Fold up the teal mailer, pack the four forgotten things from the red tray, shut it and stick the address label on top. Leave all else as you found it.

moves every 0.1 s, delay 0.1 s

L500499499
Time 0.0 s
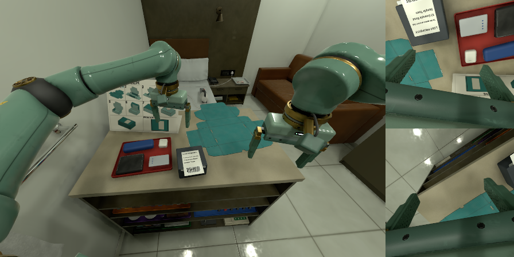C540 R554573302500600500404500527110e613515259 L481577347500600500403500526110e416535316

R500500499 B501499501
B503495502
L500500500 B506490504
B508485506
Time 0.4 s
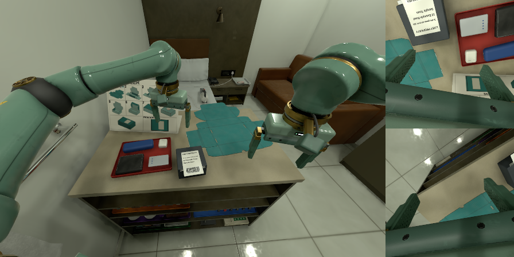C540 R554573302500600500404500527110e613515259 L481577347500600500403500526110e417535316

B511480508
B514475510
B516471512
B518468513
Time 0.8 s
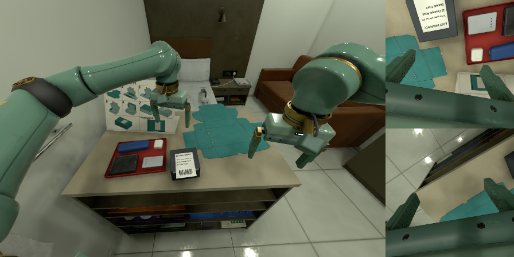C540 R554573302500600500404500527110e613515259 L481577347500600500403500526110e416535316

B521465514
B522463515
B522460516
B523459517
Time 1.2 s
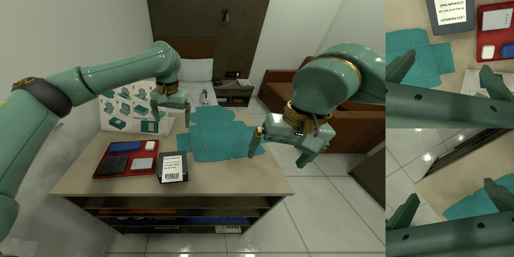C540 R554573302500600500404500527110e611515257 L481577347500600500403500526110e415535316

B524459517
B524458517
B524459516
B523461515
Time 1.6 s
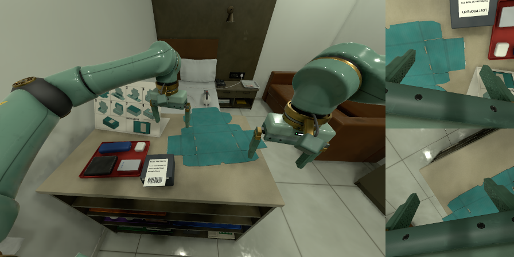C540 R554573302500600500404500527110e612515259 L481577347500600500403500526110e416535316

B521462515
B520465514
B519468513
B516472512
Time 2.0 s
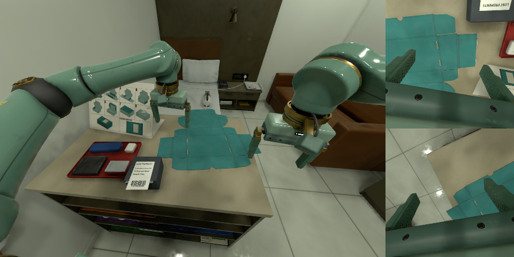C540 R554573302500600500404500527110e612515259 L481577347500600500403500526110e416535316

R499499500 B514475510
B511480508
B508485506
B506490504
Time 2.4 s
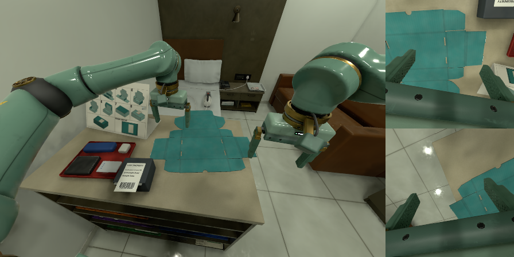C540 R554573302500600500404500527110e612515259 L481577347500600500403500526110e416534316

B503495502
hold
hold
hold
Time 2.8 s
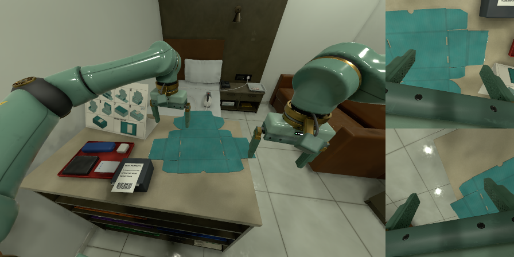C540 R554573302500600500404500527110e613515259 L481577347500600500403500526110e416535316

hold
L506508504503498500500
L512516507506496499500
L517522508508495499500
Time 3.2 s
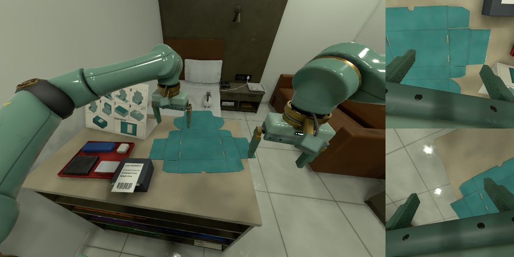C540 R554573302500600500404500527110e613515259 L482579348500600503403499524110e417535317

L519527508510493499495
L520531509511493498500
L521532510511493498500
L521532511511493498500
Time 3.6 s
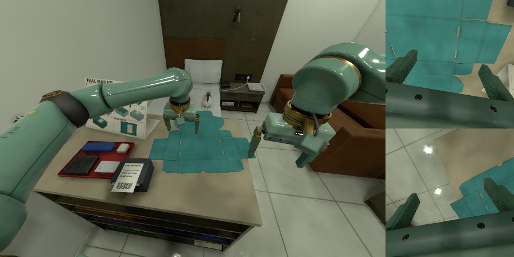C540 R554573302500600500404500527110e613515259 L492594353501598519401498512105e424545318

L520532511511493499500
L518531509510493499500
L515529508509494498495
L511527506507496498500
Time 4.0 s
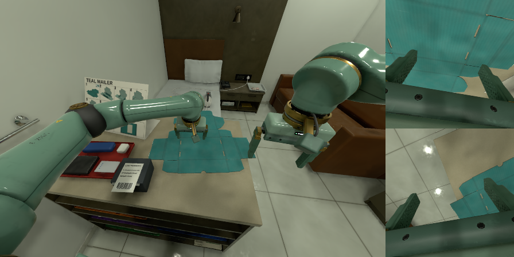C540 R554573302500600500404500527110e613515259 L499606356499595531400498503105e429552319

L508524504506497499500
L504521503505498500500
L501519502504499500500
L501519501503500499500
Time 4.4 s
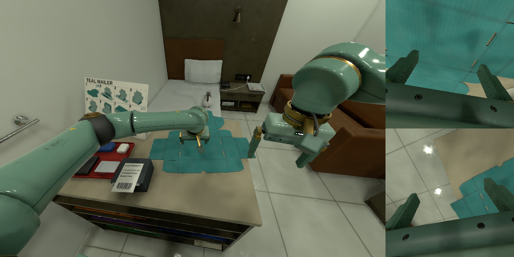C540 R554573302500600500404500527110e613515259 L502617359499592538400499499100e433559318

L500518501
L499516501502500500500
L500514501502500500500
L500510501
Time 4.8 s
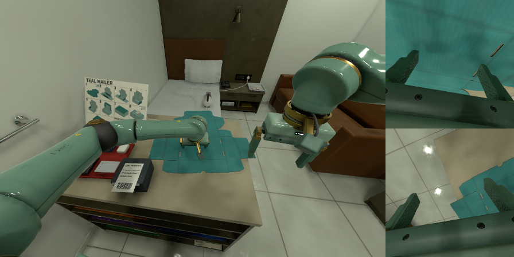C540 R554573302500600500404500527110e613515259 L502625359499591541400500498100e434564317

L499508500501500500500
L499504500
hold
hold
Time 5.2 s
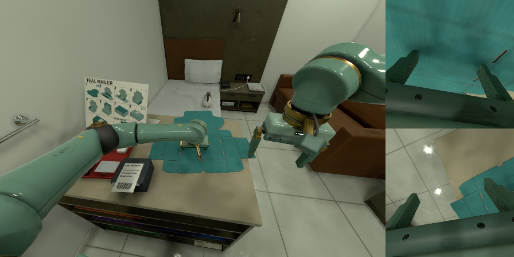C540 R554573302500600500404500527110e613515259 L502628360499591542400500499100e434566316

hold
hold
hold
L499499499
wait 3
L500501500
L500502500
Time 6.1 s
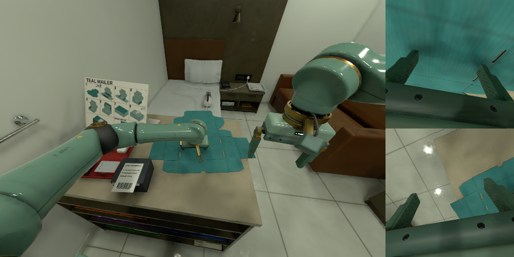C540 R554573302500600500404500527110e613515259 L502627359499591542400500499100e434566316

L500504499
L500504499
L500504500
L499503499
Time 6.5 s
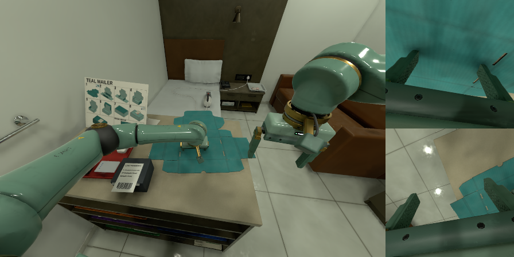C540 R554573302500600500404500527110e613515259 L502629359499591542400500498100e434567316

L499503499
hold
hold
R501500499498502501500 L502503497499501500500
R502500498496505503500 L506503495499503500500
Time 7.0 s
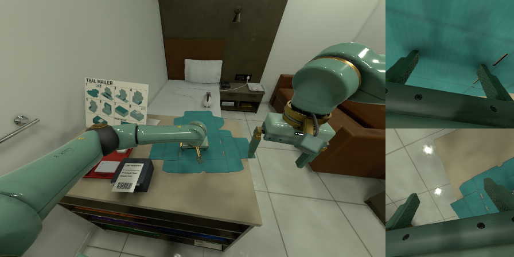C540 R554573302500600500404500527110e613515259 L502629360499590543400500499100e434567316

R503500497495506504500 L509503491499504500500
R504500497494507505500 L511502489500504500500
R505500497493508505500 L511503488500505500500
R505501496492509505500 L510503488499505500500
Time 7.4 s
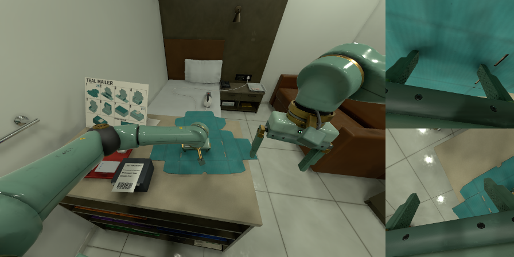C540 R556573301493599492407496537110e615518258 L505629357501590543400500503100e435567316

R505501496492509506500 L509503488499505500500
R505501497491510507500 L508503489499505500500
R506502496490511507500 L508503489499504500500
R506501496490511507500 L508503489499504500500
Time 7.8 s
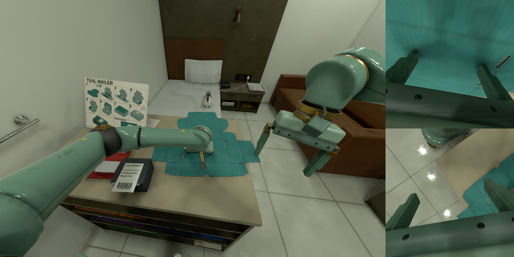C540 R558573299483597482413494549110e617521257 L508629353504590543400500509100e436568316

R506501497490512507500 L507503488499504500500
R506501497490513508500 L507503489499504500500
R505501497489512508500 L507503489499505500500
R506501497489512508500 L507503488499505500500
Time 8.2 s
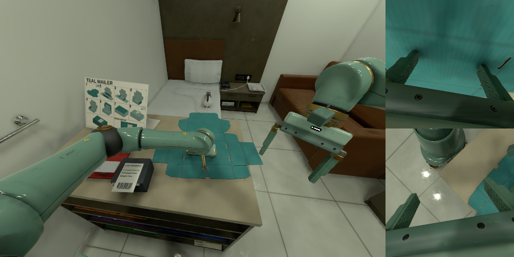C540 R561574298465589471426493567110e621527254 L512629349506590543401500515100e437568316

R506502498489513508500 L506502488499504500500
R506502498490512508500 L506502488499504500500
R504501499494507505500 L504502491
R501500499498502501500
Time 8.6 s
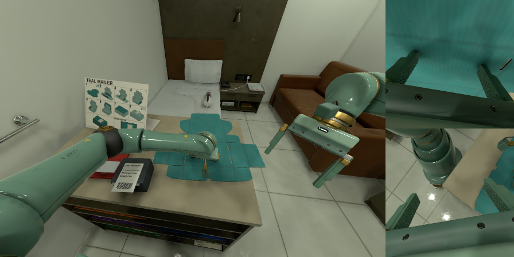C540 R563575297451580465439497579110e623531251 L514629345508590542402500520100e438569315

hold
R500500500500500500500
hold
hold
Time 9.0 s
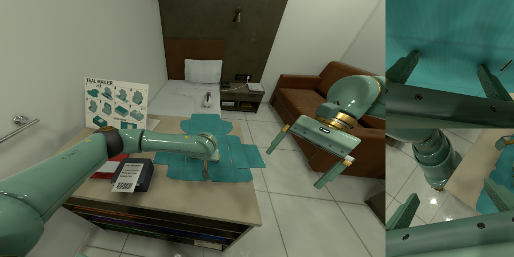C540 R563575297449579465441498581110e623531251 L514629344509590542402500521100e438569315

R502499499498502501500
R504500499496504502494
R506501499494506503500
R507502499493507504500
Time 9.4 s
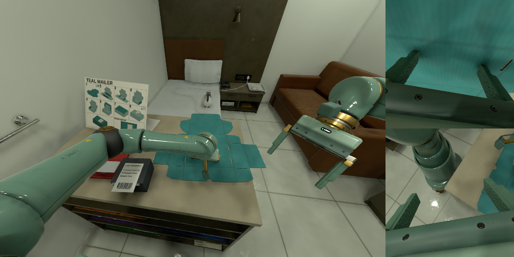C540 R565575297446576464444500583104e624533250 L514629344509590542402500521100e438569315

R508503499493508505500
R508503499492509505495
R508504499491509505500
R509505500491509505500
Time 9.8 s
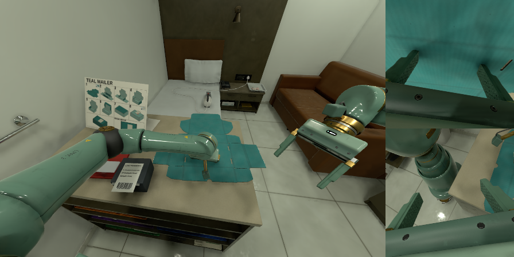C540 R568577296436567463455507589099e626536247 L514629344509590542402500521100e438569315

R509506501491510506500
R509506501490511506495
R510506501489511506500
R510506501489512507500
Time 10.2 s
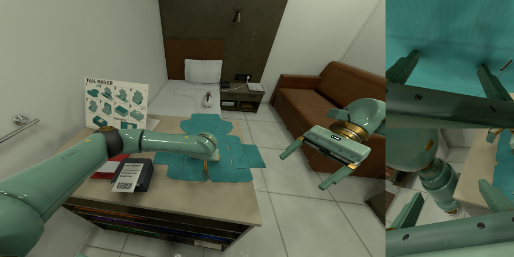C540 R573579297424555465469517593094e627541245 L514629344509590542402500521100e438569315

R510506502489512507500
R510506503489512507494
R510507503488512507500
R510507503488512507500
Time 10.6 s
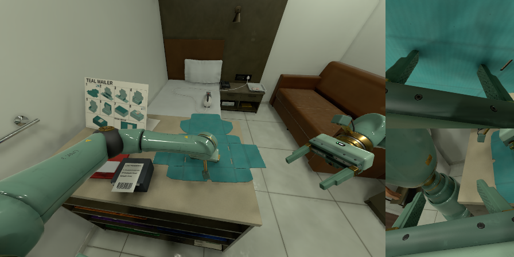C540 R577582298414542471482529594088e628545243 L514629344509590542402500521100e438569315

R509507504489512507500
R508508505489512507492e502507495
R508509505489512507500e501507495
R507508506489512506500
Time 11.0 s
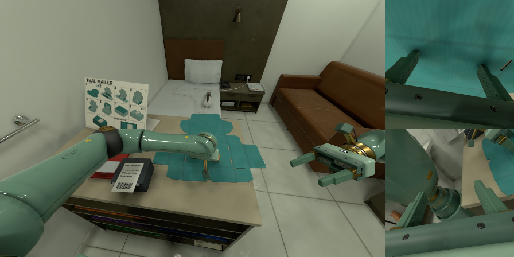C540 R581585299406528481495545589080e629548241 L514629344509590542402500521100e438569316

R505508506489512506500
R504509506489511506495
R504509507490511506500
R503510508490511506496
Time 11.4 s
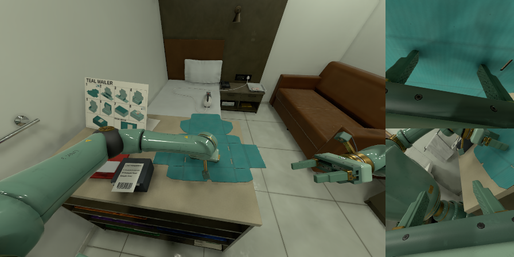C540 R584590303401515496506561579075e629554238 L514629344509590542402500521100e438569315

R503512508490511506500
R503514508490511506496
R504515508489512507500
R505515509489512507495
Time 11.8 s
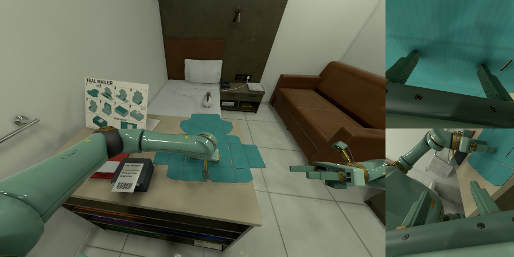C540 R585596306401506511512573567067e629559237 L514629344509590542402500521100e438569315

R505516509489512506500
R504516509489512506496
R504516509490512506500
R505518509490512506495
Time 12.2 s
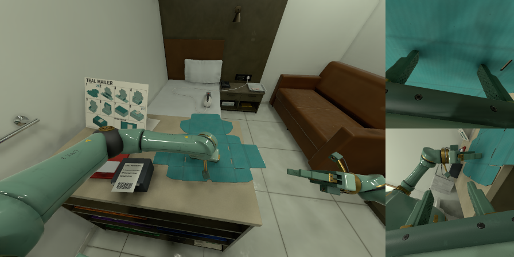C540 R587602310404500527514584553058e628562236 L514629344509590542402500521100e438569315

R505518509489511506500
R505518509489511506496e497507501
R505518509490511506500e497507500
R505517509491511506495e497509499
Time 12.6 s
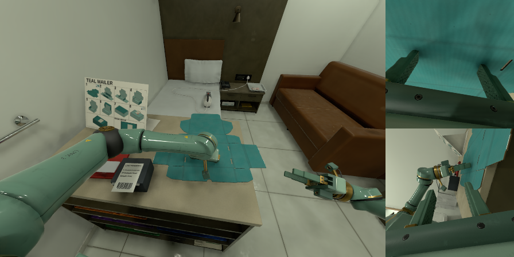C540 R590611315411496545513593534049e627568235 L514629344509590542402500521100e438569315

R505517509491510505500
R504517508491510505496
R504516508492509505500
R504516508492509505500
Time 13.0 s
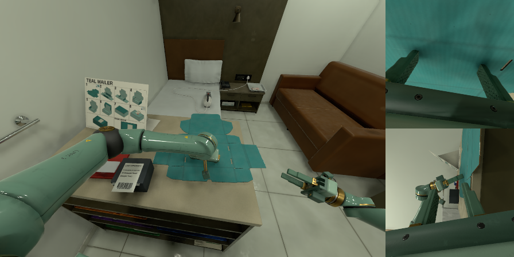C540 R592619318419496558509598519040e625572235 L514629344509590542402500521100e438569315

R501516508492508504500
R499516509492508504500
R496516511493508504500
R493514513494507504500
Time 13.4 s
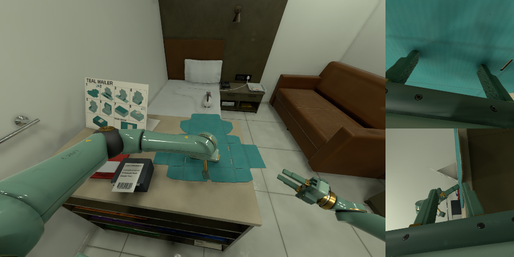C540 R592626323427498568503600507040e623576236 L514629344509590542402500521100e438569315

R490511513495506503500
R490507514496504501500
R488503515498502500500
R486500515
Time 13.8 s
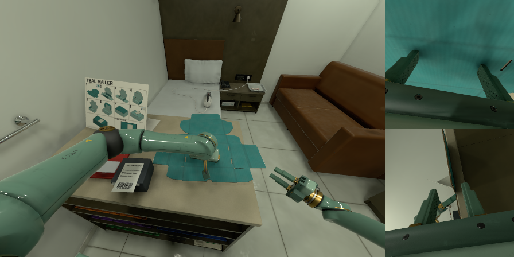C540 R588630328432500573499600500040e621578238 L514629344509590542402500521100e438569315

R483499517
R483499518
R483499519e491502516
R484499518e491501516
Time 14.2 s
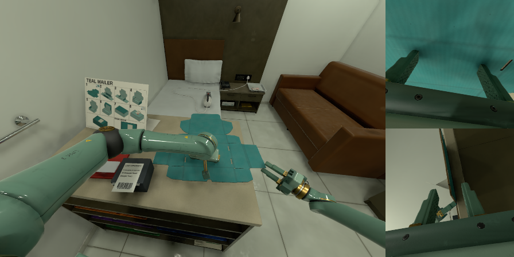C540 R581630337432500573500600500040e616580245 L514629344509590542402500521100e438569315

R486500514
R490500509
R495500504
hold
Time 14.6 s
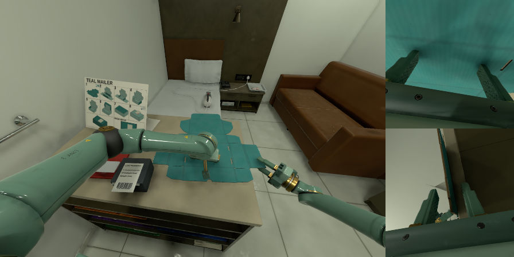C540 R575630342432500574500600500040e613581248 L514629344509590542402500521100e438569315

R500499500
hold
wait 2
R500500500500500500460 L500500499
L500498499
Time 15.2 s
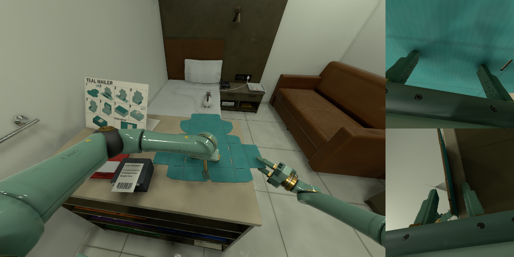C540 R575630342432500574500600500039e613581248 L514629344509590542402500521100e438569315

L500495499
R499499499 L500492500
L500494500
L500496500
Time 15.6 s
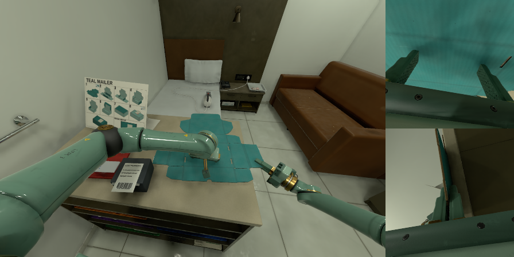C540 R575630342432500574500600500002e613581248 L514627344509591541402500521100e437568316

hold
hold
hold
R502500494500501501500 L501499498
R504500489500502501500 L502499497
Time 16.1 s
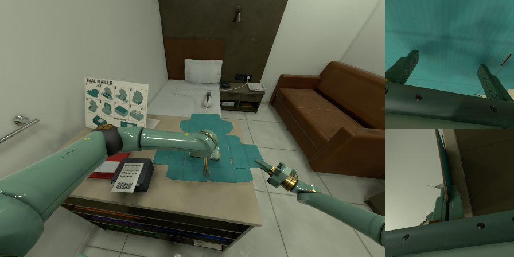C540 R575630342433500574500600500002e614581247 L514626344509591541402500521100e438567316

R507499484500503500500 L503499496
R507499482500504500500 L504499495
R506499480500504500500 L504499494
R504499481500504500500 L504499493
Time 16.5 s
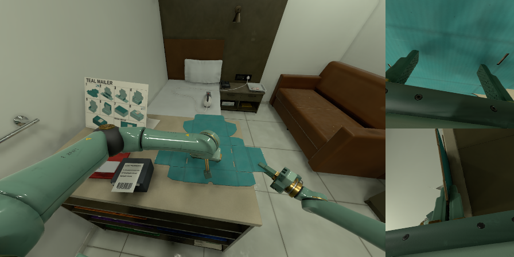C540 R578630335437500578499600499002e619580238 L516626342509591541402500521100e439568316

R503500482500504500500 L504499493500501500500
R503501483501503500500 L504499492
R502500483501503500500 L503499492
R502499482500503500500 L503499492
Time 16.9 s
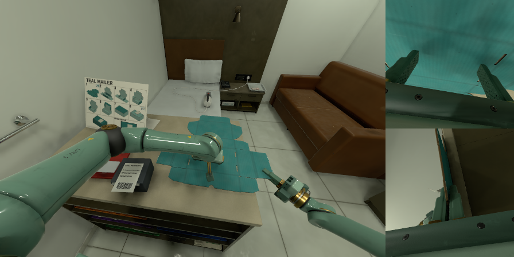C540 R579630327442500582500600500002e622580230 L518626339509591541402500522100e441568316

R502500481500503501500 L503499492
R502500482500503501500 L503499492500501500500
R501499482500503500500e505496486 L502499492
R500499481500503500500e505495486 L502500492500502500500
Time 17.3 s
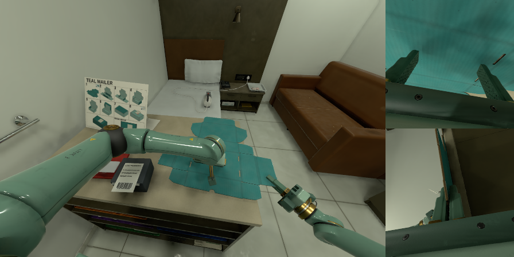C540 R580630319447500585499600499002e625579222 L519626335510591541403500522100e442568316

R499500480500503500500 L502500492500502500500
R499500481500503500500 L501500491500503500500
R499500481500503500500 L500499491500504500500
R499500481501503500500 L500499491500504500500
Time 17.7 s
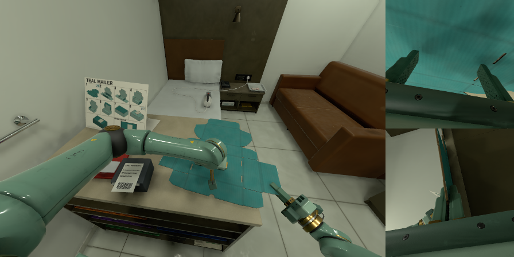C540 R580631311452500588500600499002e626578215 L519626332511591541404500526100e441569316

R498499480501503500500 L500499490500504500500
R497498480500504500500 L499500490500505500500
R497499481500503501500 L499500490500505500500
R497499481500503501500 L499499490500504500500
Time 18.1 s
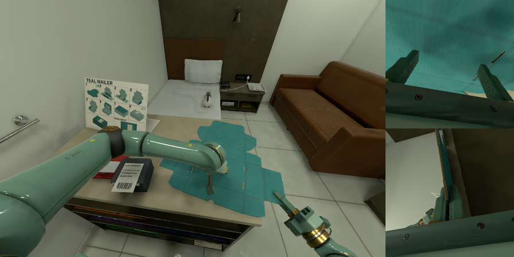C540 R579630303458500591500600499002e627577209 L519626328514591540406500533100e440569315

R496500480500503500500 L499500490500504500500
R496500479500503500500 L498500490500505500500
R494500478500503500500 L498500488500505500500
R493500476500504500500e501497491 L498501487500504500500
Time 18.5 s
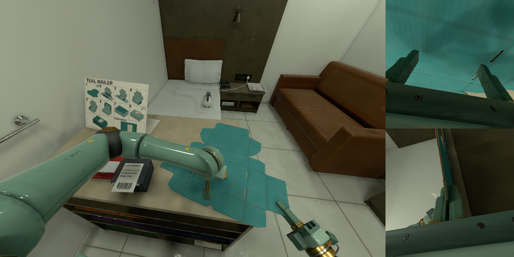C540 R578631294463500593499600499002e627576203 L519626323517591539408500540100e438570315

R493500475500504500500 L498502487500504500500
R493499477501503500500 L498503487500504500500
R493499480501502501500 L498502489500504500500
R494499485500502501500 L498501492
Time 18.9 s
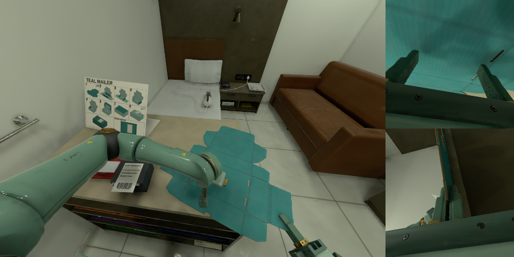C540 R575630283469500595500600500002e627575199 L518627317519590538411500545100e437571315

R497499492 L499500496500501500500
hold
hold
hold
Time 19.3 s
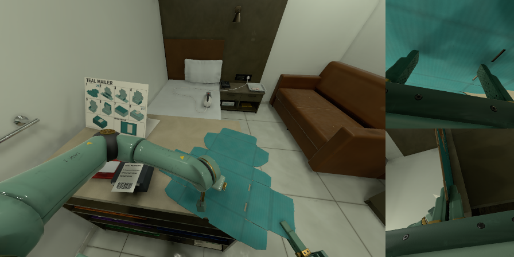C540 R574630280471500596499600500002e627575198 L517627316520590538412500547100e437571314

L499501500
L499503500
L499505500
R499500500500500500516 L498505500
L498504500500501500500
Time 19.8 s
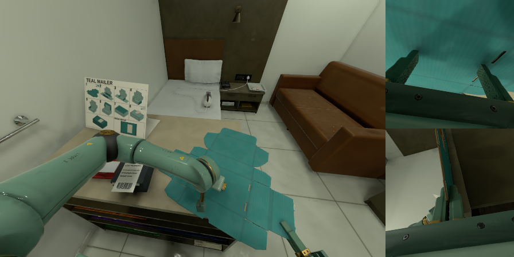C540 R574630280471500596499600500002e627575198 L517628316520590538412500547100e437572314

R500500500500500500532 L498503500
hold
R501499500 L499503500
R507499499500499500500
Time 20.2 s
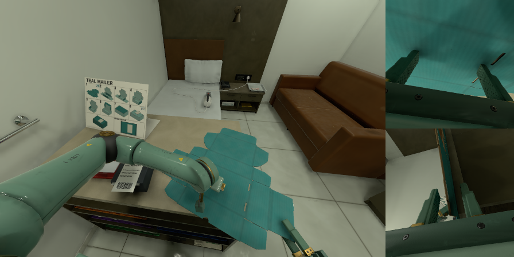C540 R574630281471500596499600500036e627575198 L517629316520590538412500548100e436572314

R514500498500498500500
R519501500500497500500
R520501504500496500500
R517500511500496500500
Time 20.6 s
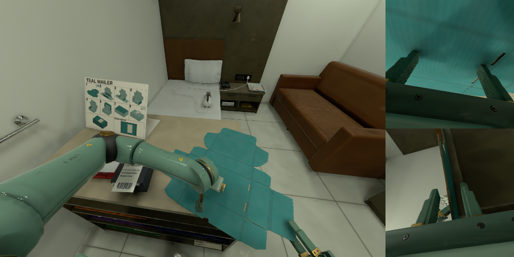C540 R579630280468500595499600500036e628572198 L517629316520590538412500548100e436572314

R513499519500496500500
R513499527500496500500
R515499534500496499500
R518499540500496499500
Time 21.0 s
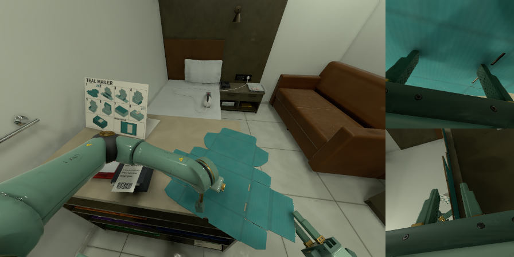C540 R587631290461500592499600500036e629572203 L517629316520590538412500548100e436572314

R520498542500496500500e499505525
R520498543500496500500
R519499541499496500500
R518500538499496500500
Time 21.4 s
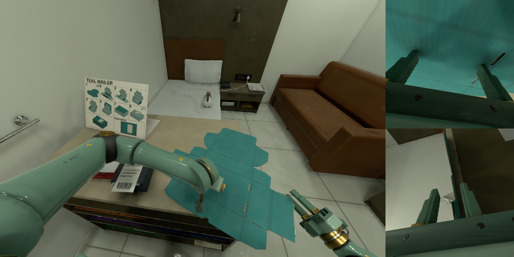C540 R596630309455499589499600500036e627575215 L517629316520590538412500548100e436572314

R516500535500497500500
R511500534500498500500
R505500533499498499500
R498499534499498499500
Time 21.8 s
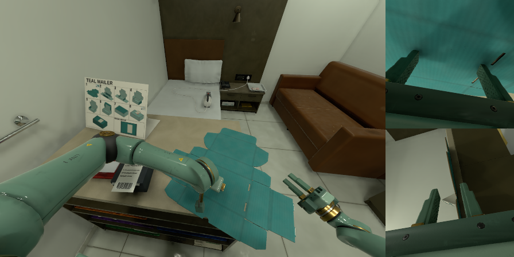C540 R602630322451499587499600500036e625578225 L517629316520590538412500548100e436572314

R492499534500498500500
R488500531500498500500
R485500528
R481500527e486503523
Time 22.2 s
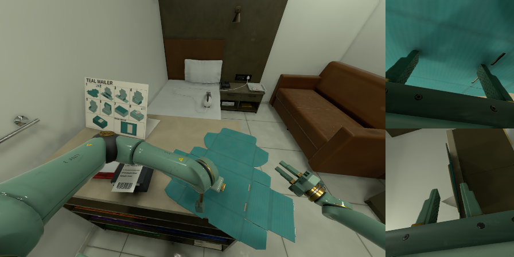C540 R599630337447499585499600500036e618582238 L517629316520590538412500548100e436572314

R477501527500500500492
R475501525
R474501522
R479501517499501499500
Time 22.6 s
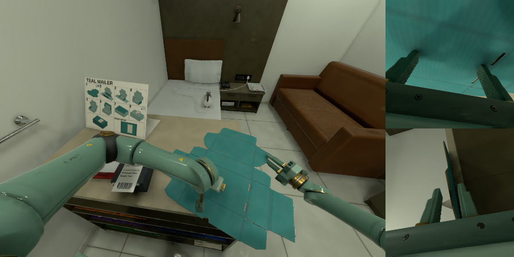C540 R588630350446499584499600500028e609585250 L517629316520590538412500548100e436572314

R485501512
R492500506
R497500502
hold
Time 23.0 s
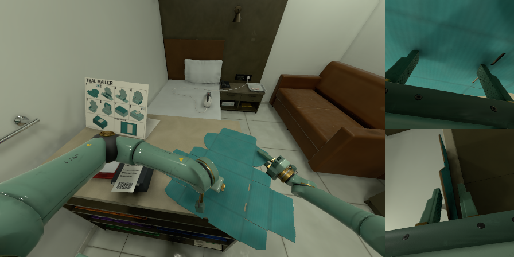C540 R582631355447500585499600499028e607585252 L517629316520590538412500548100e436572314

R500500500500500500482
hold
hold
hold
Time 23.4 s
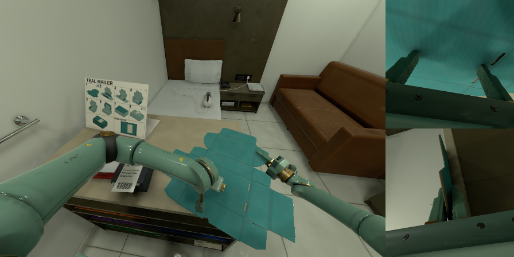C540 R582631355447500585499600499009e607585252 L517629316520590538412500548100e436572314

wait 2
R499495499503499499500
R499489499506498497500
R499485499508497495500
R499482499509497495500
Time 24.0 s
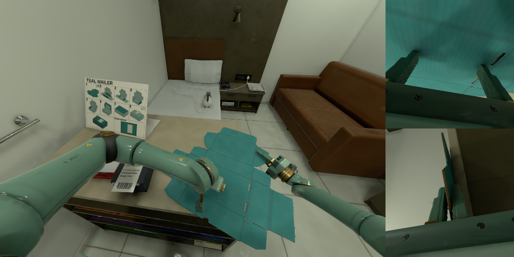C540 R582628355445497584503600505009e608585252 L517629316520590538412500548100e436572314

R499480499511496494500
R499479498512496493500
R499479497512496493500
R497477494513496492500
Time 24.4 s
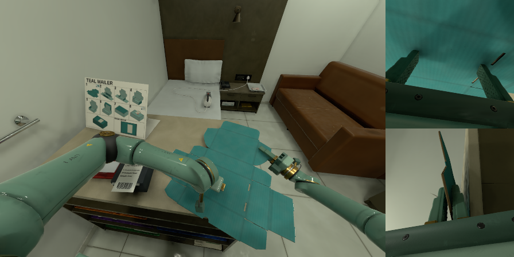C540 R582620354440490579512597522010e609583251 L517629316520590538412500548100e436572314

R496477492514495491500
R496477491514495491500 L499503500
R494478490514495491500e509490497
R493479488514496490500
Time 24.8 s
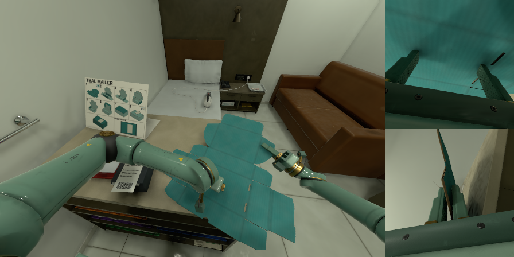C540 R580610350433483572523588542010e613579250 L517629316521590538412500548100e436572314

R492480487513496490500
R492480486513495490500
R492481486513496490500
R492482485513496490500
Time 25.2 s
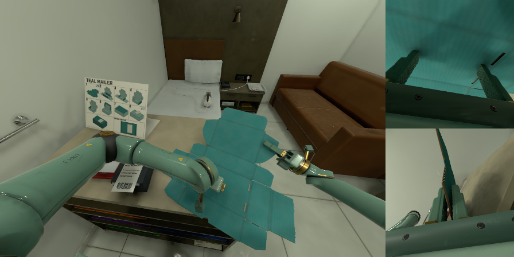C540 R577602346426481565532575558010e617576247 L517629316521590538412500548100e436572314

R492483483513496490500
R492485483512497490500
R495491489507498494500
hold
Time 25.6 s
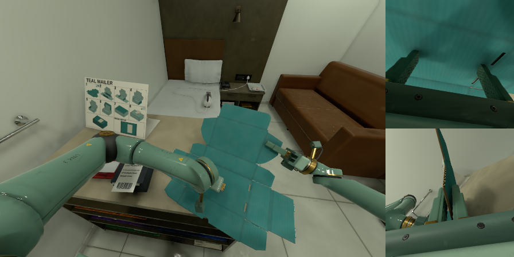C540 R574595339420482558540556572010e621573242 L517629316521590538412500548100e436572314

hold
hold
R497495494504499497500
R494491488508498493500
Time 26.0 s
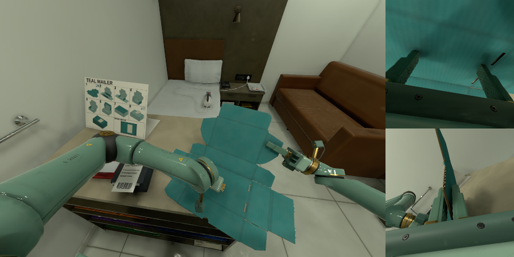C540 R573594337419483556541552575010e622572241 L517629316521590538412500548100e436572314

R492490484510498490500
R490490482512498489500
R489491482512498489500
R489492482511498490500e508490489
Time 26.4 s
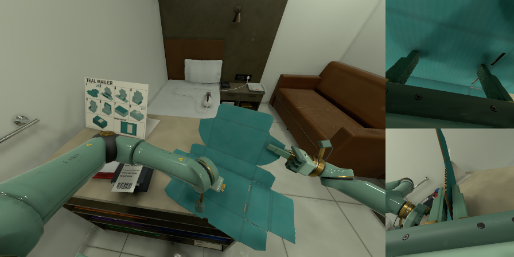C540 R569589330415488551546531583010e626569235 L517629316521590538412500548100e436572314

R489494481511498490500
R489495480511498489500
R489497480511499489500
R490499481511499490500
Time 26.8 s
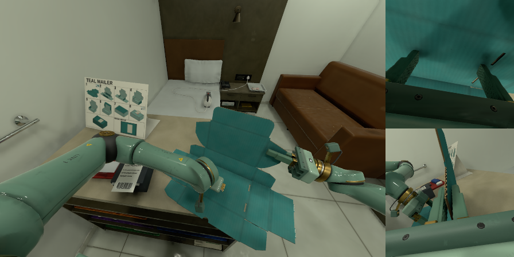C540 R564587321413494548548508587010e629565229 L517629316521590538412500548100e436572314

R490500480510499490500
R489500480510500489500
R489501479512500489500
R489502479512500489500
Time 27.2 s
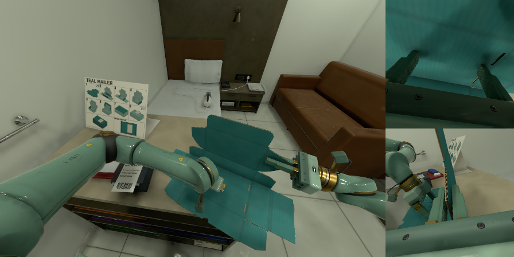C540 R560588313412500548548485587010e631563222 L517629316521590538412500548100e436572314

R490503481510500490500
R493503485508500492500
R496502492504500496500
R499501498501500499525
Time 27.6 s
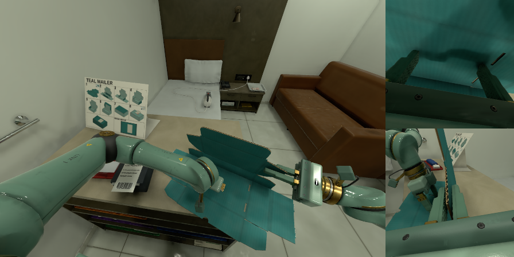C540 R556589306413505549546470584010e632562217 L517629316521590538412500548100e436572314

R501499503498499502500
R503498507496499504540
R505497510494499506525
R505496511493499507534
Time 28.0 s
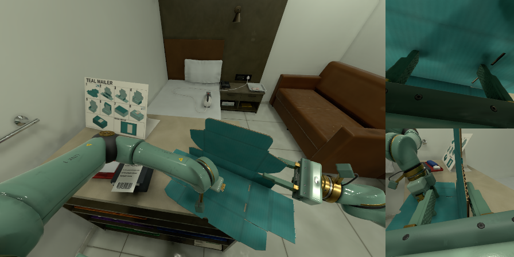C540 R557588308412503548546475585060e632562218 L517629316521590538412500548100e436572314

R506497512493500507500
R506497513493500506524e498499511
R505498511494500506500
R504498509495500505500
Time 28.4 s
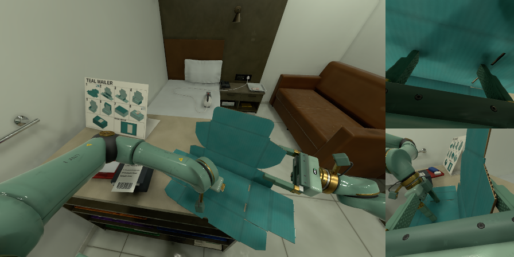C540 R560587314412500547547489587110e631563223 L517629316521590538412500548100e436573314

hold
hold
R500500500
hold
R500500501500500501500
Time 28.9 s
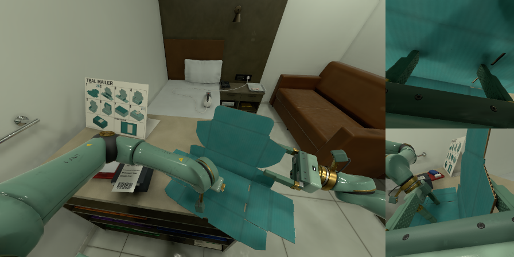C540 R561587316412498547547494588110e631564225 L517629316521590538412500548100e436572314

R502501504497500503500
R505501509495500505500
R507501513493500507500
R508501516491500509500
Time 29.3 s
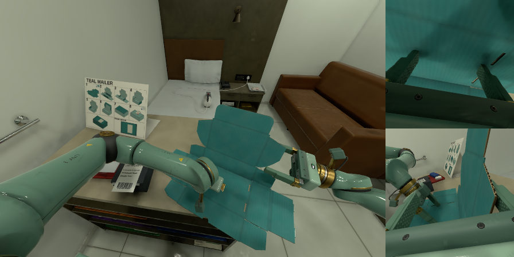C540 R563588319412495548548504588110e630565227 L517629316521590538412500548100e436572314

R508501517490500509500
R508501516491501509500
R507501513493501507500
R505501509495501505500
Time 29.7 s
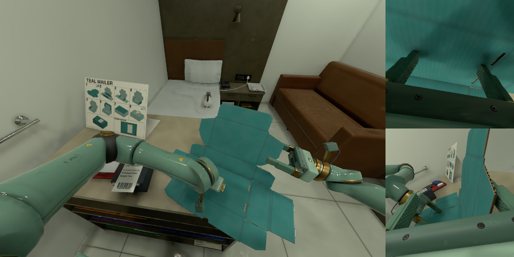C540 R567588326413490549546522586110e627567233 L517629316521590538412500548100e436572314

R502501505497500503500
R500500502499500501500
hold
hold
R503502505497500503470 L499502501501499499500
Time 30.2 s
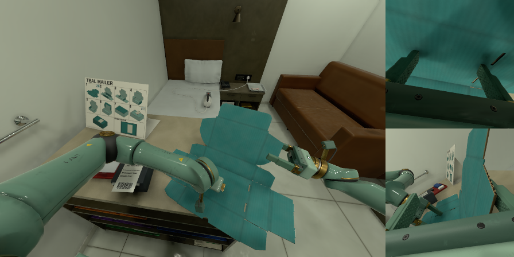C540 R567589327414489549546525585110e627568234 L517629316521590538412500548100e436572314

R506504510494501505460 L499502501503499499500
R506505511493501506460 L499503500504500498500
R504504509494501506460 L499503500505500497500
R502501505497501502474 L499503500506500497500
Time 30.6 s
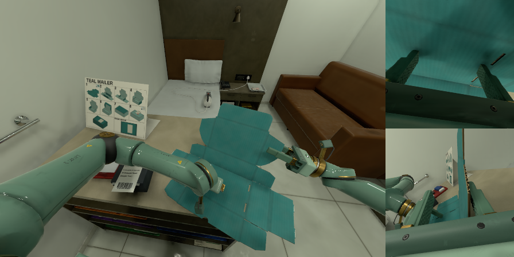C540 R570590331415487551544534583053e625569236 L517629316522588541412500548100e435573313

R500499501500500499478 L499503500507500496500
R499499498501500498500 L499504500507500496500e498506497
R498499495502500498500e503495498 L499504500507500496500e498505498
R495497491505499495500 L499504500507500497500
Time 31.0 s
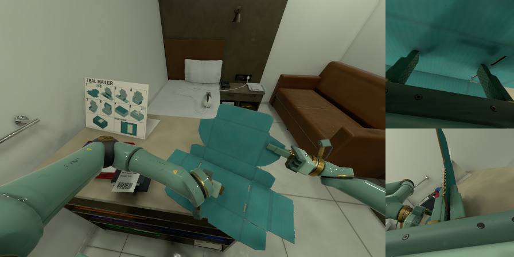C540 R570590331415487552545536582005e626569237 L517629316528580552412500547100e434576312

R492495487507498491500 L500504500506500497500
R490495482509498488500 L500504500505500497500
R490495480511498486500 L500503500504500498500
R490496479511499485500 L499503500503500498500
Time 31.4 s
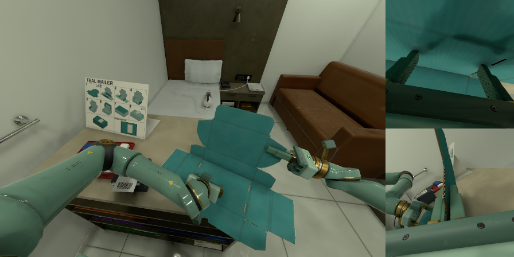C540 R566588325413494549547519586005e629565231 L517629316532573560412500547100e433579311

R490497480510499485500 L499503500502500499500
R490499480508499485500 L499504500501500500500
R490500480508500485500 L499504500500500500500
R490502481508501485500
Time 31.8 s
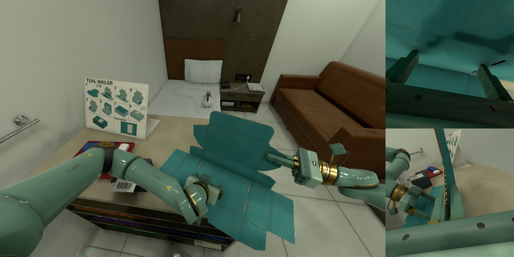C540 R562587316413508548548495588005e632559223 L517629316534570563412500547100e432580310

R490504481508501485500
R490505481508501485500
R490505481509501486500
R490505482510502487500
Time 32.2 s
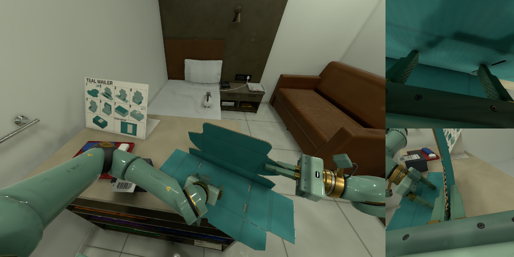C540 R557589308418522552546472584005e634555216 L517629316534570563412500548100e432580310

R490506482510502488500
R490508482510501489500
R490510482510502490500
R490512482512503489500
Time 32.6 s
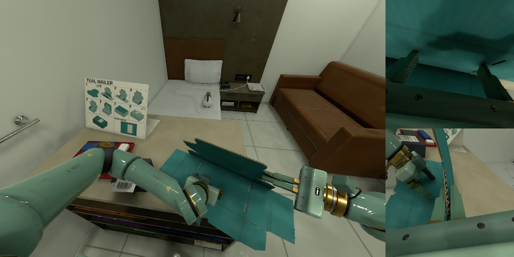C540 R553592300424527559542451577005e634554210 L517629316534570563412500548100e432580310

R489514482512503488500
R491513484511502490500
R494511488509502492500
R497506493505501495500
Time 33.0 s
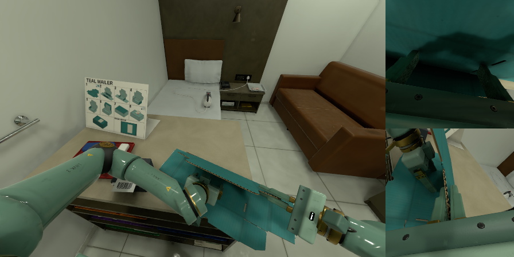C540 R549598292431528567535432565005e633559205 L517629316534570563412500548100e432580310

hold
hold
hold
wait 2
R500500500499500500515
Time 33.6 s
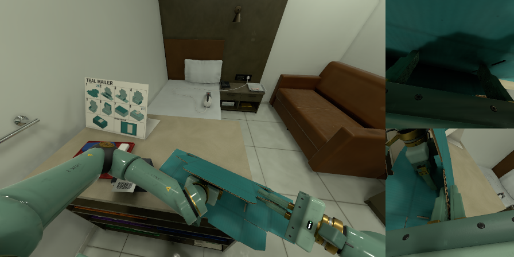C540 R548599291433528568534430563005e633559205 L517629316534570563412500548100e432580310

R501498502498500502500
R503495505496499504523
R505492509493498506500
R507489513491498508515
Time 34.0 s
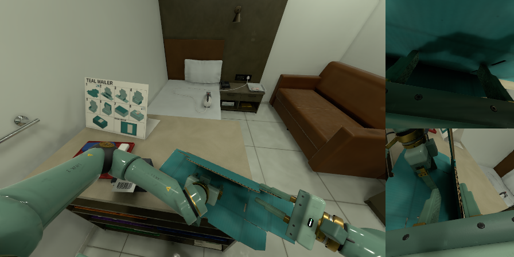C540 R549597293431529566536434566035e634557207 L517629316534570563412500548100e432580310

R508488515490497510500
R509488516489497511530
R510488519488497512500e501493515 L499504500497500501500
R510488521488497513531 L499504500495500502500
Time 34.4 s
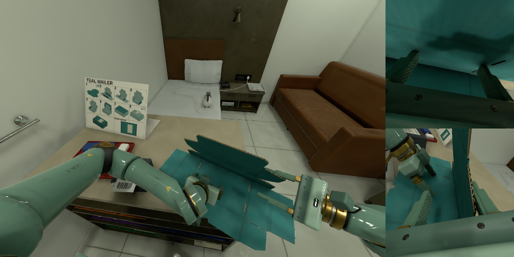C540 R553593299425527560541449576079e634554210 L517629316534570563412500548100e432580310

R510490521489497513500 L500504500493500504500
R510492520489497514500 L500504500491500505500
R510494519491498514500 L500505500489500506500
R509496517492499513500 L500505500488500506500
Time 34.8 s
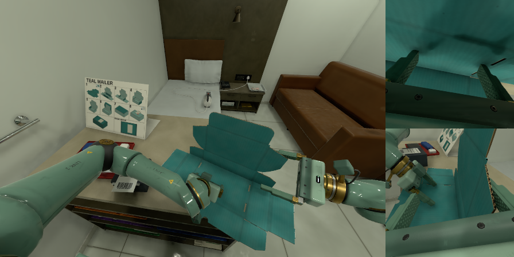C540 R557589308417521551545473585110e634554218 L517629316530577556412500548100e433578311

R508497516493499512500 L500504500489500506500
R508498515494500511500 L500504500490500505500
R506499511496500509500 L500504500491500504500e506492504
R504499507497500506500 L500503500493500504500
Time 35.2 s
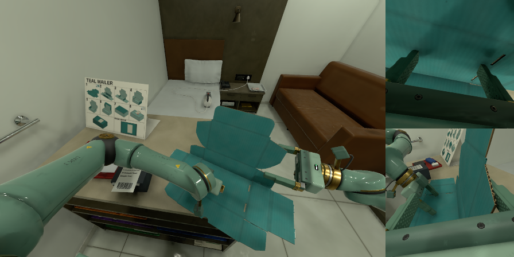C540 R561587315413509548547493588110e632559225 L517629316522588542412500548100e435573314

R502500504498500503500
hold
hold
hold
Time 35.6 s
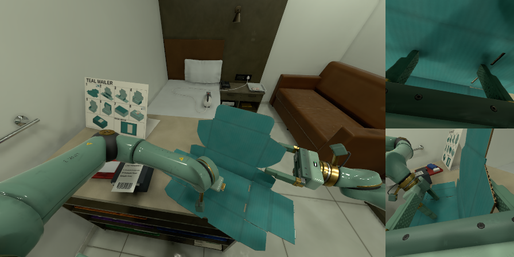C540 R562587317412506547547497588110e632560226 L517629316520590538412500548100e436571314

R501500503498500502500
R503501507496500505500
R505502509495501506500
R506503511494501507500
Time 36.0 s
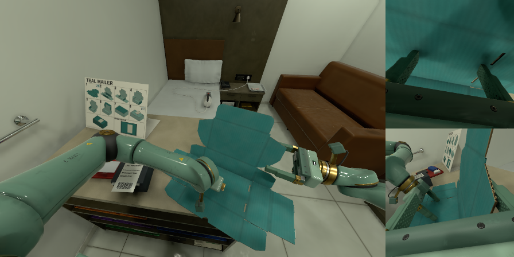C540 R564588319412504548548504588110e631561228 L517629316520590538412500548100e436572314

R507503513493501509500e496504512
R507503515492501510500
R508504515492501509500
R508504515492501509500
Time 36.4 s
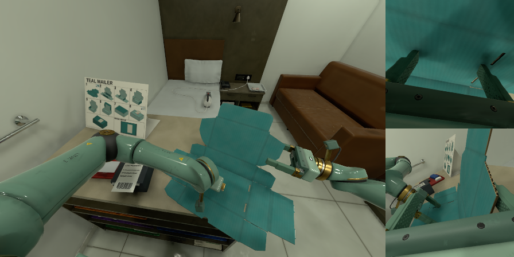C540 R567589326413497549547522586110e629563233 L517629316520590538412500548100e436571314

R507504515492502509500
R507504514493502509500
R507503512493501508500
R505502510494501507500
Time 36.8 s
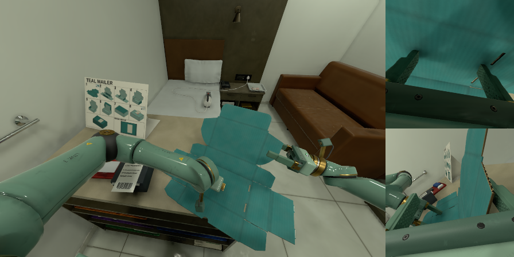C540 R570591331414491551545536582110e627566237 L517629316520590538412500548100e436571314

R504501508496501506500
R503501506497501504500
R502501503498501502500
hold
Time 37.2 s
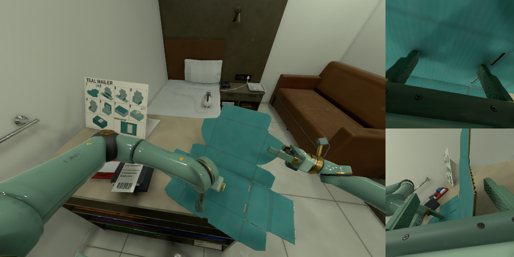C540 R571592334416488552542544579110e625568240 L517629316520590538412500548100e436571314

R500500500
hold
R501500499
R508500495 L500499500499499501500
R516501491 L500496501498499501500
R522503487 L501494501497500501500
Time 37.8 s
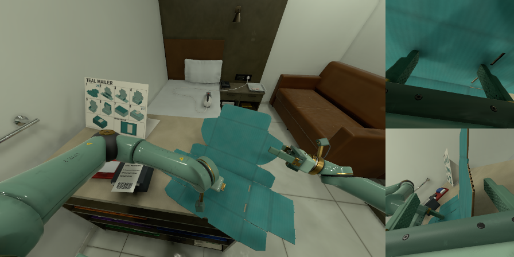C540 R573592333416488552543544579110e625568239 L517629316520591537412500547100e437571314

R524504484 L501493502496500502500
R524504484e505495490 L503496505494500503500
R521503485500499500475e504494492 L504500508493500504500
R517502486 L505501511492500505500
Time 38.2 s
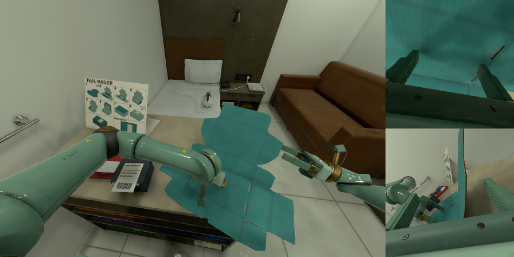C540 R584594326416488552543545579109e628566233 L518627318516594530412500547100e439568316

R513502486500500500464 L506500511491500505500
R510501487 L506500510491500504500
R507500489 L504500508493500503500
R503500494 L502500504
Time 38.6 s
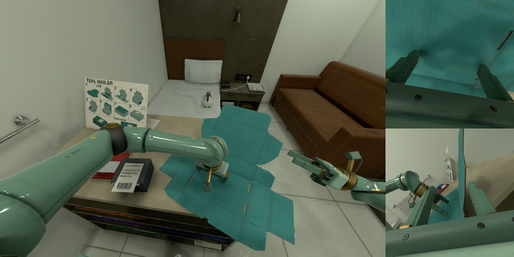C540 R590595321416488552543545579060e629565229 L520628323509598517412500547100e444566316

hold
L500499500500500500500
hold
hold
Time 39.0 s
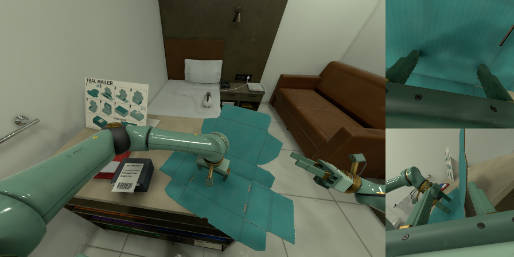C540 R590595320416488552542545579060e630565229 L521628324508598516412500547100e444566316

hold
L500500501 B499500500
L501500502 B497500500
L502500503 B495501500
L503499505 B494502500
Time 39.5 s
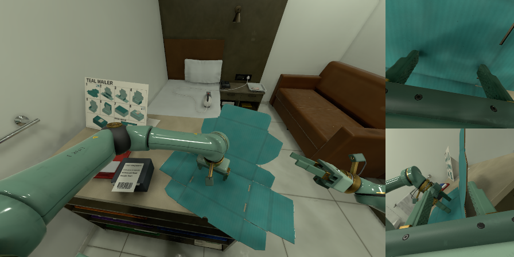C540 R590595320416488552542545579060e629565228 L521628325508598515412500547100e444566316

L504499507 B492502500
L505500509 B490502500
L506499510 B488503500
L506499511 B487504500
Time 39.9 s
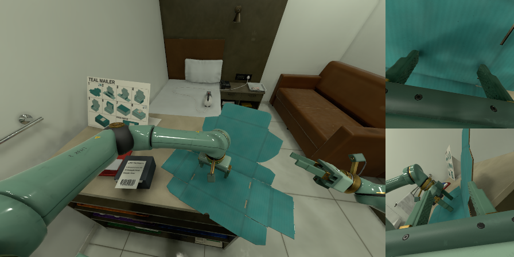C540 R590595320416488552542545579060e629565228 L523628328508598515412500547100e447566315

L506499512 B487504500
L506500513 B486503500
L507500513 B485503500
L507499512 B485504500
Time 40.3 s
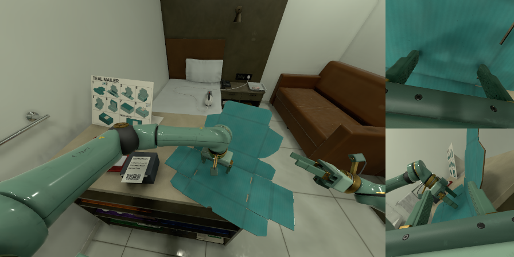C540 R590595320416488552542545579060e629565228 L526628334508599515412500547100e451566315

L507499513 B485504500
L507499513 B485504500
L507499512 B485504500
L506499510 B487503500
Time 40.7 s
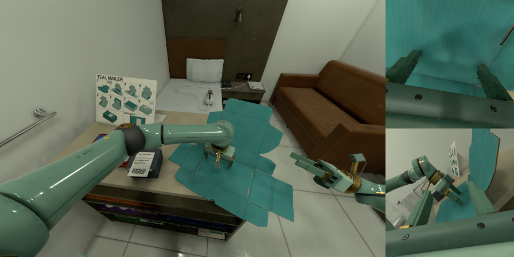C540 R590595320416488552542545579060e629565228 L530628340508599515412500547100e455566314

L506500511 B488503500
L505500510 B489503500
L504499508 B491502500
L503499506 B493501500
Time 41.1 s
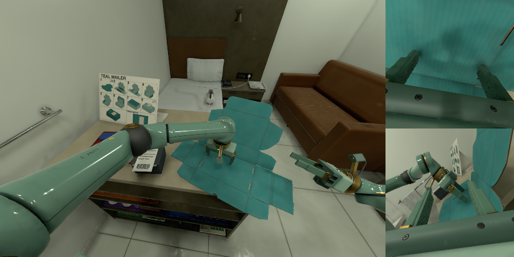C540 R590595320416488552542545579060e629565228 L532628344508598515412500547100e459565314

L503500505 B494501500
L502500503 B496501500
hold
hold
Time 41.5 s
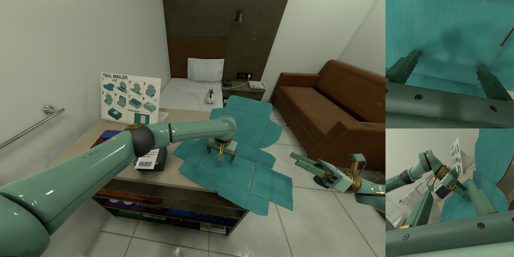C540 R590595320416488552542544579060e630565229 L533628346508598516412500547100e461565314

hold
L500499500
hold
hold
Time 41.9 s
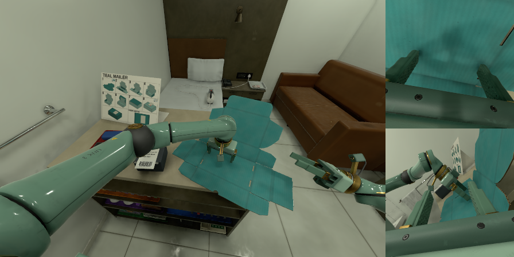C540 R590595320416488552542545579060e629565229 L533628346508598516412500547100e461565314

R499500499500500499493
R496504497499500496500 L500501499
R492509495498501493492 L500502499
R488514493497502490500 L499503499
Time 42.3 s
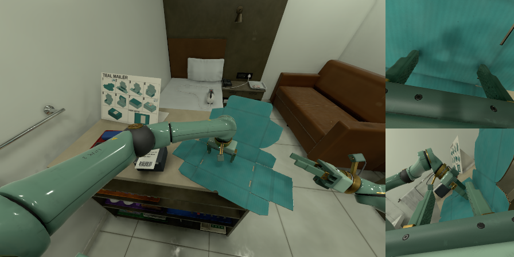C540 R590596319415490552544544579053e630564228 L533628346508598516412500547100e461565314

R486517492495502487493 L499503499
R484519490494501485500 L499504499
R481519489495501484492 L499504499
R481517489495502484500 L499503499
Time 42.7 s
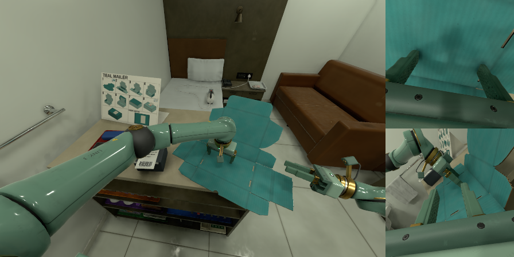C540 R583604315417513555555539574030e632560222 L533630346508598516412500547100e461567313

R482516488495502485494 L499503500
R483515489498503486500
R484513490501504486494
R482512489502505486500
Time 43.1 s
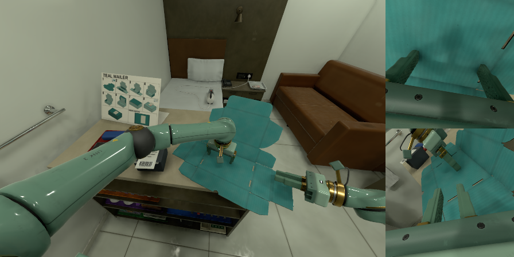C540 R575612311425533557566529570018e633557219 L533630346508598516412500547100e461567314

R481511489503506486494
R481510489503505486500
R480508489503505485496
R480508489503506486500
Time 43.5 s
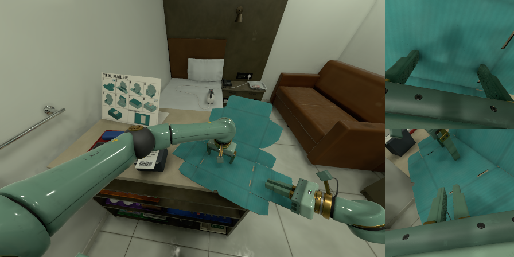C540 R567616307437544564575513565012e634556217 L533630346508598516412500547100e461567314

R482509488502506486494
R483509488502505486500
R483509488503505486500
R482508488504507488500
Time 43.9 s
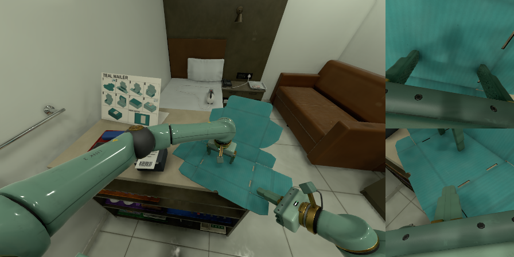C540 R558620301455554571581491558000e633553227 L533630346508598516412500547100e461567313

R482507487505510490500
R481506486507511491500e486537516
R481505486508511491500
R483505487507511492500
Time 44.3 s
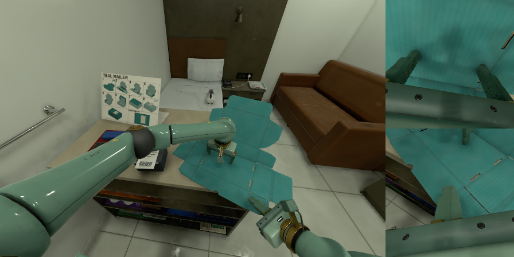C540 R550623294474553581586474545000e627568235 L533630346508598516412500547100e461567313

R485505489507511492500
R486507491506509493500
R488509494505508494500
R492515497505507495500
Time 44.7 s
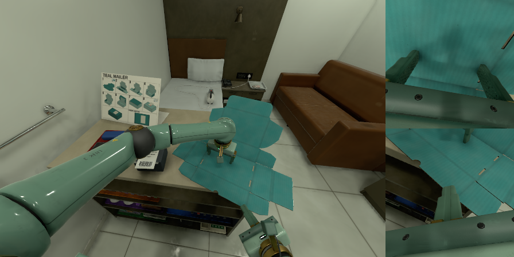C540 R543626290492548588587461529000e616585237 L533630346508598516412500547100e461567313

R494521499504506496500
R494522499502505498500
R494519501502503499500
R496513507501501499500
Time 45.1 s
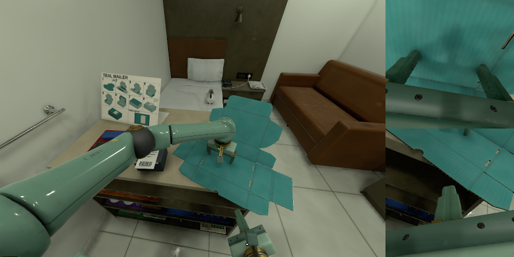C540 R540635289502543590588456519000e608595237 L533630346508598516412500547100e461567313

R499506512
R501502518e499494512
R503502521e500492514
R503501519e500493511
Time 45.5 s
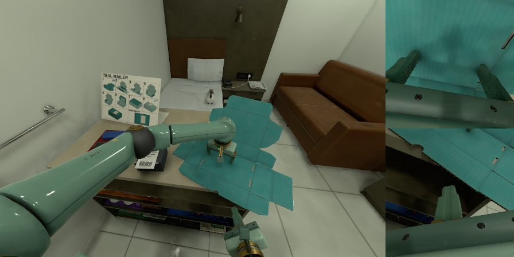C540 R540638296503542591587455519000e607593241 L533630346508598516412500547100e461567314

R503499514e500495508
R502499507
hold
R500499501
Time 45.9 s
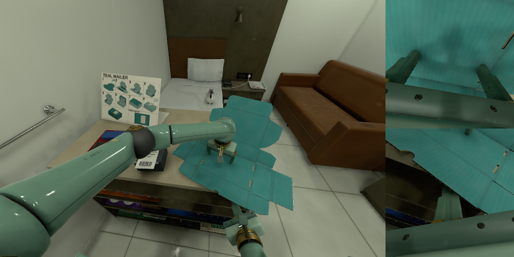C540 R541638300502543590587455519000e608592243 L533630346508598516412500547100e461567313

hold
R500498501
R500490501
R500481501
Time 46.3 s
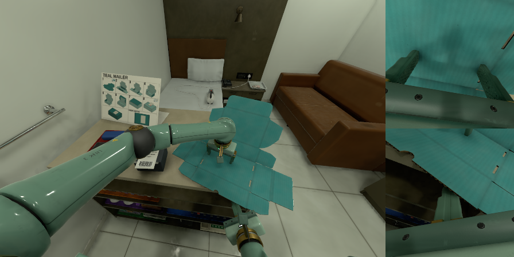C540 R541637301502543590587455519000e608591243 L533630346508598516412500547100e461567314

R501480501
R501483500
R501484501
R501483503
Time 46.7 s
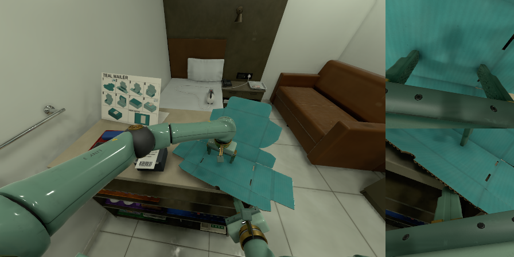C540 R541628301502543590587455519000e610589243 L533629346508598516412500547100e461566314

R502484505
R503485506
R503487508
R504487510
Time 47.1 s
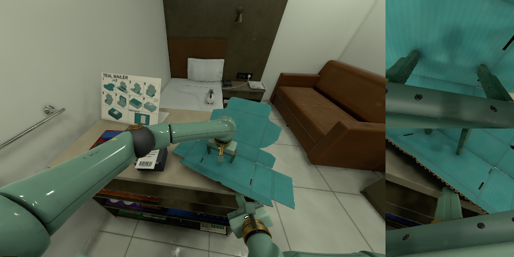C540 R542623303502543590587455519000e611587244 L533628347508598516412500547100e461566314

R505488512 L499509499
R505490513
R506491515
R507493516e504488507
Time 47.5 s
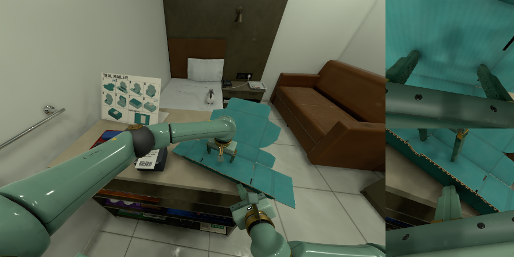C540 R545619308502544590587456519000e614583246 L533628347508598516412500547100e461566314

R508494516e504488507
R508496517e503490505
R508499517e502491504
R508501517
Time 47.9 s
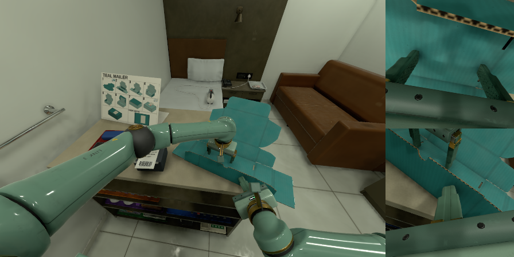C540 R548617314502543590587455519000e615578248 L533629347508598516411500547100e461566314

R507505515
R507507512
R505506507
hold
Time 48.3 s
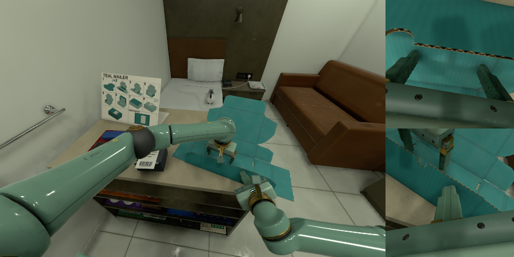C540 R550619319502542591587455519000e616576249 L533630346509598516412500547100e461567313

hold
hold
L499504499497500501500
L499505499496500502500
L500506499495500503500
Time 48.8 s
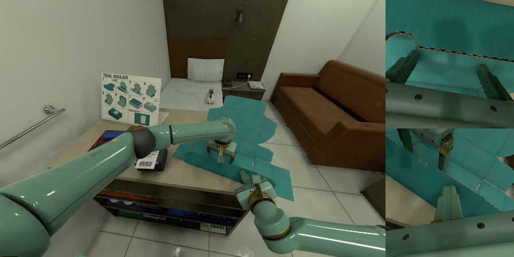C540 R550619319502542591587455519000e616576249 L533630346507599514412500547100e463566313

L500507499496500502500
R503502503 L500507499498500501500
R503501506
R504500509
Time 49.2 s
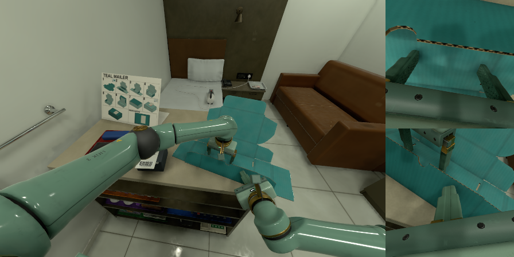C540 R551619320502543590587455519000e616576249 L533630347505599510412500547100e465566313

R504499510
R504501510 L499507498499501500500
R503503508
R503504507
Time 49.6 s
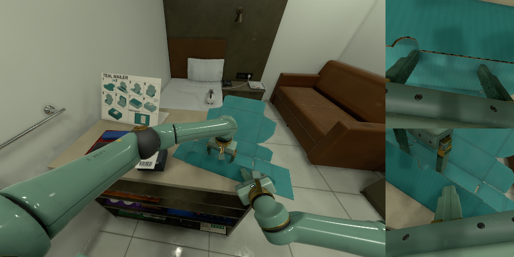C540 R552619323502543590587455519000e616575250 L533630347505599510412500547100e465566313

R503505507
R503506507
R503507506
R503508506
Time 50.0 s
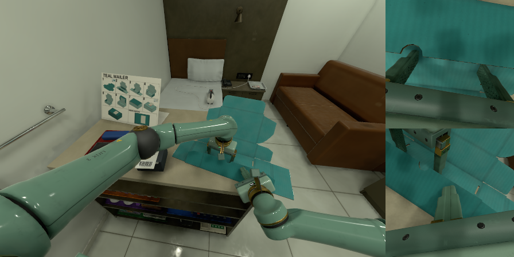C540 R553620325502543590587455519000e616575251 L533630347505599510412500547100e465566313

R503508506
R503508506
hold
hold
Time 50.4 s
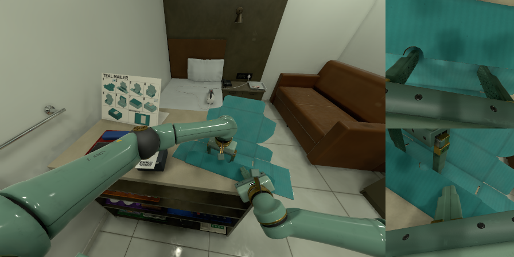C540 R553621326502542591587455519000e616575251 L533630347505599510412500547100e465566313

hold
hold
hold
hold
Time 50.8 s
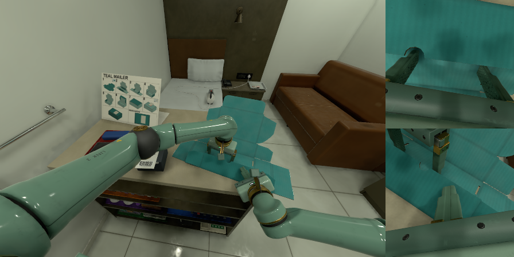C540 R553622326502542591587455519000e616575251 L533630347505599510412500547100e465566313

hold
hold
hold
hold
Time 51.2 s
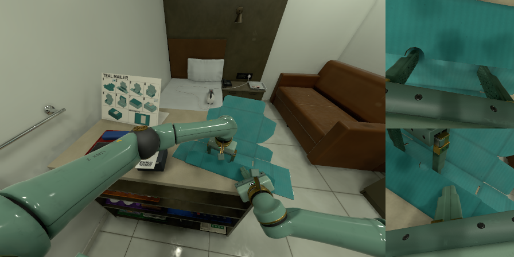C540 R553622326502542591587455519000e616575251 L533630347505599510412500547100e465566313

hold
hold
R500501500
R499497497
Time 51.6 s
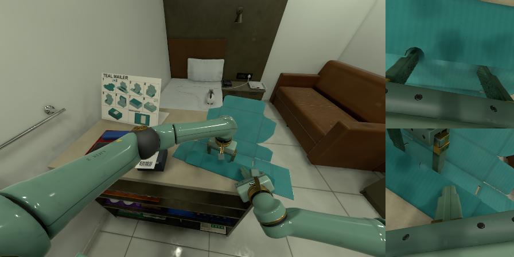C540 R553622326502542591587455519000e616575251 L533630347505599510412500547100e465566313

R497494494
R496493491
R495494489
R495496489
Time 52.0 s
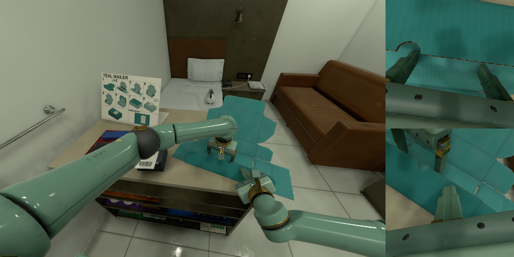C540 R552618322503543590587455519000e616575250 L533630346505599510412500547100e465566313

R495498488
R495499488
R495500489 L499506499
R495502489 L499505499
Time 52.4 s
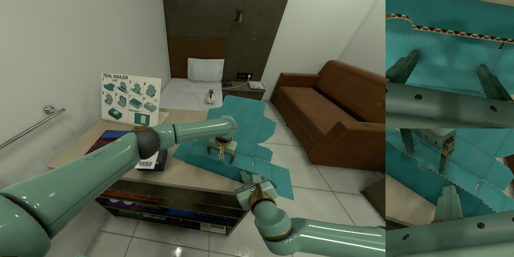C540 R550617318502543590587455519000e616577248 L533630346505599510412500547100e465566313

R494502488e497505500 L499504499
R494503488
R493504489 L499503499
R494505489
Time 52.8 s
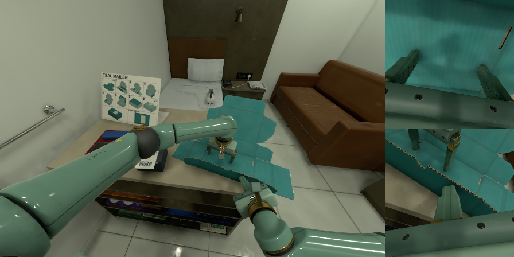C540 R547617312502543590587455519000e615579247 L533630346505599510412500547100e465566313

R495507490
R496509491
R497510492
R497510492
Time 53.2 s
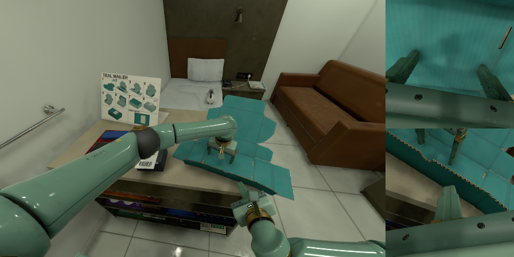C540 R545621307502543590587455519000e613583245 L533630346505599510412500548100e464566313

R497509494
R498508495
R499504497
R499501499
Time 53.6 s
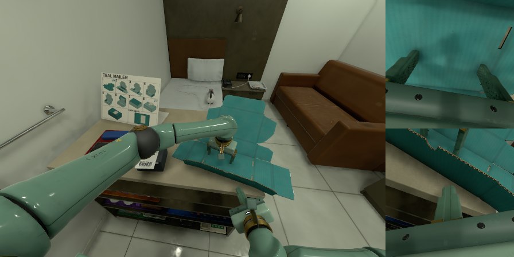C540 R544625305502543590587455519000e612585244 L533630346505599510412500548100e464566313

hold
hold
R510501496498500502500
R521502493496500503500
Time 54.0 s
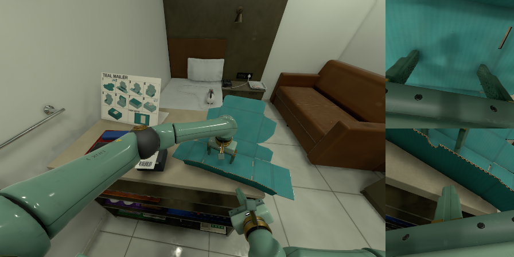C540 R544625304502543590588456519000e612586244 L533630346505599510412500548100e465566313

R528502491494500505500
R531502491493500506500
R531502492492500507500e525466479
R530501494491500507500e522466479
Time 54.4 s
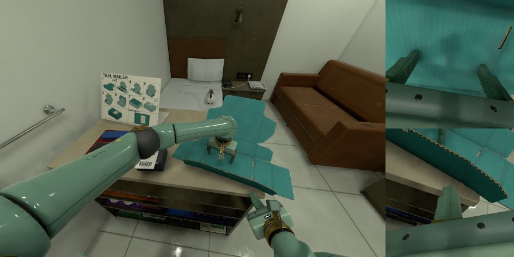C540 R559626300498553585591467523000e625572234 L533630346505599509412500548100e465566313

R525501497490499508500e518470480
R519502500490499508500e513476485
R515500505490501508500e508479493
R512498508489502508500
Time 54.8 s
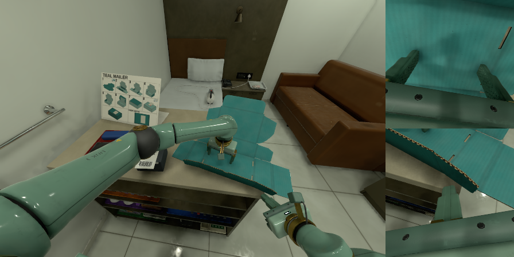C540 R568626300490564576595482527000e631561228 L533630346505599509412500548100e464566313

R509497510488502508500
R507496512488503508500
R505495513489503508500
R505495514490502508500
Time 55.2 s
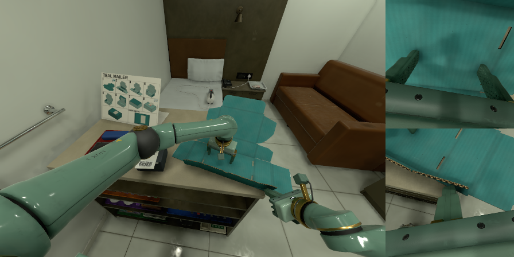C540 R571625305484575564597499525000e632553230 L533630346505599509412500548100e465566313

R504496513492502508500
R502496513492503508500
R500496513492503508500
R498497513492503509500
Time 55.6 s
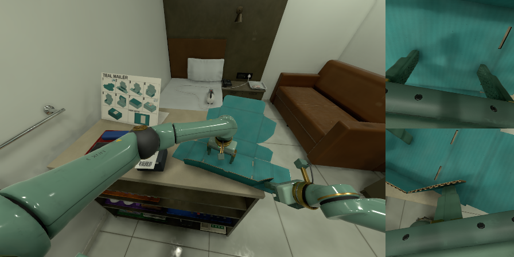C540 R572623311476580555597515520000e631548234 L533630346505599509412500548100e464566313

R496497513492503509500
R494497513492503508500
R493498511492503507500
R491498510491504507500
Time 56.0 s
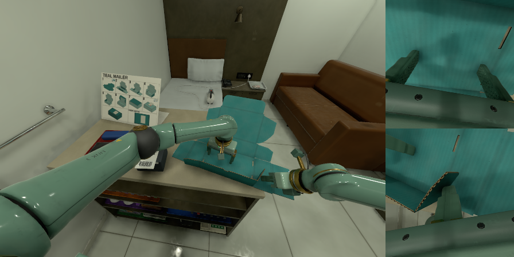C540 R570622316469582547595528514000e630545240 L533630346505599509412500548100e464566313

R490498510491504508500
R489499508491503507500
R488499506491503506500
R487500504491504507500
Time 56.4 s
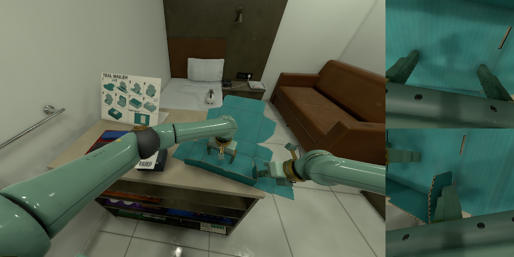C540 R565622320461585536591541503000e625542249 L533630346505599509412500548100e464566313

R487500503491504506500
R488500503491503505500
R487501503491503504500
R486502501491503503500
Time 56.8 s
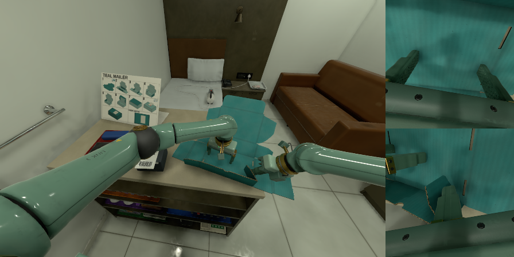C540 R559622321456586526587548492000e622543254 L533630346505599509412500548100e464566313

R487502499492502502500
R489502498494501502500
R493501499497501501500
hold
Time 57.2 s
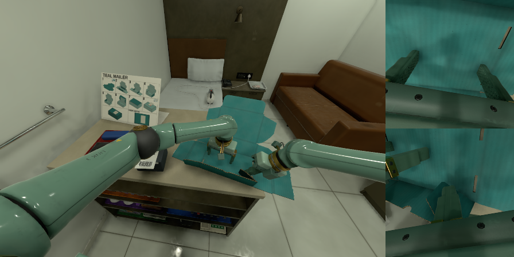C540 R555623321454587519586549485000e619543258 L533630346505599509412500548100e464566313

R500500500
hold
R499500499
R497501498497500500500
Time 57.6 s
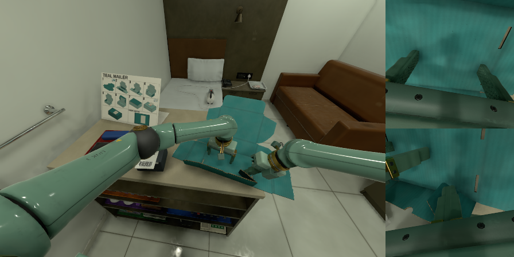C540 R555623321454587520586549485000e619543258 L533630346505599509412500548100e465566313

R494502497495501500500e494496507
R492502496495501500500
R491502495496501501500
R492502495
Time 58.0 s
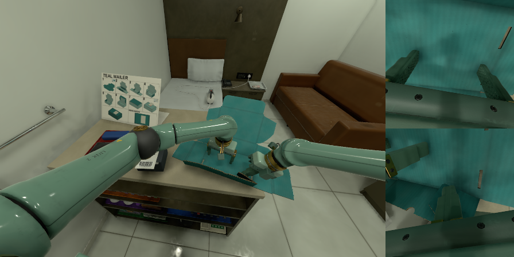C540 R552624320454588515585548481000e617543261 L533630346505599509412500548100e465566313

R493501495
R494501495
R496502496
hold
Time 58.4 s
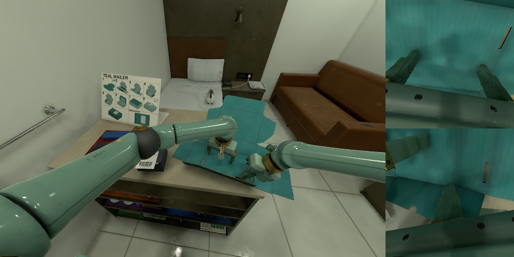C540 R550625317453587514585549480000e617543261 L533630346505599509412500548100e465566312

hold
hold
R503498503502500499500
R507497507504499499500
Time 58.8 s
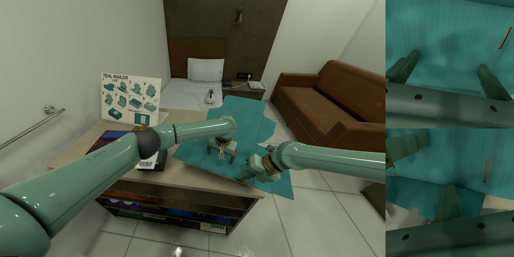C540 R550625318454587515585548481000e617543261 L533630346505599509412500548100e465566312

R511496508505498500500
R513495508504499500500
R514495508
R514496507501500500500
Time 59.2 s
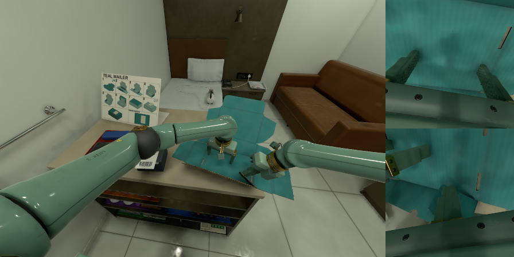C540 R555623321454587519586549485000e619543258 L533630346505599509412500548100e465566313

R515497504
R516498503
R516498500e505498494
R516498497
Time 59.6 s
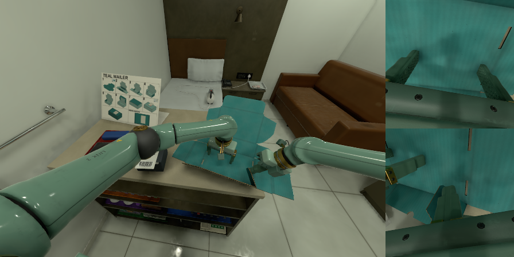C540 R562622322454586519586549485000e621543255 L533630346505599509412500548100e465566313

R518499495
R518499494
R519498493
R520497492
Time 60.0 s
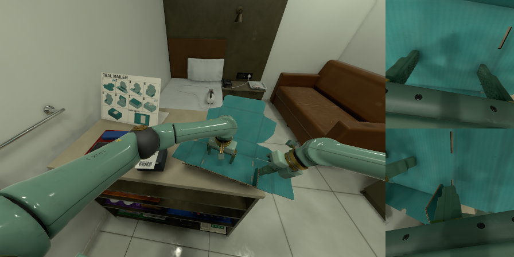C540 R571621320454586520586549485000e625544250 L533630346505599509412500548100e464566313

R518497493
R513497495
R507498497
hold
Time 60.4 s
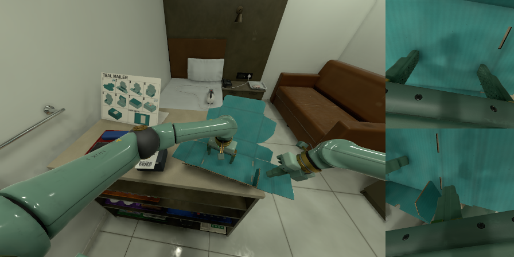C540 R576620317454586520586549485000e627544245 L533630346505599509412500548100e464566313

hold
hold
hold
R502500500504504497500
R504499500508508495500e505491490
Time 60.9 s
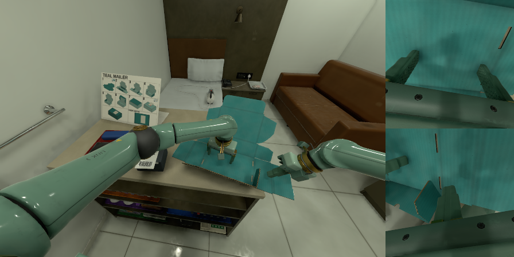C540 R577620317456587523586548484000e628543244 L533630346505599509412500548100e464566312

R505498500510510495500e505490488 L499503499500500500500
R505498501511510496500
R505498501512510496500
R505498500513510497500
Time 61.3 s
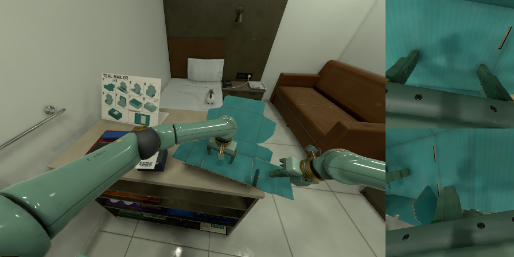C540 R579620318465585540587545479000e630541240 L533631346505599510412500548100e465566313

R504497500515509497500
R505498501516508497500
R506498502516507498500
R507497502517505499500
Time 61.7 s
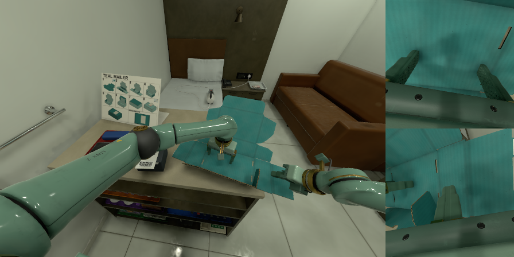C540 R581619318476573564586547478000e633548230 L533631346505599510412500548100e465566312

R508497502518504499500
R508497501517502500500
R507498501516500501500
R507498501516498501500
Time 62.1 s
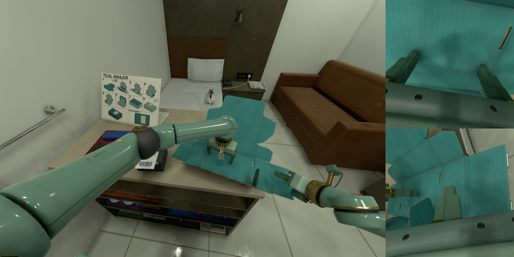C540 R585618319479554581585551488000e633557220 L533631346505599510412500548100e465566312

R507498501516496501500
R507499501514494501500
R506499501511493501500
R502498502509492502500
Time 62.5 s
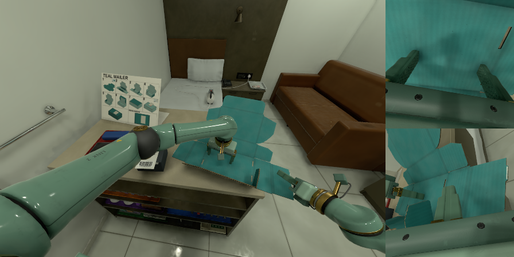C540 R587618319472538588584554503000e632563214 L533631346505599510412500548100e465566312

R500498502507492502500
R496498504505492501500e482541483
R504501501503495500500e475547480
R512503498501498499500e475539481
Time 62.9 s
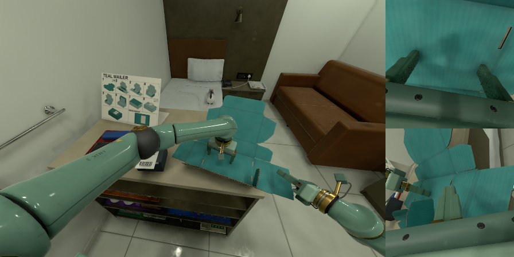C540 R587617320460529587581555519000e624582204 L533630346505599510412500548100e464566313

R512503498501497500500e482525489
R506500501502494501500e488516500
R505500502502490501500
R506499501500487501500
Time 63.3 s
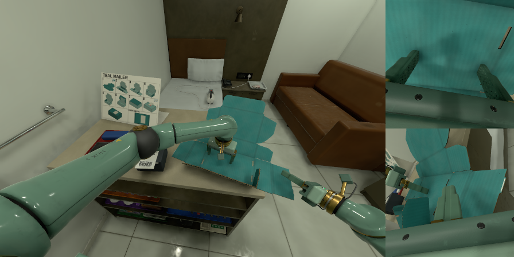C540 R591618319452528583579555527000e617590202 L533630346505599510412500548100e464566313

R505499501498486501500
R505500502496487501500
R505501502494487500500
R505501501493487499500
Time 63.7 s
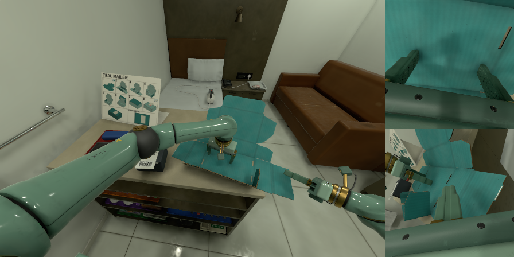C540 R594618320435531570571558540000e619588211 L533630346505599510412500548100e464566313

R505501501491488499500
R505502500490489499500
R505502500490491499500
R505501500489492498500
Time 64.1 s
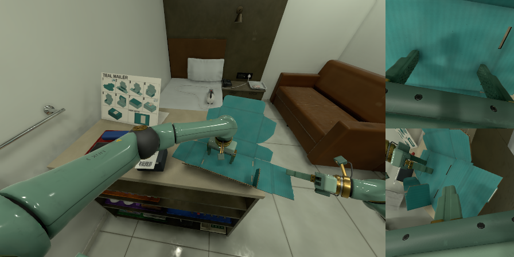C540 R596619320425540553564563543000e622584221 L533630346505599510412500548100e464566313

R504501500489492498500
R503501500492494498500
R501500501496498499500
R500500500
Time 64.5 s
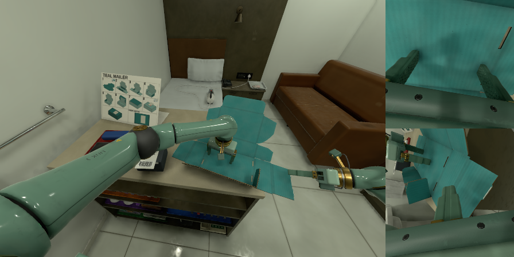C540 R597620320422547542562567540000e623580228 L533630346505599509412500548100e464566313

hold
hold
hold
L499503497 B502500500
L499503495 B504501500
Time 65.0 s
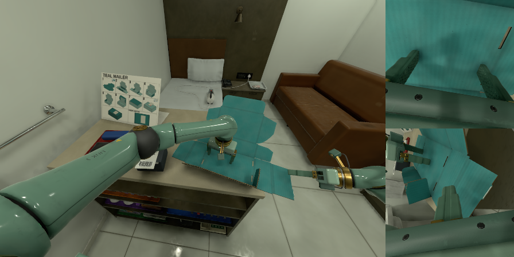C540 R598619320423547542563567540000e623580228 L533630346505599510412500548100e464566313

L499504493 B506501500
L498503491 B508501500
L498503489 B510502500
L498503487 B512502500
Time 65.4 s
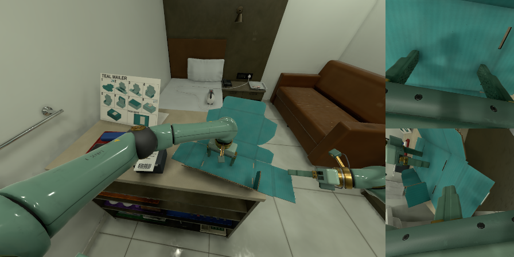C540 R597620320423547542563567540000e623580227 L533630343505599510412500548100e463566313

L498503486 B514502500
L498503486 B514502500
L498503486 B514502500
L498503485 B515502500
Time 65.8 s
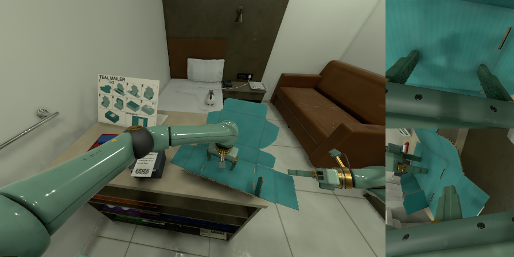C540 R598619320423547542563567540000e623580228 L532630336505599510412500547100e459567314

L498503485 B515502500
L498503485 B515502500
L498503486 B514502500
L499503488 B513502500
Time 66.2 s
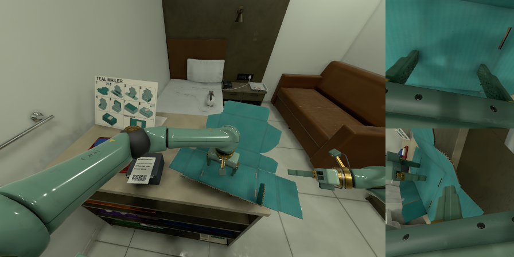C540 R598620320423547542563567540000e623580228 L531630329505599509412500547100e457567314

L499503489 B511502500
L499503491 B509502500
L499503493 B508501500
L498503495 B506501500
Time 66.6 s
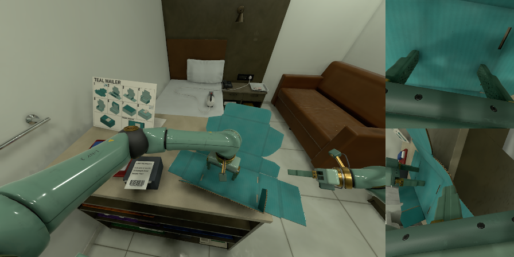C540 R598620320423547542563567540000e623580228 L531630325505599509412500547100e456568314

L499503497
hold
hold
R502503505 L500499500500500500500
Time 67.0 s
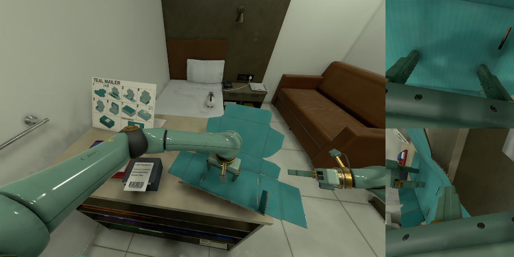C540 R598619320423547542563567540000e623580228 L531630325505599509412500547100e456568314

R503507511
R503509514 L500500500
R503510514
R501510512
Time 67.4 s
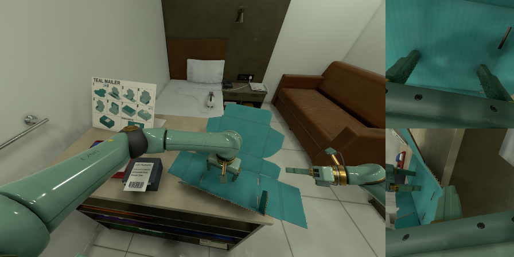C540 R599623325422547542562567540000e620581233 L531630324505599509412500547100e456568314

R498510510
R492509509
R485507508
R479507509
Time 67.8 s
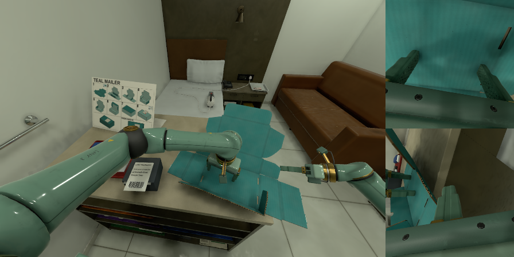C540 R596627330422547542562567540000e616583240 L531630324505599509412500547100e456568314

R476508509
R479506507
R485503503
R494499495
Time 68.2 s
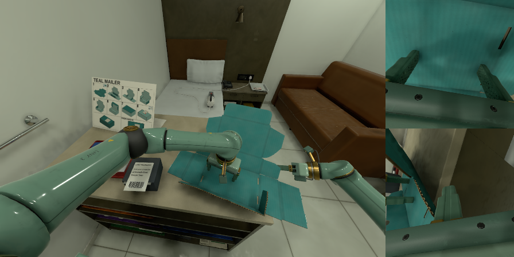C540 R588630333422547542562567540000e613585242 L531630324505599509412500547100e456568314

R500495488499499499500
R503492484
R502491484499499500500
R499490486499499500500
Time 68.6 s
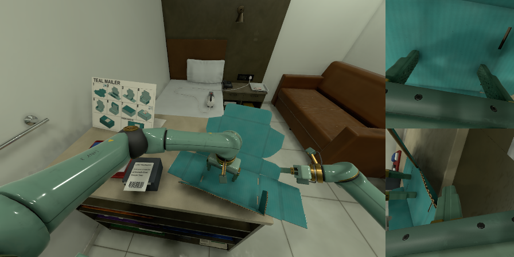C540 R587627327423549540563567540000e617585235 L531630324505599509412500547100e456568314

R496490487499498499500
R494489487498498499500
R493490488498498499500
R492491490499498498500
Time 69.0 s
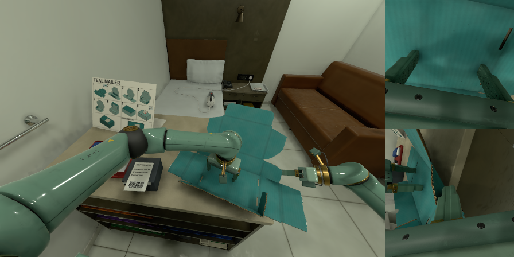C540 R585623322423551538563567539000e620583230 L531630324505599509412500547100e456568314

R490491491499499498500
R487491493498499499500
R485492496498499499500
R484494498499499498500
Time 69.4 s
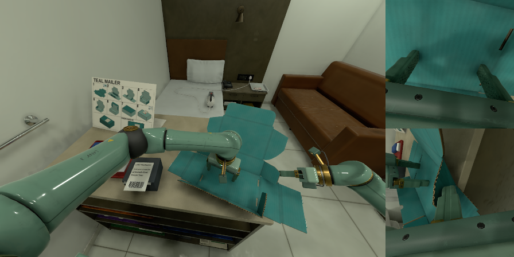C540 R580620319424554535565566539000e622581228 L531630324505599509412500547100e456568314

R484495499499499498500
R485496501499499498500
R485497503499500497500
R486499504499501497500
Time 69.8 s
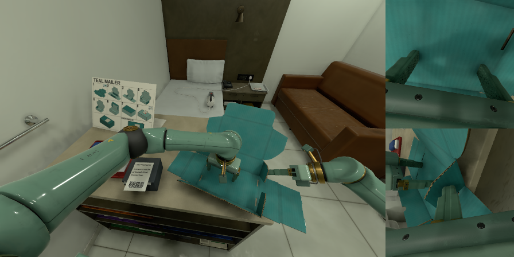C540 R573618320426558534567564538000e622581229 L531630324505599509412500547100e456568314

R486500506499501497500
R488501506499501496500
R489502506499501496500
R489503508499501495500
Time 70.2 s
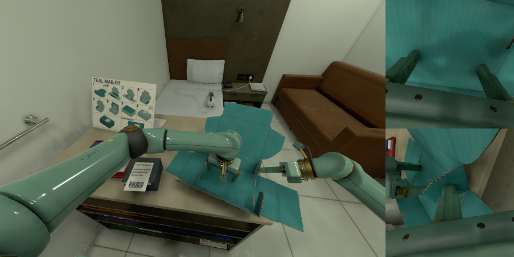C540 R569619322429562534571561536000e621581232 L531630324505599509412500547100e456568314

R490504509500502495500
R492504508500502496500
R494504506500502497500
R496502504500501498500
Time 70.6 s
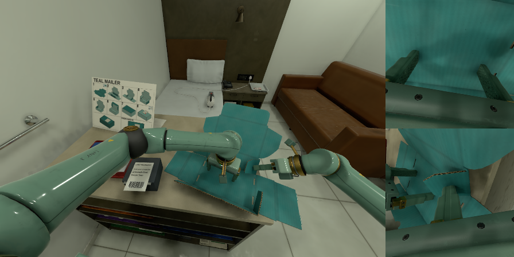C540 R565621326435567536576556533000e619582237 L531630324505599509412500547100e456568314

R498501501
hold
R500500500
hold
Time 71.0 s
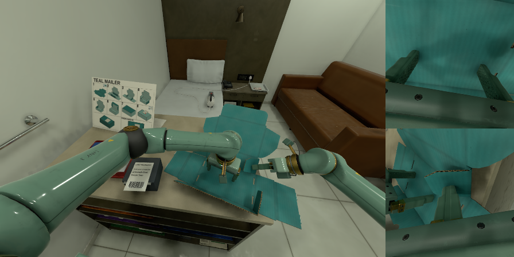C540 R564621327436568536576555533000e619582237 L531630324505599509412500547100e456568314

hold
L500501500
L499502500
R497500499 L499503500
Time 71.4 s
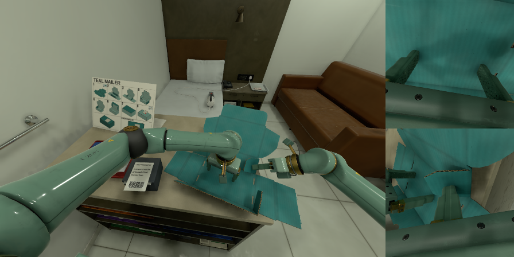C540 R564621327436568536576555533000e619582237 L531630325505599509412500547100e456568314

R494500499 L499504500
R492500499
R492501500
R493502503
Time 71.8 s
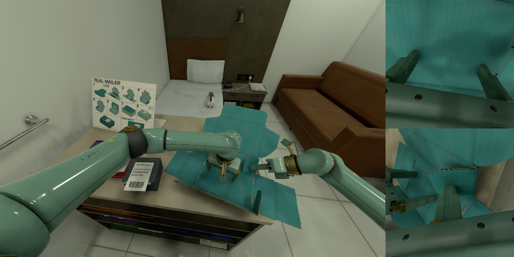C540 R562621327436568536576555533000e618582237 L531630325505599509412500547100e456568314

R494503505
R494504506
R494505506
R496505505
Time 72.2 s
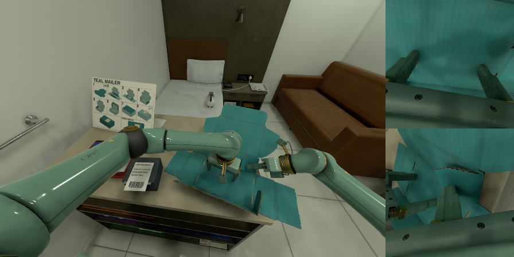C540 R559623329435568535576555533000e616584240 L531630325505599509412500547100e456568314

R497504504
R499502503
hold
hold
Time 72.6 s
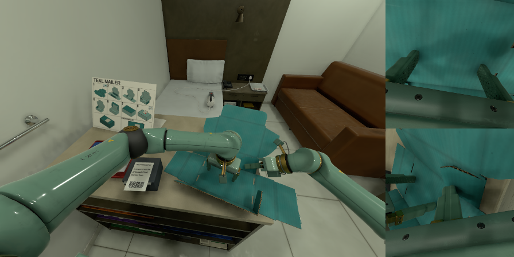C540 R559624330435568535576555533000e615584241 L531630325505599509412500547100e456568314

R500500500
R500499500
R502496496
R504492492
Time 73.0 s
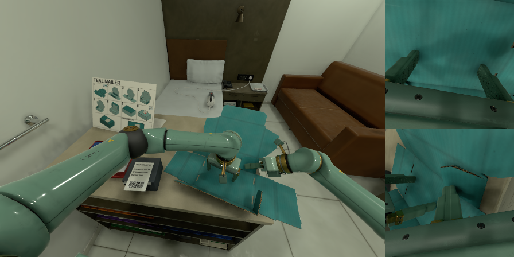C540 R559623329436568536576555533000e616584240 L531630324505599509412500547100e456568314

R506490490
R508489488
R510491488
R511493488
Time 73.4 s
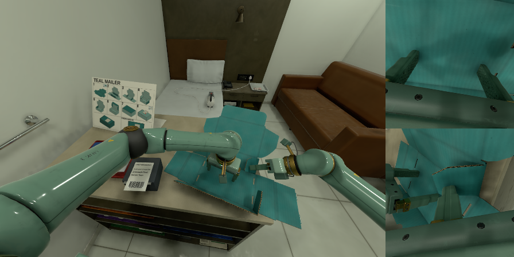C540 R563619324436568536577555533000e620581235 L531630325505599509412500547100e456568314

R513493489
R517493490
R520493491
R523494492
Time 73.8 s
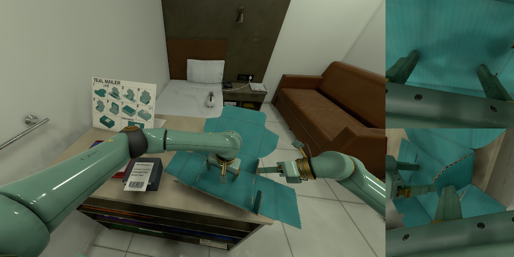C540 R570616319436568536576555533000e624578230 L531630325505599509412500547100e456568314

R522495493
R518496494500500500514
R514498498501500501507
R511499501501501502500
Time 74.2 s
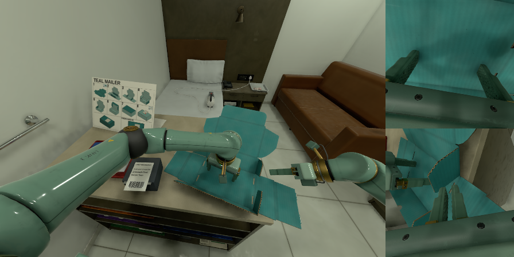C540 R578614317435567536576555534003e626575226 L531630325505599509412500547100e456568314

R509499503502501504505
R509499505504501506507
R509499507505502508500
R509498508506503509504
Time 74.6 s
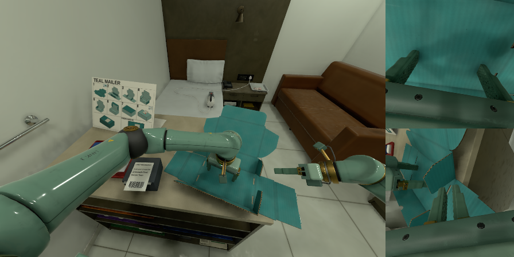C540 R582614319430559541572560535011e626577224 L531630325505599509412500547100e456568314

R509498509507503510500
R508498510508503512503
R508497511508503513500
R509497511509504513504
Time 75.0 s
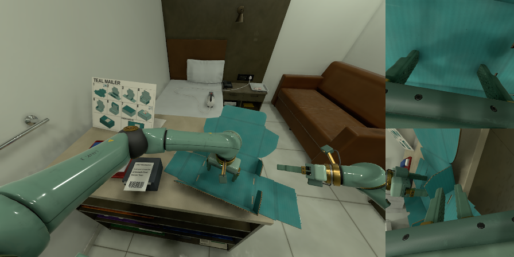C540 R586613323424544549564567539018e623581224 L531630325505599509412500547100e456568314

R509497511509504513500
R509497511509504514503
R508497510510504514500
R508497510510504514504
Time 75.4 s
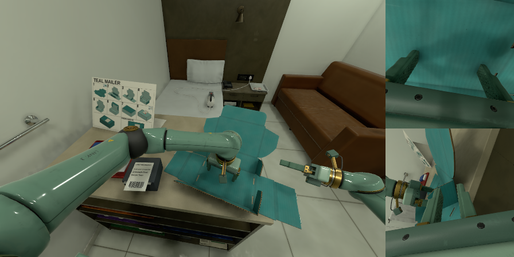C540 R590612328421520558551573545025e618588226 L531630325505599509412500547100e456568314

R508498510509504514500
R508497510509504514504
R507497509508503512500
R506498509507503511503
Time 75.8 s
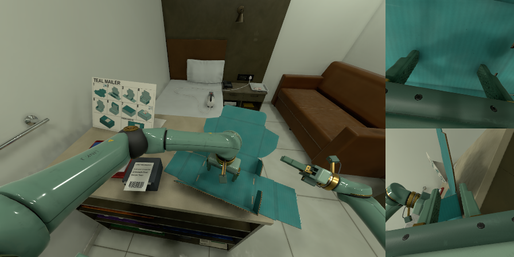C540 R594610332423492563537575554033e610594233 L531630325505599509412500547100e456568314

R505498509507503511500
R505498507506503509504
R504498506505502507500
R503499505504502506500
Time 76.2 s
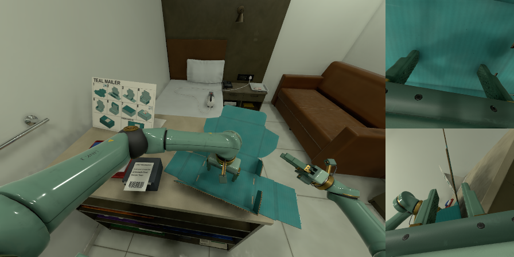C540 R596610335428475565529574560040e605596240 L531630325505599509412500547100e456568314

hold
hold
hold
hold
R493499508
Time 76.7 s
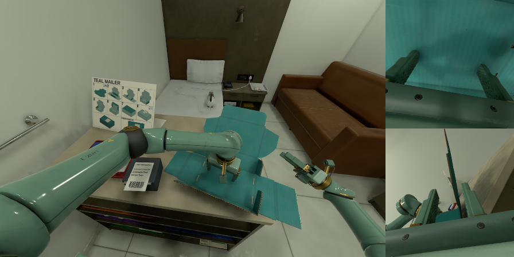C540 R597609336429472565527574561040e604596242 L531630325505599509412500547100e456568314

R486498516500500500495
R481496521
R479495522
R477492522500500500500
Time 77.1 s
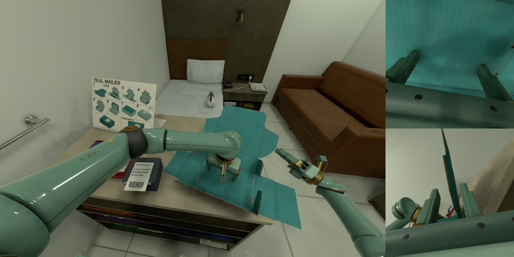C540 R590608343429472565527574561035e600595248 L531630325505599509412500547100e456568314

R478492520500500500495
R482492515
R487491509500500500489
R489489502503499497500
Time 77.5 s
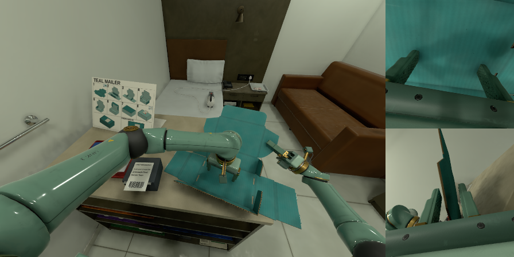C540 R582605351429472565527574562019e597595252 L531630325505599509412500547100e456568314

R490489495506497493490
R490488490509495490500
R490487486512494489500
R490488485512495488500
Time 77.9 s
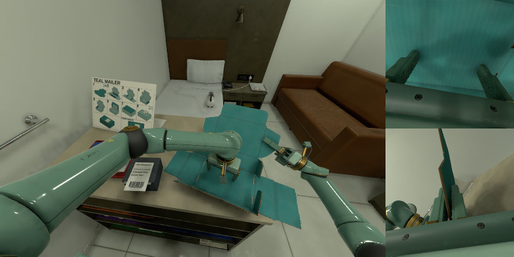C540 R577599349423474558531563571008e599595249 L531630325505599509412500547100e456568314

R490489486511496489500
R492489486510496489500
R492490485510496489500
R492491485510497489500
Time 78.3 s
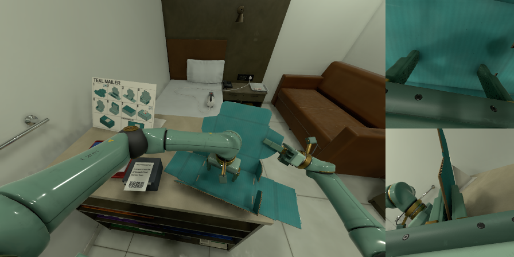C540 R573595342415479549537544582008e603594245 L531630325505599509412500547100e456568314

R492493485509497489500
R492494484509497489500
R491495483510498488500e506501487
R490496482511498487500e506502485
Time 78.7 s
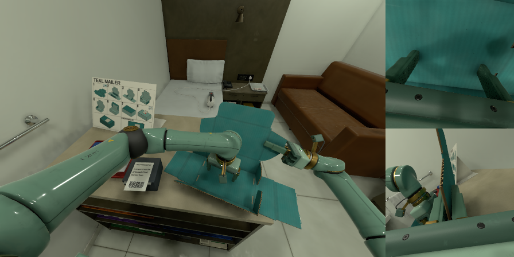C540 R570592336411487544539528588008e607594241 L531630325505599509412500547100e456568314

R490497482511498487500e509500484
R490498484510499488500
R491498487508499491500
R495499493504499495500
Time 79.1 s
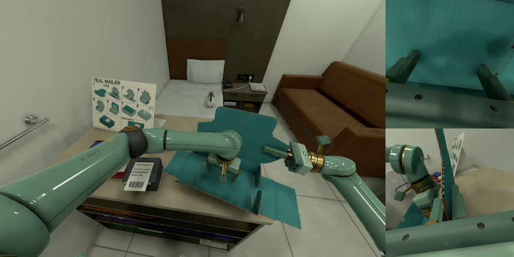C540 R565590328409499541541503591008e610594232 L531630324505599509412500547100e456568314

hold
hold
R500499500500500500503
R500499500500500500503
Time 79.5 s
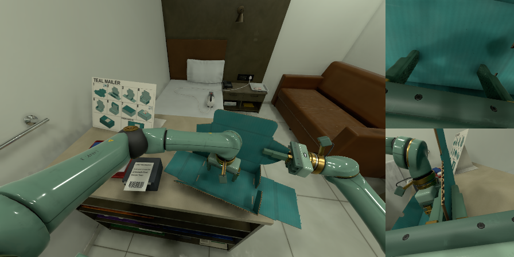C540 R564590327409501540540500591008e611594232 L531630324505599509412500547100e456568314

R500500500500500500497
hold
hold
hold
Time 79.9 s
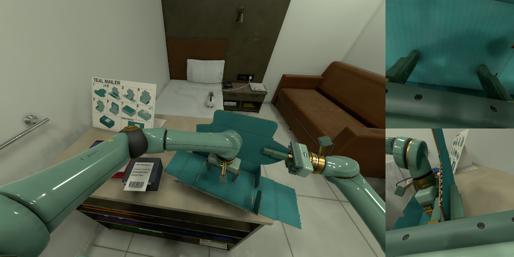C540 R564590327409501540540500591005e611594232 L531630325505599509412500547100e456568314

R500500500500500500495
hold
hold
hold
L498501499
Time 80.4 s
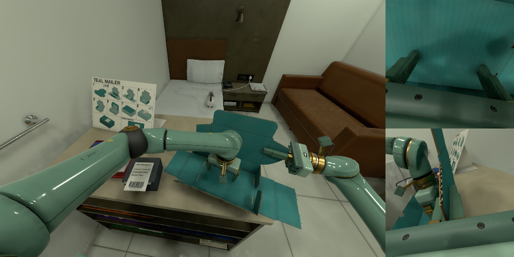C540 R564590327409501540540500591003e611594232 L531630325505599509412500547100e456568314

R500501500 L497497499
R500501499 L497493499
L496490499
L494492500500501500500
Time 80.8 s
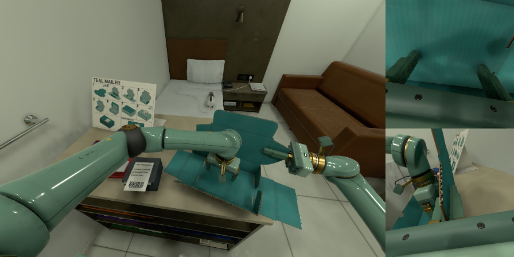C540 R564590327409501540540500591003e611594232 L529628324505599509412500547100e455566315

L492494500500503499500
L490495500501506498500
L488496501501508498500
L486496502501510498500
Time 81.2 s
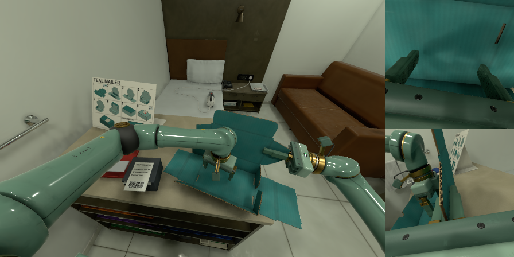C540 R564590327409501540540500591003e611594232 L525625324508599510416501555100e448566316

L485495503502512497500
L484495503502513496500
L483496503502514496500
L482497503502515496500
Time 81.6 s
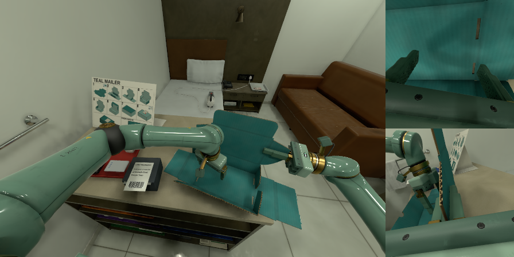C540 R564590327409501540540500591003e611594232 L518623326516598511429504570100e437567316

L483497503502516496500
L483497504503516496500
L483498504503516496500
L485499504502515496500
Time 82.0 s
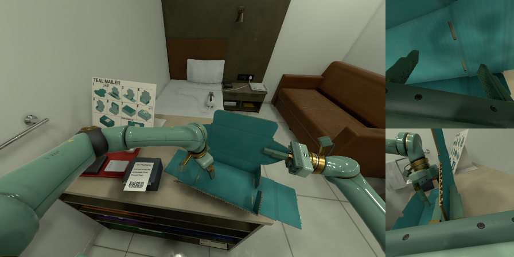C540 R564590327409501540540500591003e611594232 L511622327524597510446505584100e428568315

L487499506502514496500
L487500506502514496500
L487499506502514496500
L488499506502515496500
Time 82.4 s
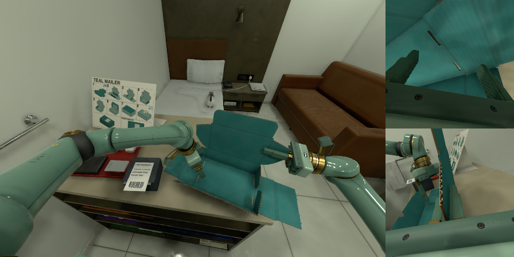C540 R564590327409501540540500591003e611594232 L504622330533594506469504595100e416570311

L488499506502515496500
L488500506502515496500
L487499507502515496500
L487499508502515496500
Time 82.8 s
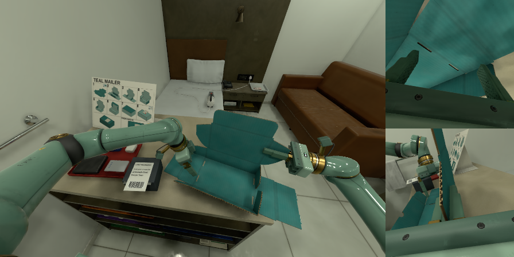C540 R564590327409501540540500591003e611594232 L499622334539592500493503600100e410570308

L487500507502515496500
L488500507503514496500
L489500507503514496500
L489499507502513496500
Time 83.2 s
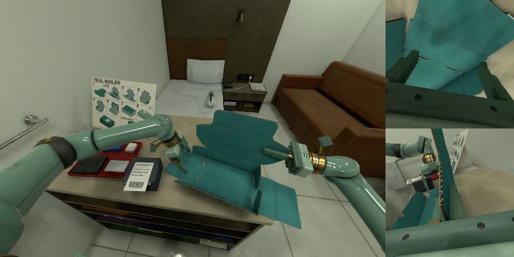C540 R564590327409501540540500591003e611594232 L494622337544589495515498599100e405570306

L490499508501513497500
L492501514502512497500
L495502520502512496500
L498503522501510497500
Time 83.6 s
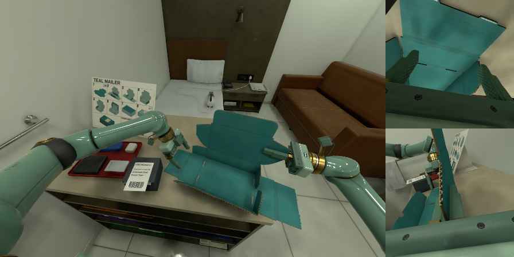C540 R564590327409501540540500591003e611594232 L490622342547587489532495595100e405571306

L502503520501507498500
L507503510
L511502499501501500500
L517502493
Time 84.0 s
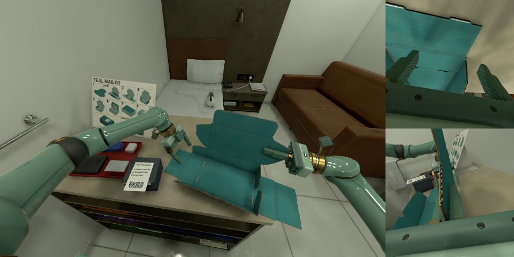C540 R564590327409501540540500591003e611594232 L493624348548586485541493591100e412572308

L522502491
L520501491
L515500493
L507500496
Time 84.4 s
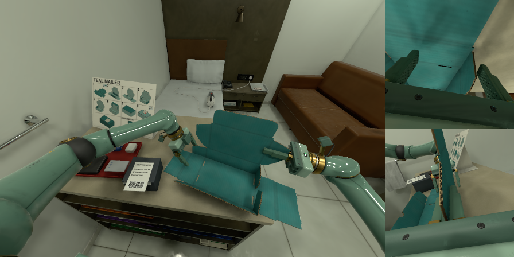C540 R564590327409501540540500591003e611594232 L501624345548586485540493591100e417574309

hold
hold
hold
L497499496501500501500
L495499491501499502500
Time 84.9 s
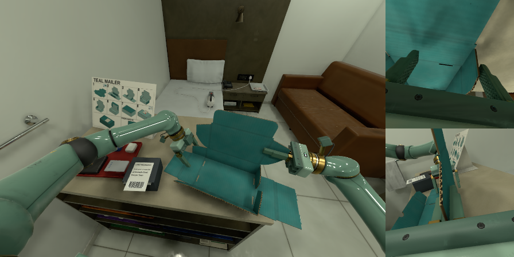C540 R564590327409501540540500591003e611594232 L501624344548586485540493591100e416574309

L493500488501499503500
L492500487501500504492
L494500487502500505500
L497500488502500505493
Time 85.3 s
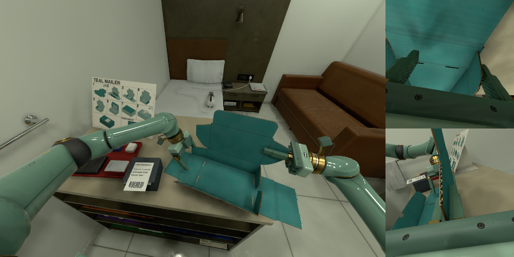C540 R564590327408501540540500592003e611594232 L499624339544589487540493591092e413573308

L501499488502500505500
L504499488502500505492
L506499489502500505500
R500501500500501500500 L506499490502500505492
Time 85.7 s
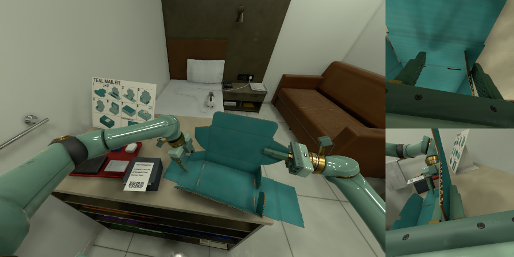C540 R564590326408501540540500592003e611594232 L498624335537592491540493592078e412572309

L508499490501500504500
L509500491501500503500
L510500491
L510500491
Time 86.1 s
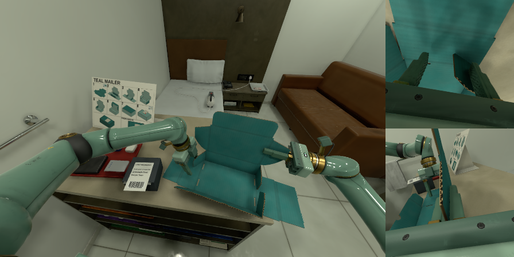C540 R564590326408501540540501592003e611594232 L502624330531595494540493592070e417571311

L510500491
L511500492
L512499494
L512499495
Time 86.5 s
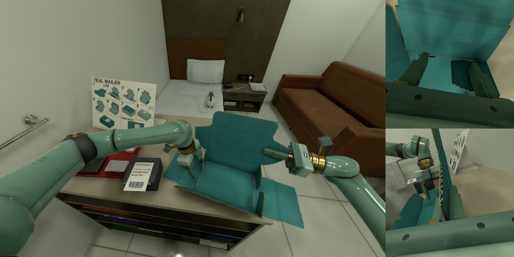C540 R564590326408501540540501592003e611594232 L507624326531595494540493592070e420572312

L511499496
L509499498
hold
hold
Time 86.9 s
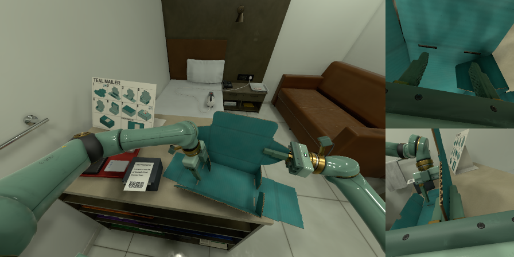C540 R564590326408501540540501592003e611594232 L511624325531595494540493591070e424572312

L500500499
hold
hold
L500500500
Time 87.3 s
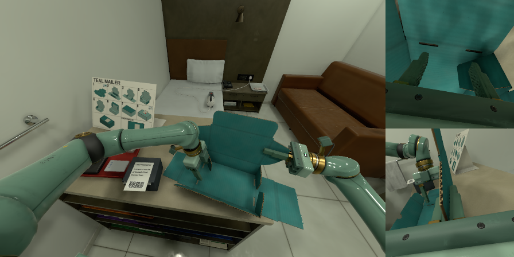C540 R564590326408501540540501592003e611594232 L511624325531595494540493591070e424572312

hold
L501500500
hold
L500500500
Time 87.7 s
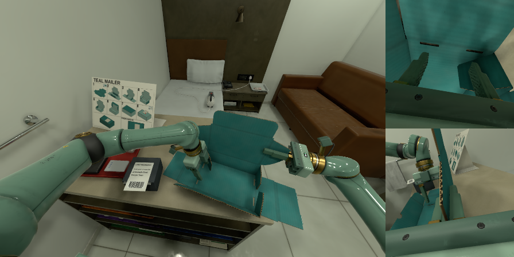C540 R564590326408501540540501592003e611594232 L511624325531595494540493591070e424572312

hold
hold
L494500501
L489500502
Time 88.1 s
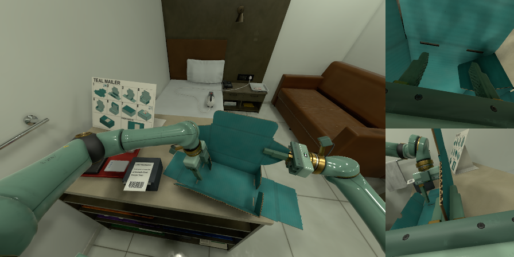C540 R564590327408501540540501592003e611594232 L511624325531595494540493591070e423572312

L485500503
L484500504500500501500
L485500506
L486499508501500501500
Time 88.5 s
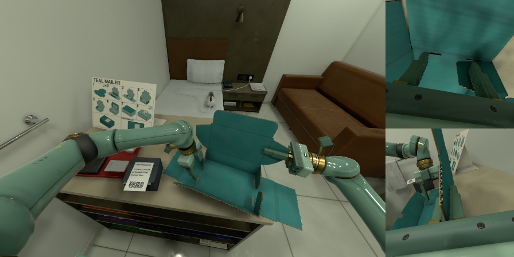C540 R564590327408501540540500592003e611594232 L505624327531595494540493591070e419571311

L486499509503500502500
L486498509503500502500
L489498507502500502500
L492498506502500501500
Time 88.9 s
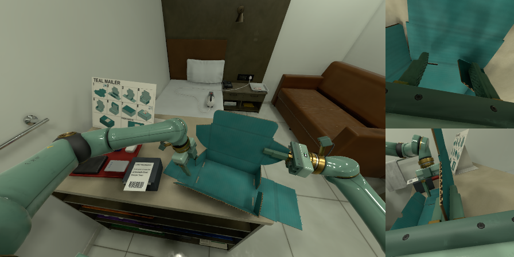C540 R564590327408501540540500592003e611594232 L498624331528596497540491591070e414569310

hold
L499499501
hold
hold
L493499499501500501477
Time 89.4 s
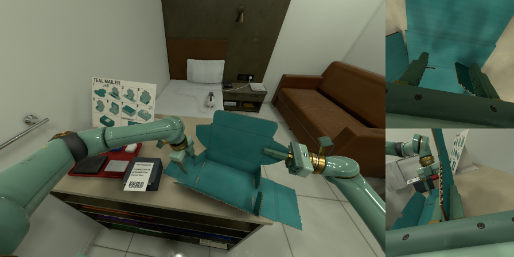C540 R564590327408501540540500592003e611594232 L497623332528596498540490591070e413569310

L486497497502499502460
L482496495502499501460
L480496493502500501462
L480497490503500502500
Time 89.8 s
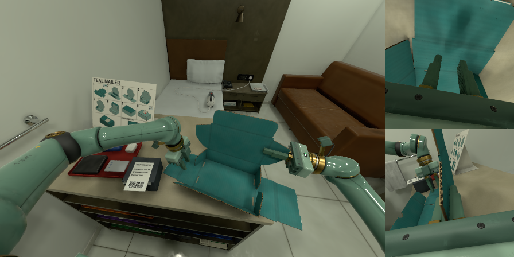C540 R564590327408501540540500592003e611594232 L491622331526596501539488591015e406567308

L482498488503499502500
L484499484502499502500
L486500481502500501500
L485501478503500501500
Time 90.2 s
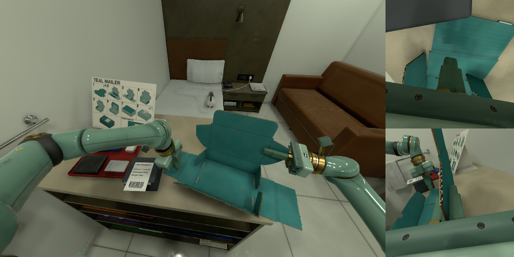C540 R564590327408501540540500592003e611594232 L484621326524597505539485591000e401566305

L485501476
L486501475502500500500
L488501476502500500500
L492501475502500500500
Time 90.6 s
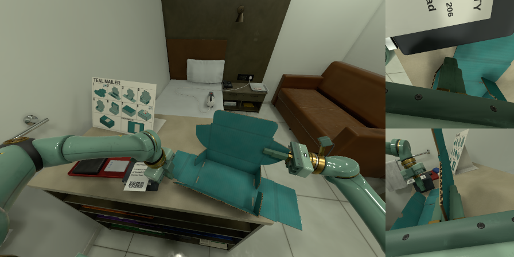C540 R564590327408501540540500592003e611594232 L477622314524597510539481590000e392565298

L497501475502500500500
L503501476502500500500
L509502480502500500500
L515502485501500499500
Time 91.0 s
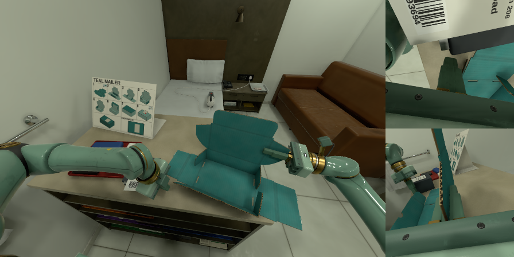C540 R564590327408501540540500592003e611594232 L476622305524596513539478590000e391567297

L518502491500500498500
L517502495500501497500
L514502499500501497500
L508501507501500498500
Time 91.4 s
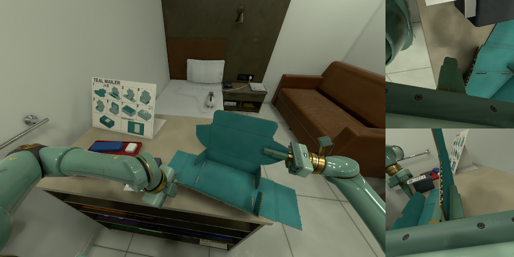C540 R564590327408501540540501592003e611594232 L483624300527595514538476589000e397572300

L503499515501500498500
L501497519502501498500
L501497520502501498500
L505496519502500498500
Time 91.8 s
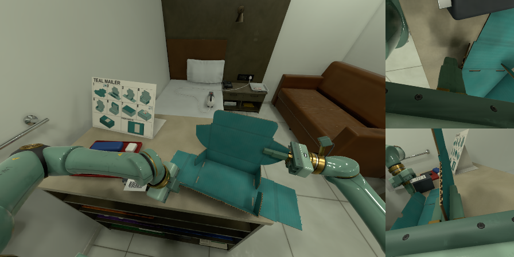C540 R564590327408501540540500592003e611594232 L485623307530594516538473588000e397570300

L509496517501500498500
L510497515501501497500
L510497513502501497500
L512496511502500497500
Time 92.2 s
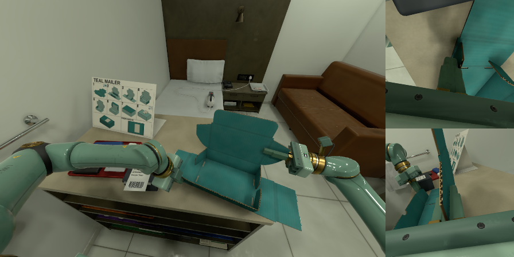C540 R564590327409501541541500591003e611594232 L489622314533593517538470588000e399571302

L514496510501500496500
L515496508501501496500
L514496507501501496500
L516496503501501496500
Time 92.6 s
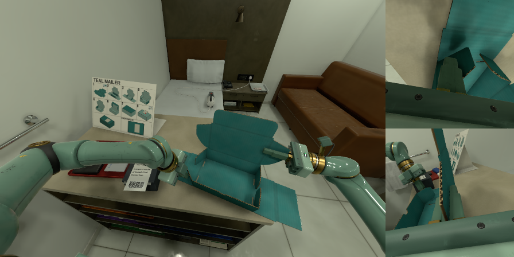C540 R564590327409501540540500591003e611594232 L495620318538591518537467587000e402572303

L516497500500501497500
L517497497499501498500
L516497496
L515499493500500499500
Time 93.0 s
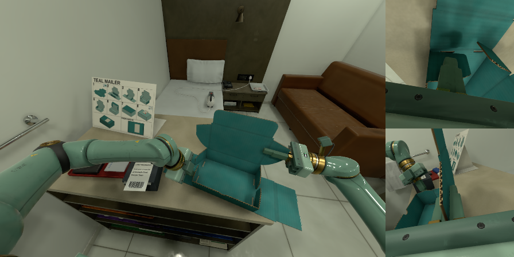C540 R564590327408501540540500592003e611594232 L502619318542589517537466586000e408573306

L514500492
L512500492
L509501493
L505501495
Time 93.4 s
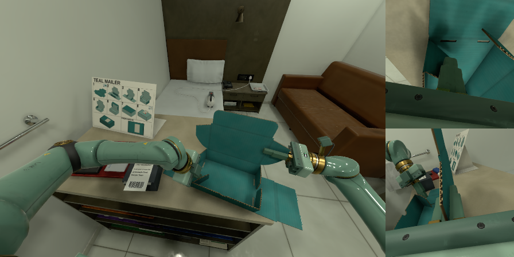C540 R564590327408500540540500592003e611594232 L507619315542589517537466586000e412575307

hold
hold
L500500500
L499500501
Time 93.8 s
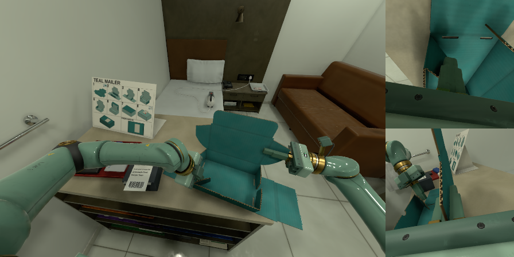C540 R564590327408501540540500592003e611594232 L508619314542589517537466586000e413575307

L495501504498500501500
L489502507496499503500
L486502509494498504500
L485503510494498505514
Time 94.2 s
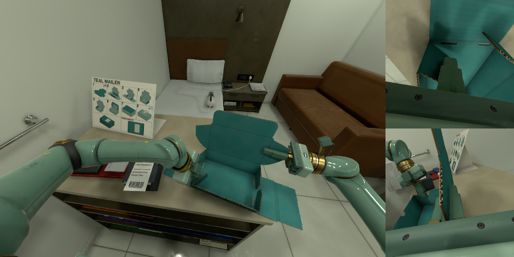C540 R564590327408501540540500592003e611594232 L505620316540591514537471588000e411574307

L484503511494499505508
L485503511495500505513
L485504510496500505500
L485505509496499505510
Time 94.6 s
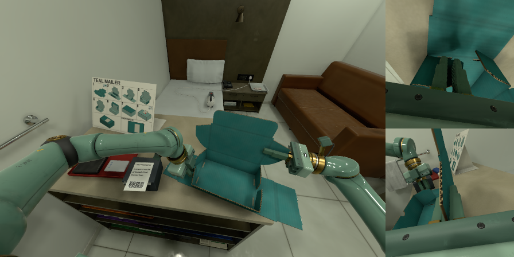C540 R564590327408501540540501592003e611594232 L498622322532595506538482591013e409570308

L488505509495499504500
L491505509495500505520
L496505509495500505500
L500506511494499505520
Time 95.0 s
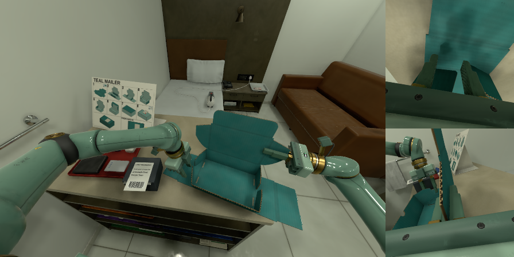C540 R564590327408501540540500592003e611594232 L494624326525597498538492592040e410569309

L503507512494500505500
L506506512496500504500
L508504507
L512502501
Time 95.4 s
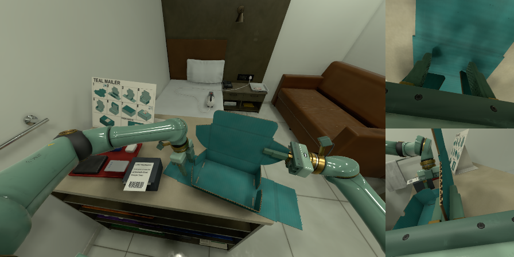C540 R564590327408501540540501592003e611594232 L496627330519598492538500593060e417569312

L517500497500500500500
L521500493
L522499491
L522499491500500500507
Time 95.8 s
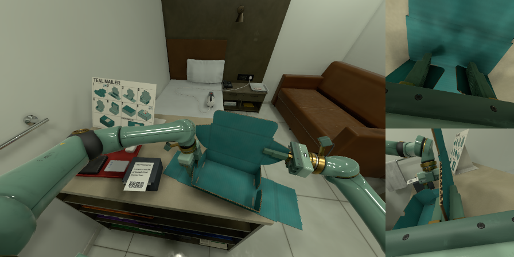C540 R564590327408501540540500592003e611594232 L503627328519598492538500593060e422569313

L522500491
L521500491500500500508
L519500492
L517499492500500499512
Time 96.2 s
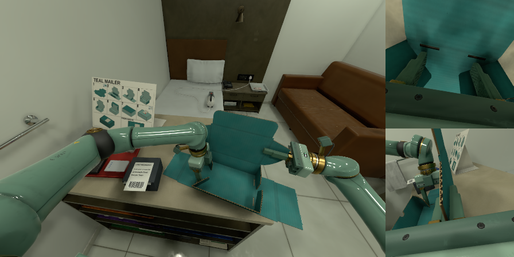C540 R564590326408501540540501592003e611594232 L513627325518598492538501592075e431570314

L514499493
L511500496500500500512
L509500497
L507499497500500500512
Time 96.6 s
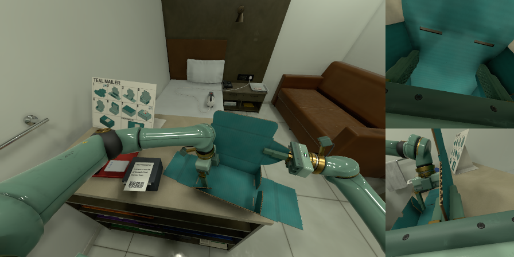C540 R564590327408501540540501592003e611594232 L519627322519598492538501593098e437570315

L505499498
L503500499
L502500499
hold
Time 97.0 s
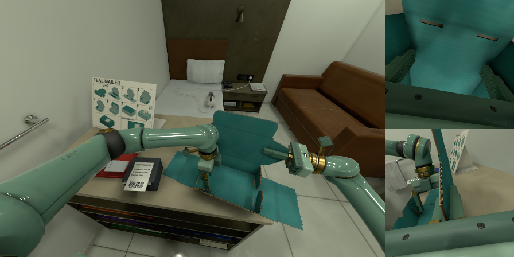C540 R564590327408501540540500592003e611594232 L520627322519598492538501593110e439570315

hold
L499499500500500500475
L495496502
L490492504500500500467
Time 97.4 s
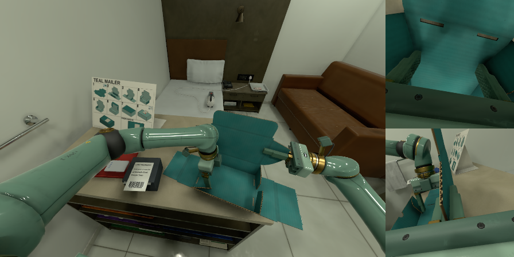C540 R564590327408501540540501592003e611594232 L520626322519598492538501593085e438570315

L487488505
L488486504500500499495
L489483503501498499500
L491480502501496499496
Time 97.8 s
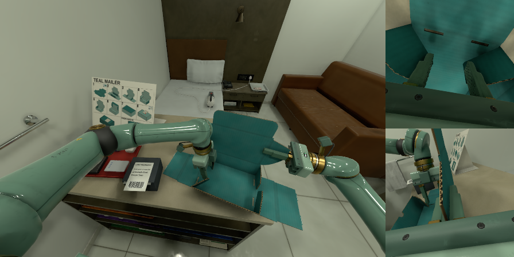C540 R564590327408501540540500592003e611594232 L515622324520598492537500593054e434567316

L493478501500494499500
L494478501500492498495
L495481501501490498500
L496486500501489498500
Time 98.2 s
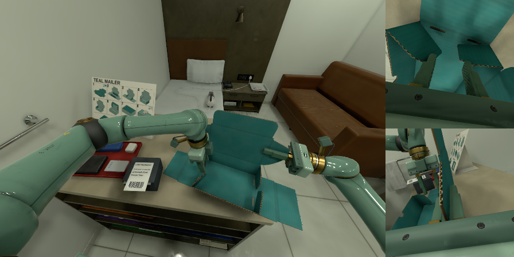C540 R564590327408501540540500592003e611594232 L512612324523597496527498596045e428562317

L497491500501489497500
L498496500501489497500
L498498499501488497500
L497498499502486496500
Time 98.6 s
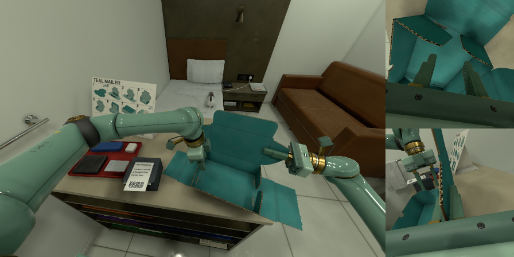C540 R564590327408501540540500592003e611594232 L511609325527596502510495599045e424560317

L497498499502485496500
L498498499502485496500
L499499500502483495500
L499499500502483495500
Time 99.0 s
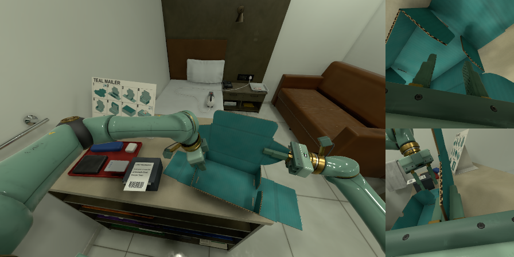C540 R564590327408501540540501592003e611594232 L510608324532594513482492598045e420561315

L498498500502483496500
L498498500502483496500
L499498500502483495500
L499499500502483495500
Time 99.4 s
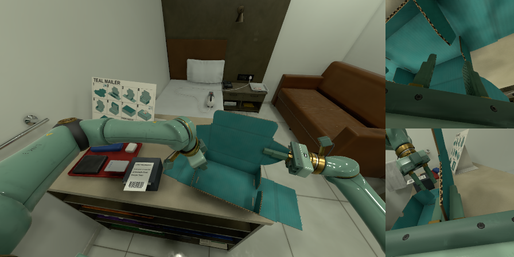C540 R564590327408501540540501592003e611594232 L509608324534591524460491591045e418561315

L498499500502483496500
L498499501502483496503
L499499501502484496500
L499500501501485496497
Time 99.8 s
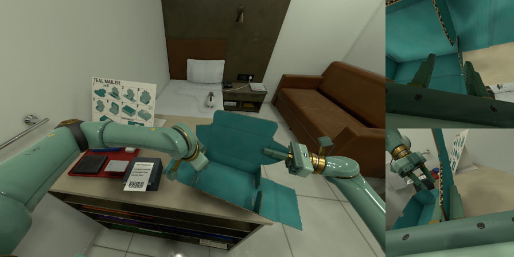C540 R564590327408501540540500592003e611594232 L508607325532588536434493575048e419562315

L499501501501486496500
L499502501502485496500
L499503501502484496500
L499505501502484496500
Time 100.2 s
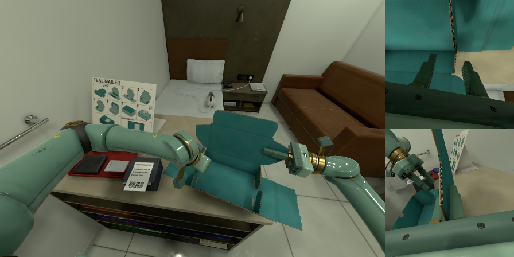C540 R564590327408501540540501592003e611594232 L508608325528585545418496557045e422564315

L499507501502485496500
L499508501502487497500
L499509501501491498500
L499510501501494498500
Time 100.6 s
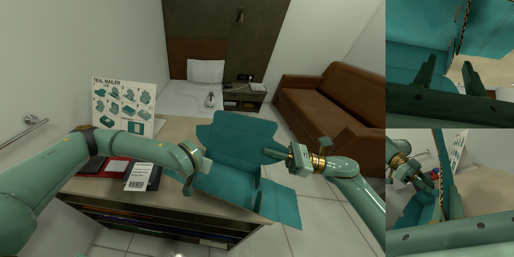C540 R564590327408501540540501592003e611594232 L507612326522583552409499540045e425568314

L500512500
L500514500500499500500
L500516500
L500517501
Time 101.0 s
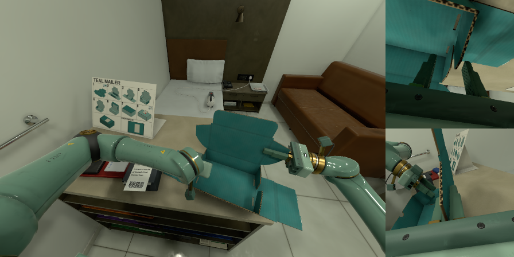C540 R564590327408501540540501592003e611594232 L507618326521582553407500538045e425572313

L500515501
L500511500
L500505500
hold
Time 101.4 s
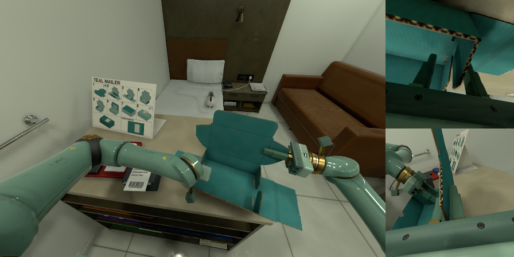C540 R564590327408501540540501592003e611594232 L507623327521582553407500538045e425574312

hold
L500502499
L500505499
L500505500500501500500
L500504502
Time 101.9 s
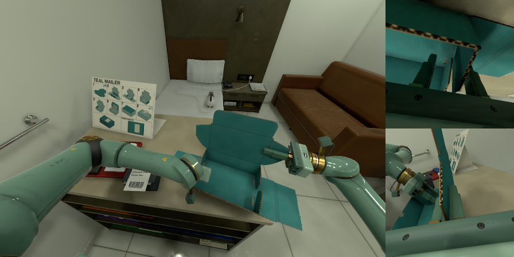C540 R564590327408501540540501592003e611594232 L508625326521582553408500538045e425575311

L501504504
L502503505
L503502506
L503502506
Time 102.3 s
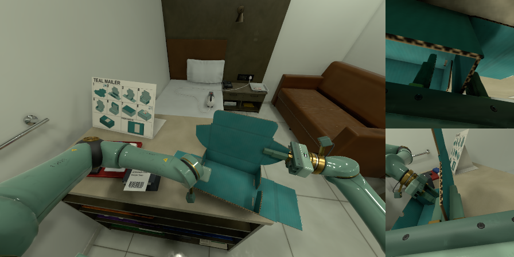C540 R564590327408501540540500592003e611594232 L508626328522582553408500539045e425575311

L502502506
L502502506
L502502506
L502502505
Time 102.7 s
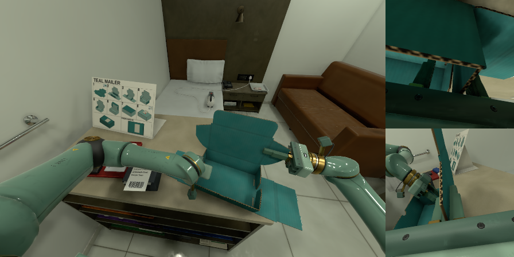C540 R564590327408501540540500592003e611594232 L509627331522582552408500539045e426575311

L501502504
L501502503
L502502503
L502501502
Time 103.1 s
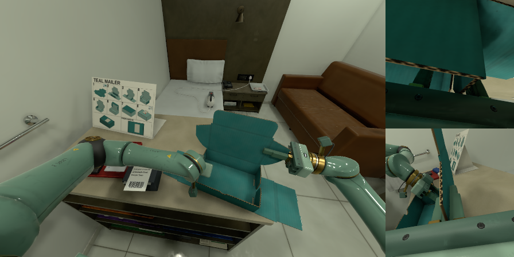C540 R564590327408501540540500592003e611594232 L510627333522582552408500539045e426575311

L501500501
hold
hold
R500501499 L500501501501500500493
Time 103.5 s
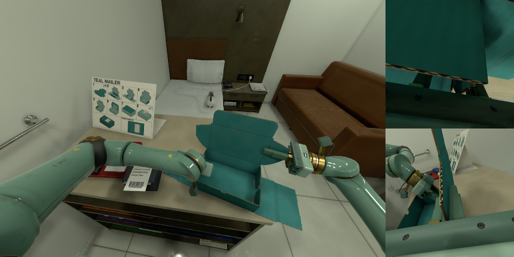C540 R564590327408501540540500592003e611594232 L510628333522582552408500539045e427575311

R499501498 L500501501500500500486
R499501497
hold
R499501498
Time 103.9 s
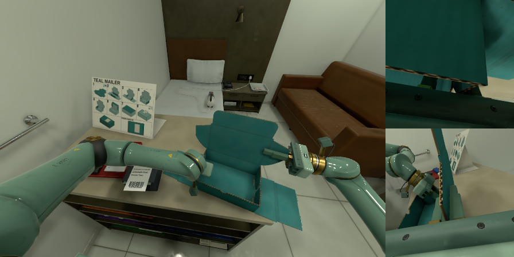C540 R564590326408501540540500592003e611594231 L510628334522583552408500539031e427575311

L501500500501500500489
hold
hold
L500501500500500500491
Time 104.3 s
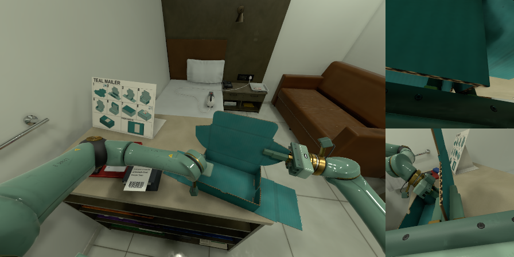C540 R564590326408501540540500592003e611594231 L511628334521582553408499539020e427575311

hold
R500501500
L499500500501500499490
hold
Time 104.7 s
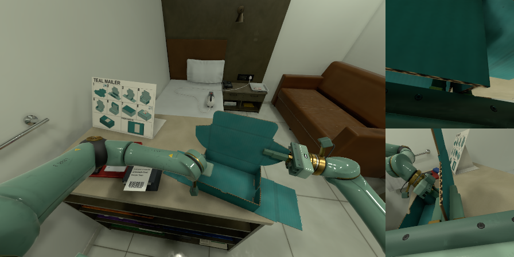C540 R564590326408501540540500592003e611594231 L511628334522582552408500539003e427575311

hold
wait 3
R500501499500500500515
R500501499500500500512
hold
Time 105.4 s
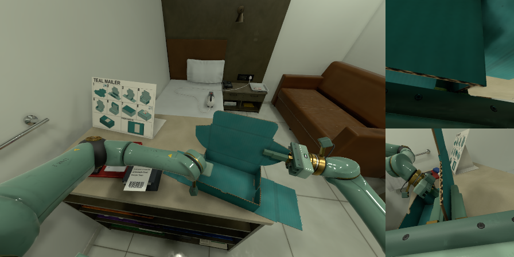C540 R564591326408501540540500592018e611594231 L511628334522582552408500539003e427575311

hold
R500499500500500500516
hold
R499500500
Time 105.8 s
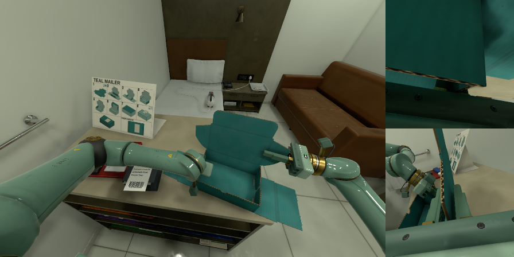C540 R564591326408501540540500592031e611594231 L510628334522582553408500539003e427575311

hold
R504500497500500500505
R513499493 L501501500500500500500
R524499489500500500505
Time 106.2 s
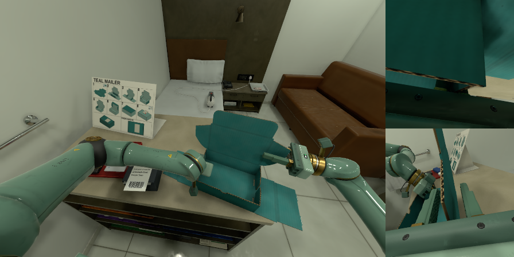C540 R565591325408501540540500592036e612594230 L511628333522582553408500539003e427575311

R534500485
R537500483500500500506 L500501500
R534499484
R527500486
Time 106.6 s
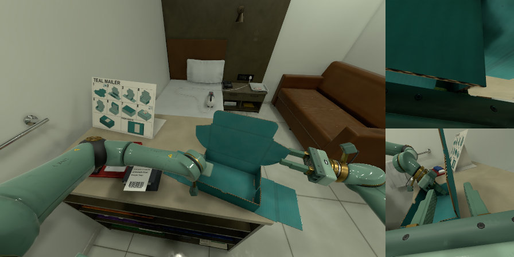C540 R580591318409501541541500591047e617589224 L511628334522582553408500539003e427575311

R519500489499500501500
R514501491497501501500
R513502492496502501500
R513502492494502501500
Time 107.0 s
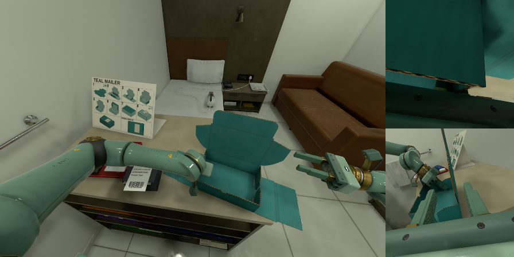C540 R588591313409501542542504591047e620587220 L511628334522582553408500539003e427575311

R512502491493502501500
R511503490492503502500
R511504491490504502500
R511505491489505502500
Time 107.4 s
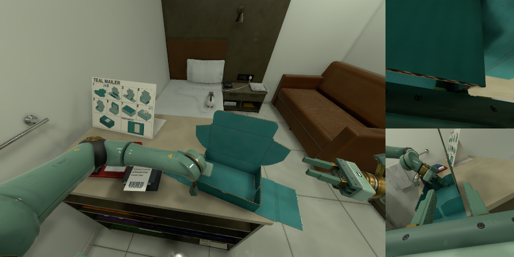C540 R594592309411504545545515588047e622584214 L511628334522582553408500539003e427575311

R510505490488505503500
R509505489487505503500
R509506489486506503500
R508506489485506503500
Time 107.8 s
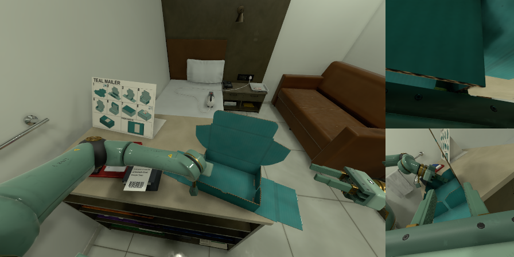C540 R598594305414509550550531581047e624582209 L511628334522582553408500539003e427575311

R508507489485506503500
R508508489485506503500
R508508489485506503500
R507509489484507504500
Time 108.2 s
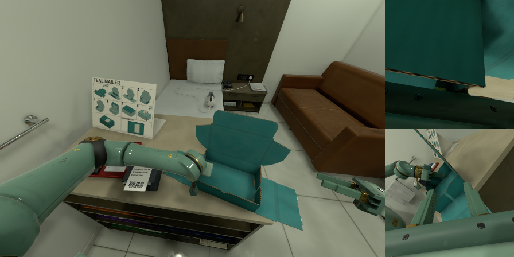C540 R602598300419518556556553564047e627575200 L511628334522582553408500539003e427575311

R505509489484507504500
R504510489483507503500
R504510490484507503500
R504511490484506504500
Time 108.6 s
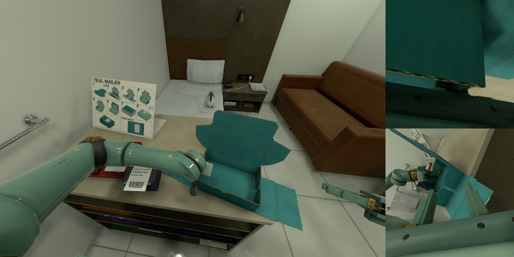C540 R604603295424528559558570542047e629567194 L511628334522582553408500539003e427575311

R505511489484506503500
R504511489485506503500
R503513490486506503500
R503513490486506503500
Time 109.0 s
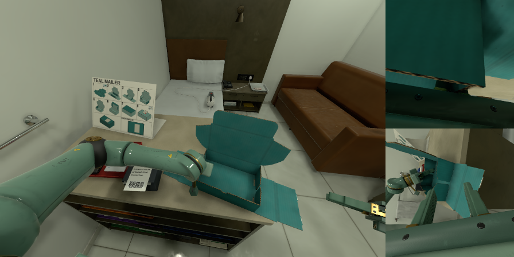C540 R606608290428538558557580518047e631559192 L511628334522582553408500539003e427575311

R503513491487505503500
R502513492488505502500
R502513492489505502500
R502513492489504502500
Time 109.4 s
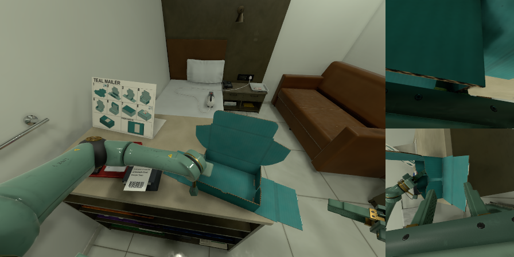C540 R607614286431546556554584497047e632555193 L511628334522582553408500539003e427575311

R503514493490503502500
R502514495493503501500
R501515495494503501500
R501515496495502501500
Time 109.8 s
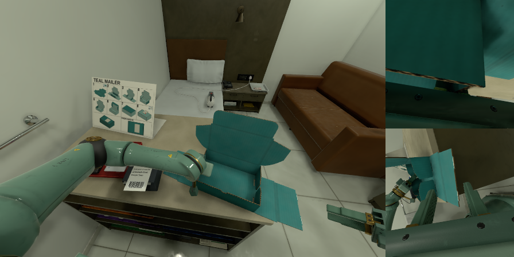C540 R608620284433551553551584484047e632555193 L511628334522582553408500539003e427575311

R500516497497501501500
R498520499
R496527500
R492531503499500499500
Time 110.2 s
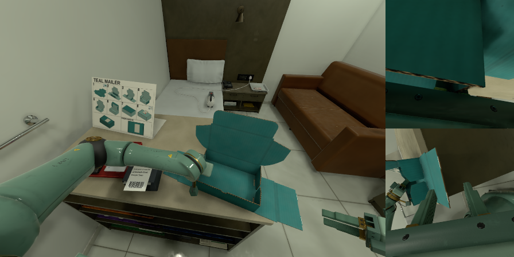C540 R608627283433552552549584479047e630562193 L511628334522582553408500539003e427575311

R489532506
R485525507
R480515507
R479506507
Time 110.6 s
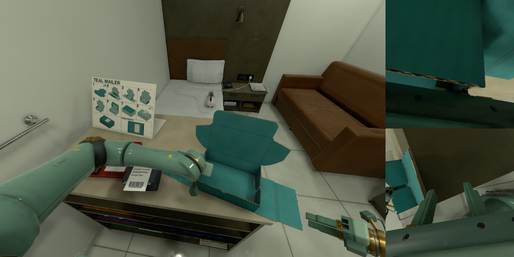C540 R602641285433553552550584478047e626576196 L511628334522582553408500539003e427575311

R481503507
R486502505
R494500502
R498499500
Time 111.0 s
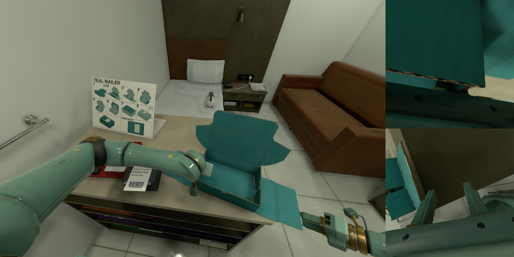C540 R595643288433553552550584478047e625578197 L511628334522582553408500539003e427575311

hold
hold
R499490500
R499479499
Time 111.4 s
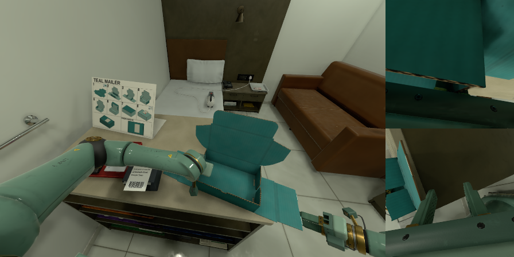C540 R595641288433553552550584478046e626576196 L511628334522582553408500539003e427575311

R500473500
R499471501
R497471502
R494473502
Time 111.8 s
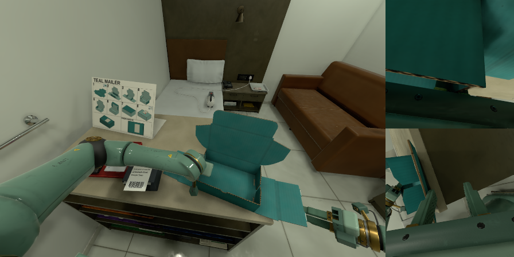C540 R594629288433554552550584478046e629567195 L511628334522582553408500539003e427575311

R492475503500500500500
R490477504500500499500
R488478504500500498500
R486479505499500498500
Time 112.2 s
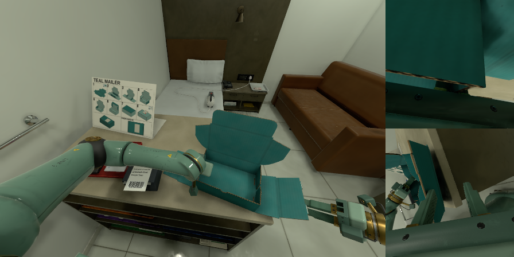C540 R590619290435555552552582478046e632559195 L511628334523582552408501539003e426575311

R484480506499500497500
R483481507499500497500
R482483507498500497500
R481484507498499496500
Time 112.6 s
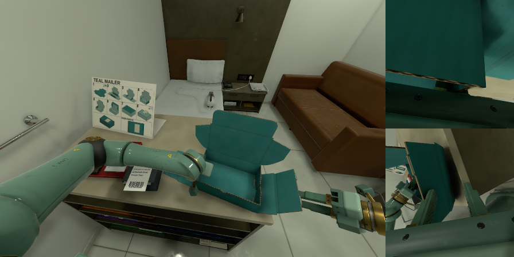C540 R583610293438560550556579475046e633556198 L511628334523582552408501539003e426575311

R480486508499499496500
R480488509499500496500
R479490509498500496500
R478493509498500496500
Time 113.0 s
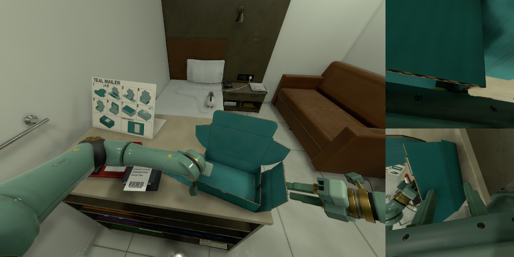C540 R575606296441565549561575474046e632560201 L511628334523582552408500539003e426575311

R480495508498500496500
R484496506499500497500
R491498503
hold
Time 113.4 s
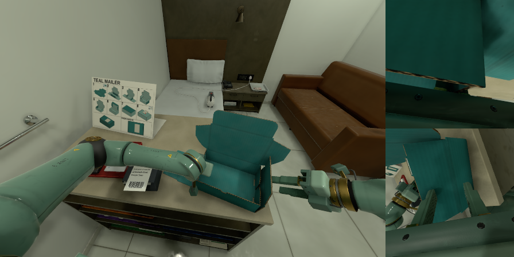C540 R567604300445569547565571472046e631567209 L511628334522582552408500539003e427575311

R500500499500500500500
hold
R499500500500500499500
R494500502499500497500
R490500503497500495500
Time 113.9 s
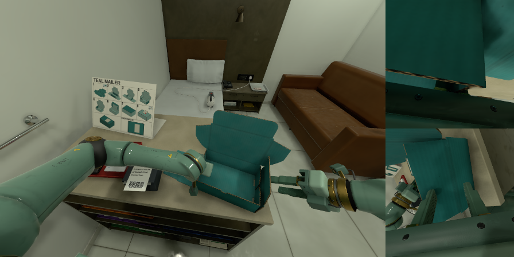C540 R567604300446570547566570472047e630569211 L511628334522582553408500539003e427575311

R487501504497500493500
R487502505497500492500
R488503505497499492500
R489504504497499493500
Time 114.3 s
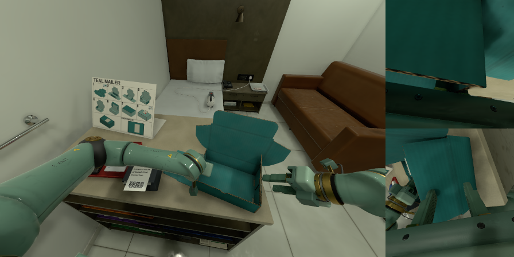C540 R562605302454577544573561469046e628573221 L511628334522582552408500539003e426575311

R491507503497500493500
R492509503497500493500
R495509502497500493500
R497507500497500493500
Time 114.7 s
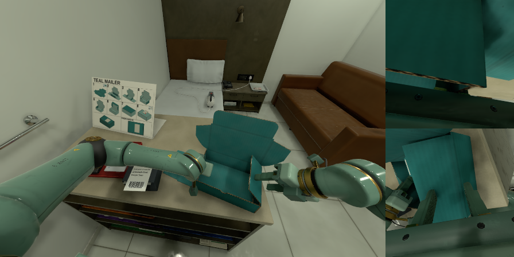C540 R558607303461583541578553467047e626575227 L511628334522582552408500539003e427575311

R498506500497500494500
R499507500497500494500
R499509500497500493500
R499510500497500493500
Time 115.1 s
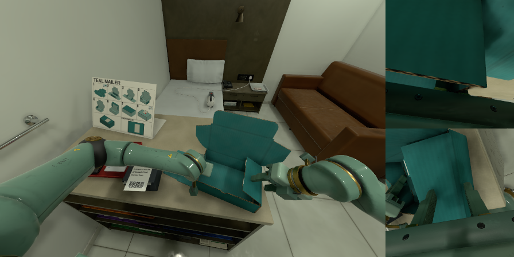C540 R558610304470588537583544464047e624575233 L511628334522582552408500539003e427575311

R500510500497499495500
R500509500498499496500
R500505500499500497500
hold
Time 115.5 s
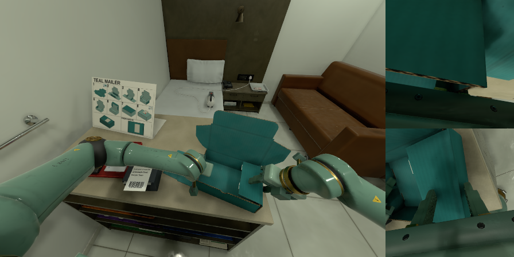C540 R557614304477591534586535463047e622575237 L511628334522582552408500539003e427575311

hold
R500504500499500498500
R500508500498500495496
R500509500497500494500
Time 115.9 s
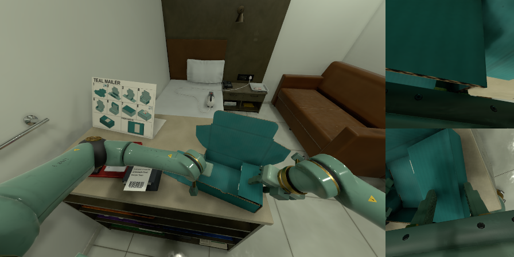C540 R557615304480592533587532463046e622575239 L511628334522582552408500539003e427575311

R500510500497500493494
R501511500497500493500
R502511499497500493490
R503509498497500493493
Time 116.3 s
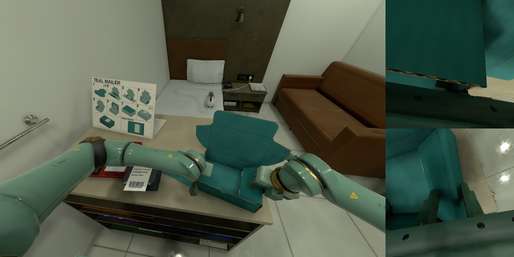C540 R558619304489595528590522461031e620575244 L511628334522582552408500539003e427575311

R503508498497500494494e497494510
R504506498497500494500e498491511
R504504498497500493486e498491511
R504503498498500494500e498491510
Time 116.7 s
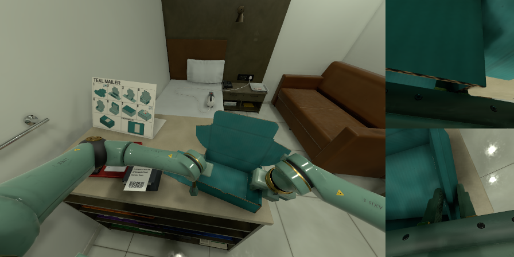C540 R559622303498597525591512461021e618572249 L511628333522582552408500539003e427575311

R504504498498500495500e499492507
Re499496504
R504505498499500498494
hold
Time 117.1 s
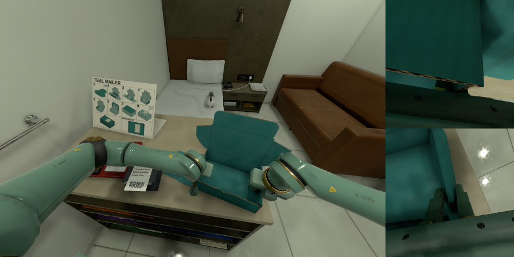C540 R559622303503597524592507461021e618570251 L511628334522582552408500539003e427576311

hold
R503503498
R503502498498500498500e500493505
R503500499e500490506
R503499499498500498490e500492505
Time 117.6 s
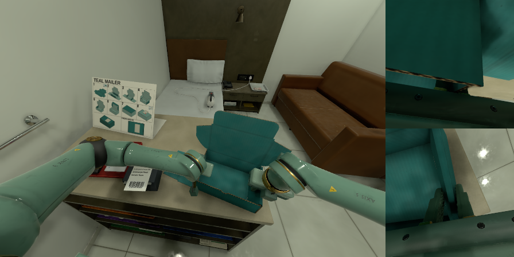C540 R559622303504597523592506461020e618568252 L511628333522582552408500539003e427576311

R502499499499500498500e500492505
R502499498499500498500e500492504
Re500492504
R502500498499500498500
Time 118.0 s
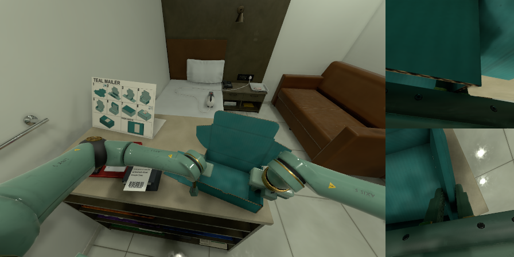C540 R560621303505597522592504461020e619565253 L511628333523582552408500539003e427576311

R503500498
hold
hold
hold
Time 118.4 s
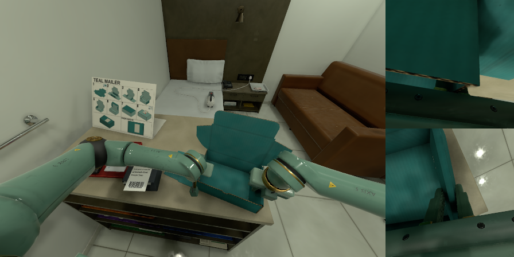C540 R560621303506597522592504461020e619564253 L511628333523582552408500539003e427576311

hold
R501499499499500498514
R499499500499500498509
R497500501
R497501501
R497503500e498497503
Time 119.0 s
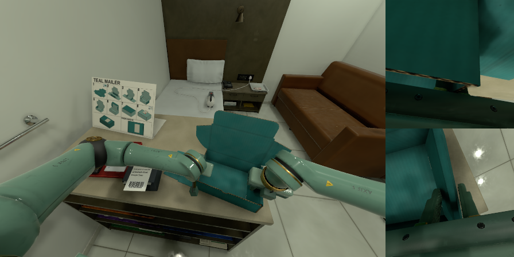C540 R559621303507598521592502460029e617564255 L511628333522582552408500539003e427575311

R498505500500500500507e499497503
R498507501e499501502
R498509501e498504501
R498509501e498502501
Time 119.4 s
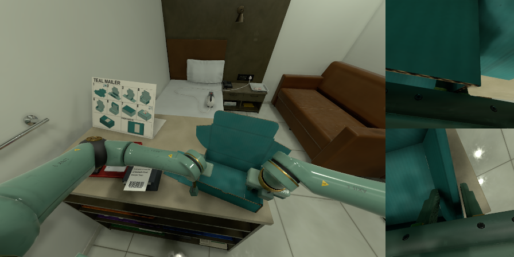C540 R558623303507598521592502461036e617563256 L511628333522582552408500539003e427575311

R499509500500500500503e498501501
R500508500e499502501
R500506500
hold
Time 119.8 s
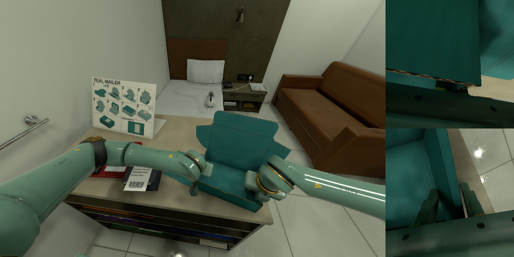C540 R558627303507598521592502461039e616565256 L511628333522582552408500539003e427575311

R500501500
R500500500500500500495
hold
R501500500
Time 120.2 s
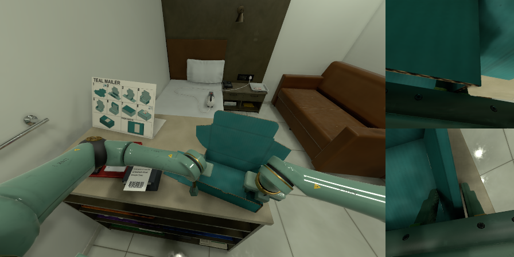C540 R558628303507598521592502461035e616565256 L511628333522582552408500539003e427575311

hold
R500500500500500499496
R500500499
R501500499500500500493
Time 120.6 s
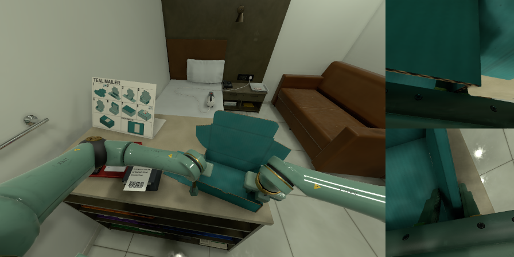C540 R558628303507598521592502461031e616565256 L511628333522582552408500539003e427575311

hold
R502500499500500500491
R502500498
R502500498
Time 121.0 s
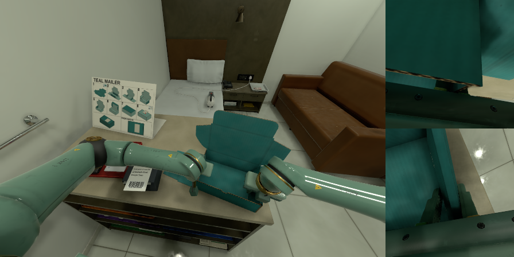C540 R558628303506597521592503461027e617565255 L511628333522582552408500539003e427575311

hold
hold
hold
hold
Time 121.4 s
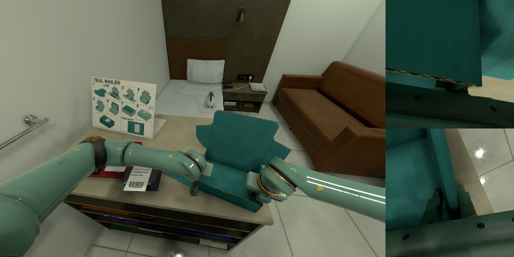C540 R559628303506597522592503460025e617565255 L511628333522582552408500539003e427575311

R502501499499500499490
R503500499
R503500498
R502500498500500499490
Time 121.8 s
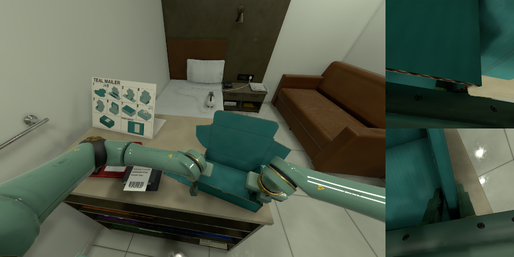C540 R559628303506598521592503460022e617565255 L511628333522582552408500539003e427575311

hold
hold
R501501499499499498490
hold
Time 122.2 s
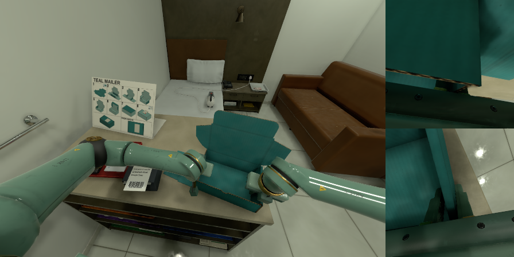C540 R559627303506597521592503460018e618565254 L511628333522582552408500539003e427575311

R501501500
R501501500500500499500
hold
R501501500499500499504
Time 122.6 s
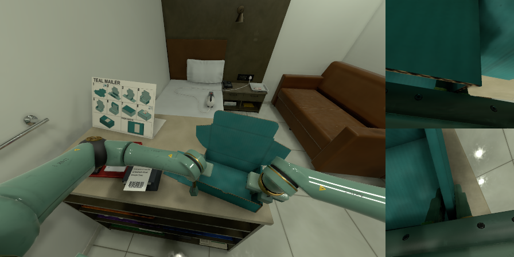C540 R560627303506597521592503461016e618565254 L511628333522582552408500539003e427575311

hold
hold
hold
R501501499500500499490
hold
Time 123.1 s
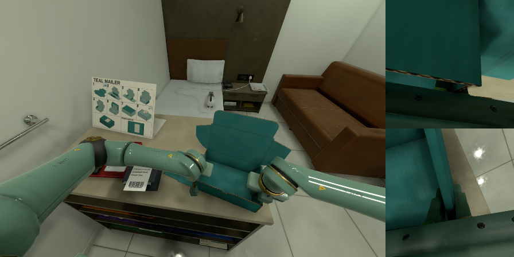C540 R560627303507598521592502461016e618564255 L511628333522582552408500539003e427575311

R502501499499500499493
R501501500499500499495
R501501500500500499495
R501501500500500499495
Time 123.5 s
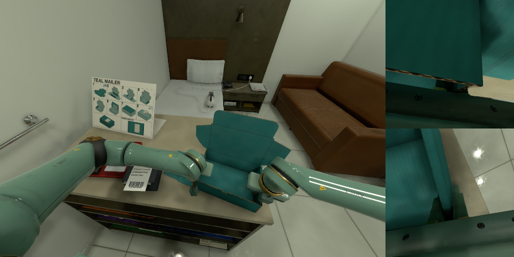C540 R560627302507598521592502461010e618564254 L511628333522582552408500539003e427575311

hold
hold
hold
hold
R500501500500500500506
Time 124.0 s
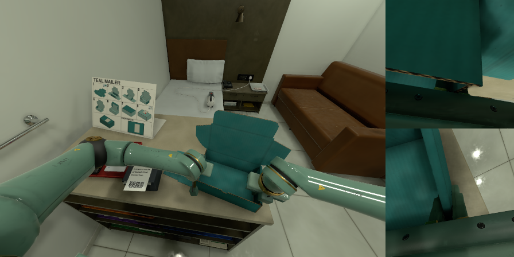C540 R560627302508598520592500461009e618564255 L511628333522582552408500539003e427575311

hold
R500502500
R500503500
R500504499
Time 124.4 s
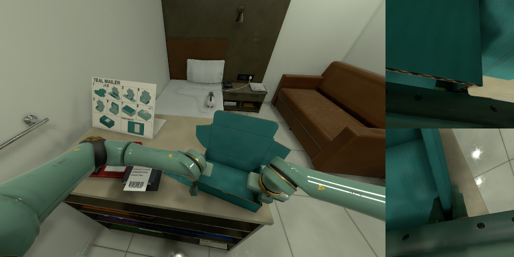C540 R560627302508598520592500461009e617564255 L511628334522582552408500539003e427575311

R500505500
R500506499
R500506499
R500506499
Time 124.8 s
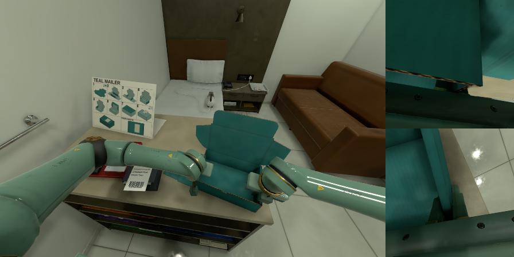C540 R560628302508598521592501461010e618564255 L511628334522582552408500539003e427575312

hold
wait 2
R500504500500500500490 L500500500501500500514
R501502500 L500500500501500500523
hold
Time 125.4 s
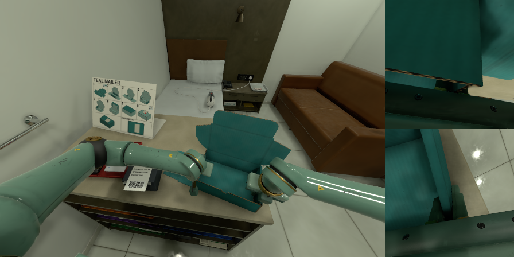C540 R560628302508597521592501461009e617564255 L511628334522582552408500539004e427575312

L500499500
L499494498500500500500
L498487495
L497478491499500500500e497487505
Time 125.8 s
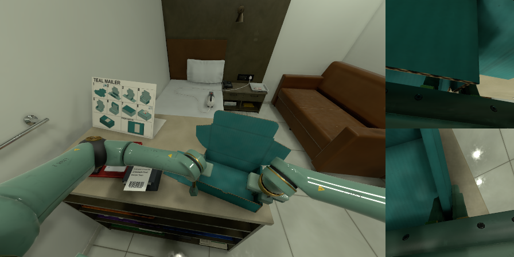C540 R560628302508597521592501461009e618564255 L510626333522582552408500539026e426574312

L495471489498500501500
L494468488498500501500
L494468487497500501500
L495475489497499502500
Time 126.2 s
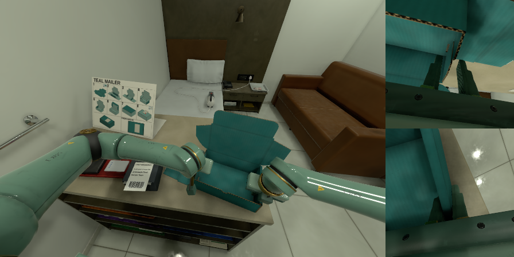C540 R561628302508597521592501461009e618564255 L508613328521584550408500539026e425567315

L497482493497499501500
L496490498496500499500
L493495502494501497494
R500502500500500501500 L487496506493502494500
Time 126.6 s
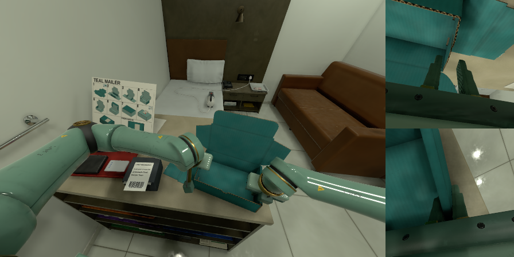C540 R560628302508597521592501461009e617564255 L506607325521586547408501539026e424564316

R500502500501500502500 L481497509492502492500
R501502500501500504500 L476498512490502490500
R501501500502500505500 L473498515489502489493
R500501499502500506500 L471498516488502489500
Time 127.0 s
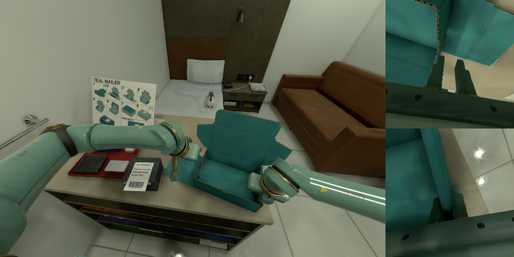C540 R561628302504597522592505461009e619565251 L497606330534588532410520540013e404563308

R500501499503500506500 L470498516488503488500
R500501499503500506500 L469497516488503488500
R501501499502500506500 L468496517488502488496
R501501500502500506500 L470497517489502489500
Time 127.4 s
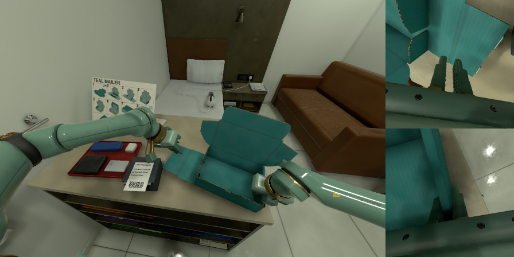C540 R561628302495596526591515461009e622567246 L483604337550585514417543537007e389560298

R501501500502500505500 L472497516490502490500
R500501500501500503500 L476497513491502491500
L481498510492502493493
R500501500500500501500 L486498508495501495500
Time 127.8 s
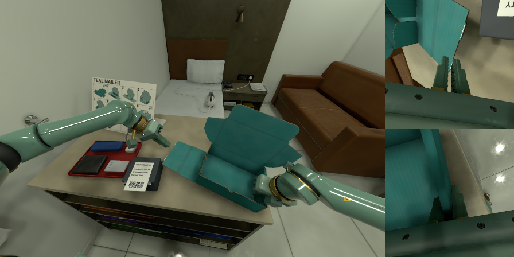C540 R561628302490595528590521462009e624567243 L472603344563578500426560531000e385560294

L491500505497501497500
L496509501
L499516500
L500511500500500500500
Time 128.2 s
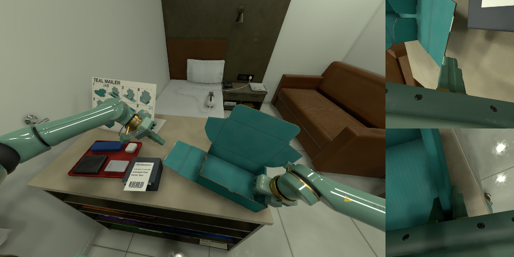C540 R561628302489595528590521462009e624567243 L468605346566575496429564530000e385561293

hold
L500500499
hold
hold
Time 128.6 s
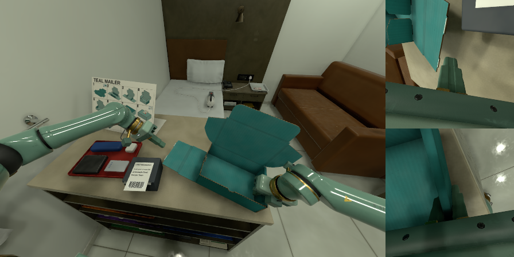C540 R561628302489595528590521462009e624567243 L468607346566575496429564530000e385562293

hold
L501514500
L502527499
L508527496
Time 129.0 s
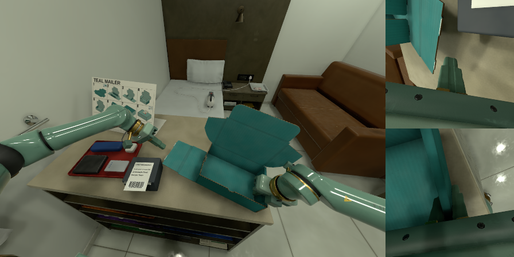C540 R561628302489595528590521462009e624567243 L468613346566575496429564530000e385564293

L514522493
L516515493
L516508493
L515504494
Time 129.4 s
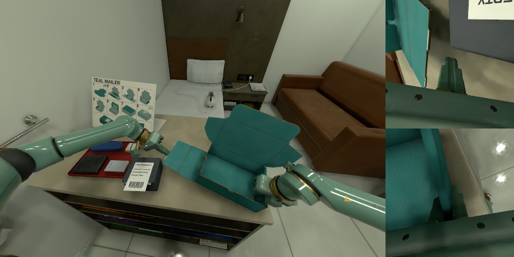C540 R561628302489595528590521462009e624567243 L475621343566575496429564530000e388568294

L512502495
L506501497
hold
hold
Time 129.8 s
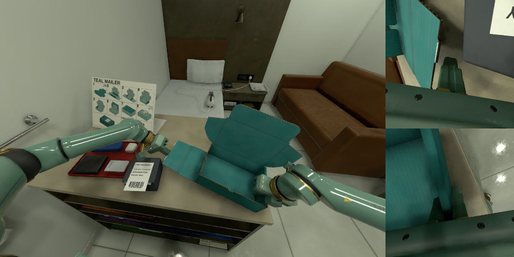C540 R561628302489595528590521462009e624567243 L478621341566575496429564530000e390569295

R499501499500500499500 L500499500
R499501499499500498500
R499501500499500497500 L501498500
R499501500498500496500 L501497499
R499501500498500495500 L502496499
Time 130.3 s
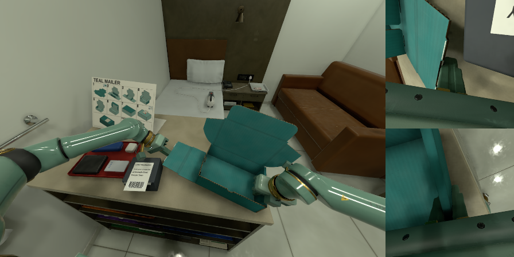C540 R561628302493596527591518461009e623567244 L478621341566575496429564530000e390569295

R499501500498500494500 L502496500
R499501500497500494500 L502495499
R499501500497500494500 L502493498
R499502500498500495500 L505488497
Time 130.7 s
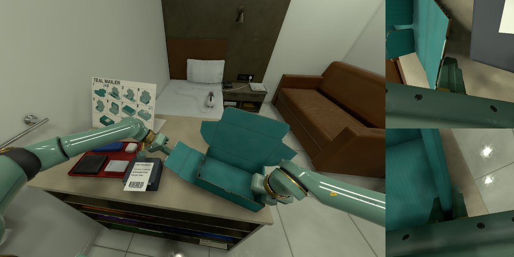C540 R561628302501597524592509461009e620566250 L479619341566575496429564530000e390568295

R499502500498500496500 L509483496
R499502500499500497500 L514480495
R499502500499500498500 L516479494500500500514
L517481493500500500513
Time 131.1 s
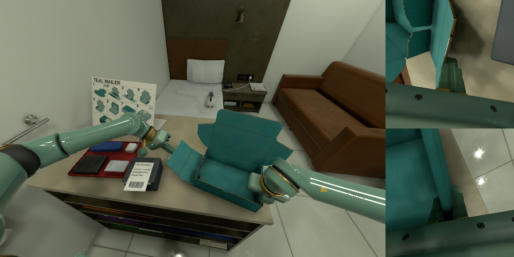C540 R561628302507597521592502460009e618565254 L484612339566575496429564530000e391566298

L517485493500500499517
L517489492
L518491492500500500522
L520493492
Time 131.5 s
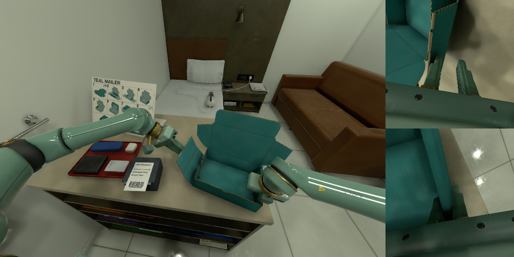C540 R561628303508597521592501461009e618565254 L491606336566575497429564530035e394565300

L521495492500500500511e511498509
L521498491
L519499492
L517500493500500501500
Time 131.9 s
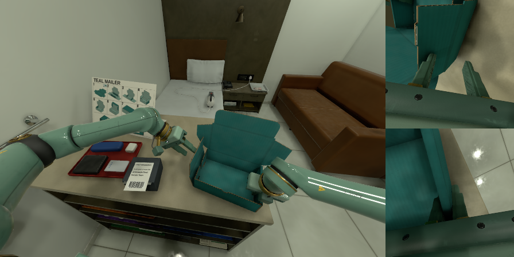C540 R561628303508597521592501461009e618565254 L500604333566575497429564529047e399565304

L515500495501500502500
L513501495502500504500
L511502495502500505500
L510504495502500505500
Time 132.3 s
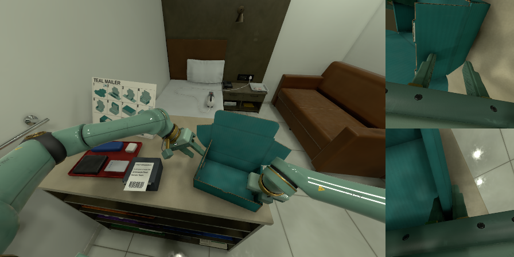C540 R561628303508597521592501461009e618565254 L507605330562578499426560531047e405565308

L510506495502501505500
L509508496502501505500
L508509497502500505500
L505509498502500506500
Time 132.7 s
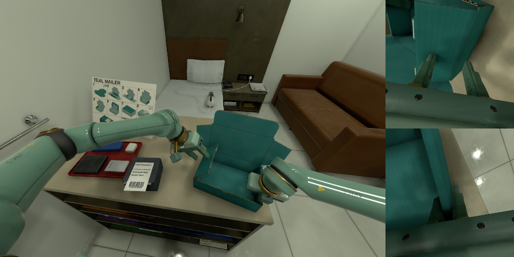C540 R561628303508597521592501461009e618565254 L511607329556583501422553533047e410566310

L502508499502500507500
L501508499503500507500
L500508499503500507500
L500509499503501507500
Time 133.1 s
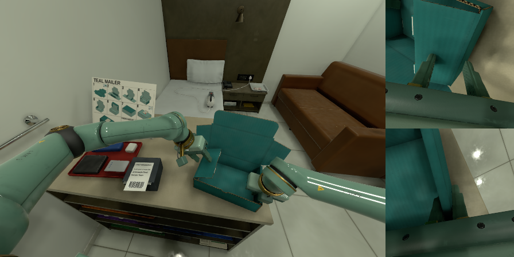C540 R561628303508597521592501461009e618565255 L512610328548587504417544534047e415565312

L501509499503501507500
L501509499502500506500
L501508499501500505500
L500505500
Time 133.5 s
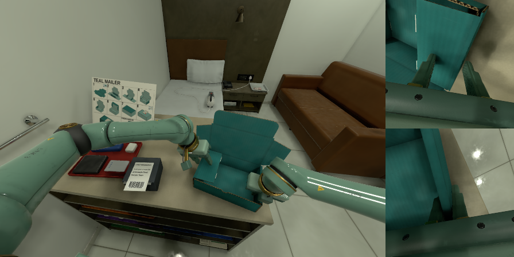C540 R561628303508597521592501461009e618565255 L512614328541591507414536536047e418564314

hold
hold
hold
L501504499501500502500
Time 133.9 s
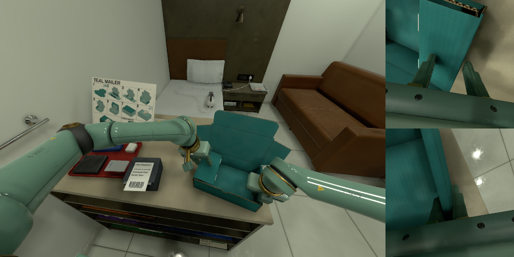C540 R561628303508597521592501461009e618565255 L512615328539592507413534536047e419564314

L501507499502500505497
L501509499503500507500
L501510499503500507500
L501511499503500508500
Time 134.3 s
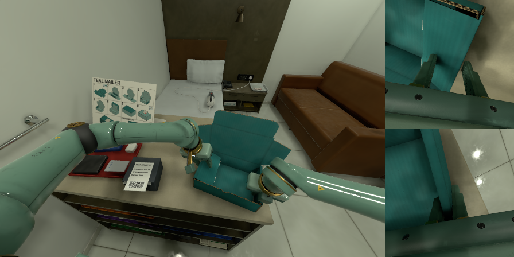C540 R561628303508597521592501461009e618565255 L513618328532594511411527537044e423564315

L501512499503500508500
L500512500503500508500
L499512500503500507500
L499511500503500506500
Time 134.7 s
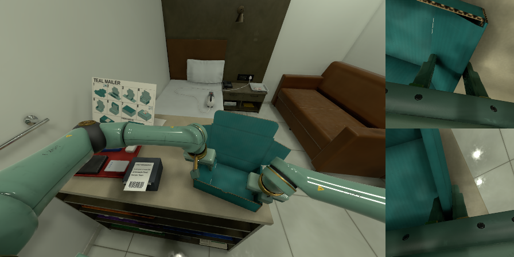C540 R561628303508597521592501461009e617565255 L513622327523596514409516538044e428564316

L499510501503500506500
L499508500503500506500
L498507500502500505495
L499506500501500504500
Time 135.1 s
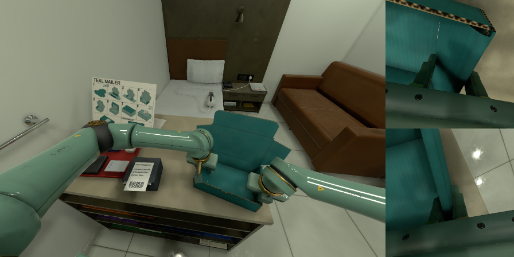C540 R561628303508597521592501461009e617565255 L512627327513597519408505538044e433565317

L499505500501501503492
L499503500501501502500
L499502500500500501492
L498500501500500501493
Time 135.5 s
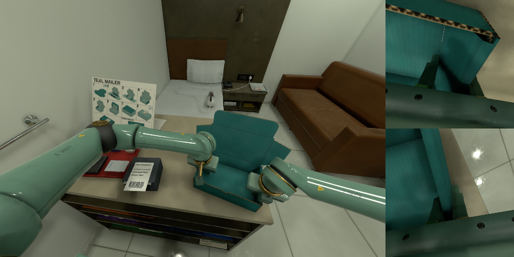C540 R561628303508597521592501460009e618565254 L512628328509597520408501539031e435565317

L499500500500500500490
L498500500500500500490
L498500501
hold
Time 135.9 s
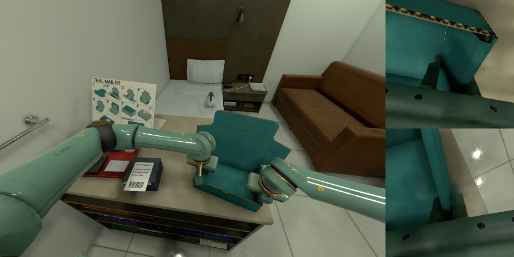C540 R561628303508597521592501461009e618565254 L511628328510598520408501539029e434565317

L498501501
hold
L499501501501500502492
hold
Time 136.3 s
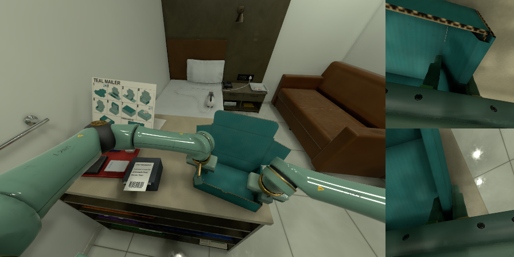C540 R561628303508597521592501460009e618565255 L511628328510598519408502539027e434565317

hold
L498501501501500501490
hold
L497500501501500502490
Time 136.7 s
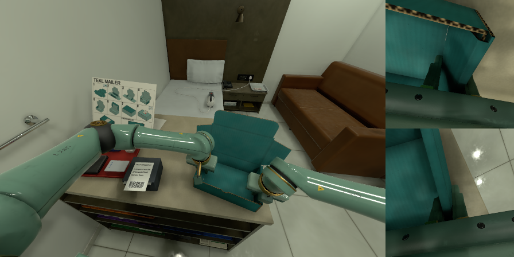C540 R561628303508597521592501460009e618565255 L511628328511597519408503539024e433565317

L497500501501500502490
L497500501501500502490
L498500501501500502490
L499501501501500502490
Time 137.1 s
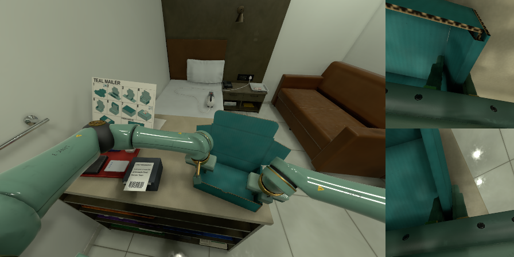C540 R561628303508597521592501461009e618565255 L510628328510598520408502538019e433565317

hold
L499501500
hold
hold
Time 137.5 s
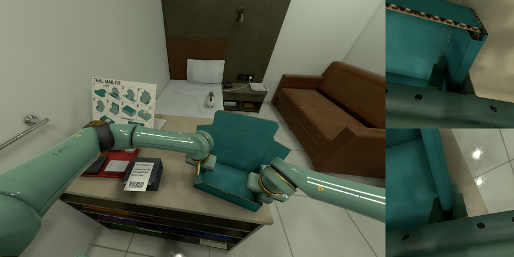C540 R561628303508597521592501461009e618565255 L510628328510598520408502538017e433564317

L499501500
L498500501
L497500501
L497501501
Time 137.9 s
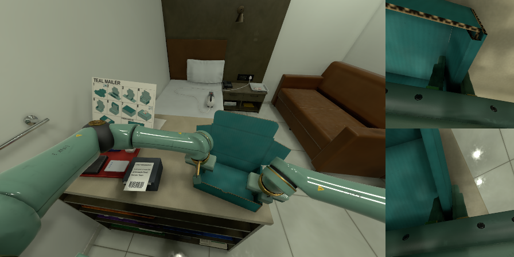C540 R561628303508597521592501461009e617565255 L510628328510598520408502538015e432564317

L498501501501500502490
hold
L500501500500500501495
L500501500500500500495
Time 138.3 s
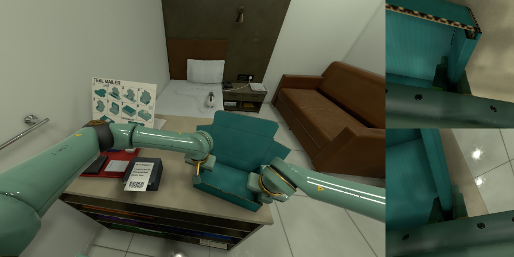C540 R561628303508597521592501461009e618565255 L509628329508597521408500538009e433564317

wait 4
R498501500500499500500 L498500500
R496500502 L496500500500499500500
R493500504500498500500 L492499501500498500500
R490499505500497500500 L489499500500497500500
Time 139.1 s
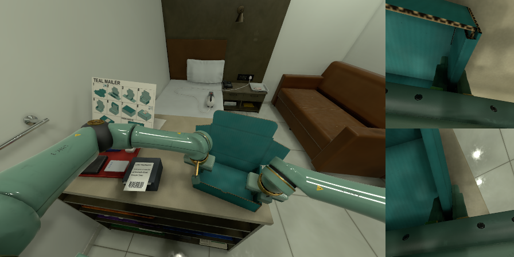C540 R560628303508598521592501462009e616565256 L508628329508597521407500538009e431564317

R489499506500496500500 L487499500500496500500
R489500508500496501500 L486499500500496500500
R487500508500495501500 L485499500500495500500
R487501507500496500500 L485499500500496500500
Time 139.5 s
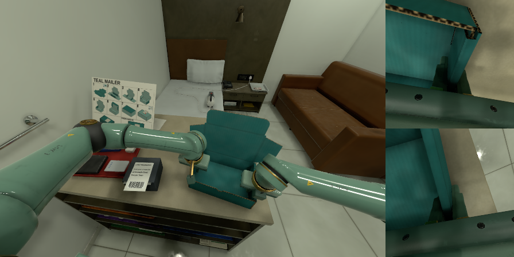C540 R556628306507598521594501466009e614565259 L503628329507598521406500533009e427563316

R488501506500496500500 L487500500500496500500
R491501505500496500500e494496508 L489501499500496500500
R493502503e496494507 L492501499
R495503502500498501500e497496505 L494502500500498500506
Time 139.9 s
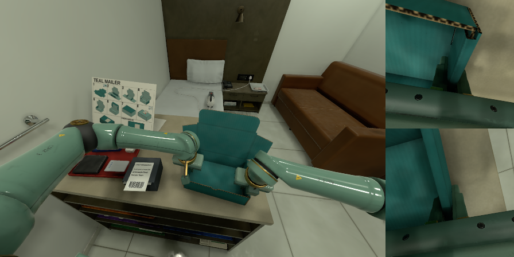C540 R551628309506598521596500472009e610564264 L496628329506597521404500527009e421563315

L497503500
hold
R499504500 L499505500
L499506500
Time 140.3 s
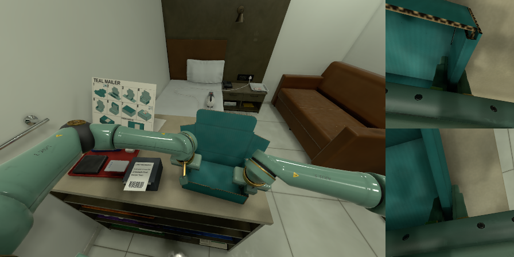C540 R550628310505598522596501473009e610563265 L495628329506597522403500526009e420563315

L499506500
L499506500
hold
hold
L499506500
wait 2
R499504500500500500515 L500505500499500501514
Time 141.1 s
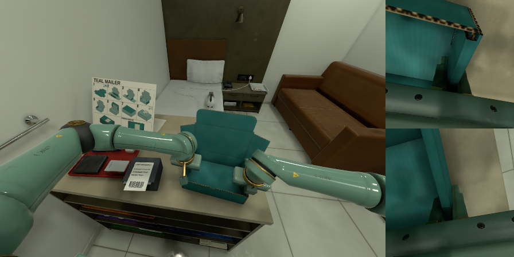C540 R550628310505598522596501473009e610563265 L495628329506597522403500526010e420563315

R499503500500500500513 L500505499499500501513
R499502500 L501501500
R500497499 L501496499
R500491499 L500490499
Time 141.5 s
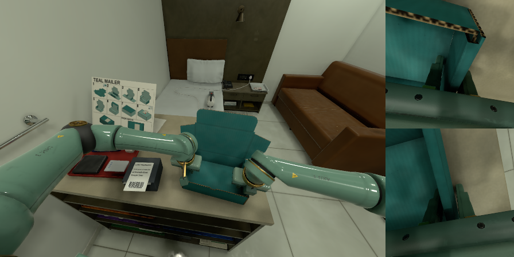C540 R550629309506598521596500473022e610563264 L495629329505598521403500526023e421563315

R500485501 L500485499
R500477501 L499478500
R500472500 L499472499
R500470499 L500469499
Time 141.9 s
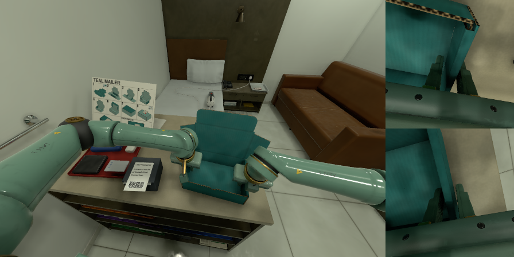C540 R550621310505597522596501473022e611558265 L495621329505598521403500526023e420557316

R501472499 L500471499
R500478500 L500478500
R500484500500500500489 L501485500500500500488
R500492501
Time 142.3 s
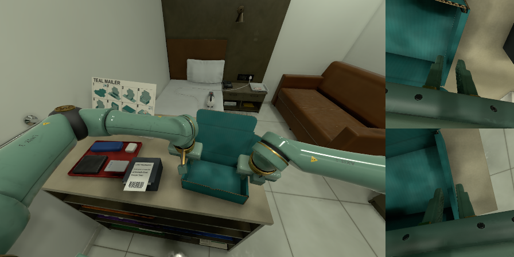C540 R550610310505597522596501473022e612552266 L495610328505598521403500526023e420551317

R500498501500500500488 L501499500500500500488
R499501500
L501501499
hold
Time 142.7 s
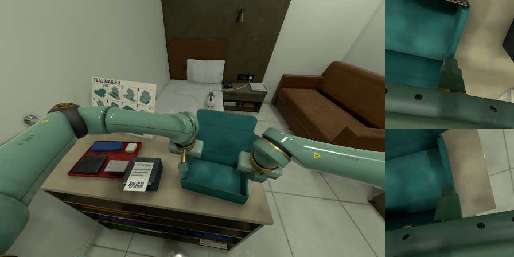C540 R550609310505597522596501473000e611552266 L496609329505598521403500526000e421551317

hold
hold
R498502500 L501502499
R496504501 L502504499
R497506501 L502505499
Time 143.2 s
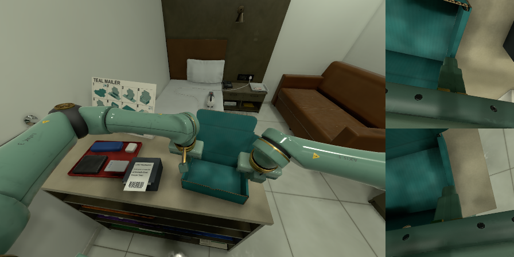C540 R549610310505597522596501473000e611552266 L496610328505598521403500526000e421551317

R498506500 L501505500
R499505500 L500505500
R500504500 L500504500
R500504500 L500505500
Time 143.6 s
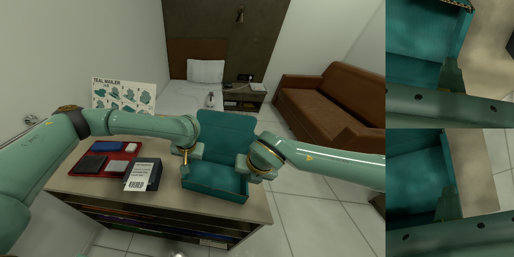C540 R548612311505597522596501473000e610554267 L497612329506597522403500526000e422553317

R500505500 L500506500
L499506500
hold
hold
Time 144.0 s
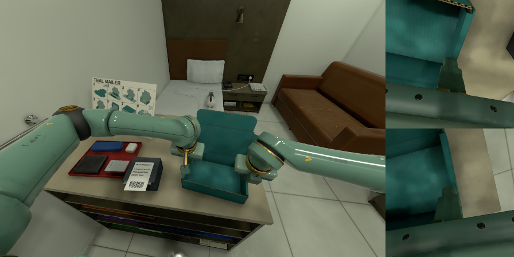C540 R548612311505597522596501473000e610554267 L497612329506597522403500526000e422553318

hold
hold
R500506499 L499506500
R500508499 L499507499
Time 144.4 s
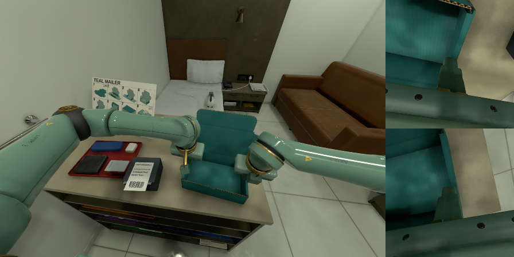C540 R548612311505597522596501473000e610554267 L497612329506597522403500526000e422553318

R501509499 L499508500
R501510500 L499509500
hold
hold
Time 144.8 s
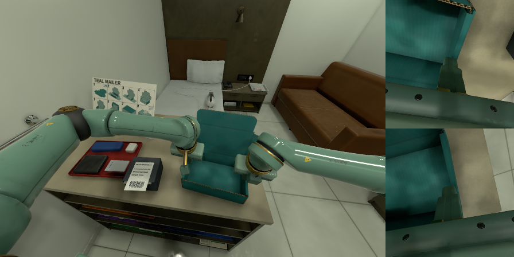C540 R548613311505597523596501473000e610555268 L497613329506597522403500526000e422553318

hold
R501504499 L499504500
R501498499 L500499500
R500493499 L500494500
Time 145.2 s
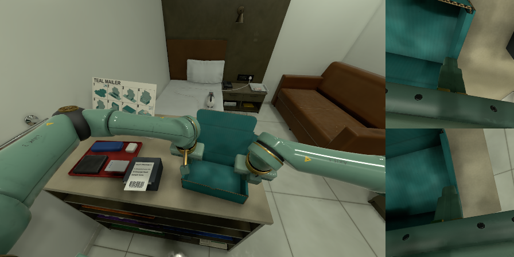C540 R548612311506597522596501473000e610554267 L497612328506598521403500526000e421553318

R500490499 L500491500
R500492499 L500492499
hold
hold
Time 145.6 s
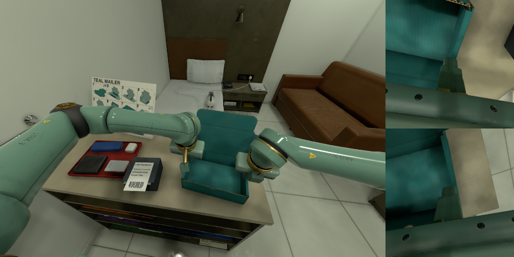C540 R548609310505597522596501473000e610552267 L497609328506598521403500526000e421551318

hold
L500505499
L501510499
L501510499
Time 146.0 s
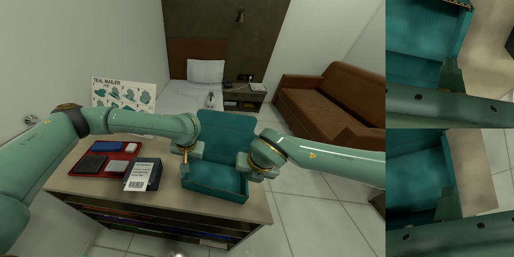C540 R548609310505597522596501473000e610552267 L497612328505598521403500526000e422552317

L501508499
L501509499
L500511499
hold
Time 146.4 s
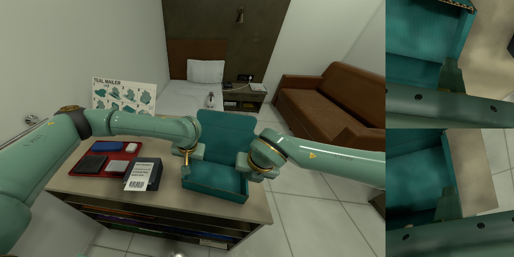C540 R548609310505597522596501473000e610552267 L498613329505597522403499526000e423553318

hold
hold
R499505501
R499510501
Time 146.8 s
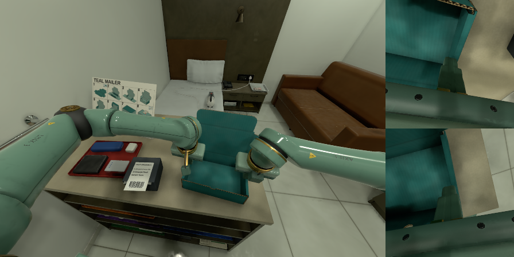C540 R548610310505597522596501473000e610553267 L497613329505597522403499526000e423553318

R499511501
R499510501
R500510500 L500510499
R500511500
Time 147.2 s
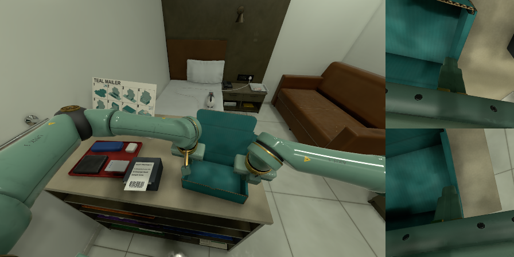C540 R548613311506597523596501473000e610555268 L498613329505597523403499526000e423553318

R500511500
hold
hold
R500504500 L500506499
R500497500 L500502499
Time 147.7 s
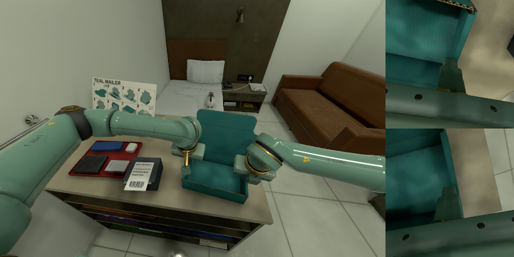C540 R548613311506597523596500473000e610555268 L498613329505597523403499526000e423553318

R501491501 L500496499
R501485501 L499490498500500499514
R500485500500499501500 L495483498500501500508
R500489499500498500500 L491480498499503501512
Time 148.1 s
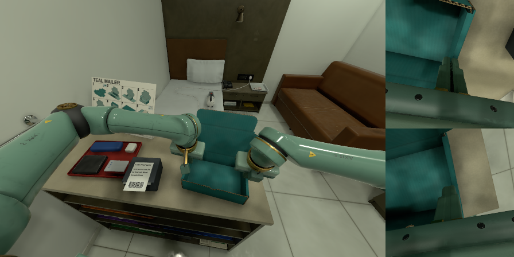C540 R548607311505598522596501474000e610551267 L496608328505598522404499527008e421550318

R502492499501496500500 L485478498498505501500
R503492499501495500500 L478477498498507502508
R504492498502493501500 L475481498498508503500
R505493498503492501500 L472488498497509503510
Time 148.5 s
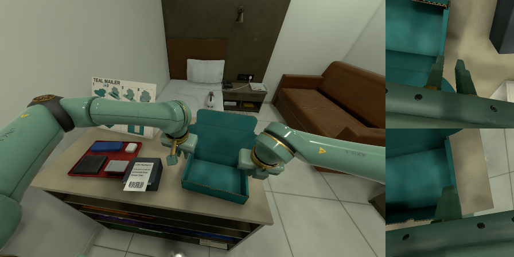C540 R549604310503597524598502482000e613549265 L488599327505598519407498536020e413544315

R506493498503490501500 L469495499497510502500
R506493497503489501500 L467499500498511502510
R507494497503488500500 L463501501498512502500
R508494497503487500500 L459501501497513502510
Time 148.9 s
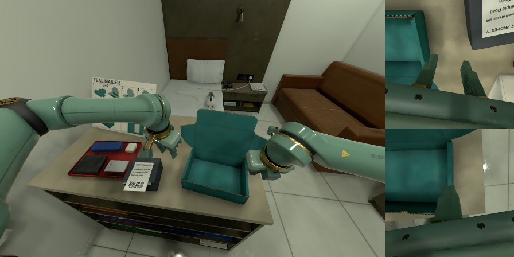C540 R552601309497596529600503498000e618548260 L473598327505599514415497552040e398544308

R508495497504486501500 L456500502497515503500
R509495496504485502500 L453500503497516503510
R510495496504484501500 L450501503497516503500
R510495497505483501500 L448502502497517503510
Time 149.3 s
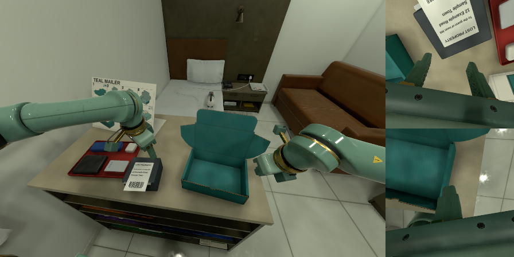C540 R556598308489594533598504522000e624548251 L452598329504600509429497571060e383545296

R510495497505483502500 L448502502497517503500
R509495497505483502500 L450502502497516503510
R510495497505482501500 L452501504497516503500
R510495497505482501500 L455502504497515503510
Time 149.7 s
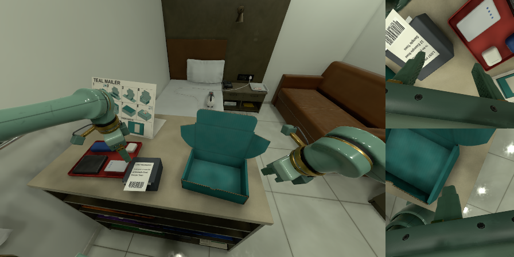C540 R561596307477591536588503548000e629547241 L430599330502600503450498587080e373544282

R509495497504482501500 L461503504497513502500
R510495497504482501500 L465503504498512502500
R509495498505482502500 L470504504499510502500
R509495499505482502500 L472506503500509501500
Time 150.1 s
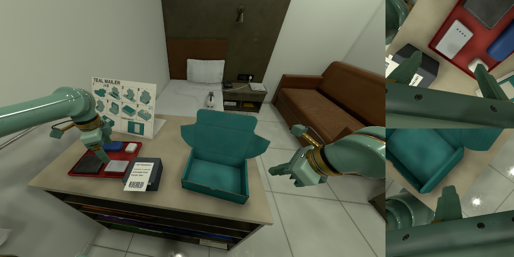C540 R565594306466588534571500570000e632547233 L414600332500600500467500594090e370543275

R509495499505483501500 L473509503500509500500
R508495499505484501500 L472511503500509500500
R507495499504484501500 L473513503501509501500
R507494501504484501500 L474514504501508501507
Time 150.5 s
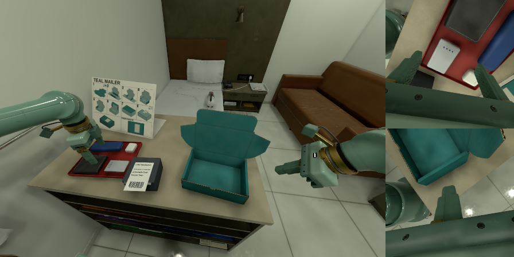C540 R569592306456585530551496586000e633547229 L402605334500600500480500598090e368542271

R506493501504485501500 L476515503500508500500
R505494501504486501500 L478516502500508500500
R504494502503488501500 L480514502501507500500
R504493505503489502500 L482514502501506500500
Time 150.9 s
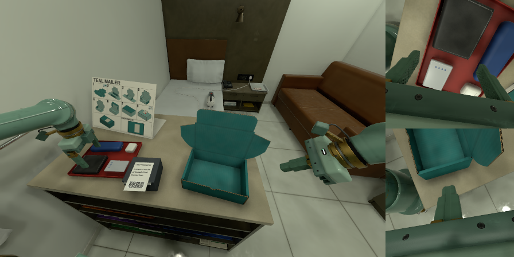C540 R571589307449582525532491594000e633546229 L392612335500600500492500600097e367542269

R506492512501493505500e498497509 L484513501500505500500
R510491521498498508500 L487511501500504500500
R514488530497500510500 L491509501500503501500
R516487536497500510500 L494507501500502501500
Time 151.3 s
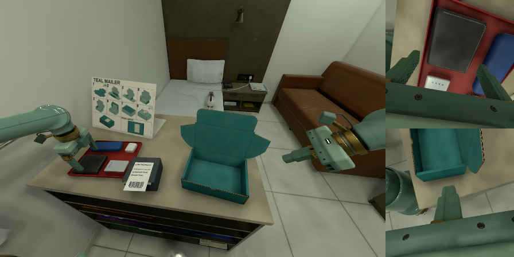C540 R575584316438576520527496596000e631546235 L386617336500600500499500600097e367543269

R515491532498500507500 L497504501
R512493525499500505500
R507496514
hold
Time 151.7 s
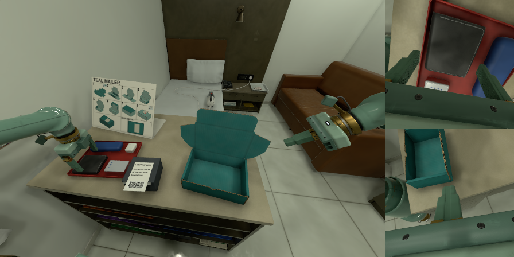C540 R580581326432571518526500596000e628546243 L385618336500600500500500600097e367543269

hold
R500499499500500500500
hold
hold
L499504499500500500503
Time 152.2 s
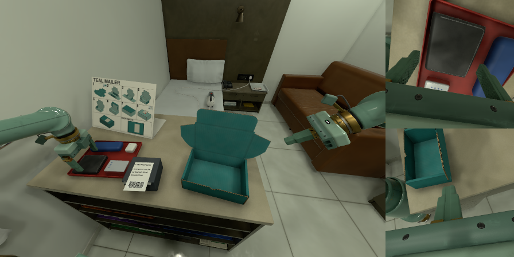C540 R581581327432571518526500596000e627546244 L385618336499600500500500600097e367543269

L498509499
L499512499
L500514499
L499513499
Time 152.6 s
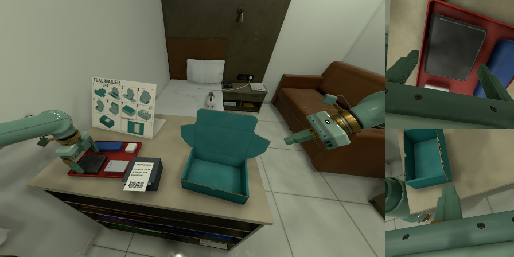C540 R581581327432571518526500596000e627546244 L385622336500600500500500600100e367544270

L499509499
L500504500
L500503499
hold
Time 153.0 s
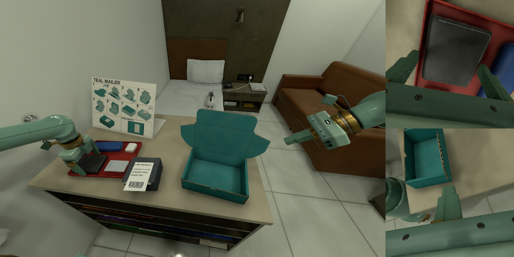C540 R581581327432571518526500596000e627546245 L384625336499600500499500600100e367545271

hold
R499500500 L500503500499500500497
L500504501
L500504501
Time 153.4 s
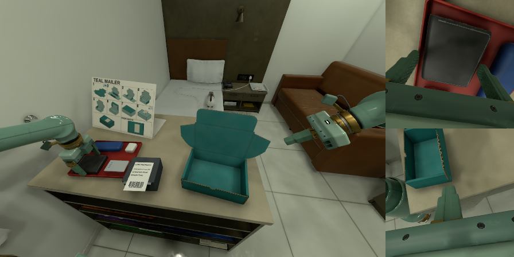C540 R580582327432571518526500596000e627546245 L384626336499600501499499600096e367545271

L500504503
L500504504
L500504503
L499504501
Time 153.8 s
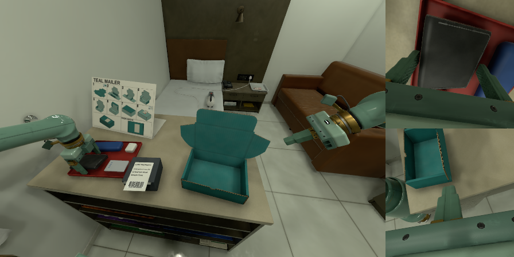C540 R580582327432571518526500596000e627546245 L384626338499600501499499600097e368545272

L499506499
L499507498
L499507498
hold
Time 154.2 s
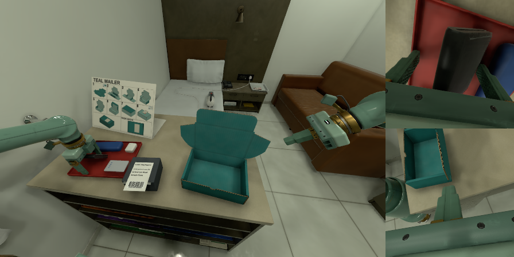C540 R580581327432571518526500596000e627546245 L384628338499600500499500600097e368546273

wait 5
L500499499
hold
hold
L500499499500500500460
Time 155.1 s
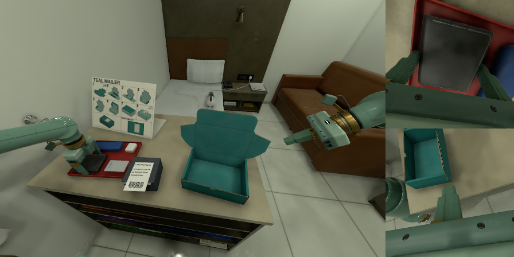C540 R580581327432571518526500596000e627546244 L384629338499600500500500600097e369546273

L500499499500500500460
L500499499500500500490
L500499500500500500490
L500499500500500500490
L500499500500500500490
hold
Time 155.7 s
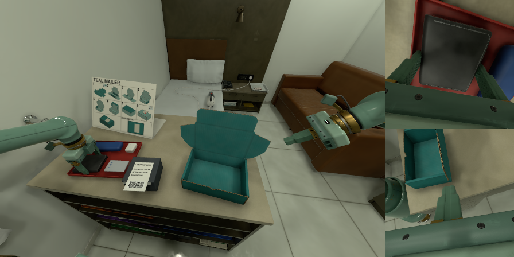C540 R580581327432571518526500596000e627546244 L384629338499600500500500600088e369546273

hold
L501491500
L502482500
L502477500
L504476500
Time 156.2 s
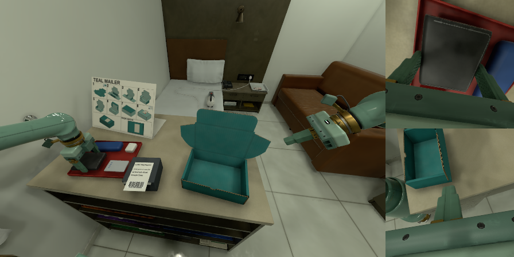C540 R580581327432571518526500596000e627546245 L385622338499600500500500600088e368545271

L511473499
L519472497500501499500
L530469495500502500500
L539469493499502500500
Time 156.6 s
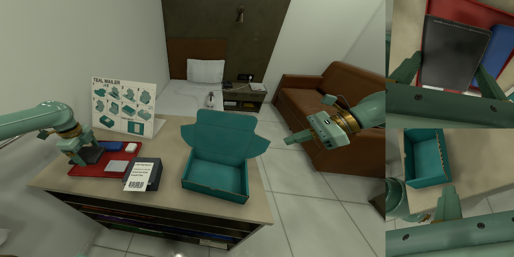C540 R580581327432571518526500596000e627546245 L391612337500600501500499600088e367543270

L542475493499502500500
L542483494499502500500
L542491494500502499500
L542497493500502499500e508501517
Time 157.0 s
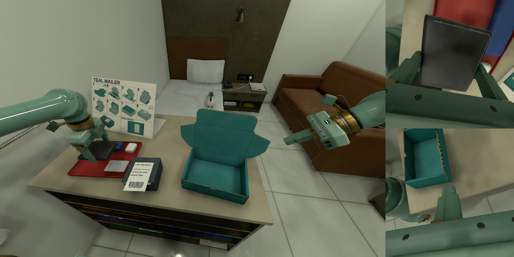C540 R580582327432571518526500596000e627546244 L411602334499600500504500600088e369544275

L543499494500503500500e511501521
L543499495500503500500
L543501493499502499500
L544500492499502499500
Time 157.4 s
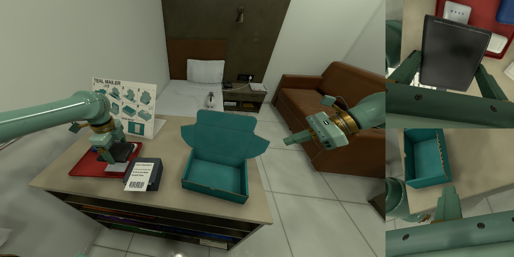C540 R580582327432571518526500596000e627546245 L430603332500600500507500600088e375546285

L546499492500503500500
L547499493500503500500
L548499494500503499500
L548499494500503499500e530500530
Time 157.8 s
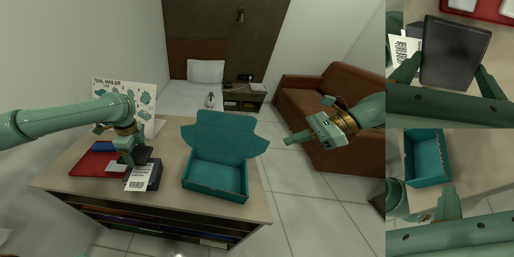C540 R580582327432571518526500596000e627546245 L451603329500600500512500599088e386548298

L547499493
L547499493500502500500
L547499493500503500500
L547498493500503499500
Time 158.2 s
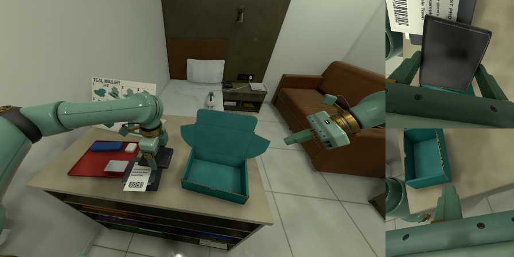C540 R580581327432571518526500596000e627546244 L472602325499600499515501599088e402547310

L546498495501503499500
L545498495501503499500
L543498494500503499500
L542499493
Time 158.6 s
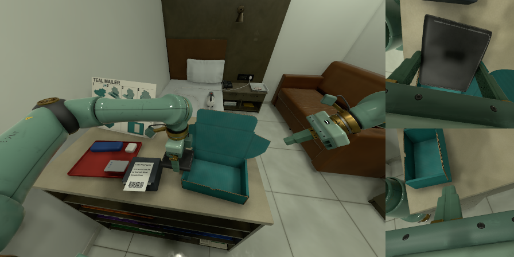C540 R580582327432571518526500596000e627546244 L490601323500600500519500598088e416547316

L541500493500502500500
L539500494
L537500495500502499500
L535500495501502499500e533505500
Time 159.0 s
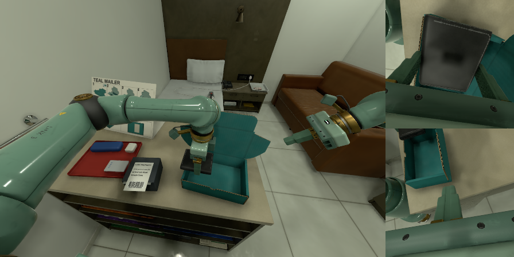C540 R580582327432571518526500596000e627546245 L510602320499600499522501597088e438546320

L535501494501502499500
L536504493500502499500
L535508494
L531511496500501499500
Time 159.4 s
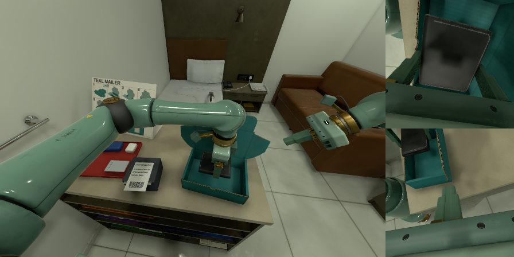C540 R580582327432571518526500596000e627546245 L526604318499600499525501597088e454549319

L524513497
L516515499501501499500
L508518500
L502521500
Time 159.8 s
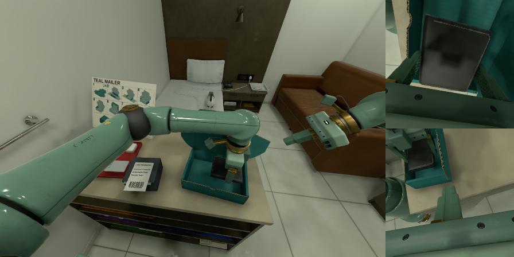C540 R580582327432571518526500596000e627546245 L534610317500600500526500597088e461552317

L500523500500500500500
L500523499
L500521499
L499516499
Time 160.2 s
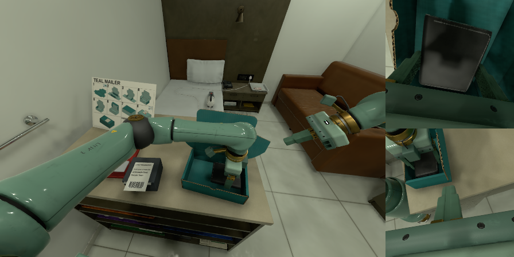C540 R580582327432571518526500596000e627546245 L534621317500600500526500597088e463560315

L499508499
hold
hold
L500503499
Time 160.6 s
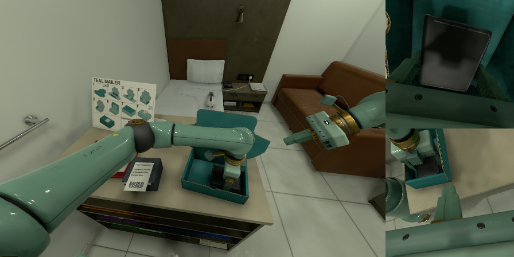C540 R580582327432571518526500596000e627546245 L534624316500600500526500597088e462562314

L500507499
L501510499
L501511500
L500509500
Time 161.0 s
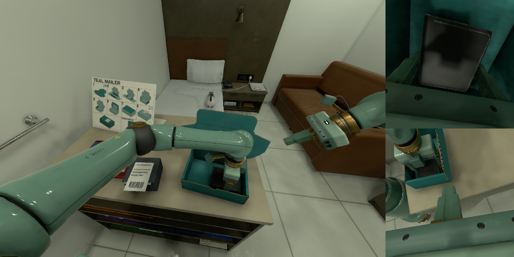C540 R580582327432571518526500596000e627546245 L535627316500600500526500597088e463564314

L500506500
L500503499
hold
hold
L500502499500500500514
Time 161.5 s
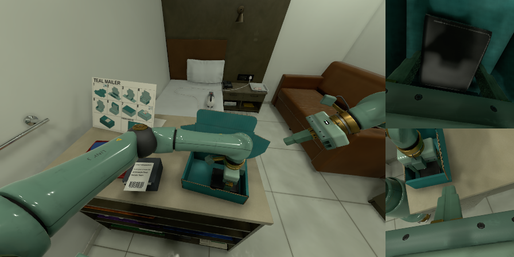C540 R580582327432571518526500596000e627546245 L535629316500600500526500597088e463565313

L500502499500500500509
hold
hold
L499498500
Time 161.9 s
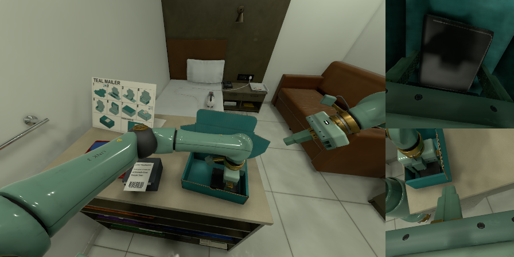C540 R580582327432571518526500596000e627546245 L535630316500600500526500597097e464566313

L499497500
L500489500
L499474499
L498463499
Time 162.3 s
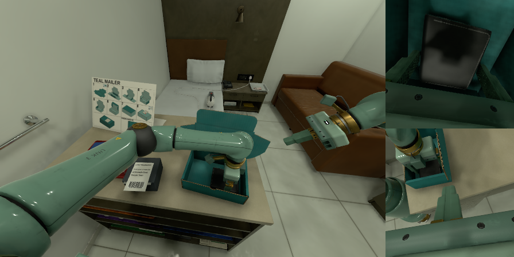C540 R580582327432571518526500596000e627546245 L535624316500600500526500597097e463562314

L499460499
L496464499
L488474500
L478480503499499500493
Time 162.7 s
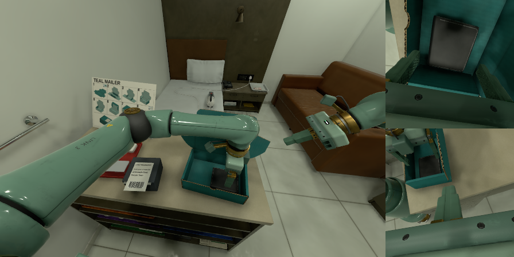C540 R580582327432571518526500596000e627546245 L532609316500600500526500597097e460552317

L469484505499498500500
L463488506500498500500e464494506
L460491506500498500500e461497504
L459495505e460497502
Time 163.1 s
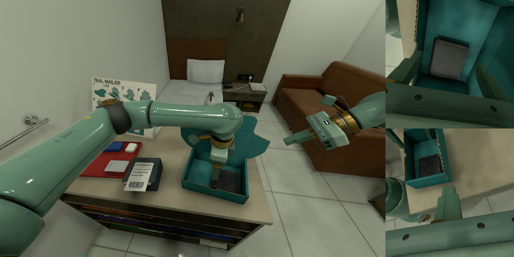C540 R580582327432571518526500596000e627546245 L517604319501600500523500597090e444549320

L459498505500498501500e461498500
L458499505500498501495
L458500505499498501500
L457500504499498501500
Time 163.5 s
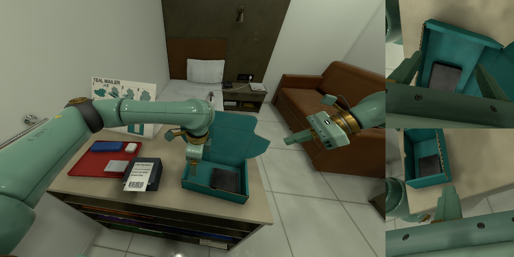C540 R580582327432571518526500596000e627546244 L501603321501600500521499598085e430548319

L454500504500498501500
L453499504500498500496
L454499504499498500500
L454499505499498501500
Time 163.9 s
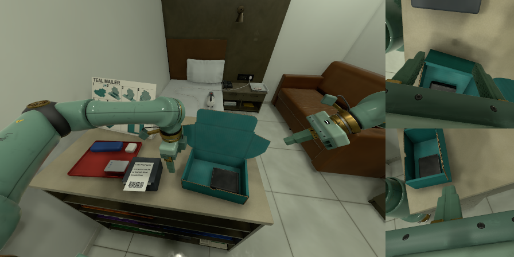C540 R580582327432571518526500596000e627546245 L479602323501600500517500598081e407548313

L453499505500498501500
L454500505500498501496
L456500505500498501500
L458500504500498500500
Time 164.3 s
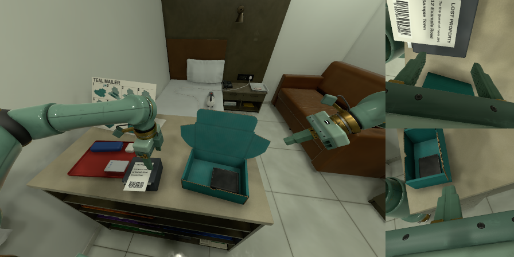C540 R580582327432571518526500596000e628546245 L461602326500600500515500599077e394547305

L459500504500497500500
L460501504500497501493
L462501504500498501500
L466500504
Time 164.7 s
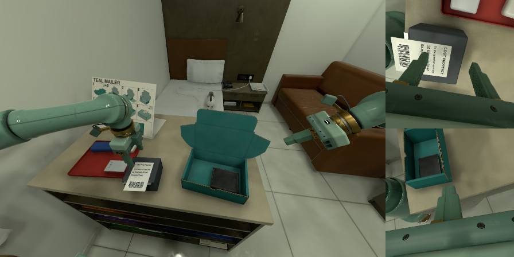C540 R580582327432571518526500596000e627546245 L441603328500600500511500599070e379546290

L470500504500498500500
L472502504500497500500
L474506504500498501500
L476511504500498501500
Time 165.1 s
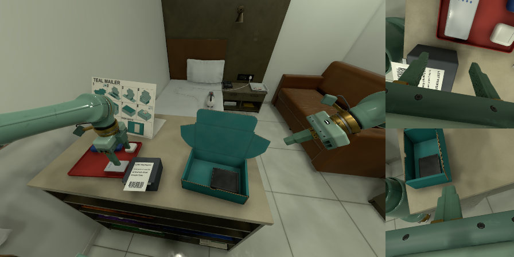C540 R580582327432571518526500596000e627546245 L428604330500600500508500600070e374545283

L477517504500498500500
L478521504500498500500
L480522504500498500500
L484520503501498500496
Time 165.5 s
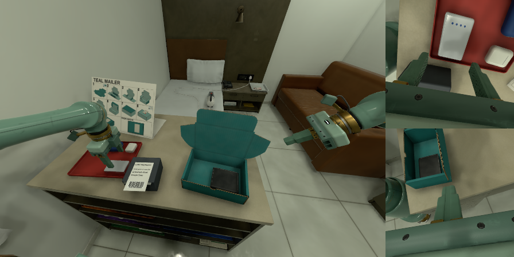C540 R580582327432571518526500596000e627546245 L420612332500600499505501600070e372546279

L488516501
L493510500
L497504500
hold
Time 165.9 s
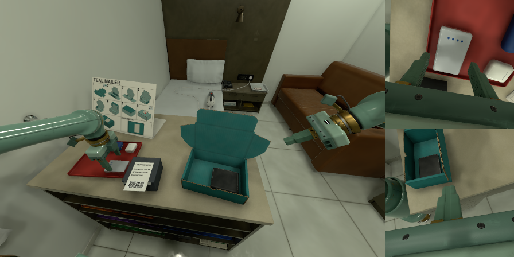C540 R580582327432571518526500596000e627546245 L415618333500600500504500600066e371547278

hold
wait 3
L501504500
L501509500
L500512499
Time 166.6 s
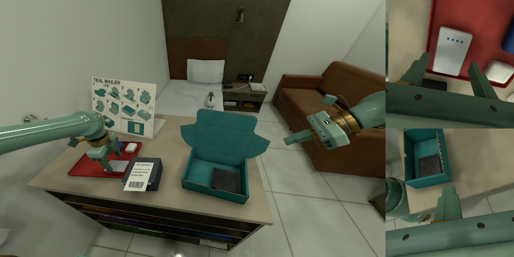C540 R580582327432571518526500596000e627546245 L415620333500600500504500600066e371547278

L499514499
L499515500
L499514500
L500511500
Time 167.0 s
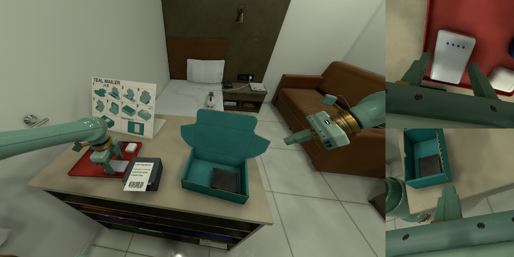C540 R580582327432571518526500596000e627546245 L415626333500600500504500600066e372548279

L500508499
L500505499
hold
hold
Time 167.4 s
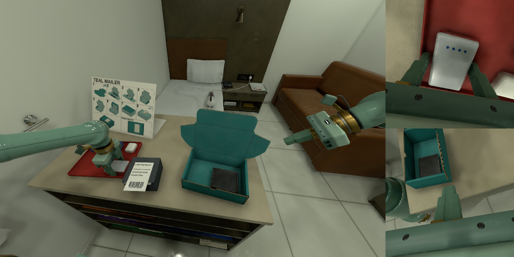C540 R580582327432571518526500596000e627546245 L415629333500600500504500600066e372550280

hold
L500498500500500500460
L500498500500500500460
L500498500500500500460
L500499500500500500490
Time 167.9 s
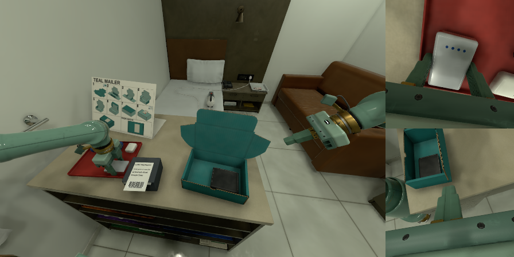C540 R580582327432571518526500596000e627546245 L415629333500600500504500600058e372550280

L500499500500500500490
L500499499500500500490
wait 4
L500490500
L500481500
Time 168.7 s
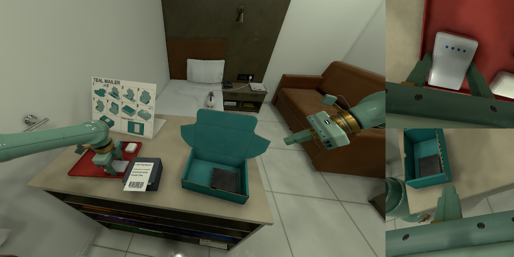C540 R580582327432571518526500596000e627546244 L415628333500600500504500600058e372550280

L500475500
L502470501500499500500
L507465500500496500500
L512462500500493500500
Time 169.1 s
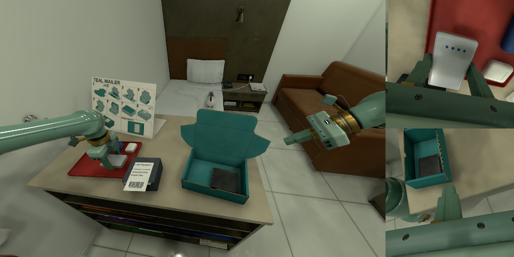C540 R580582327432571518526500596000e627546244 L416614333500600500501500600058e371546278

L518465499499490500500
L523472498499487500500
L528484497500485500500
L531494497500485500500
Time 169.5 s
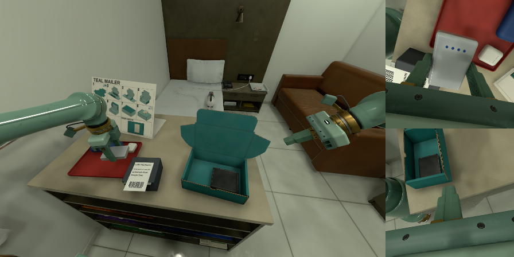C540 R580582327432571518526500596000e627546245 L424603333500600500485500599058e372545281

L534498496500485500500e514500521
L539498496500484500500
L543497496500483500500
L547497495500482500500
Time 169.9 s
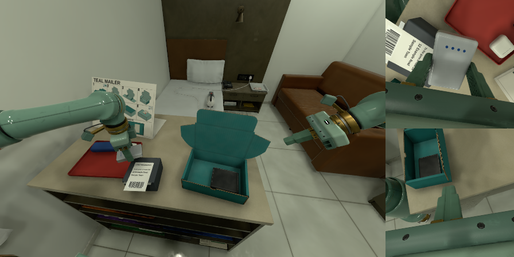C540 R580582327432571518526500596000e627546245 L443602331499600500458500591058e382546294

L549498494500482499500
L550499494500482499500
L551500494500482500500
L550499494500482500500
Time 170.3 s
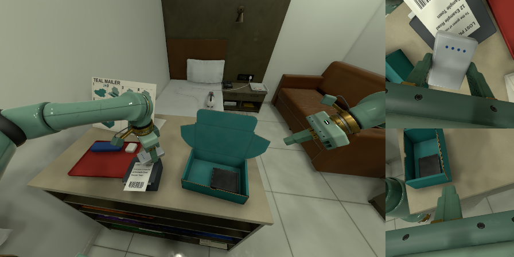C540 R580582327432571518526500596000e627546245 L465602328499600500435499576058e397546307

L548499493500482499500
L544500494500483499500
L540500496500484499500
L539499498501485499500
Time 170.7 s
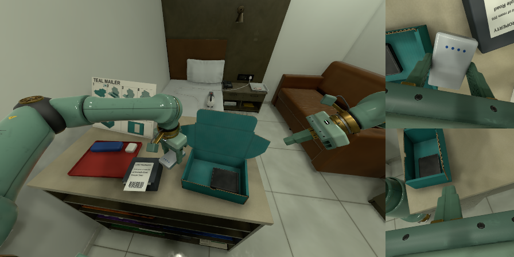C540 R580582327432571518526500596000e627546245 L485603326499600499417500556058e414544316

L537501499501486499500
L535503499500486500500
L534505500500486500500
L532508500500487499500
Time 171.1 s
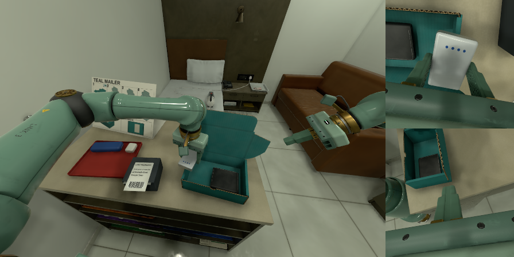C540 R580582327432571518526500596000e627546245 L499604325499600499408499540058e426543319

L525510501500490499500
L517512502501493499500
L508516502
L503521501
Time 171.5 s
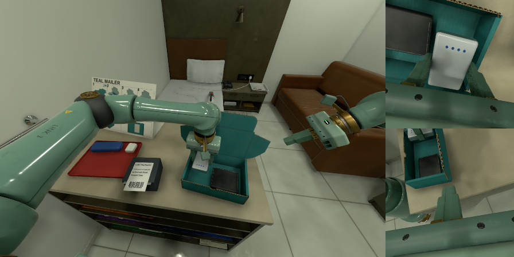C540 R580582327432571518526500596000e627546245 L510610326499600500404499526058e438546320

L501524501
L500525501500500500500
L499522501
L499517501
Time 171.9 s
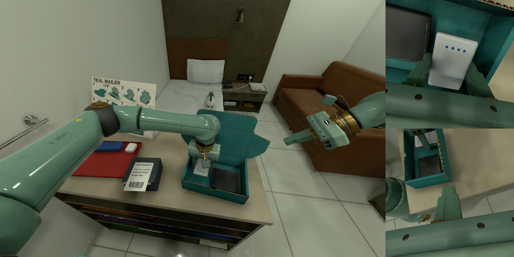C540 R580582327432571518526500596000e627546245 L510621326499600500404499527058e439553319

L500509500
hold
hold
hold
L499502500
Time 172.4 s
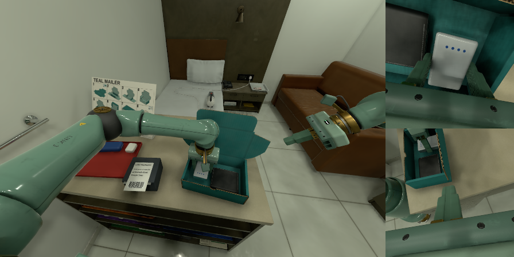C540 R580582327432571518526500596000e627546245 L510624327500600500404500526058e440555319

L499506499
L499509499
L499510499
L499508500
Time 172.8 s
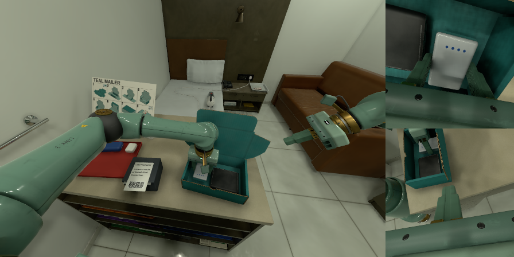C540 R580582327432571518526500596000e627546245 L510628326499600500404500526058e440557319

L500506500
hold
hold
L499501499500500500514
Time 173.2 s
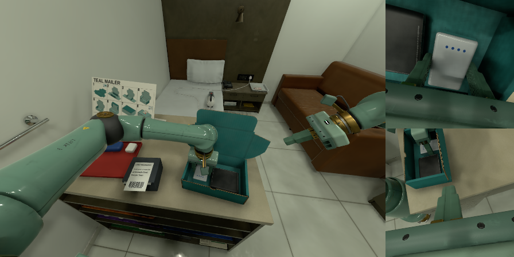C540 R580582327432571518526500596000e627546245 L510629327500600500404500526058e440558319

L499501499500500500506
hold
L500498500
L501494500
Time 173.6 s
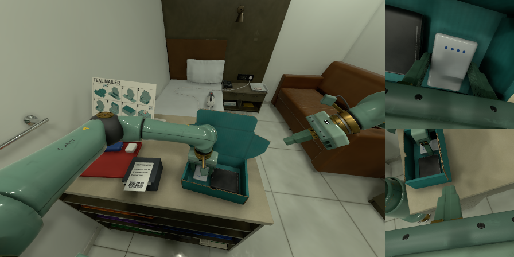C540 R580582327432571518526500596000e627546245 L510630327500600500404500526064e440559319

L501480499
L500466498
L499461498
L498461499
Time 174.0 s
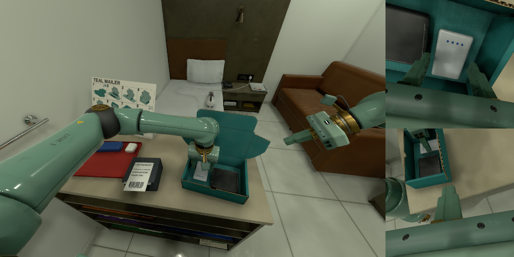C540 R580582327432571518526500596000e627546245 L510617326500600500404500526064e439551320

L493469500
L487477501500499500500
L478483503500498500500e479492499
L471487504499498500496e473495497
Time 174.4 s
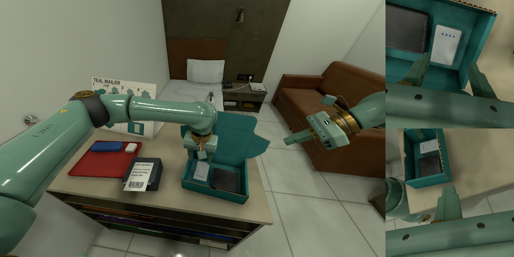C540 R580582327432571518526500596000e627546245 L504606327500600500403500525064e432544320

L467491504499498501500e470495495
L466493506500498501500
L466497508500498500500
L466499511500498500500
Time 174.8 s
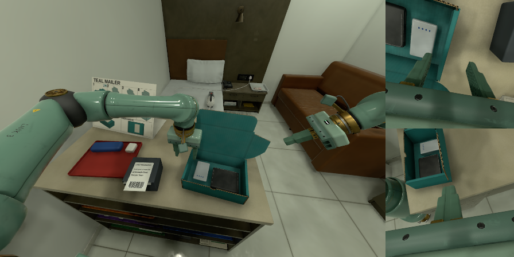C540 R580582327432571518526500596000e627546245 L489603330500600500402500522060e418542317

L464500512
L462500513500498501500
L460500515
L458500516500498500500
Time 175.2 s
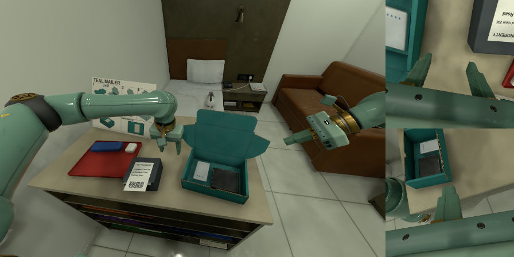C540 R580582327432571518526500596000e627546245 L473603336500600500402500520060e405543312

L457500517500497500500
L458501517
L459501517500498501500
L459501516
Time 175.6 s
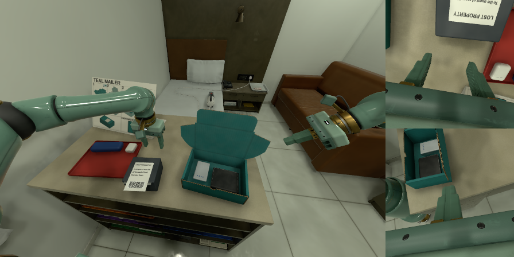C540 R580582327432571518526500596000e627546245 L456604343500600500401500517060e396543307

L462501515500498500500
L464501515500498500496
L467501515500498501500
L471502514501498501500
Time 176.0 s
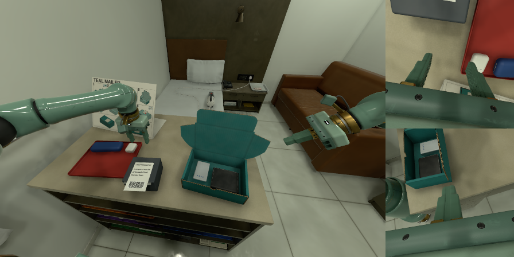C540 R580582327432571518526500596000e627546245 L438605351500600499401500514056e388544300

L474508514501498500500
L474514513500498500500
L475520512500498500500
L479523511501498500500
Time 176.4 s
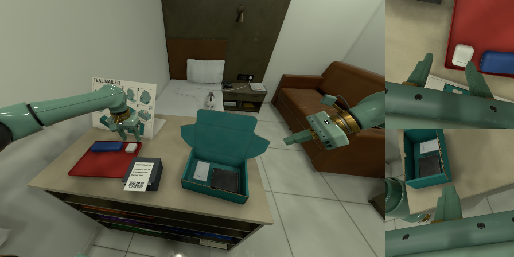C540 R580582327432571518526500596000e627546245 L427611357500600499401500511056e386547298

L483522509501498501503
L488517506
L493509503501500500497
hold
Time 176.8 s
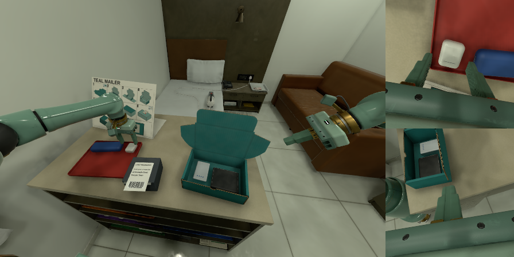C540 R580582327432571518526500596000e627546245 L421618360500600500400500509054e386550298

L500499500500500500500
hold
hold
hold
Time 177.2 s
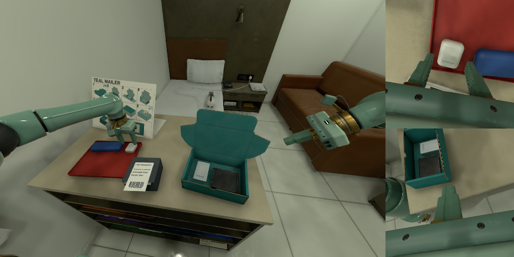C540 R580582327432571518526500596000e627546245 L421618360500600499400500509054e387550298

L500503499
L500508499
L500512499
L500514499
L500514499
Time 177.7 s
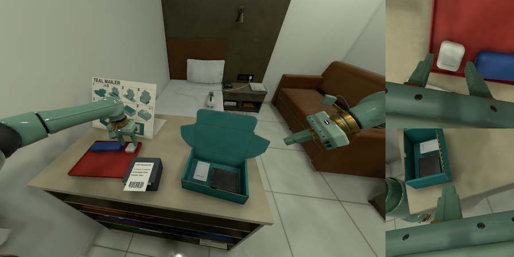C540 R580582327432571518526500596000e627546245 L421622360500600499400500509054e387551299

L500513499
L501511499
L500508499
hold
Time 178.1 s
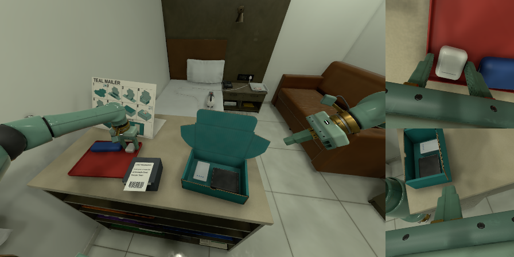C540 R580582327432571518526500596000e627546245 L421628360500600499400500509054e388554299

hold
L500499500
hold
L500499500500500500460
L500499500500500500460
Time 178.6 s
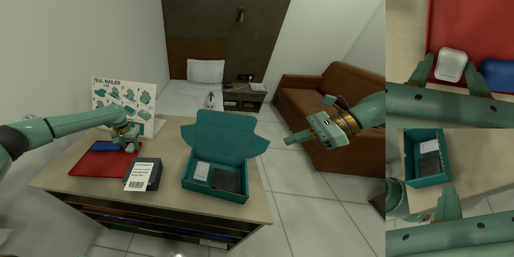C540 R580582327432571518526500596000e627546245 L421629360500600499400500509054e388554299

L500500500500500500460
L500500499500500500490
L500499499500500500490
L500500499500500500490
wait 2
L499490499
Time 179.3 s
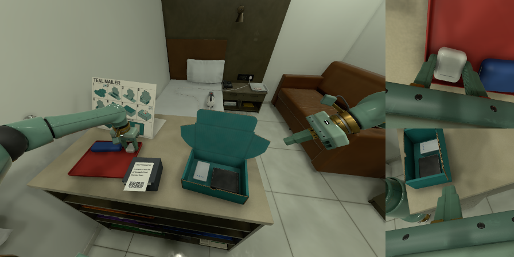C540 R580582327432571518526500596000e627546245 L421629360500600500400500509043e388554299

L499480499
L501473500
L504471499
L510472496
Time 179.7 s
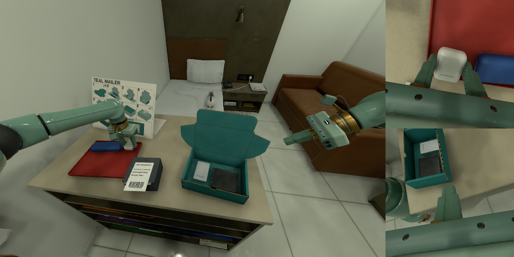C540 R580582327432571518526500596000e627546245 L421620360500600500400500509043e386550298

L517474493500501500500
L526476490500502500500
L534477486500503500500
L539482484499503500500
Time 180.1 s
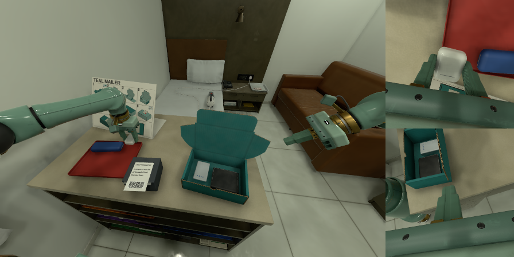C540 R580582327432571518526500596000e627546245 L431609356500600500401500511043e387546299

L540487483499503500500
L538492482e512493510
L538496481500502500500e513494511
L538498481500502499500
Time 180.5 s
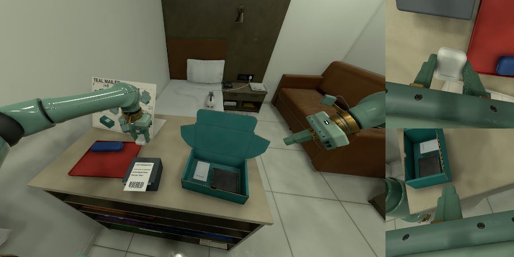C540 R581582327432571518526500596000e627547245 L448604349499600500401499515043e393544304

L539499480500502499500
L541498480500502500500
L543499479499502500500
L545499478499502499500
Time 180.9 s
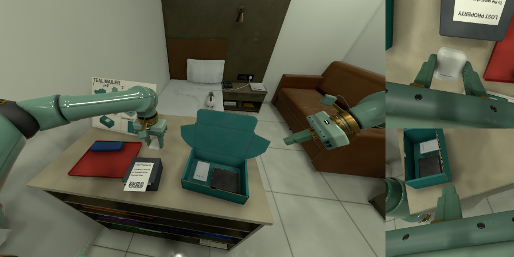C540 R580582327432571518526500596000e627546245 L466603340499600500402499518043e402543310

L545498478500502499500
L544497478500502500500
L543497477500502500500
L542498477500502499500
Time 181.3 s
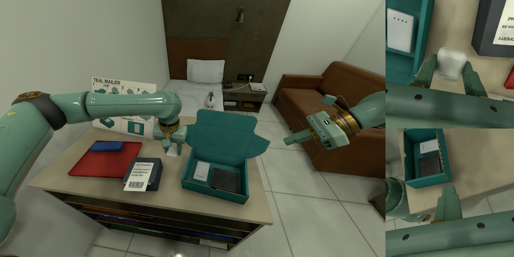C540 R580582327432571518526500596000e627546245 L483603331499600500402499520043e413542315

L541499478
L541499478500501499500
L540498479500502500500
L536498481
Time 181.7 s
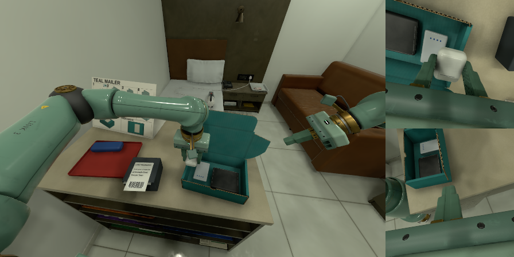C540 R580582327432571518526500596000e627546245 L504602320499600500403499523043e434540320

L533499483500501499500
L531502486500501499500e530505500
L532504487500501499500
L532507488500502499500
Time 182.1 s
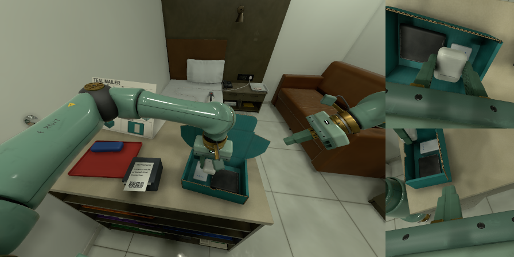C540 R580582327432571518526500596000e627546245 L517603314499600499403499524043e445540320

L531510490
L524513492
L516514495
L508516498
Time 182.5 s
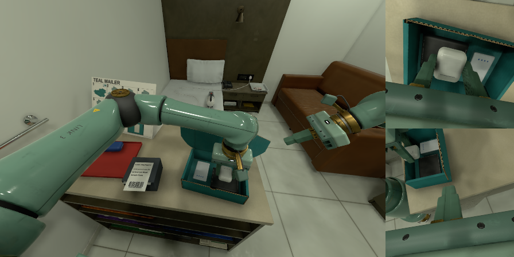C540 R580582327432571518526500596000e627546245 L530608309500600499403500526043e460544318

L502518500
L500521499
L500522499
L500519500
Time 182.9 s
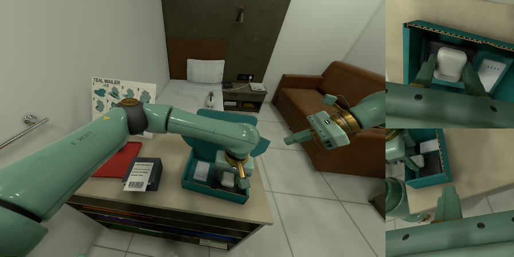C540 R580581327432571518526500596000e627546244 L532617309500600499403500526043e461550317

L499514500
hold
L499501499
hold
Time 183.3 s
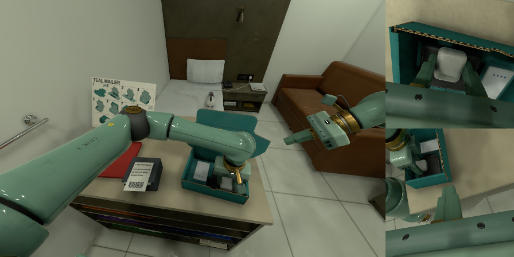C540 R580581327432571518526500596000e627546244 L532622309500600499403500526043e461553317

hold
L500502499
L501505499
L501506498
L501505498
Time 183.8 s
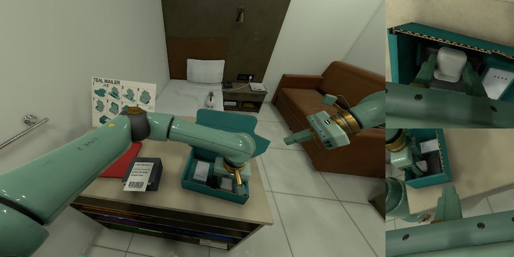C540 R580582327432571518526500596000e627546244 L532623309500600499403500526043e462554316

hold
hold
hold
L500501499500500500514
L500501499500500500511
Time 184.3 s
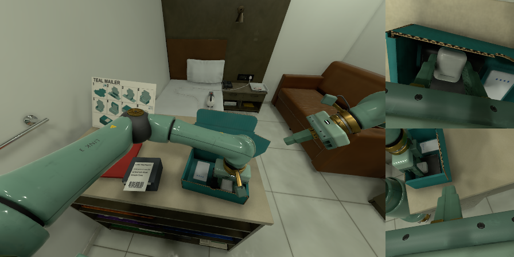C540 R580582327432571518526500596000e627546245 L532624308500600500403500526043e462554316

hold
hold
L499498500
L499496500
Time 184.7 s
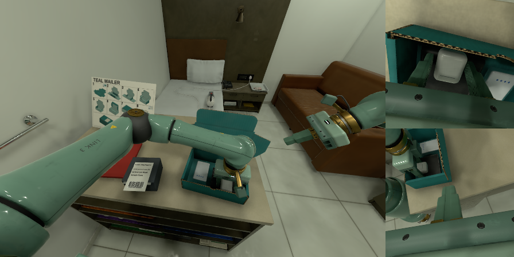C540 R580582327432571518526500596000e627546245 L532625308500600500403500526054e462555316

L499489501500501500500
L499477501500502500500
L498470500500502500505e497483503
L496468501500503500500e495482503
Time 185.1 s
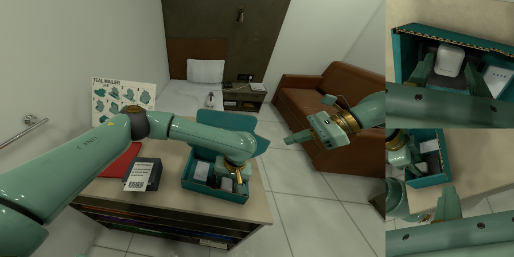C540 R580582327432571518526500596000e627546244 L532619309500600500404500527054e461551317

L492471503500505500497e491483503
L484478504500507500500
L474483508500508501500
L465486511500509501500
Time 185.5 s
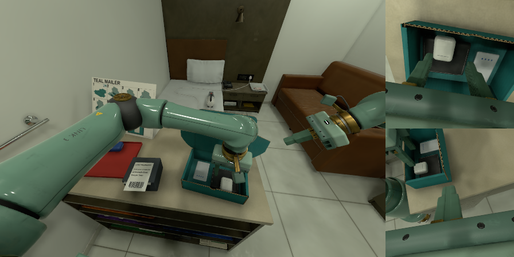C540 R580582327432571518526500596000e627546245 L527607311500600500407500536056e453543319

L459488513500511500504
L456492513500511500500
L456496513499511501500
L457498514499511501500e459506496
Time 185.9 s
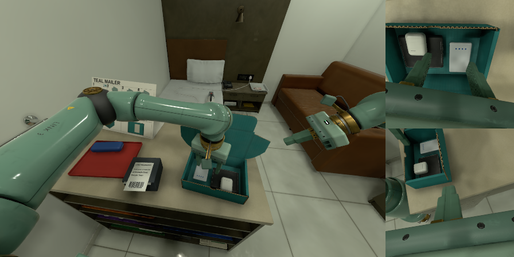C540 R580582327432571518526500596000e627546245 L511602316501600500413500549060e439542320

L458500515500510501500e460508494
L459501515500510501500
L458500514500511501500
L456499514500511500500
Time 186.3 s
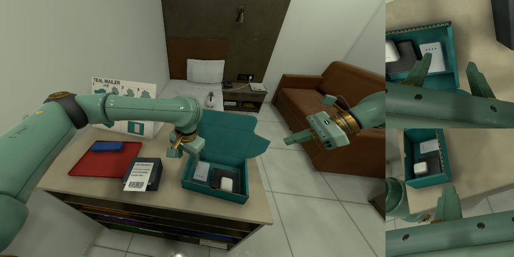C540 R580582327432571518526500596000e627546244 L490602323500600500423500564060e416545316

L455499515500510500500
L455499516500511501500
L457499516500511501500
L457500516500510501500
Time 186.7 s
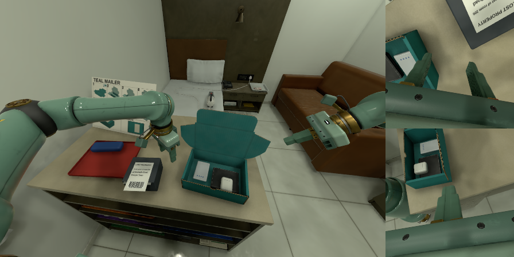C540 R580582327432571518526500596000e628546245 L473601329500600500433500575060e403546311

L458500516500510500500
L457501516500511500500
L457501515500510501500
L459500515500510501500
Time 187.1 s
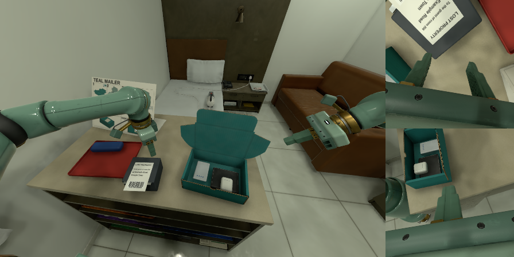C540 R580582327432571518526500596000e627546245 L452602338500600499448501586060e388547300

L460500515501510500500
L460501514501510500500
L460501514500509501505
L462501513500509501500
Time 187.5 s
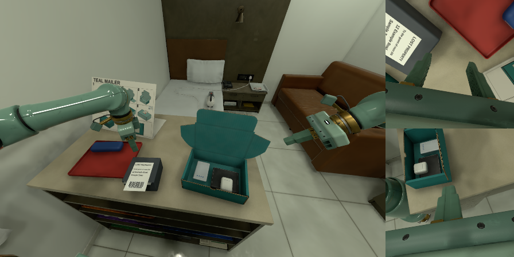C540 R580582327432571518526500596000e627546245 L434602345500600500462500593060e381547293

L464502513500509500500
L464504514501508500497
L463508514501508500500
L461512514500509500500
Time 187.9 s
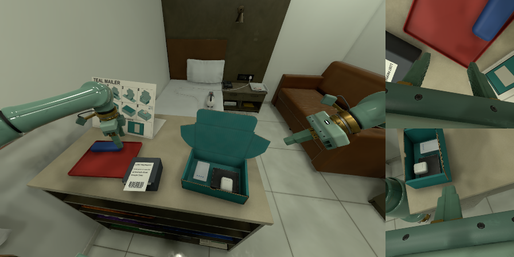C540 R580582327432571518526500596000e627546245 L418604351500600500475500597062e378548290

L461515514500509501500
L462516513501509501500
L466515512501508500500
L470515511501507500500
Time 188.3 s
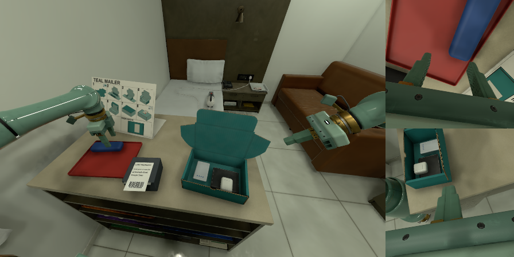C540 R580582327432571518526500596000e627546245 L400610357500600499488501599062e378550289

L476513509501505501504
L482509507501504501500
L489505504
L496502501500501500497
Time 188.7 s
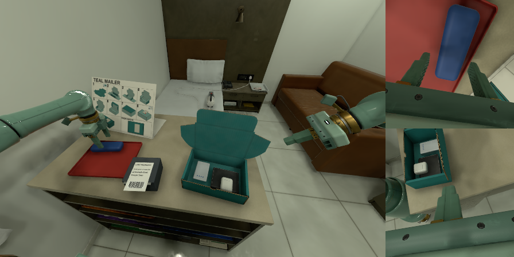C540 R580582327432571518526500596000e627546244 L390616361500600500496500600066e379552290

L500500500
hold
hold
hold
hold
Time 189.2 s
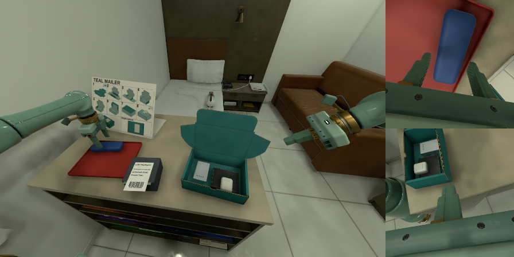C540 R580582327432571518526500596000e627546245 L390616361500600500496500600063e380552290

L500504500
L499508500
L499512499
L499514499
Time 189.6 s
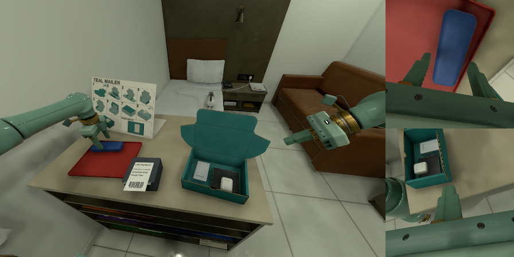C540 R580582327432571518526500596000e627546245 L390619361500600499496501600063e380553290

L499515500
L500515500
L500511499
L500507499
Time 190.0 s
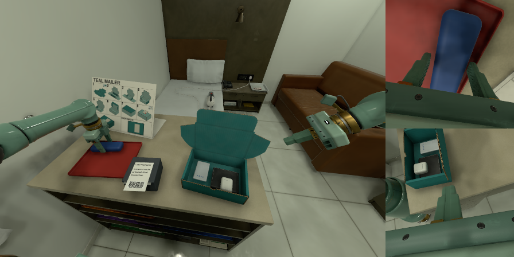C540 R580582327432571518526500596000e627546244 L390626361500600499496501600063e381555291

L500504499
hold
hold
hold
L500499499500500500460
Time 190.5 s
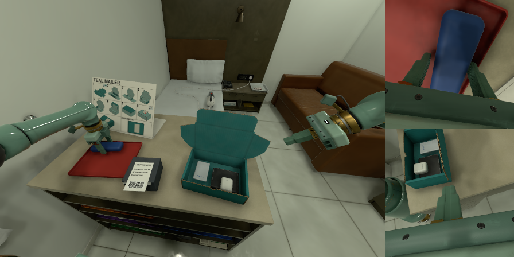C540 R580582327432571518526500596000e627546245 L390627361500600500496500600063e381556291

L500499499500500500460
L500499500500500500490
L500499500501500500490
L500499500501500500490
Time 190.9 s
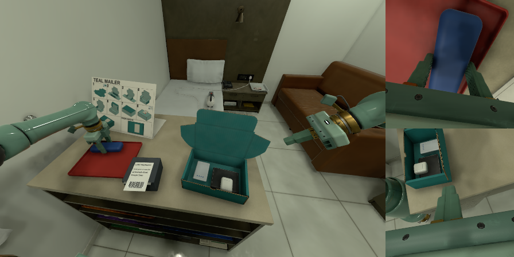C540 R580582327432571518526500596000e627546245 L390627361500600500496500600055e381556291

hold
hold
hold
L500490498
L501481498
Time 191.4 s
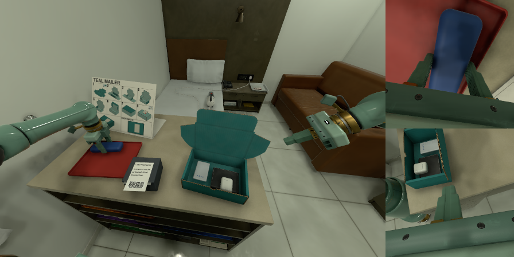C540 R580582327432571518526500596000e627546244 L390625361500600500496500600055e380555290

L501475497
L502473497
L508471497
L515471495500501500500
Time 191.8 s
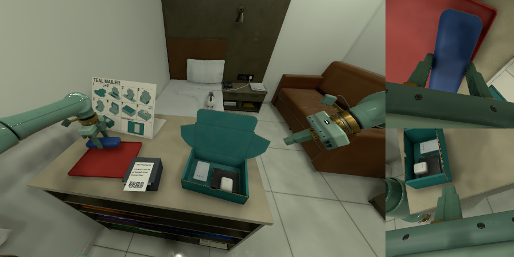C540 R580582327432571518526500596000e628546245 L392614360500600501496499600055e378551289

L524471491501502499500
L532471487501503499500
L536478486501503499500
L538485486501503500500
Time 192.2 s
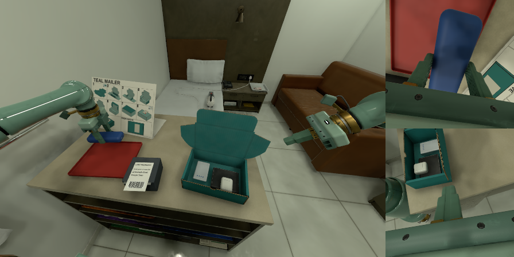C540 R580582327432571518526500596000e627546245 L402603356500600503500497600055e377548287

L538493487501503499500e501496502
L538497487501503499500
L540499486502503499500
L543499486502503499500
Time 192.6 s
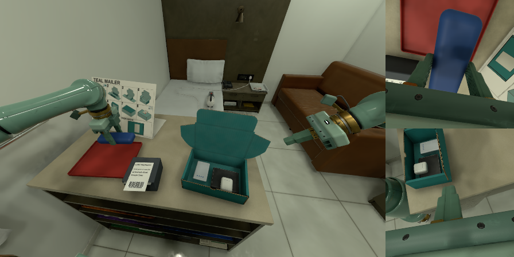C540 R580582327432571518526500596000e627546245 L421600349501600506505494600055e377547288

L545499486502504499500
L547499486502504500500
L550499485502503500500
L551498485502503499500
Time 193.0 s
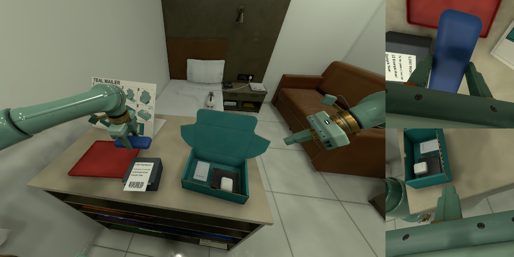C540 R580582327432571518526500596000e627546245 L442600343501600509510491599055e383549295

L550497485502504499500
L549497486502504499500
L549497486502504499500
L549498486502503500500
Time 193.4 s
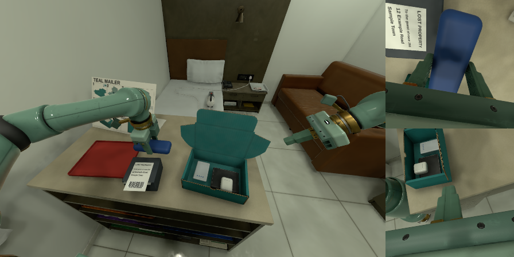C540 R580582327432571518526500596000e627546245 L464599337503599512515488598055e395550305

L549499487502503500500
L548500488502503499500
L544501489502503499500
L541501489502503499500
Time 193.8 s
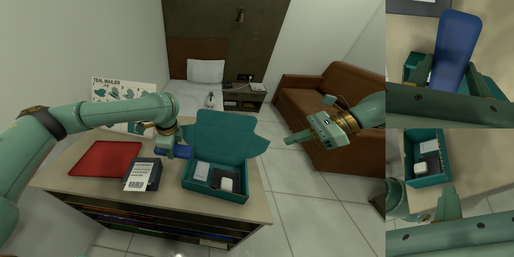C540 R580582327432571518526500596000e627546245 L486600331503599515519485597055e412550315

L538499490501503499500
L536499491501502499500
L534501493502502499500
L535503494502502500500
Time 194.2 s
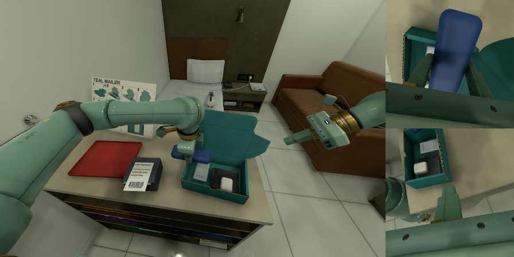C540 R580582327432571518526500596000e627546245 L500600328504599517522483596055e424550318

L536503494502502500500
L535503496
L532505497501501499500
L527507499501501499500
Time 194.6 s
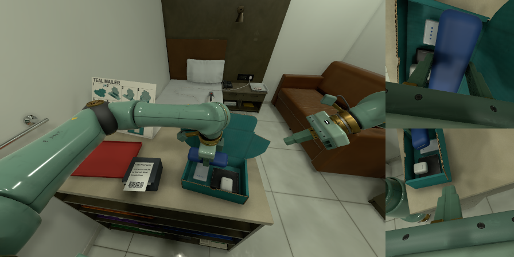C540 R580582327432571518526500596000e627546245 L517602326504598519525481595055e443551320

L520508500502501499500
L513509500
L507512501
L503516501
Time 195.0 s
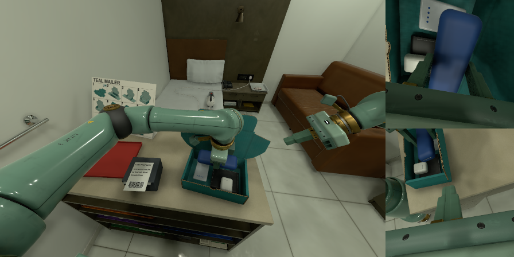C540 R580582327432571518526500596000e627546245 L524607326505598520525479595055e449554319

L501519501
L501521501
L501518501
L501514500500501500500
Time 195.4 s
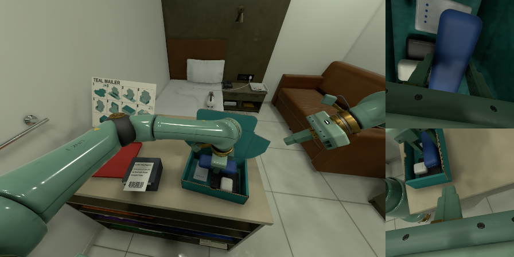C540 R580582327432571518526500596000e627546245 L525615326505598520525479595055e450559318

L500507499
L500502499
hold
hold
L499503500
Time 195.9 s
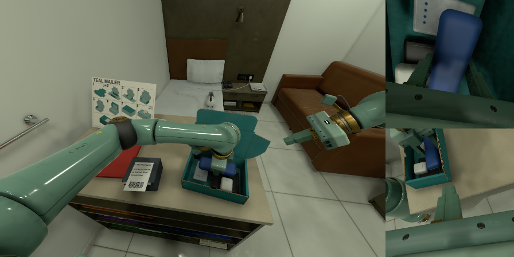C540 R580582327432571518526500596000e627546245 L525618326505598520526479594055e450562317

L499506500e499508497
L499508500
L499507500
hold
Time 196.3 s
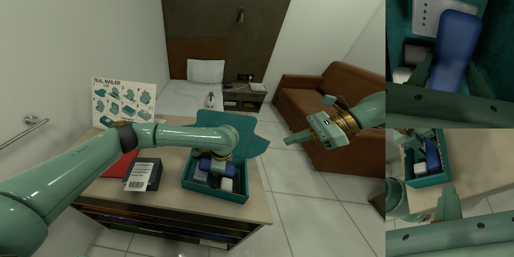C540 R580582327432571518526500596000e627546245 L525621327505598520526480594055e450565316

L499503500
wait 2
L500503500500500499514
L500503500500500499512
hold
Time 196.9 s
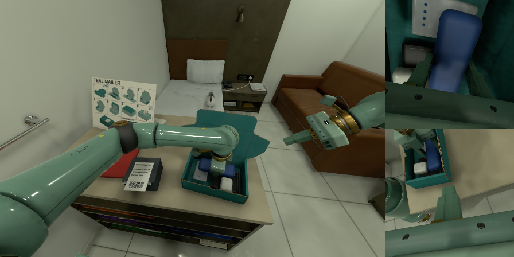C540 R580582327432571518526500596000e627546245 L525622327505598519526480594067e450565316

hold
L499498499
L499497499
L499493498
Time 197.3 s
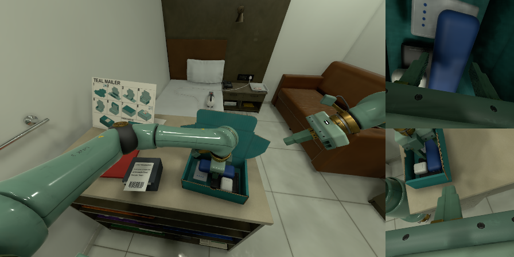C540 R580582327432571518526500596000e627546245 L525622327506598520526480594068e449565316

L498486496
L497479495500500500494
L495474494500501501500
L494473493500502501500
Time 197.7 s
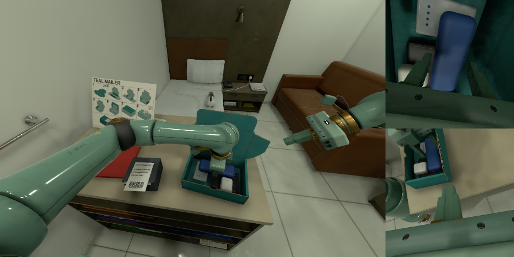C540 R580582327432571518526500596000e627546245 L524615325506598520526479594061e448559318

L494476493500502501500
L494480493500502501500
L494484494500503501500
L493486494501505501500
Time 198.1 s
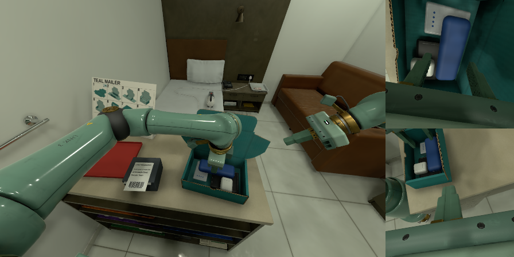C540 R580582327432571518526500596000e627546245 L521605322505598520530479593061e446553319

L492488494501507501500
L491488495500508501500
L490489495500509501500
L489489496501511501496
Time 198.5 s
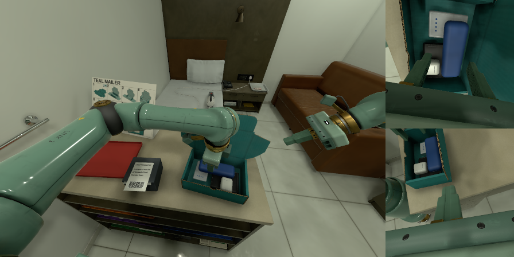C540 R580582327432571518526500596000e627546245 L518600320506598520540479589061e442550320

L488490496501513501500
L488490496501514502500
L487491497501514502500
L487491497501514502500
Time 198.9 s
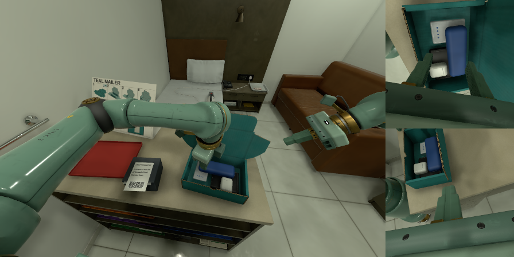C540 R580582327432571518526500596000e627546245 L512595319509597521558478579057e436548320

L486491497502516502500e486503499
L486492498502517502500
L486493498501517502500
L486493499502517502494
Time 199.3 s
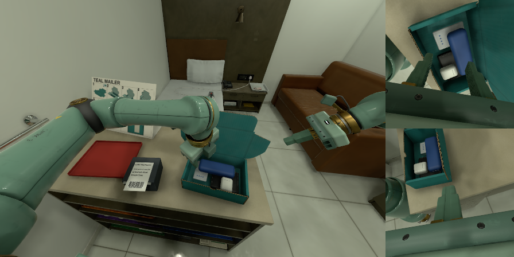C540 R580582327432571518526500596000e627546244 L506591318511597521576478561057e429549319

L486493499502517502500
L486494499501517502500
L486495500501517502500
L487495502502517502500
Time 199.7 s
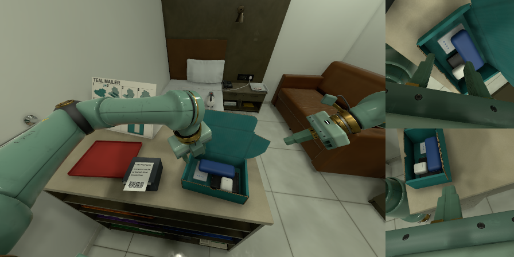C540 R580582327432571518526500596000e627546245 L500588317514597520590479538051e422550318

L488496503502516502500
L488497503501516502500
L489497503501515502500
L489498504503514502500e490509495
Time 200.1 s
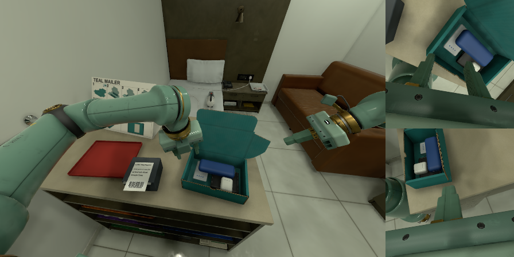C540 R580582327432571518526500596000e627546245 L495587319516597518597481514051e416552316

L490498505505514500500
L490498507506514499500
L489499508507515499500
L488499508508516499500
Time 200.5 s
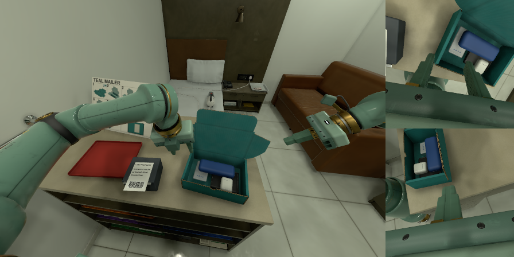C540 R580582327432571518526500596000e627546245 L491586321520596521598481494051e412556313

L488498509508516499500
L488498510508516499500
L489499511508517499500
L488499511508517499496
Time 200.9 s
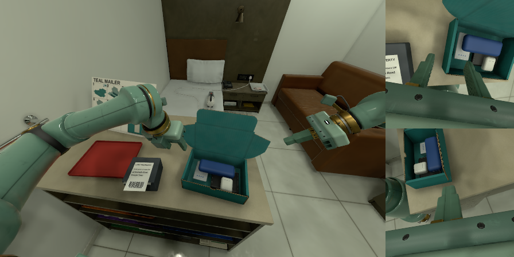C540 R580582327432571518526500596000e627546245 L486586326527593526593482468051e404561308

L488498511508517499500
L489498512508517499500
L490498512508516500500
L490498512508516500500
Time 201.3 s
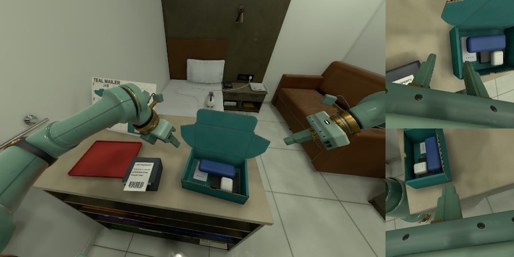C540 R580582327432571518526500596000e627546245 L480585332537588529579487440047e395567301

L490498512507515499500e491510487
L491499512507514499500
L492499512506514499500
L494499512505513499500
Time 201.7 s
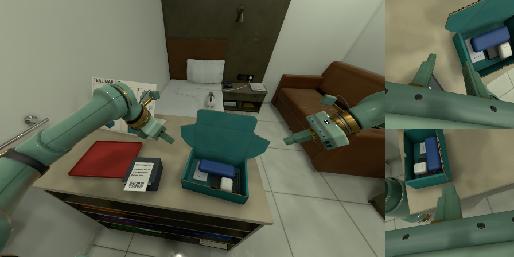C540 R581582327432571518526500596000e627546245 L477585337544585529565493424047e392570297

L495499511505510499500
L496499510505509500495
L498499510504507500500
L500499510503506499500
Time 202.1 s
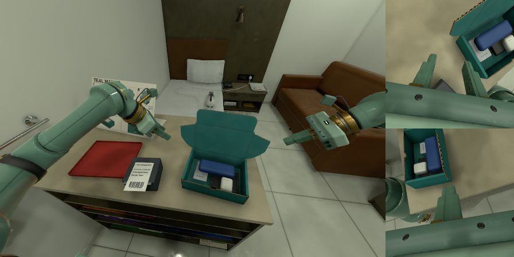C540 R580582327432571518526500596000e627546245 L474584342550583527549499413042e392572295

L502499510502504499500
L506502511
L511505514
L515507515
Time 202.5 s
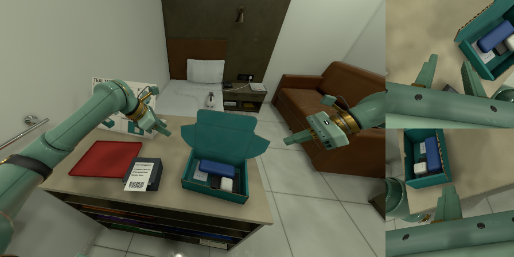C540 R580582327432571518526500596000e627546245 L476585348552581526545500411042e396575297

L516509514
L511507511
L505503505
hold
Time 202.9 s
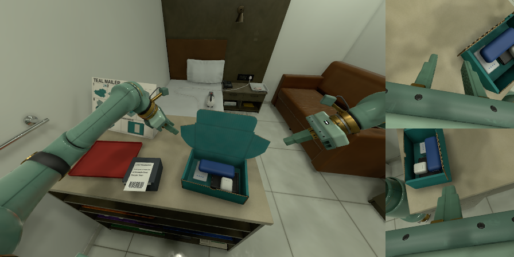C540 R580582327432571518526500596000e627546245 L482589353552582526545500411042e402577300

hold
hold
R497501504 L505502498
R495502507 L511504498499500501500
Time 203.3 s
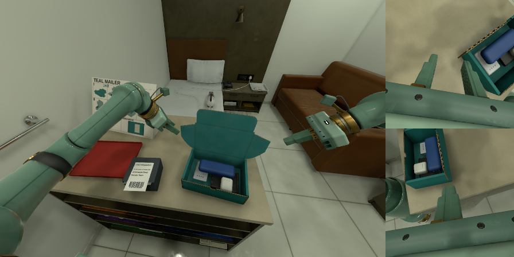C540 R580582327432571518526500596000e627546246 L482589353552581527545500411042e402577300

R493503509 L515507497
R492504510 L517507496499500500500
R491504509 L515506496
R491504508 L511504497500500500487
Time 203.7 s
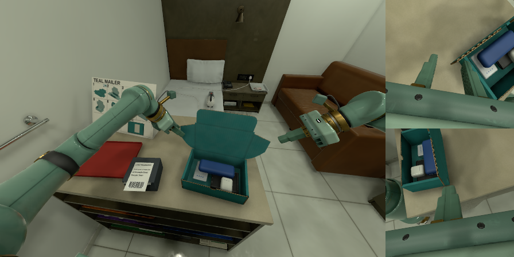C540 R577584331432571518526501596000e624547250 L489592352551582525545499411042e407579302

R490505506 L505502496
R490504504 L501500496500500500490
R489503503 L499499493
R489503502 L499499491500500500490e498503498
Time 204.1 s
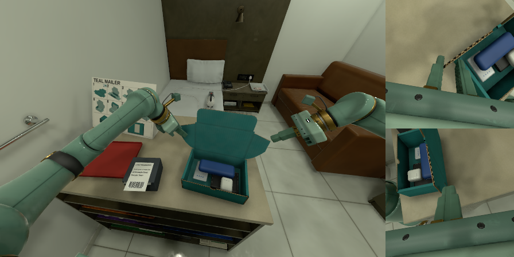C540 R573586334432571518526501596000e623548252 L491593351551582525545499411020e408580302

R490504501 L499499489500500500493
R491503501 L500500489500500500494
R493501501 L501499488
R496501500 L502499489500500500494
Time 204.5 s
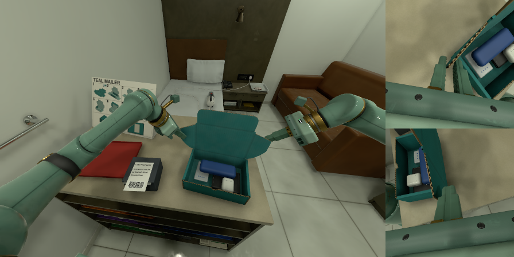C540 R568587335432571518526500596000e622549254 L491592345551582525545499411010e406580301

R498501499 L504499490500500500495
R499500498 L504499491
R499499498
R499499498 L500500498
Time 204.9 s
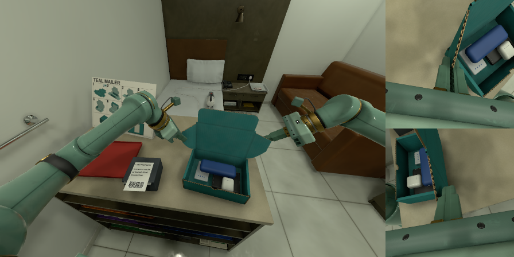C540 R567587335432571518526500596000e622550254 L492592341552582524545498411003e406580300

hold
hold
hold
R501500494 L501500498500496501500
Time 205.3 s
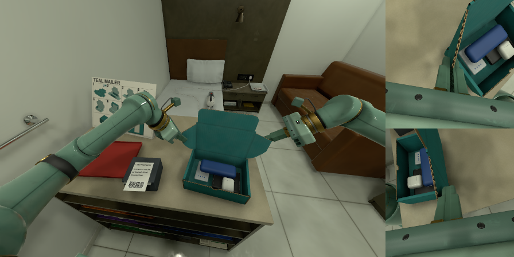C540 R567587334432571518526500596000e622550254 L492592341552582524545498411003e405580300

R501500490 L502500496500493501500
R501499489 L503500495501491501500
R500499491 L503500496501490501500
R498500491 L502500496500488501500
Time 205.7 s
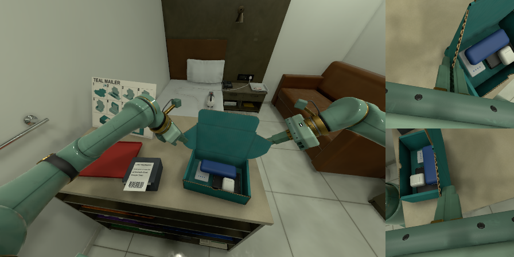C540 R568587330432571519527500596000e624550250 L493592340547582532556499417003e406580301

R497500491 L503500495500487501500
R495500490 L503499495500486501490
R493500490 L503499495501486500500
R493499491 L503499495501485500500e512501505
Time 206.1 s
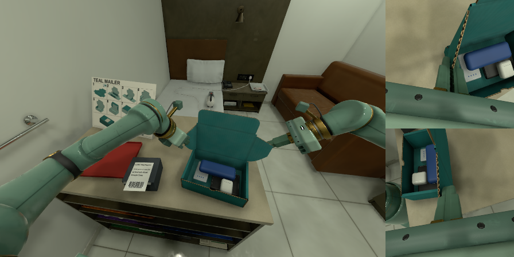C540 R566588327432571519527500596000e625550248 L494593338540583540570500429003e408580302

R492499491 L505499495501485500500
R491499492 L506499495501485501500
R490500493 L506499496500486501500
R489499494 L505499496500486500500
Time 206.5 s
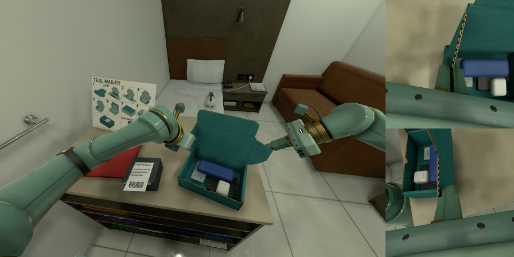C540 R562587323432571518527500596000e626550246 L497593336529582549586501449003e416579306

R489499495 L505499497500486500500
R489499496 L505499497501486501500
R489500497 L505499497501487501500
R489500498 L505499497500488501500
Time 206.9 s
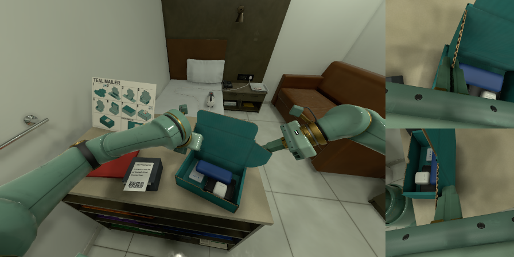C540 R557587322432571519527500596000e626551246 L499593335517582555595501469003e423576310

R490500499 L505500497500489501500
R493500500 L505500498501491501500
R495500500 L504500498500493501500
R497500500 L501500499500496501500
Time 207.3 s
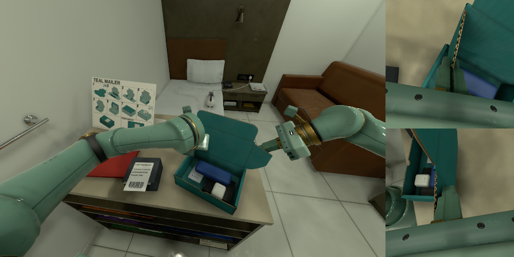C540 R555587322432571518526500596000e626551247 L501593334510582557598501482003e428572313

L500500499
hold
hold
R504494499501504503500 L500499500498501501500
R508489499502508506500 L499499501497503502500
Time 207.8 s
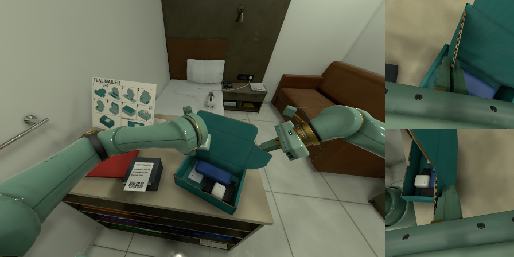C540 R554588322432571518526500596000e625551248 L501593334508581557599501484003e429571314

R511485498504510508500 L498499501498504501500
R510483497504511510500 L497500500500505501500
R509481499504511510500 L496500500500507501500
R506481500504510509514 L495500501500509500500
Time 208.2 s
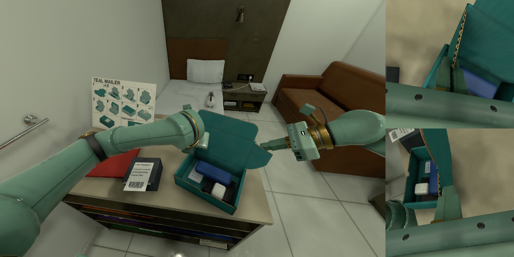C540 R558582321428562532540500592000e629552239 L501592335511583554598501478002e427572313

R501480499504506508510 L495500502500510500500
R497479498505502508510 L495500502500510500500
R493480496506500508500e502499492 L495500502500509500500
R491479494506499508509 L495500502500509500500
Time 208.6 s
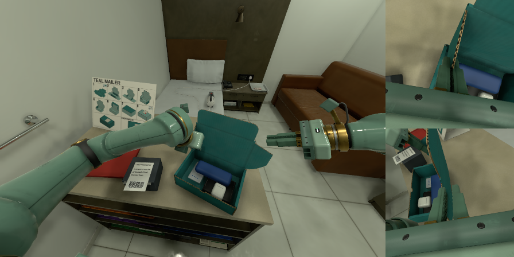C540 R559573321424550543549500587019e631553232 L499592335520583552593500463002e422576310

R489479493505499507500 L496500502500507501500
R490482493504500506508 L497499501500506501500
R492486494503500505500 L497500501500504500500
R494489496503500503500 L498500501501502500500
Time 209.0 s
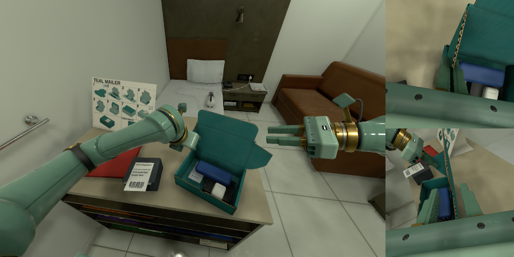C540 R555565319420538546549498587036e632553230 L497593336527583549587500451002e418578307

R496494498
R498498499 L500500500500500501500
L500500500
hold
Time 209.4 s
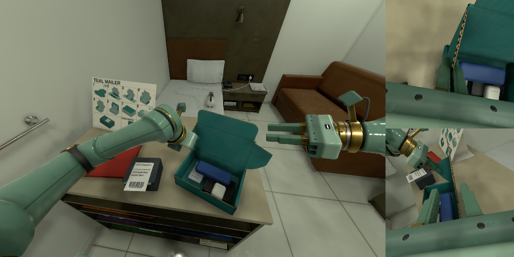C540 R553562318419535547549497587036e632553229 L497593336528583548586500449002e417578307

hold
hold
R496502504499499501500
R492504509498499501500
R490505511498500501500
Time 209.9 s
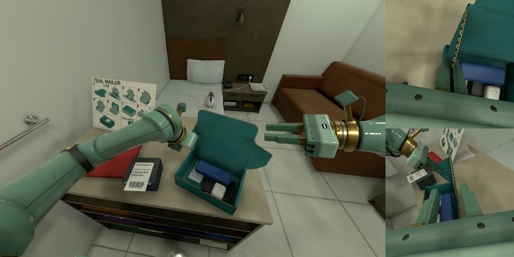C540 R551563320418535545548499588036e631554232 L497593336528583548586500449002e417579307

R488505511498500501495
R486505510
R484505509500500500495
R486505507
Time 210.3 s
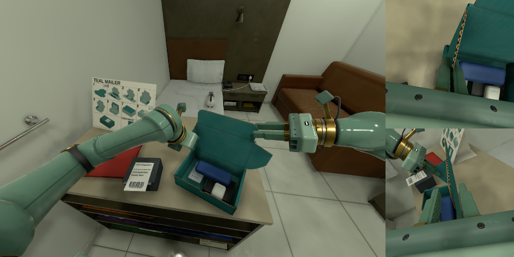C540 R545565324417535544548501588026e629556239 L497593336528583548586500449002e417578307

R489504505
R494502503
hold
hold
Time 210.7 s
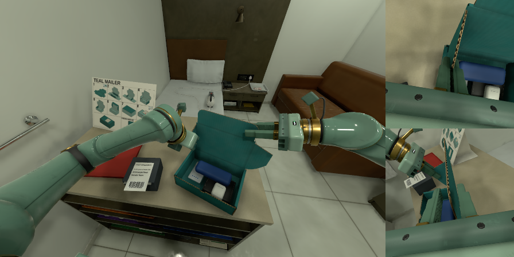C540 R542567326417535544548501588026e627556242 L497593336528583548586500449002e417578307

R500500499500500500474
hold
hold
hold
hold
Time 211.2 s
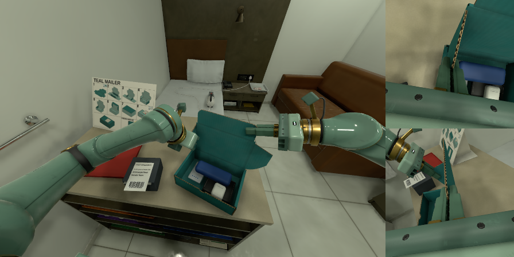C540 R542567326418535545548501588002e627556241 L497593336528583548586500449002e417579307

hold
R499500498504500498500
R498500496509500496500
R498500495512499494500
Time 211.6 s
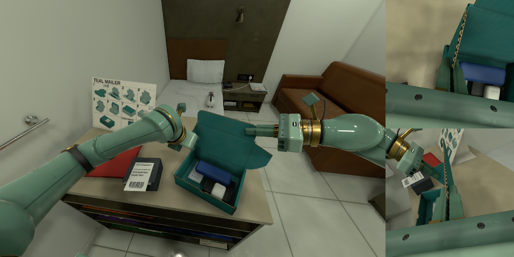C540 R542567326419535547548496587002e628556241 L497593336528583548586500449002e417579307

R498501495514499493500
R498501494515499492500
R497502494516499492500
R497502494516499491500e504496494
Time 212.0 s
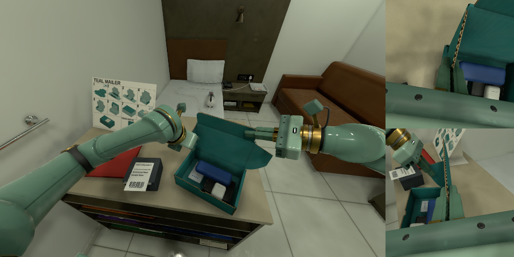C540 R541567323423533555546468583002e629555238 L497593336528583549586500449002e417579307

R497502495516499491500e503496495
R497503495516499491500
R498503495516499491500
R497504495516499491500
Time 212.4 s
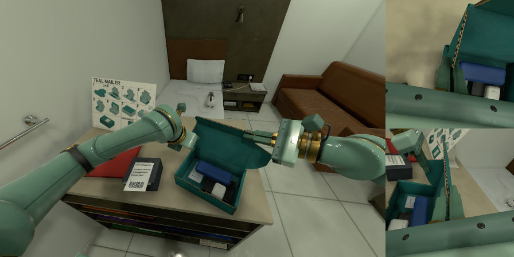C540 R540568322427529562541446574002e630554236 L497593336528583549586500449002e417579307

R497504495517499491500
R497504495516499491500
R497504496516499492500
R497505496516499492500
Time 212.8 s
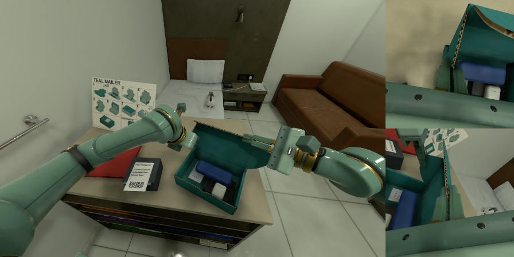C540 R539569320430523568532425558002e630558233 L497593336528583549586500449002e417579307

R497505496516499492500
R498505496516499491500
R498505497516499491500
R498505497516499491500e494522492
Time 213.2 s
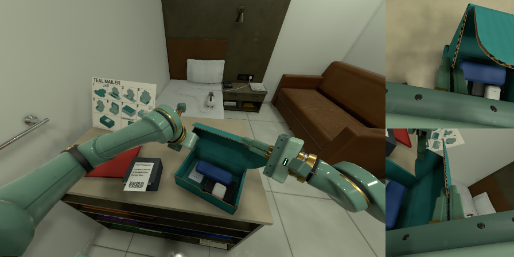C540 R539571319433515573521410538002e629566230 L497593336528583549586500449002e417579307

R498505497516499491500e492524491
R498505498516500492500
R499505498516500492500
R499505499517499491500
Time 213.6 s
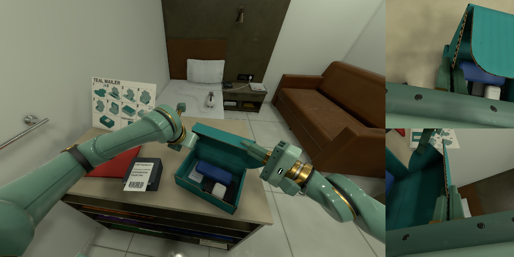C540 R538574318435504576507401511002e624578225 L497593336528583549586500449002e417579307

R499505499516499491500
R499505499516500491500
R499505500516500492500
R500504500514499493500
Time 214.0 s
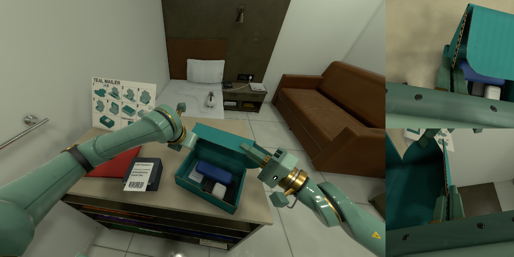C540 R538576318434495575493401487002e621585222 L497593336528583549586500450002e417579307

R500503500511500494500
R499501499507500496500
R499500499
hold
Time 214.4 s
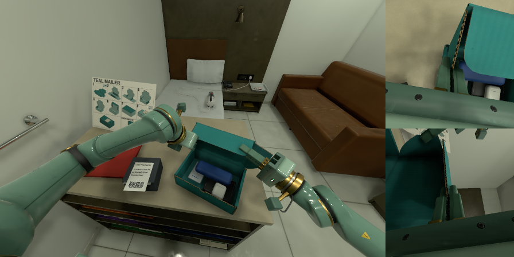C540 R538577318434491574488403477002e620587221 L497593336528583549586500449002e417578307

hold
R499498499496500502500
R499496499492500504500
R500495499489499506500e502496502
R500494499488499507514
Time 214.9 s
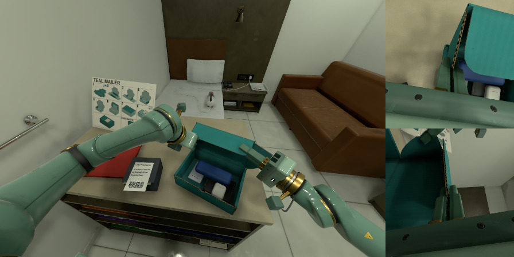C540 R538577318434495575492401486002e620586221 L497593336528583548586500449002e417578307

R500494499488500507505
R500495499487500507495e500500502
R500495499485500508500
R500495500485500508505
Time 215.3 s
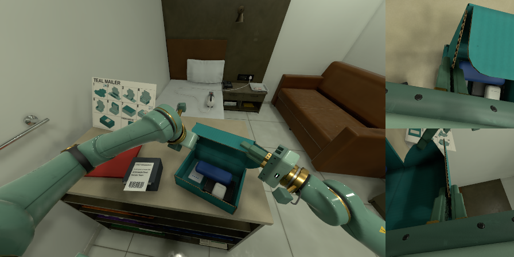C540 R538574318434503575504400507011e620586222 L497593336528583548586500449002e417578307

R500494500486500508500
R501495500486500508503
R502495499486500508500
R503495498486500507505
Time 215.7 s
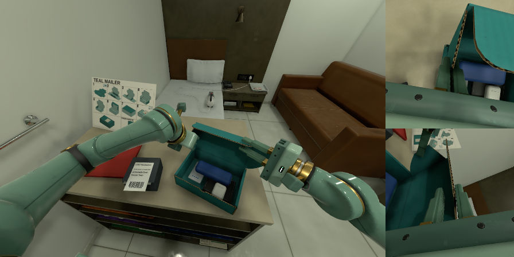C540 R538573318433510574515405526019e621585224 L497593336528583548586500449002e417578307

R505494497486500507500
R507494496487500507500
R510492494488500507500
R513490491489500506506
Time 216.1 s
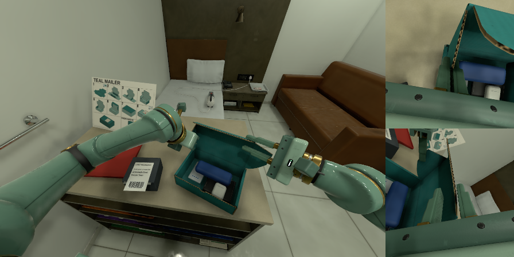C540 R541570317432519571526416548024e624579224 L497593336528583548586500449002e417578307

R517489488489499505500
R520489486490499505500
R519491487490500506500
R516494489490501505500
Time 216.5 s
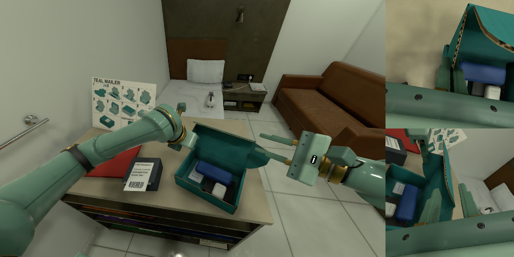C540 R549566311430524567533428561030e630569217 L497593336528583548586500450002e417578307

R513498493489502502500
R510501496487502500500
R509503498486503499500
R509504498485504498500
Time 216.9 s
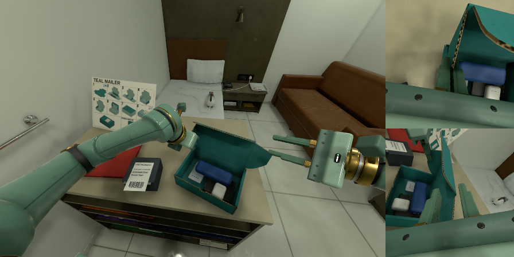C540 R554565309431534564537441572030e632564216 L497593336528583548586500449002e417578307

R510504499484504498500
R511505500484504498500
R510506501484504498500
R510505501484504498500
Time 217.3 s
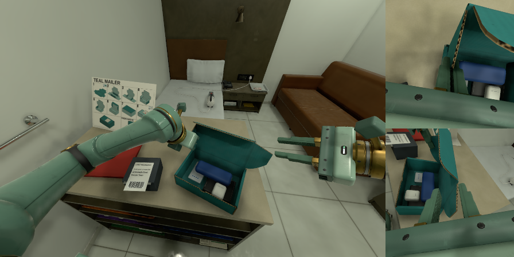C540 R558567308435549558540457581030e632562218 L497593336528583548586500449002e417578307

R510506502484504498500
R509507502484504498500
R509507501485504498500
R509507501486504498500
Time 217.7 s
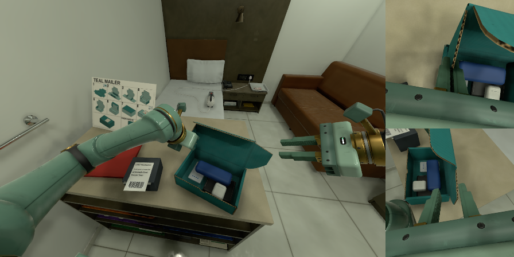C540 R563571309440565547545479587030e632559226 L497593336528583548586500449002e417578307

R508507502487504499500
R507507502489503499504
R505508502491502499500
R505508502492502499500
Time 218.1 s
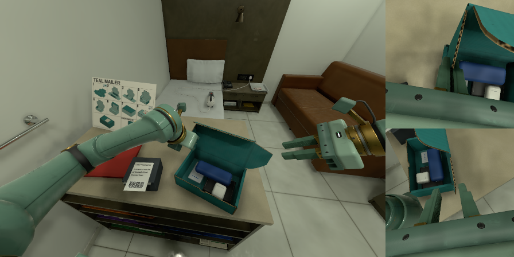C540 R567574310443574537550495587034e631559231 L497593336528583548586500449002e417578307

R503508501494501499500
R501508501497501499500
R497511503
R492515504
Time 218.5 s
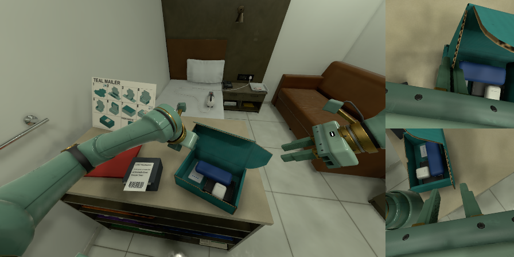C540 R568578311445577532551501586034e630559233 L497593336528583548586500449002e417578307

R487520507
R484522509500500500496
R484519509
R488513506
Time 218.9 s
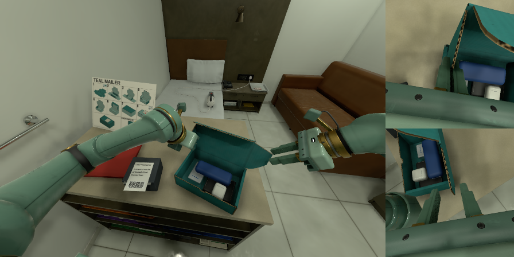C540 R562587315445577532551501586030e627564237 L497593336528583548586500449002e417578307

R493507503
hold
hold
hold
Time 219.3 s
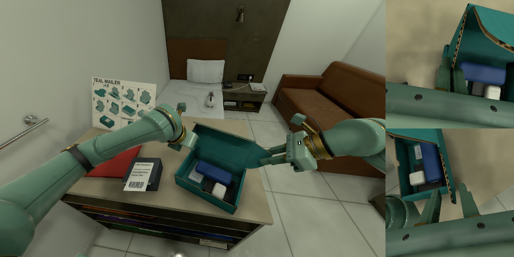C540 R559590316445577532551501586030e626566238 L497593336528583548586500449002e417578307

hold
hold
R500500500500500500482
R501500500500500500469
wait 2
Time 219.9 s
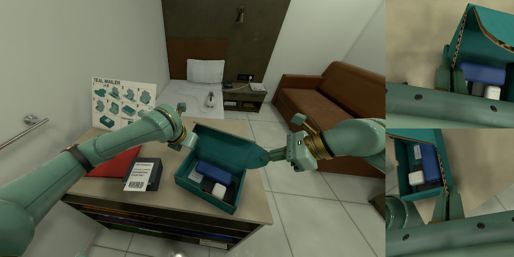C540 R559590316445577532551501586002e626566238 L497593336528583548586500449002e417578307

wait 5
R500499499
hold
hold
R499498498500504500500
R499498497500508500500 L500499500500499500500
R499498497500510500500 L500499499500498500500
R500499499500511500500 L500500499501497501500
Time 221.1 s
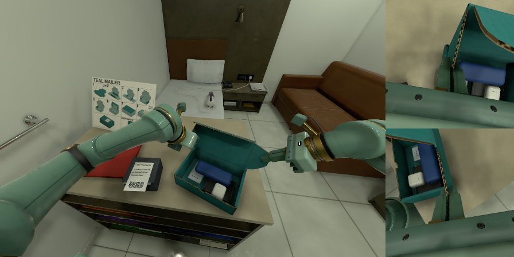C540 R559590315448577537558501581002e627566236 L497592336528583548587500450002e417578307

R500499500500511500500 L501500499501496501500
R500498501500512500500 L501500498500496501500
R500498502500513500500 L501500498500496500500
R499499502500512500500 L501499498500495501500
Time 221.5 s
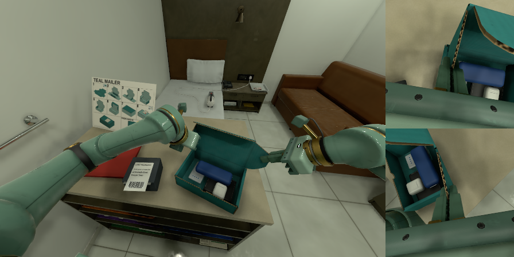C540 R559590316455577545572501570002e627567236 L498593336525583550589500455002e419578308

R499499503500513500500 L502499499500495501500
R500499504500513500500 L502500499501495501500
R499499504501513500500 L502500499501494501500
R499499503500513500500 L501500498500494501500
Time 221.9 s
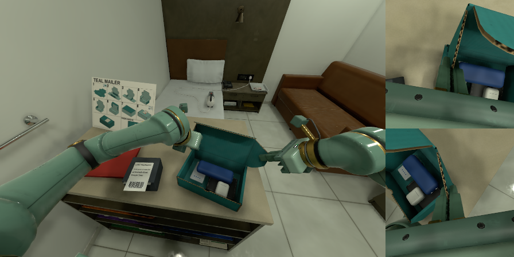C540 R559590317464577553584501555002e626568238 L499592335520583552593501462003e422576310

R499499504500513500500 L501499498500494501500
R499499505500513500500 L502500499501494501500
R498499505500513500500 L502500499501495501500
R498499504500513500500 L501500499500495501500
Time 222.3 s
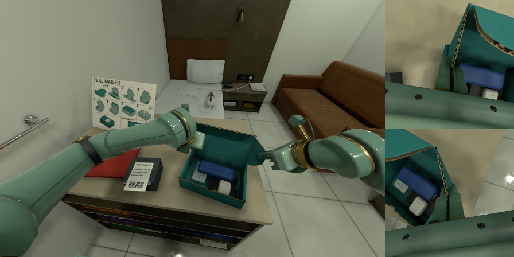C540 R558590319476577559593501537002e623569242 L500593335515583553596501471003e425574312

R498500503500512500500 L501500499500495501500
R498500503500512500500 L502500499500496501500
R497500502500512500500e495495513 L502500499500497501500
R497500503500511499500e499481515 L501500499500498501500
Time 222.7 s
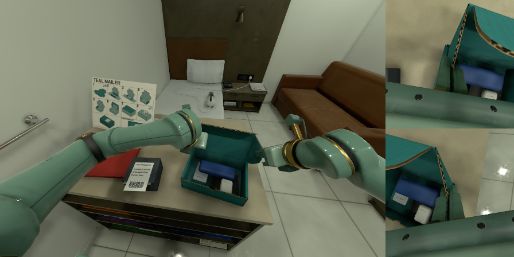C540 R557590321487577562598501519002e621568248 L501593335512583554597501477003e427572313

R497500502500510500500e502470515 L500500499500498501500
R497499501500509500500e501468514
R499499500500506500500e500481508
Re500493503
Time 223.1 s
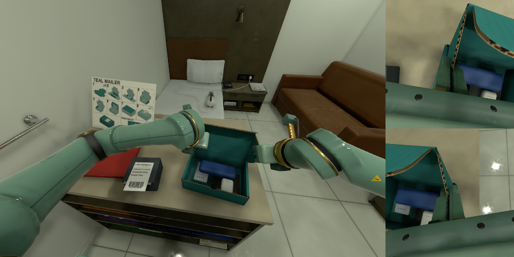C540 R556590322496577563600501505002e621557253 L501592334510583554598501479003e428571313

L500500500
hold
R500500499500500499514
R498500500500498499507
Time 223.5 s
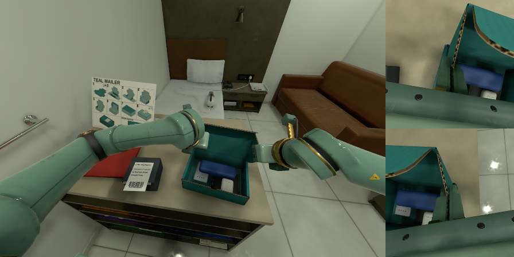C540 R556589322497577563600501504002e621556253 L501592334511583554598501479003e428571313

R496500500500496500507
R495500499500494500500
R494500499500492500509
R494500498500489500500
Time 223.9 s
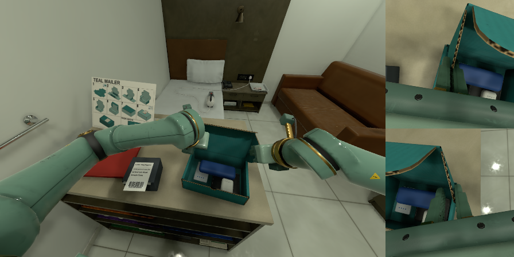C540 R554590322493577563600500510017e621556253 L501592334510583554598501479003e427571314

R494500497500487500508
R494500496500484501500
R494499496500483501505
R495500496500482500500
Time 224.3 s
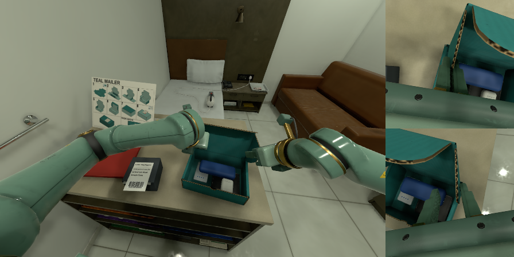C540 R552590321479577560595501532040e624557248 L501592334510583554598501479003e427571314

R495500496500481500500
R497500496500481501500
R499500496500482501500
R500499497500482500500
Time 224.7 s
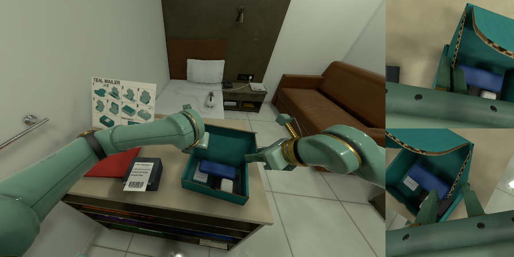C540 R551590319463577552582501557039e626557244 L501592334510583554598501480003e427571314

R500499498500482500505
R501498498500482500500
R501498498500482500500
R500498499500482501497
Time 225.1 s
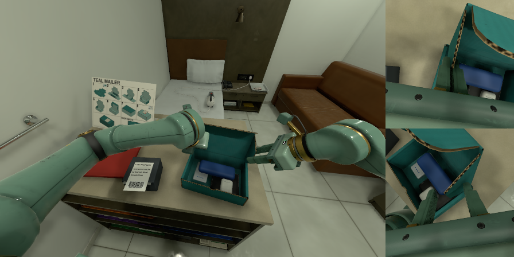C540 R551589318452577541566501575045e627556243 L501592334510583554598501480003e427571314

R500499499500484501500
R501500499500486500500
R501501499500488500500
R500500499500493500500
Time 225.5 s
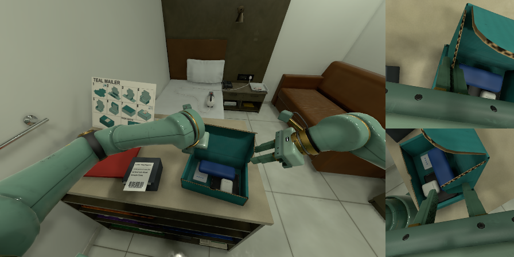C540 R552589318442577527544501590042e626555245 L501592334510583554598501480003e427571314

R499500499
hold
hold
R497501497 L499501498504500500500
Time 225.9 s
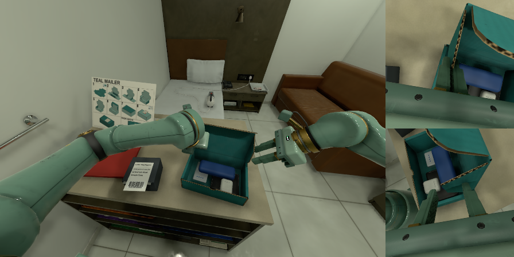C540 R552589318441577525540501592042e626555245 L501592334510583554598501480003e427571314

R496502495 L498503495507500499500e498510494
R496503493 L498503493508500498500
R496504491 L498504492509500498500
R496505490 L498506492511501498500
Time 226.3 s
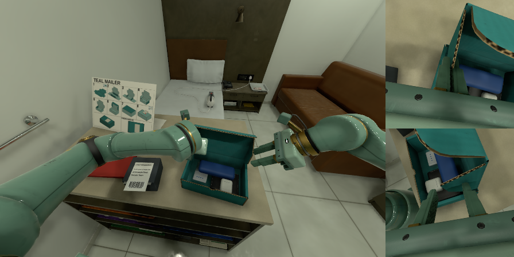C540 R551591315441577525540501592042e626556244 L500594332513576564598500480003e426576311

R496506490 L498507492512501497500
R496507489 L498508492513500497500
R496507489 L497509492513500497500
R496508489 L497510493513500497500
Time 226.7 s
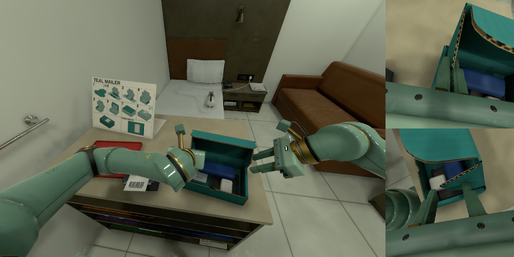C540 R549593311441577525540501591042e627557241 L499597329517560578598498480003e422582306

R496508489 L498511493513500497500
R497509490 L498512494512500497500
R497510491 L498512494512500497500
R497509493 L499512495511500498500
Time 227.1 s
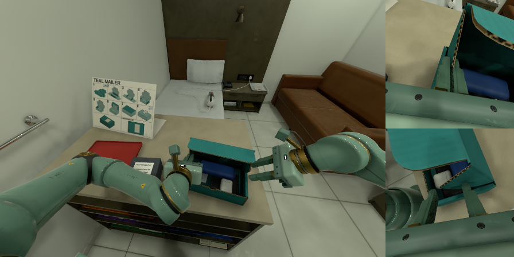C540 R548597307441577525540501591042e628559238 L498601326521540589598496479003e420585304

R497509493 L499511496510500498500
R497508494 L500511496509500498500
R497507495 L500510497508500498500
R497506496 L500509498507500499500
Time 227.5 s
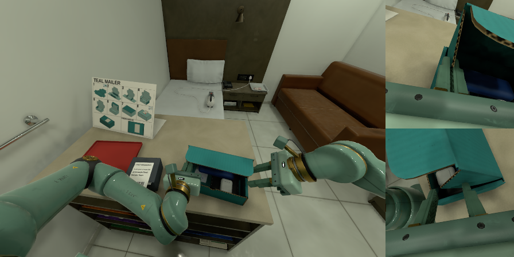C540 R547601304441577525540501591042e628560237 L498605324522523595598495479003e420588302

R498505497 L500508498505500499500
R499503499 L500505499502500500500
hold
hold
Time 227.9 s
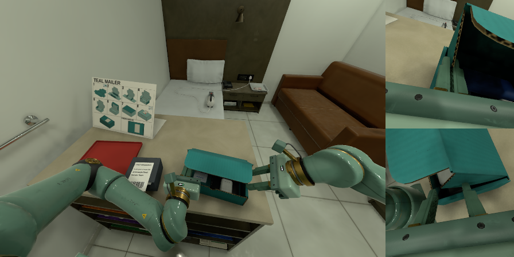C540 R547603303441577525540501591042e628561236 L498607324522517596597494478003e420589301

R504494498500496499504 L500502500499500501500
R509488496500493498508
R511484496500493498500
R509480497499494498505
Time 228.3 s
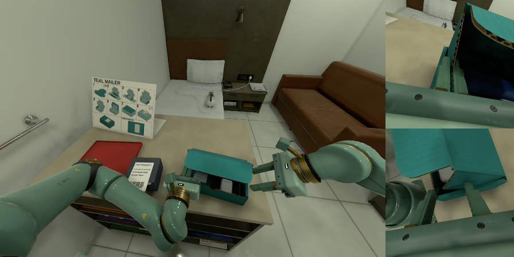C540 R549599302441578521534500594050e629559236 L498607324523516596597494478003e420589301

R505474498499496499500
R502470499500498499505e502484503
R500470500
R497473501500500500500
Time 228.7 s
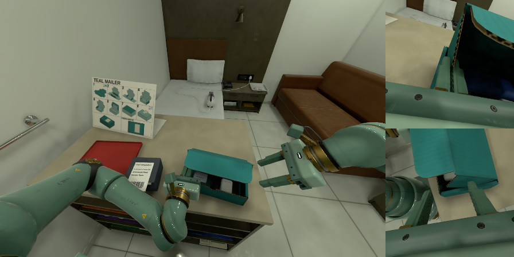C540 R551586302442579518530500595060e630552237 L498607324523516596597494478003e420589301

R489481503
R481489506
R474494509
R469498510500500500504
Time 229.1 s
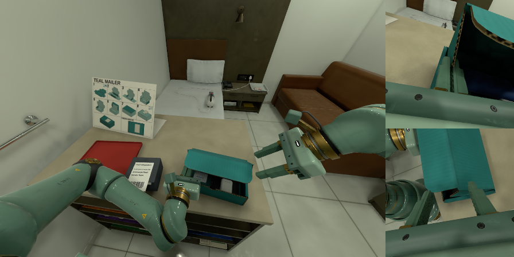C540 R545580304442579518530500595060e628550242 L498607324523516596597494478002e420589301

R469503509
R472507508500500501497
R477510506
R482511505
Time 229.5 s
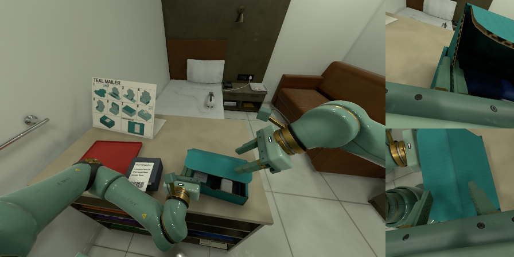C540 R531583308441579517529501596061e620553256 L498607324523516596597494478002e420589301

R490510503501501500500
R497510502
R501508501
R502508502
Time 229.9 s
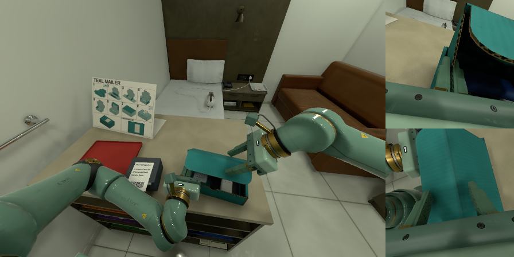C540 R528587309441579518530500595061e618555257 L498607324523516596597494478002e420589301

R502508503
R502508503500500500503
R502507503
R501506504501500499493
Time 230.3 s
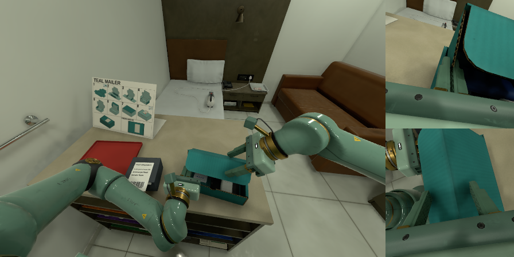C540 R529591310441579518530501595065e618557257 L498607324523516596597494478002e420589301

R501505504502500499500
R501506503501500499497
R501506504501500499500
R501506503501500499500
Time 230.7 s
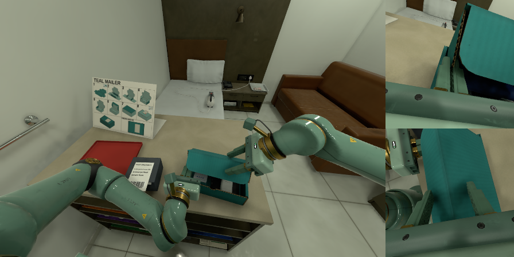C540 R529592312442579520530498595056e618557257 L498607324523516596597494478003e420589301

R501504503501500500500
hold
R500502500
hold
R500502500
R501504500
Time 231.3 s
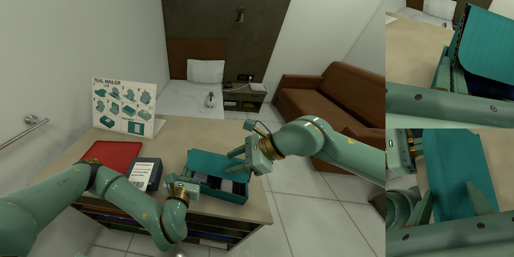C540 R530593313442579521530497595056e618558257 L498607324523517596597494478002e420589301

R501506500 L501501500499500501514
R501506500 L501500501499500501510
hold
hold
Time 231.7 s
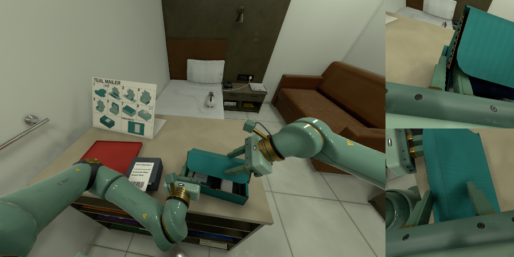C540 R530594313442579521530497595057e618559256 L498607324523517596597495478013e420589301

L500500499
hold
L500499497500500500507
L498498490500504500500
L497497484500508500500
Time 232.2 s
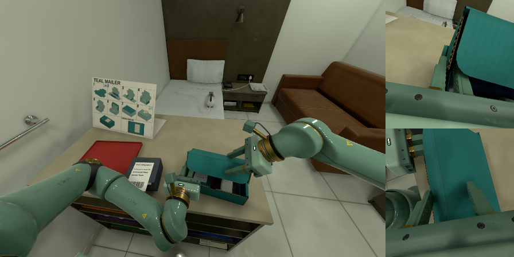C540 R530594313442579521530497595057e618559256 L498607324523518596597495478014e420589301

L496497481500510500500e490489506
L496496480500511500500e490486507
R500503499 L497495482500511500500e490485506
R499505498501500499500 L495495484500511500500e489483506
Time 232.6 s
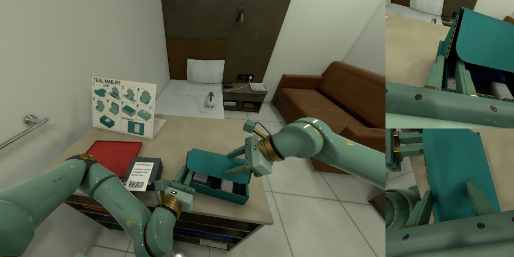C540 R530594312442579521530497595057e618559256 L496605314538517591592495462020e414582303

R499509496505500498500 L490494489501510499500e484479506
R498512496509500497500 L484494494502509497500e479475504
R498513495510500496500 L481494499502507497500e474476499
R498512494510500496500 L482495502502505498500e474481494
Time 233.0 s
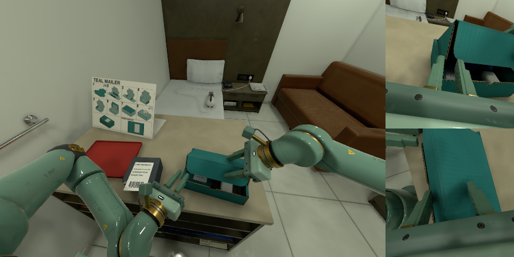C540 R529597311444578527530488595057e619560255 L491603310550515585587494450020e408575305

R498508496507500498500 L489498502e483489494
L497500500
hold
hold
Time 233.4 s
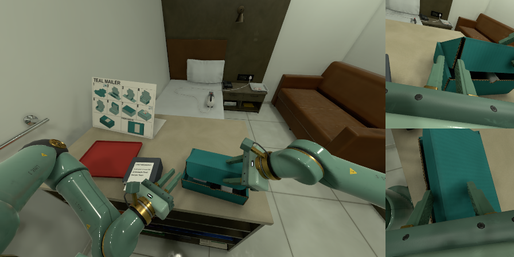C540 R529600310447577535529478593057e620562253 L486602311554513583584493446020e401570304

hold
hold
R500505499503500499500
R499509497506500498500
R499511496507500497500
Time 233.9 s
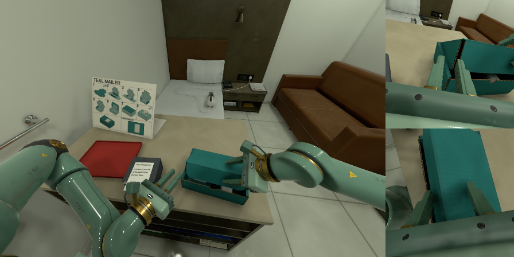C540 R529601309448576539529473592057e620563252 L486602311554513583584493446020e401570304

R499511497507500497500
R499510498506500498500
R499509498505500499500
R500506499
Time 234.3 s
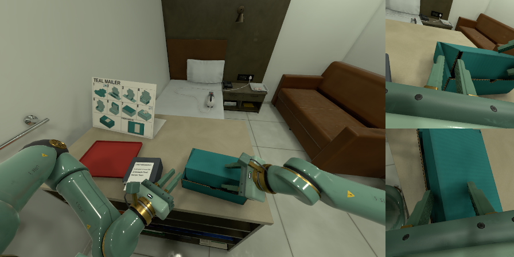C540 R528605308450573546528463589058e620566250 L486602311554513583584493446020e401570304

hold
hold
R499500499492500501500e499492506
R499499498486500503500e499489508
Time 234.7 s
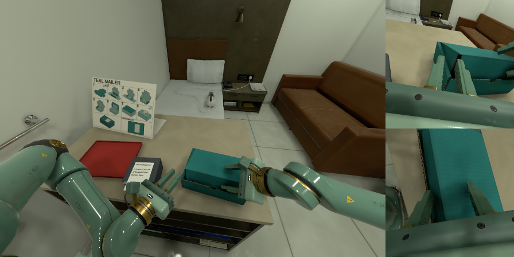C540 R528606308450574544528466590058e620566250 L486602311554513583584493446020e401570304

R499500497484500505500
R499503496483500505500
R498504496484500505500
R498505496485500504500
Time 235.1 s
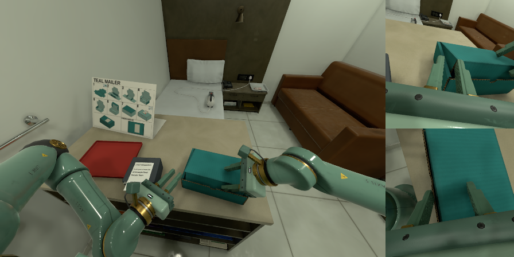C540 R528606306444579526530490595056e619564252 L486602311554513583584493446020e401570303

R499506497488500503500
R499506498489500503500
R499506498491500503500
R499506498493500503500
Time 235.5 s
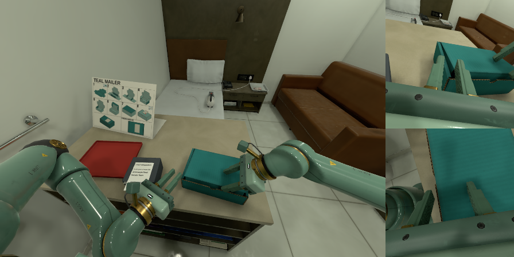C540 R528609306440579514530505595056e618565254 L486602311554513583584493446020e401570303

R499505498494500502500
R499504498496500501500
R499503499498500500500
hold
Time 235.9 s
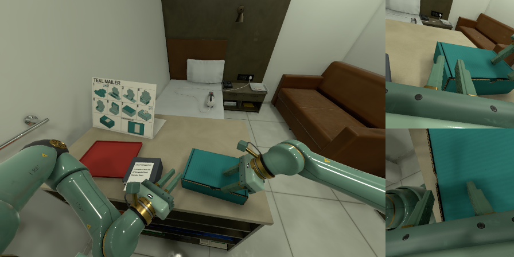C540 R527611306438578509530512595056e617566254 L486602311554513583584493446020e401570303

hold
R499495498
R499490498
R499487500
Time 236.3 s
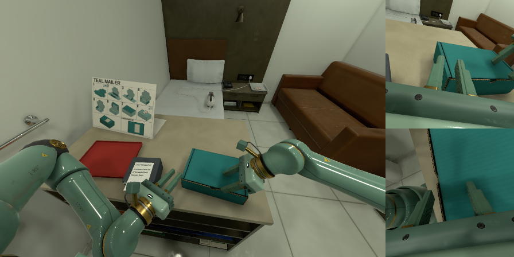C540 R527609305439578509530513595056e617565255 L486602311554513583584493446020e401570303

R501486501
R508484504501500500500
R518484507503500499500
R529485513506500498500
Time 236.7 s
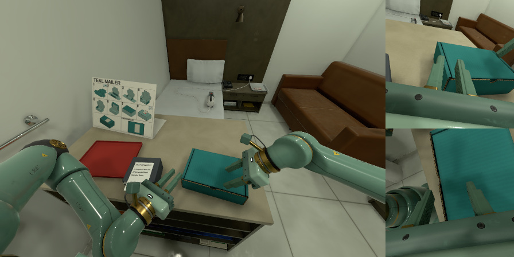C540 R531602307439579510530511595056e619561254 L486602311554513583584493446020e401570303

R535486517507500498500
R534488517506500498500
R527491513505500498500
R515495507503500499500
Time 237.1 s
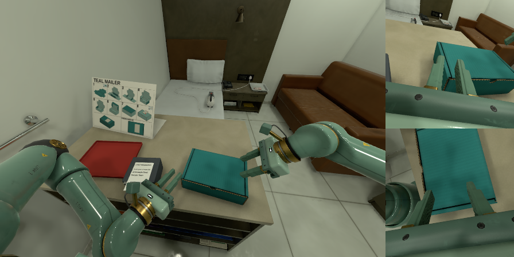C540 R544597313441579517530502595056e623558249 L486602311554513583584493446020e401570303

hold
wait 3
R500499500
R500499501 B499500500
R501500503 B497500500
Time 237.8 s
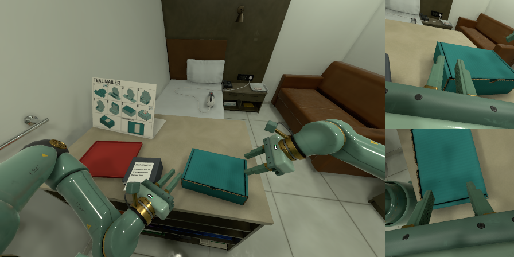C540 R546597315442579518530500595056e624557248 L486602311554513583584493446020e401570303

R502500505 B495500500
R502499506 B493500500
R501499507 B491500500
R502499510 B490500500
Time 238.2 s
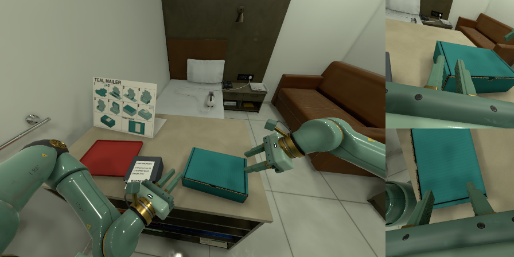C540 R547597317442579518530500595056e623557249 L486602311554513583584493446020e401570303

R503500511 B488500500
R504500513 B487500500
R503499513 B486500500
R503499514 B485500500
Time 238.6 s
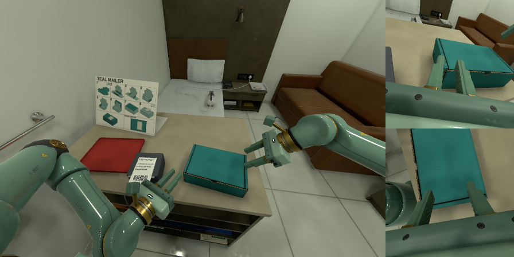C540 R549597323442579518530500595056e621557252 L486602311554513583584493446020e401570303

R504500513 B485500500
R504500515 B484500500
R504499515 B484500500
R504499514 B485500500
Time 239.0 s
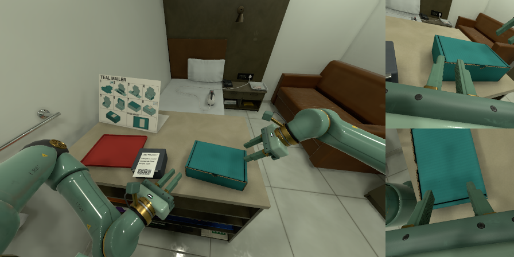C540 R550597328441579518530501595056e619556256 L486602311554513583584493446020e401570303

R504499512 B486500500
R503500512 B487500500
R503500511 B488500500
R502500509 B490500500
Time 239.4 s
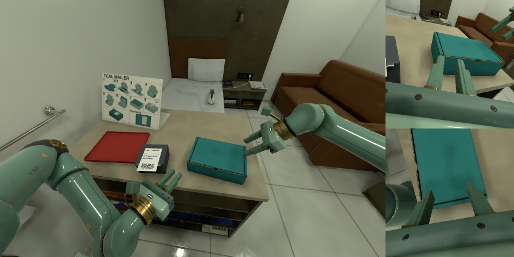C540 R552597335441579518530500595056e616556260 L486602311554513583584493446020e401570303

R502500508 B491500500
R502499507 B493500500
R501499504 B495500500
hold
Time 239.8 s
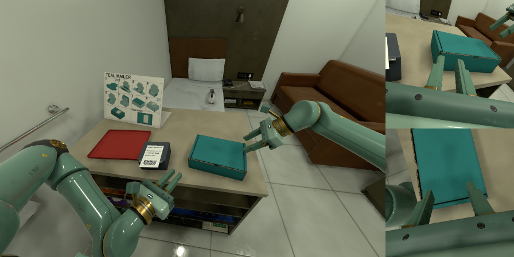C540 R553597338442579518530500595056e615556262 L486602311554513583584493446020e401570304

R500500501
hold
hold
R500499499
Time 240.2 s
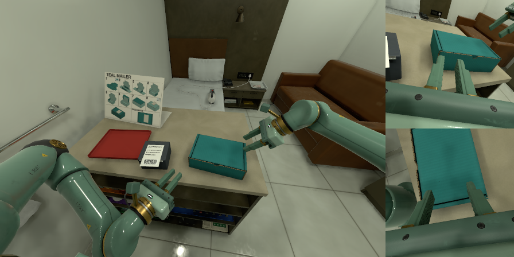C540 R553597339442579518530500595056e614556262 L486602311554513583584493446020e401570303

hold
hold
L497500499499499497500
L494501499498497493500e491507490
L492502499497496490500e488511486
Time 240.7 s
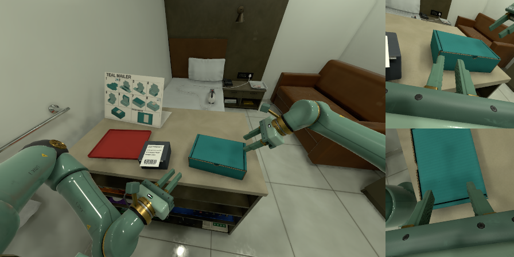C540 R553597339442579518530500595056e614556262 L486602311554513583584491447020e400570303

L490502498496495489500
L489502499495495488500
L489503499495495486508
L488503499495494485500
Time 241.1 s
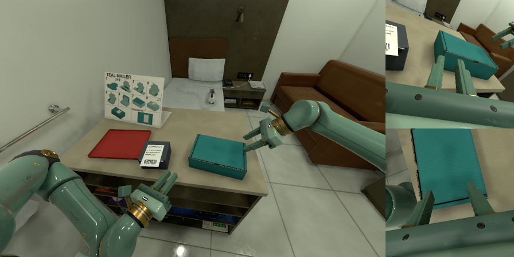C540 R553597339442579518530500595056e614556262 L482603310550510586585474454020e396574297

L488503500495494485500
L487504501495493484500
L487504500494493484500
L488503500494494485500
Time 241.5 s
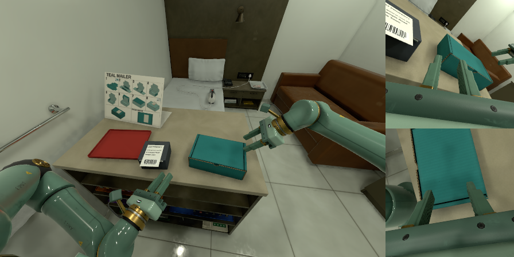C540 R553597339442579518530500595056e614556262 L476606311542506591579448467028e391579290

L488503501495494485500
L489503502495494486500e497504493
L490503503495494486500e498503495
L491503503496494486500
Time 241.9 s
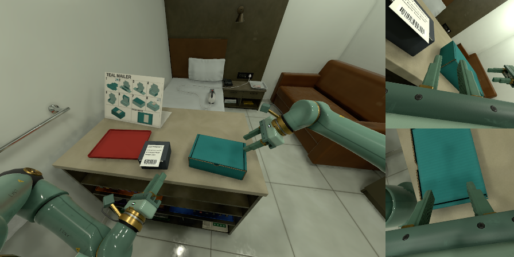C540 R553597339442579518530500595056e614556262 L471607311535505594567429479028e389580287

L492503503498494486500
L492503503499494486500
L491503503498494486500
L491503503498494485500
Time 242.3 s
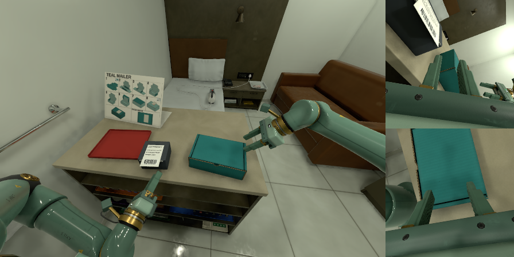C540 R553597339442579518530500595056e614556262 L467608313527502596551415487028e388583283

L491503503498493484500
L492503503498493484500
L492503503499494485500
L492503504499494486500
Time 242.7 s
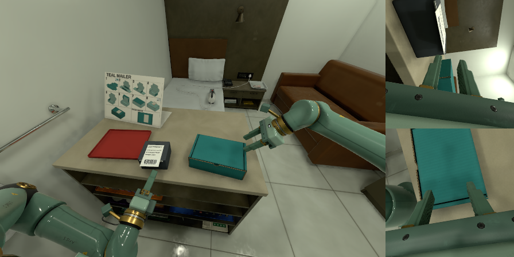C540 R553597339442579518530500595056e614556262 L463610315517499599530405494028e388587279

L492503504498494487500e501505496
L493503503498495488500
L493503503499496489500
L492502503499496491500
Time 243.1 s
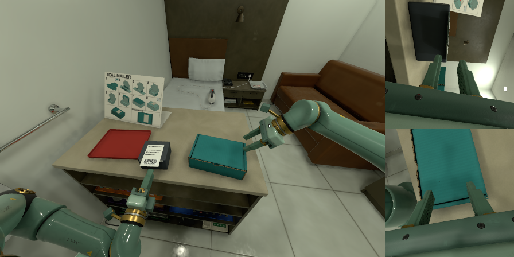C540 R553597339442579518530500595056e614555262 L460612316509499600511401499028e388588276

L492501503499497493503
L493501503500498495500
L494500505500498497500
L496500510
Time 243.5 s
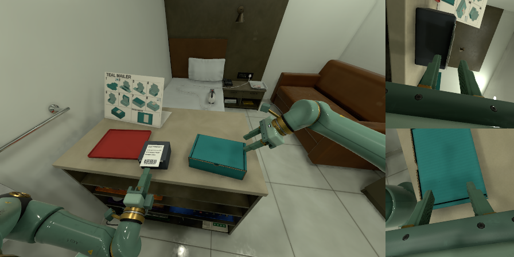C540 R553597339442579518530500595056e614555262 L457612318505500600501400499031e387588275

L498500516500500499500
L501500518
L502500516
L502500510
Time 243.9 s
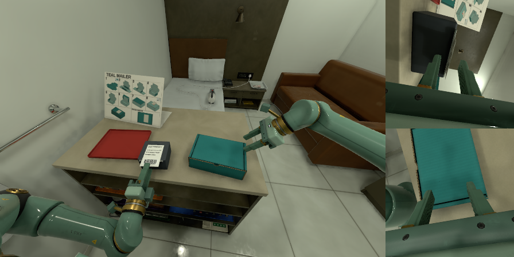C540 R553597339442579518530500595056e614556262 L456613325504500600500400500031e387586278

hold
hold
hold
hold
L500498502500500500481
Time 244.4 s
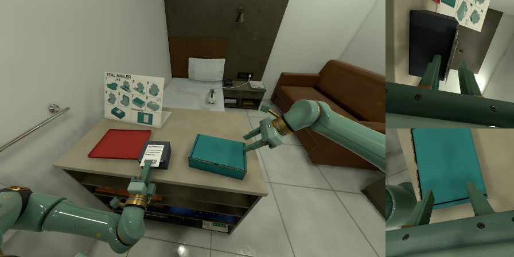C540 R553597339442579518530500595056e614556262 L456613327504500600500400500031e387586278

L500497503500500500469
L500497502
hold
hold
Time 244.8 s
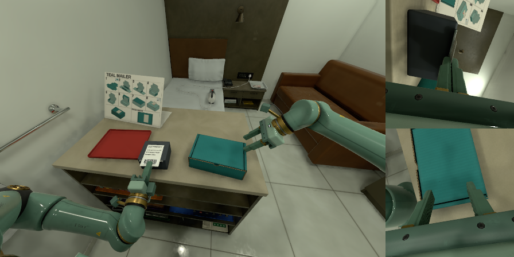C540 R553597339442579518530500595056e614556262 L456612328504500600500400500000e387585279

hold
L500498501
L500495501e500496504
L499491500
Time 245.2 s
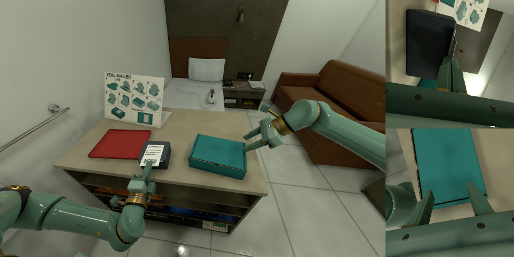C540 R553597339442579518530500595056e614555262 L456611328504500600500400500000e387585279

L499489499
L500486499
L500485499
L500490499
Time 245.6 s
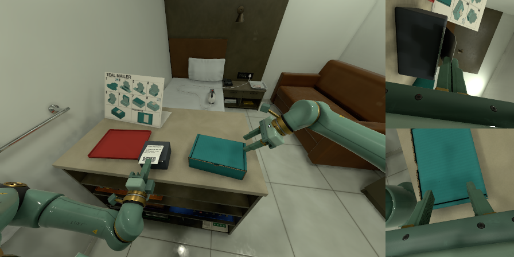C540 R553597339442579518530500595056e614556262 L456606328504500600500400500000e386583280

hold
hold
hold
hold
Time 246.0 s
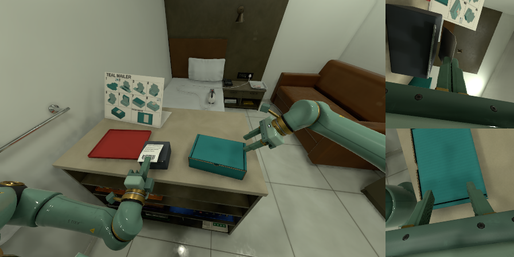C540 R553597339442579518530500595056e614556262 L456604328504500600500400500000e385583280

R499499501500500500460 L506496499500501500500
R499500502500500499460 L512493498500502500500
R499500502500500499464 L517492498500502500500
R498500502499500499500 L521494499500503500500
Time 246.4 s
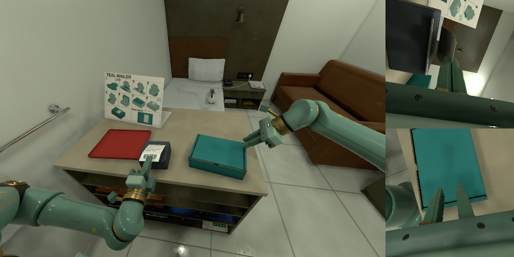C540 R553597339442579518530500595015e614555263 L459603327506500600500400500000e387583280

R498501503499500498500 L526497501500503500500e518510511
R498501504 L530499503500503500500e523512513
R498501504500500498500 L537499506500504500500e528514514
R498501503499500498500 L542499508500504500500e533515515
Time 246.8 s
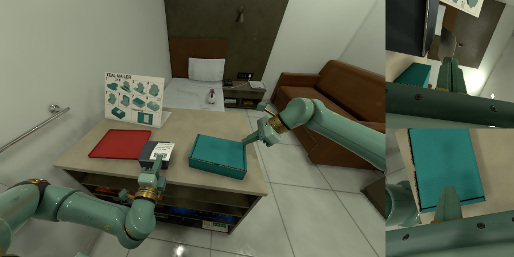C540 R552597341444581517530500595000e612555265 L472602328510500599500400500000e398590286

R498500504499500498500 L546499510500504500500e537514516
R497500505500500498500 L548499511500504500500e539511516
R497501505500500498500 L550499511500505500500e541508516
R498501504499500498500 L550500511500505500500e541505515
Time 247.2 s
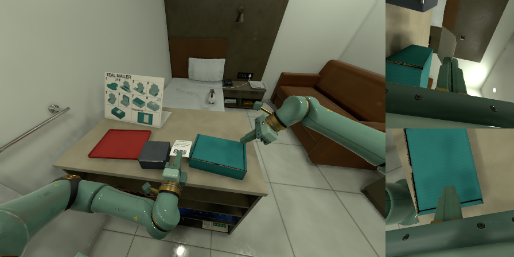C540 R551598343446583516530500595000e609554268 L493601333516499599500400499000e416596293

R498501504499500498500 L547500510500504500500e539502513
R498500505500500498500 L543500507499504500500
R497500504500499498500 L537500503499504500500
R497500504500500498500 L532500501500504500500
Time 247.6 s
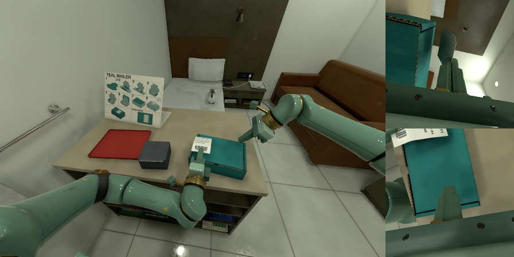C540 R550598345449584515530501595000e607553270 L511601336521500598500400500000e429597296

R498500504500500498500 L528501499500504500500
R499500503499500498500 L525502497
R499500503 L523503496500503500500e519499502
R498500503500500499500 L521504496500503500500e517497503
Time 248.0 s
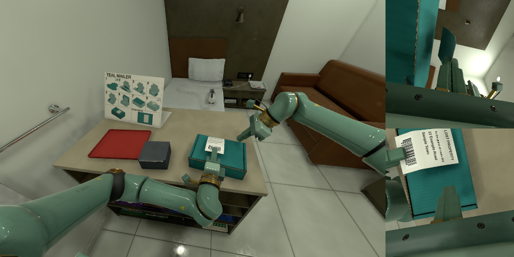C540 R549599347451586514530501596000e604552272 L524602336525500597500400500000e439597297

L516504497500502500500
R499500501500500499500 L511503497
L506502497499501500500
R500499500
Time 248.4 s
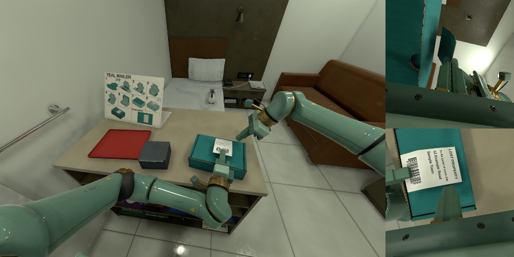C540 R549599348452587514529501596000e603551273 L532604335528499596500400499000e446597297

hold
hold
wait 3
L499500500
hold
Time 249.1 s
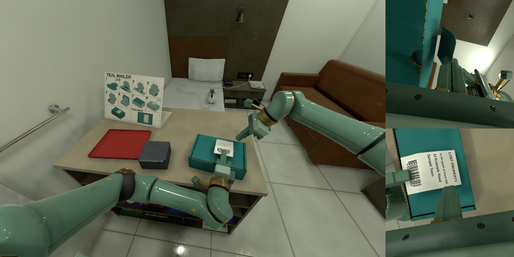C540 R549599348452587514529501596000e603551273 L532604335529500596500400500000e446597297

hold
hold
R496501501500500499500 L499502499
R491503502500500498500 L499505499498500501500
R486504504499500498500 L499507499497500501500
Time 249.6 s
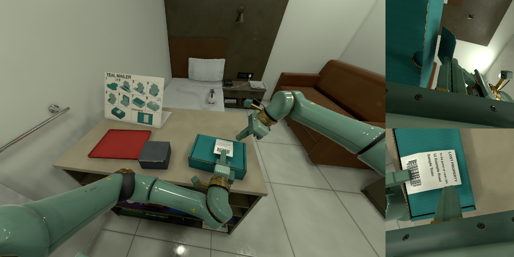C540 R548599349453587514530500596000e601551274 L532605335529501596500400501000e445597297

R484506505499500498500 L500507498496500501500
R483509506500500497500 L500506498494500502500
R482510506500500497500 L500505498493500502500
R483510505499500498500 L499504499494500502500
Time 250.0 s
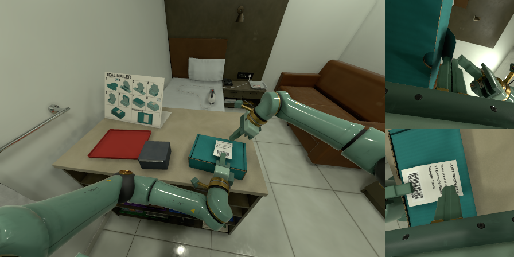C540 R540603351456589513529500596000e594552279 L532608334529509595503400508000e445598296

R486512504499500498500 L499503499495501501500
R491512502 L499501499497500501500
R495511501
R498510500
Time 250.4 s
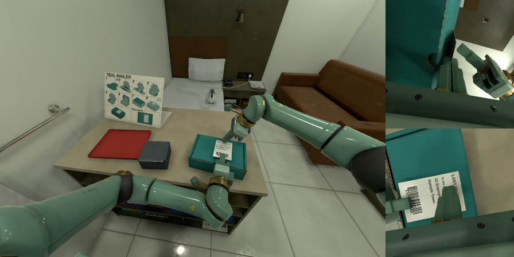C540 R536608353458590512529501596000e590553281 L531609334529515595505401514000e445598296

R499509499
R500507499
R500505500
R501504500
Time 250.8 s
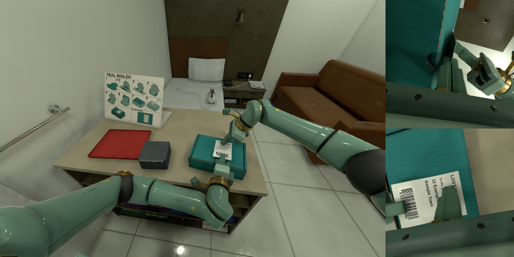C540 R535612353458590512529501596000e589556281 L531609334528515595505401514000e445598296

hold
hold
L500498500500500500514
L499497500500500500509
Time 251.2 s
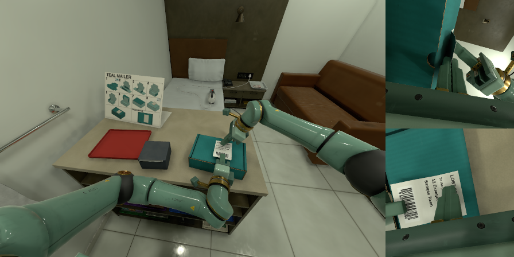C540 R535612353458590512529501596000e589556281 L531609334528515595505401514000e445598296

L499497500
hold
L499499495
L498498489
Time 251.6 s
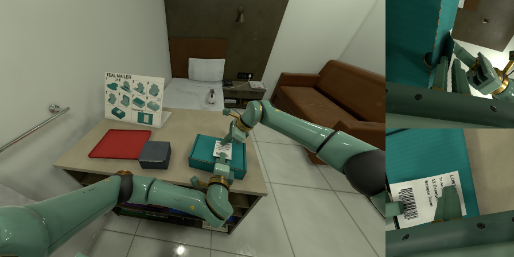C540 R535612353458590512529501596000e589556281 L531608334528515595505401514009e445598296

L496497485e498504496
L494496484500500500505
L491494486
L488492490501500499510
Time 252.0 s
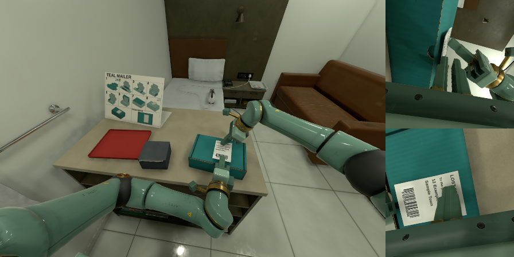C540 R535612353458590512529501596000e589556281 L529607327529516595505401515014e443601293

L485491493503500499500
L481491495503500499512
L478490497503500499500
L476489499503500499512
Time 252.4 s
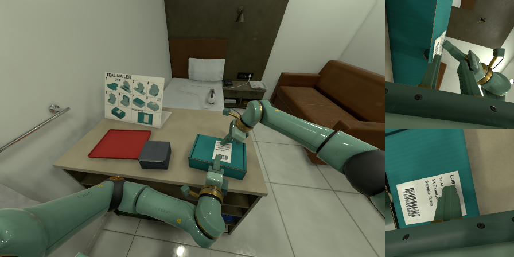C540 R535612353458590512529501596000e589556281 L521603324529512595503401512032e435601293

L473489501504501499500e473491506
L470489502504501499513e468487507
L468489503504501499500e466486504
L467488504504501499512e464484502
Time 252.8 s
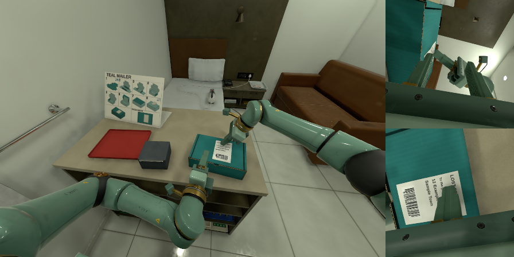C540 R535612353458590512529501596000e589556281 L510599324531507595502400507057e425597295

L469490505503501499500e466483501
L472491505503500499511e469483500
L477492504503500499500e475485499
L483494503e481489499
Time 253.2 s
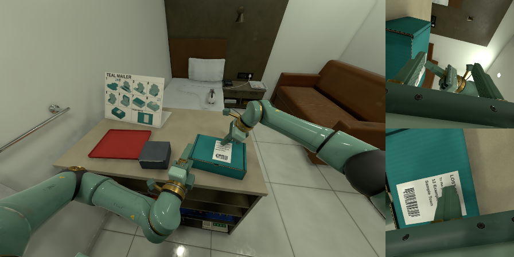C540 R535612353458590512529501596000e589556281 L497594326532502595501400502080e410590295

L491497502501500500500
hold
hold
hold
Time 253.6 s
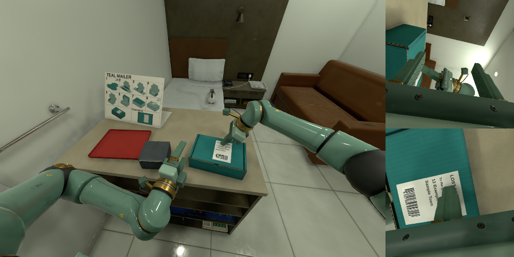C540 R535612353458590512529501596000e589556281 L492593327533500595500400500080e405587295

hold
hold
hold
L501501500
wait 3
R500498499
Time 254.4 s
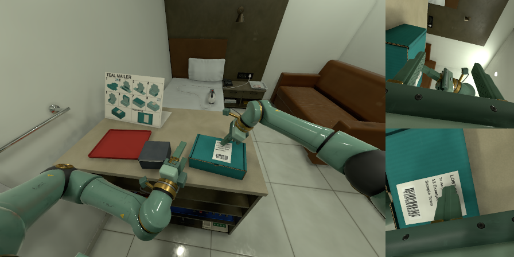C540 R535612353458590512529501596000e589556281 L492593327532500595500400500080e405587295

R499493497
R497490490 L500499500
R495492483
R495498481
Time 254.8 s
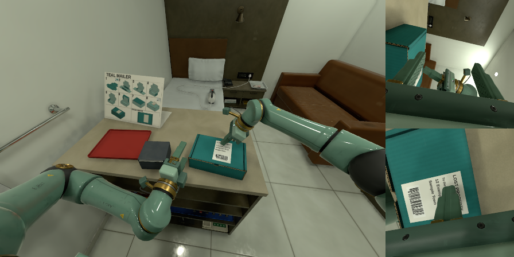C540 R534610351458590512529501596000e591555280 L492593327533500595500400500080e405587295

R496504484
R497507489
R499507495
R499507498
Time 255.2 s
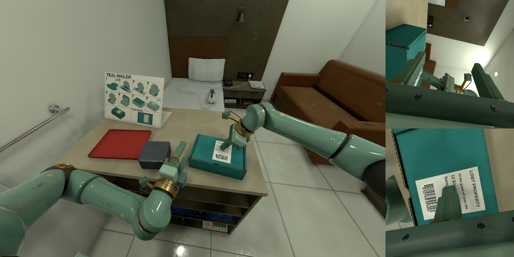C540 R532611344458590512529501596000e596556277 L492593327533500595500400500080e405587295

R500505499
R500503499
hold
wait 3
R500498499
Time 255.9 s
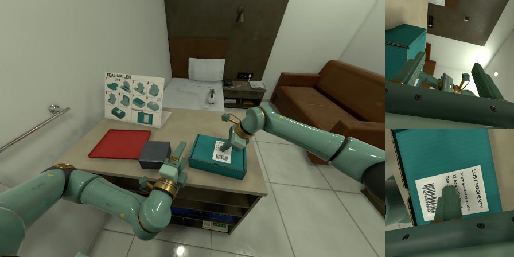C540 R533612344458590513529500596000e596557277 L492593327532500595500400500080e405587295

R499493496
R497490490
R495493483
R495499481
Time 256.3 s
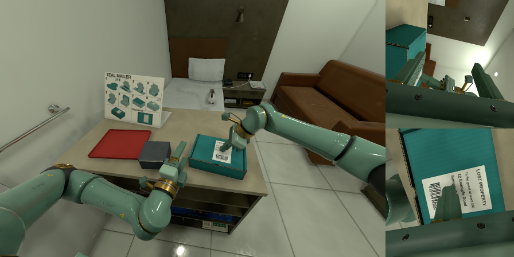C540 R532610341458590512529500596000e597556276 L492593327533500595500400500080e405587295

R495504482
R497508489
R498509495
R499507498
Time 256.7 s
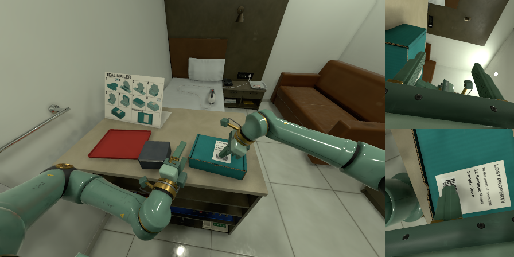C540 R530612335458590512529501596000e600557274 L492593327533500595500400500080e405587295

R500504499
R500504499
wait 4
R500499499
R501493500
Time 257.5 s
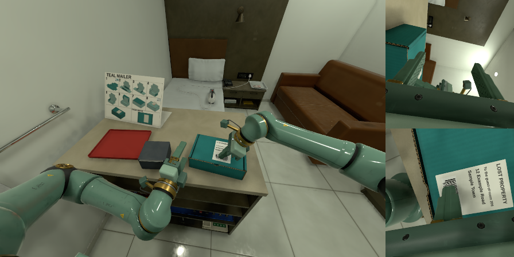C540 R530613335458590513529500596000e601557274 L492593327532500595500400500080e405587295

R500486500
R500482499500500500514
R503482497501500501511
R508483494501500502511
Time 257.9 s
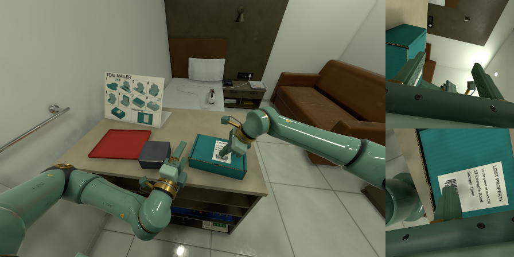C540 R530607335458590512529500596014e602554273 L492593327533500595500400500080e405587295

R514483490501500503500
R519482486501500504523
R524482483501500505500
R529482481501499506512
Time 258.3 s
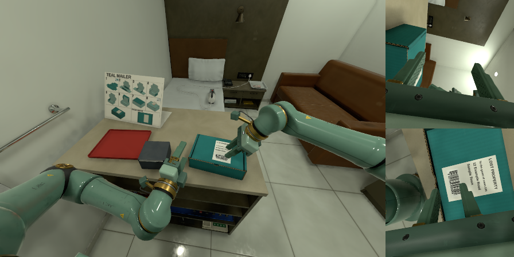C540 R536600331455588514530500595034e609552268 L492593327533500595500400500080e405587295

R532482479501499507500
R534482479502500507511
R534484479502500507500
R534485479501500507512
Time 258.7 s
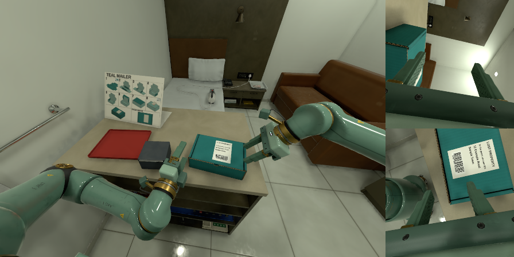C540 R549592322446583517529500596057e621552254 L492593327533500595500400500080e405587295

R531487480501500506500
R527489482501499506511
R522491486501499505500
R517494490500500503500
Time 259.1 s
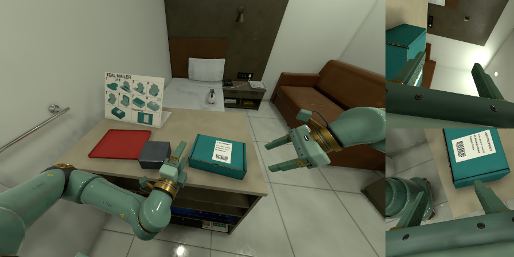C540 R565586312438576519529500596080e631551236 L492593327533500595500400500080e405587295

R510497495
R503499499500500501500
hold
hold
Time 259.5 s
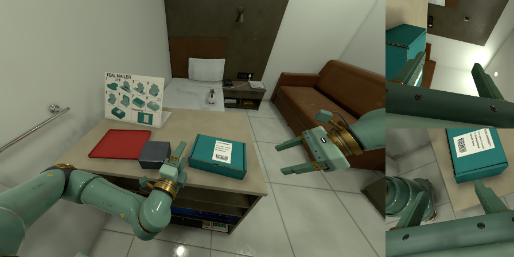C540 R568585311436574519529501596080e631550233 L492593327533500595500400500080e405587295

R500499499 L499499499
R500493499e499499500 L498494499e493504486
R499485499e497494500 L498486499e490507472
R499479499e496488499 L498479498501500499500e492503467
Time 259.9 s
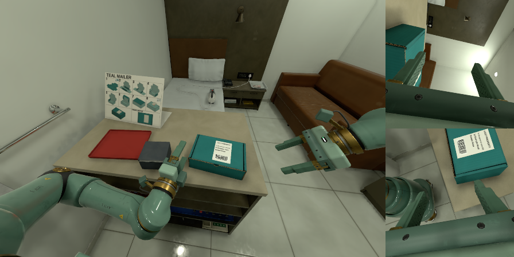C540 R568584311436574519529501596080e631552234 L492592328532500595500400500080e404589293

R499474499e496484499 L499474498e495500466
R500475499e496483500 L500474499e498497470
R500478500e496483499 L500477500e500494474
R500480500e496483499 L500480500e501492477
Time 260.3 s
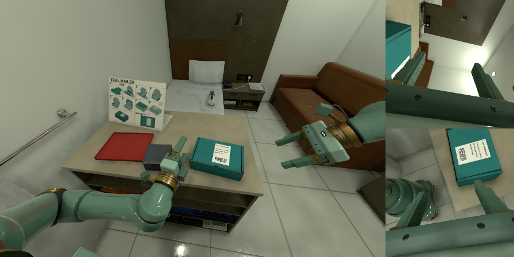C540 R569582315436574519529501596080e631554237 L493590331532499595499400499080e403599283

R500480500e496483499 L500481499e501492476
R500481500e496483499 L500481499e503494473
R499485500e496484499 L500484500e505495471
R500492500e497489499 L500492500e506499470
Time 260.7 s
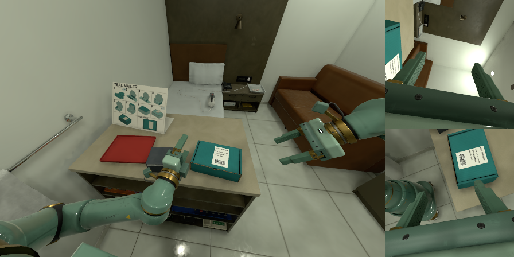C540 R570583318436574519529501596080e629555241 L494592335532499595499400499080e406605272

Re498497500 L499498500500500501500e505503478
R500500500 Le502504491
L500499500
hold
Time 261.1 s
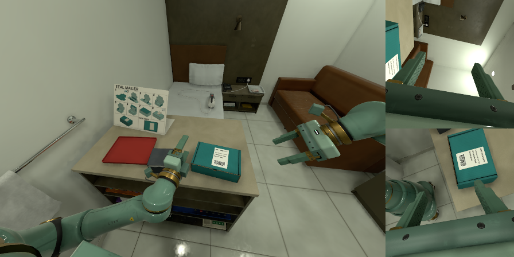C540 R570585319436574519529501596080e629556241 L494593336532500595500400500080e407608267

hold
hold
hold
hold
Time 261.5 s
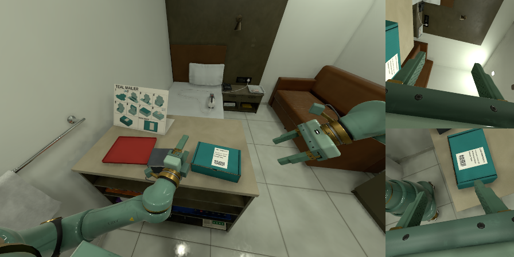C540 R570585319436574519529501596080e629556241 L494593336532500595500400499080e407608267

hold
hold
hold
hold
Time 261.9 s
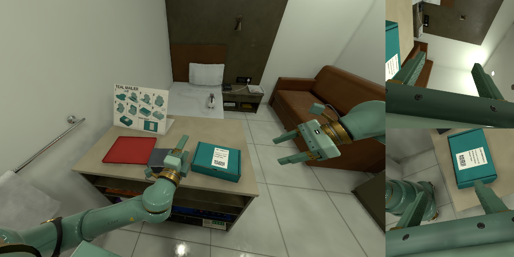C540 R570585319436574519529501596080e629556241 L494593336532500595500400499080e407608267

hold
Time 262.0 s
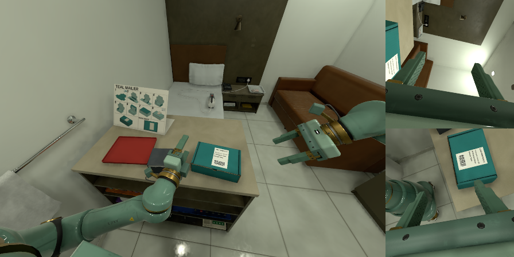C540 R570585319436574519529501596080e629556241 L494593336532500595500400499080e407608267

hold
hold
hold
hold
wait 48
done
